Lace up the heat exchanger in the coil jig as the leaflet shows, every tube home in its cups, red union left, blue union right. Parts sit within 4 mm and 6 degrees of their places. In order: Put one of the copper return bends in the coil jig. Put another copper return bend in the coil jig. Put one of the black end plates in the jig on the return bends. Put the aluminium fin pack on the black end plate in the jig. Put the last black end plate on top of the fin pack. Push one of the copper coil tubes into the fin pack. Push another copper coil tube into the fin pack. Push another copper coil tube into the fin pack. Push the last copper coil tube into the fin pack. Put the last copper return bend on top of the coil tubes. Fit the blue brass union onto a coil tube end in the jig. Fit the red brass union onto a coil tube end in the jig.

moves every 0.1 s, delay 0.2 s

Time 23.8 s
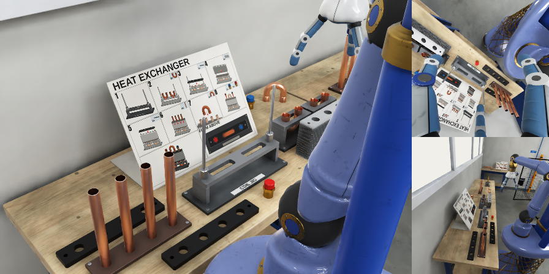C533 R564584452500600500439500421142t500418647i571541647m429541647e559538373

hold
B500498500
B498492500
B497483500
B496475500
B494468500
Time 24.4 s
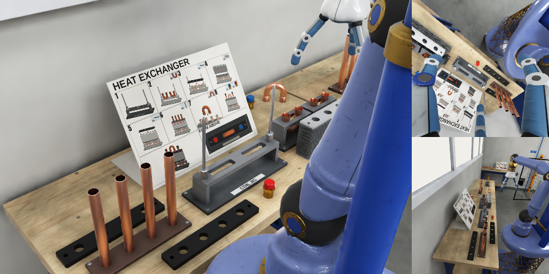C533 R566584453500600500439500421142t500418647i571541647m429541647e560538374

B493464500
B493459501
B493457501
B492456500
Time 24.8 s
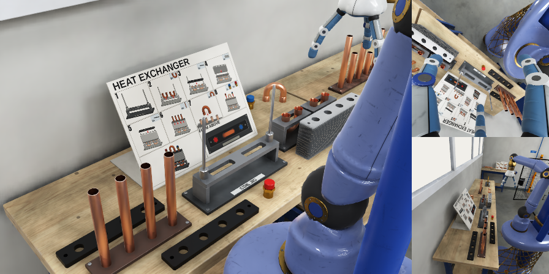C533 R577584464500600500439500421142t500418647i571541647m429541647e570538383

B492456500
B493459500
B494463500
B494468500
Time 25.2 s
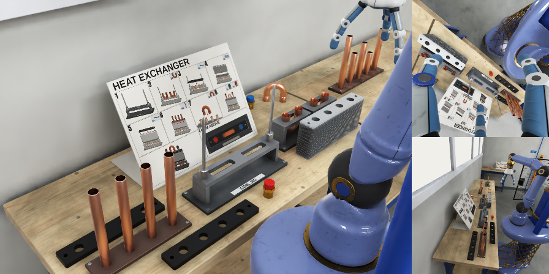C533 R592584477500600500439500421142t500418647i571541647m429541647e585538396

B495475500
B497483500
B499492500
hold
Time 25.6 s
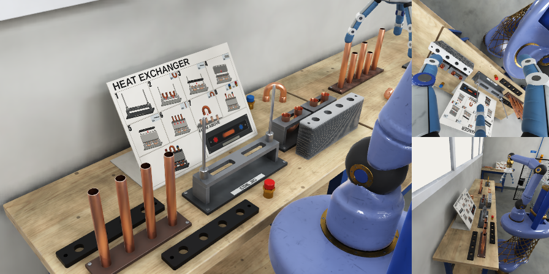C533 R601584486500600500439500421142t500418647i571541647m429541647e596538406

hold
hold
R500501501
R498503503500501500500t500503501i496498502m504498502
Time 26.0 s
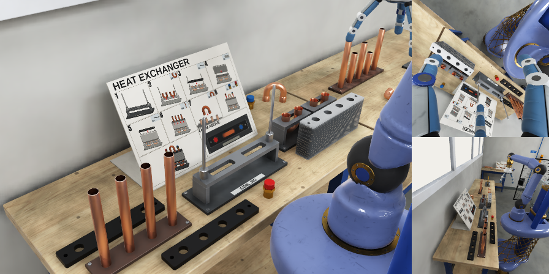C533 R602584486500600500439500421142t500418647i571541647m429541647e597538407

R496506506500502500500t500509503i489494504m511494504
R493511511500504500500t500504500i497498500m503498500
R490516515500506500500t500508502i490494503m510494503
R487522519500508500500t500497498i505503497m495503497
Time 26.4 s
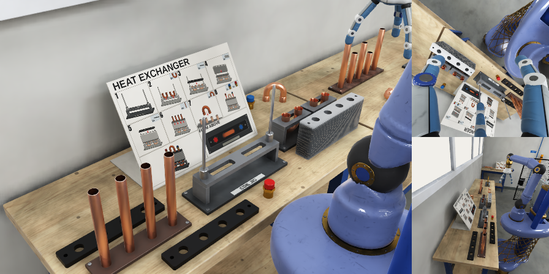C533 R601587488500600500437500422134t500424649i565537649m435537649e596538408

R485527523500509500500t500502498i500500497m500500497
R483528525501510500500t500506498i496498497m504498497
R482529526501510500500t500511500i493496499m507496499
R482530527501510500500t500511500i491495500m509495500
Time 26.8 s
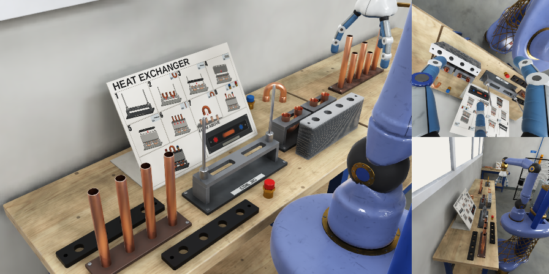C533 R594597497500600499428499431131t500426647i563537647m437537647e589537416

R481530528501511500500t500505501i492496501m508496501
R481529526501511500500t500495500i499500500m501500500
R482529525501511500500t500499499i497498499m503498499
R483530527501511500500t500506499i493496499m507496499
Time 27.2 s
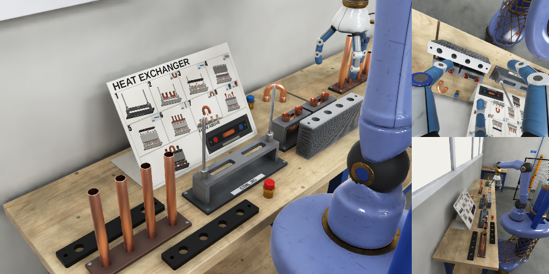C533 R586610509500600499417500444109t500437647i553531647m447531647e579537428

R482531528501511500500t500512500i491494500m509494500
R482531527501511501500t500512500i489494500m511494500
R482530527501510501500t500509500i490494500m510494500
R484528526501510500500t500506500i490494500m510494500
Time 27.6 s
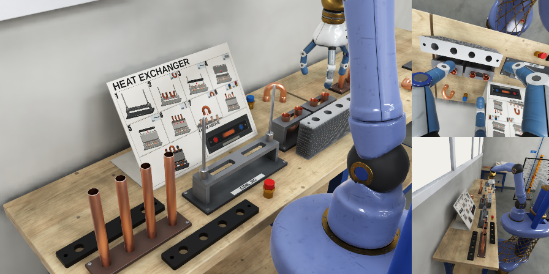C533 R578624521501600498409500458094t500443647i547527647m453527647e568541441

R485526524502509500500t500505500i490494500m510494500
R488521520502507500500t500506500i496497500m504497500
R491516515501506500500t500511500i496497500m504497500
R493510510501504500500i498499500m502499500
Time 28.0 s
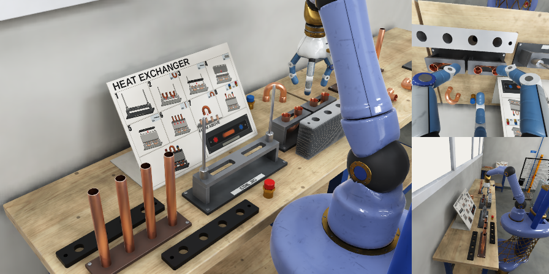C533 R571636532500600499404500472069t500452647i535520647m465520647e560549454

R496506505t500509498i486492496m514492496
R498503502t500502500i498499500m502499500
R499501501500501501500t500506499i495497499m505497499
Rt500501501i505503502m495503502
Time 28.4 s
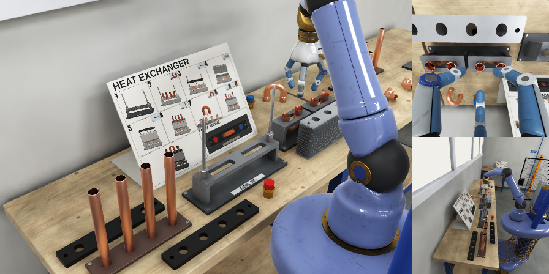C533 R569641535501600500403500476050t500463646i527515645m473515645e557553459

R501499500500500500500
hold
hold
hold
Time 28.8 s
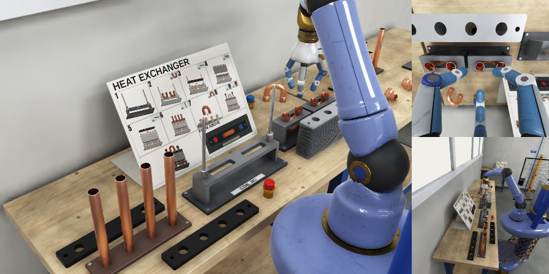C533 R569641536500600500403500477054t500464647i530517647m470517647e557553459

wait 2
R499503500
R499506500
R500510500
R501513500t500501500i498499500m502499500
R500517501i499500500m501500500
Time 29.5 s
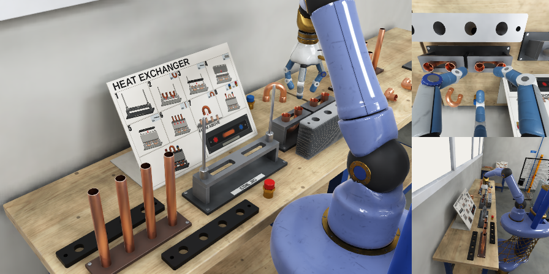C533 R568642536500600499403500477055t500464647i531518647m469518647e557553460

R499519501e493507506
R499521500t500501500i499500500m501500500
R499520500
R500517500t500502500i499499500m501499500
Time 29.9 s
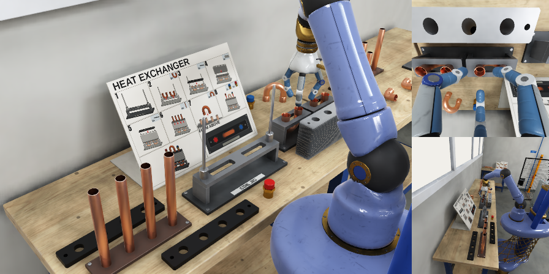C533 R568649536500600499403500477053t500465647i530517647m470517647e555555462

R500513500t500501500
R500509499
R500505500
R500502500
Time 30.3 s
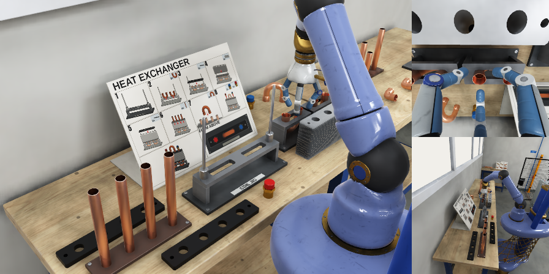C533 R568657536500600499403500477051t500467647i529517647m471517647e554558465

hold
hold
Rt500503500i497498500m503498500
Rt500505500i495497500m505497500
Rt500505500i495497500
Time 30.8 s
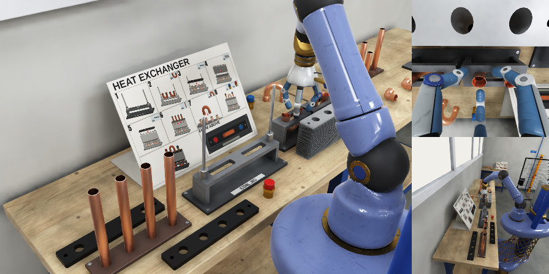C533 R568659536500600500403500477050t500467647i529517647m471517647e554558465

Rt500505500i495497500m505497500
Rt500505500i495497500m505497500
Rt500505500i495497500m505497500
Rt500505500i495497500m505497500
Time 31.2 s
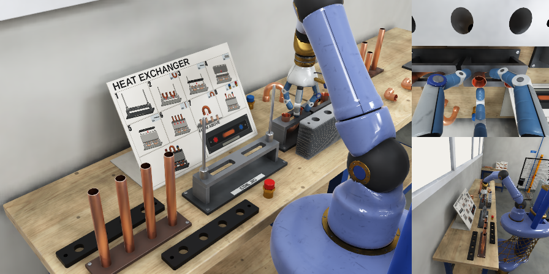C533 R568658536500600500403500477039t500473647i524513647m476514647e554558465

Rt500505500i495497500m505497500
Rt500505500i495497500m505497500
R500500500t500500499i495497500m501500500
Rt500502499i498499499m503498499
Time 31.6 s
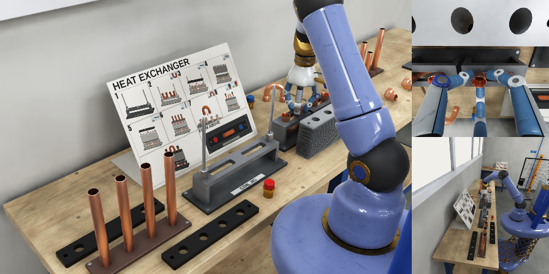C533 R568658536500600500403500477026t500478647i518510647m482511647e554558465

Rt500512495i487492492m515491492
Rt500520491i478487485m524486485
Rt500520490i477487485m525485484
hold
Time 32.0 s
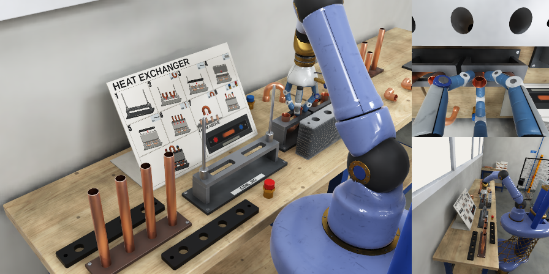C533 R568659536500600500403500477022t500480647i515508646m483510647e554558465

hold
R500497500
R500495500m523484484
R500492500
R500489500
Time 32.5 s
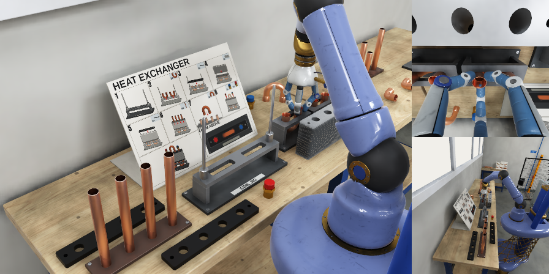C533 R568658536500600500403500477020t500481646i514508646m484510647e554558465

R500486500
R501484500t500521489i476486483m526482481
R501483501t500524487i473484480m529480478
R501484501t500526485i471483477m531479475
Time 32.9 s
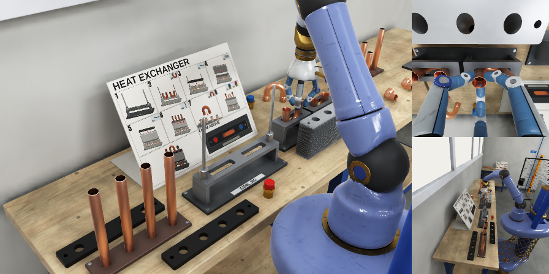C533 R568653536500600500403500477020t500481646i514508646m484510647e555557463

R500484500
R500483500i471483478
R500485500
R500489500
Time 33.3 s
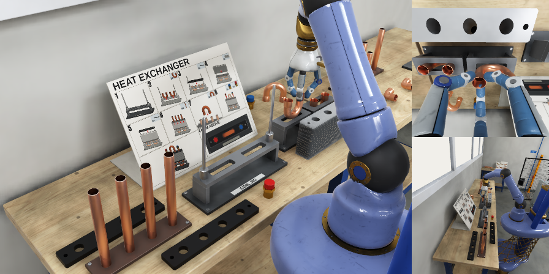C533 R568646536500600500403500477020t500481646i513508645m484510646e556554461

R500492500
R500495500
hold
hold
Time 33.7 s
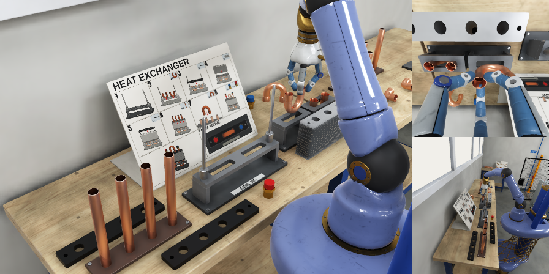C533 R568641536500600500403500477020t500481646i513508645m484510646e557553460

Ri472482478m530478475
hold
R500499499
R499497498
R499494496
R499489493
R498485491
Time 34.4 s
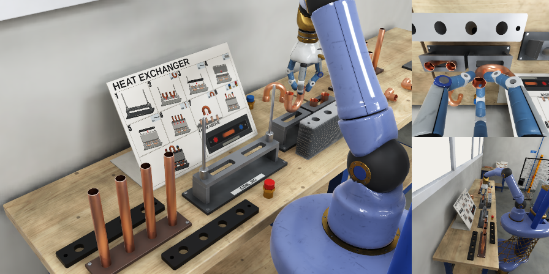C533 R568641536500600500403500477020t500481646i513508645m484510646e557553459

R499483486e501490484
R500484481i473483479m530477475
R501486474
R503489468
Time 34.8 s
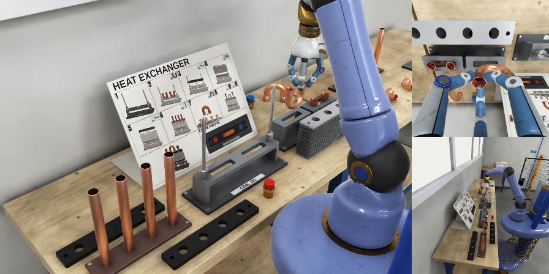C533 R568635531500600500403500477020t500481646i513508645m484510646e558549454

R503494463
R503497460
R503498460
R503499461
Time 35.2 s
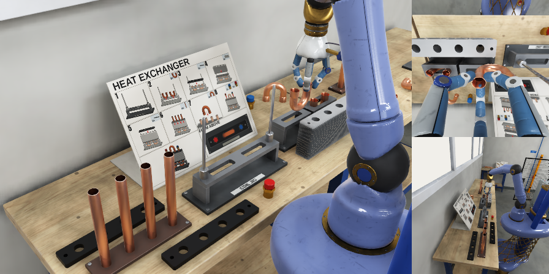C533 R569630518500600500403500477020t500481646i513508645m484510646e564542440

R503500461
R501500462
R496500464
R489500465i474483480m530477475
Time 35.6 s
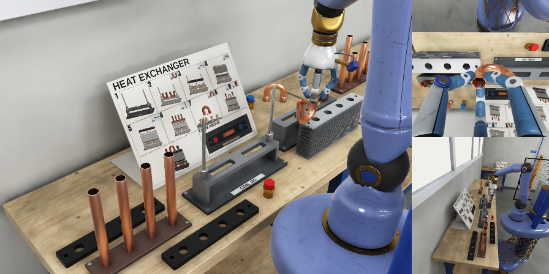C533 R570630500500600500403500477019t500481646i513508645m484510646e579537425

R482500468
R477500472
R473500474
R470500474
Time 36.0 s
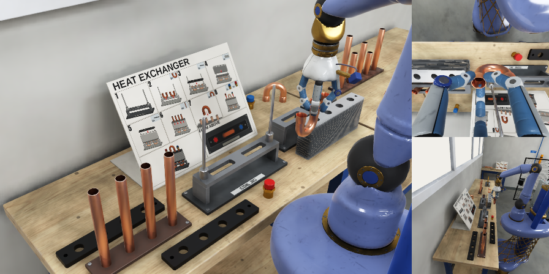C533 R566630485500600501403500477019t500481646i513508645m484510646e593537414

R469500475
R469500477t499527485i475483481m530476475
R468500482
R466500489
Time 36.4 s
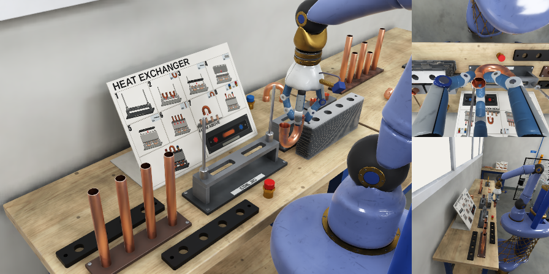C533 R553631473501600500403501477019t500481646i513508645m484510646e597538412

R464501497
R462503503
R461503506
R461503507
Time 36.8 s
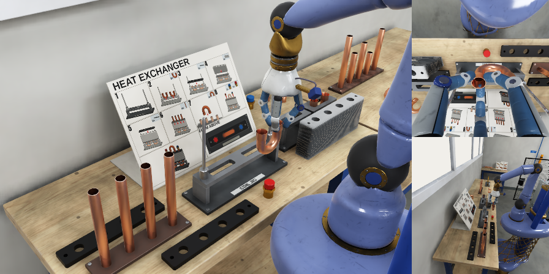C533 R539631468501600500403501477019t500481646i513508645m484510646e591537414

R463504506t499527484i476483482
R466506505
R474510505
R482513504
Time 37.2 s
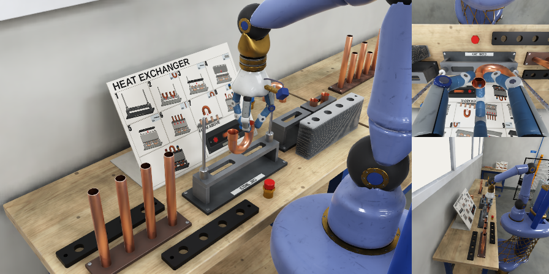C533 R522633470501600499403501477019t500481646i513508645m484510646e577536420

R490514502
R496514501
R499511501
R500507500t499527484i477483483m530476474
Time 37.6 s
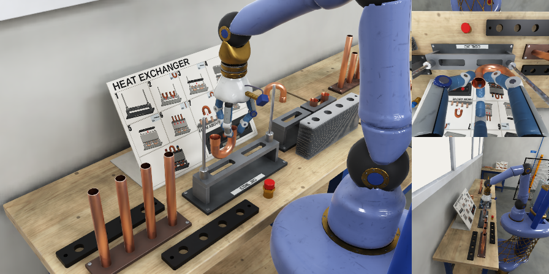C533 R514638471501600499403501477019t500481646i513508645m484510646e567538424

R500503500
hold
hold
hold
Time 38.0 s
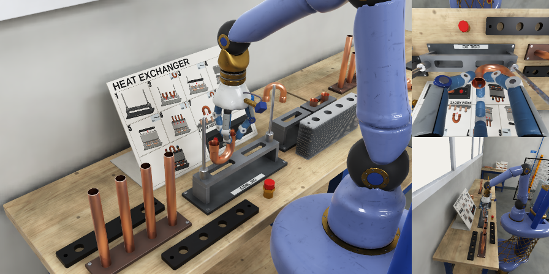C533 R513642472500600500403500477019t500481646i513508645m484510646e565538425

hold
R500500500500501500500
R500501499
R500503499
R501505499500501500500t499527484i478484484m530475474
R501505500
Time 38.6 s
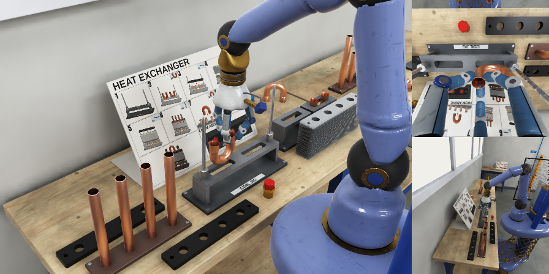C533 R513642471500600500402500478019t500480646i513508645m484510646e565538425

R500505500
R500505500
R500504500
R500505500
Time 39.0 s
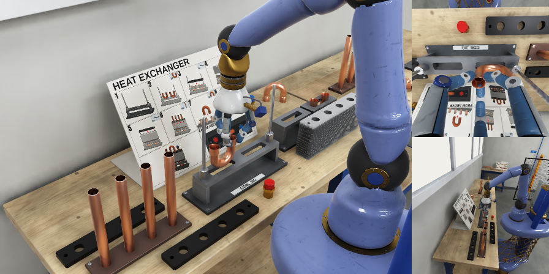C533 R514645471500600500402500479019t500480646i513507645m484509646e564538425

R500506500
R500505500
R501505500
R501505500
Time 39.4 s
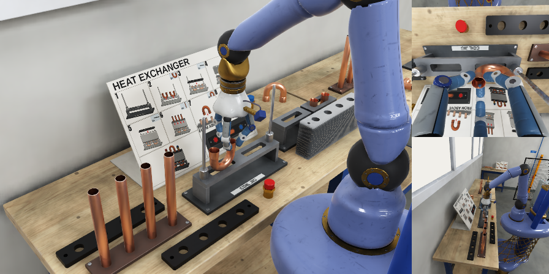C533 R513647471500600500402500479019t500480646i513507645m484509646e563539426

R500505500t499528484i479484485m529475475
R500505500
R500505500
R500505500
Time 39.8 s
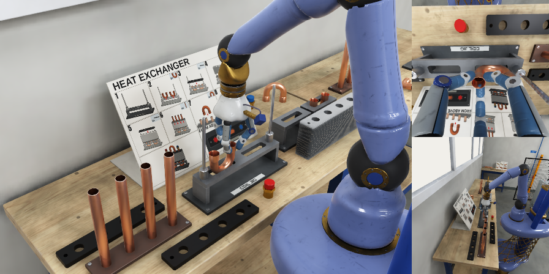C533 R514650471500600500402500479019t500480646i513507645m484509646e562539426

R500505500
R500505500
R500505500
R500505501
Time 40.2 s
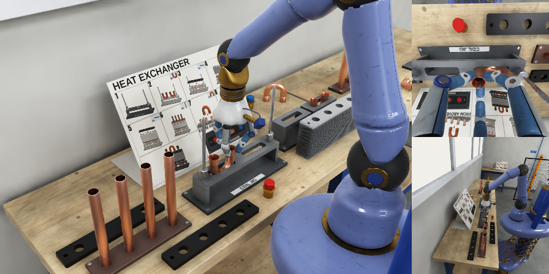C533 R513652471500600500402500479019t500480646i513507645m484509646e560540427

R500505501
R500506500t499528484i479485486m529474474
R500506500
R500505500
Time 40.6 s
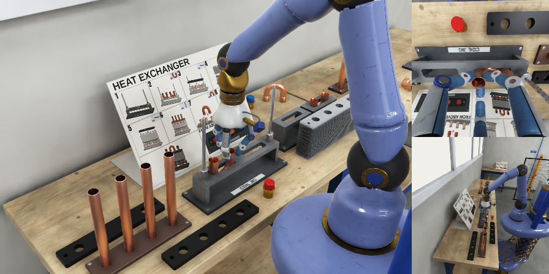C533 R513655472500600500402500479019t500480646i513507645m484509646e559540428

R500504500
R500505500
R500505500
R500504500
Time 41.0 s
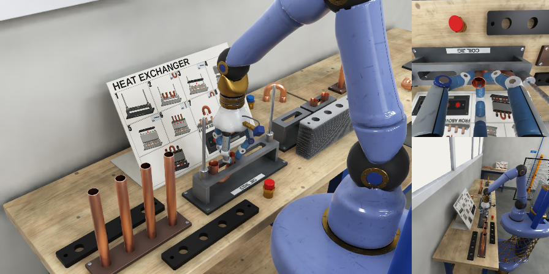C533 R513657471500600500402500479020t500480646i513507646m484509646e557541429

R500503500
hold
Rt499528483i480485486
Rt499528483m528474474
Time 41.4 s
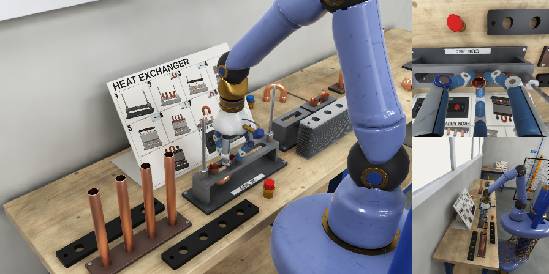C533 R513659471500600500402500479019t500480646i513507646m484509646e556541429

Rt499528483
Rt499528484
Rt499528484m528474475
Rt499528484
Rt499528484i481485487
R500500500t499528484
Rt499528484
Rt499528484
Rt499528483
Rt499528483i481486487
Rt499528483
Rt499528483
Rt499528483
Rt499528483
Rt499519490i487490492m521484485
Rt500505498i497498498m505495497
Rt500499500i501500500m499500500
Rt500499500i501501500m499500500
Rt500499500i501501500m499500500
Rt500498500i502501500m498500500
Rt500493500i509505500m494503500
Rt500487499i513508500m488507499
Rt500490500m490506500
Rt500496500i507504500m494504500
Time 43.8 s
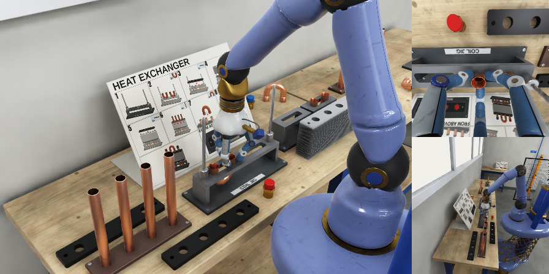C533 R513659471500600500402500479029t500475647i518510646m480511647e556541429

hold
hold
hold
hold
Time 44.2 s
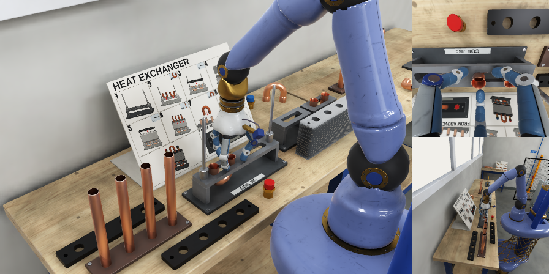C533 R513659471500600500402500479051t500466647i529517646m471517646e556541429

R500497500
R500493500
R500488500
R500484500
R502478499
R504476499
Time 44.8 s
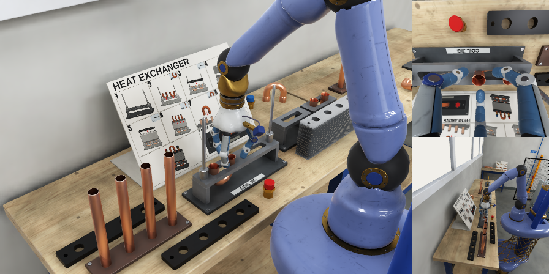C533 R513656471500600500402500479051t500466647i529517646m471517646e558540428

R511478499
R520482498
R530487496
R537492493
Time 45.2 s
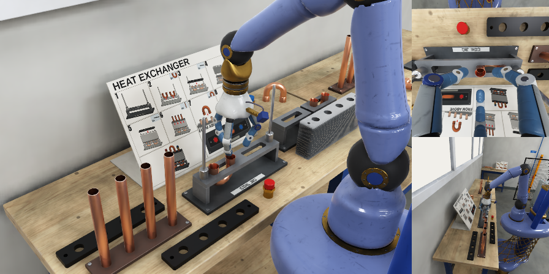C533 R516646471500600500402500479051t500466647i529517646m471517646e566538425

R539495493500499499500
R540496495
R540496498
R540496502
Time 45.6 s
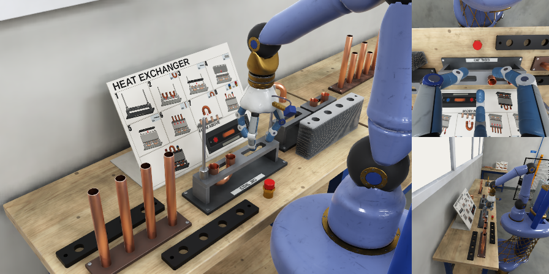C533 R531642469500600500402500478051t500466647i529517646m471517646e580536419

R537497509
R535498517
R533499523
R531499526
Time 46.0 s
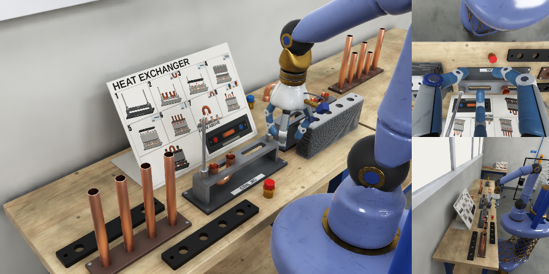C533 R548640470499600500402499478051t500466647i529517646m471517646e591537414

R530500527
R530501528
R528501531
R524501534
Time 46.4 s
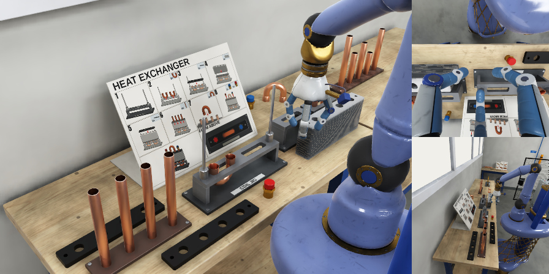C533 R562640480500600499402499478051t500466647i529517646m471517646e589536416

R518501537
R512502540
R509502542
R508502543
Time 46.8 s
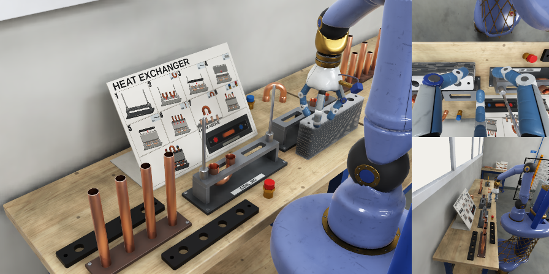C533 R573640495500600499402500478051t500466647i529517646m471517646e579537425

R508502543
R508502542
R509502542e484519537
R508502542
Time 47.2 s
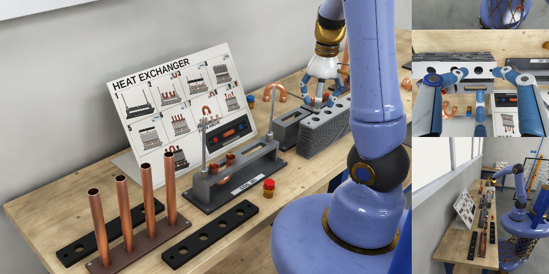C533 R576641513500600499402500478051t500466647i529517646m471517646e566542442

R506502542
R506501541
R507503540
R507506537
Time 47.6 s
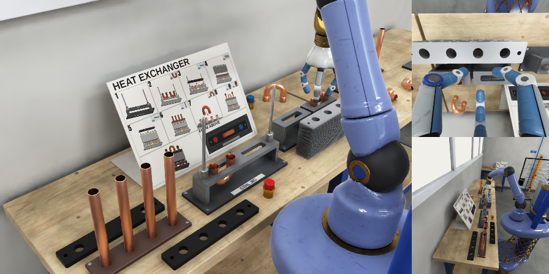C533 R579642532501600499402500478051t500466647i529517646m471517646e561551458

R505513528
R504520519
R502524510
R501525504
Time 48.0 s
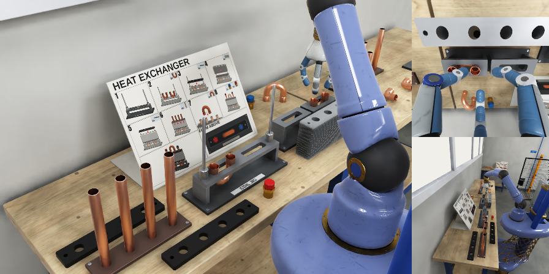C533 R582645547501600499402500478051t500466647i529517646m471517646e562561472

R500521501e496507506
R500517500
R500512499
R500506499
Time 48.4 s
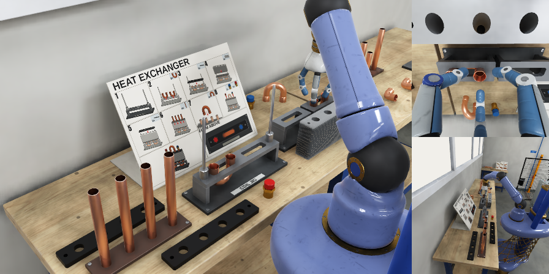C533 R583655550500600499402500478051t500466647i529517646m471517646e561565476

R500502500
hold
R500500500
Rt500503500i498499500m502499500
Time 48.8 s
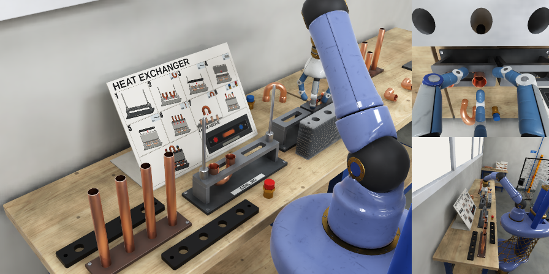C533 R583658550500600500402500478051t500466647i529517646m471517646e561566477

Rt500505500i496498500m504498500
hold
Rt500505500i496498500m504498500
Rt500505500i497498500m504498500
Rt500505500i497498500m504498500
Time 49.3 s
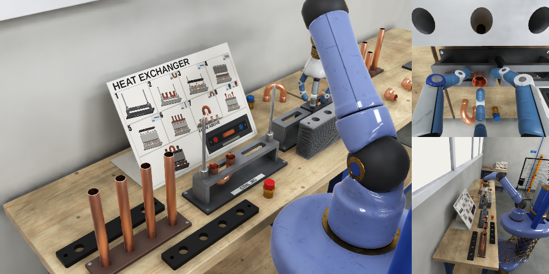C533 R583658550500600500402500478043t500471646i526515646m474515646e561566477

Rt500505500i497498500m504497500
Rt500505500i497498500m504497500
Rt500505500i497498500m504497500
Rt500505500i497498500m504498500
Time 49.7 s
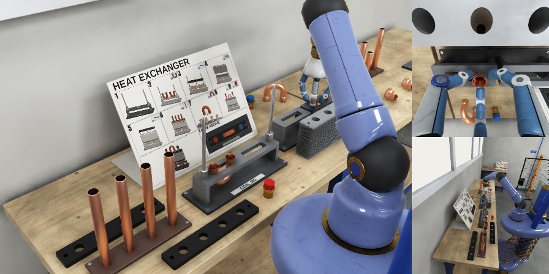C533 R583658550500600500402500478032t500478646i522513646m479512647e561566477

Rt500499500i496498500m504498500
Rt500499500m501500500
Ri496498501
hold
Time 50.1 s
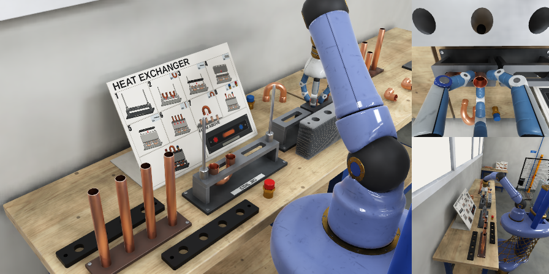C533 R583658550500600500402500478026t500479647i518510646m482511647e561566477

Ri496498500
Rt500510496i489494494m512493494
Rt500517492i481489488m521488488
Rt500520490i478487485m524486485
Ri479488486m523486486
hold
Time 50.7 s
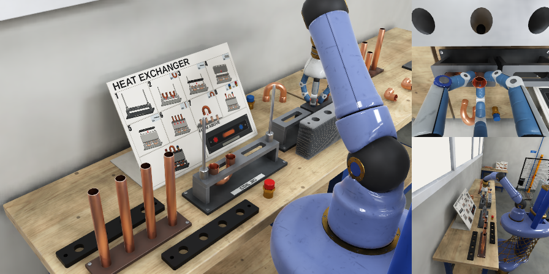C533 R583658550500600500402500478021t500481646i514508646m483510646e561566477

R500498500
R500495500
R500491500
R499488500
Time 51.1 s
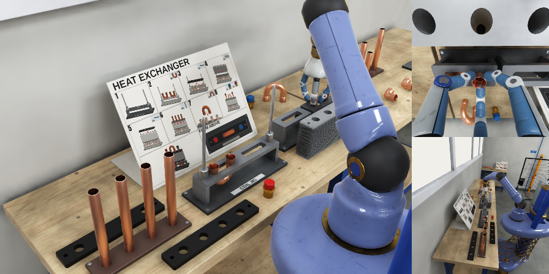C533 R583658550500600500402500478020t500481646i514508646m483510646e561566477

R499486500
R500484500t500521489i477488484m525483483
R500482501t500523487i474486481m528482480
R500482500t500526485i472485479m530480477
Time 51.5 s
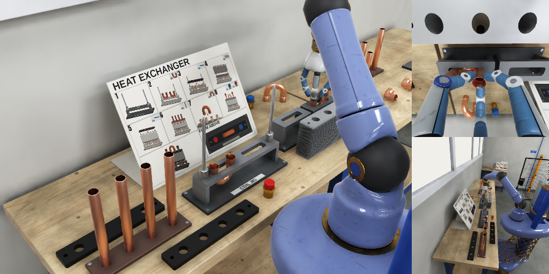C533 R583653550500600500402500478020t500481646i514508645m483510646e561564475

R501483500i473485480
R500483500
R500485500
R500489500
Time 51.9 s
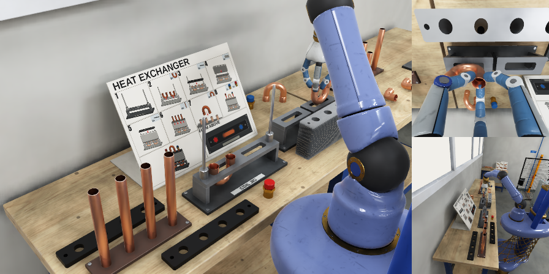C533 R583645550500600500402500478020t500481646i513507645m483510646e562562474

R501493501
R500496500
R500498499
hold
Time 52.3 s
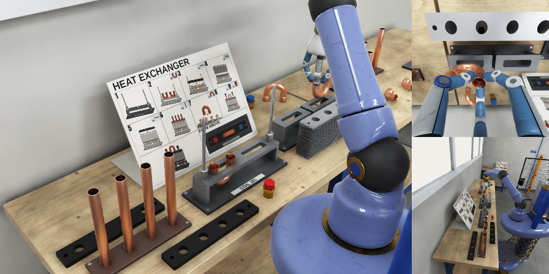C533 R583641550500600500402500478020t500481646i513507645m483510646e563561473

hold
hold
R499497499
R499493497i473486481
R498488495
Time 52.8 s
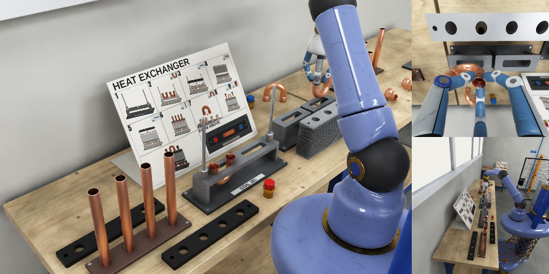C533 R583640550500600500402500478020t500481646i513507645m483510646e563561472

R497484492e496493491
R496482488
R495482483
R496484476
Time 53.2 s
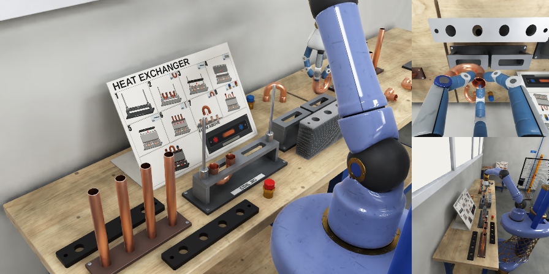C533 R582635547500600500402500478020t500481646i513507645m483510646e562559470

R495488469
R494494464
R494498462t499525485i473487481m530479476
R494499463
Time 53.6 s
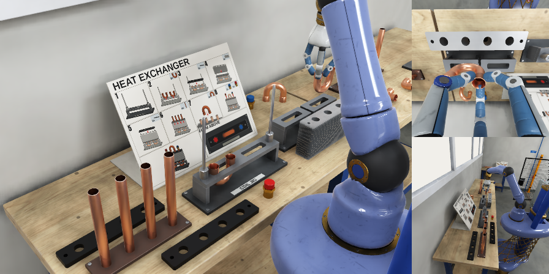C533 R580629535500600501402500478020t500481646i513507645m483510646e562551459

R494498463
R494498461
R495499460
R496500461
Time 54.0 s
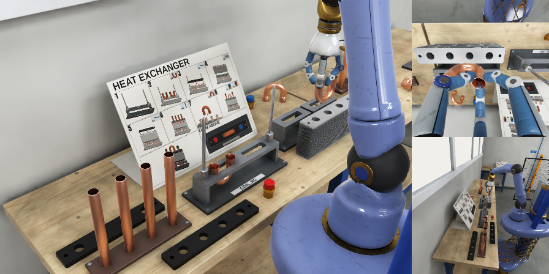C533 R577629518500600501402500478020t500481646i513508645m482509646e566542443

R496500463
R493499463
R491499464t499525485i474487482
R486500466
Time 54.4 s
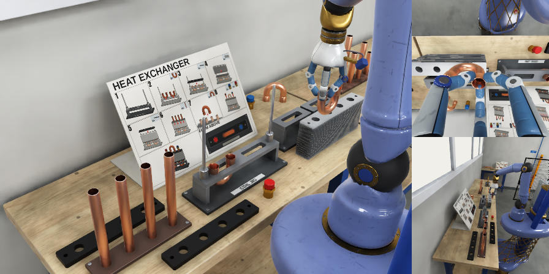C533 R575629501500600501402500478020t500481646i513508645m482509646e578537427

R481501469
R477501471
R473500473
R471500474
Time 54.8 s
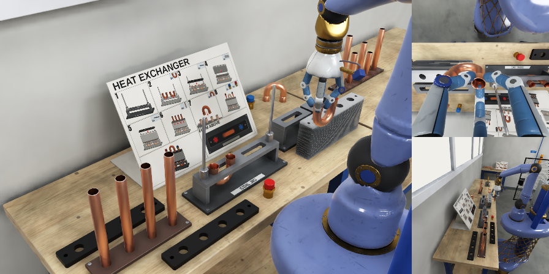C533 R568629486501600501402501478019t500482646i513508645m482510646e591537415

R470500473t499525486i475487483
R471500473
R471500475
R471501479
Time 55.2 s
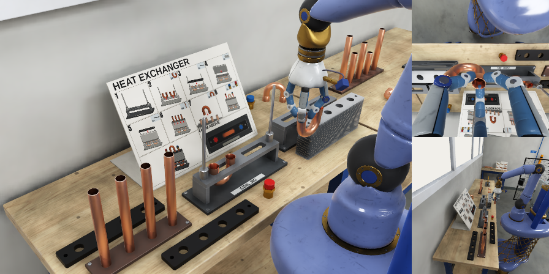C533 R556629474501600501402501478019t500482646i513508645m482510646e596537410

R472502485t499525485
R472502495
R472503506t499525485i476487483
R473505517t499525486i476487484
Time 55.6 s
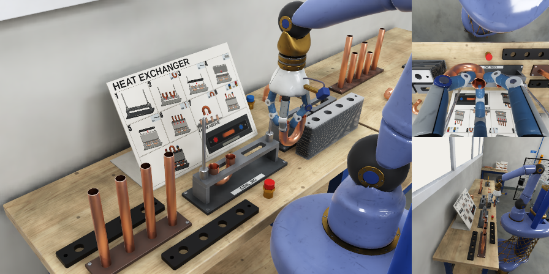C533 R543630466501600500402501478019t500482646i513508645m482510646e595537410

R475505524t499525485
R477507525t499525485
R479508524t499525485
R484509519t499525485m531479476
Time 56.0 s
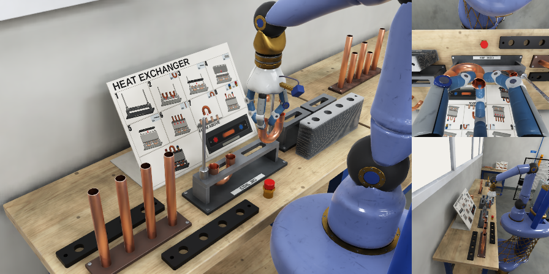C533 R532632474501600499402501478019t500482646i513508645m482510646e583536418

R489511514t499525485
R494512508t499525486
R498513503t499525486i477488485
R500510501t499525486
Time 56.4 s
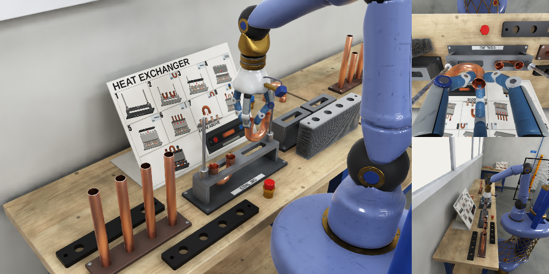C533 R525637481501600499402501478019t500482646i513508645m482510646e571537425

R500506500t499525485
Rt498525485
R500500500t498525485
Rt498525485
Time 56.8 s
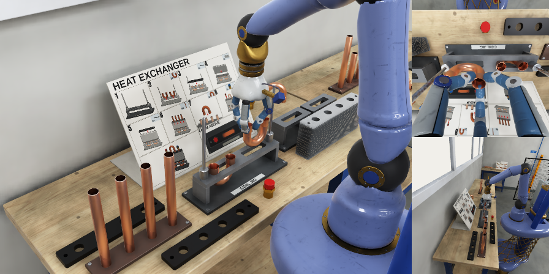C533 R525641482500600500402500478019t500482646i513508645m482510646e568538426

Rt498525485
Rt498525485
Rt498525485
Rt498525485m531479475
Rt498525485i478488486
Rt498525485
R500500500501499500500t498525485
R500501500502498500500t498525485
R500502499503498499500t498525485
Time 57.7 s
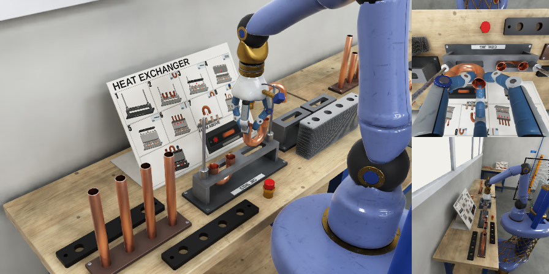C533 R525641482500600500403500478019t500482646i513508645m483510646e568538426

R499502498504498499500t498525485
R500503498505497499500t498525485
R500504499505497499500t498525485m531479475
R500505499t498525485
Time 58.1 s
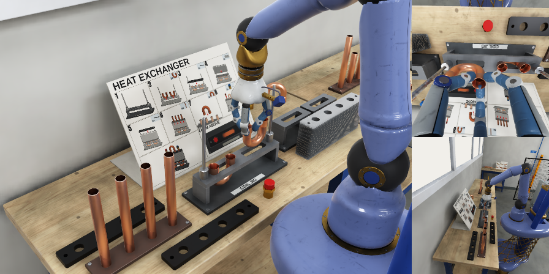C533 R525642481501600505403502475019t500482646i513507645m483510646e569537425

R501505500t498525485
R501505500t498525486i478489487
R500505500t498525486
R500505500t498525486
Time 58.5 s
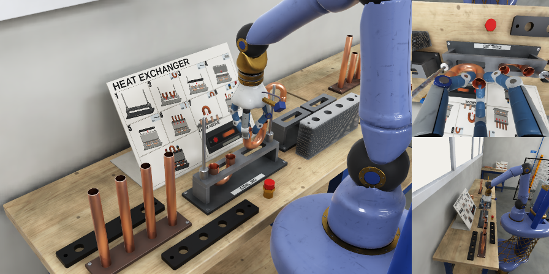C533 R525645481502600508404504473019t500482645i513507645m483510646e569537425

R500505500t498525485
R500505500t498525485
R500505500t498525486
R500505500t498525486
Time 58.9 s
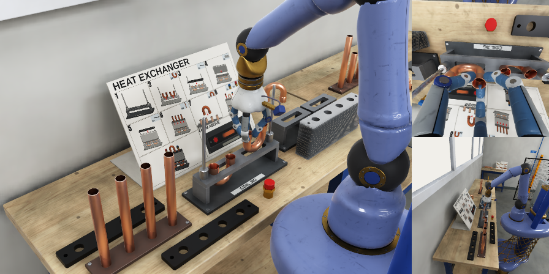C533 R525647481502600508404504473020t500482645i513508645m483510646e568538426

R500505500t498525486
R500505500t498525486
R500505500t498525486
R500505500t498525486
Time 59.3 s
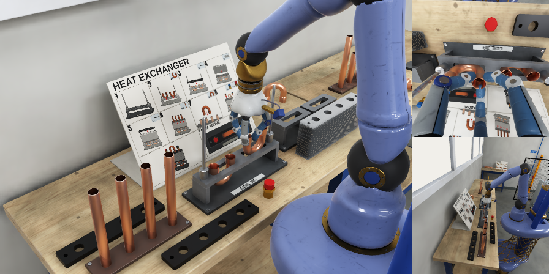C533 R525650481502600508404504473019t500482646i513508645m483510646e566538427

R500505500t498525486i479490487
R500505500t498525485
R500505500t498525485
R500505500t498525485m531478474
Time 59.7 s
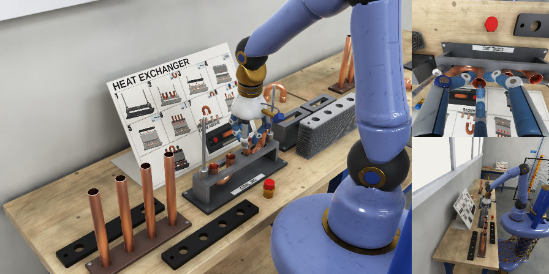C533 R525652481502600508404504473020t500482645i513508645m483510646e565538427

R500505500t498525485
R500505500t498525485
R500505500t498525485
R500505500t498525486
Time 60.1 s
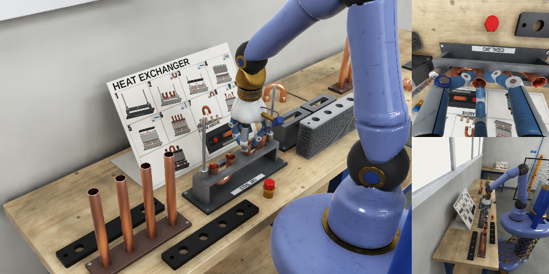C533 R525655481502600508404504473019t500482645i513508645m483510646e563539428

R500505500t498525486
R500505501t498525485
R500504501t498525485
R500504500t498525486i479490488
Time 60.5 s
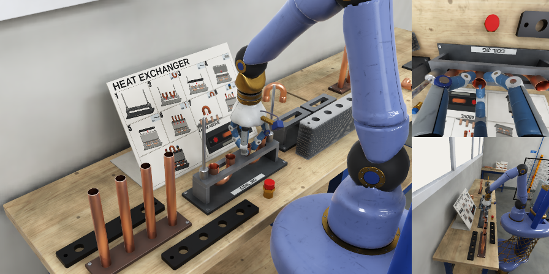C533 R525657481502600508404504473019t500482645i513508645m483510646e562539429

R500503500t498525486
R500502500t498525486
Rt498525486
Rt498525486
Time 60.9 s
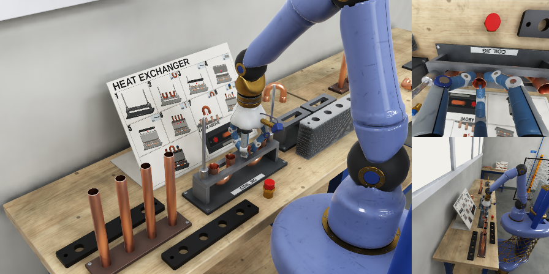C533 R525659481502600508404504473020t500482645i513508645m483510646e560540430

Rt498525486i480490488
Rt498525486
Rt498525486
Rt498525486
Rt498525486i480491488
Rt498525486m531477474
Rt498517492i486494493m522484485
Rt500504499i497498499m506496498
Rt500499500i501500500m500501500
Ri501501500m499500500
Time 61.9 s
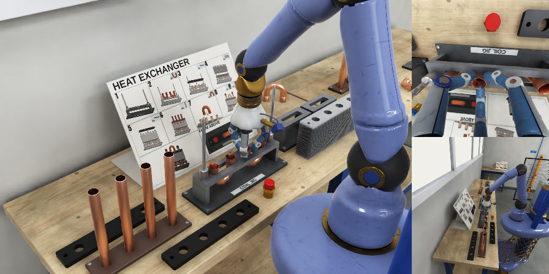C533 R525659481502600508404504473020t500482646i513508645m483510646e560540430

Rt500499499i501501500m499500499
Rt500498500i502501500m499501500
Rt500493500i509505500m495503500
Rt500486501i513508501m488506500
Rt500489500i512507501m491505500
Rt500494500i510505501m495503500
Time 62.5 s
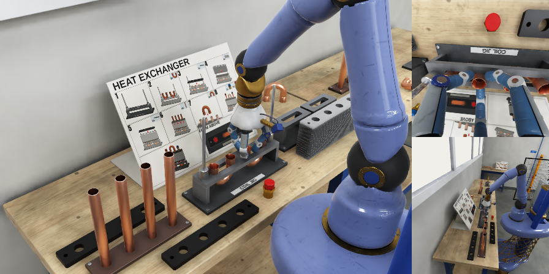C533 R525659481502600508404504473029t500477646i517510646m479513647e560540430

Ri508504501
Ri507504501
Ri506504501
Ri506504501
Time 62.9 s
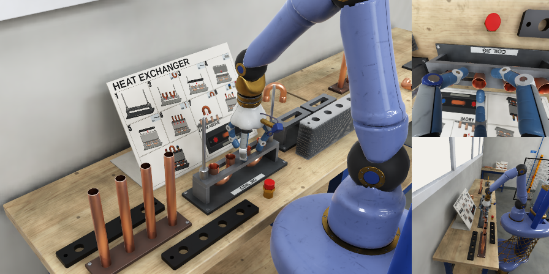C533 R525659481502600508404504473050t500466646i527516646m471517647e560540430

Ri505503502
Ri505503502
hold
R500500500
R500497500
R500493500
R500487500i499500500
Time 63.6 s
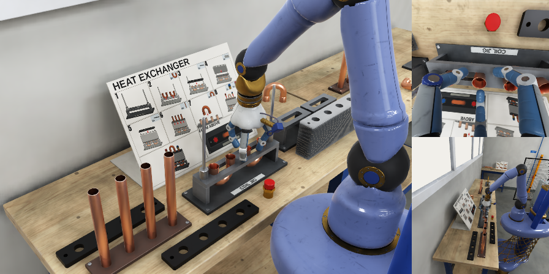C533 R525659481502600508404504473053t500466646i530517646m471517647e561540430

R500481499i496498499
R501477498
R503477494t500499500m499500500
R506480486499500500500
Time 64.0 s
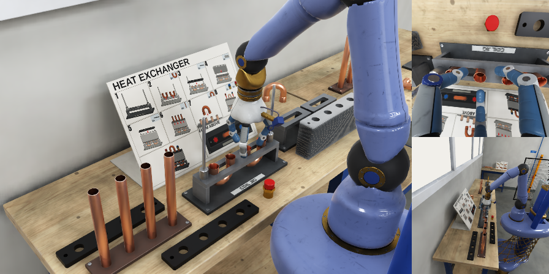C533 R525653481502600509404504473054t500466646i532519647m471517647e564539428

R510485478497501500500t500498500i501500500m498501500
R514491470497502500500
R516496464496503500500t500498500i502501500m498501500
R516498462496503501500
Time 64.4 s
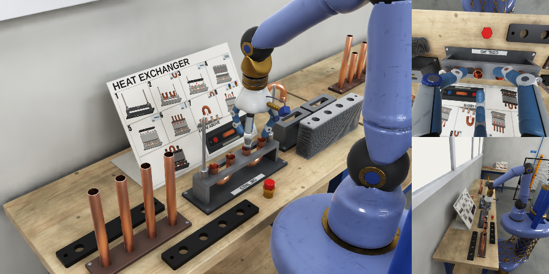C533 R528644475501600507404503473054t500465646i530518647m470517647e574537422

R513499464496502501500t500496500i503502500m497502500
R504499465496501500500i503502500
R493501467497501500500t500497500i503502500m497502500e511501498
R481504470t500496500i504503500m496503500
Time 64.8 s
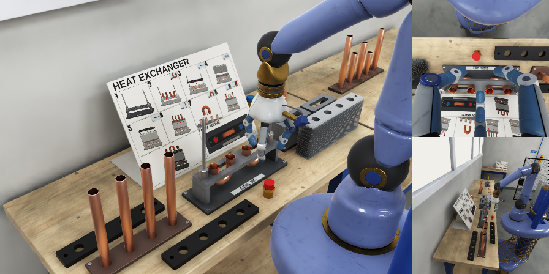C533 R534643459500600503403501477059t500462646i532519647m468519647e588536415

R473505472i503502500
R468505472t500494500i506503500m494503500
R468505472t500497500i503502500m497501500
R469505472t500493500i507504500m493503500
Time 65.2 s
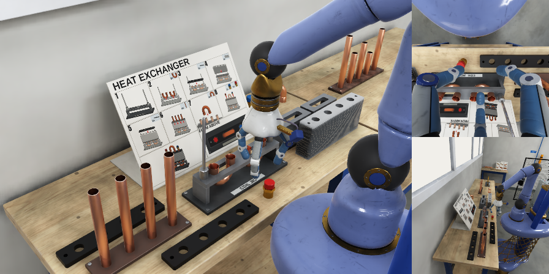C533 R527644445500600501403501478068t500458646i536521647m464521647e588536415

R469506472t500497500i503502500m497502500
R469508473t500492500i507504500m493504500
R472511477t500497500i503501500m497502500
R479518482t500494500i505503500m495503500
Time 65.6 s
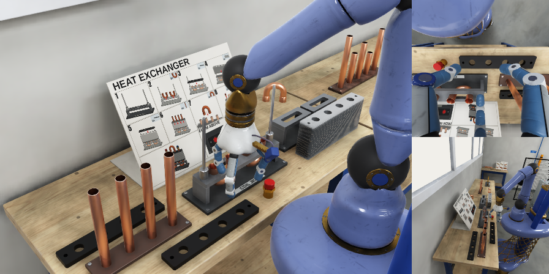C533 R514647433501600501403501478081t500451646i542525647m458524647e577536416

R487526488
R494533495
R499536500
R500533501
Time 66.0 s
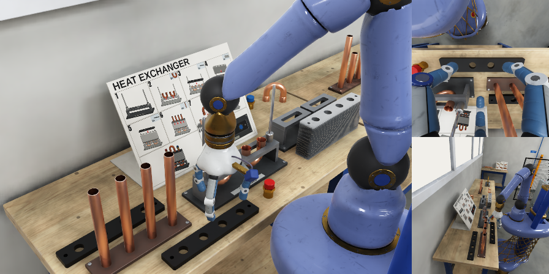C533 R505654425501600500403501478093t500445646i547527647m453527647e565538417

R500528501i501500500
R501522501
R501516500
R500510499
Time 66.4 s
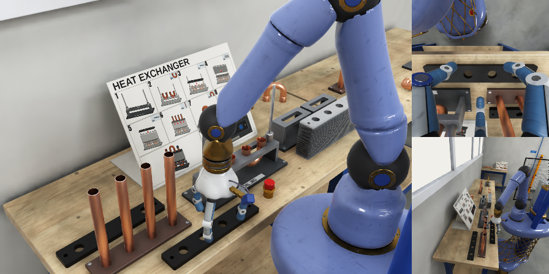C533 R505669425501600500403501478095t500444646i548528647m452528647e553541419

R499506499
hold
hold
hold
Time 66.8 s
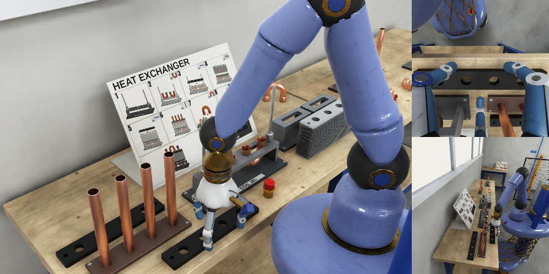C533 R505674425500600500403500478095t500444646i548528647m452528647e548543420

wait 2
Ri499500500
R500501500
R500502500t500501500i499499500m501499500
R501502500t500505500i494496500m506496500
R501503500500501500500t500501500i499499500m501500500
R501503500
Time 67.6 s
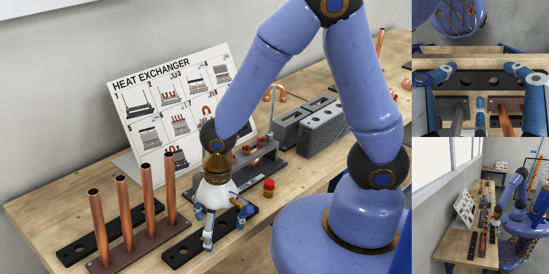C533 R504675425500600500403500478095t500444646i548528647m452527647e547543420

R500502500t500499500
R500502500i501501500
R500503500
R500503500
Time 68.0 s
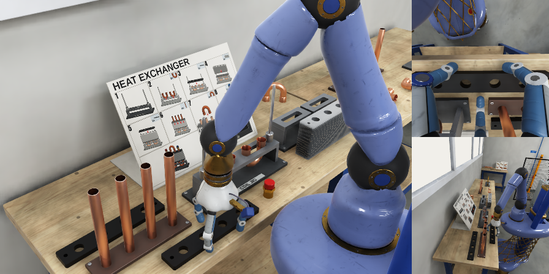C533 R505676425500600500402500478091t500446646i546526647m454527647e546544420

R500503500
hold
R500501500
hold
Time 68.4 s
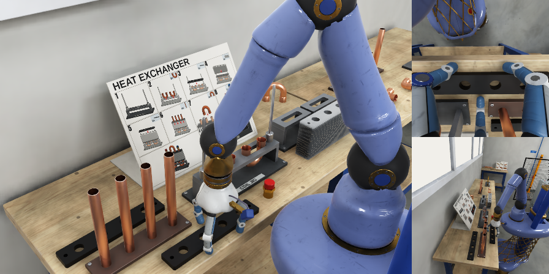C533 R505678425500600500402500478092t500446646i546527647m453527647e545544420

R500500500
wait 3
Ri501500500
hold
Rt500502500i499499500m501499500
Rt500505500i496498500m504497500
Rt500505500
Rt500505500i496498500m504498500
Rt500505500i496498500m504498500
Rt500505500i496497500m504498500
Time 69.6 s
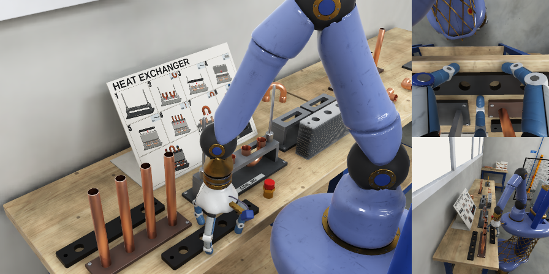C533 R505678425500600500402500478085t500450646i544526647m456525647e545544420

Rt500505500i496497500m504497500
Rt500505500i496497500m504497500
Rt500505500i496498500m504497500
Rt500505500i495498500m505498500
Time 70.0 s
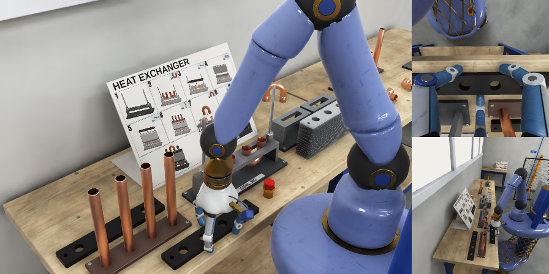C533 R505678425500600500402500478075t500456646i541523647m460523647e545544420

Rt500505500i495498500m505498500
Rt500505500i496498500m501500500
Rt500499500i496497500
Rt500499500i496497500
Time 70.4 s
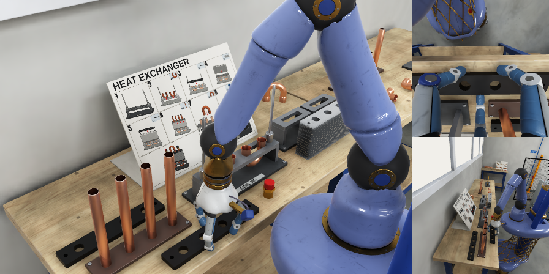C533 R505678425500600500402500478066t500462647i536521647m463521647e545544420

Ri496497500
Ri495498500
Ri495498500
Ri495498500
Ri495498500
Ri494497500
Rm501500500
Ri494497499
Ri493497499m501500500
hold
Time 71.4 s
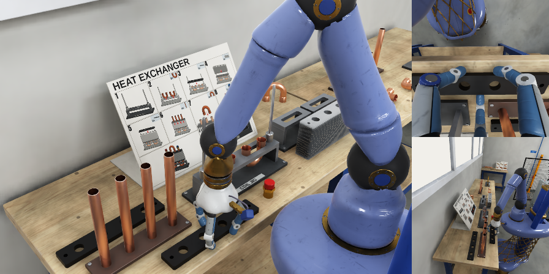C533 R505678424500600500402500478062t500462647i531517647m462522647e545544421

hold
Ri494497500m501500500
hold
Ri494497499
Ri493497499
Ri493497499m501500500
Ri493497499
Ri493497499
Ri493497499m501500499
Ri493497499
Ri493497499m501501500
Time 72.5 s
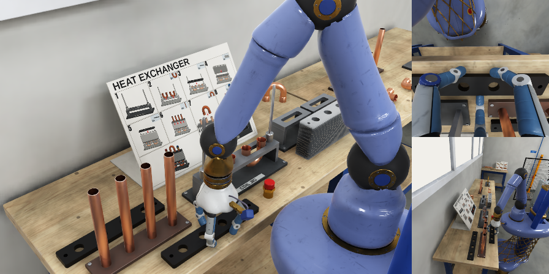C533 R505677424500600500402500478059t500462647i525513648m460522647e545544421

Ri493497499m501501500
Ri493497499m501501500
Ri493497499m501501500
Ri493497499m501501500
Ri493497499m501501500
Ri493497499m501501500
Ri493497499m501501500
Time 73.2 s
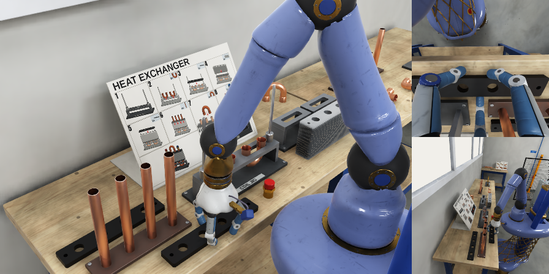C533 R505677424500600500402500478058t500462647i520510648m457524647e545544421

Ri493497499m500501500
Ri493497499
Ri493497499m500501500
Ri493497499
Ri493497499m500501500
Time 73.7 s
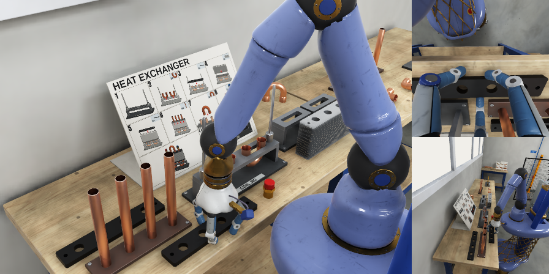C533 R505677424500600500402500478056t500462647i516508648m455525647e545544421

Ri492497499
Ri492497499m500501500
Ri492497499m500501500
Ri492497499m500501500
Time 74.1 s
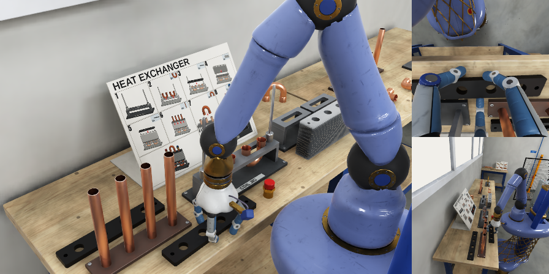C533 R505677424500600500402500478055t500462647i512506648m453527647e545544421

Rt500511497i485492490m515492498
Rt500524492i473485477m532482493
Rt500532486i465482464m546475484
Rt500521490i467489470m543478485
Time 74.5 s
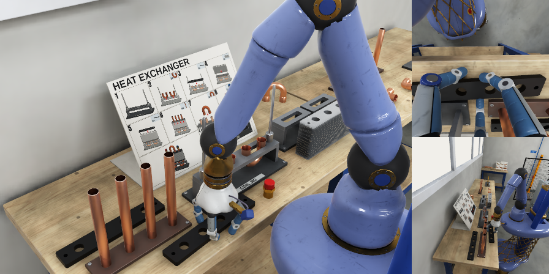C533 R505678425500600500402500479046t500468645i507499646m453526646e545544421

Rt500517492i463491471m544479482
hold
Ri463492470
Ri462492467
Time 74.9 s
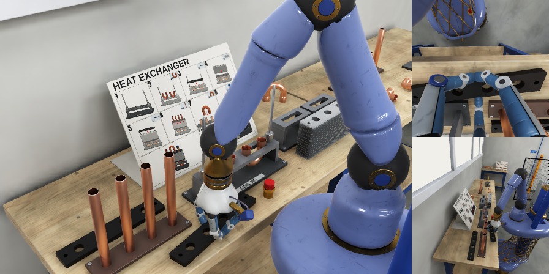C533 R505678425500600500402500479036t500482641i506490643m457521646e545544420

Rt500517491
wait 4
Ri462492466
R501500500500500500500
R502500499500502500500
R503500498500503500500
R503500498500503500500
R502500497500503499500m542476483
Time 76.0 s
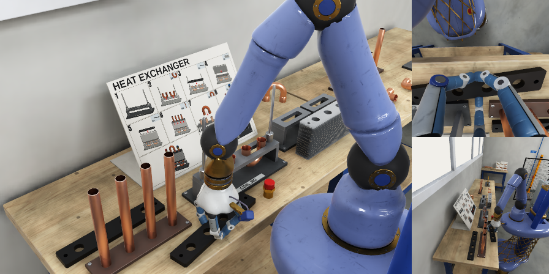C533 R505678424500600500402500481036t500482642i505490643m457521646e545544420

R502500497500504499500
R502500497499504500500m540474483
R503500497499504500500i461493465m539472482
R503500497500503500500
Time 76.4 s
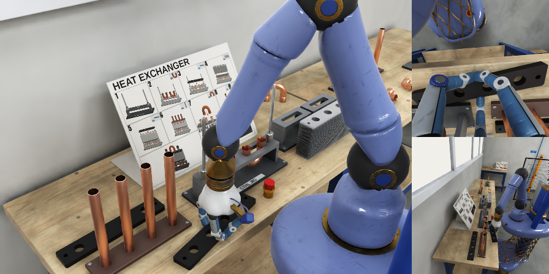C533 R506678423500600500401501486036t500482642i505490643m459524646e545544419

R502500498500502500500
R501500499500502500500
hold
Rm539472483
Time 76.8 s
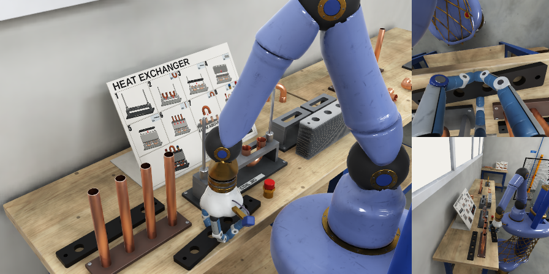C533 R507678422500600500400500491036t500482642i505489643m459523646e546544419

Ri460494465
Rm539471482
Rt500515492i464491467m535477487
Rt500506497i484496490m515489497
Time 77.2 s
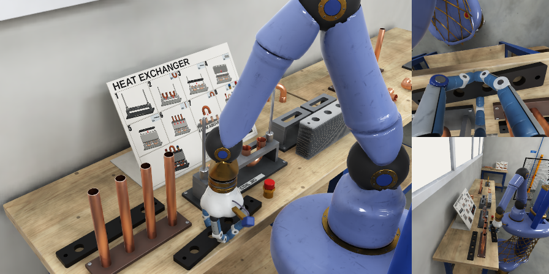C533 R507678422500600500400500492036t500482642i505489643m458523646e546544418

Rt500499500i500501500m500501500
Ri501501500m499501500
Rt500500499m499501500
Rt500499499i500501499m499500500
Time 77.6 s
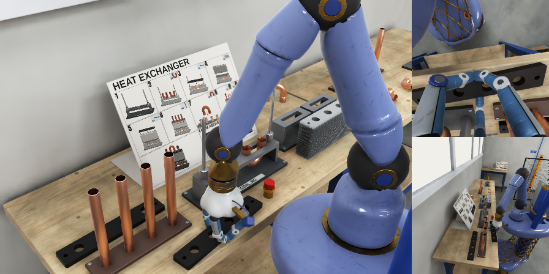C533 R507678422500600500400500492039t500479642i507489644m457523646e546544418

Rt500496500i503503499m497502500
Rt500487503i514512501m492505500
Rt500480504i524525502m485509500
Rt500477503i531530501m480512499
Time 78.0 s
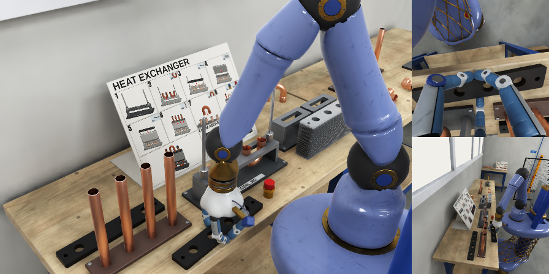C533 R507678422500600500400500492042t500477642i509491643m455525646e546544418

Rt500478501i530526501m477514497
Rt500486501i520516501m491506500
Ri510508501m501499501
Rm507496501
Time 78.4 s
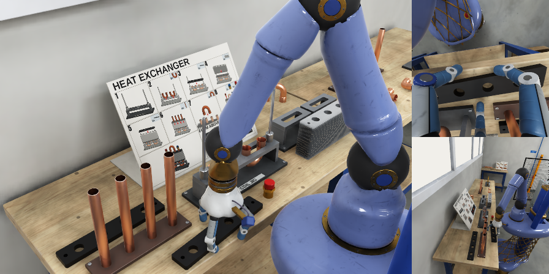C533 R507678422500600500400500492096t500451646i539520646m434538646e546544418

Rm507496501
Rm505497500
Ri501501500m504498500
Rm504498500
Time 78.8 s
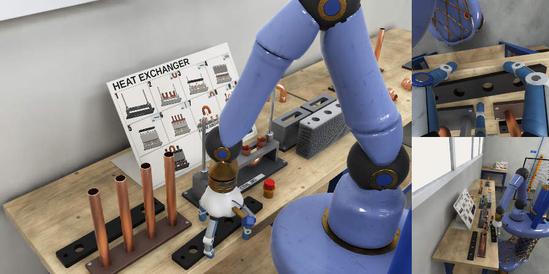C533 R507678422500600500400500492107t500444647i548527647m437537646e546544419

Rm504498500
Ri501501500m504498500
Rm504497500
Rm504497500
Ri501501500m504497500
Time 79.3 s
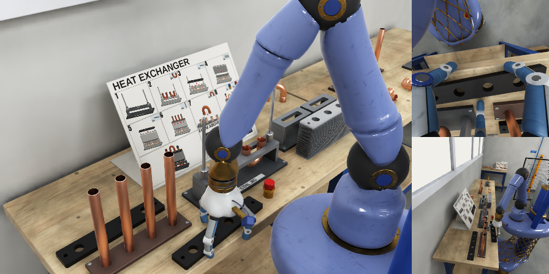C533 R507678422500600500400500492102t500444647i548528647m443533646e546544419

Rm504498500
Rm504498500
Ri500501500m504498500
hold
hold
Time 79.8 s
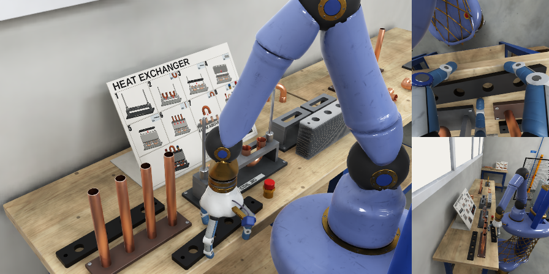C533 R507678422500600500400500492098t500444647i549528647m449529646e546544419

Ri500501500
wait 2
R500495500
R500490500
R500487500500501500500
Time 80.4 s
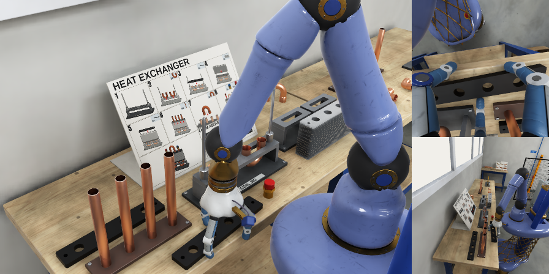C533 R507678422500600500400500492096t500444647i549528647m451528646e546544419

R500487501500504500500i500499500
R500491503500508499500
R499496504500512499500
R499499504500514500500
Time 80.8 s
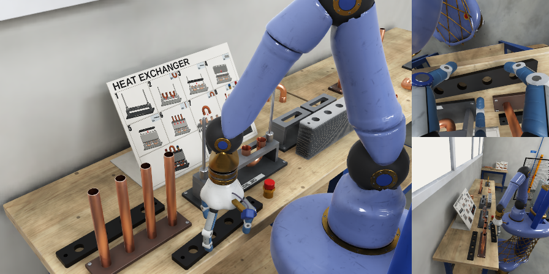C533 R507672422500600500400500497096t500444647i549528647m451528646e551541418

R499499504500515500500
R499499505500515500500
R498500505500515500500
R498500505500515500500
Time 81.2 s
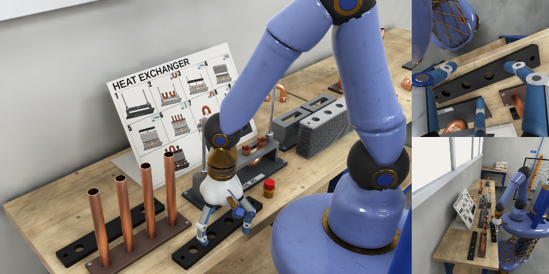C533 R507672424500600500402501518096t500444647i549528647m451528646e552541418

R499499505500515500500
R500499505500515500500
R499500505500515500500
R499500505500515500500
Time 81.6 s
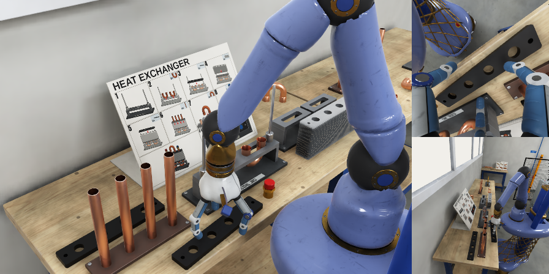C533 R506671426500600499409501541096t500444647i549528647m451528646e551542418

R499499505500515500500
R499499504500514500500
R499500503500512500500
R499500503500510500500
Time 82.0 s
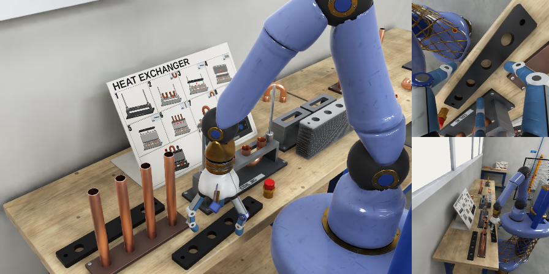C533 R505671429500600499421501561096t500444647i549528647m451528646e551542418

R499499503500508500500
R499499501500506500500
hold
R500500501500501500500
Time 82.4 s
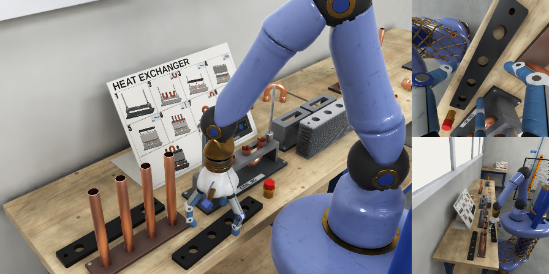C533 R505671430500600499430501572096t500444647i549528647m451528646e550542418

R500500501
hold
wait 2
R500501500501499500500
R500502501501498500500t500499500m501500500
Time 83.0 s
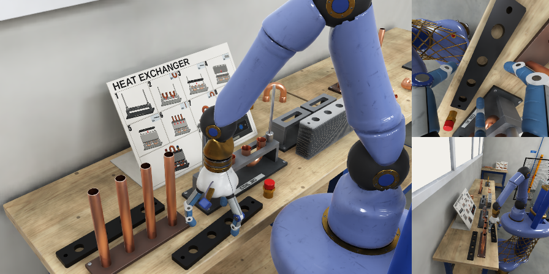C533 R505671430500600499432501573096t500444647i549528647m451528646e550542418

R500504501500497500500t500503500i495497500m506497500
R500505501500496501500t500501500i499500500m501500500
R501507501501496501500
R501508501501497500500m498501500
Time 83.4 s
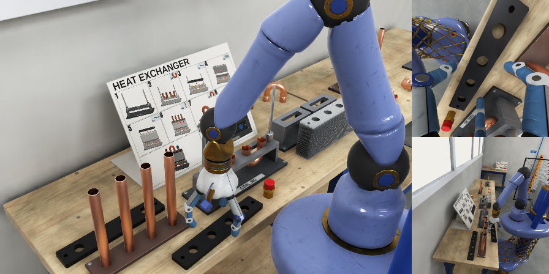C533 R505672430500600500430501571094t500444647i548527647m453528646e549542418

R500508500
R499508500
R500506500
R500503500
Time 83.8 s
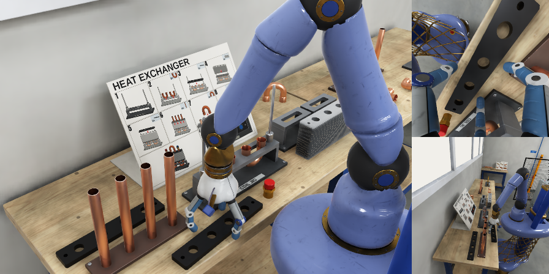C533 R505676430500600501427500568094t500445647i547528647m453528646e546544418

R500501500
hold
Rt500502500i498498500m503498500
Rt500505500i496497500m505497500
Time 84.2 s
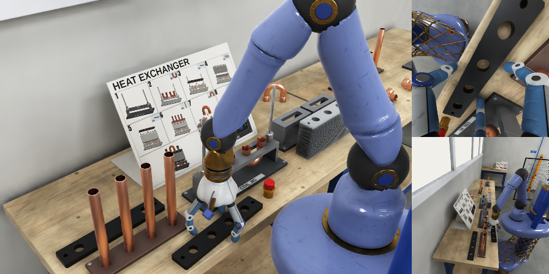C533 R505678430500600501427500568094t500445647i547528647m453528646e544544418

hold
Ri496498500m504497500
Rt500504500i496498500m504497500
Rt500504500i496498500m504497500
Rt500505500i496498500m504498500
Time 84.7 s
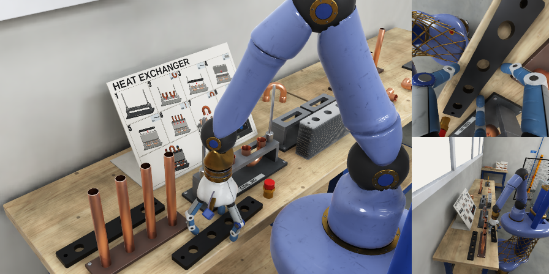C533 R505678430500600501427500568083t500450647i543525647m458524646e544544418

Rt500505500i496498500m504498500
Rt500505500i496497500m504498500
Rt500505500i496497500m504498500
Rt500505500i496497500m504498500
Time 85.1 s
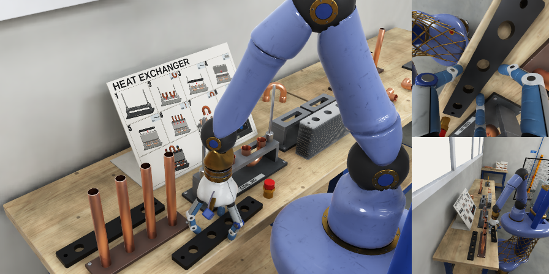C533 R505677430500600501427500568072t500456647i539522647m462522646e544544418

Rt500501500i495498500m504498500
Ri499500500m504497500
Rm504497500
Ri501500500m504497500
Rm504497500
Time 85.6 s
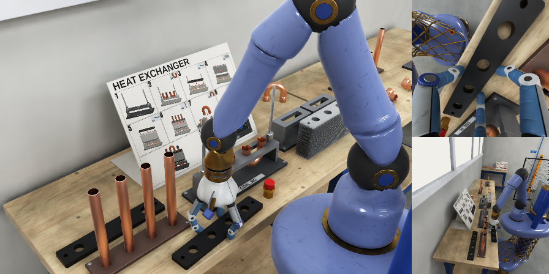C533 R505677430500600501427500568065t500458647i535520647m467520647e544544418

Rm504497500
Rm505496500
hold
Rm505496499
Rm506495499
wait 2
Rt500506499i494496499m507495498
Rt500520495i478487493m521486490
Rt500532489i465480483m534478479
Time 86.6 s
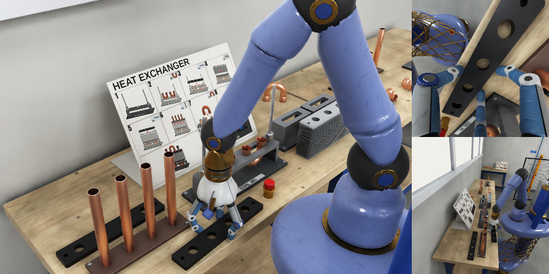C533 R505677430500600501427500568062t500457647i535520647m472518647e544544418

Rt500536485i467479480m534476475
Rt500540483i477479485m526475480
Rt500538484i489480491m513474487
Rt500538485i493478493m506473491
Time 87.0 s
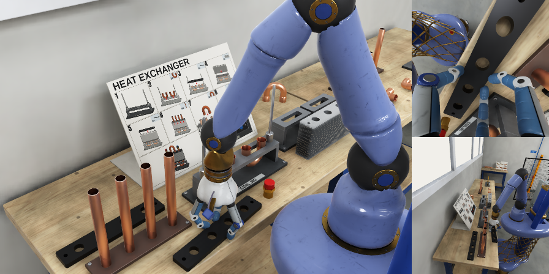C533 R505678430500600501427500568038t500459647i513516641m491517641e544544418

Ri494478493m504472491
Ri495477492m503471490
hold
Rt500524493i496487495m505484494
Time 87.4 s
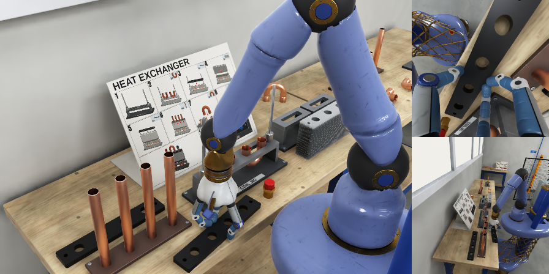C533 R505678430500600501427500568035t500459647i510515641m496516640e544544418

Rt500504499i499498499m500497499
Rt500499500i501500500m499500500
Rt500499500i501501500m499501500
Rt500499500i502501500m498501500
Rt500499500i502501500m498501500
Rt500494500i513504503m486503503
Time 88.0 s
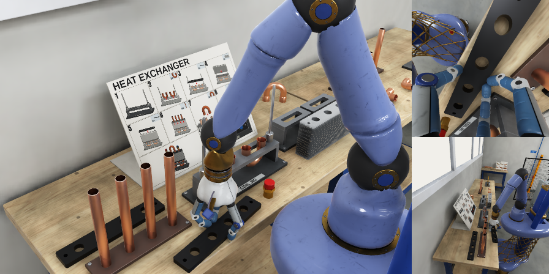C533 R505678430500600501427500568039t500456647i511516641m495517641e544544418

Rt500488499i524507504m473507505
Rt500485500i528509504m467509505
Rt500491500i521507502m474507503
Rt500497500i512504501m484504501
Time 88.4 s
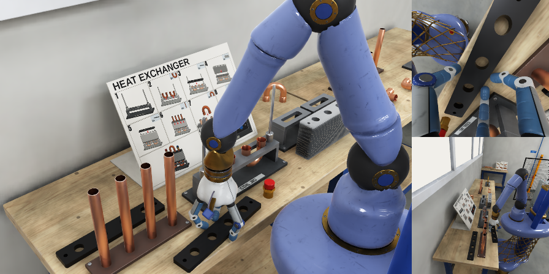C533 R505677430500600501427500568056t500449647i523520644m482520643e544544418

Rt500502500i506501500
Rt500504500
Rt500504500i502500500m498500500
Rt500504500
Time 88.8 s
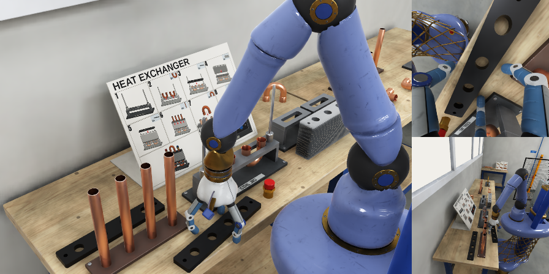C533 R505677430500600501427500568092t500441647i544526646m456526646e544544418

Rt500503500
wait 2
R500500500499499500500t500501500
R500500499499498500500t500502500i499499500m501499500
R500500499499497500500t500504500i495497500m505497500
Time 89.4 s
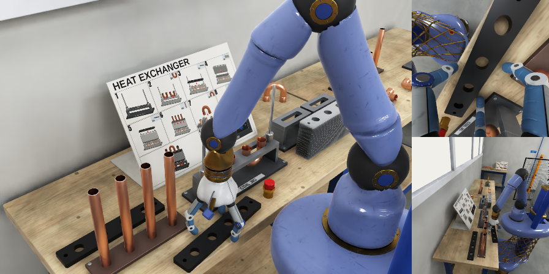C533 R505678430500600501427500568090t500447647i545526646m454526646e544544418

R500500498499497499500t500502500i499499500m501499500
R499500499499498499500
Rm499501500
R500500500500499500500
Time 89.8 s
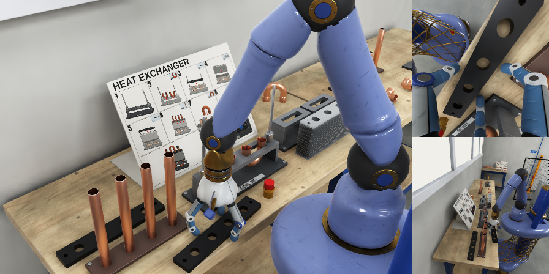C533 R505678430501600499424501565084t500450647i543525646m457525646e544545419

hold
Rt500505500i495497500m505497500
Rt500511500i490495500m510494500
Rt500512500i489494500m511494500
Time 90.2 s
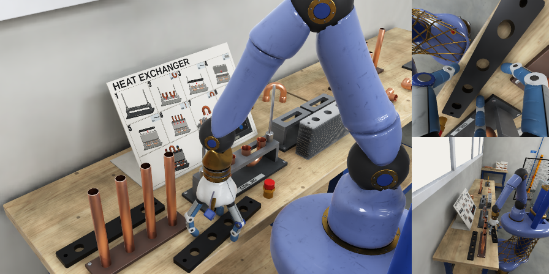C533 R505678430501600499423501564085t500449647i544525646m456525646e544545419

Rt500512500i490494500m510494500
Rt500501500i499499500m501500500
Rt500503499i497497499m504497499
R500500500t500507498i493495498m508494498
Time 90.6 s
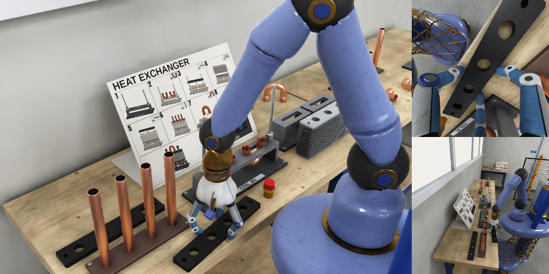C533 R505678430501600499423501564064t500460647i534520647m465520647e544545419

Rt500509498i492494498
Rt500512497i490493497m509493497
Rt500513497i492492498m508492498
hold
Rt500511497i494492498m506492498
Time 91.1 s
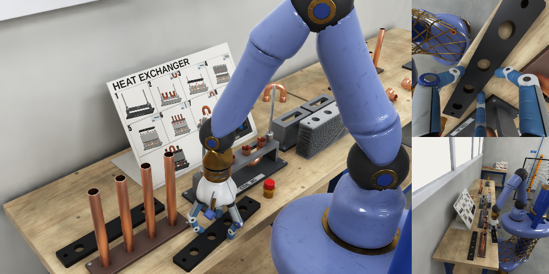C533 R505678430501600499423501564058t500460647i530519646m469519646e544545419

hold
hold
Rt500511498i495491498m505491498
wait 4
Ri496491498m504491498
hold
hold
R500499500i492494498m509495498
R500498500
R500496500
R500495501m505493498
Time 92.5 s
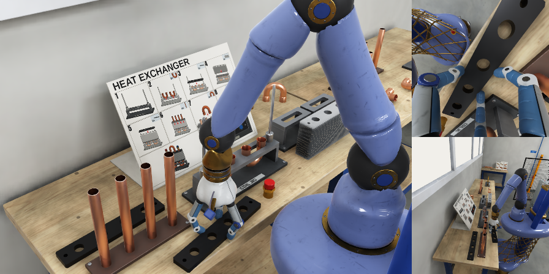C533 R505678430501600499423501564058t500459647i530519646m471519646e544545419

R500494501
R500494500
R500494500
R500495500i494492498
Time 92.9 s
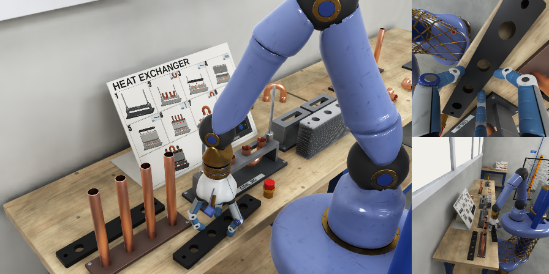C533 R504675430501600499423501564056t500460647i528519646m472519646e546544419

R500497500
R500498500
Ri495491498m504492498
hold
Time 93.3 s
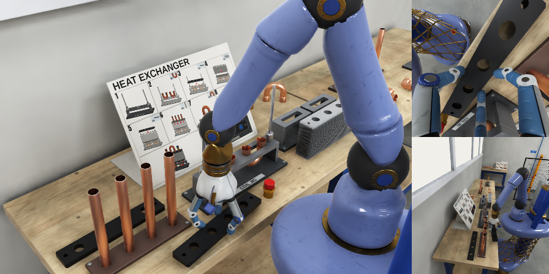C533 R505674430501600499423501564056t500460647i528519646m472519646e547543419

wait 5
R500497500
R501493500i496491498m503492498
R502489500
R502487501
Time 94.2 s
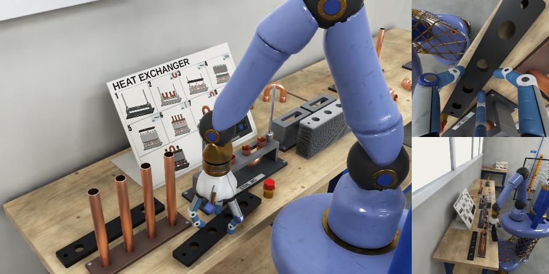C533 R504674430501600499423501564056t500459647i528519646m472518646e548543419

R501483502
R502478502
R504474503
R505471505
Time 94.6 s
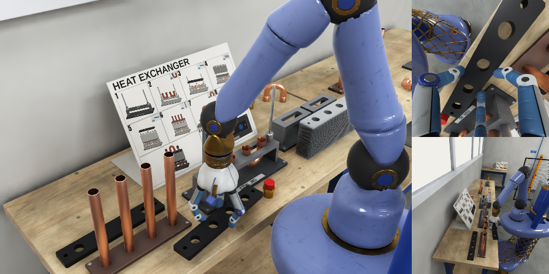C533 R505668430501600499423501564056t500459647i529518646m472518646e553541418

R507469508500501499500m502492499
R509469512500502499500
R512469513500502500500
R514471514500503500500
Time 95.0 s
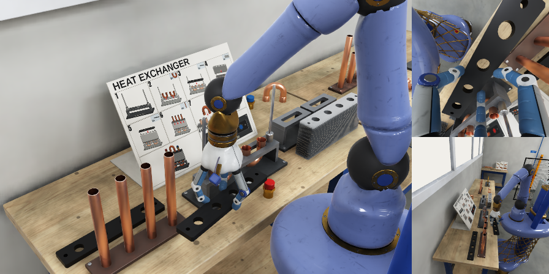C533 R507655433501600499423501564056t500459647i529518646m472518646e565537418

R516472515500503499500i497491498m502493498
R515472515500502499500
R515472515500502499500
R515472515500503499500
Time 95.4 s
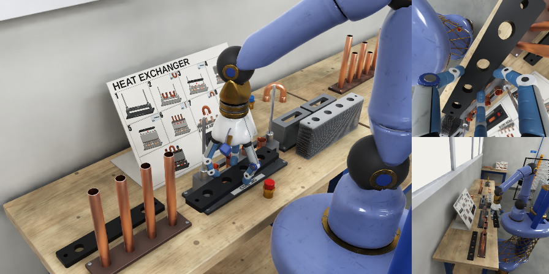C533 R513642439500600499426501567056t500459647i528518646m472518646e579536417

R515471515500503500500
R515471514500502500500
R515471515500502499500m501492499
R514471516500503499500
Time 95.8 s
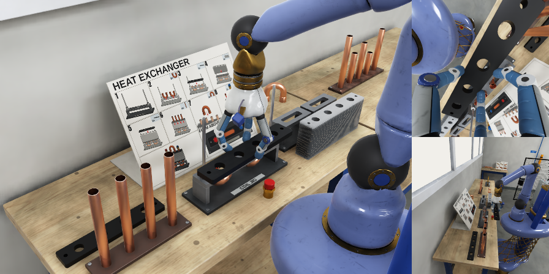C533 R520630445500600498429501570056t500459647i528518646m472518646e589536416

R510475519
R504480521500502499500
R497486526
R492491530
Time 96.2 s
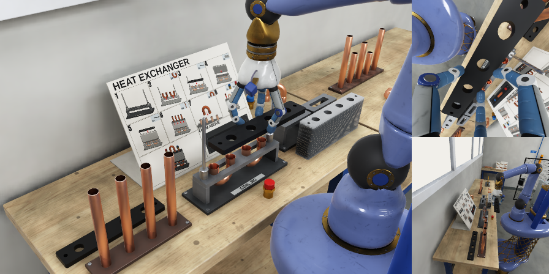C533 R526617453500600498431501572056t500459647i528518646m471518646e595537415

R489493533
R488494533
R489495530
R490496526
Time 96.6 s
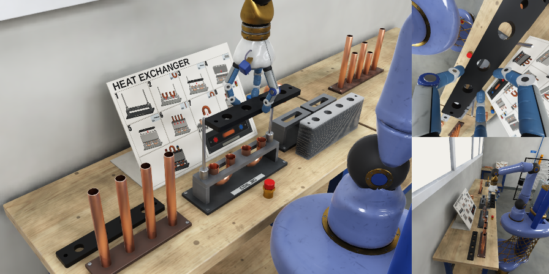C533 R523613465501600497432502573056t500459647i528518646m471517646e586536418

R492498521
R494501515
R497504509
R498506504
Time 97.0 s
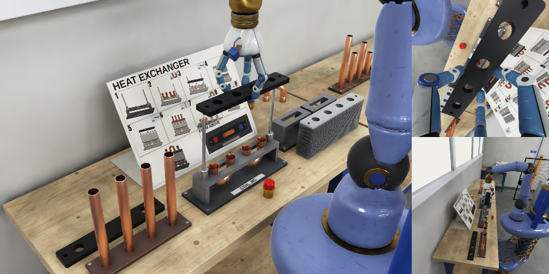C533 R519611477501600498432503573056t500459647i528518646m471517646e575536422

R499506501
R500504500
hold
hold
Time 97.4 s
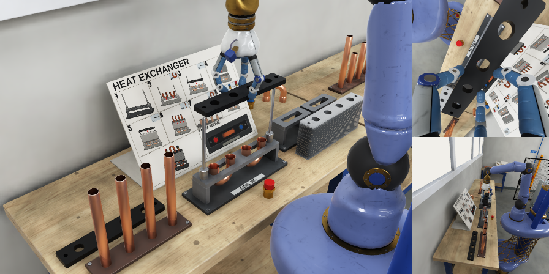C533 R518614480501600498432502573056t500459647i528518646m471517646e572537423

hold
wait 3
R499500499
R499501499501499500500
R499501499
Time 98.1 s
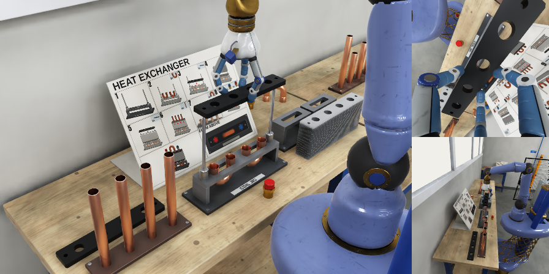C533 R518614480501600498432502573056t500459647i528518646m471517646e572537423

R499502499500499499500
R500503499
R500503500500500500500
R500503500
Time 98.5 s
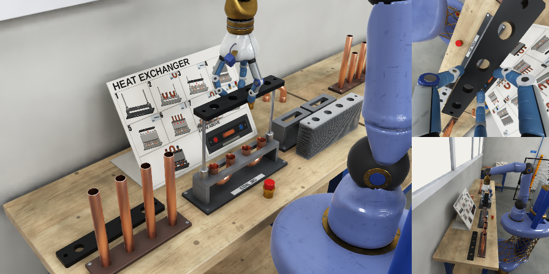C533 R517615479502600499431502572056t500459647i528518646m471517646e572537423

R500503500
R499503500
R500503500
R500504500
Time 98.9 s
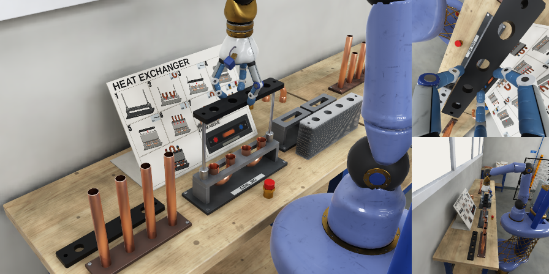C533 R517617479501600499431502572056t500459647i528518646m471517646e572537423

R500504500
R500503500
R500503500
R500503500
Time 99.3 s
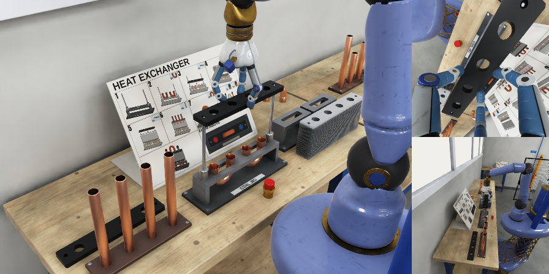C533 R517619479501600499431502572056t500459647i528518646m471517646e571537423

R500503500
R500504500
R500504500
R500504500
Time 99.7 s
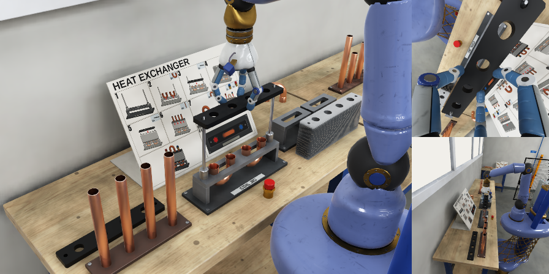C533 R517621479501600499431502572056t500459647i528518646m471517646e571537423

R500503500
R500503500
R500502500
R500501500
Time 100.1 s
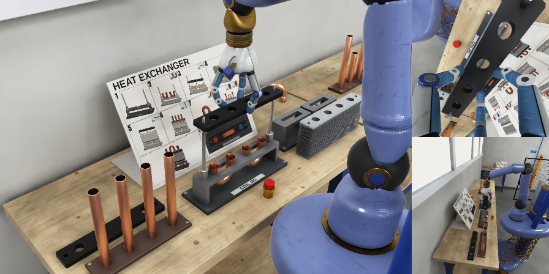C533 R517623479501600499431502572056t500459647i528518646m471517646e570537423

hold
R500500499
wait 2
R500499500t500513497i499491499
R500500500
R500501500
R500503500
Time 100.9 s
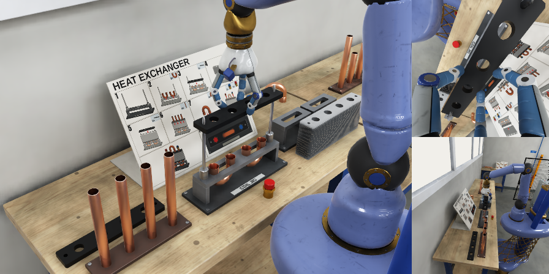C533 R517623479501600499431502572056t500459647i528518646m471517646e570537423

R500504500
R500505500
R500505500
R500505500
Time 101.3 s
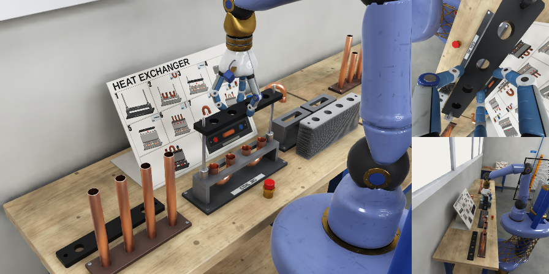C533 R517625479501600499431502572056t500459647i528518646m471517646e569537424

R500504500
R500504500
R500505500
R500505500
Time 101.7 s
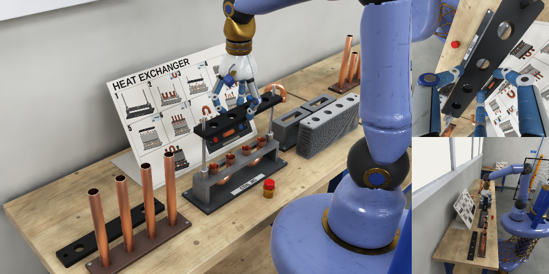C533 R517627479501600499431502572056t500459647i528518646m471517646e569537424

R500505500
R500505500
R500504500
R500504500
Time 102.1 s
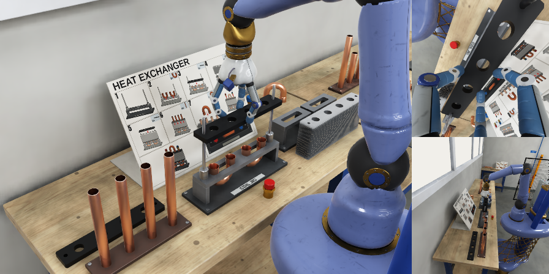C533 R517630479501600499431502572056t500459647i528518646m471517646e568537424

R501505500
R500505500
R500505500
R500505499
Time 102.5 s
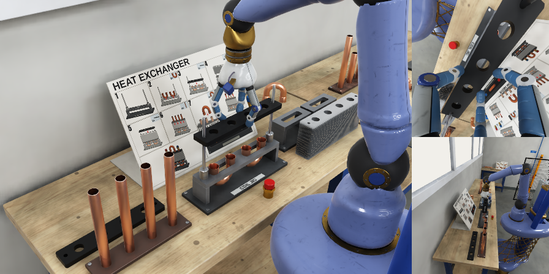C533 R517632479501600499431502572056t500459647i528518646m471517646e567538425

R500504499
R500504500
R500505500
R501505500
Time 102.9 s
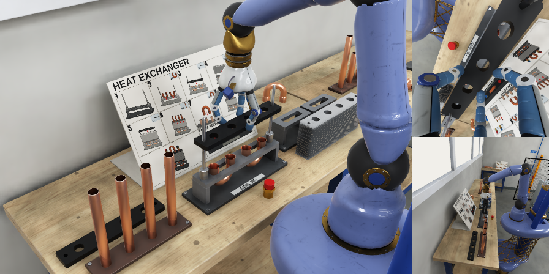C533 R517635479501600499431502572056t500459647i528518646m471517646e566538425

R501505499
R500504499
R499504499
R499505500
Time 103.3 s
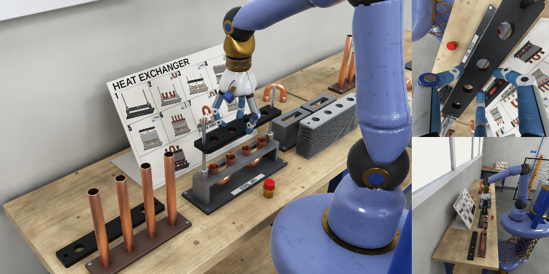C533 R517637479501600499431502572056t500459647i528518646m471517646e565538425

R499505500
R500505500
R500505500
R500505500
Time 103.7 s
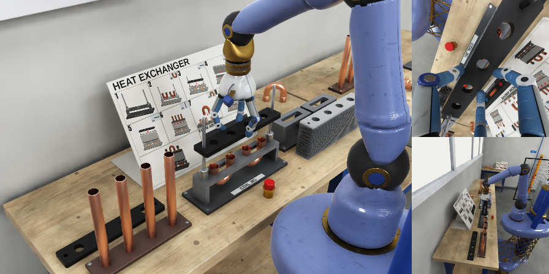C533 R517640479501600499431502572056t500459647i528518646m471517646e564538426

R500505500
R500504500
R500504500
R500505500
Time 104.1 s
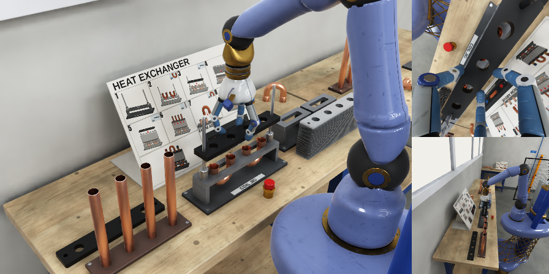C533 R517642479501600499431502572056t500459647i528518646m471517646e562539426

R500505500e494501499
R500505500
R500505500
R500505500
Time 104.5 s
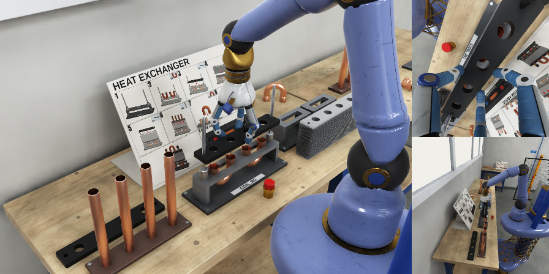C533 R517645479501600499431502572056t500459647i528518646m471517646e561539427

R500505500
R500505499
R500505500
R500505500
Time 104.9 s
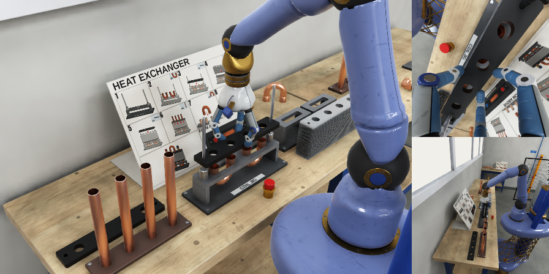C533 R517647479501600499431502572056t500459647i528518646m471517646e559540427

R500505500
R500504500
R500504500
R500505500
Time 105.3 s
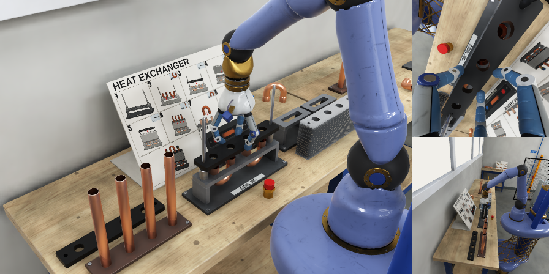C533 R517650479501600499431502572056t500459647i528518646m471517646e557540428

R500505500
R500505500
R500504500
R500499500
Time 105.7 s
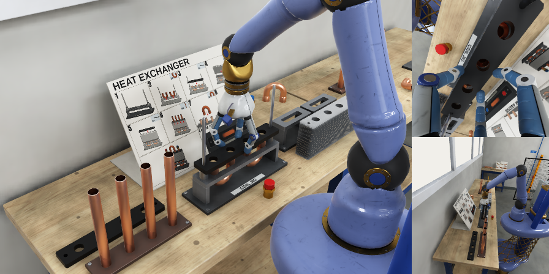C533 R517652479501600499431502572056t500459647i528518646m471517646e556541428

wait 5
R500500500t500512497i497495498m502495499
Rt500505499i499497499m501497499
Rt500499500i501500500m499500500
Rt500499500m499500500
Rt500499500i502500500m498501500
Rt500498500i503501500m497501500
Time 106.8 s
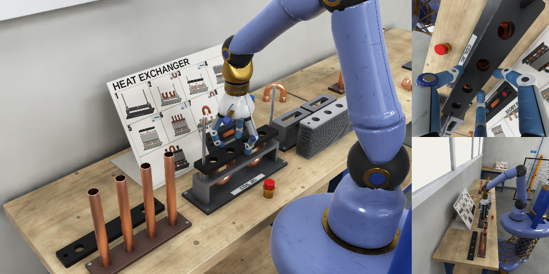C533 R517653479501600499431502572059t500457647i528519646m471518646e556541428

Rt500496500i505502500m496502500
Rt500491500i514506501m489506501
Rt500488500i517508501m485508501
Rt500493499i513506500
Rt500498500i506503500m493503500
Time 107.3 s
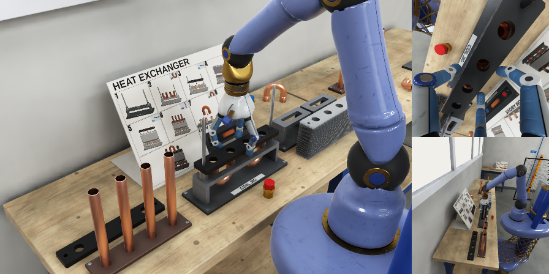C533 R517653479501600499431502572075t500450647i537523647m463522646e556541428

Rt500501500
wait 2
R500497500
R500492500
R501487500
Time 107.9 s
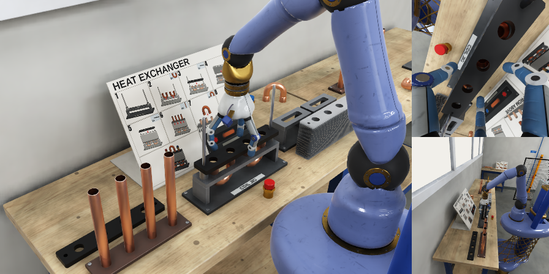C533 R517653479501600499431502572092t500445647i547527647m454527647e556541428

R502483499
R503480498
R506479495
R514484488500500500500
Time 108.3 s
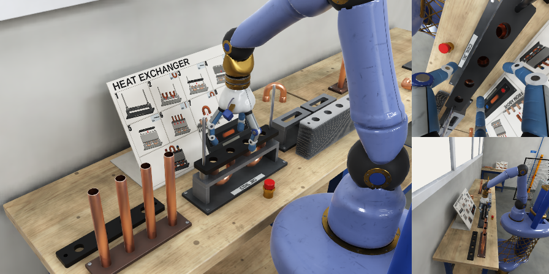C533 R517647479501600499431501572092t500445647i547527647m454527647e559540427

R522491482
R527496477500501500500
R530499474
R532500477500500500500
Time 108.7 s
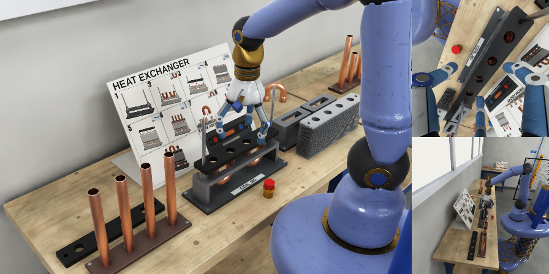C533 R523640474501600499431501572092t500445647i547527647m454527647e571537423

R532500485500500500500m499500500
R533500500
R533500514i501500500m499501500
R532501523
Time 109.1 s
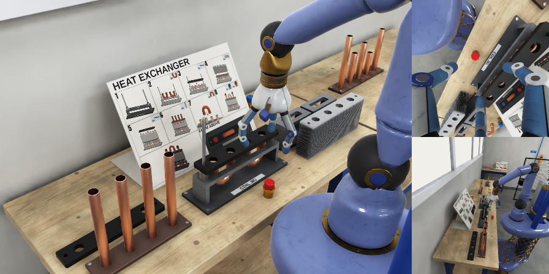C533 R537640465499600500431499573092t500446647i547527647m454527647e589536417

R531501527t500499500m499501500
R530500529
R531499531i501501500
R532499531
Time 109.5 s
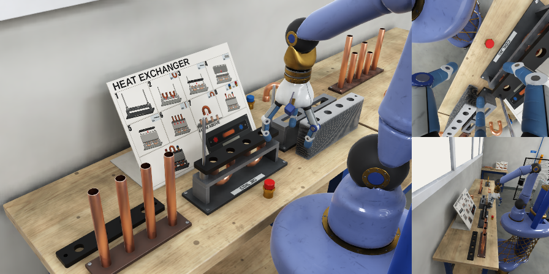C533 R551640473499600499431500573093t500446647i547527647m453527647e592537417

R531500530t500499500m499500500
R531501531
R529501532
R527500535
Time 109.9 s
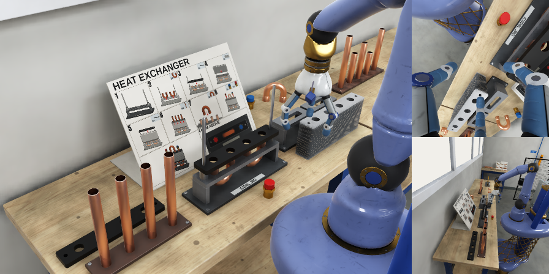C533 R565640487499600499431500573094t500445647i548528647m452528647e586536420

R523500536
R521501537e464511534
R521500538
R520500538
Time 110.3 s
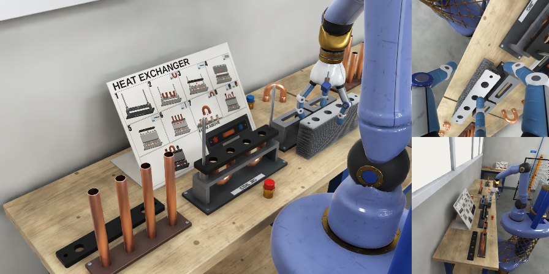C533 R576640501500600499431500573095t500444647i548528647m452527647e571538431

R520501538
R518502536
R516503532
R511507523
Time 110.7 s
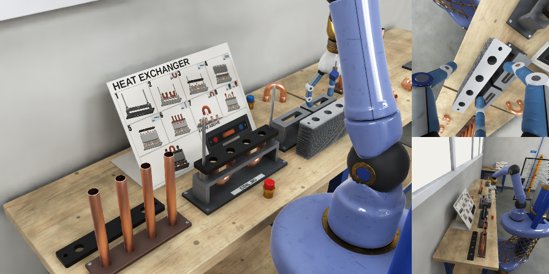C533 R585641518500600499431501573095t500444647i548528647m452527647e562545448

R507511515
R503514508
R501515503
R500511501
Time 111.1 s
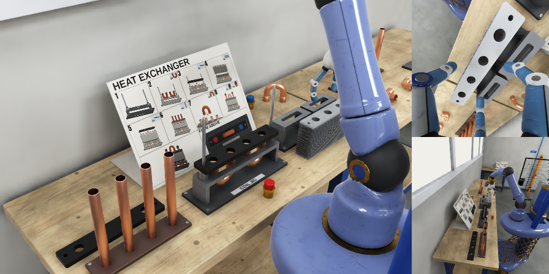C533 R590644529500600499431501573095t500444647i548528647m452527647e561551459

R500506500
Re497502501
hold
R500500500
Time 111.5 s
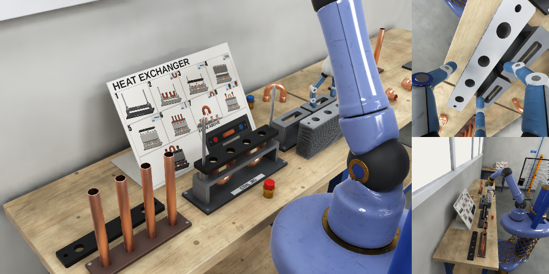C533 R591649530500600500431500573095t500444647i548528647m452527647e561553462

hold
hold
R499502500t500501500
R499506499500501500500t500502500i499499500m502499500
R500510499t500504500i495497500m506497500
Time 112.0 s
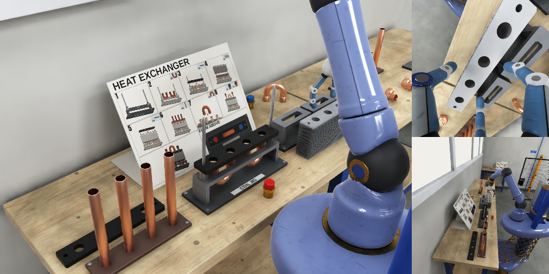C533 R591649530500600500431500573095t500444647i548528647m452527647e560553462

R500512499t500501500i498499500m502499500
R500513500t500502500i497498500m503498500
R500512500t500507499i491495499m509495499
R500509500t500500499i499499500m501499500
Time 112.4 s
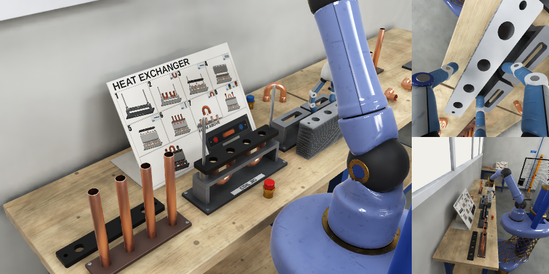C533 R590653529500600500432500573089t500447647i545526647m455526647e560554463

R500505500t500499500i502501500m497502500
R500502500
hold
hold
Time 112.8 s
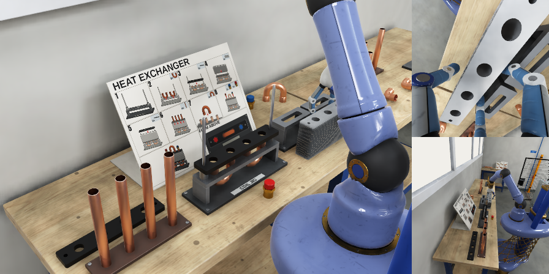C533 R590657529500600500432500573083t500449646i542524647m458524647e560556465

Rt500506500i495497500m505497500
Rt500511500i490494500m510494500
Rt500512500i490494500m510494500
Rt500512500i490494500m510494500
Rt500512500i493496500m511494500
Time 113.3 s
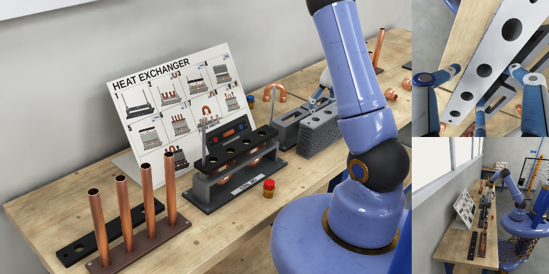C533 R590657529500600500432500573077t500453647i540523647m459523647e560556465

Rt500503499i497498499m503498499
Rt500508497i491493497m508493497
R500500500500500501500t500514495i484488494m514488494
R500500500t500517495i484487494m515487494
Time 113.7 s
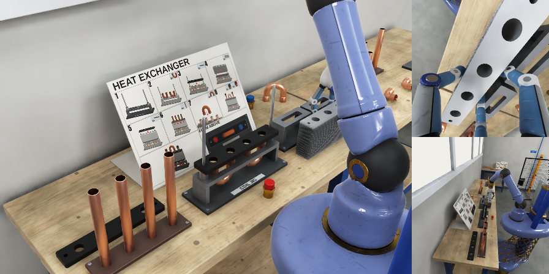C533 R590657529500600500432500573062t500460647i533521647m468521647e560556465

Rt500520495i486487495m514487495
Rt500519495i491487496m509487496
Ri493487496
Ri493486496m507486496
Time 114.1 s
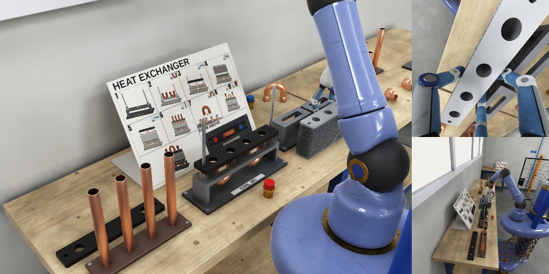C533 R590657529499600500432500573052t500460646i525519645m475519645e560556465

Ri494485496m506485496
hold
hold
Ri495485497m505485497
hold
Ri496485497m504485497
hold
Ri497484496m503484496
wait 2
R500499499
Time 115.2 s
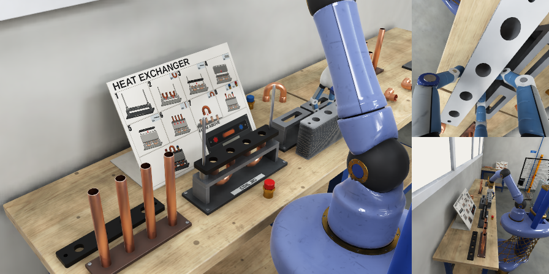C533 R590657529499600500432500573052t500459647i525517645m474517645e560556465

Ri498485497m502485497
R500497500
R500495500
R500494500
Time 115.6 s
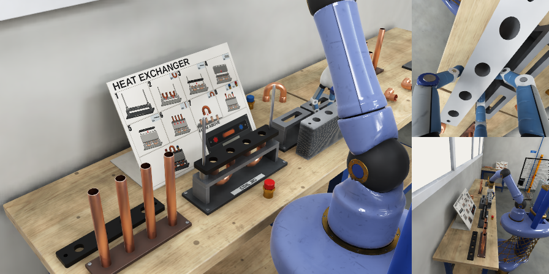C533 R590657529499600500432500573052t500458647i525516645m474516645e560555465

R500493500
R500494500
R500493500
hold
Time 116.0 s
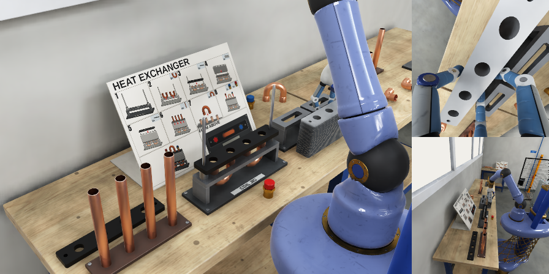C533 R590655529499600500432500573052t500458647i525516645m474516645e560555464

R500496500
hold
hold
hold
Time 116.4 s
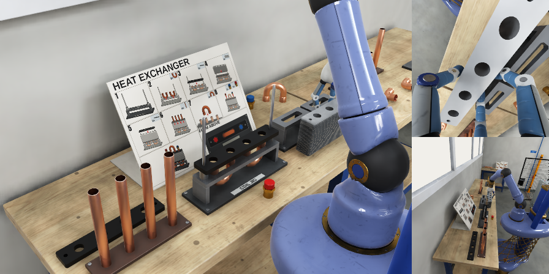C533 R590654529499600500432500573052t500458647i525516645m474516645e560554463

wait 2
R500496499
R499493499
R499490499
R499487499
R500483499
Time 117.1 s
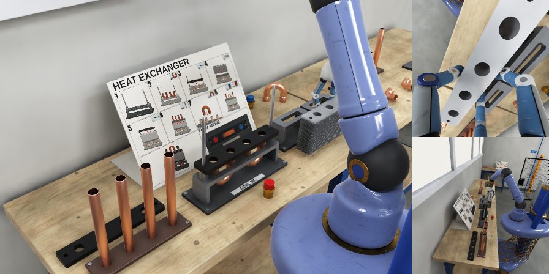C533 R590652529499600500432500573052t500458647i525516645m474516645e560554463

R500478499
R499474500
R498471499e499494491
R498468498
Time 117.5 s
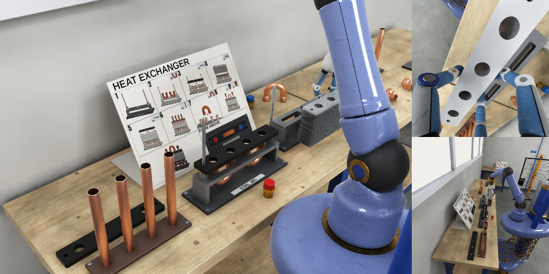C533 R590644529499600500432499573052t500458647i525516645m474516645e561551460

R496466498
R496465497
R494464496
R492464496
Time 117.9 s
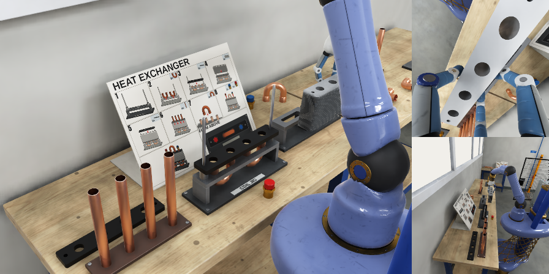C533 R589630528499600500432499573052t500458647i525516645m474516645e562548454

R491465496
R491465496t500522493i498486497m502487497
R491466496
R491465496
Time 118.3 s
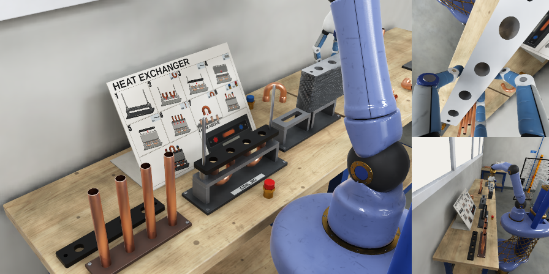C533 R585615526499600500432499573052t500458647i525516645m474516645e564545449

R491465496
R491465496
R490467495e497500498
R487473492
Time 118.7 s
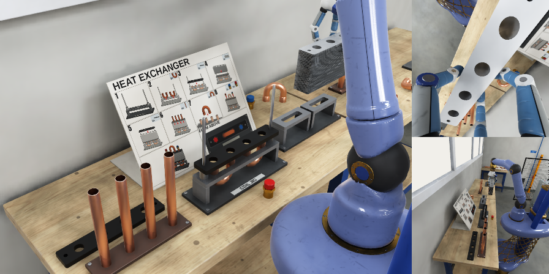C533 R581599524499600500432499573052t500458646i525516645m474516645e565543445

R482481489
R478488484
R474494481
R473497479
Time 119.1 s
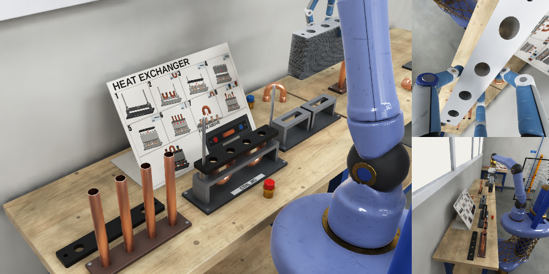C533 R574589520499600500432499573052t500458646i525516645m474516645e565542442

R472498479
R471499479499500500500
R471499480
R471499480
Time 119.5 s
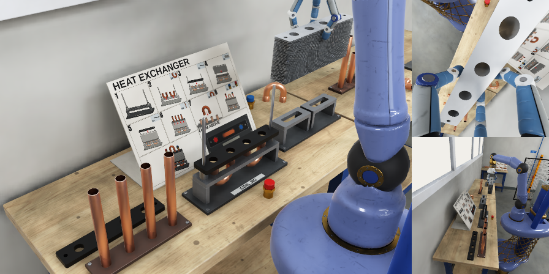C533 R562588511500600500432500573052t500458646i525516645m474516645e569538432

R472499480
R472498479
R471497479
R472498480
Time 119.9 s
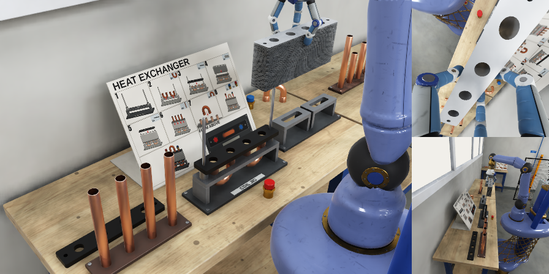C533 R549589502500600500432500574052t500458646i525516645m474516645e574537426

R471499480
R471499480
R471499480
R472498480
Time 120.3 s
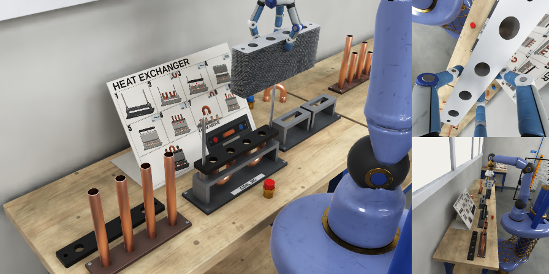C533 R536588493500600500432500573052t500458646i526516645m474516645e577536423

R473498481
R476500483
R479501486
R483502488
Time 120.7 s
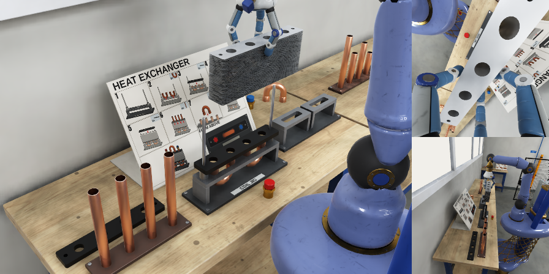C533 R524588484500600500432500574052t500458646i526516645m474516645e576536422

R488504491
R493506494
R498507497
R500506499
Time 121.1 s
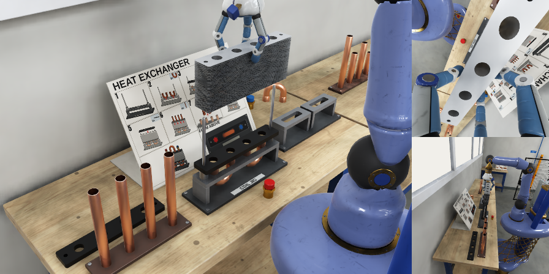C533 R517590479500600500432500574052t500458646i526516645m474516645e574536422

R501503501
hold
hold
hold
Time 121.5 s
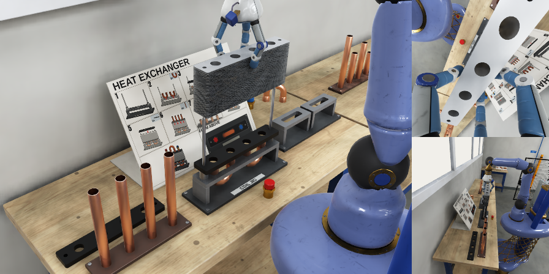C533 R517593479500600500432500573052t500458646i526516645m474516645e574536422

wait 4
R500500500
R499501500
R499502500
R500502501
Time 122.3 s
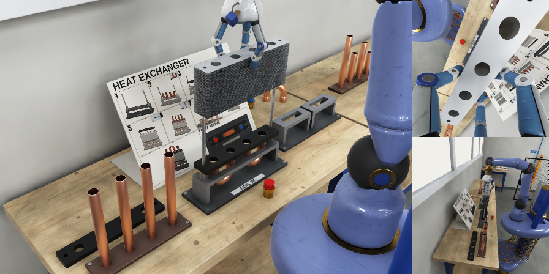C533 R517594479499600500432500573052t500458646i526516645m474516645e574536422

R500502501
R500502500
R499502500
R500501500
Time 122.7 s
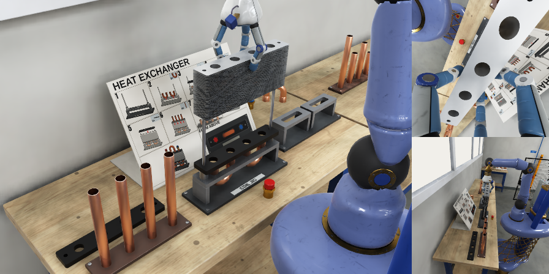C533 R517595480499600499432500573052t500458646i526516645m474516645e574536422

R500502500
R501502500
R500502500
R500503500
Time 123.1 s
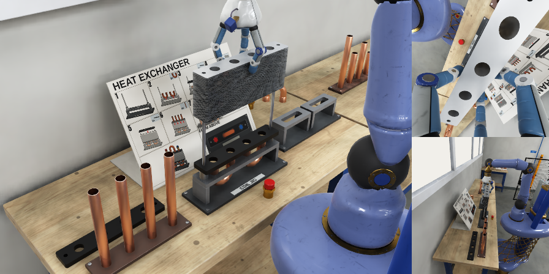C533 R517597480499600499432500573052t500458646i526516645m474516645e574536422

R500504500
R500504500
R500504500
R500504500
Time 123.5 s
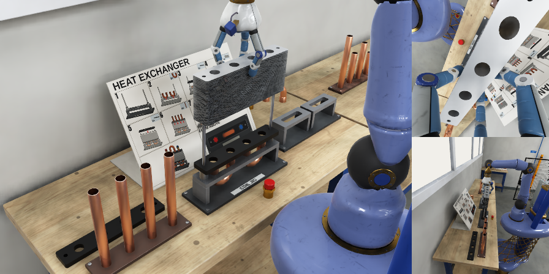C533 R517599480500600499432500573052t500458646i526516645m474516645e574536422

R500504500
R500503500
R500503500
R500504500
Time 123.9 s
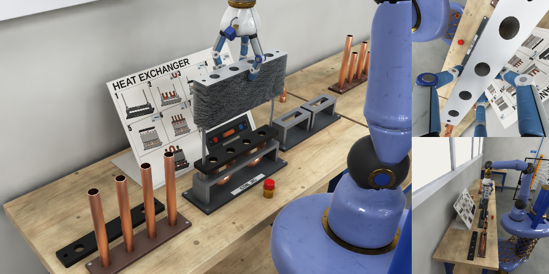C533 R517601480500600499432500573052t500458646i526516645m474516645e574536422

R500505500
R500504500
R500504500
R500505501
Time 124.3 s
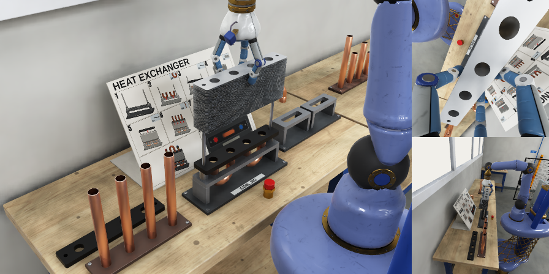C533 R517604480500600499432500573052t500458646i526516645m474516645e574536422

R500505501
R500504500
R500504500
R500504500
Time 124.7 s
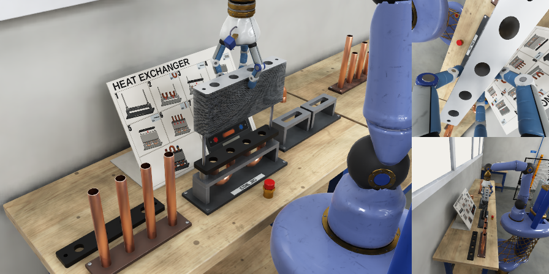C533 R517606480500600499432500573052t500458646i526515645m474516645e573536422

R500504500
R500504500
R500504500
R500504500
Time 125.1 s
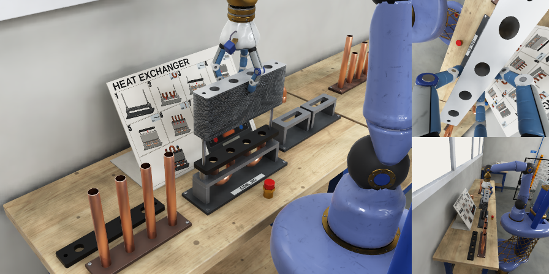C533 R517609480500600499432500573052t500458646i526515645m474516645e573536422

R500504500
R500504500
R499504500
R500504500
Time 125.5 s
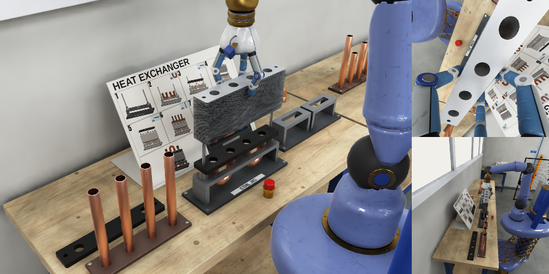C533 R517611480500600499432500573052t500458646i526515645m474516645e573536422

R500504500
R500504501
R500504501
R500505500
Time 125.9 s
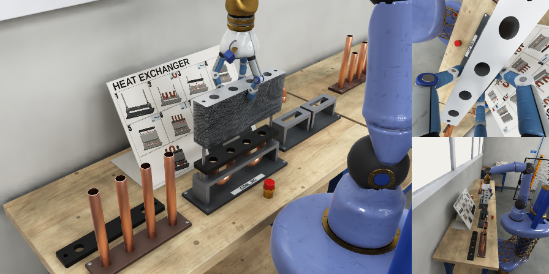C533 R517614479500600499432500573052t500457646i526515645m474516645e572536422

R500504500
R500504500
R500504500
R500504500
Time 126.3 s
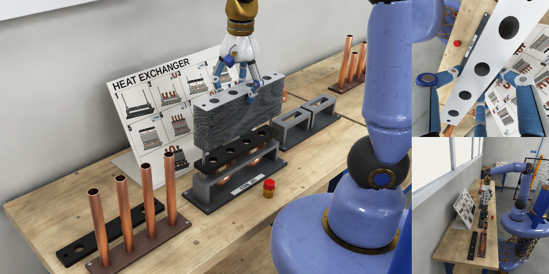C533 R517616480500600499432500573052t500457646i526515645m474516645e572537422

R500504500
R500504500
R500504500
R500504499
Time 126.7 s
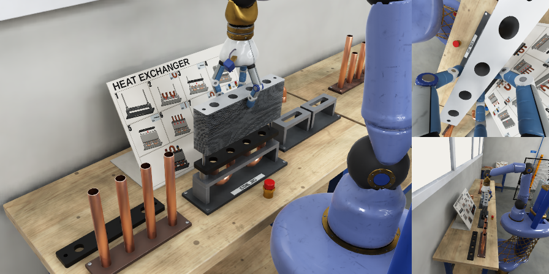C533 R517619480500600499432500573052t500457646i526515645m474516645e571537422

R500504500
R500504500
R501504500
R501505500
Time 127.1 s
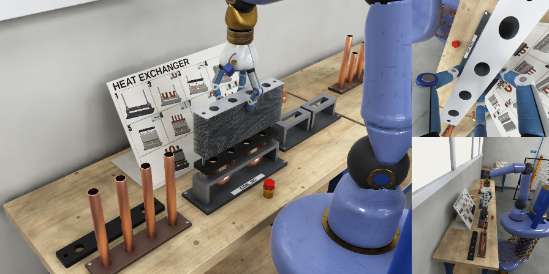C533 R517621479500600499432500573052t500457646i526515645m474516645e571537423

R500505500
R500504500
R500504500
R500504500
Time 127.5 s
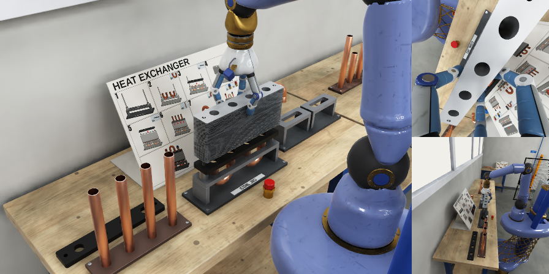C533 R517624480500600499432500573052t500457646i526515645m474516645e570537423

R500504500
R500504500
R500504500
R500504500
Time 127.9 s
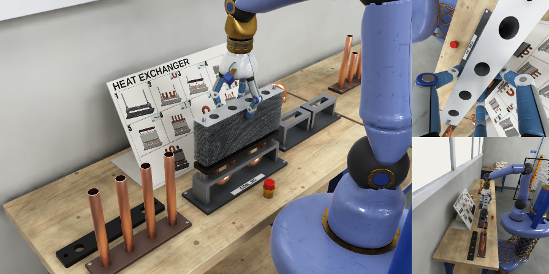C533 R517626480499600499432500573052t500457646i526515645m474516645e569537423

R500504500
R500503500
R500502499
R500501499
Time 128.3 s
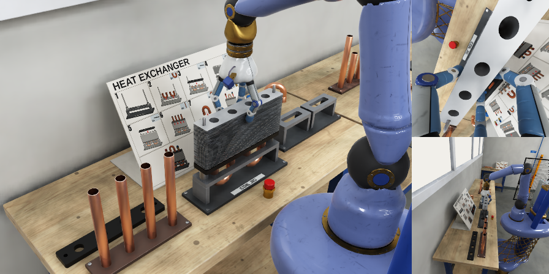C533 R517629480500600499432500573052t500457646i526515645m474516645e568537423

R500501500
hold
R500499500
hold
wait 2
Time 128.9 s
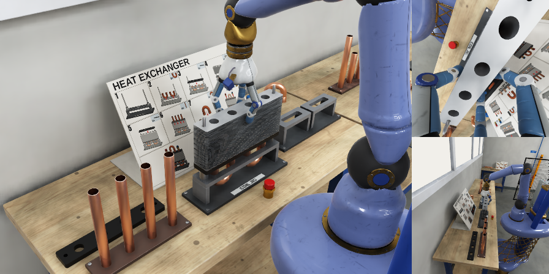C533 R517629480500600499432500573054t500456647i525516646m474516645e568537423

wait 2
R500500500t500516496i497492498m502492498
Rt500505500i499497500m500497500
Rt500499500i501500500m499500500
Rt500499500i502500500m499500500
Rt500499500i502501500m498501500
Rt500498500i503501500m497501500
Rt500494500i509504501m491504501
Rt500490500i518509501m483508501
Rt500493500i514507501m486507501
Rt500499500m492504500
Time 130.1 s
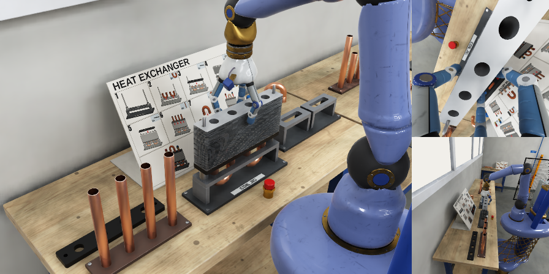C533 R517629480500600499432500573066t500451647i532519646m468519646e568537423

Rt500503500
Rt500504500
hold
hold
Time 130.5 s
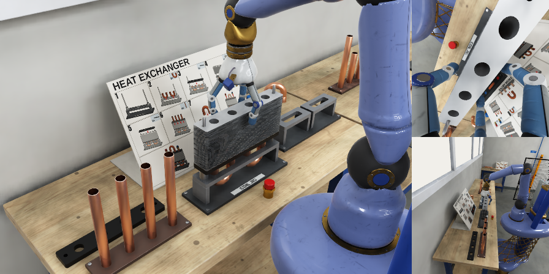C533 R517629479500600499432500573085t500448647i543525647m457525646e568537423

hold
R500497500
R500493499
R500489500
R500485500
R500479500
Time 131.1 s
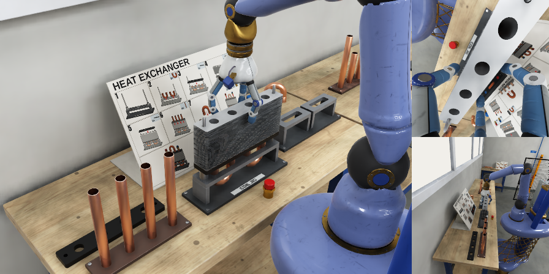C533 R517628479500600499432500573084t500450647i543525647m457525646e568537423

R500474499
R498472498
R495472498
R487479494
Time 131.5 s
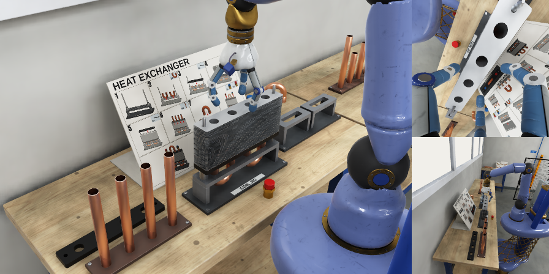C533 R517619479499600500432500573084t500450647i543525647m457525646e572537422

R478488490
R470494487499499499500
R466499485
R465502484
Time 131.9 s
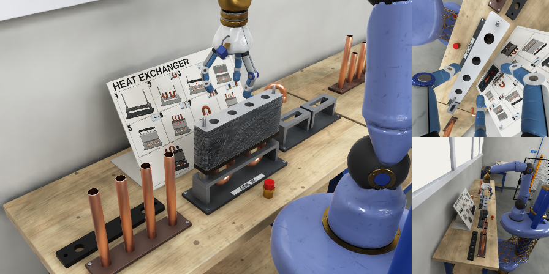C533 R511610476500600500432500573084t500450647i543525647m457525646e571537422

R466503484500500500500i499499500m501499500
R465502483t500501500
R465501484
R467500483
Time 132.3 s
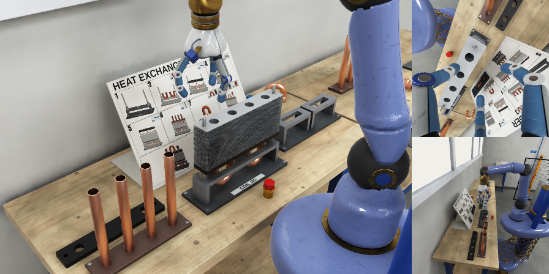C533 R496610469501600499432501573083t500450647i543525647m457525646e560539422

R467500482500499500500i499500500m501500500
R466501483t500501500
R465502483
R467503481
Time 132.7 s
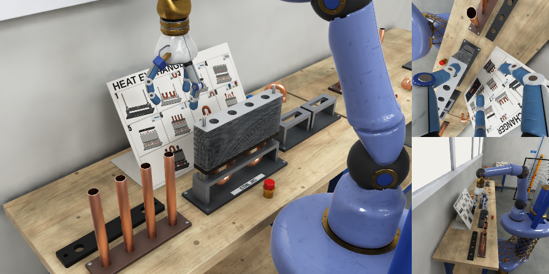C533 R481610461502600499431502572082t500451647i542524647m458524646e550542422

R470504478
R471505476
R472505475e480512491
R472505474
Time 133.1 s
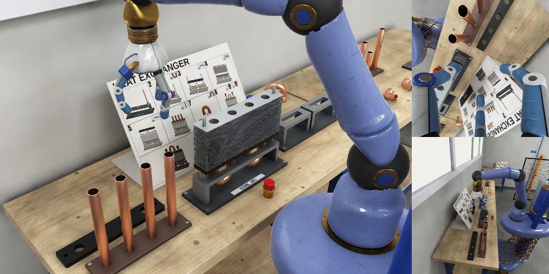C533 R466611453502600499431502572081t500451647i542524647m458524646e539547420

R473506475
R475507476
R476509476
R481515481
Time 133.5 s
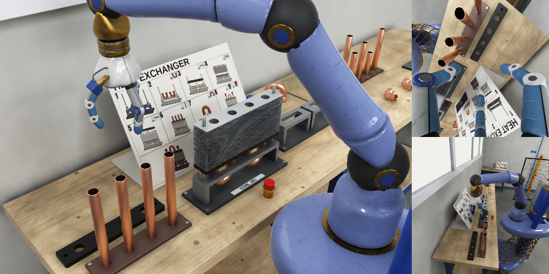C533 R454614441502600499431502572081t500451647i542524647m458524646e530553417

R488523488
R494530495
R498536499
R500538501
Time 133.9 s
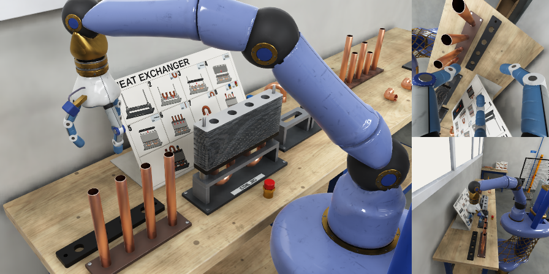C533 R445621433502600499431502572081t500451647i542524647m458524646e523559414

R501537501
R501537500
R501537500
R501538500
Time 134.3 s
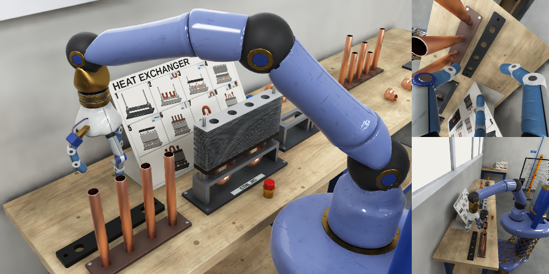C533 R445637433502600499431502572081t500451647i542524647m458524646e521560414

R500538500
R500536500e490511497
R500533500
R501528500
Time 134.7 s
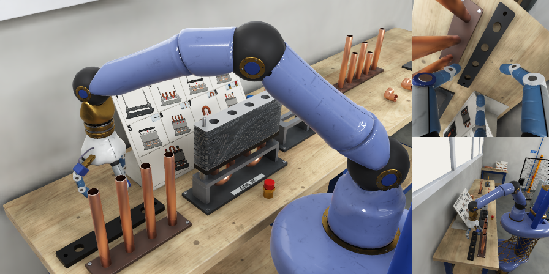C533 R445654433502600499431502572081t500451647i542524647m458524646e518564413

R501524500
R500519500
R500515499
R501510499
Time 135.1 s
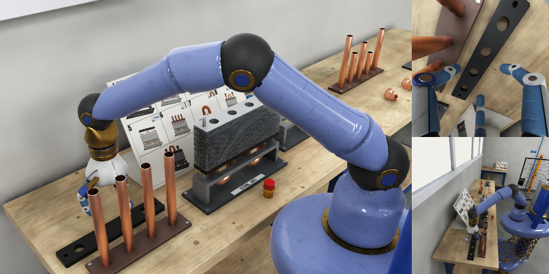C533 R445668433502600499431502572081t500451647i542524647m458524646e514569413

R501505499
hold
R500500500
R500500500
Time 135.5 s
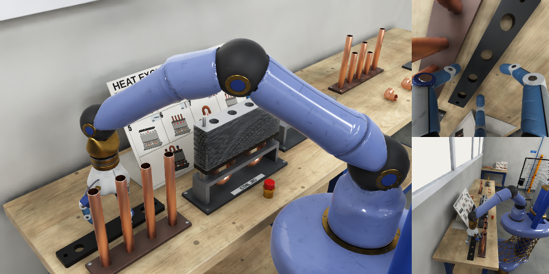C533 R445672432501600499431502572081t500451647i542524647m458524646e513570413

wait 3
R500500500
R500502500
R501503500
R501504500
R500504501
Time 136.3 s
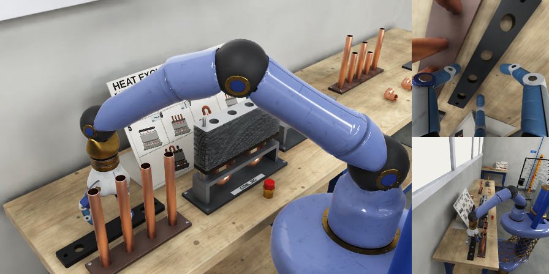C533 R445673432501600499431502572081t500451647i542524647m458524646e513571413

R500505501
R500505501500499501500
R500504500
R500504500
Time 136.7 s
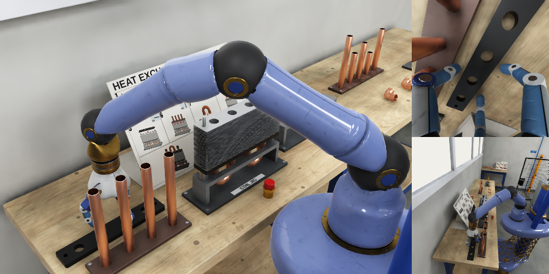C533 R445675432501600499431502572081t500451647i542524647m458524646e512572413

R500504500
hold
R501501500
R501501500
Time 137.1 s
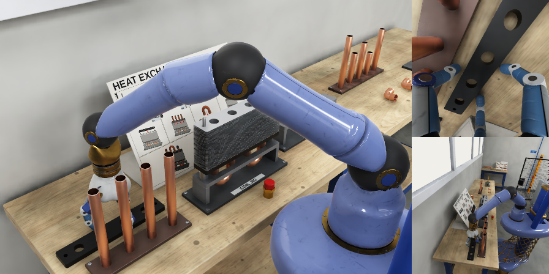C533 R445677432501600499430501572081t500451647i542524647m458524646e512572413

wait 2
Rt500503500i498498500m502498500
Rt500508500i493496500m507496500
Rt500512500i490494500m510494500
Rt500512500i490494500m510494500
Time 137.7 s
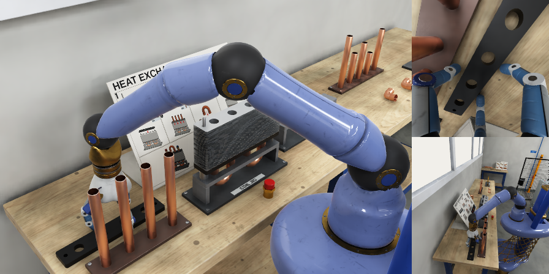C533 R445678432501600499430501572080t500452647i541524647m459524646e512572413

Rt500501499i498499499m502499499
Rt500504498i496497498m504497498
Rt500508497i492494497m508494497
hold
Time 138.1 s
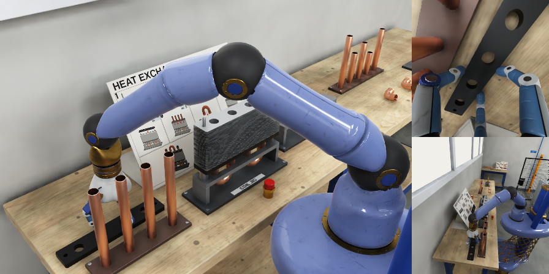C533 R445678432501600499430501572064t500460647i534521647m466520647e512572413

Rt500511498i492493498m508493498
Rt500511498m506493499
Ri494493499
Rt500510498i495492499m505492499
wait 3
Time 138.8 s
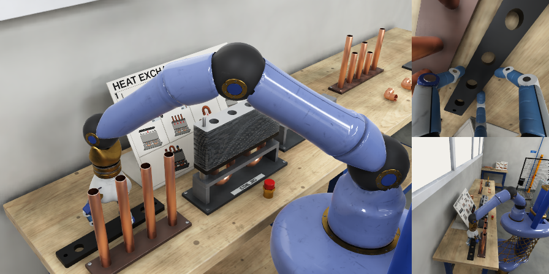C533 R445678432501600499430501572059t500460646i531519646m470519646e512572413

hold
Ri496492498m504492498
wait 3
Ri497492499m503492499
hold
hold
R500499500
R500498500
R500497500i498491498m503491498
R500495500
R500493500
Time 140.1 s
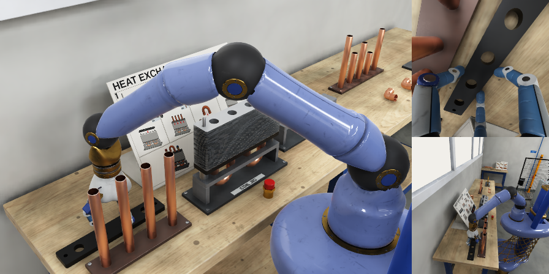C533 R445677432501600499430501572059t500459647i531518646m469518646e512572413

R500492500
R500491500
R500491501
R500491501
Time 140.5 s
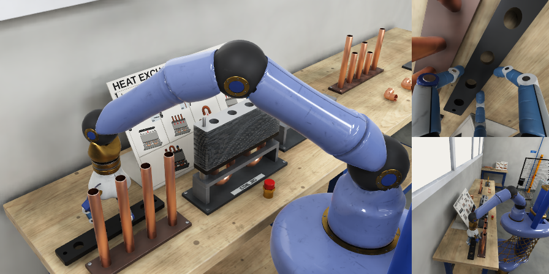C533 R445675432501600499430501572059t500458647i531517646m469518646e512571413

R500492500499500500500
R501494500
R501495500
R500496500
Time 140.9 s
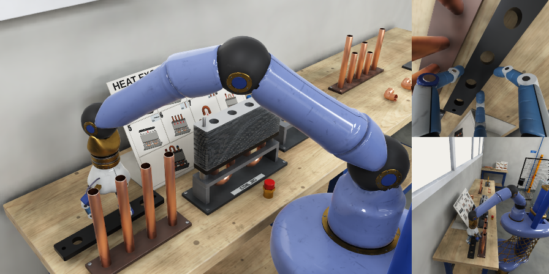C533 R445671432500600498430502572059t500458647i531517646m469518646e513570413

R500497500
hold
hold
R500499500
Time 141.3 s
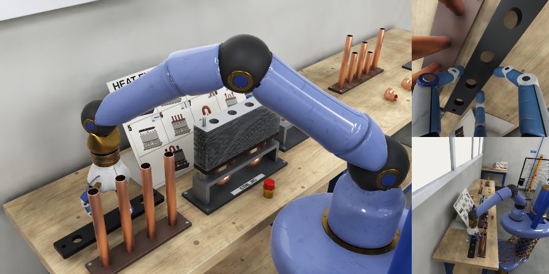C533 R445670432501600498430502572059t500458647i531517646m469518646e514569413

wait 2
R500497500
R500494501
R500490501
R501488501
R501484501
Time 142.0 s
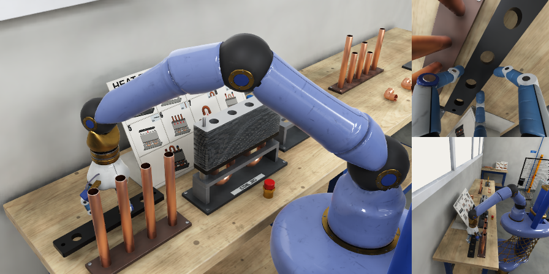C533 R445669433500600498430502572059t500458647i531517646m469518646e514568413

R500480501
R499475502
R499471502
R499467502
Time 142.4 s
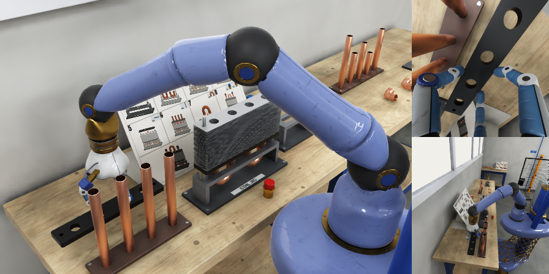C533 R445661433500600498430501572059t500458647i531517646m469518646e516566414

R500466503
R502466503
R503466503
R503466503500501500500
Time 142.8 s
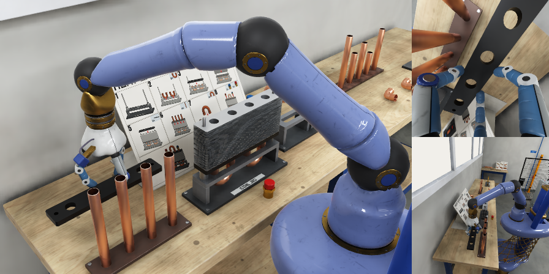C533 R445646434500600498430501572059t500458647i531517646m469518646e520562414

R502466503
R502465503
R502465504e502498499
R502465504
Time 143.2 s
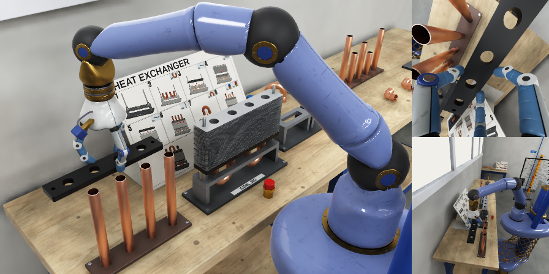C533 R446631436500600498431501572059t500458647i531517646m469517646e524558415

R502466502
R504469504500501499500
R507472505
R514480509
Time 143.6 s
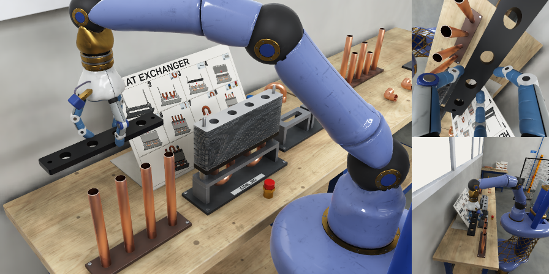C533 R447616437500600498431501572059t500458647i531517646m470517646e525557416

R521488513
R526493516
R529497516
R530499516
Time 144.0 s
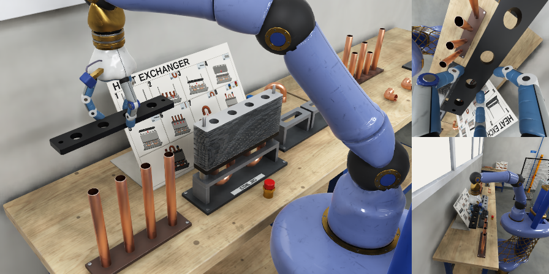C533 R454609442501600499431501573059t500458647i531517646m470517646e530553417

R531500517500500500500
R531500517
R530500517
R529499517
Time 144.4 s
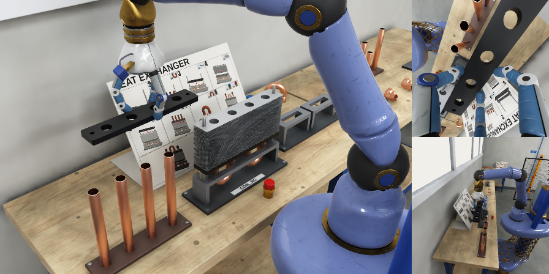C533 R468609449500600498431501573059t500458647i531517646m470517646e541546418

R530499518
R529499518
R528499517
R530499518
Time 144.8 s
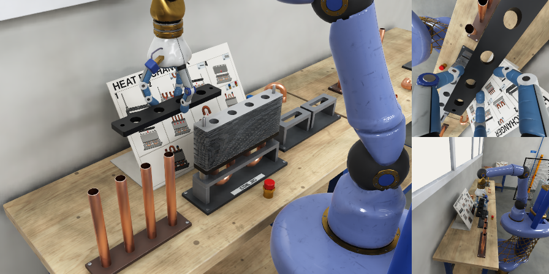C533 R481609457500600498431501573059t500458647i531517646m470517646e551541420

R531499518
R530499518
R529499518
R530499519
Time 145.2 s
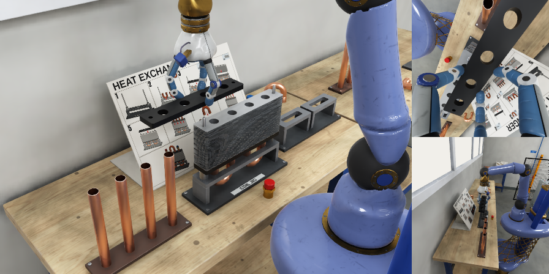C533 R494609465500600498431501573059t500458647i531517646m470517646e560539421

R530499518
R530499518
R529499518
R526500516
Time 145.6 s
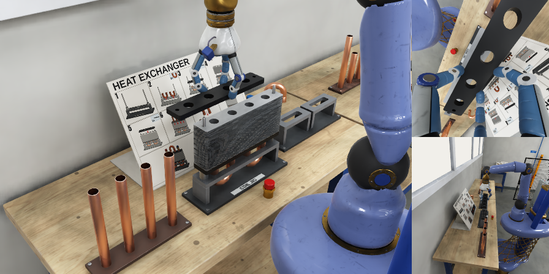C533 R507609473500600498431501573059t500458647i531517646m470517646e568537422

R521502513
R516503510
R511504507t500513497i498493499m502493499
R506506504
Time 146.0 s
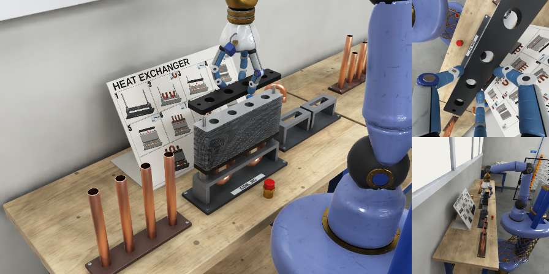C533 R518610480500600498431501573059t500458647i531517646m470517646e572537422

R503508502
R501507501
R500504500
hold
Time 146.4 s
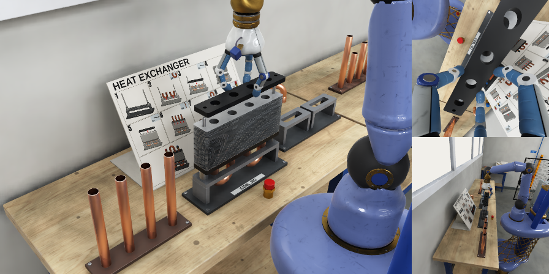C533 R520613482501600498431502573059t500459647i531517646m470518646e573537423

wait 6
R500500500
hold
R500501500
R499502500499501501500
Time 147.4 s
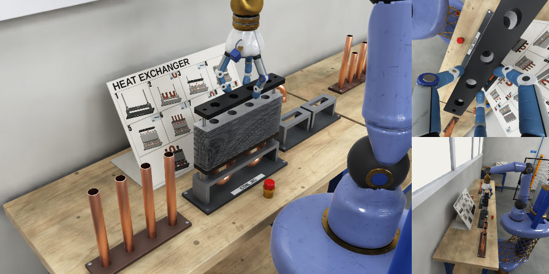C533 R520614482501600499431501573059t500459647i531517646m470518646e573537423

R499503500
R500504500
R500504499
R500504499
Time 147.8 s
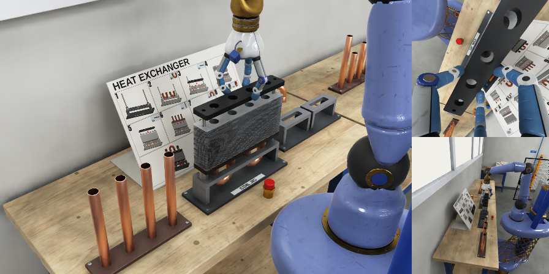C533 R520615482500600498432501573059t500459647i531517646m470518646e572537423

R500504499
R500503500
R500503500
R500503500
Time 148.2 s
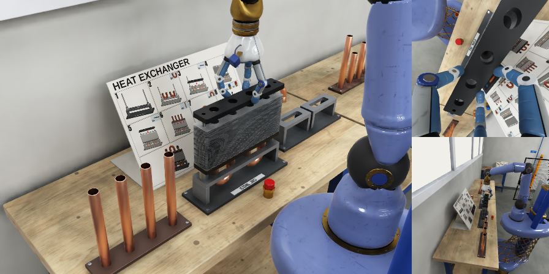C533 R520617482500600498432501573059t500459647i531517646m470518646e572537423

R500503500
R500504500
R500504500
R500504500
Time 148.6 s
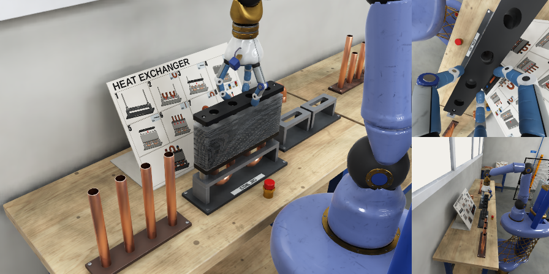C533 R520619482500600498432502573059t500459647i531517646m470518646e571537423

R501504500
R501503500
R500502500
R500502500
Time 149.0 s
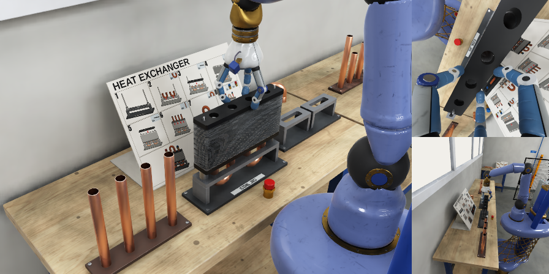C533 R520621482500600498432502573059t500459647i531517646m470518646e571537423

R500502500
hold
R500499500
hold
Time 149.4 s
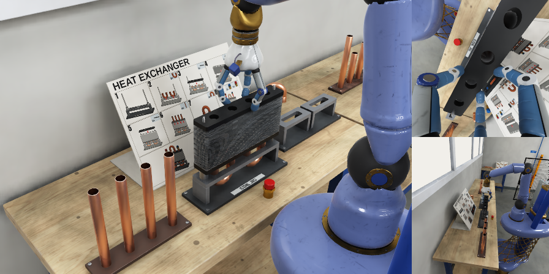C533 R520622482500600498432502573059t500459647i531517646m470518646e570537423

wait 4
R500500500t500511498i497495499m502495499
Rt500504500i499498500m501497500
Rt500499500i501500500m499500500
Rt500499500i501500500m499500500
Rt500499500i502501500m498501500
Rt500498500i503501500m497501500
Rt500496500i506502500m495502500
Rt500491499i511506500m488506500
Rt500494499
Rt500498500m493504500
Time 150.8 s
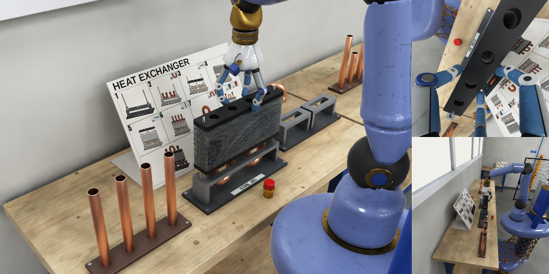C533 R520622482500600498432502573066t500455647i534520646m467520646e570537423

hold
hold
R500497500
R500493500
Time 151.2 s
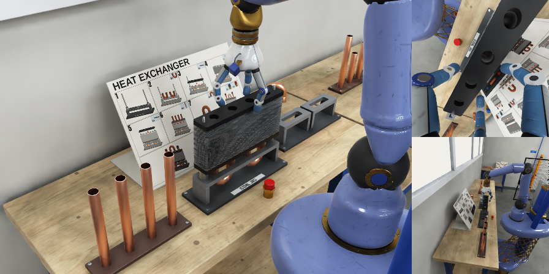C533 R520622482500600498432502573084t500450647i543525646m457525646e570537423

R500488501
R500484501
R500481499500499500500
R498480497500498500500i499500501m501500501
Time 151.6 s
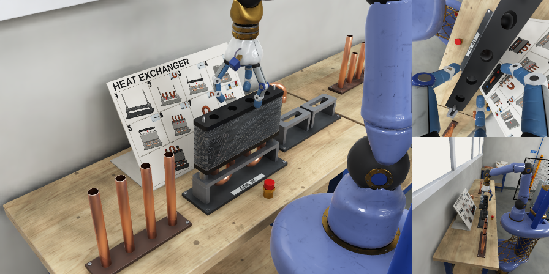C533 R520618482500600498432501573084t500450647i543525646m457525646e571537423

R493484492500494500500t500504500i495497500m505497500
R488490486500490500500t500502500i498499500m502499500
R485495482500487500500t500503500i497498500m503498500
R482498480500485500500t500507499i493496499m507496499
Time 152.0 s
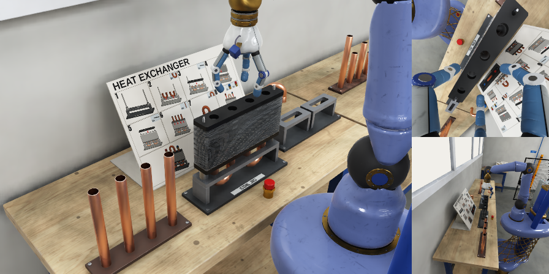C533 R518611479500600498427501569079t500452647i541524647m459524646e573537422

R481499479500484500500t500501500i499499500m501499500
R481500479500484500500t500505499i494497499m506497499
R482500478500484500500t500500501i501501501m499501501
R482500477500484500500t500502500i500500501m500500501
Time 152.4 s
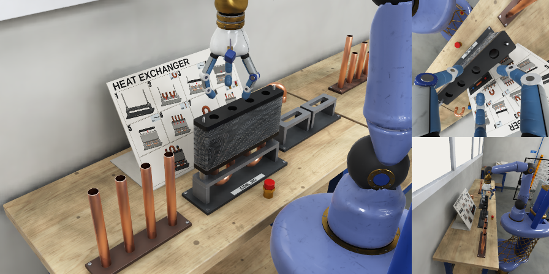C533 R510610470500600499413501550070t500456646i537521646m463521646e573536421

R482500478500484500500
R482500479500484500500t500503500i498499500m502499500
R481500478500484501500t500503500i496497499m504497499
R481499478500484501500t500502500i498498500m502499500
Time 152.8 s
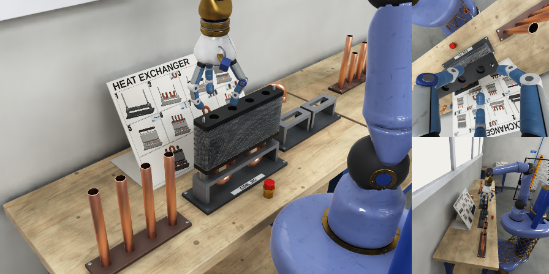C533 R502610460501600499404501527069t500458646i537521647m463521647e571537420

R482498478500485500500t500502500i497498500m503498500
R481499479500485500500t500506499i493496499m507496499
R481500479500484501500t500501500i499500500m501500500
R481501478500484501500t500504499i495497499m505497499
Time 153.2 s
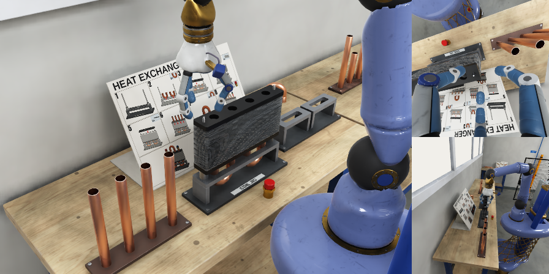C533 R494609450501600500400501503061t500461646i533519647m467519646e568537419

R480503477500487500500t500501501i500500501m500500501
R480506477500490500500t500502500i497498500m503498500
R481510479500494501500i500500501m500500501
R483514481499498501500t500501500
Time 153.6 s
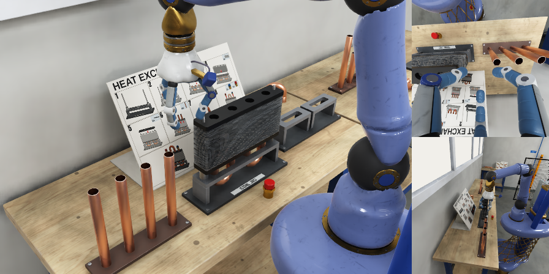C533 R485611440501600501402501481053t500465646i530517647m471517646e563538418

R488518486i501501500
R493518492
R497516497
R499514499
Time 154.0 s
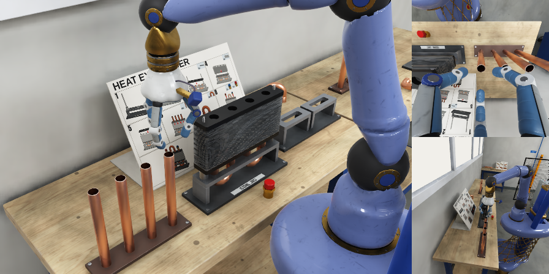C533 R478617433500600500403500478052t500466646i529517647m471517647e557539417

R500511499
R500506500
R501502500
hold
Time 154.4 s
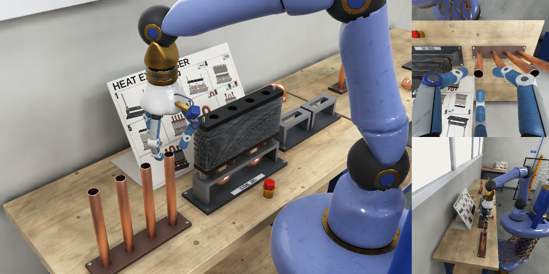C533 R478623432500600500403500478052t500466646i530517647m471517647e555540417

hold
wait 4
R500502500t500502500i497498499m503498499
R500504501t500505499i492495498m508495498
R500507501t500501500i499499500m502499500
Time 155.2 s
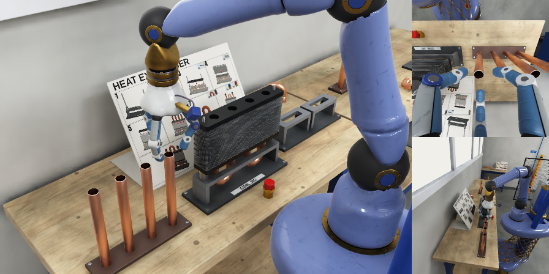C533 R478623432500600500403500478052t500466646i530517647m471517647e555540416

R501510501t500506499i493496498m507496498
R501511501t500501501i501501501m498501501
R501511500t500502499i497498499m503498499
R500510500t500499500i502501501m498501501
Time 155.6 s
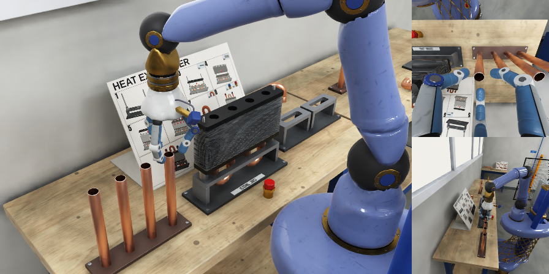C533 R478626433500600500403500478042t500469646i525514646m476514646e554540417

R499508500
R500506500t500500501m498501501
R500504500
hold
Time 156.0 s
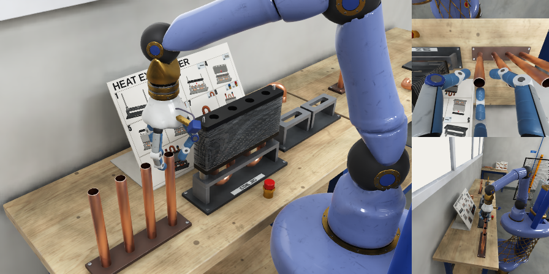C533 R478631433500600500403500478041t500471646i524514646m476514646e553541417

hold
Rt500503500i498499500m502499500
Rt500505500i497498500m504497500
R500500501t500505500i497498500m504497500
Rt500505500i497498500m504497500
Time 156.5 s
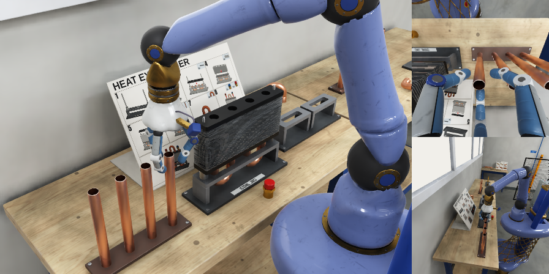C533 R478632433500600500403500478041t500472647i525514646m475514647e553541417

R500500500t500505500i497498500m505498500
Rt500505500i496498500m505498500
Rt500505500m505498500
Rt500505500i496498500m505497500
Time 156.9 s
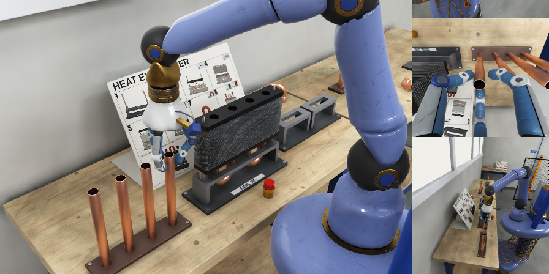C533 R478632433500600500403500478030t500478647i521512646m480511647e553541417

Rt500505500m505497500
Rt500505500i496498500m505497500
Rt500503499i496498499m504497498
Rt500509495i488493494m512493493
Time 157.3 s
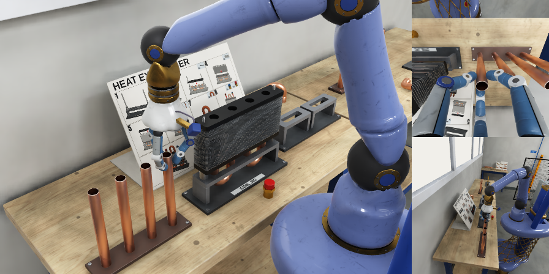C533 R478632433500600500403500478019t500484647i518510647m486508647e553541417

Rt500512493i484490491m516491490
Rm515492491
hold
Rt500510495
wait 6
R501499500
R502498501
R503496501499500501500
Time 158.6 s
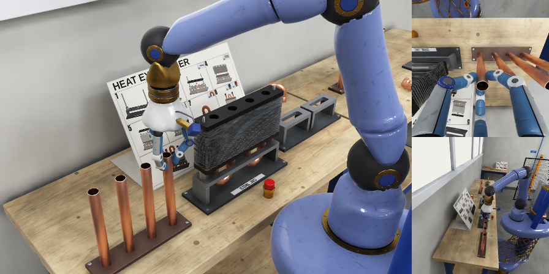C533 R478632433500600500403500478016t500486646i517510646m488507646e553541417

R503495501499500502500
R503491501
R502487500m514494492
R501485500t500512494i482490489m516493490
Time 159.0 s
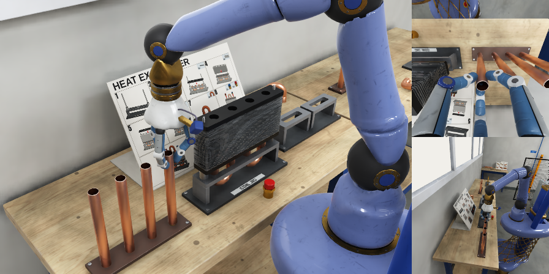C533 R479631433498600499403498478016t500486646i517510646m488507646e555540417

R500483500t500513493i480488488m518491489
R500483500t500515492i478487486m520490487
R500484500
R500484499
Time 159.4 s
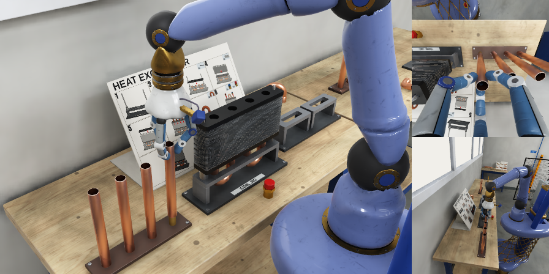C533 R479625433498600499403498478016t500486646i517510646m488507646e557539417

R500484499
R500486500
R499487501
R499489501
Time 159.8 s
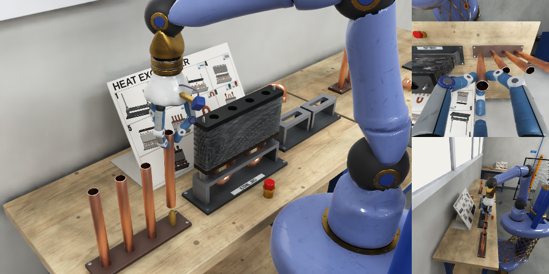C533 R479617433498600499403498478015t500486646i517509646m488507646e559539417

R500491500
R500494500
R500496500
hold
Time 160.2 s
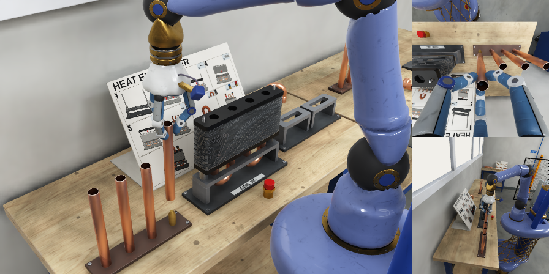C533 R479613433498600499403498478015t500486646i517509646m488507646e559539417

Rm520491488
hold
hold
R501497500
R501494501
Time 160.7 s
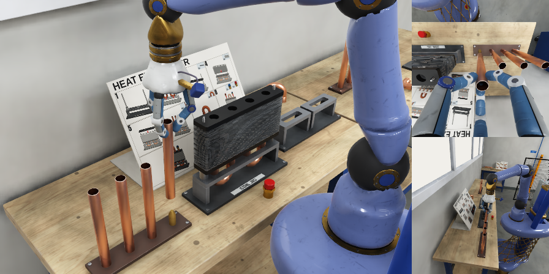C533 R479612433498600499403498478015t500486646i517509646m488507646e559539417

R501490502
R501486502
R501482502
R501478503
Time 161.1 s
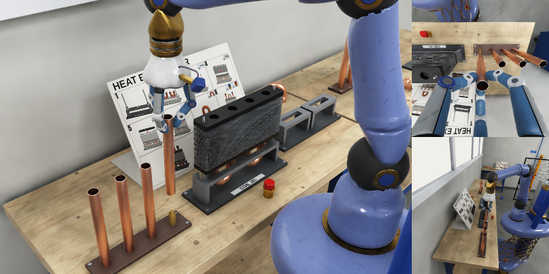C533 R479609434498600499403498478015t500486646i517509646m488507646e560539417

R501474504
R502470504
R502466505
R502462505t501515492m520492488
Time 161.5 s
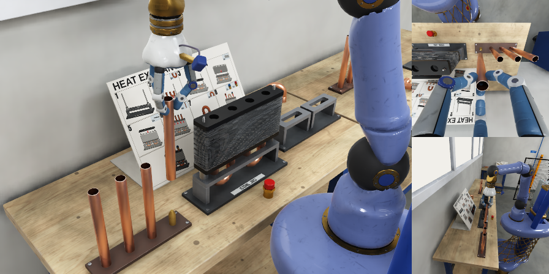C533 R480598435498600499403498478015t500486646i517509646m488507646e560538417

R503461505
R503462505
R504463506
R505466508
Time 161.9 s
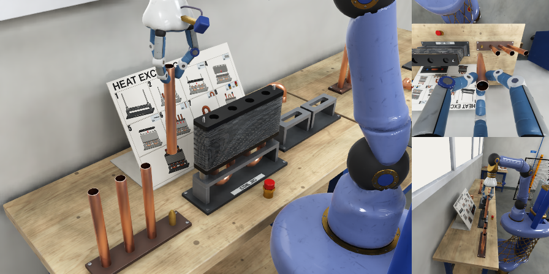C533 R481581437498600499403498478015t500486646i517509646m488507646e559539418

R511476512
R517485518
R522493523
R526498525500500500500
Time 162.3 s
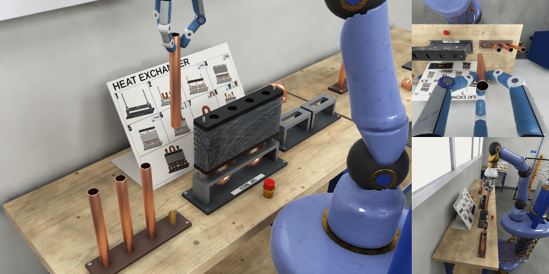C533 R485569442498600499403498478015t500486646i517509646m488507646e556540420

R528500526
R529499527500500500500
R529499527t501514492i477488486m519492489
R528499527
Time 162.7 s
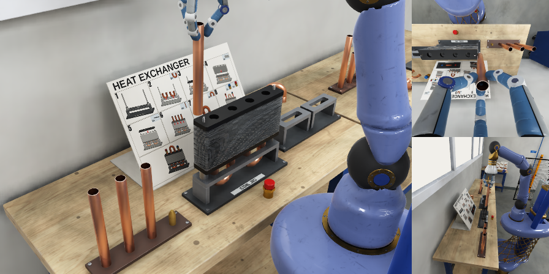C533 R496568453497600498403497478015t500486646i517509646m488507646e564538421

R527499527
R527498527t501514493
R527498526
R527499527t501514493
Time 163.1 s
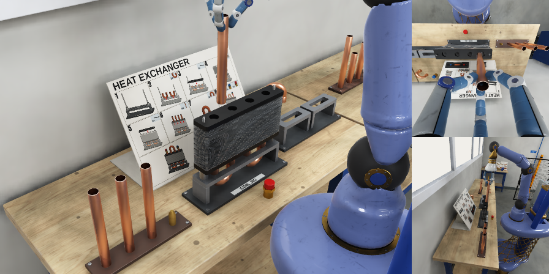C533 R509568465497600498403497477015t500487645i517510646m488507646e570537422

R527500527t501514493
R528500527t501514493
R528500527t501514493
R526500526t501514493
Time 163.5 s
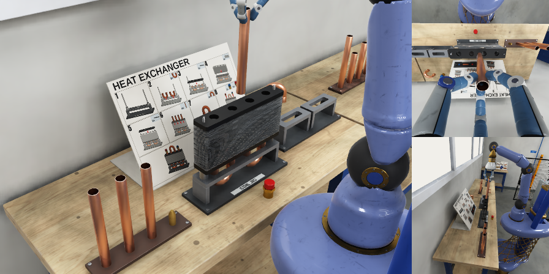C533 R521568477497600498403497477015t500486646i517510646m488507646e572537423

R523501523t501514493i477488485
R521502520t501513493
R516504516t501513493
R510506512t501513493
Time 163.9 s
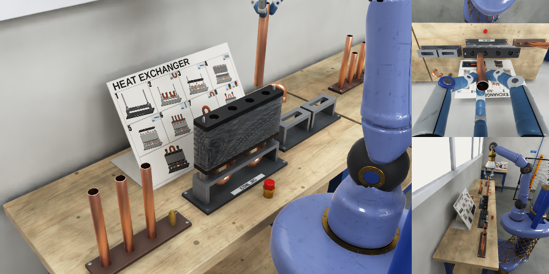C533 R532568488497600498403497477015t500487646i517510646m488507646e572537425

R505509506t501513493
R502510502t501513493
R501507501t501513493
R500504500t501513493
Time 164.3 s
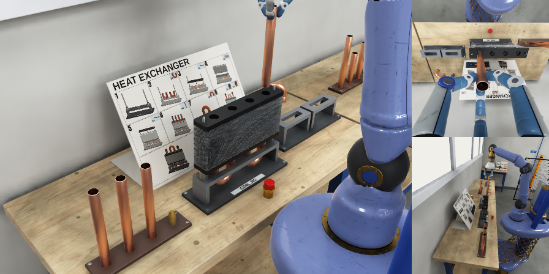C533 R536572493498600498403497478015t500486646i517510646m488507646e572537426

Rt501513493
R500500500t501513493m519493489
Rt501513493
Rt501513493
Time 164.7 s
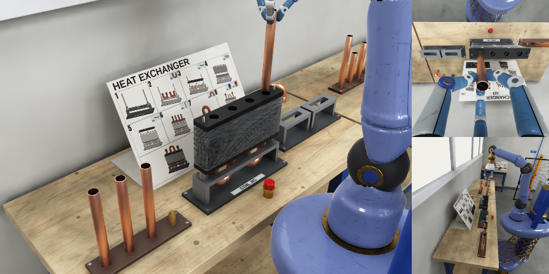C533 R536573493498600498403497477015t500486646i517510646m488507646e573537426

Rt501513493
Rt501513493
Rt501513493
Rt502513493
Rt502513493
Rt502513493
Rt502513493
R501501500t502513493
R501502501t502513493
R501502501t502513493
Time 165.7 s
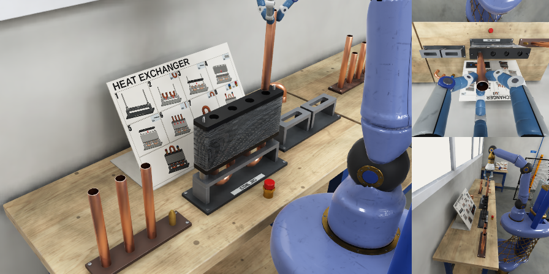C533 R536574493498600499403497478015t500486646i517510646m488507646e573537426

R501502500t502513493
R501502500t502513493
R500503500t502513493
R500503501t502513493m519493490
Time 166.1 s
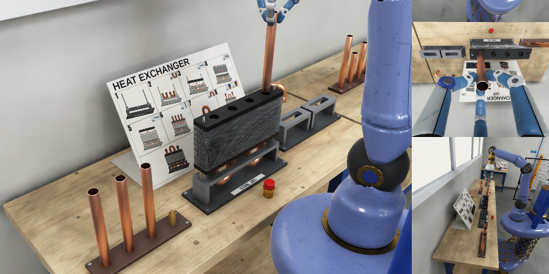C533 R536575493498600498403497478015t500486646i517510646m488507646e574537425

R500502500t502513493
R500501500t502513493i477488485
R499501500t502513493m519493489
R499502500t502512493
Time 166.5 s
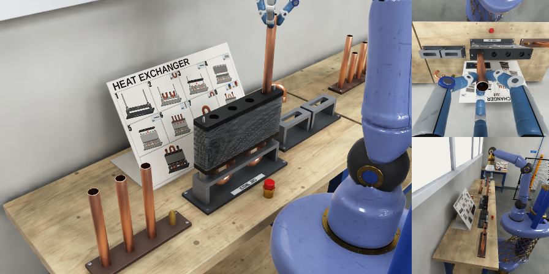C533 R536576493498600499403497478015t500487646i516510646m488508646e574537425

R500503500t502512494
R501503500t502512494
R501503500t502512494
R500503500t502512494
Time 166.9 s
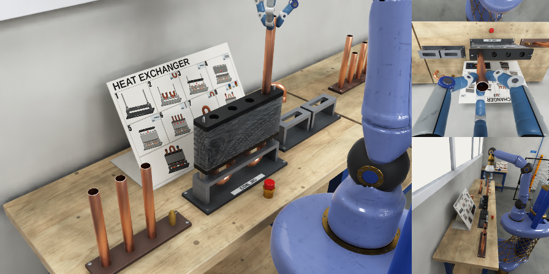C533 R536577493498600498403498478015t500487646i516510646m488508646e574537425

R500503500t502512494
R500503500t502512494
R501503499t502512494
R501504499t502512494
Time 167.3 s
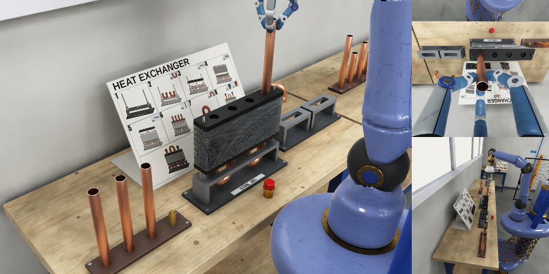C533 R536579493498600498403498478015t500486646i516510646m488507646e574537425

R500504500t502512494
R500505500t502512494
R500505500t502512494
R500505500t502512494
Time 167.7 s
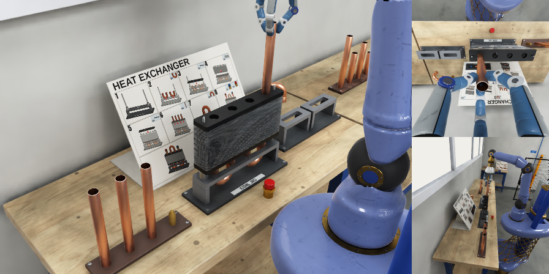C533 R536581493498600499403498477015t500486646i516510646m488507646e575537424

R500505500t502512494
R500505500t502512494
R500505500t502512494
R500505500t502512494m520494489
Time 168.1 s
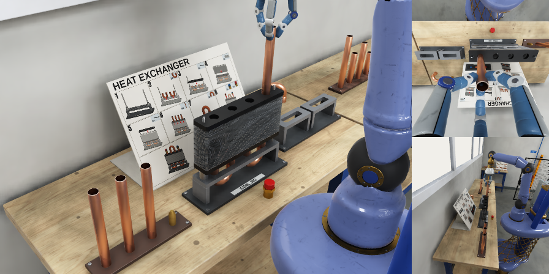C533 R536584493498600499403498477015t500486646i516510646m488507646e576536424

R500505500t502512494
R500505500t502512494
R500505500t502512494
R500505501t502512494
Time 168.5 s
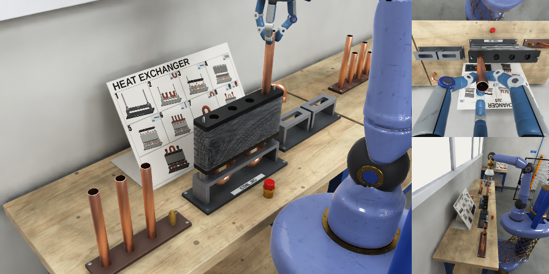C533 R536586493498600499403498477015t500486646i516509646m488507646e576536424

R500504501t502512494i477489485
R500504500t502512494
R500505499t502512494
R500505499t502512494
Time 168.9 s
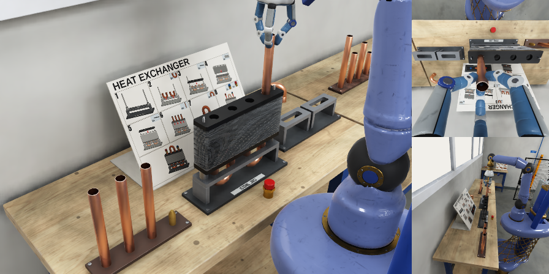C533 R536588494498600499403497478015t500486646i516510646m488507646e576536424

R501505500t502512494
R501505500t502512494
R500505499t502512494
R500505499t502512494
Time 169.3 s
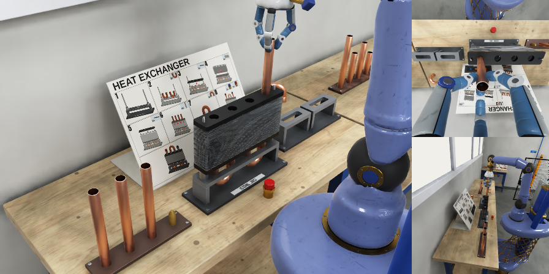C533 R536591493498600499403498477015t500486646i516510645m488507646e577536423

R500505500t502512494
R500505500t502512494
R500505500t502512494
R500505500t502511494
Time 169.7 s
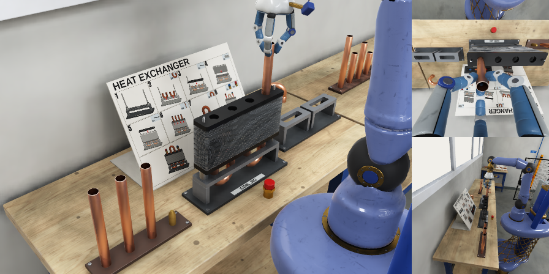C533 R536594493498600499403498478015t500487646i516510645m488507646e577536423

R500505500t502511494
R500505500t502511494
R500505500t502511494
R500505500t502511494
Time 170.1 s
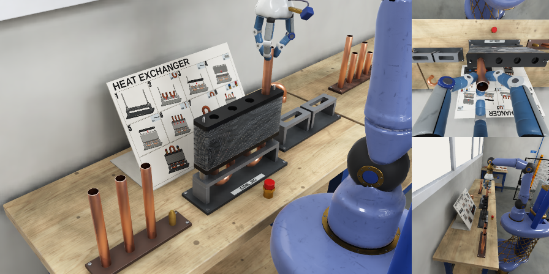C533 R536596493498600499403498478015t500486646i516510645m488507646e577536423

R500505500t502511495
R500505500t502511495
R500505500t502511495
R500505500t502512494
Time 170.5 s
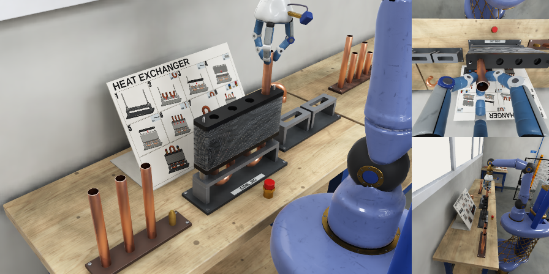C533 R536599493498600499403498478015t500486646i516510645m488507646e577536423

R500505499t502511494
R500505499t502511494
R500505500t502511494
R500505500t502511495
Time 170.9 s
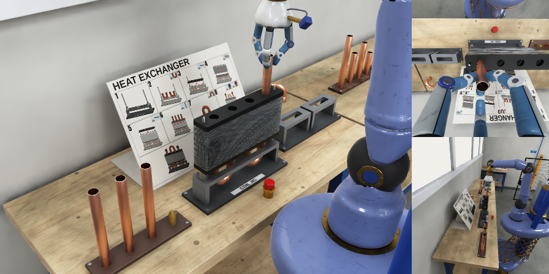C533 R536601493498600499403498478015t500486646i516510645m488507646e577536423

R500505500t502511495
R500505500t502511495
R500505500t502511494
R500504500t502511494
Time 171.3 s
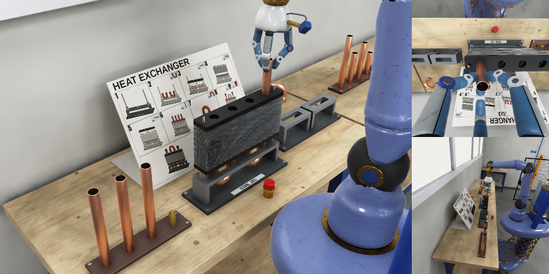C533 R536604493498600499403498478015t500486646i516510645m488507646e577536423

R500504500t502511494
R500504500t502511495m521495489
R500504500t502511495
R500504500t502511494
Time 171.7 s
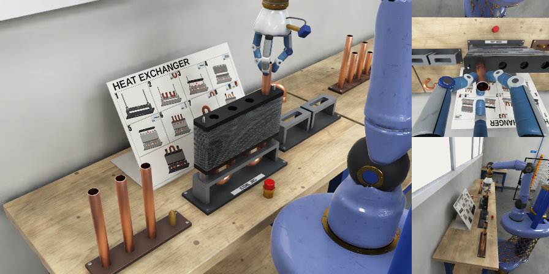C533 R536606493498600499403498478015t500487646i516510645m488507646e577536423

R500504500t502511494
R500504500t502511494
R501505500t502511495
R501505500t502511495
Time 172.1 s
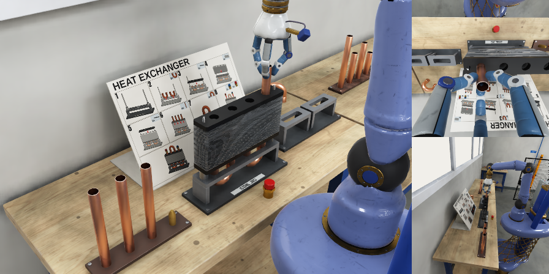C533 R536608493498600499403498478015t500487646i516510645m488508646e577536423

R501504500t502511495m521494488
Rt502511494
Rt502511494
Rt502511494
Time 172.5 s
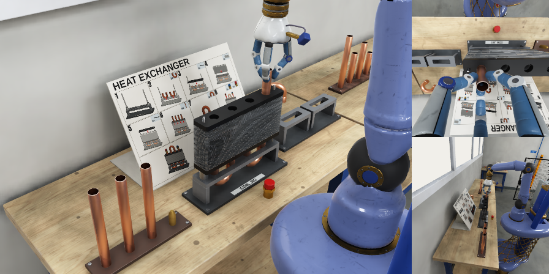C533 R536610493498600499403498478015t500487646i516510645m488508646e576536423

Rt502510494
R499500499t502510495
R499501500t502510495
R500502500t502511495
R500502500t502511495
R500501500t502511495
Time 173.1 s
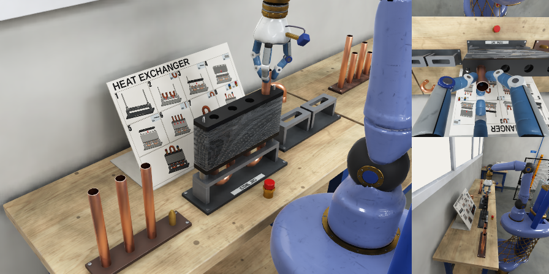C533 R536611493498600499403498477015t500486646i516509645m488508646e576536423

R500501500t502511494
R501502500t502511494
R501502500t502511495
R500502500t502510495
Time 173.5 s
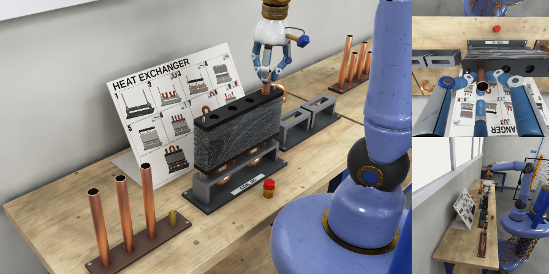C533 R536612493498600499403498478015t500487646i516510645m488508646e576536423

Rt502510495
R500501500t502511495
R500502500t502511495
R500502500t502511495
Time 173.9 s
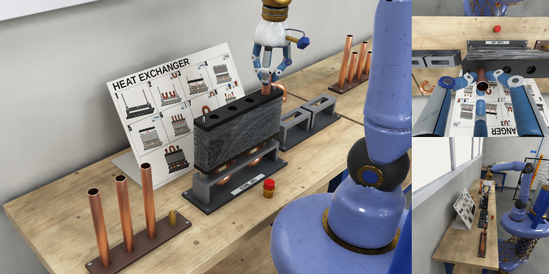C533 R536612493498600499403498478015t500487646i516509645m488508646e576536424

R500501500t502510495
R500502500t502510495
R500502499t502510495
R500502499t502511495
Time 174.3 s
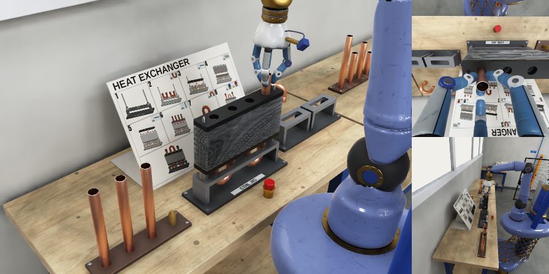C533 R536613493498600499403498478015t500487646i517509645m488508646e576536424

R500501500t502511495i476490486
R500501500t502510495
R500502500t502510495
R500502500t502510495
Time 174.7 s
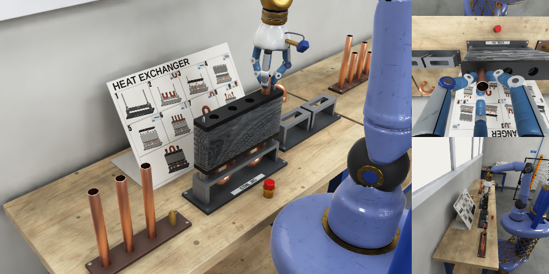C533 R536614493498600499403498478015t500487646i516510645m488508646e576536424

R500502500t502510495
R500502500t502510495
R500502500t502510495
Rt502510495
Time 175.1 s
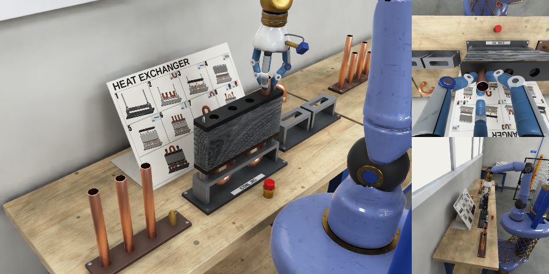C533 R536616493498600499403498478015t500487646i516510646m488508646e576536424

R500501500t502510495
R500502500t502510495
Rt502510495
R500502500t502510495
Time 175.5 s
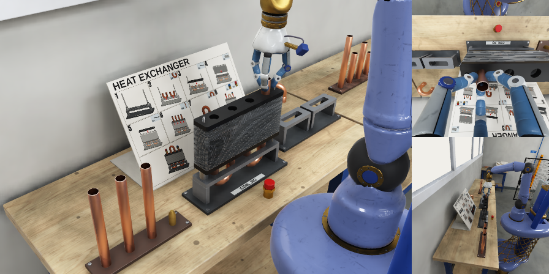C533 R536616493498600499403498478015t500487646i516510645m488508646e575537424

R500503500t502510495
R500504500t502510495
Rt502510495
R500499500t502510495
Rt502510495
Rt502510495
Rt502510495
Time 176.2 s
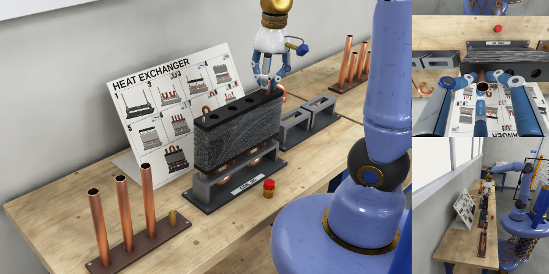C533 R536616493498600499403497478015t500487646i516510645m488508646e575536424

Rt502510495
Rt502510495
R500501500t501506497i486494493m512496494
Rt500501500i498499500m501500500
Rt500499500i501500500m499500500
Rt500498500i501501500m499501500
Rt500498500i501501500m499501500
Rt500497500i501501500m498501500
Rt500491500i507504500m492505500
Rt500488500i510505500m490506500
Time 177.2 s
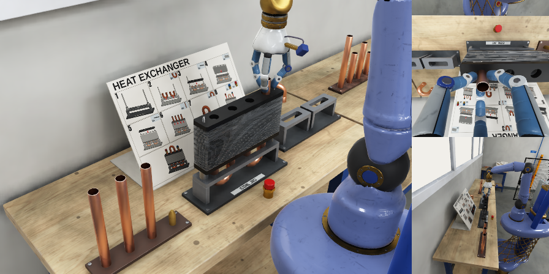C533 R536617493498600498403497478020t500484646i519511646m485509647e575537424

Ri507504500
Ri503501500
Rt500498500i499499500m498501500
Ri498499500m499500500
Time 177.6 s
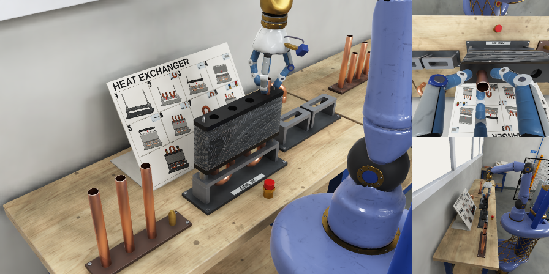C533 R536617493498600498403497478040t500473646i527516646m477514647e575537424

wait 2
R500497500
R500493500
R500488500
R500484500
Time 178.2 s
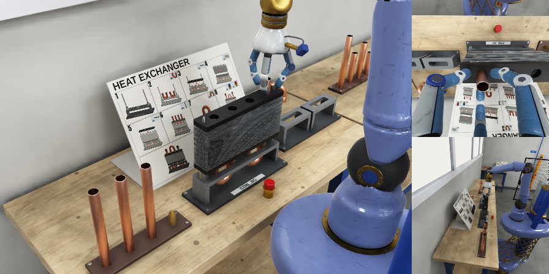C533 R536616493498600499403497478042t500471646i525515646m475515647e576536424

R499481500
R496480498
R490484490500500499500
R483489482t500499500i501500500
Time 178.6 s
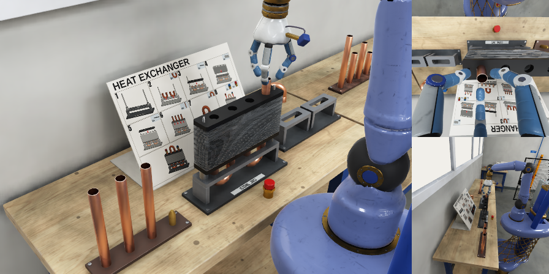C533 R536610493498600499403497478042t500471646i525515646m475515647e577536423

R476495476
R471499472m499501500
R470500470
R471501470500500500500t500499500i501501500
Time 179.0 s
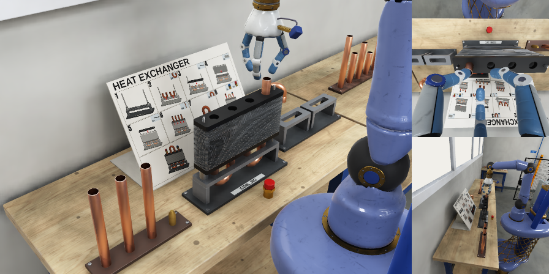C533 R529604486499600499403499478043t500471646i526515646m475515647e578536421

R471501470
R470501469m499500500
R470501470
R470501471500500500500t500499500
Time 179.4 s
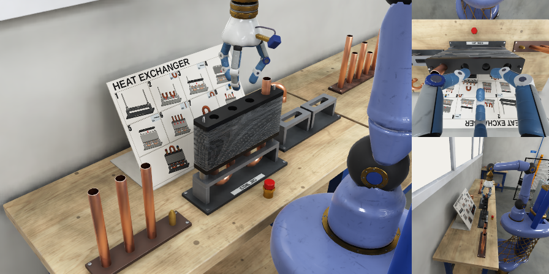C533 R516605472499600500403499478045t500470646i527515646m474515647e578536420

R470501471
R469501470i501500500
R469500470499500500500
R470500470
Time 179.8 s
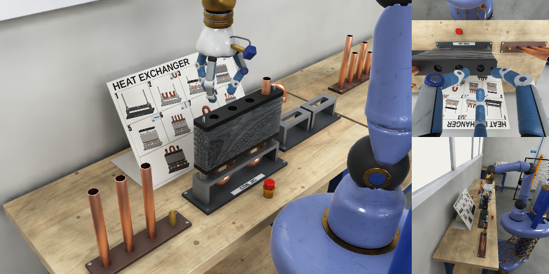C533 R502605459500600500403500478046t500469646i527516646m473515647e573536419

R471503470500499500500m499501500
R471506469t500499500i501501500
R471508469
R472509469
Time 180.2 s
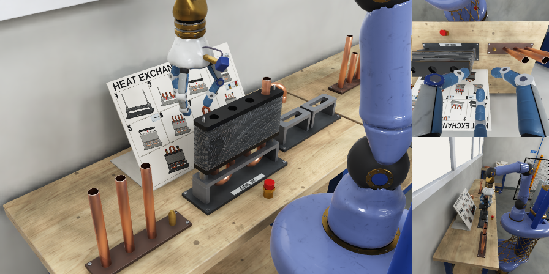C533 R489606445501600500403501477047t500469646i528516646m473516647e566537420

R472509470
R473510472t500499500
R477511476
R482513481
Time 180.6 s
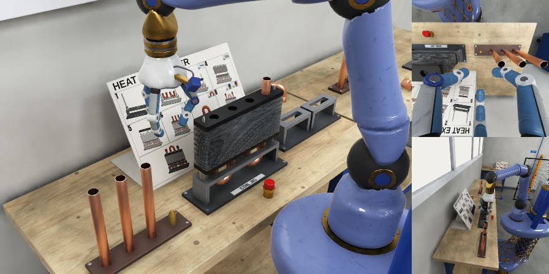C533 R477610431501600500403501477049t500468646i528516646m472516647e556540419

R489516488
R495519494m499500500
R499517498
R500514500
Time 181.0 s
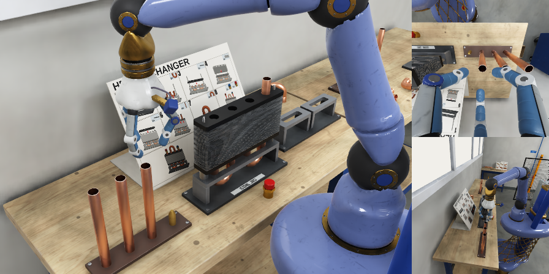C533 R468616423501600500403501477049t500467646i529516646m472516647e548542418

R500510500
R500506500
R501503501
hold
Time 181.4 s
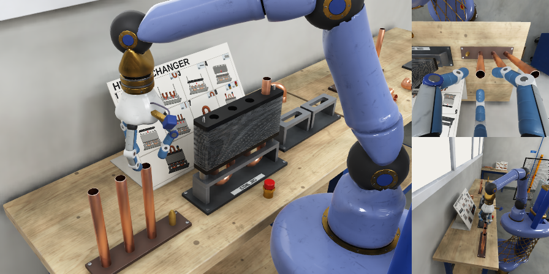C533 R468622422501600500403501477050t500467646i529516646m471516647e547543418

hold
hold
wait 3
R500502500500501500500
R500505501t500502500i499499500m501500499
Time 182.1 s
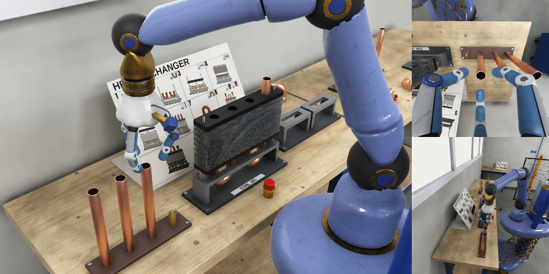C533 R468623422500600500403500477050t500467646i529516646m471516647e547543418

R499507501t500503499i495497499m506497498
R499509501t500501500i499499500m502499500
R500511501t500502499i497498499m503498499
R500512501t500508498i491495497m509495497
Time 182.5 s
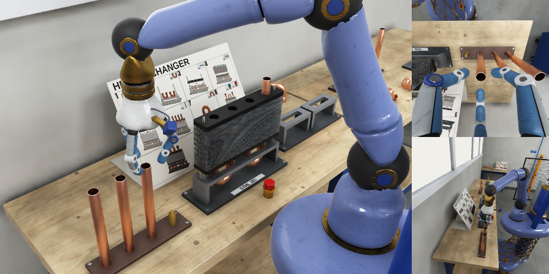C533 R468626423500600500403500478045t500469646i526515646m474515646e547543418

R500511501t500499500i500500501m500500501
R500509500t500504499i494497498m506496498
R500506500t500498502i504502502m496503502
R500504500i503502501
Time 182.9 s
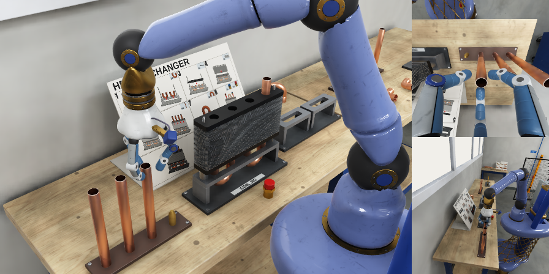C533 R468631423501600500403501478037t500472645i522513645m478513645e545544418

Rm495503502
hold
Rt500503500i498499500m502498500
Rt500505500i496498500m504497500
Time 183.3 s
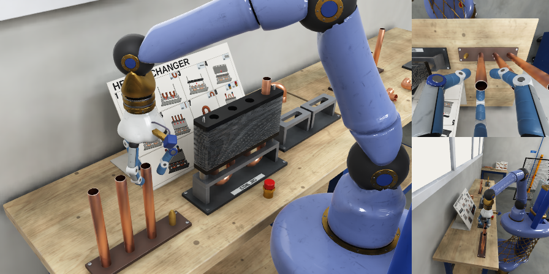C533 R468632423501600500403500478042t500471647i525514646m475515647e545544418

Rt500505500m504497500
Rt500505500i496498500m504498500
Rt500505500i496498500m505498500
Rt500505500i496498500m505498500
Rt500505500i496498500m505497500
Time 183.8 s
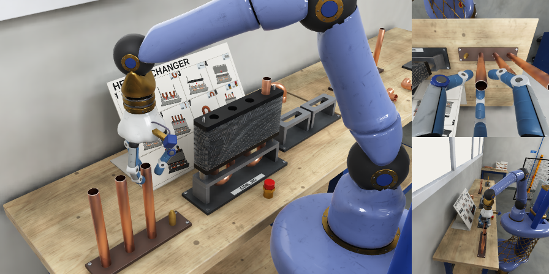C533 R468632423500600500403500478032t500477647i521512646m479512647e545544418

Rt500505500i496498500m505497500
Rt500505500i496498500m505497500
Rt500500499i501500500m505497500
Rt500504498i496497498m505497498
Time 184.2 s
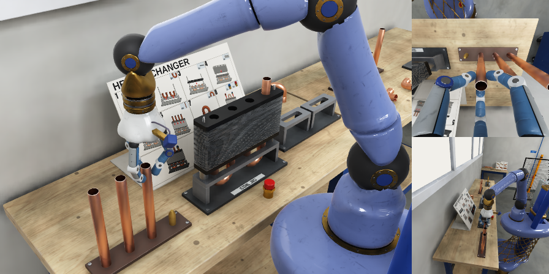C533 R468632423500600500403500478020t500483647i517510647m485509647e545544418

Rt500511495i487492493m512493493
Rt500514494i483490491m514492491
hold
hold
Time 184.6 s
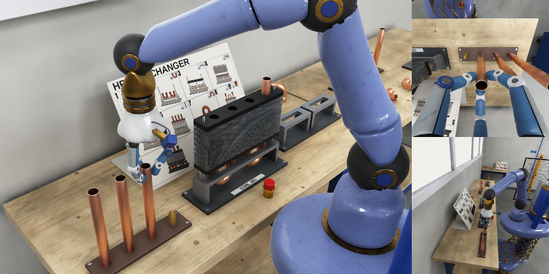C533 R468632423500600500403500478017t500484646i517510647m488507647e545544418

hold
Ri484489491
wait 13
R501497500m513494492
R501493501
R500489501
R500486501499500500500
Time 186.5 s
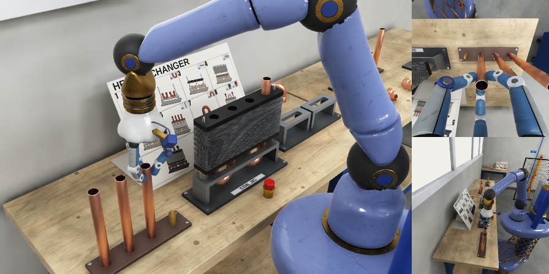C533 R468632423500600500403500478016t500485646i516510646m489507646e545544418

R501481500t501512494i483488490m514493492
R501476500t501514493i481487488m516492490
R500471501t501515492i479486486m517491489
R500468502t501516491i478485485m518490488
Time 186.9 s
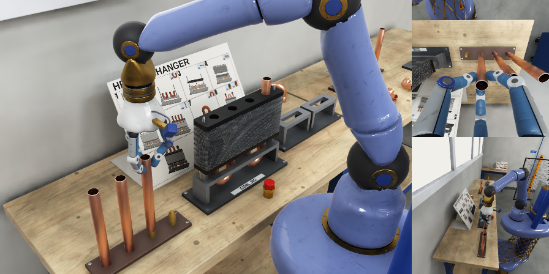C533 R468626423500600499403500478016t500485646i517510646m489507646e547543418

R504465504t501516492
R507462507t501516492i478486487
R510461511
R511461514
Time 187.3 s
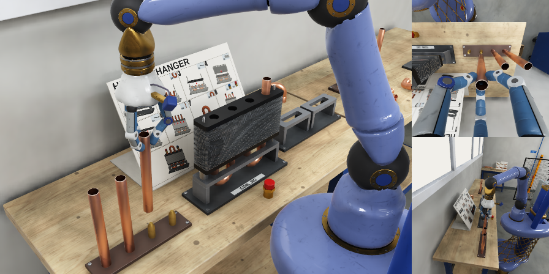C533 R469612424500600499403500478015t500485646i517509646m489507645e549542418

R511462514t501516491i478485485m517491489
R511464514t501516491i477485485
R512463514t501516491
R513462513t501516492i478486486
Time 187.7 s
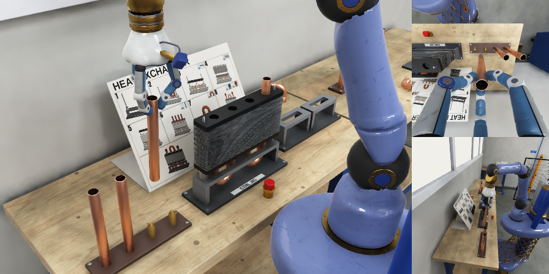C533 R473594430500600499403500478015t500485646i517509646m489507645e553541419

R513462514t501516492
R512463516t501516492
R515471519t501516492m517491490
R519480521t502516492
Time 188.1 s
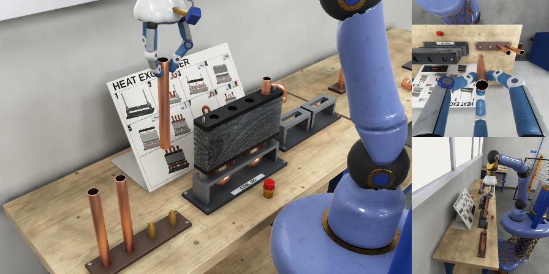C533 R479577436500600499403500478015t500485646i517510646m489507645e554540421

R524490525t502516492
R528497529t502516492
R531500530t502516491i478485485m516491490
R532500528t502516491
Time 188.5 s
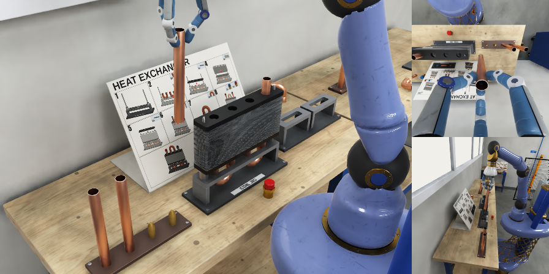C533 R487568445500600499403500478015t500485646i517510646m489507646e557540423

R531500529t502516491
R530500529t502516491
R530500529t502516491
R531499528t502516491i478486485
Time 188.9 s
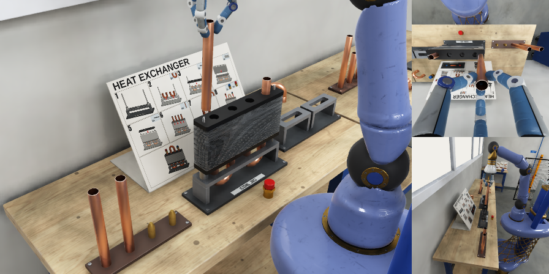C533 R501568459500600498403500478015t500486646i517510646m489507646e566538423

R530498528t502516492
R528499529t502516492
R525500526t502516492m516492491
R522502522t502516492
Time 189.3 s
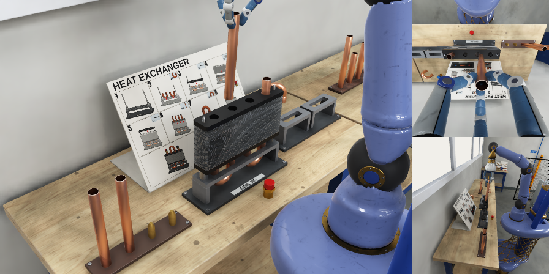C533 R514568471500600498403499478015t500486646i516510646m489507646e571537423

R517504517t502516492
R511507512t502516492
R506510506t502516492m516492491
R503511502t502516492
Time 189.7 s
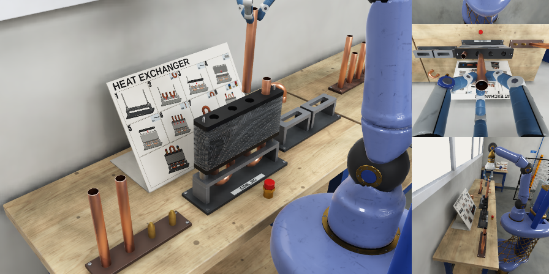C533 R524569481500600498403500478015t500485646i516510646m489507646e572537424

R501508500t502516492m515492491
R500504500t502516491
R500502500t502516491i478485485
Rt502516491
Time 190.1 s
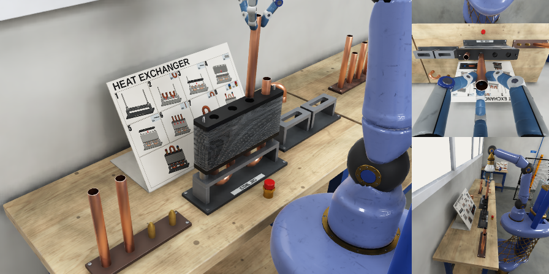C533 R526574483500600499403500478015t500485646i516510646m489507646e574537424

Rt502516491m515493491
Rt502516491
Rt502516491
Rt502516491
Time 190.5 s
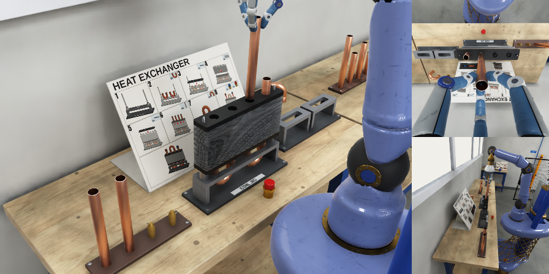C533 R526575483500600499403500478015t500486646i516510646m489507646e574537423

Rt502516491
Rt502516491
Rt502516491
Rt502516492
Rt502516492
R499500499t502516491i478484485
R498502499499500499500t502516491
R499502499t502516491
R499502500t502516492m515493492
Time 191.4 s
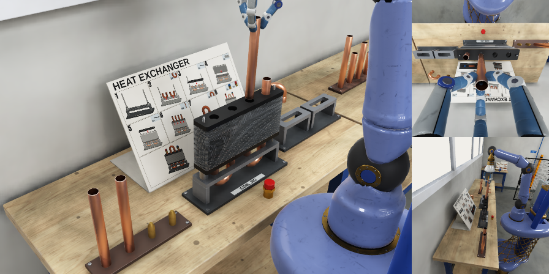C533 R525575483501600499403500478015t500486646i516510646m489507646e574537423

R500501500t502516492
R500502500t502516492
Rt502516491
R500501500t502516491
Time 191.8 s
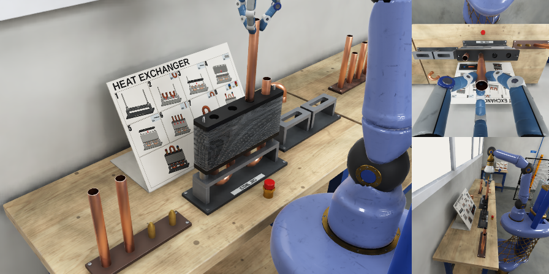C533 R525576483501600498403501478015t500485646i516510646m489507646e573537424

R500502500t502516491
R500503500t502516492
R500503500t502516492
R500503500t502516492
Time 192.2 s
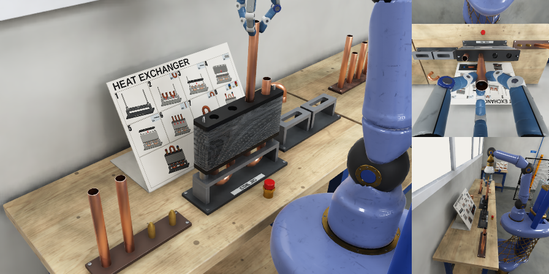C533 R525577483501600498403501478015t500486646i516510646m489507646e574537424

R500503499t502516492m515494492
R500503499t502516492
R500503500t502516492
R500503501t502516492
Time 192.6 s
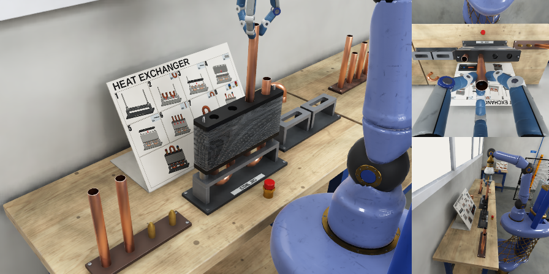C533 R525579483501600498403501478015t500486646i516510646m489507646e574537423

R500504500t502516492
R501505499t502516492
R501505500t502516492
R500505500t502516492
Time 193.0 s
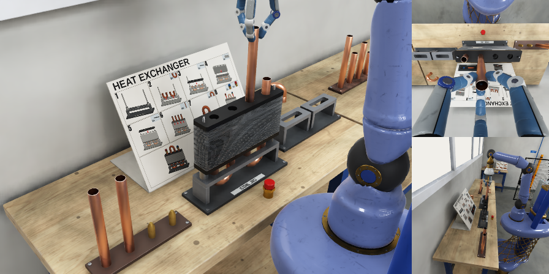C533 R525581483501600498403501478015t500486646i516510646m489507646e574536423

R500505500t502516492
R500505500t502516492
R500505500t502516492
R500505500t502516491
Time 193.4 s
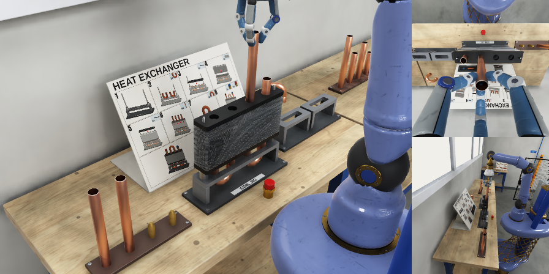C533 R525583483501600498403501478015t500486646i516510646m489507646e575536422

R500504500t502516491i478483485
R501504500t502516492
R500505500t502516492
R500505500t502516492
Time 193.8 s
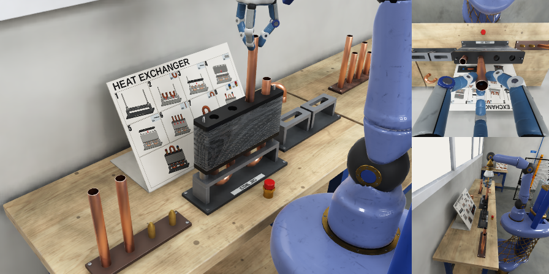C533 R525586483501600498403501478015t500486646i516510646m489507646e575536422

R500505500t502516492
R500505500t502516492
R500505500t502516491
R500505500t502516491m514493492
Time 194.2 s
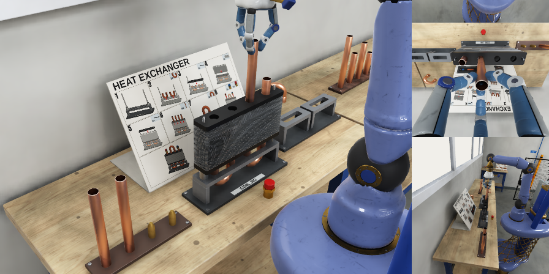C533 R525588483501600498403501478015t500486646i516510646m489507646e576536422

R500504500t502516491
R500505500t502516492
R500505500t502516492
R500505500t502516492
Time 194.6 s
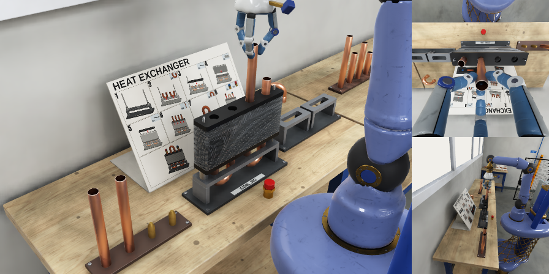C533 R525590483501600498403501478015t500486646i516510646m489507646e576536422

R500505500t502516491
R500505500t502516491
R500505500t502516491
R500505500t502516491
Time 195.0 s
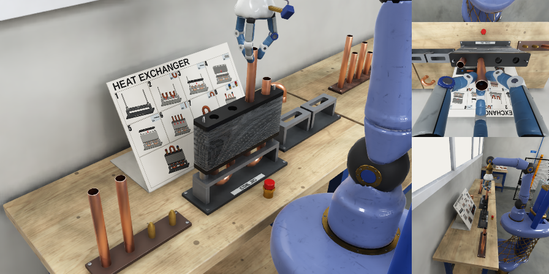C533 R525593483501600498403501478015t500486646i516510646m489507646e576536422

R500505500t502516492
R500505500t502516492
R500505500t502516491
R500505501t502516491
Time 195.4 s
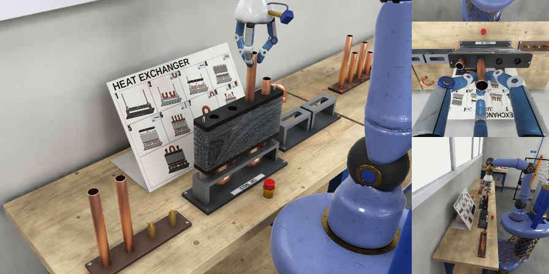C533 R525596483501600498403501478015t500486646i516510646m489507646e576536422

R501505501t502516491i478484484
R501505500t502516491
R500504500t502516491
R500505500t502516492
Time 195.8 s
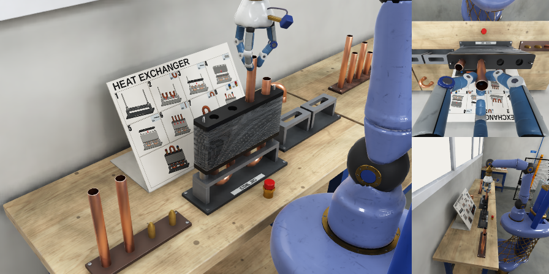C533 R525598483501600498403501478015t500486646i516510646m489507646e576536422

R500505500t502516492
R500505499t502516491
R500505499t502516491
R500505500t502516491
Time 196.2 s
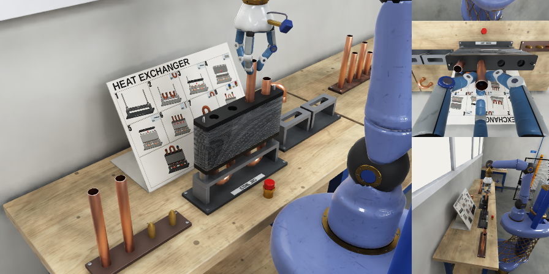C533 R525601483501600498403501478015t500485646i516510646m489507646e576536422

R501505500t502516491
R501505500t502516491
R500505500t502516491
R500505500t502516492
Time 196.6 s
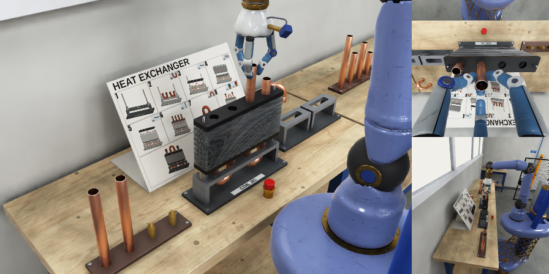C533 R525603483501600498403501478015t500486646i516510646m489507646e576536422

R500504500t502516492
R500504500t502516492
R500504500t502516491
R500504500t502516491
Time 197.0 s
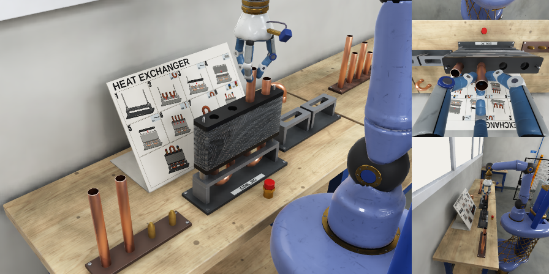C533 R525605483501600498403501478015t500485646i516510646m489507646e576536422

R500504500t502516491m514494492
R500505500t502516491
R500505500t502516491
R500505499t502516491
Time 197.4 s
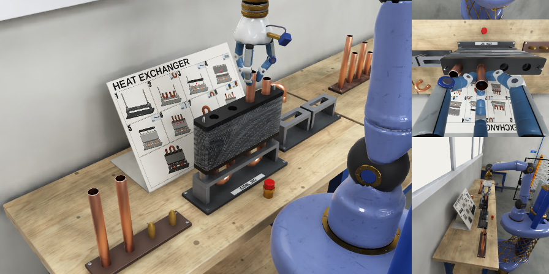C533 R525608483501600498403501478015t500486646i516510646m489507646e576536422

R500505499t502516492
R501504500t502516492
R501504501t502516492
R500504501t502516491
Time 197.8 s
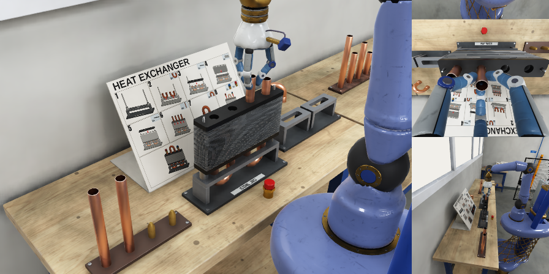C533 R525610483501600498403501478015t500486646i516510646m489507646e576536422

R500503500t502516491
R500503500t502516491
R500502500t502516491
R499503500t502516491
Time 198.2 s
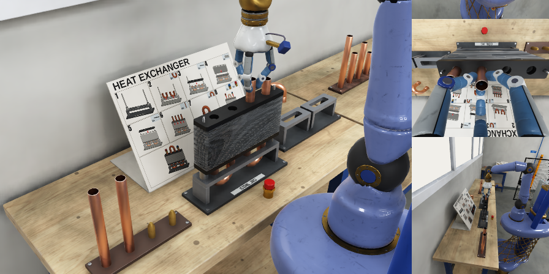C533 R525612483501600498403501478015t500486646i516510646m489507646e575536422

R500504500t502516492
R500504500t502516492
R500503500t502516492
R500503500t502516491
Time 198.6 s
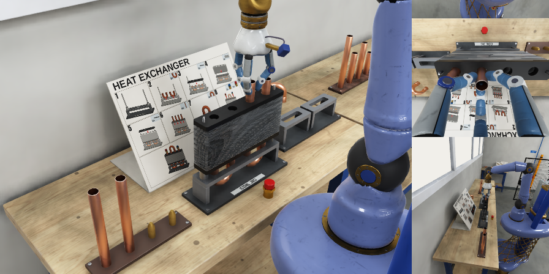C533 R525614483501600498403501478015t500486646i516510646m489507646e575536422

R500503500t502516491
R500503499t502516491
R500502499t502516492
R500502500t502516492
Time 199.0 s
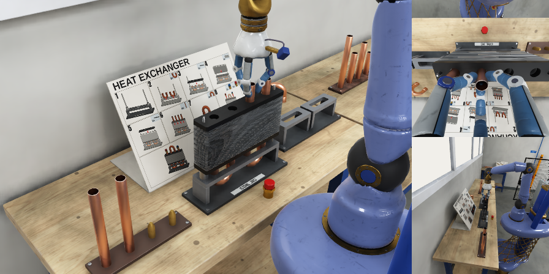C533 R525615483501600498403501478015t500486646i516510646m489507646e575536423

R500502500t502516492
R500502500t502516492
Rt502516492
R500502500t502516492
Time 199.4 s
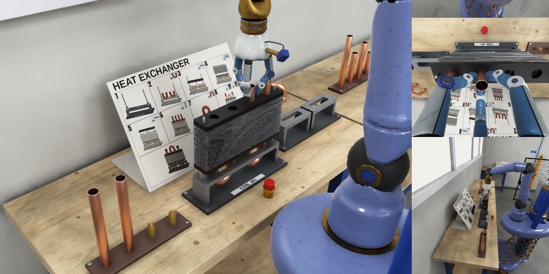C533 R525616483501600498403501478015t500485646i516510646m489507646e575536423

R500503500t502516492m513494493
R500504500t502516492
R500500500t502516491
Rt502516492
Rt502516492
R500500500t502516492
Rt502516492
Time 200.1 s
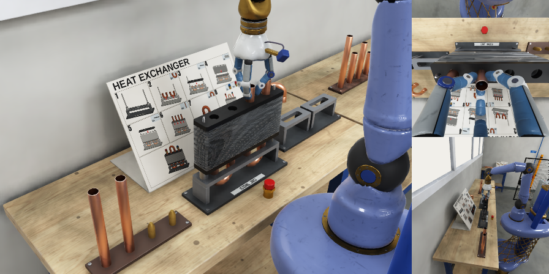C533 R525617483501600498403501478015t500485646i516510646m489507646e575536423

Rt502516492
Rt502515492i479484485
Rt501507496i489492494m506497497
Rt500499500i499500500m500500501
Ri501500500m499501500
Rt500499500i501501500m499501500
Rt500498500i501501500m498501500
Rt500497500i502501500m497502500
Rt500490500i508504500m490505500
Rt500489500i509504500m489506500
Rt500492500i506503500
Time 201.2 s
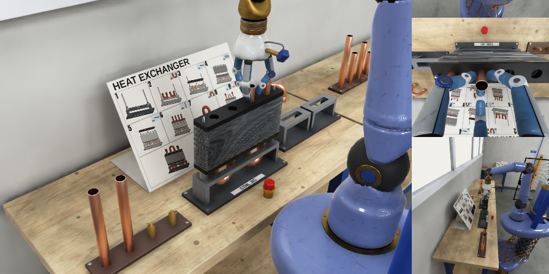C533 R525617483501600498403501478022t500482646i519511646m486509646e575536423

Ri501501500
hold
hold
hold
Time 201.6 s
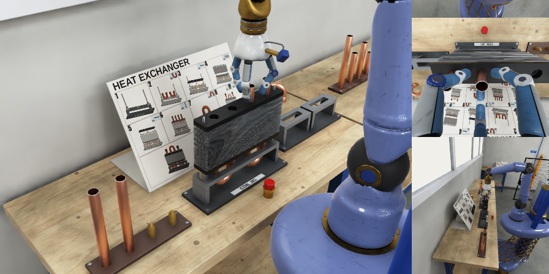C533 R525617483501600498403501478042t500471646i526515646m475515646e575536423

R500497500
R500493500
R500489500
R500485500
R499480499
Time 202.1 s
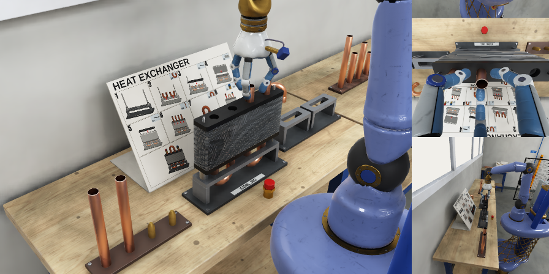C533 R525615483501600498403501478042t500471646i525515646m475515647e575536423

R496479497
R489483490
R481489483t500499500i501500500m499500500
R476495477
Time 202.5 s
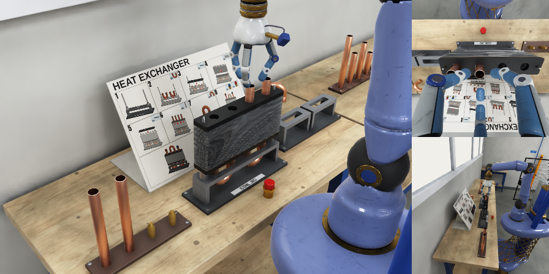C533 R524606482501600498403501478042t500471646i525515646m475515647e576536422

R473499472500500500500t500498500
R472499469t500499500
R472499469500500501500t500499500i501501500m499501500
R472500469
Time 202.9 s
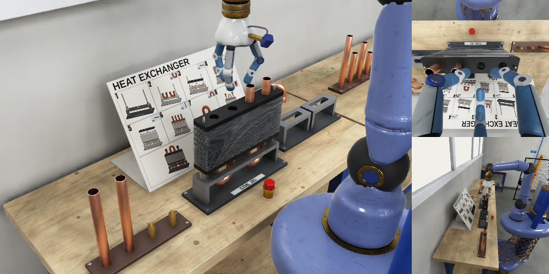C533 R513604471502600499402501478044t500470646i526515646m474515647e575536421

R470500469500500501500t500499500m499501500
R470500469
R470501469500500501500t500499500i501500500m499500500
R471501470
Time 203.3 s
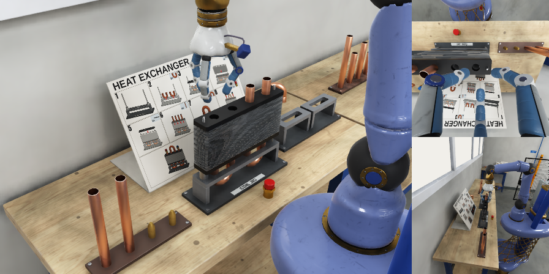C533 R500604456501600499402501478046t500469646i527516646m473516647e572536420

R471503471m499500500
R471506470
R471507470t500499500
R471507470
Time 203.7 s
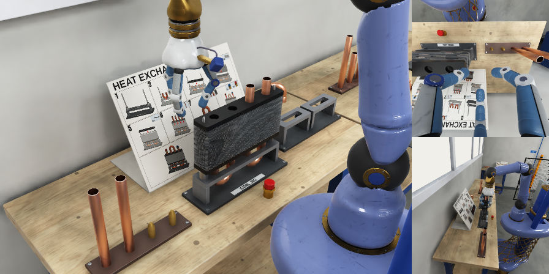C533 R487605443501600500402501478048t500468647i528516646m472516647e565537420

R470507470
R470506471
R470506472i501501500m499501500
R471507472
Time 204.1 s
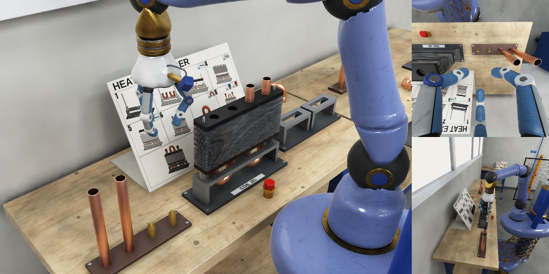C533 R474608429501600500402501478048t500467647i528516646m472516647e555540421

R471507472
R476509476
R481512481500500501500
R489516489
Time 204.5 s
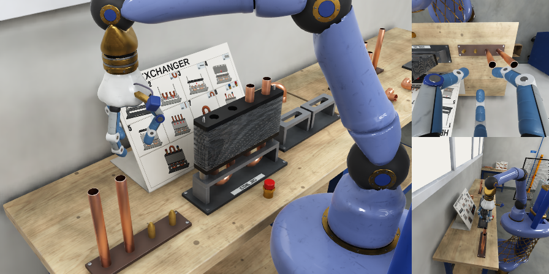C533 R461611417501600500402501478050t500467647i529517647m471517647e543545419

R494518496
R498518499
R500516500
R500510500
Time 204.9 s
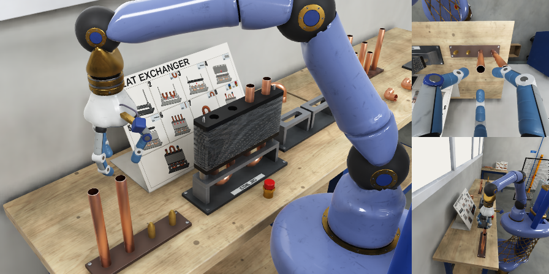C533 R456619413500600500402500478050t500467647i529517647m471517647e537548418

R501506500
hold
hold
R500500501
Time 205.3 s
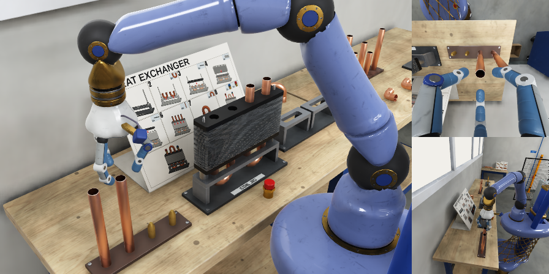C533 R456623413500600500402500478050t500467647i529517647m471517647e537548418

hold
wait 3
R501501500
R501504500m501500500
R501507500t500504499i495497499m505497499
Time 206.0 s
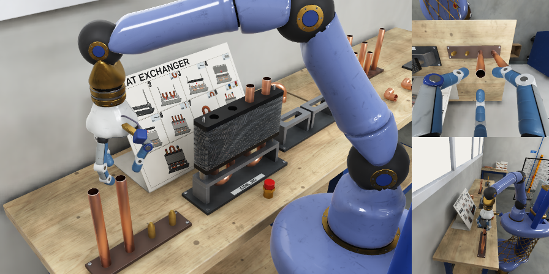C533 R456623413500600500402500478050t500467647i529517647m471517647e537548418

R501509500t500502500i498499500m502499500
R501511500500499500500t500503499i496498499m504497499
R501512500t500508498i491495497m510494497
R500511500500500500500t500501500i498499500m502499500
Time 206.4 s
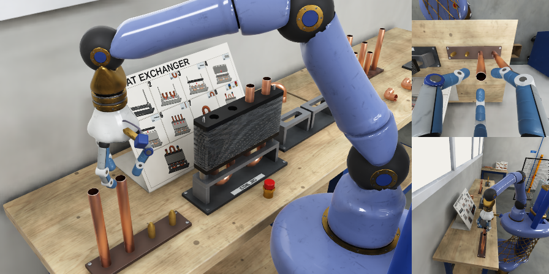C533 R457626413500600500402500478044t500470646i526515646m474515646e537548418

R500509501t500506499i492496498m508496498
R500506501t500496502i504502502m495503502
R500504500t500497501
R500502500
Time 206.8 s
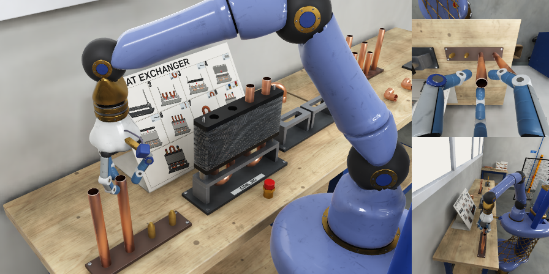C533 R457631413500600500403500477034t500474645i521512645m480512645e536549418

hold
Rt500502500i498499500m503498500
Rt500504500i496498500m505497500
Rt500504500
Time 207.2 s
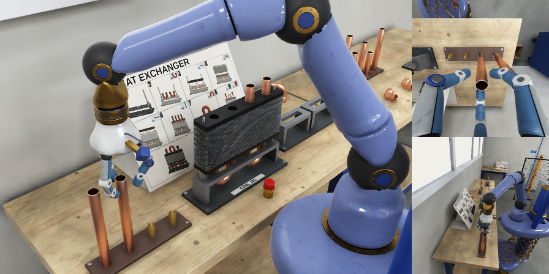C533 R457632413500600500403500477041t500471646i525514646m475515647e535549418

Rt500504500i496498500m505497500
Rt500504500i496498500m505497500
Rt500504500i496498500m505497500
Rt500504500i496497500m505497500
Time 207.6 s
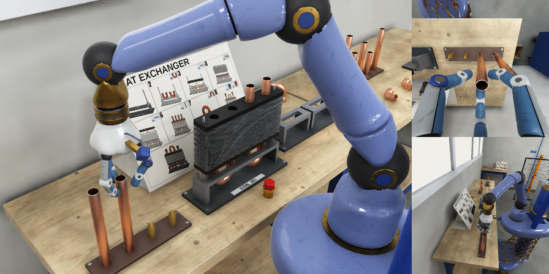C533 R457632413500600500403500477032t500475646i521512647m480512647e536549418

Rt500504500i496497500m505497500
Rt500504500i496497500m505497500
Rt500504500i499500500m503498499
Rt500505498i492496496m508495496
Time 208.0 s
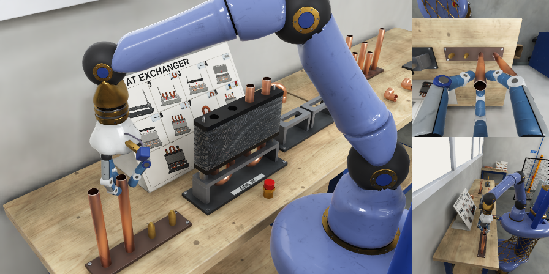C533 R457632413500600500403500477021t500480646i516509647m486508647e536549418

Rt500511494i484491490m516491490
Rt500516491i478487486m522487485
Rm521488486
hold
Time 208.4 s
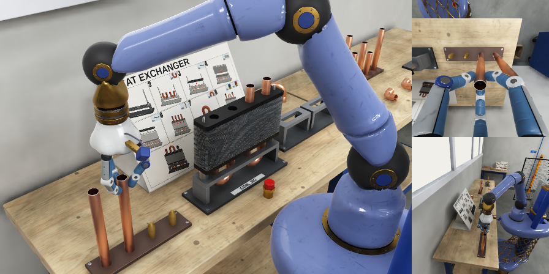C533 R457632413500600500403500477016t500482646i515509646m488507646e536549418

Rm519489487
Ri480487488
hold
hold
hold
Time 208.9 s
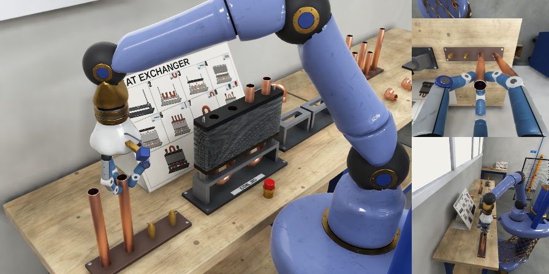C533 R457632413500600500403500477015t500483646i514509646m489507646e536549418

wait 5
Ri481486487
hold
hold
R500497499500500499500
R499494498
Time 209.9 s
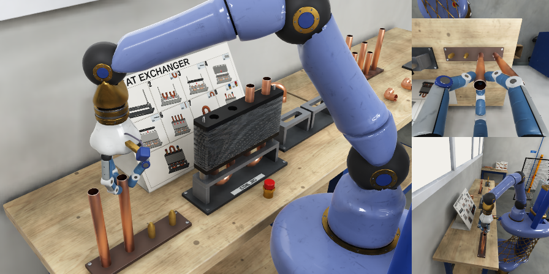C533 R457632413500600500403500477015t500482646i514508646m489507646e536549418

R499490498
R499486499
R499481500501500499500
R500478500
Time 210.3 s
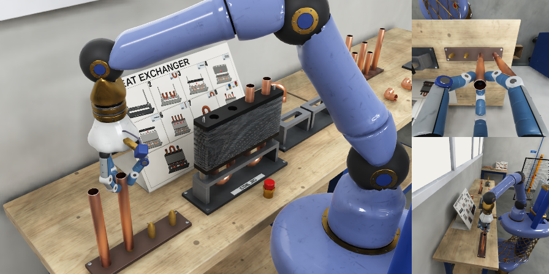C533 R457630412501600500403501477015t500482646i515508646m489507646e535549418

R500474500500500500500m518488488
R502470500
R504467504
R507465509
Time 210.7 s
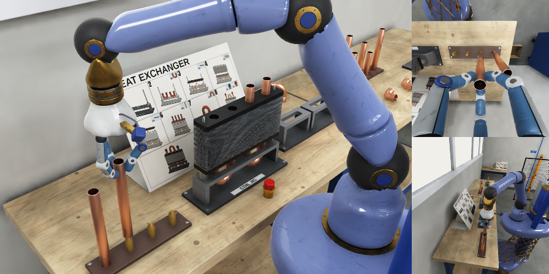C533 R456620412502600500403502477015t500482646i515508646m489507646e536549418

R512466515
R516468518
R518468519
R518469518
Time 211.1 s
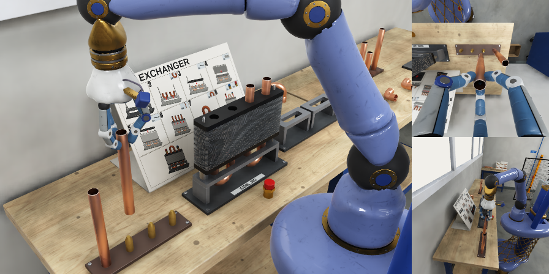C533 R460605416501600500403501477015t500482646i514508646m489506646e540547419

R517469517
R517470518
R518470519
R518469519t500517491i481486487m517489488
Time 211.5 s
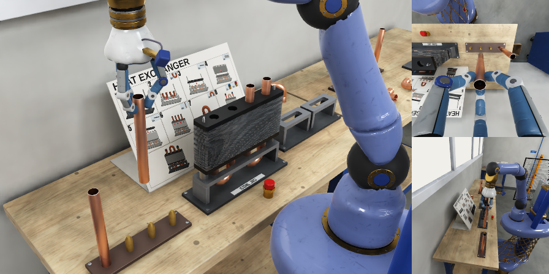C533 R467591424501600500403501477015t500482646i514508646m489506646e547543420

R519468520
R520469520
R520473520
R520477521
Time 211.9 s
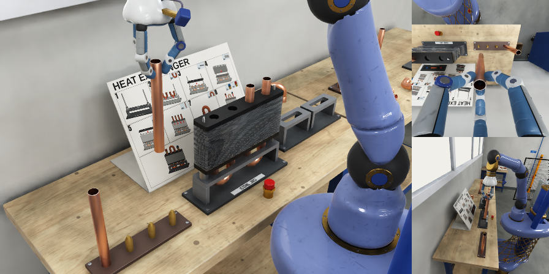C533 R476577433501600500403501477015t500482646i515508646m489506646e551542422

R523486523
R526495525
R528499527
R528500529
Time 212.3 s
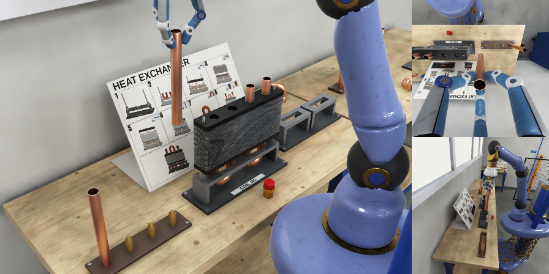C533 R485568442501600500403501477015t500482646i515508646m489506646e555540424

R527500529
R527500528
R528501528i482485487m516489489
R528501527
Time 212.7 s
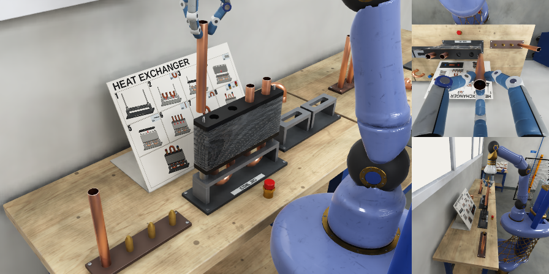C533 R497568455501600500403501477015t500482646i515508646m489506646e564538424

R524501524
R520501520
R514503515
R510507510
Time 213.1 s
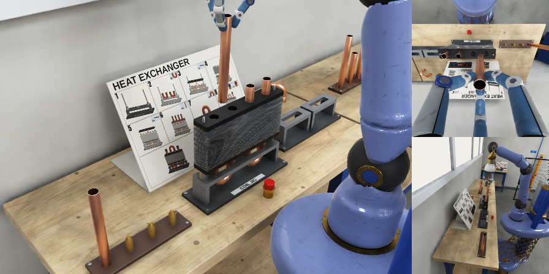C533 R509569467501600500403501477015t500482646i515507646m489506646e569537423

R505509505
R501510502
R500508501
R500504500
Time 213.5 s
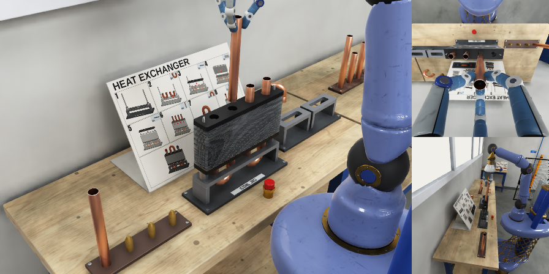C533 R514572472501600500403501477015t500482646i515507646m489506646e571537423

R500501500
R500500500t501517491i481485487m516490490
hold
hold
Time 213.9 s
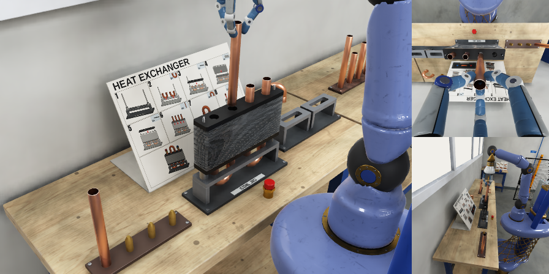C533 R513574472502600500403502477015t500482646i515507646m489506646e572537423

hold
hold
hold
R500500500499500499500t501517491m515490491
R499502501498500498500
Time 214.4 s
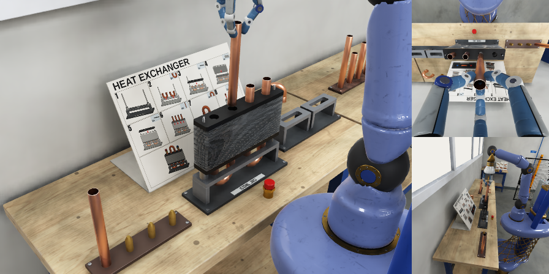C533 R513574472502600500403502477015t500482646i515507646m489506646e572537423

R499503502
R499503501
R500502499
R499502499
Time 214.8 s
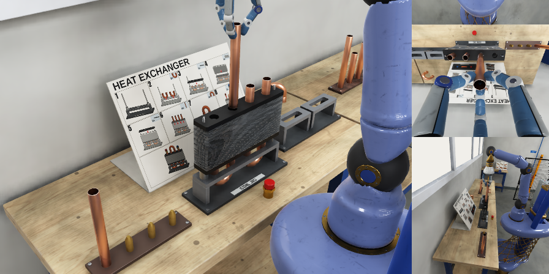C533 R513575473503600498403503477015t500482646i515507646m489506646e571537424

R499502500
R500502500
R501502500
R500502500
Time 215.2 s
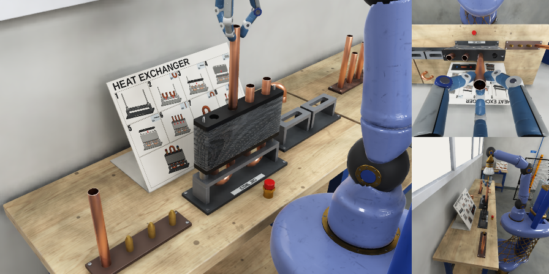C533 R513576472503600499403503477015t500482646i515507646m489506646e571537424

R500503500
R500504500t501518491m514490491
R501503500
R500503500
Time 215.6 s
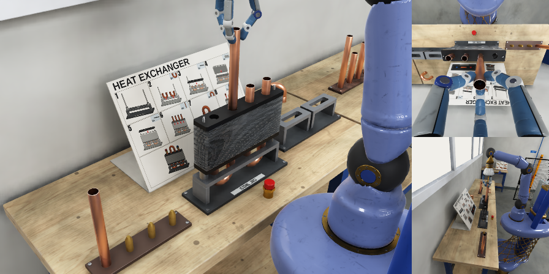C533 R513578472503600499403503477015t500482646i515507646m489506646e571537423

R500503500
R500503499
R501503499
R501504500t501518490i481485486
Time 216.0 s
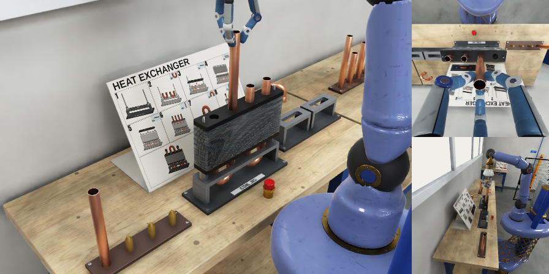C533 R513579472503600499403503477015t500482646i515507646m489506646e571537423

R500505500
R500505500
R500505500
R500505500
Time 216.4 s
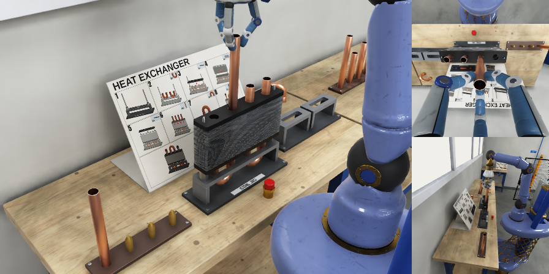C533 R513582472503600499403503477015t500482646i515507646m489506646e572537422

R501505500
R501504500
R500504500
R500505500
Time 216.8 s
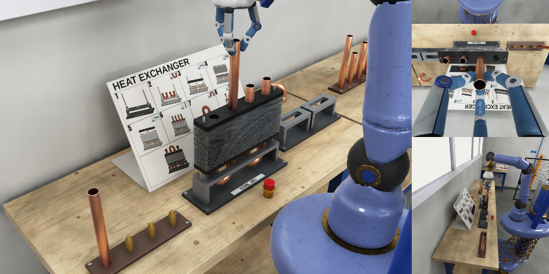C533 R513584472503600499403503477015t500482646i515507646m489506646e573537422

R500505500
R501505501t501518490m513490492
R501505501
R500505500
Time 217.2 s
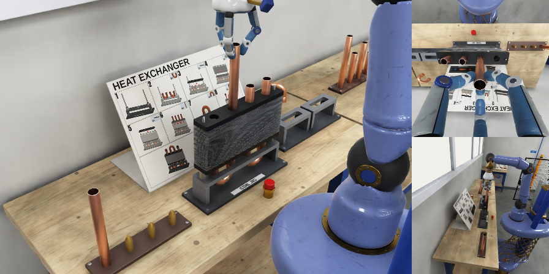C533 R513587472503600499403503477015t500482646i515507646m489506646e573537422

R500505500
R500505500
R500505500
R500505500
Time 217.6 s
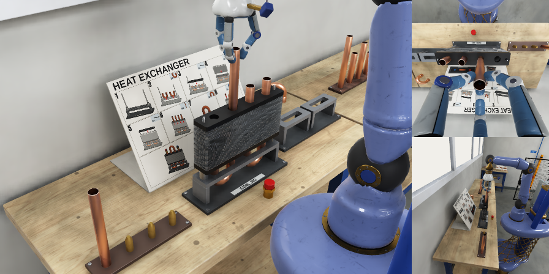C533 R513589472503600499403503477015t500482646i515507646m489506646e573536422

R500504500
R500504500
R500505500
R500505500
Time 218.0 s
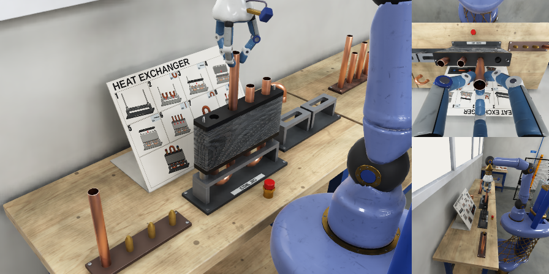C533 R513591472503600499403503477015t500482646i515507646m489506646e573536422

R500505500
R500505500
R501505500
R501505500
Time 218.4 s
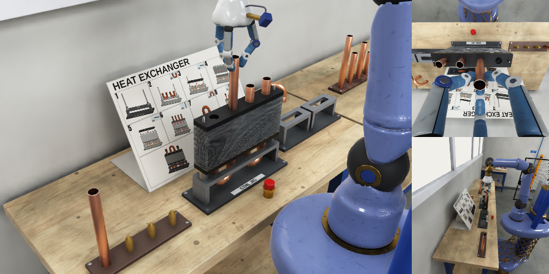C533 R513594472503600499403503477015t500482646i515507646m489506646e573536421

R500505500
R500505500
R500505500
R500505500
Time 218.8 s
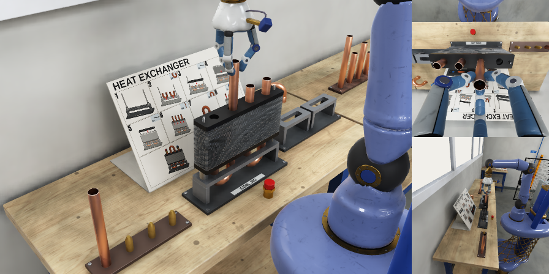C533 R513597472503600499403503477015t500482646i515507646m489506646e574536421

R500505500
R500505500
R500505500t501518490m513491492
R500505500
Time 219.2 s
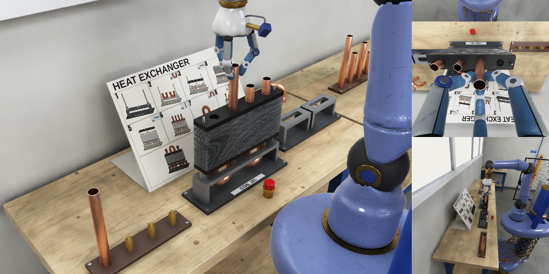C533 R513599472503600499403503477015t500482646i515507646m489506646e574536421

R500505500
R501505500
R501505499
R500505500
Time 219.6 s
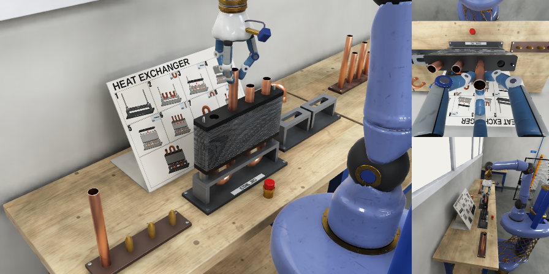C533 R513602472503600499403503477015t500482646i515507646m489506646e574536421

R500505500
R500505500
R500505500
R500505500
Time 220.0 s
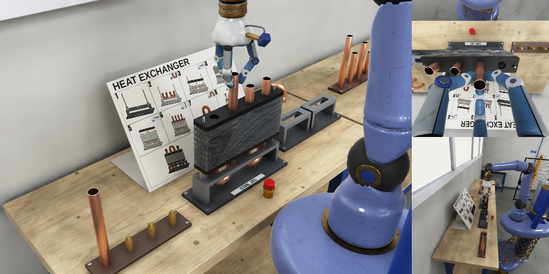C533 R513604472503600499403503477015t500482646i515508646m489506646e574536421

R500504500
R500504500
R500504500t501518490m513492493
R500504500t501518490
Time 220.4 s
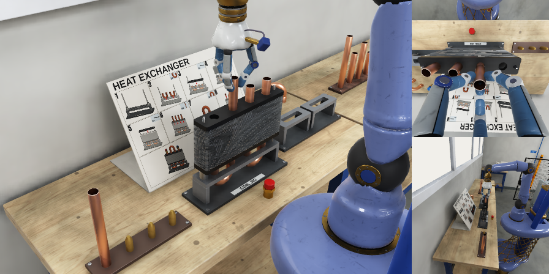C533 R513606472503600499403503477015t500482646i515508646m489506646e574536421

R500504500t501518490
R500505500t501518490
R500505500t501518490
R500504500t501518490
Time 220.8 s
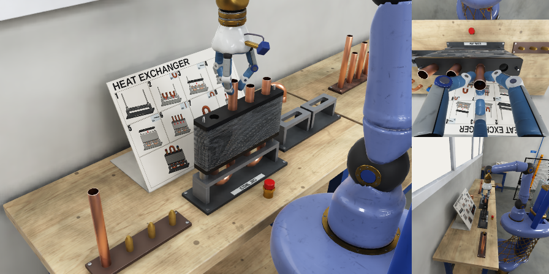C533 R513609472503600499403503477015t500482646i514508646m489506646e573536422

R500504500t501518490
R500504500t501518490
R500504500t501518490
R500503500t501518490
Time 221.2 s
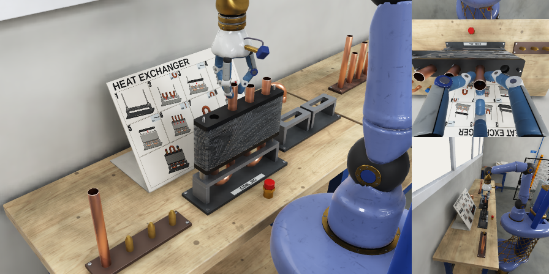C533 R513611472503600499403503477015t500482646i514508646m489506646e573537422

R500503500t501518490
R500503500t501518490
R500503500t501518490
R500503500t501518490
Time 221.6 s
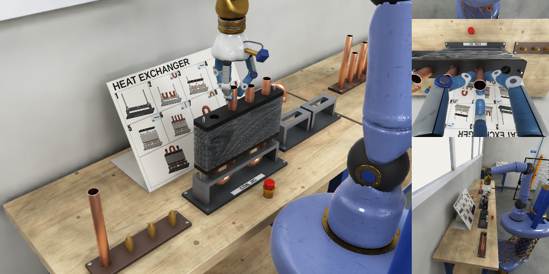C533 R513613472503600499403503477015t500482646i514508646m489506646e573537422

R501504499t501518490
R501504499t501518491i482484487
R500503500t501518490
R500503501t501518490
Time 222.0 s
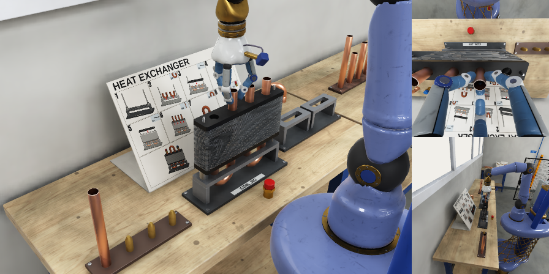C533 R513615472503600499403503477015t500482646i514508646m489506646e573537422

R500503500t501518490
R500502500t501518491
R500501500t501518491
R500501500t501518490
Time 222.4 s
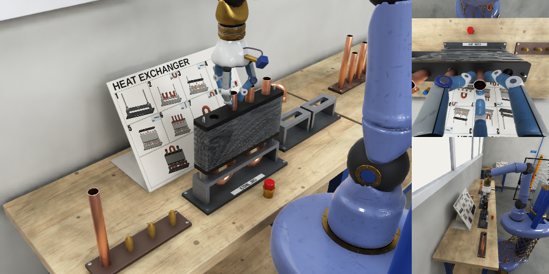C533 R513616472503600499403503477015t500482646i515508646m489506646e572537422

R500502500t501518490
Rt501518490
R500503500t501518490
R500504500t501518490
R500499500t501518490
Rt501518491
Rt501518491
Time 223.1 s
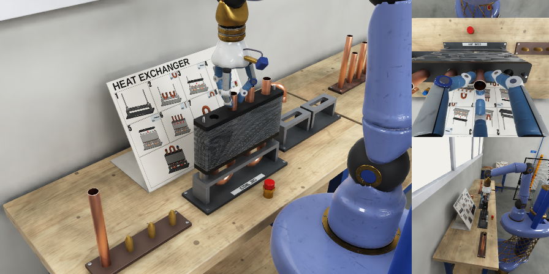C533 R513617472503600499403503477015t500483645i515508646m489506646e572537422

Rt501518490
Rt501518491
Rt501518491
R501501500t501514493i485488490m510493494
Rt500506498i494495497m504497498
Rt500499500i501500500m499500500
Ri501500500m499501500
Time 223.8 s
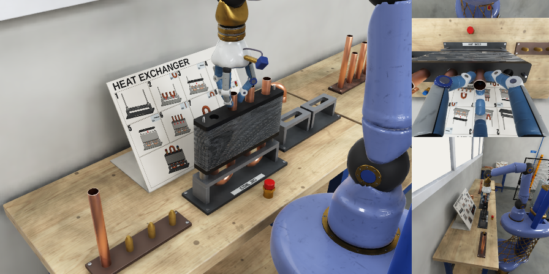C533 R513616472503600499403503477015t500482646i514508646m489506646e572537422

Rt500499500i501501500m498501500
Rt500498500i501501500m498501500
Rt500495500i504502500m495503500
Rt500489500i509505500m488507500
Rt500492500i508505500
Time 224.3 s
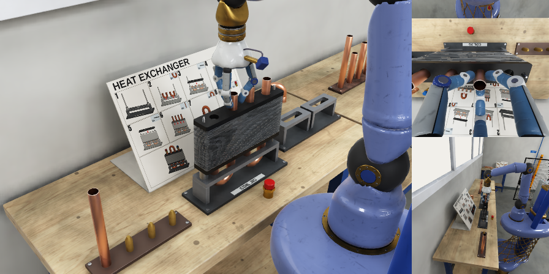C533 R513617472503600499403503477021t500480646i517509646m486508647e572537422

Rt500497500i505503500m493504500
Rm497502500
hold
hold
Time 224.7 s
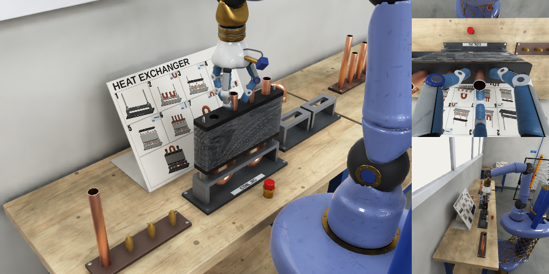C533 R513617472503600499403503477041t500470646i525514646m476514647e572537422

R500496500
R500493500
R500489500
R500484500
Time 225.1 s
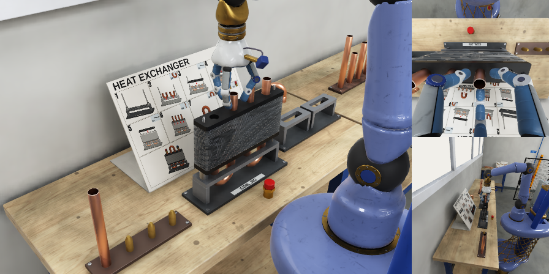C533 R513616472503600499403503477042t500471646i525514646m475515647e572537422

R499480499
R497479496t500499500i501501500
R490483490
R483489483t500498500i501501500m499501500
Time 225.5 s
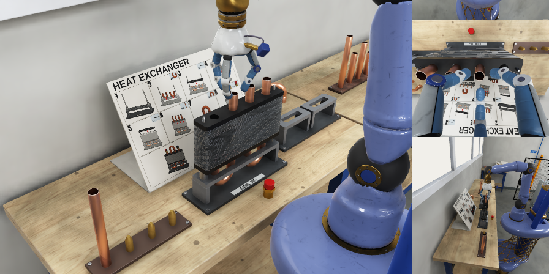C533 R513608472503600499403503477042t500471646i525514646m475515647e573536422

R477495476500500501500
R473498472i501501500m498501500
R472499470500500501500
R472501469500500502500t500499500i502501500
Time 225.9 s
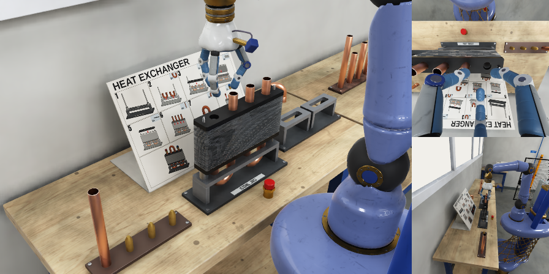C533 R505604463503600499403502477044t500470646i526515646m474515647e572536421

R473501468
R473501469i501500500
R471502471500500501500
R470504471
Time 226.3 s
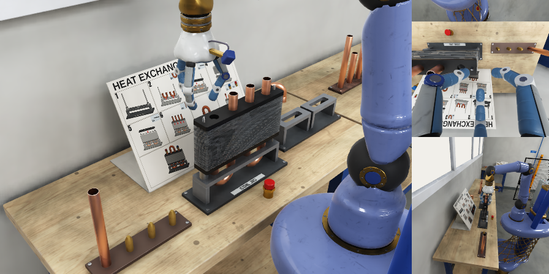C533 R492604449501600500403501477047t500469646i528516647m473516647e568537421

R471505472
R471505473t500499500m499500500
R470504472
R470504471
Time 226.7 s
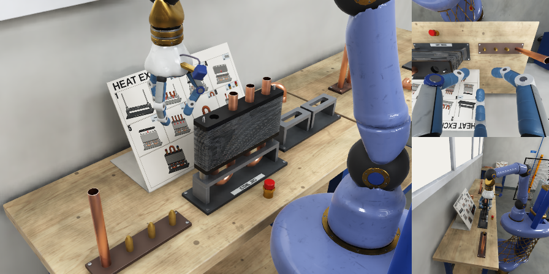C533 R479606436501600500403501477047t500468646i528516647m473516647e560539422

R471505471
R472505470
R471505470
R471506470i501501500m500501500
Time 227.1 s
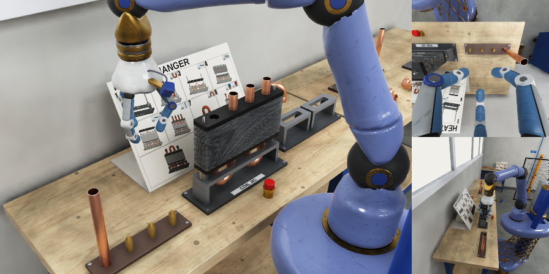C533 R466608423501600500403501478048t500468646i528516647m472516647e548543422

R471506471
R471505473
R475508477
R481512481
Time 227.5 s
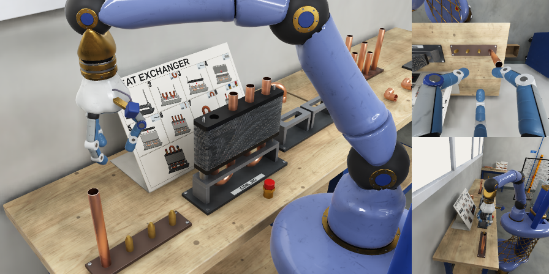C533 R453610410501600500403501477049t500468646i529517647m472516647e535550419

R489516488
R496519494
R499518499
R500515500
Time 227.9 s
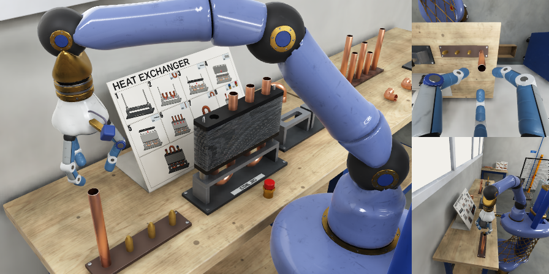C533 R446616402501600500403501477049t500468646i529517647m472517647e526556416

R500510501
R500506501
hold
hold
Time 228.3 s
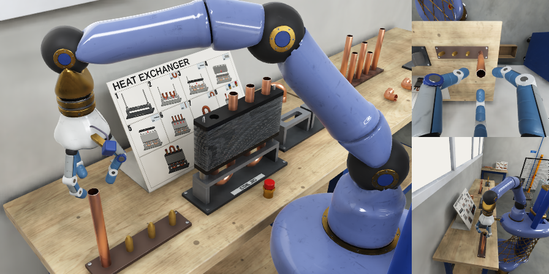C533 R446622402501600500403501477049t500468646i529517647m472517647e526556416

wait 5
R500502500
R500504499m501499500
R500507500t500503499i495497498m505497498
R500510501t500501500i498499500m502499500
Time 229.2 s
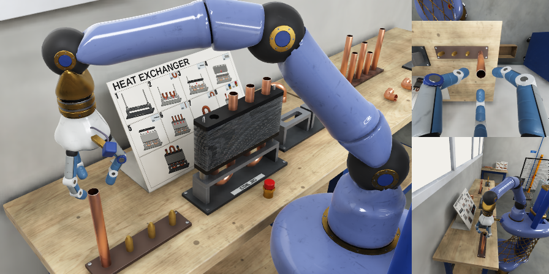C533 R446623402500600500403500477049t500468646i529517647m472517647e526556416

R499511501t500502500i496498499m504498499
R499512500500501501500t500507498i491495497m509494497
R500511500t500500501i500500501m500499500
R501509500500500500500t500505499i494497499m506496498
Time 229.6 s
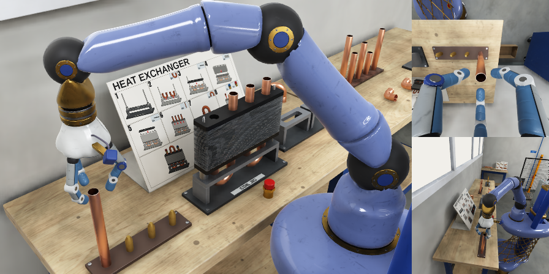C533 R446627402501600500403500477044t500469646i526515646m475515646e525557416

R501507500t500498501i504502502m495503502
R500504500
Rt500497501
hold
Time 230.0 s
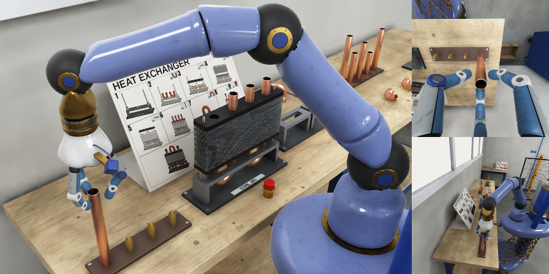C533 R446632402500600500402500478034t500473645i521513645m480511645e525557416

Rt500502500i498499500m502499500
Rt500504500i496498500m504498500
Rt500504500m504498500
Rt500504500i496498500m504498500
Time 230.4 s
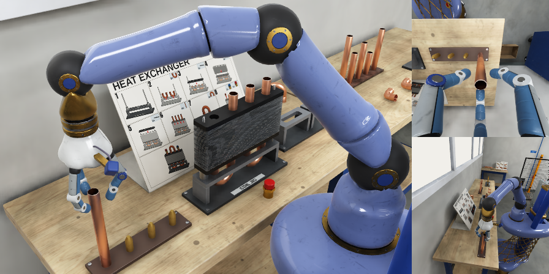C533 R446632402500600500402500478040t500472646i524514646m476514646e525557416

Rt500504500i496498500m504498500
Rt500504500i496498500m504498500
Rt500504500i496497500m504498500
Rt500504500i496497500m504497500
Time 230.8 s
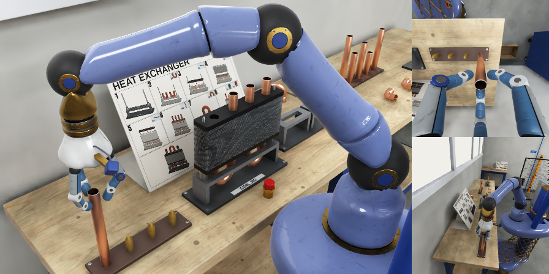C533 R446632402500600500402500478029t500477646i519511646m481511647e525557416

Rt500504500i496497500m504497500
Rt500504500i496498500m504497500
Rt500499500i500500499m505498500
Rt500503499i496497498m504498498
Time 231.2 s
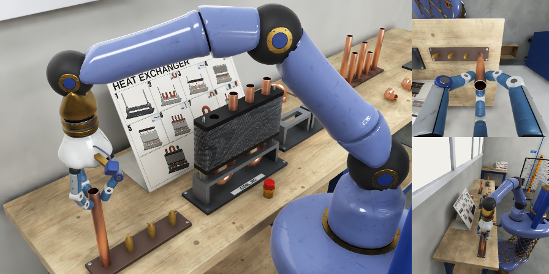C533 R446632402500600500402500478020t500482647i516509647m485508647e525557416

Rt500510495i487492493m511494493
Rt500514494i483490491m514492491
hold
hold
hold
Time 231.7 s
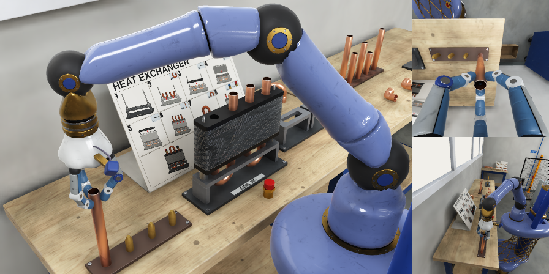C533 R446632402500600500402500478016t500483646i515509646m488507646e525557416

Ri485489491
hold
hold
hold
hold
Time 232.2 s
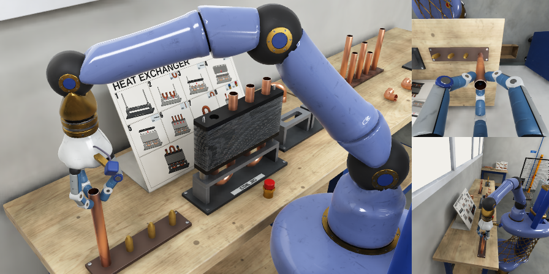C533 R446632402500600500402500478016t500483646i514509646m488507646e525557416

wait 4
R500497500
R500494499
R501490499
R501486500
R500482501t500513494i485488490
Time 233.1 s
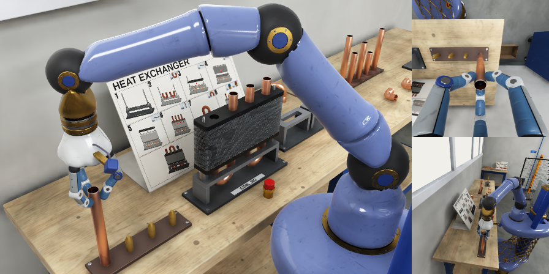C533 R446630402500600500402500478016t500483646i514509646m488507646e525557416

R500478500t500514493i483486489m515491491
R500473499t500516492i481485487m517490489
R501468500t500517491i479485486m518489488
R506466505m518490489
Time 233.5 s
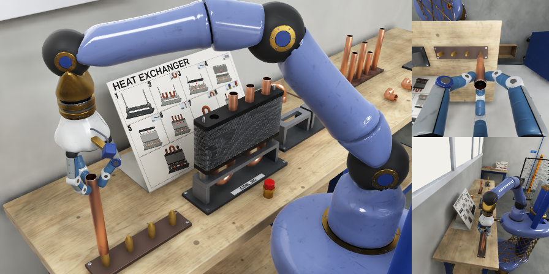C533 R446622402500600500402500478016t500483646i515508646m488507646e526556416

R512466510m517490489
R518469516
R521472521
R522474523
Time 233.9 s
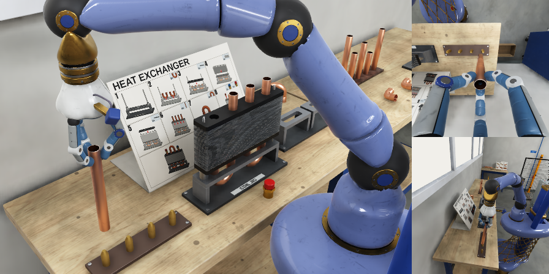C533 R449607405500600499402500478015t500483646i515508646m488506645e529554416

R522473523
R523473523500500499500
R523473524
R522473523
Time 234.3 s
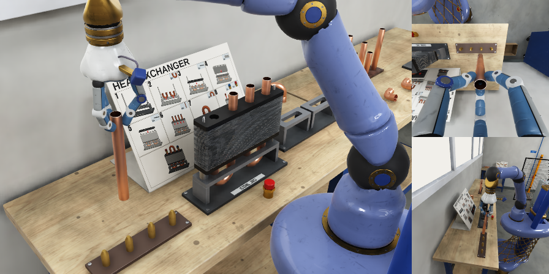C533 R459595415500600499402500478015t500483646i515508646m488506645e538548419

R522472523
R523472523
R523473523
R523473522
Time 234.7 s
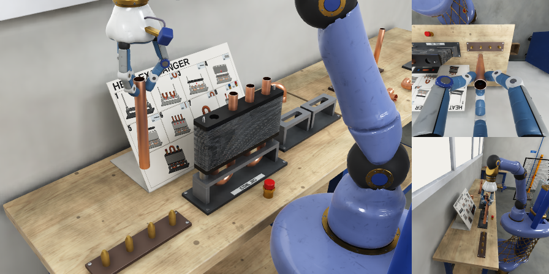C533 R469583426500600499402500478015t500483646i515508646m488506645e546544422

R524474522
R525478524
R525483526
R526490528
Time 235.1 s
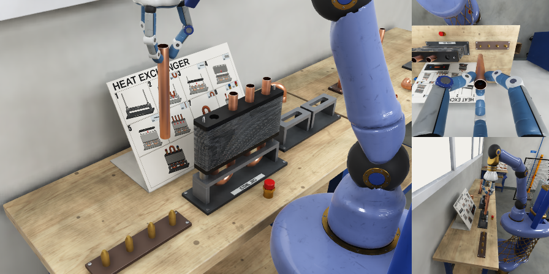C533 R479572436500600499402500478015t500483646i515508646m488506645e552541423

R528497529
R528499530
R526500529t501517491i480484486m516491490
R523501527
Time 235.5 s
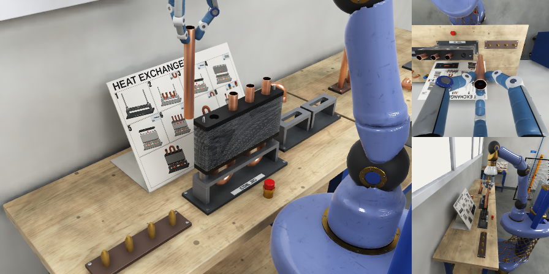C533 R491568449500600499402500478015t500483646i515508646m488506645e560539424

R521502522
R516504516
R510507510
R505509505
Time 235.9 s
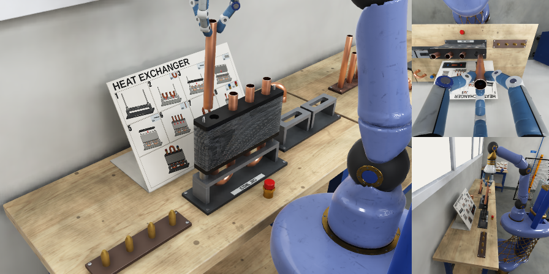C533 R501569460500600499402500478015t500483646i515508646m489506645e566538424

R503510502t501518491
R501508500
R500505500
hold
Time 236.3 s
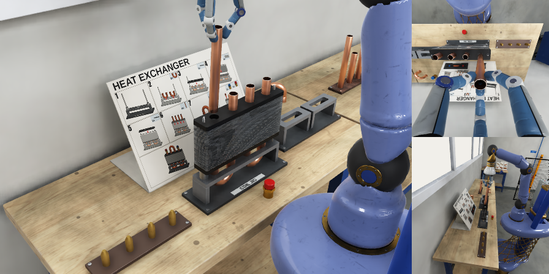C533 R503573462501600499402500478015t500483646i515508646m489506645e569537423

hold
hold
Rt501518490m515491491
Rt501518490
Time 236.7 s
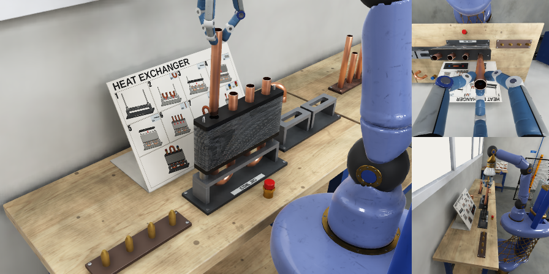C533 R503574462501600499402500478015t500483646i515508646m489506645e569537423

Rt501518490
Rt501517490
Rt501517491
Rt501517491
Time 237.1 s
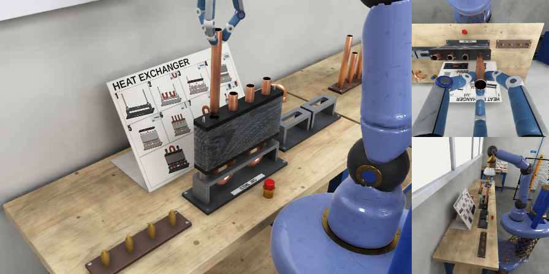C533 R503574462501600499402500478015t500483646i515508646m488506645e569537423

Rt501517491i479485486
Rt501517491
Rt501517491m514492492
Rt501517491
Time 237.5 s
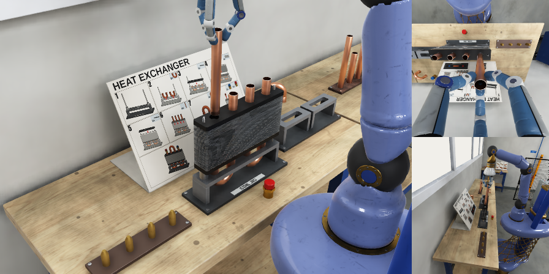C533 R503574462501600499402500478015t500483646i515508646m488506645e569537423

Rt501517491
Rt501518491
Rt501518491
R499500500499500500500t501517491
R497501500498500499500t501517491
R497501501t501518491
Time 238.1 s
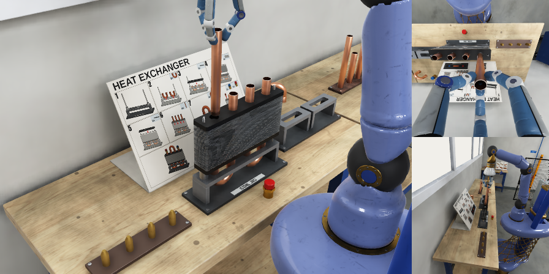C533 R503574462501600499402500478015t500483646i515508646m488506646e569537423

R499502501t501518491i479484486
Rt501518491
R500501500t501517491i480484486
Rt501517491
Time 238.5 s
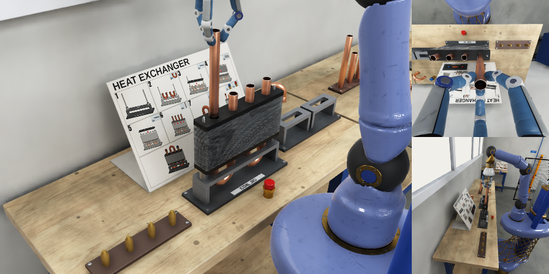C533 R502575462502600498402501478015t500483646i515508646m488506646e568537424

R500501500t501518490i479484485m514492492
R500501500t502518490
R500501501t502518491i479484486
R500502501t502517491
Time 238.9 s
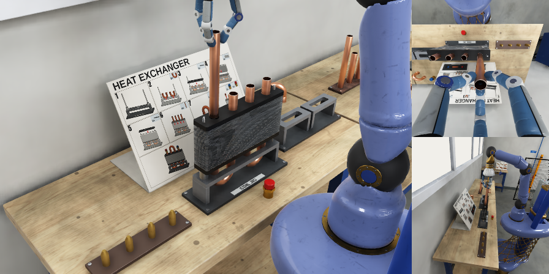C533 R502576462501600498402501478015t500483646i515508646m488506646e568537424

R500502500t502517491
R500501499t502517491
R500501499t502517491m513492493
R500503500t502517491
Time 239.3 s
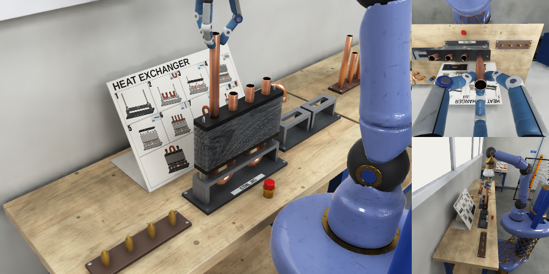C533 R502577462501600498402501478015t500483646i515508646m488506646e568537424

R500504500t502517491
R501504501t502517490i479484485
R501503501t502517490m514493492
R500502500t502517491
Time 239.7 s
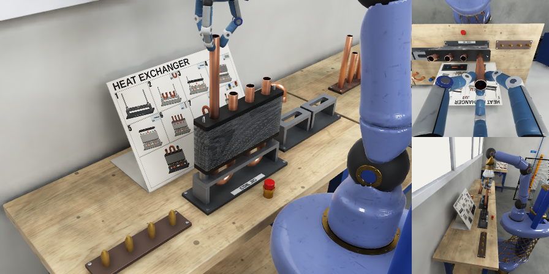C533 R502578462501600498402501478015t500483646i515508646m488506646e568537423

R500502500t502517491
R500504500t502517491
R500505500t502517491
R500504500t502517491
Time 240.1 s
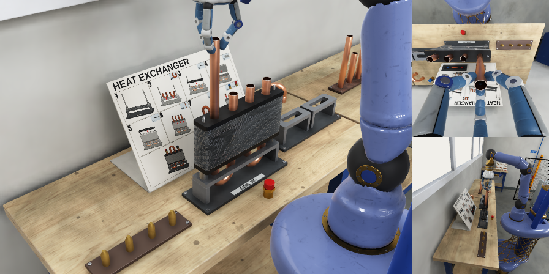C533 R502579462501600498402501478015t500483645i515508646m488507646e569537423

R501504499t502517491
R501505500t502517491m513492492
R500505500t502517491
R500505500t502517491
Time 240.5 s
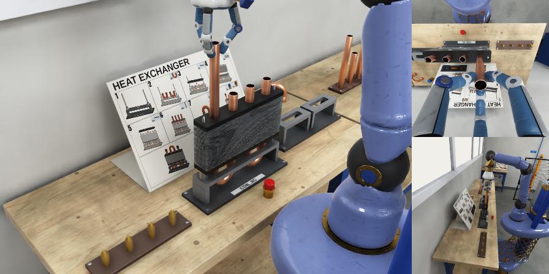C533 R502582462501600498402501478015t500483645i515508646m488507646e569537423

R500505500t502517491m513493493
R500504500t502517491
R500505500t502517491
R500505500t502517491
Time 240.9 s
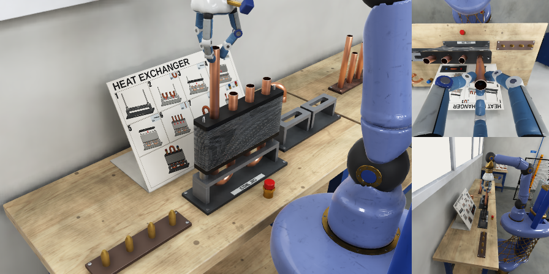C533 R502584462501600498402501478015t500483645i515508646m488507646e570537422

R500505501t502517491
R500505501t502517491
R501505500t502517491
R501505500t502517491
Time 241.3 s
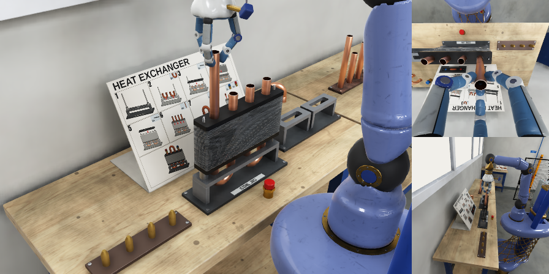C533 R502587462501600498402501478015t500483645i515508646m488507646e570537422

R500504501t502517491
R500504501t502517491
R500505500t502517491
R500505500t502517492i479483485
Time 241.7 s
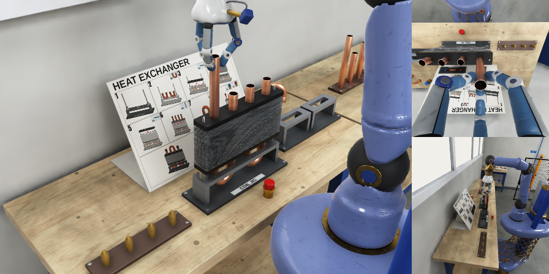C533 R502589462501600498402501478015t500483645i515508646m488507646e570537422

R500505500t502517492
R501505500t502517491
R501505500t502517491
R500505500t502518491
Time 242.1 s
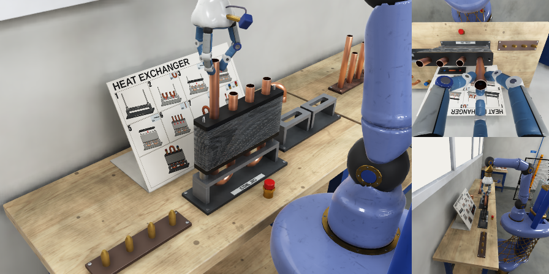C533 R502592462501600498402501478015t500483646i515508646m488507646e570537422

R500504500t502518491
R500505500t502517491
R500505500t502517491
R500505500t502517491
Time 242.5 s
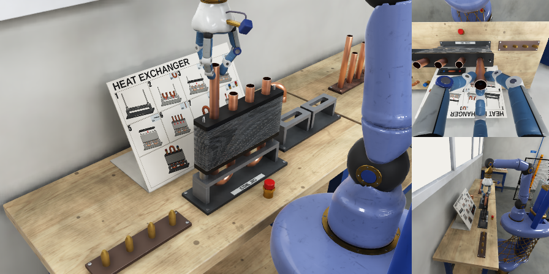C533 R502594462501600498402501478015t500483646i515508646m488507646e571537422

R501505500t502517491
R501504500t502517491
R500504500t502517491
R500505500t502517491
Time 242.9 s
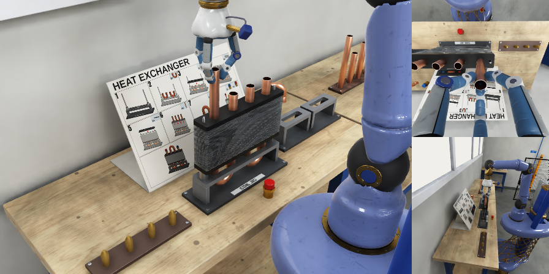C533 R502597462502600498402501478015t500483646i515508646m488507646e571537422

R500505500t502517491
R500505500t502517491
R500505500t502517491
R500505500t502517491
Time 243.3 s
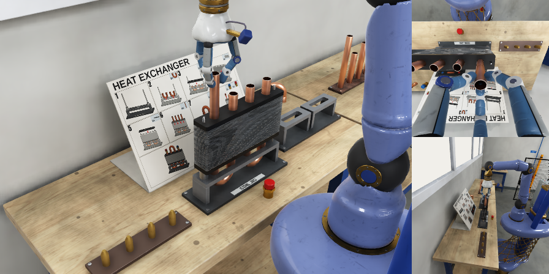C533 R502599462501600498402501478015t500483646i515508646m488507646e571537422

R500505500t502517491
R500505500t502517491
R500505500t502517491
R500505500t502517491
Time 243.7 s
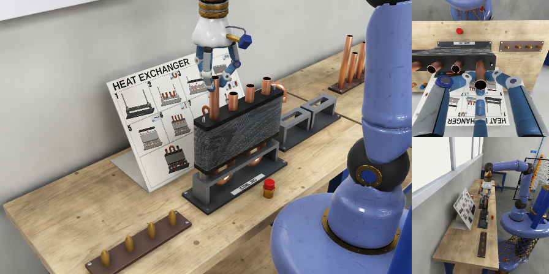C533 R502602462501600498402501478015t500483646i515508646m488507646e571537422

R500505499t502517491
R500506499t502517491
R500505500t502517491
R500504500t502517491
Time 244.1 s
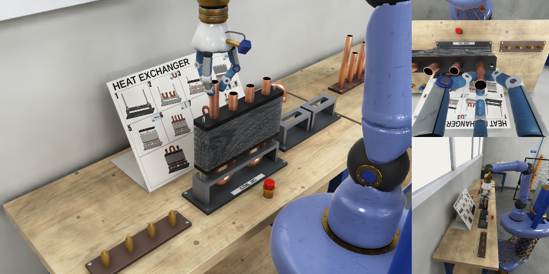C533 R502604462501600498402501478015t500483646i515508646m488507646e571537422

R500504500t502517491
R500504499t502517491
R500504499t502517491
R500505500t502517491m513494493
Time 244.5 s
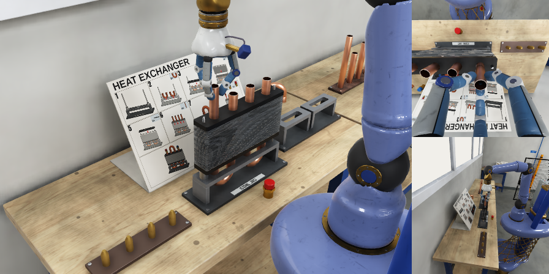C533 R502607462501600498402501478015t500483646i515508646m488507646e571537422

R500505500t502517491
R500505500t502517491
R500505500t502517491
R500505500t502517491m512493493
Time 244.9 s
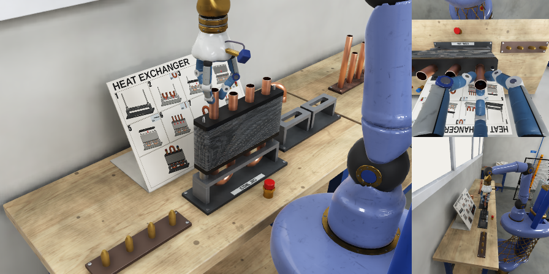C533 R502609462501600498402501478015t500483646i515508646m488507646e571537422

R500505500t502517491
R500504500t502517491
R501504500t502517491i480483485
R501505500t502517491
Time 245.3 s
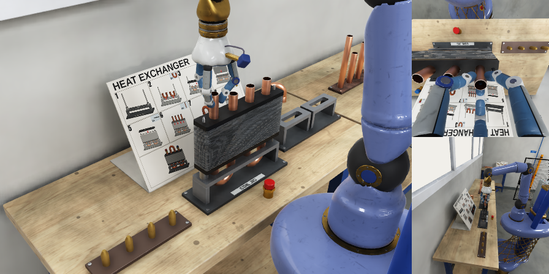C533 R502611462501600498402501478015t500483646i515508646m488507646e570537422

R500504500t502517491
R500504501t502517491
R500504500t502517491
R500503500t502517491
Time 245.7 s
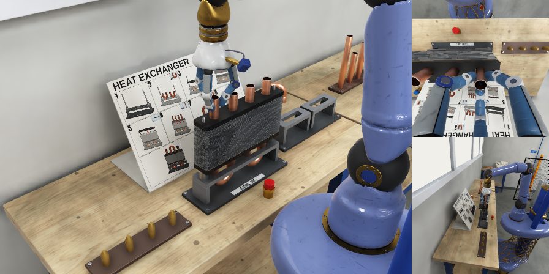C533 R502613462501600498402501478016t500483646i515508646m488507646e570537422

R500502500t502517491
R500502500t502517491
Rt502517491
R501501499t502517491
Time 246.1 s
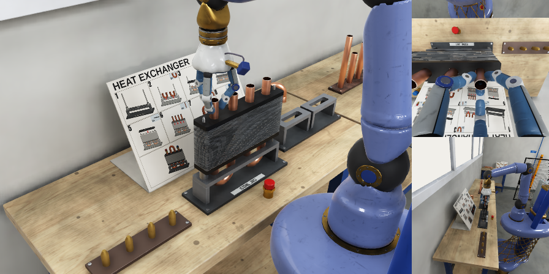C533 R502615462501600498402501478016t500483646i515508646m488507646e570537422

R500502500t502517491
R500502500t502517491
R500502500t502517491
R500502500t502517491m512494494
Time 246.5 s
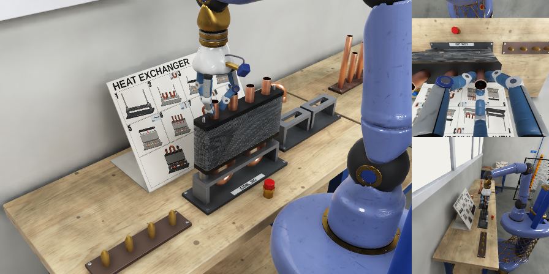C533 R502616462501600498402501478015t500483646i515508646m488507646e570537422

R500503500t502517491
R500504500t502517491
R500499500t502517491
Rt502517491
Rt502517491
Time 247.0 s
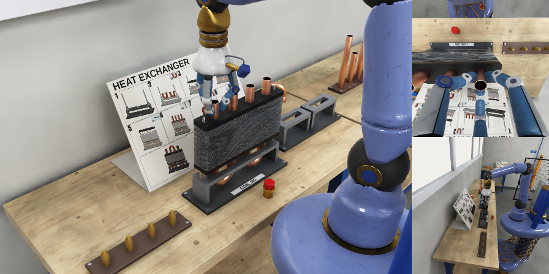C533 R502616462501600498402501478015t500483646i515508646m488507646e570537422

R500500500t502517491
Rt502517491
Rt502517491
Rt501511495i486488491m508496496
Rt500503499i497497498m502499499
Rt500499500i501500500m499500500
Rt500499500i501500500m499501500
Rt500498500i501501500m498501500
Ri501501500m498501500
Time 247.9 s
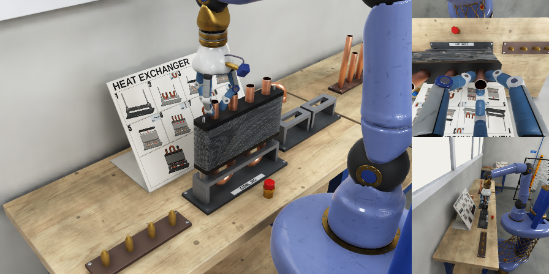C533 R502616462501600498402501478019t500481646i517509647m487507646e570537422

Rt500493500i505503500m492505500
Rt500490500i508505500m490506500
R500500500t500492500m491505500
Rt500497500
hold
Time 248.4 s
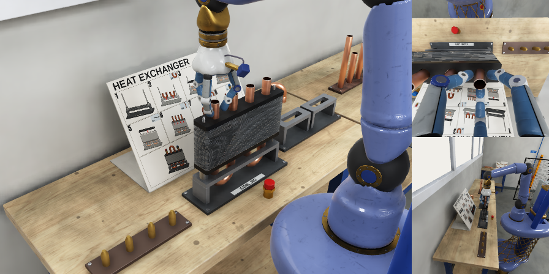C533 R502616462501600498402501478032t500475647i521512647m480511646e570537422

hold
Rm499501500
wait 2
R501497500
R501494500t500499500
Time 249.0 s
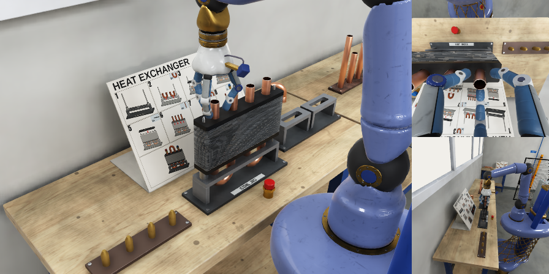C533 R502616462501600498402501478042t500471647i525515647m475515646e570537422

R501490500
R501486500t500498500i501501500m499501500
R500481500t500499500
R499478499t500499500
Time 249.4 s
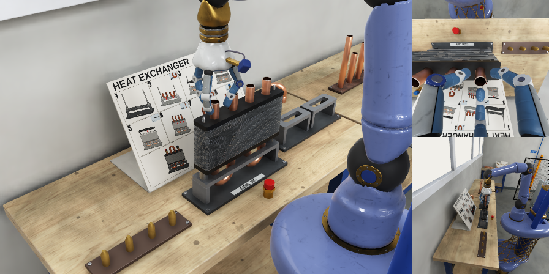C533 R503613462501600498402501478043t500471647i525515647m475515646e570537422

R499480500i501500500
R499485501
R500490501
R500494500
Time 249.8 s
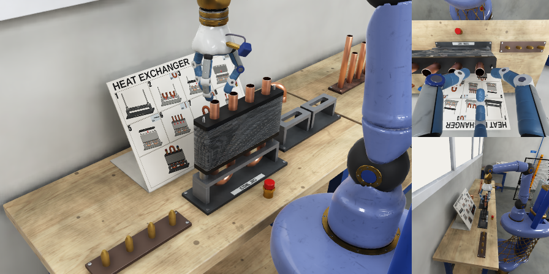C533 R502604462501600498402501478045t500469647i526515647m474515646e571537421

R500497500
hold
hold
B500498500
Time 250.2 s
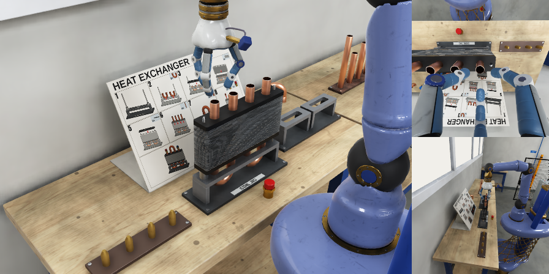C533 R502602462501600498402501478045t500469647i527515647m474515646e571537421

B499492500
B497484500
B495475500
B494468500
B493462500
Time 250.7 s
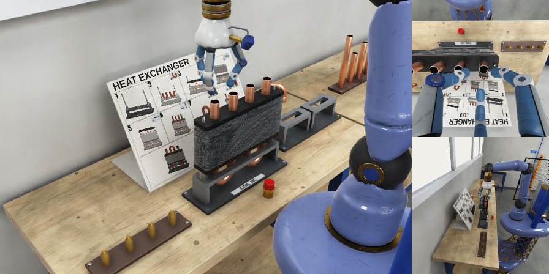C533 R505602465502600498402501478045t500469647i527515647m474515646e574537424

B493456500
B492453500
B491451500
B491449500
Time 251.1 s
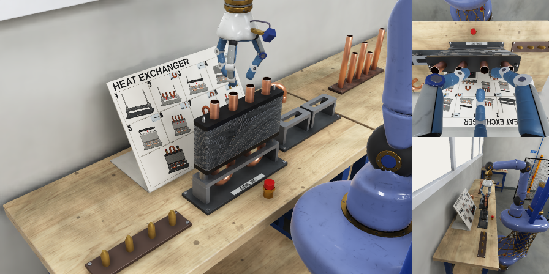C533 R518602476501600498402501478045t500469647i527515647m474515646e586537435

B492452499
B492454500
B493459500
B493463500
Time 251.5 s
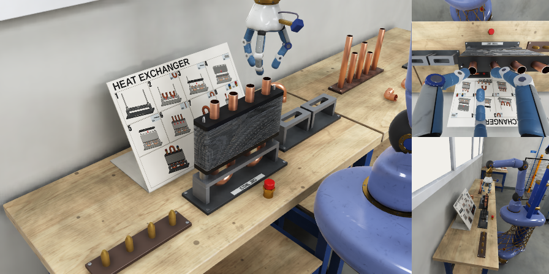C533 R534602491501600498402501478045t500469647i527515647m474515646e603537450

B494470500
B496479500
B498488500
hold
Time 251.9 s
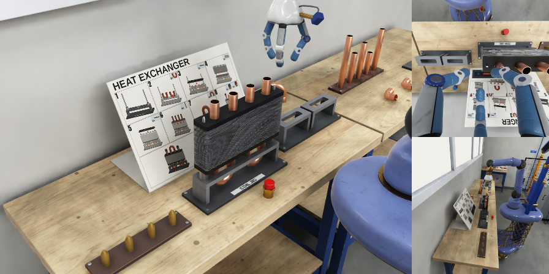C533 R547602502501600497402501478045t500469647i527515647m474515646e615537461

hold
hold
hold
hold
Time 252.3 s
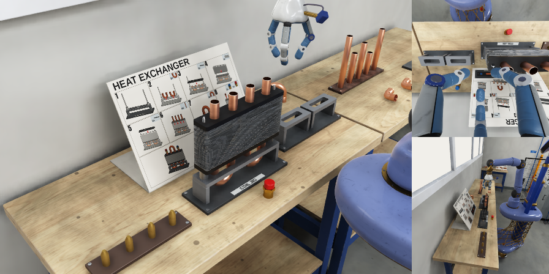C533 R548602504501600498402501478045t500469647i527515647m474515646e617537463

hold
R501500502500501500500
R502501504500503500500t500499500m499500500
R502502507500505500500
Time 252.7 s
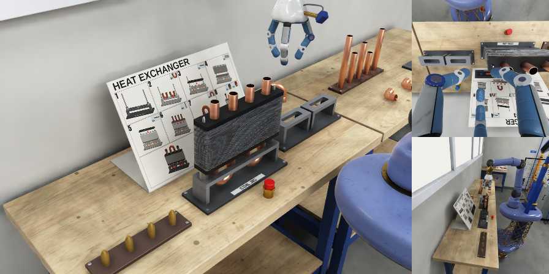C533 R549602504501600498402501478045t500469647i527515647m474515646e617537463

R503503509500506500500i501501500
R505503512500508500500
R506503515501510500500t500499500m499501500
R506504519501512500500
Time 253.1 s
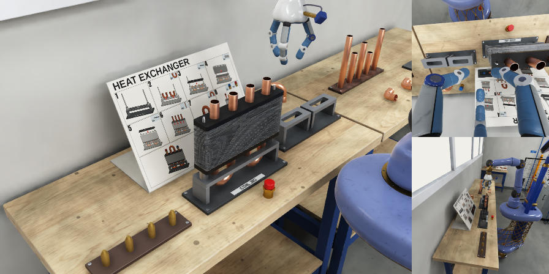C533 R550603507501600497401501486047t500469647i527516647m473516646e617537464

R507505522500514500500t500499500i501500500
R508506524500515500500
R509506524501516500500t500499500i501501500m499500500
R510506525501517500500
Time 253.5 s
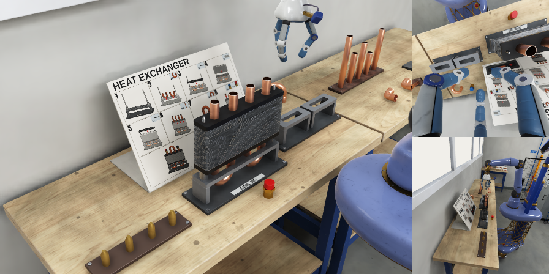C533 R553605516501600497400501506049t500468647i528516647m472516646e615537466

R510506524501516500500t500499500i501501500m499501500
R509506524501516500500t500499500
R509506524501517500500t500499500i501500500m499501500
R509506525501517500500t500499500
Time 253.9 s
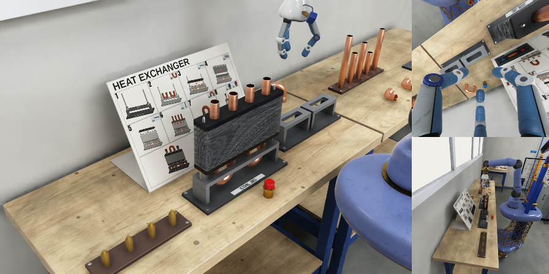C533 R557608527500600498405501531051t500467647i529517647m471517646e613538470

R509507525501516500500t500499500i501501500m499501500
R509507526501516500500t500499500
R509506526501517500500t500499500i501501500m499501500
R508506526501517500500t500499500m499500500
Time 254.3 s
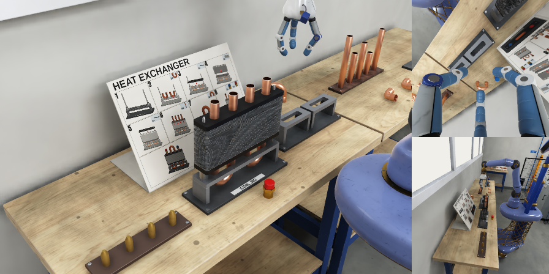C533 R561611538500600499416501554053t500465647i530517647m470518647e611539475

R507508525501516500500t500499500i501500500m499500500
R504512527501516500500t500499500m499500500
R500514528501516500500t500499500i501501500
R498517530500517500500
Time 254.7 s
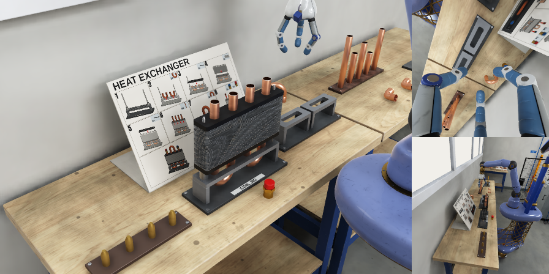C533 R564614550500600500433500574055t500464647i531518647m469518647e607542481

R497519531500517500500t500499500i501501500m499501500
R497519530501516500500
R497518529501516500500t500499500i501500500m499501500
R497519530501516501500
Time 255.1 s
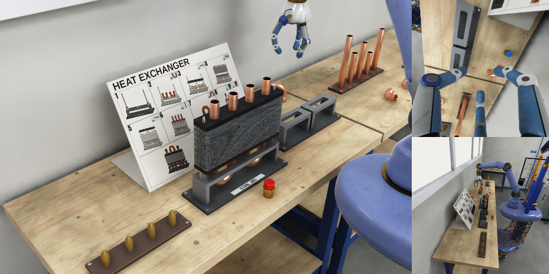C533 R562622564500600499454501589057t500463647i532519647m468518647e601548491

R496520530501516501500t500499500i501500500m499500500
R497520530501516500500
R496520530501517500500t500499500i501501500m499500500
R495521531501517500500
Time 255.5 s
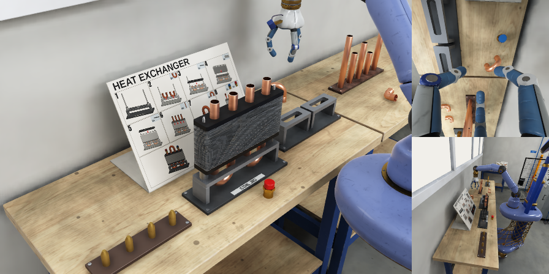C533 R561631577500600499477501597059t500462647i532519647m468519647e595557502

R496521530501515501500
R497523522501512501500
R498525514501508501500
R499526508501504500500
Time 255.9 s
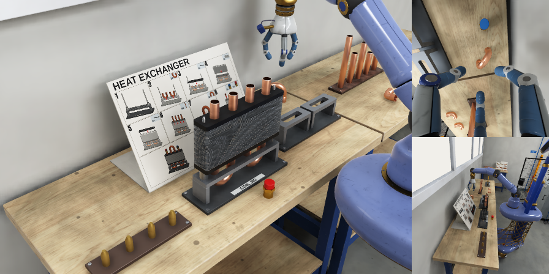C533 R559640590500600499502501600060t500462647i533519647m467519647e590570514

R500524504
R500520501
R501515500
R501509500
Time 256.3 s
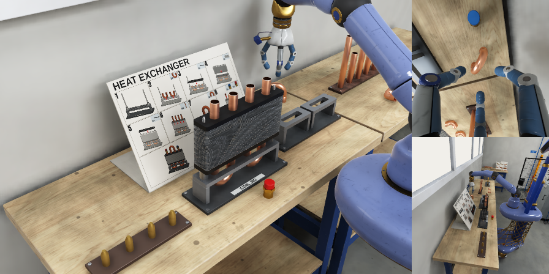C533 R559651593500600500507500600061t500462647i533519647m467519647e589577518

R500505500
hold
hold
hold
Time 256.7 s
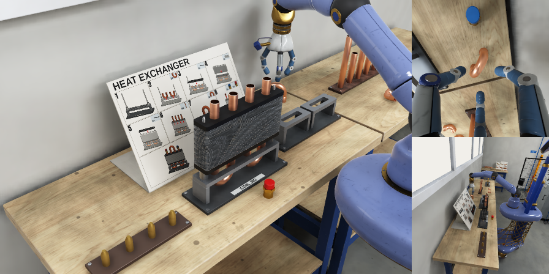C533 R559655593500600500507500600061t500462647i533519647m467519647e588578519

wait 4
R500502500500501500500
R500505500t500501500i500499500
R500508500
R499511500500500501500t500503500i498499500m502499500
R499513500t500504499i494497498m505497499
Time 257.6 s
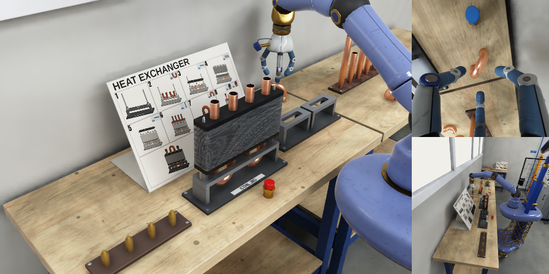C533 R559656593500600500508500600060t500462647i533519647m467519647e588578519

R501514500t500502500i497499500m502499500
R501512500t500502499i497498499m503499499
R500510499t500506499i493496498m506496498
R499507499t500501500i498499500m502499500
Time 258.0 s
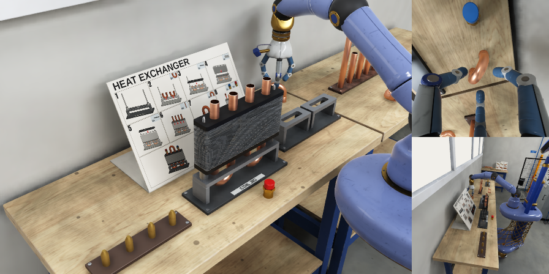C533 R559662593499600500508500600053t500465646i529517646m470517646e588579519

R499505500t500504499i494497499m506497499
Rt500497501i504502501m497502501
Rt500498501i504502501m497502501
Rt500500501i500500501m500500501
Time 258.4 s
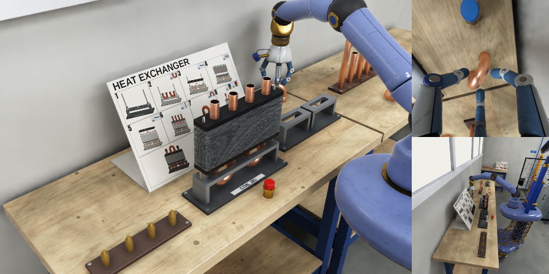C533 R558665593499600500508500600045t500468646i526515646m474515645e587580520

Rt500508501i492495501m507496501
Rt500512500i490494500m510494500
Rt500513500i489494500m510494500
Rt500503499i497498499m503498499
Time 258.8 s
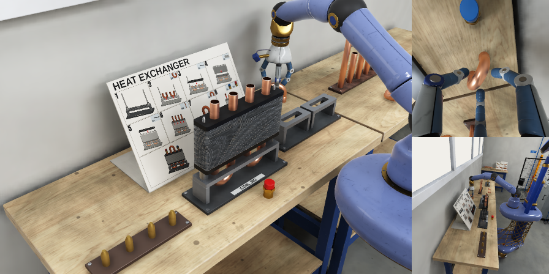C533 R558665593499600500508500600044t500470647i525515647m474515647e587581520

Rt500504497i494496496m505497497
Rt500508496i490493494m510494495
Rt500511495i489492494m511493494
Ri492493496m508493496
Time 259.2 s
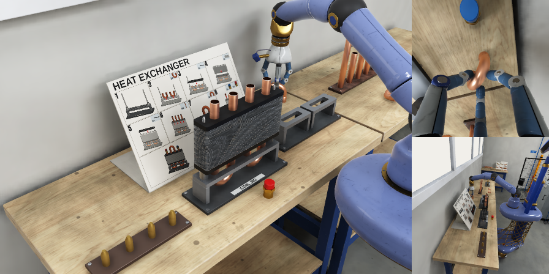C533 R558665593499600500508500600027t500477647i518511646m482511646e587581520

Rt500512495i494493497
Ri496492497m503493498
Rm502493498
hold
Ri496491497m502492498
hold
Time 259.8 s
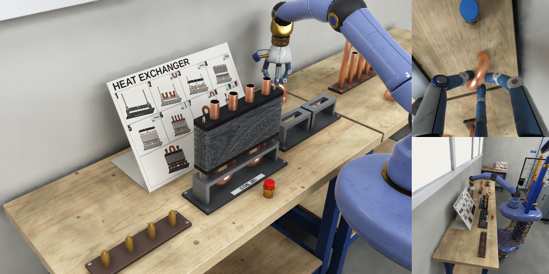C533 R558665593499600500508500600020t500478646i513510644m487510644e587581520

Ri497490497
hold
hold
Ri498490497m501492498
hold
hold
Ri499490498m500492499
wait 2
R501498500
R501496500
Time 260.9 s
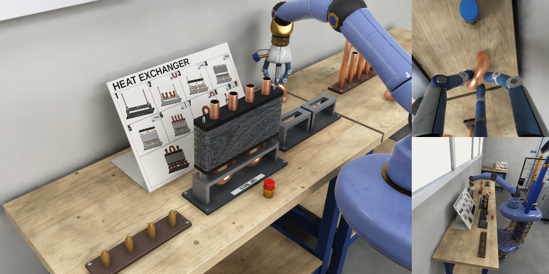C533 R558665593499600500508500600020t500477646i513508645m487509644e587580520

R500492500
R500488500
R500485500
R499482500
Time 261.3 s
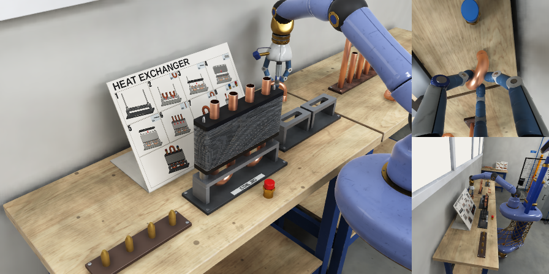C533 R559663593499600500508500600020t500477646i513508645m487509645e588580520

R499479500
R499478499499500500500
R499476496499499500500
R499475491500497500500
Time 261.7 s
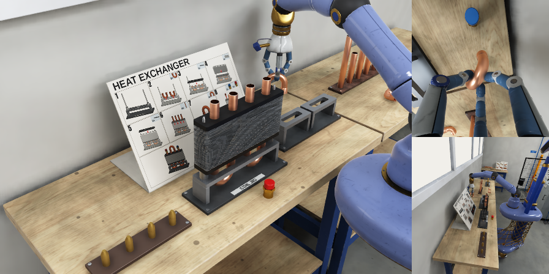C533 R558655593499600500508500600020t500477646i513508645m487509645e588578519

R500473483500494500500t500513494m499492498
R501473477500491500500
R501472474500490500500
R500472473499489499500
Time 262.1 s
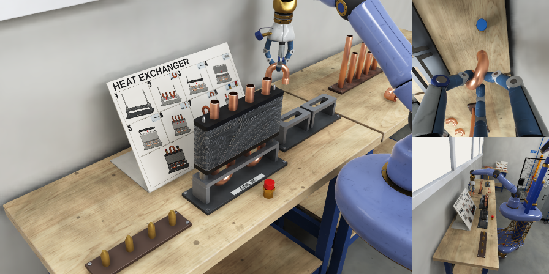C533 R558644588499600500501500600020t500477646i513508645m487508645e590571514

R501472473499489499500
R500473473499489500500
R501474473499489500500
R501473472500489500500
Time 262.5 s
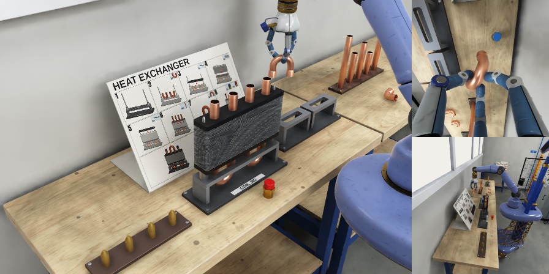C533 R559631576499600500485500599020t500477646i513508645m486508644e593559504

R500473471500489499500
R500472471499489499500
R500473472499489500500
R501473473499489500500
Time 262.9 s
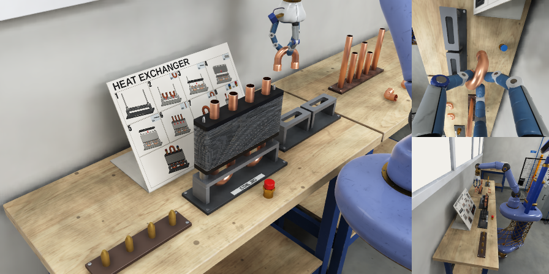C533 R559620563499600501468499595020t500477646i513508645m486508644e598550493

R500473472499489499500
R499472472499489499500
R500473472499489500500
R501473472499490500500
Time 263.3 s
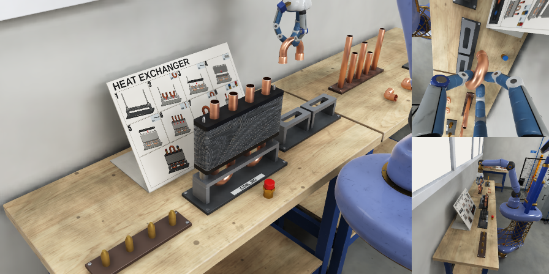C533 R559608551499600500452500588020t500477646i513508645m486508644e604544484

R501473472500490500500
R499475471500489500500
R496479471499491500500
R491484471499494499500
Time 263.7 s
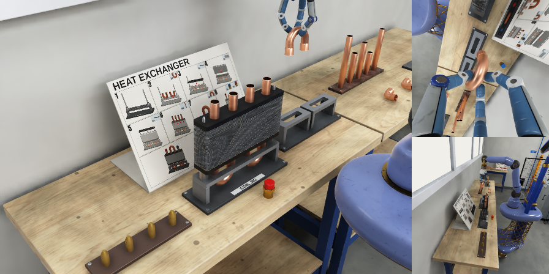C533 R559596538499600501438499579021t500477646i513508645m486508644e610540475

R485489470499497499500
R480494470499499500500
R477498471
R476501472
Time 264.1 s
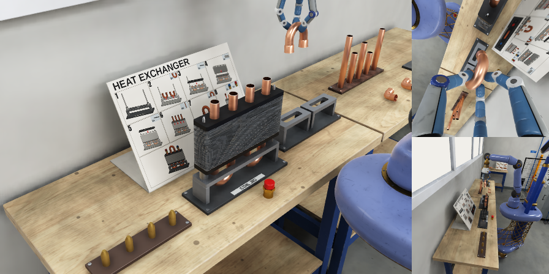C533 R555590525500600500432500574021t500477646i513508645m486508645e613538470

R476501471
R477500471
R476499472
R475499472
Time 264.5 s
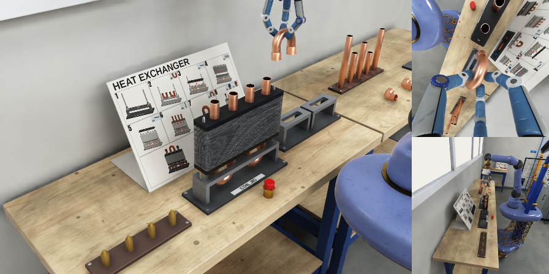C533 R544590512500600500432500574021t500477646i513508645m486508645e612538467

R476500471
R476500470
R477500470
R478500471
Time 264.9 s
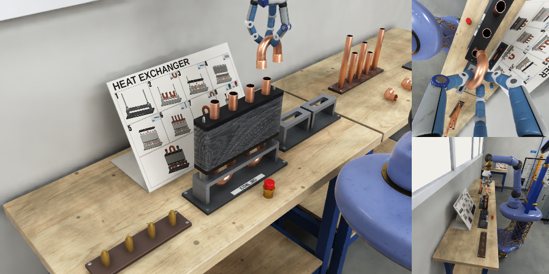C533 R533590499500600500432500574021t500477646i513508645m486508645e608539466

R480501473
R481501476
R484502481
R487502485
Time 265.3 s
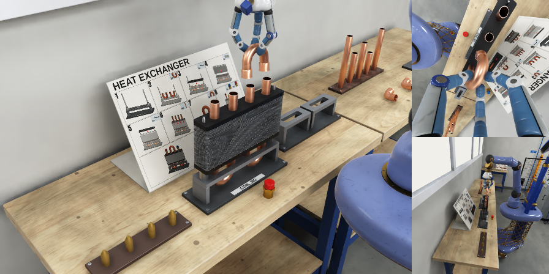C533 R524590486500600500432500574021t500477646i513508645m486508645e602540465

R490503488
R492504491
R496506495
R499507498
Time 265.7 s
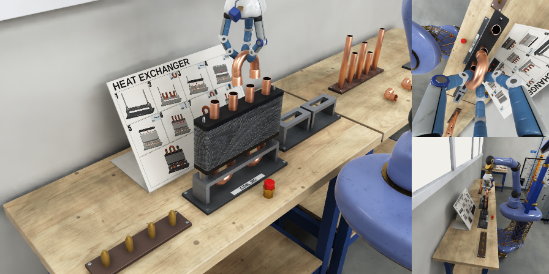C533 R518592479500600499432500574021t500477646i513508645m486508645e598542465

R500505499
R500503500
R500502500
hold
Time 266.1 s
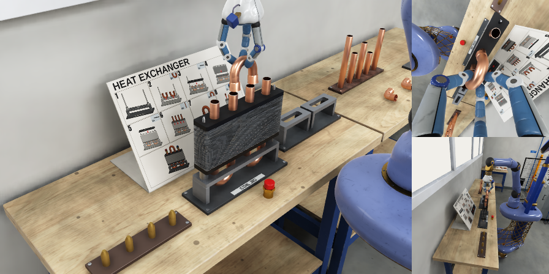C533 R518594478499600499432500574021t500477646i513508645m486508645e597542465

hold
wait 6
R501499500501499500500
R501499500501499501500
R501500500502500502500
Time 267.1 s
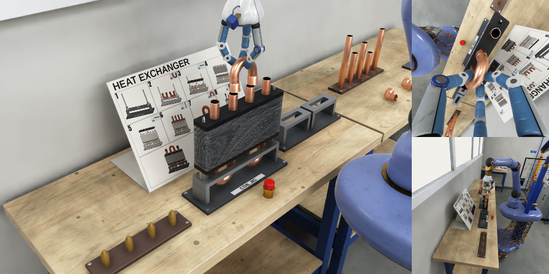C533 R518595478499600499432500574021t500477646i513508645m486508645e597542465

R501500500502500502500
R501500499503499502500
R501500499503499503500
R501500500503499503500
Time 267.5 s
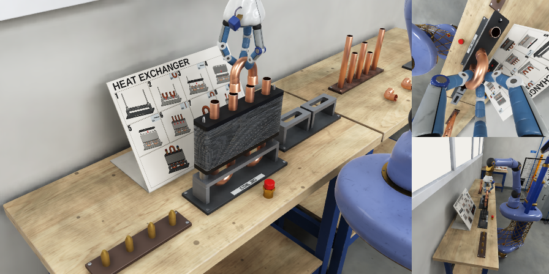C533 R518595478497600502432497573021t500477646i513508645m486508645e599541464

R501500500503499502500
R501500499503499502500
R501500499502499502500
R500499500501499502500
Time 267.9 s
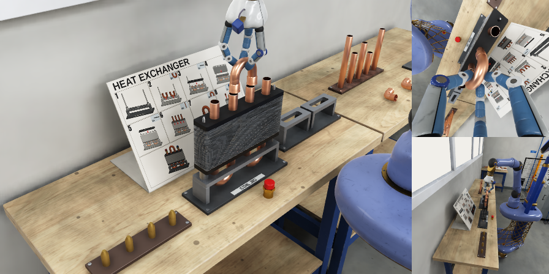C533 R518595478493600506431491572021t500477646i513508645m486508645e602540463

R500500500501500501500
hold
hold
hold
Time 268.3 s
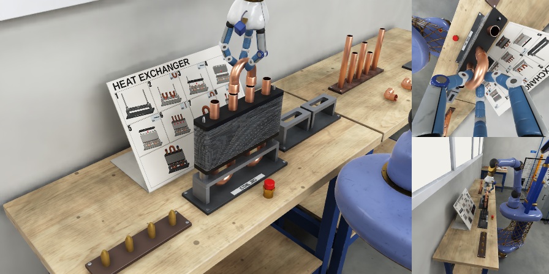C533 R518595478491599509430487571021t500477646i513508645m486508645e604539462

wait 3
R499500500
R499501500
R499502500
hold
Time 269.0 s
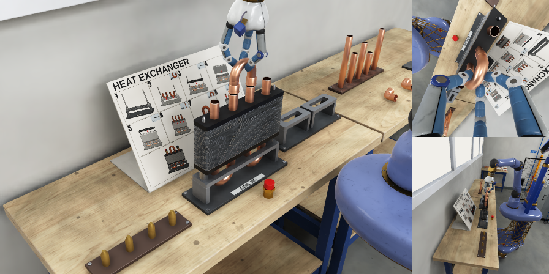C533 R518595478491599509431487571021t500477646i513508645m486508645e604539462

R500501500
R500501500
R500501500
R500501500
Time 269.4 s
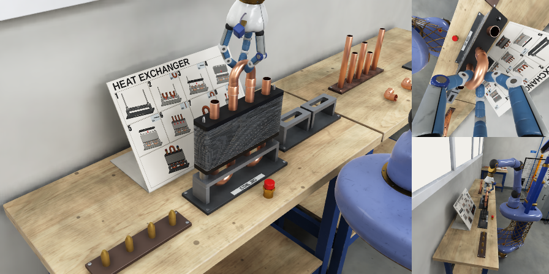C533 R518596478491599509431487571021t500477646i514508645m486508645e604539462

hold
R501501501
R501502501
hold
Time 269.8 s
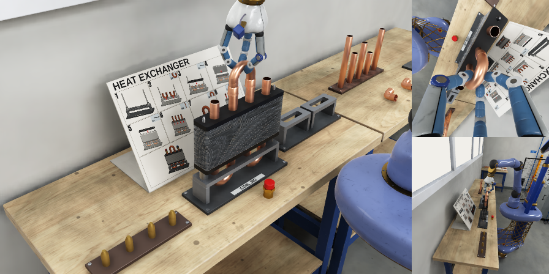C533 R518597478491599509431487571021t500477646i514508645m486508645e604539462

R500501500
R500501500
R500501500
R500501500
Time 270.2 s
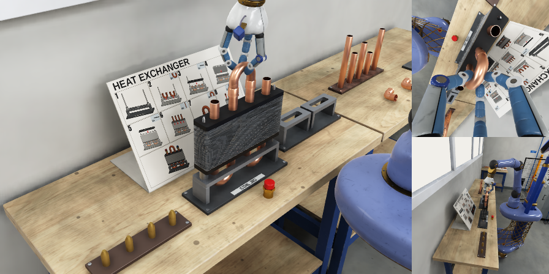C533 R518598478491599509431487571021t500477646i514508645m486508645e604539462

R500502500
hold
R500501500
R500502500
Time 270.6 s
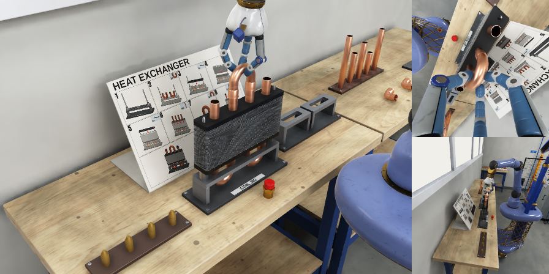C533 R518599478491599509431487571021t500477646i514508645m486508645e604539462

R500502500
R500502500
R501502500
R501502500
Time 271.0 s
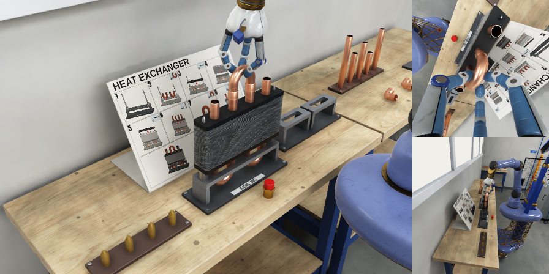C533 R517600478491599509431487571020t500477646i514508645m486508645e604539462

R500502500
R500502500
hold
R500501500
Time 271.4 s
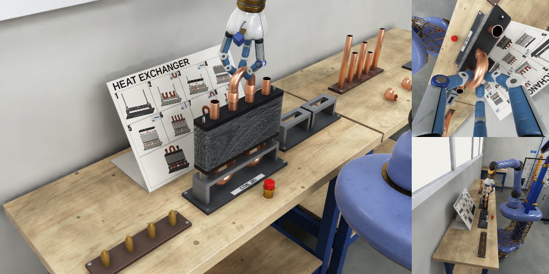C533 R518601478491599509431487571020t500477646i514508645m486508645e604539462

R500501500
R500501500
hold
R500502500
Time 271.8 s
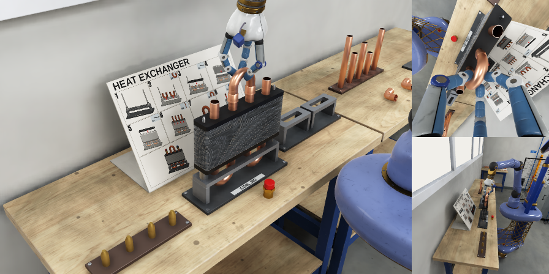C533 R518601478491599509431487571020t500477646i514508645m486508644e604539462

R500503500
hold
R500499501
hold
R500500500
hold
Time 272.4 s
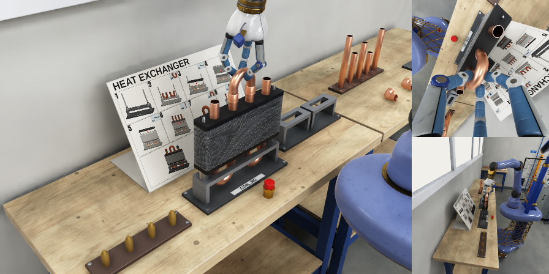C533 R518601478491599509431487571020t500477646i513508645m486508644e604539462

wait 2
Rt500507497i499496498m500497499
Rt500501500i499500500m501500500
Rt500499500i501500500m499500500
Rt500499500i502500500m498500500
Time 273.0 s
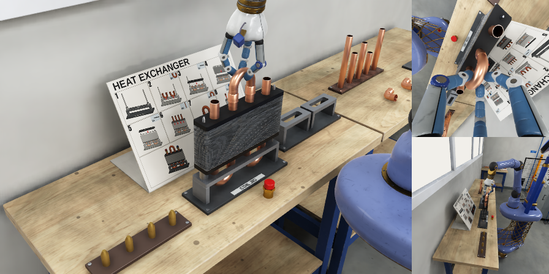C533 R518601478491599509431487571021t500477646i513508645m486508644e604539462

Rt500498499i503501500m497501500
Rt500498499i504501500m497501500
Rt500491500i512506501m489506501
Rt500490501i514508502m487507502
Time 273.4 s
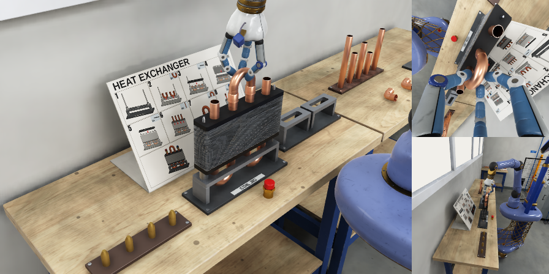C533 R518601478491599509431487571026t500474646i515509645m484509644e604539462

Rt500493500
Rt500498500m494504501
hold
hold
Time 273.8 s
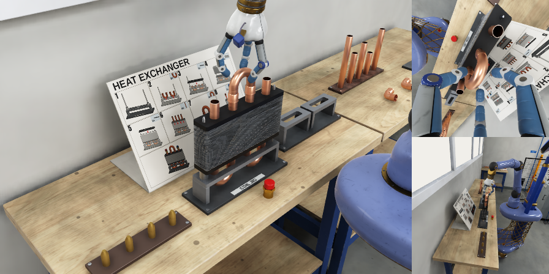C533 R518601478491599509431487571051t500465646i528516647m472516646e604539462

Rm499501500
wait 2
R500497501
R500494501
R500489500
R501484500
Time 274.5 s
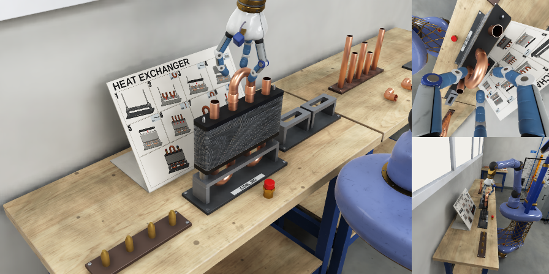C533 R518600479491599509431487571053t500465646i530517647m470517646e604539462

R501481501500499500500
R503480504500498500500
R510486512500494499500
R517493521499491498500i499499500
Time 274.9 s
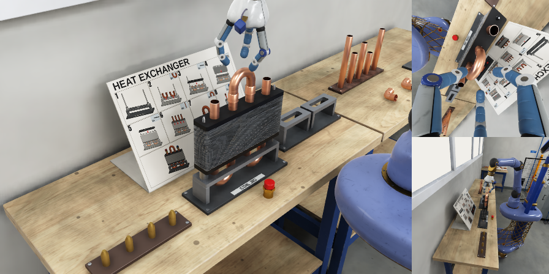C533 R518593479490599509430487570053t500465646i530517647m470517646e604539462

R522500528499488498500t500501500i500500499
R524504532499486498500i501500500
R526507533499486497500i501500500
R527508534499486497500i500500501
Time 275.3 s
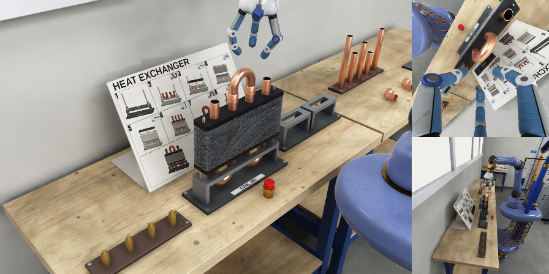C533 R526591489491599506420489558053t500465646i529517646m470518646e608538463

R526507534499485497500t500503499i495497499m505497499
R525507534500485497500t500501500i499500500m501499500
R525507533500485497500
R525507533499485497500
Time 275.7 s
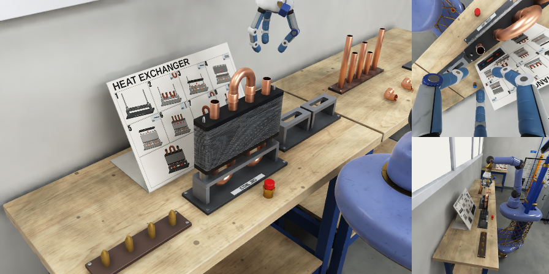C533 R537594504494600503408493539049t500467646i528516646m472516646e613537464

R525507533499485497500
R523507532500486497500
R520508533500486497500
R515512533500485498500i499499500m501500500
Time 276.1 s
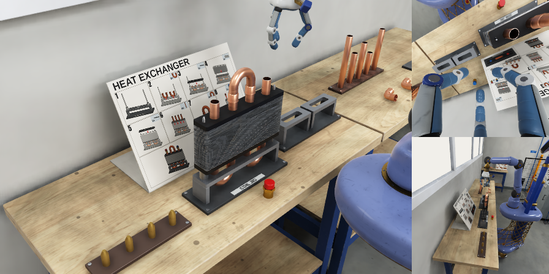C533 R548598519497600500401497517050t500467646i529517647m471516646e614538467

R505519532500485499500
R496524531500486499500
R490526531501486500500
R488526530501486500500
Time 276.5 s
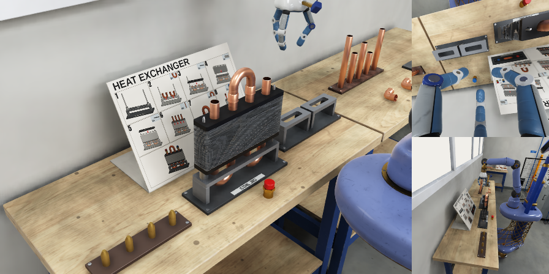C533 R553604533500600499400500494049t500467646i528516647m472516646e610539473

R488527530501486500500i501501500
R487528530501486501500i499500500
R488527529501486501500t500501500i500501500
R489527530501486500500
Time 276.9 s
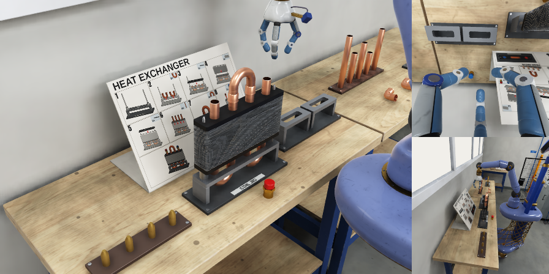C533 R548617547501600499404500473049t500467646i528516647m472516646e601545484

R488528530501486500500
R487528530501486501500
R487527530501486501500
R488527530501486501500i499499500
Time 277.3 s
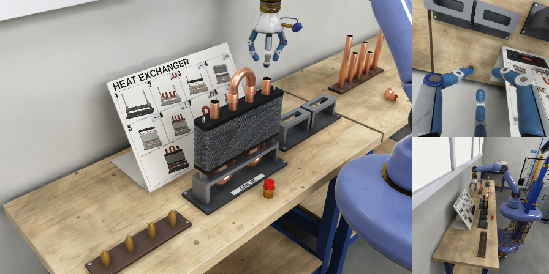C533 R543629560501600499412500452049t500468646i528517647m472516646e594553496

R488528528501487501500i500499500
R490529525501489501500
R492531518501493501500
R493532509501497501500
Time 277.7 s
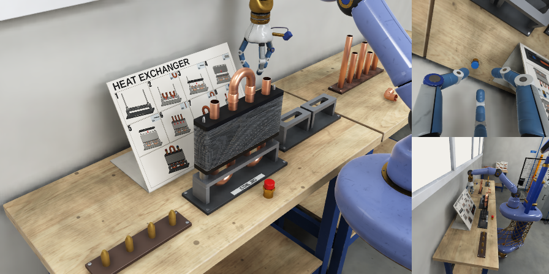C533 R538641573501600499424500435048t500468646i528516647m472516646e588566508

R495530504
R497526503
R498521502
R498516502
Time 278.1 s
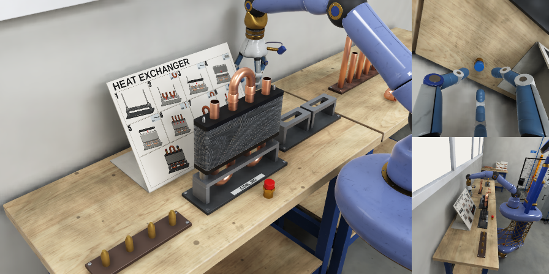C533 R535655577500600500427500431048t500468646i528516647m472516646e584575514

R498510501500500500500
R499506501
hold
hold
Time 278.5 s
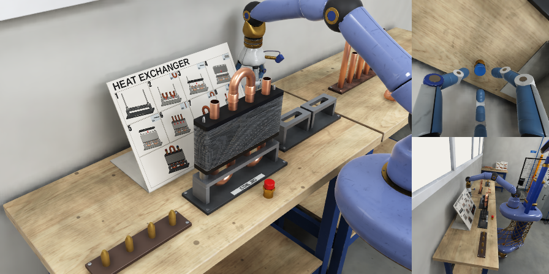C533 R535661578500600500427500431048t500468646i528516647m472516646e583578515

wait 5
R501502500
R501504500
R502506500
R502509500t500501500i499500500m501499500
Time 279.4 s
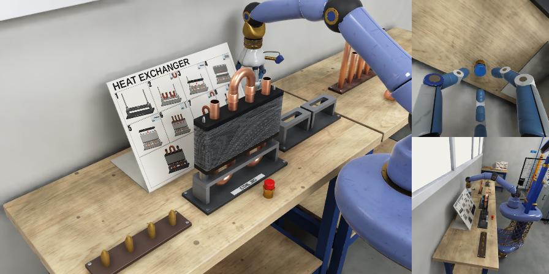C533 R535662578500600500427500431048t500468646i528516647m472516646e583579516

R501511500t500503499i495497498m504497499
R500511500t500501500i499499500m501499500
R500510500t500502500i497498500m503498500
R501509500t500506499i492496498m508496498
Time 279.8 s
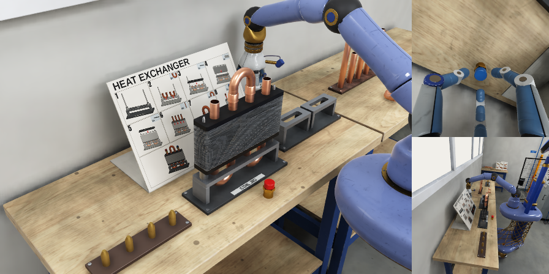C533 R535666578500600500427500431046t500469646i526515646m473515646e583580516

R501506500t500501500i498499500m501499500
R500504500t500498501i503502501m497502501
Rt500497501
hold
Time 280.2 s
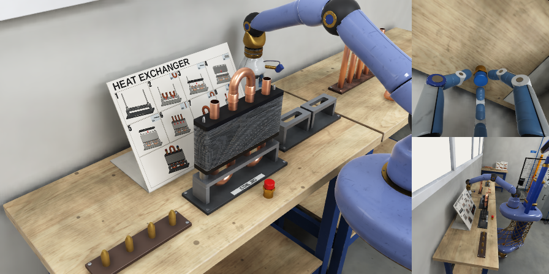C533 R536670578500600500427500431035t500473645i521512645m478512645e583581517

Rt500502500i498499500m502499500
Rt500505500i496497500m504498500
hold
Rt500505500i496498500m504498500
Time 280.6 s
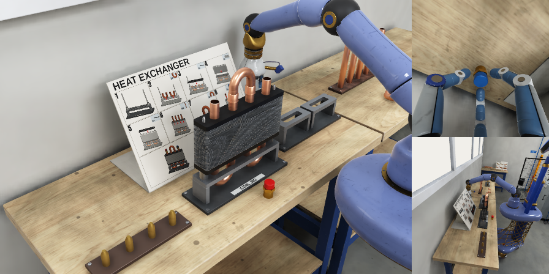C533 R535670578500600500427500431041t500471646i524514647m475514647e582581517

Rt500505500i496498500m504497500
Rt500505500i496498500m504497500
Rt500505500i496498500m504497500
Rt500505500i495497500m504498500
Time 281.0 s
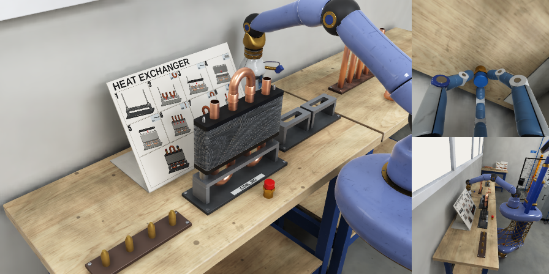C533 R535670578500600500427500431029t500478646i520511647m480512647e582581517

Rt500499500i499500500m504498500
Rt500501499i498499499m502499499
Rt500507497i492495496m507496496
Rt500511495i487492493m512494493
Rt500510496m511494495
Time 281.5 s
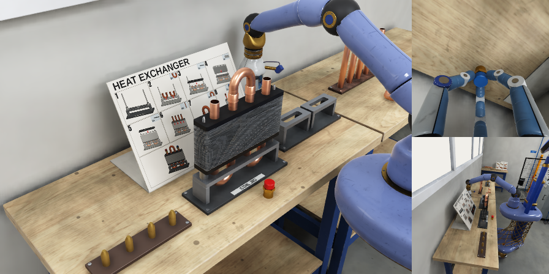C533 R535670578500600500427500431024t500480647i518511647m483509647e582581517

Rm510494495
hold
hold
hold
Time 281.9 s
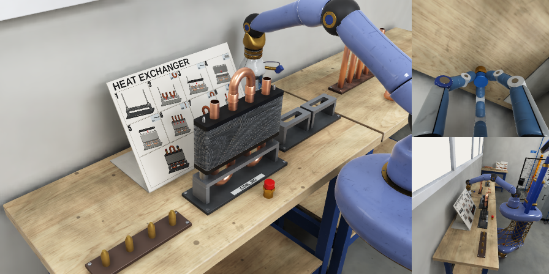C533 R535670578500600500427500432022t500482646i517510646m484509646e582581517

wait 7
R500497500
R500494499
R500491498
R501488498
R501483499500500499500t500510496i488491494m511494495
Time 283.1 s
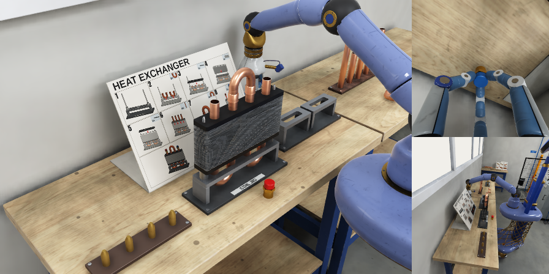C533 R535669578500600500427500432022t500482646i517510646m484509646e583581517

R501480499t500511495i486490492m513493493
R501476498t500512494i485489491m514492492
R501473497t500513494i484489491m515491492
R503472492
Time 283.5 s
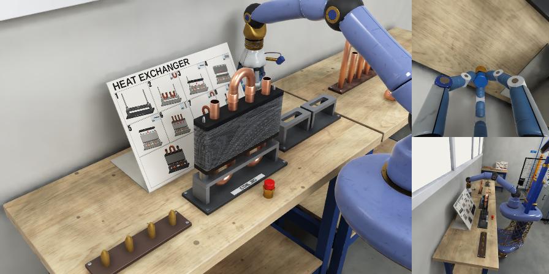C533 R536661577501600500427501432021t500482646i517510646m484509646e583578515

R506471485
R508471480
R509472476
R509472475
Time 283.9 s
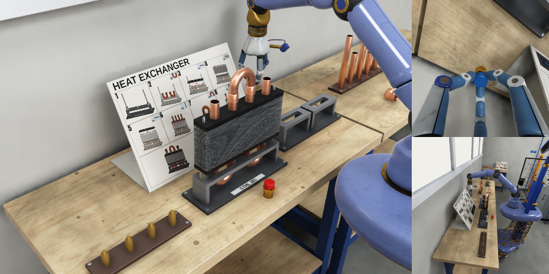C533 R538649572501600500427501432021t500482646i517510646m484509646e586570511

R508472476
R507472475
R507472474
R509472474
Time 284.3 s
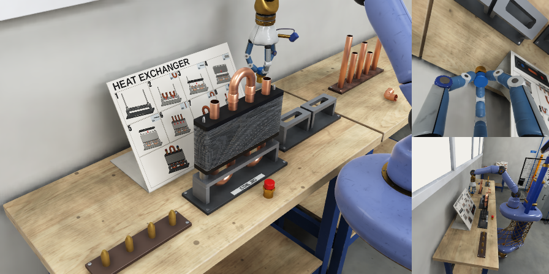C533 R542636562500600501427501432021t500482646i517510646m484509646e592558502

R509473475
R509472475
R510472475
R510473475
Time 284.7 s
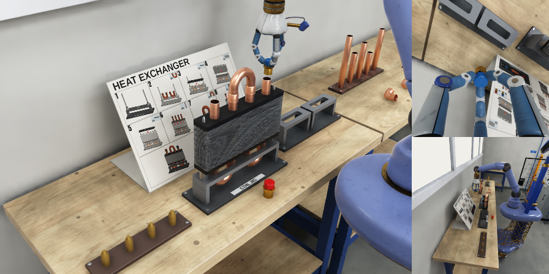C533 R546624550500600501427501432021t500482646i517510646m484509646e598549492

R509472475
R509471476
R509472476m513491493
R509473476
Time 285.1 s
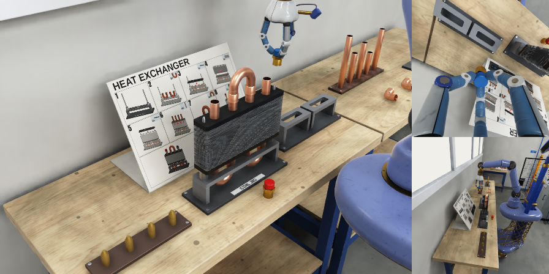C533 R550612539500600501427501432021t500482646i517510646m484509646e605543482

R508473474
R503477472
R497482471
R490490469
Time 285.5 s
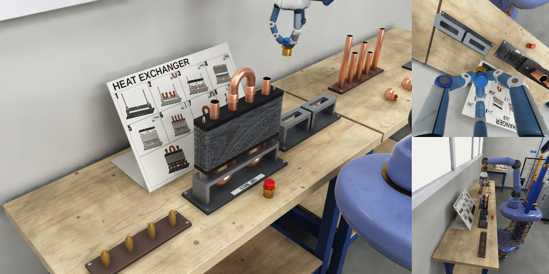C533 R554600528500600501427501432021t500482646i517510646m484509646e612539473

R484497469
R480500468
R480500467
R481499468
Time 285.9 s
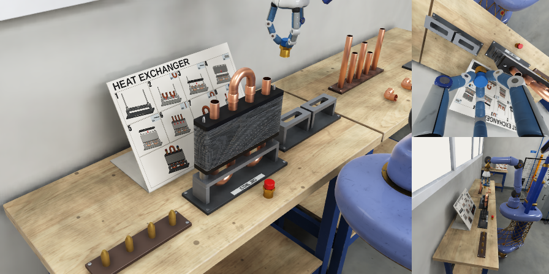C533 R549597514501600500427501432021t500482646i517510646m484509646e615537467

R483499471
R485499474
R487499477
R489501483
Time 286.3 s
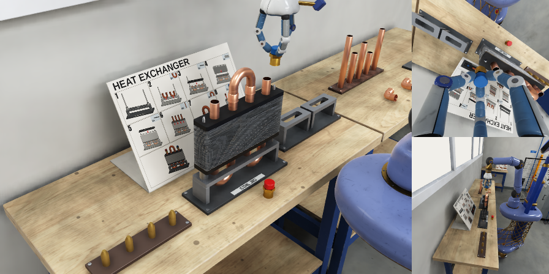C533 R541596500501600500427501432021t500482646i517510646m484509646e613537465

R491504487
R495506492
R498507495
R499506498
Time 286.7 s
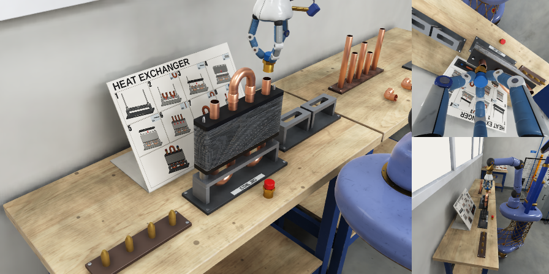C533 R536598493501600500427501432021t500482646i517510646m484509646e612538465

R500504500
R500502501
hold
hold
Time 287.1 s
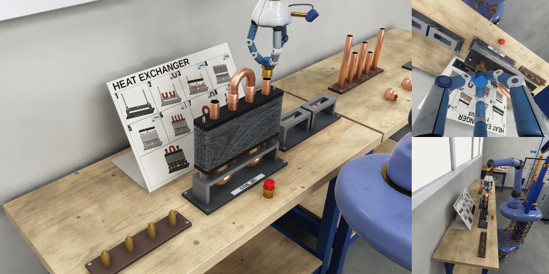C533 R536600492501600500427501432021t500482646i517510646m484509646e612538465

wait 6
R500500500
R501501500
R501502500
R500502501
R499502501
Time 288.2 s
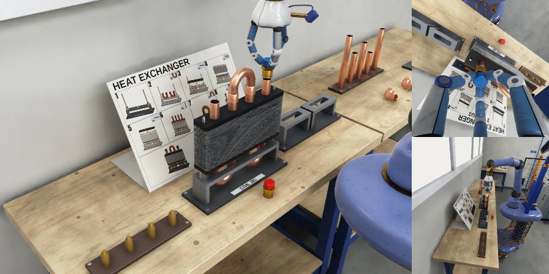C533 R536601492501600500427501432021t500482646i517510646m484509646e612538465

R499502500
R500502499
hold
R500501500
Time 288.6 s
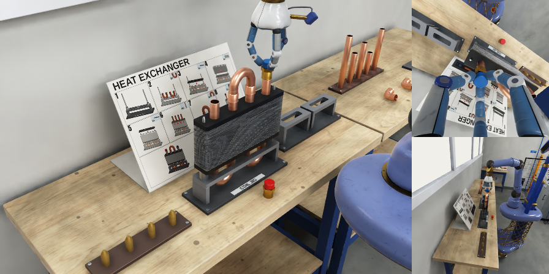C533 R536602493501600500427501432021t500482646i517510646m484509646e612538465

R500502500
R500502500
R500501500
R500501500t501513494i484488491
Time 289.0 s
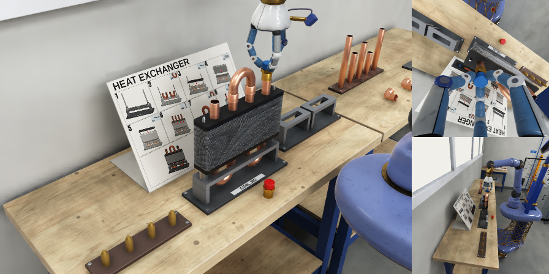C533 R536603492501600500427500432021t500482646i517510646m484509646e612538465

R500501500
R500502500
R500503500
R500502500
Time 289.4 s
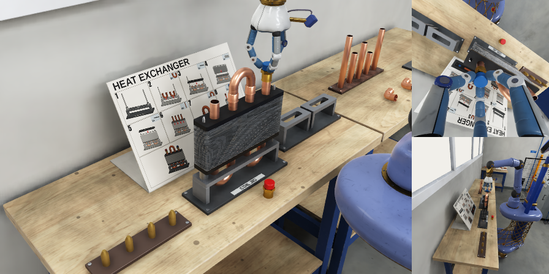C533 R536603492501600500427501432021t500482646i517509646m484509646e612538465

R500502500
R500502500
R500502500
R500503500
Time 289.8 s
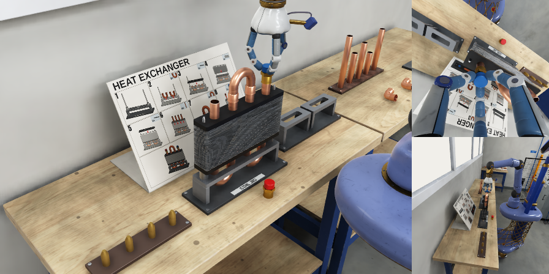C533 R536605492501600500427501432021t500482646i517509646m484509646e611538465

R500503500
R500502500
R500502500
R500502500
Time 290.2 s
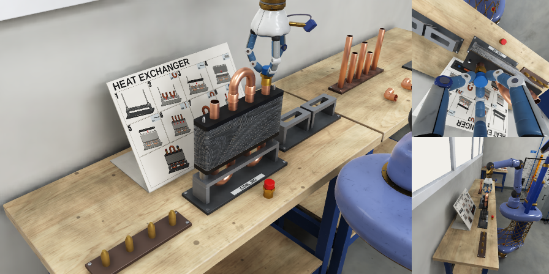C533 R536606492501600500427501432021t500482646i517509646m484509646e611538465

hold
R500501501
R500502501
hold
R500503500
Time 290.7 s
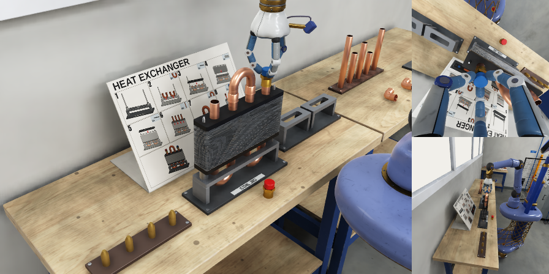C533 R536607493501600500427501432021t500482646i517509646m484509646e611538465

hold
R500500500
hold
hold
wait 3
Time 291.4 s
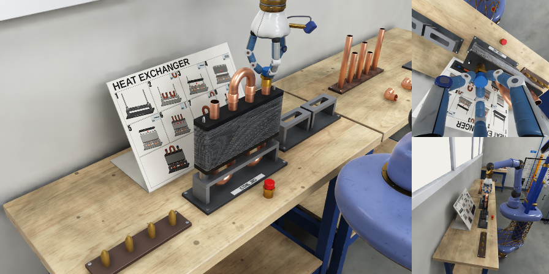C533 R536607493501600500427501432022t500481646i517510647m483509646e611538465

Rt501509496i488492494m509494496
Rt500503499i496497499m503498499
Rt500499500i501500500m499500500
Rt500499500i501501500m499501500
Rt500498500i502501500m499501500
Rt500498500m498501500
Rt500494500i505503500m495503500
Rt500491500i508504500m492505500
Rt500492500
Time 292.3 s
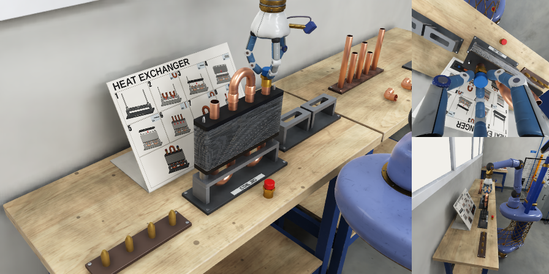C533 R536607493501600500427501432028t500478647i520511647m482510646e611538465

Rm495503500
hold
Ri500501500
hold
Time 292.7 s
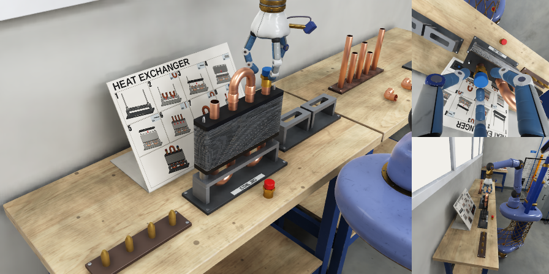C533 R536607493501600500427501432045t500469647i527515647m474515646e611538465

hold
R500497500
R500493500
R500489500
R500485500
R501481499500501500500
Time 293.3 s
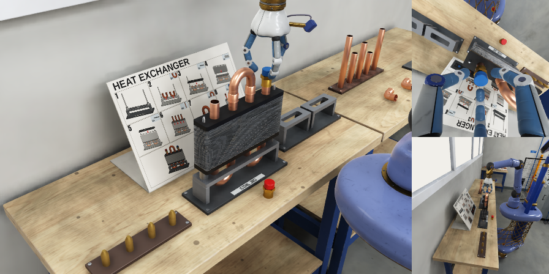C533 R536605493501600500427500432045t500469647i527516647m473515646e611538465

R504481496500502500500
R509486488500504500500
R515491481500506500500
R520497475500508500500
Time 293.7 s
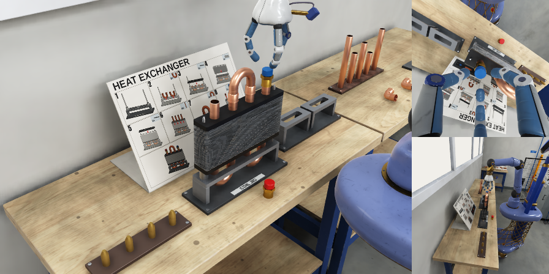C533 R536598492501600500426500433045t500469647i527516647m473515646e612537464

R522500472500509500500
R522501471499509500500
R522502472499510500500
R519506475500511500500
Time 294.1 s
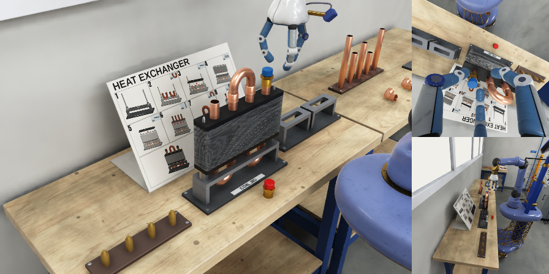C533 R544596482500600500419500442046t500469647i527516647m473515646e622536457

R514510478500512499500
R505516484499513499500
R497523489499514500500
R494526491499515500500
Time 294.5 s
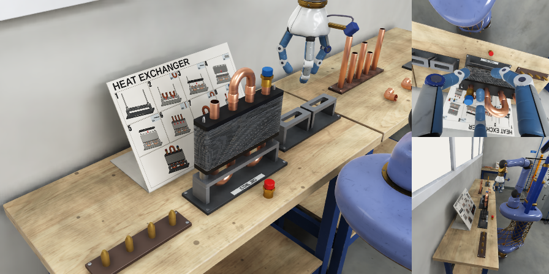C533 R553599470500600501410500456046t500469647i527516647m473515646e632536451

R493527492500516500500
R492528492500516500500
R491530493499516500500
R492530493499516501500
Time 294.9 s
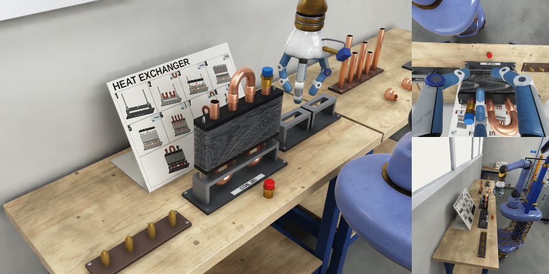C533 R551610466500600500402500478046t500469647i527516647m473515646e630536451

R492529493500516501500
R492529493500516501500
R492528493500516500500
R492528494500515500500
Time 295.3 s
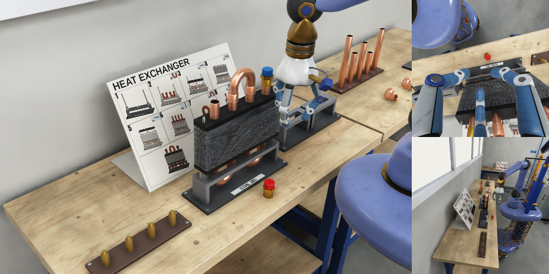C533 R547623462500600500400500503046t500469647i527516647m473515646e624536454

R492529496500512501500
R492531499500508501500
R492532502500504501500
R492533504
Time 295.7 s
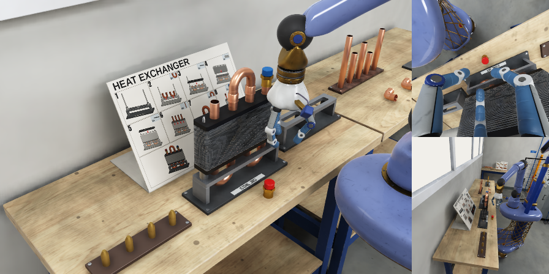C533 R543637460500600500403500525046t500469647i527516647m473515646e615537459

R493532504
R495528503
R497523503
R498519503
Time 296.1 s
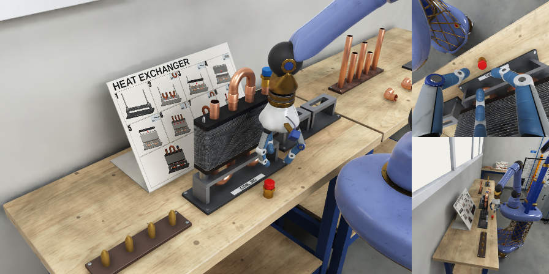C533 R540651461500600500404500529046t500469647i527516647m473515646e604539464

R498515502
R499510501
R500505501
R500502500
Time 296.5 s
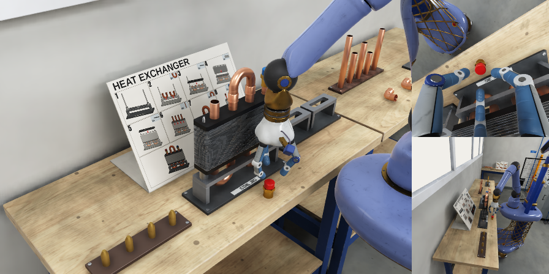C533 R538660462500600500404500529046t500469647i527516647m473515646e598542467

hold
hold
hold
hold
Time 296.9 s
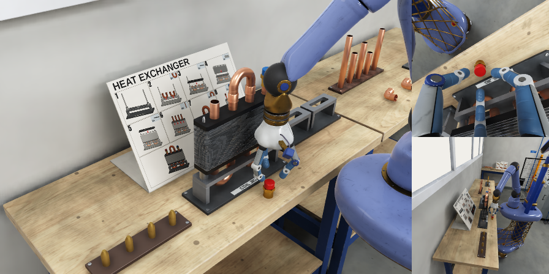C533 R538662462500600500404500529046t500469647i527516647m473515646e597542468

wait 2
R500501500500501500500
R500503500
R501506499
R501509499
R500510499
R500511499500500499500
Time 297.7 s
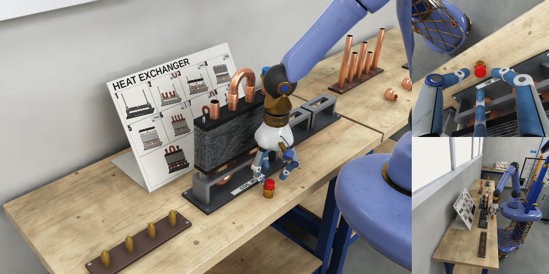C533 R538663462500600500405500530046t500469647i527516647m473515646e596543468

R500511499
R500509500i499499499
R501506500t500501500m501500500
R501504500
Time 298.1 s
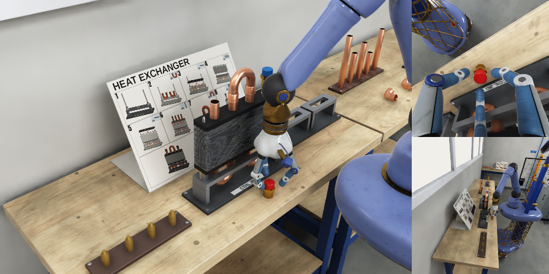C533 R538668461501600500405501530046t500469647i527516647m473515646e592545469

R500502500
hold
hold
Rt500503500i499499500m502499500
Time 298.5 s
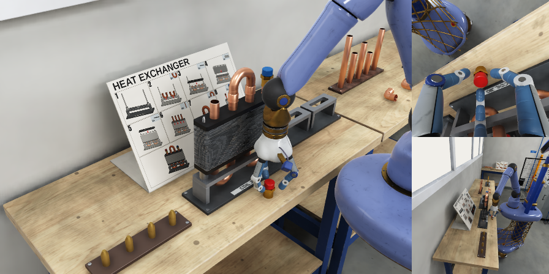C533 R539671461501600500405501530043t500470646i525515646m474515646e590545469

Rt500505500i497498500m504498500
Rt500505500
Rt500505500i497498500m504498500
Rt500505500i497498500m503498500
Rt500505500i497498500m503498500
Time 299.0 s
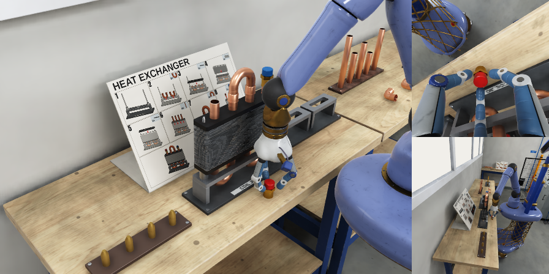C533 R539670461500600500405501530036t500475646i523513646m477513646e590545469

Rt500505500i497498500m503498500
Rt500505500i497498500m504498500
Rt500505500i497498500m504498500
Rt500499500i499500500m501499500
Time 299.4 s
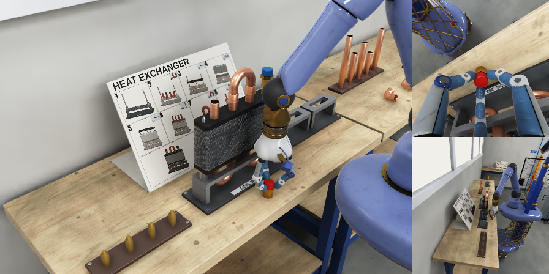C533 R539670461501600500405501530026t500481647i520511646m481511646e590545469

Rt500505498i495497498m505496498
Rt500510495i489494494m511493494
Rt500514493i484491492m516491491
hold
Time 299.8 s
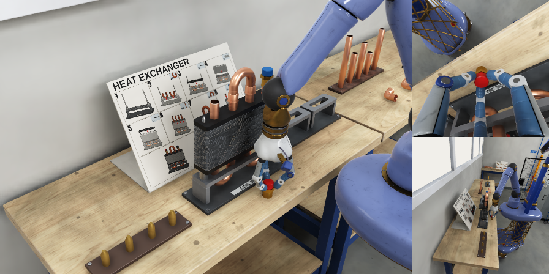C533 R539670461500600500405501530023t500483647i518510646m482510647e590545469

Rt500512494
hold
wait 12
R500497500
R500494500
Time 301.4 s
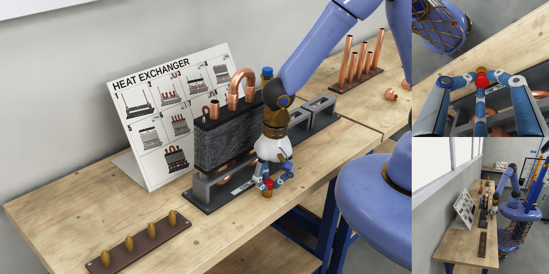C533 R539671461500600500405501530021t500484646i518510646m483510646e590545469

R501491500
R502488499
R503484497
R502481496
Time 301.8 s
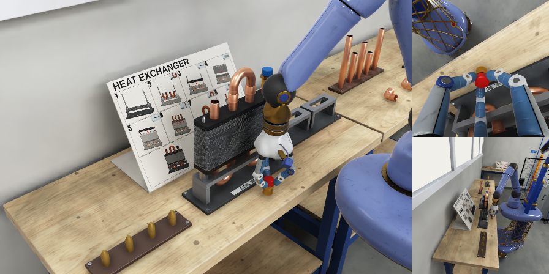C533 R539668461500600500405500530021t500484646i518510646m483510646e592544469

R501477496
R500473496
R498470494
R494467492t500511495i484493492m514490492
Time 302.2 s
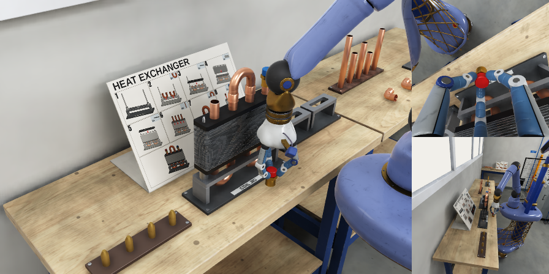C533 R540658460500600500405500530021t500484646i518510646m483510646e599541466

R491466491
R489465490
R489465489
R489466489
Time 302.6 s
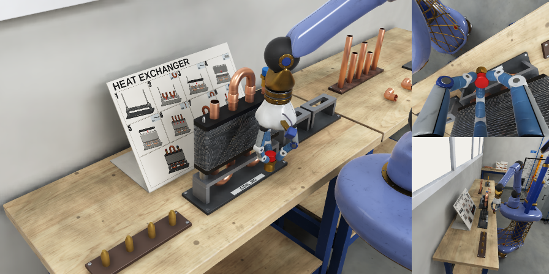C533 R537643456500600500405500530021t500484646i517510646m483510646e606539462

R490466490
R490465490
R490464490
R489465490
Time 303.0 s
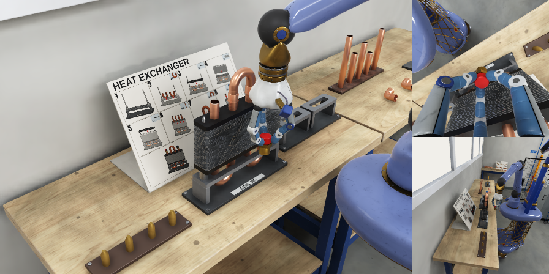C533 R532628451500600500405500530021t500484646i517510645m483510646e608538460

R489465490
R489465490i485492492m515492492
R489465489
R488467491
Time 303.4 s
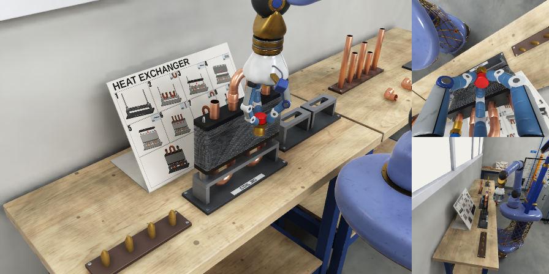C533 R528612446500600500405500530021t500484646i517510645m483510646e607538460

R486471496
R483477502
R480487512
R477497522
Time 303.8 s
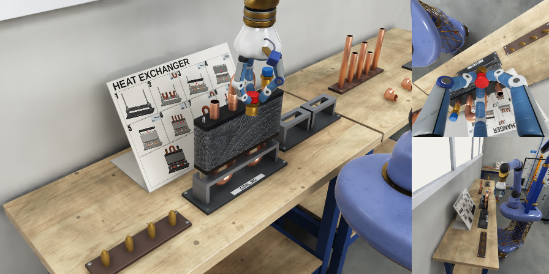C533 R522598444500600500404501530021t500484646i518510645m483510646e602540460

R476501527
R477501527
R480501522
R482502519500500501500
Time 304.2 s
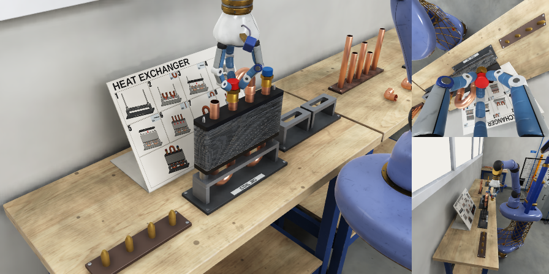C533 R512596453501600500405501530021t500484646i518510645m483510646e592544464

R486504516
R490505512
R495506507e496503506
R498508503
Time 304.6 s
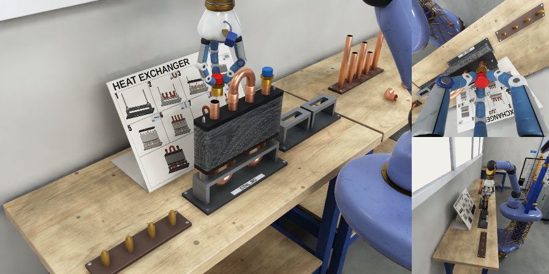C533 R504597461501600499405501530021t500484646i518510645m483510646e585548467

R500507501
R501504500
hold
R500500500
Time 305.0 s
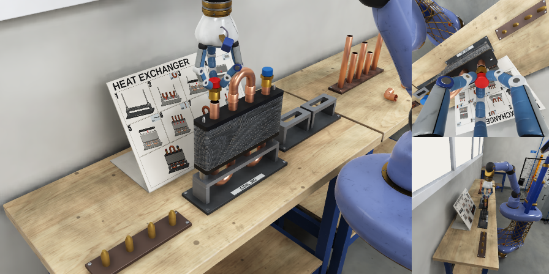C533 R504600462500600499405500530021t500484646i518510645m483510646e584549469

R500500500
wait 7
R501501498501500500500
R501502497
R501501498501500500500
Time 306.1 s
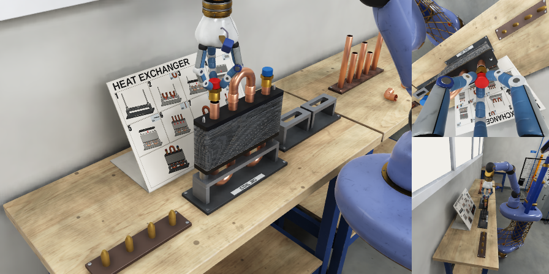C533 R504601462500600500405500530021t500484646i518510645m483510646e584549469

R500501500
R500502500
R500502500
R500501500
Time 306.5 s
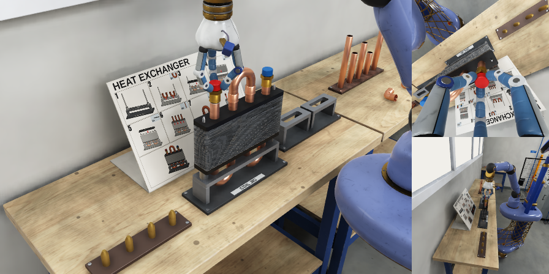C533 R504601461500600501405500530021t500484646i518510645m483510646e584548468

R500501500
hold
R500501500
R501501500
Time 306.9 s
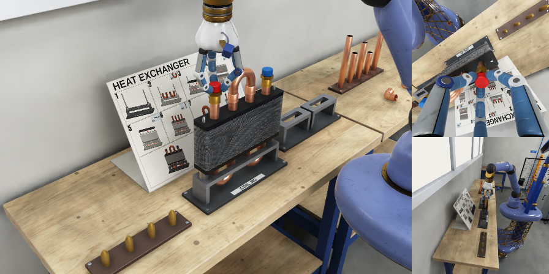C533 R504602461500600501405500530021t500484646i518510645m483510646e584548468

R501501500
R501501500
R500502500
R500502500
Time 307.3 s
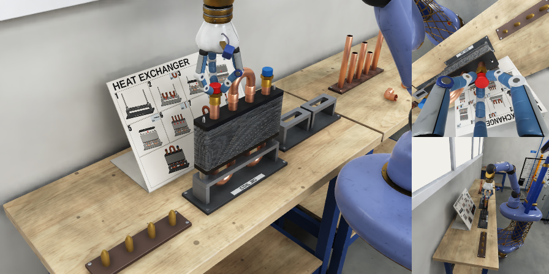C533 R504603461500600501405500530021t500484646i518510645m483510646e584548468

R500502500
R500502500
R500503500
R500503500t500510495m516492491
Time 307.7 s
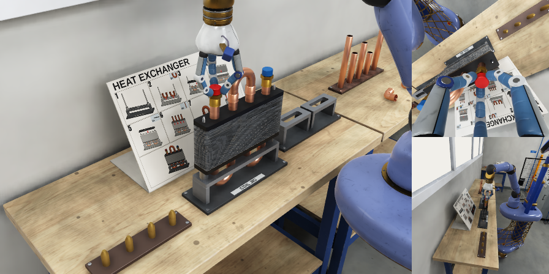C533 R504604461500600501405500530021t500484646i518510645m483510646e584548468

R500502500
R500502500
R500502500
R501502501
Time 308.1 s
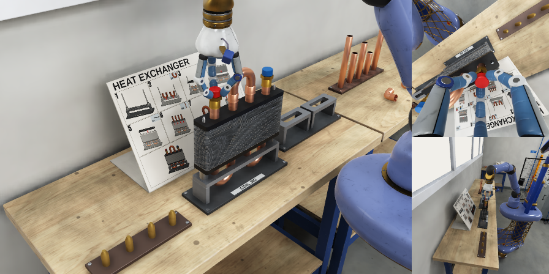C533 R504605461500600501405500530021t500484646i518510645m484510646e584548468

R501502501
hold
R500501500
hold
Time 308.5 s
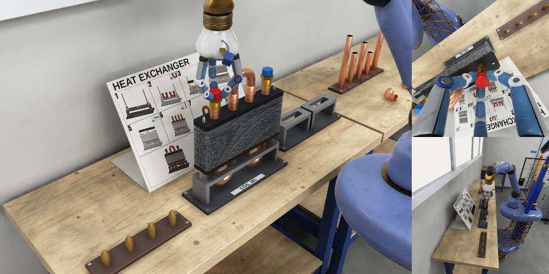C533 R504606461500600501405500530021t500484646i518510645m484510646e585548468

R500501500
R500502500
R500502500
R500503500
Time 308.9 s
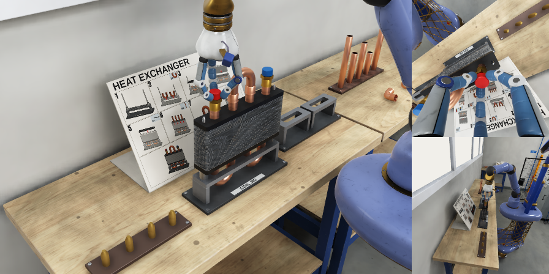C533 R504607461500600501405500530021t500484646i518510645m484510646e585548468

hold
R500500500
hold
hold
R500500500
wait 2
Rt500508497i488495495m511493495
Rt500503499i496498498m504498498
Rt500499500i501500500m500501500
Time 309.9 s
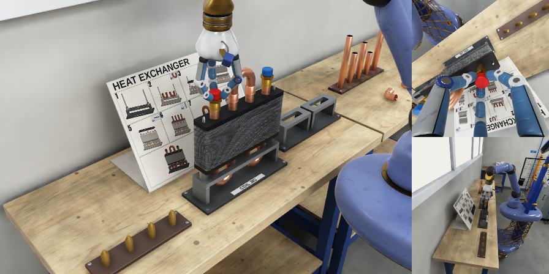C533 R504607461500600501405500530021t500484646i518510645m484510645e585548468

Rt500499500i501501500m499501500
Rt500498500i501501500m499501500
Rt500498500i502501500m498501500
Rt500493500i505503500m495503500
Rt500489500i508505500m492504500
Rt500490500i506504500
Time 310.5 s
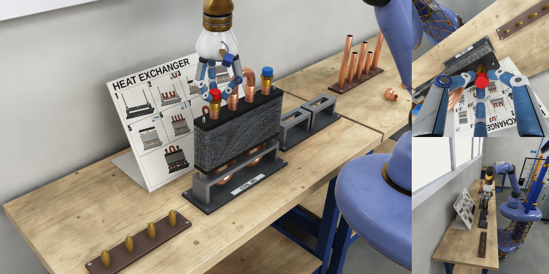C533 R504607461500600501405500530027t500481646i521511646m481512646e585548468

Ri503502501
hold
Rm499500501
Rt500499500
hold
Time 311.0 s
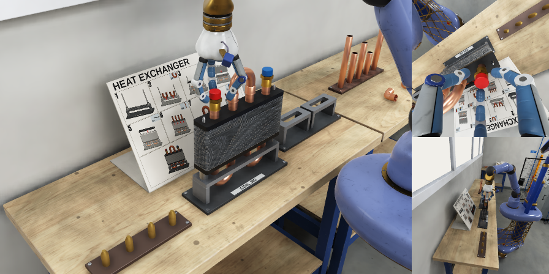C533 R504607461500600501405500530046t500469646i527515647m473516647e585548468

hold
R501497499
R501494499
R501489500
R500484501
R500478500
R501474500t500499500i501501500m499500500
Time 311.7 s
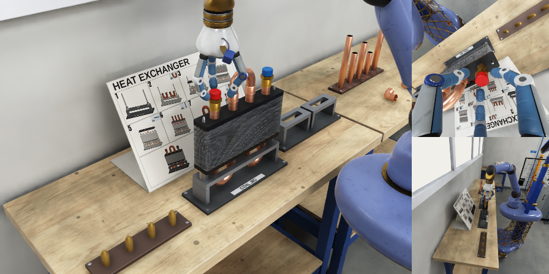C533 R504604461500600501405500530046t500469646i527515647m473516647e585548468

R502472499500499500500
R505472497500497500500t500497500i502502500m498502500
R514477494500494500500t500492500i507504500m493504500
R524483491500491499500t500497501i502501500m498502500
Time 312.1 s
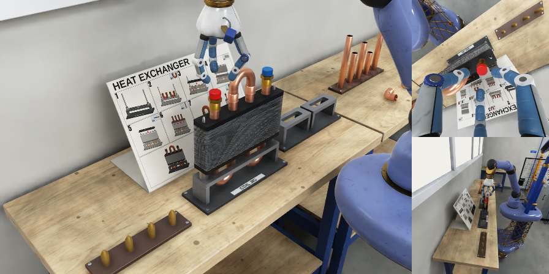C533 R504593461500600501404500529048t500468646i528516647m472515647e584549467

R529488490500489499500t500494501i505503500m495503500
R530490489500488500500t500498500i502501500m498501500
R530490489500487500500t500493500i507504500m493504500
R530490490499487499500t500499500i502501500m498501500
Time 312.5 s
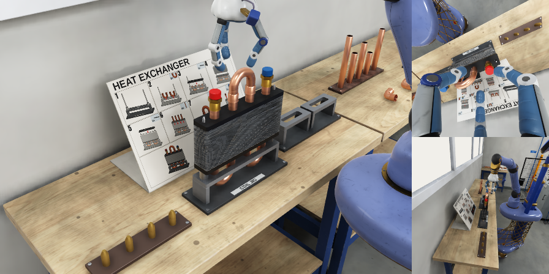C533 R514585458500600501401500517058t500463647i532518647m468519647e592544465

R528491489499487499500t500495500i505503500m495503500
R527491489500488499500t500498500i502501500m498501500
R526491489500489499500t500493500i506504500m494504500
R523493490500490499500t500498500i502501500m498501500
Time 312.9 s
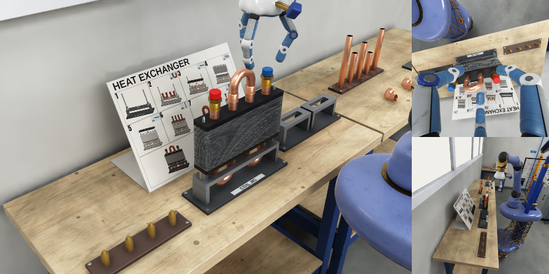C533 R527581453499600500400499497068t500458647i536521647m464521647e605539462

R519495493500492499500t500494500i506503500m494503500
R515496495499494499500t500498500i502501500m498501500
R510497497499496500500t500493500i506504500m494504500
R506498499500498500500t500489500i510506500m490506500
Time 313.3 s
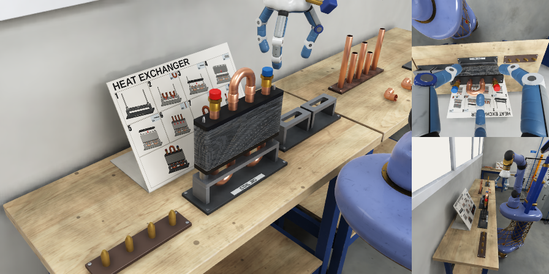C533 R537578449500600501402500481078t500453647i541524647m459524647e615537457

Rt500484500i514508500m486508500
Rt500483499i515509499m485509499
R500500500t500484499i516509499m485509499
Rt500485500i515509499m485509499
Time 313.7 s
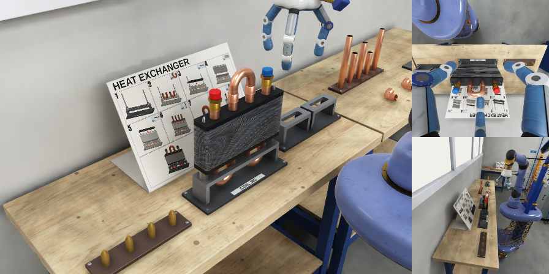C533 R540577448500600500403500478103t500440647i551530647m449530647e618536456

R500500500500499500500t500491501i510506500
Rt500494500
Rm499500500
hold
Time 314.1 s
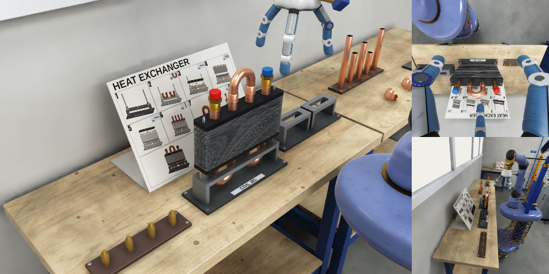C533 R540577448500600500403500477142t500420647i570541646m430541646e618536456

hold
hold
hold
hold
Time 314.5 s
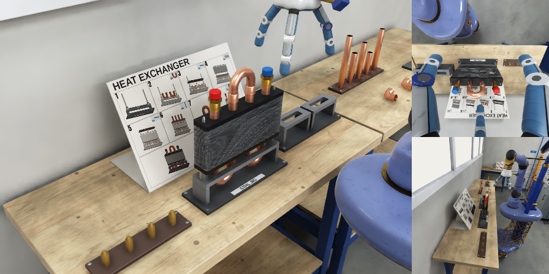C533 R540577448500600500403500477142t500418647i571541647m429541646e618536456

hold
hold
hold
hold
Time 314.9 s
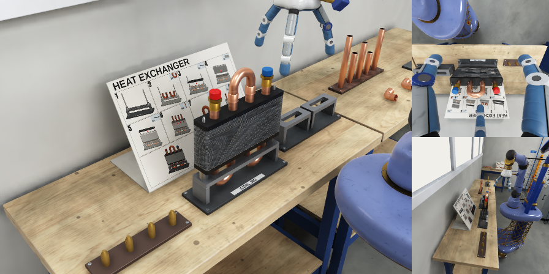C533 R540577448500600500403500477142t500418647i571541647m429541646e618536456

hold
hold
hold
hold
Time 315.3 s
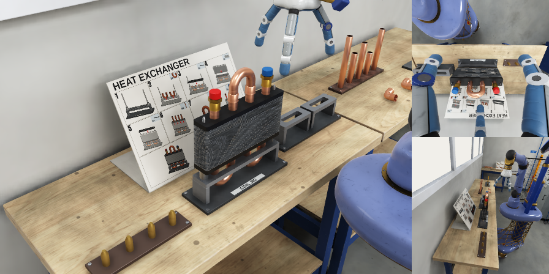C533 R540577448500600500403500477142t500418647i571541647m429541646e618536456

done
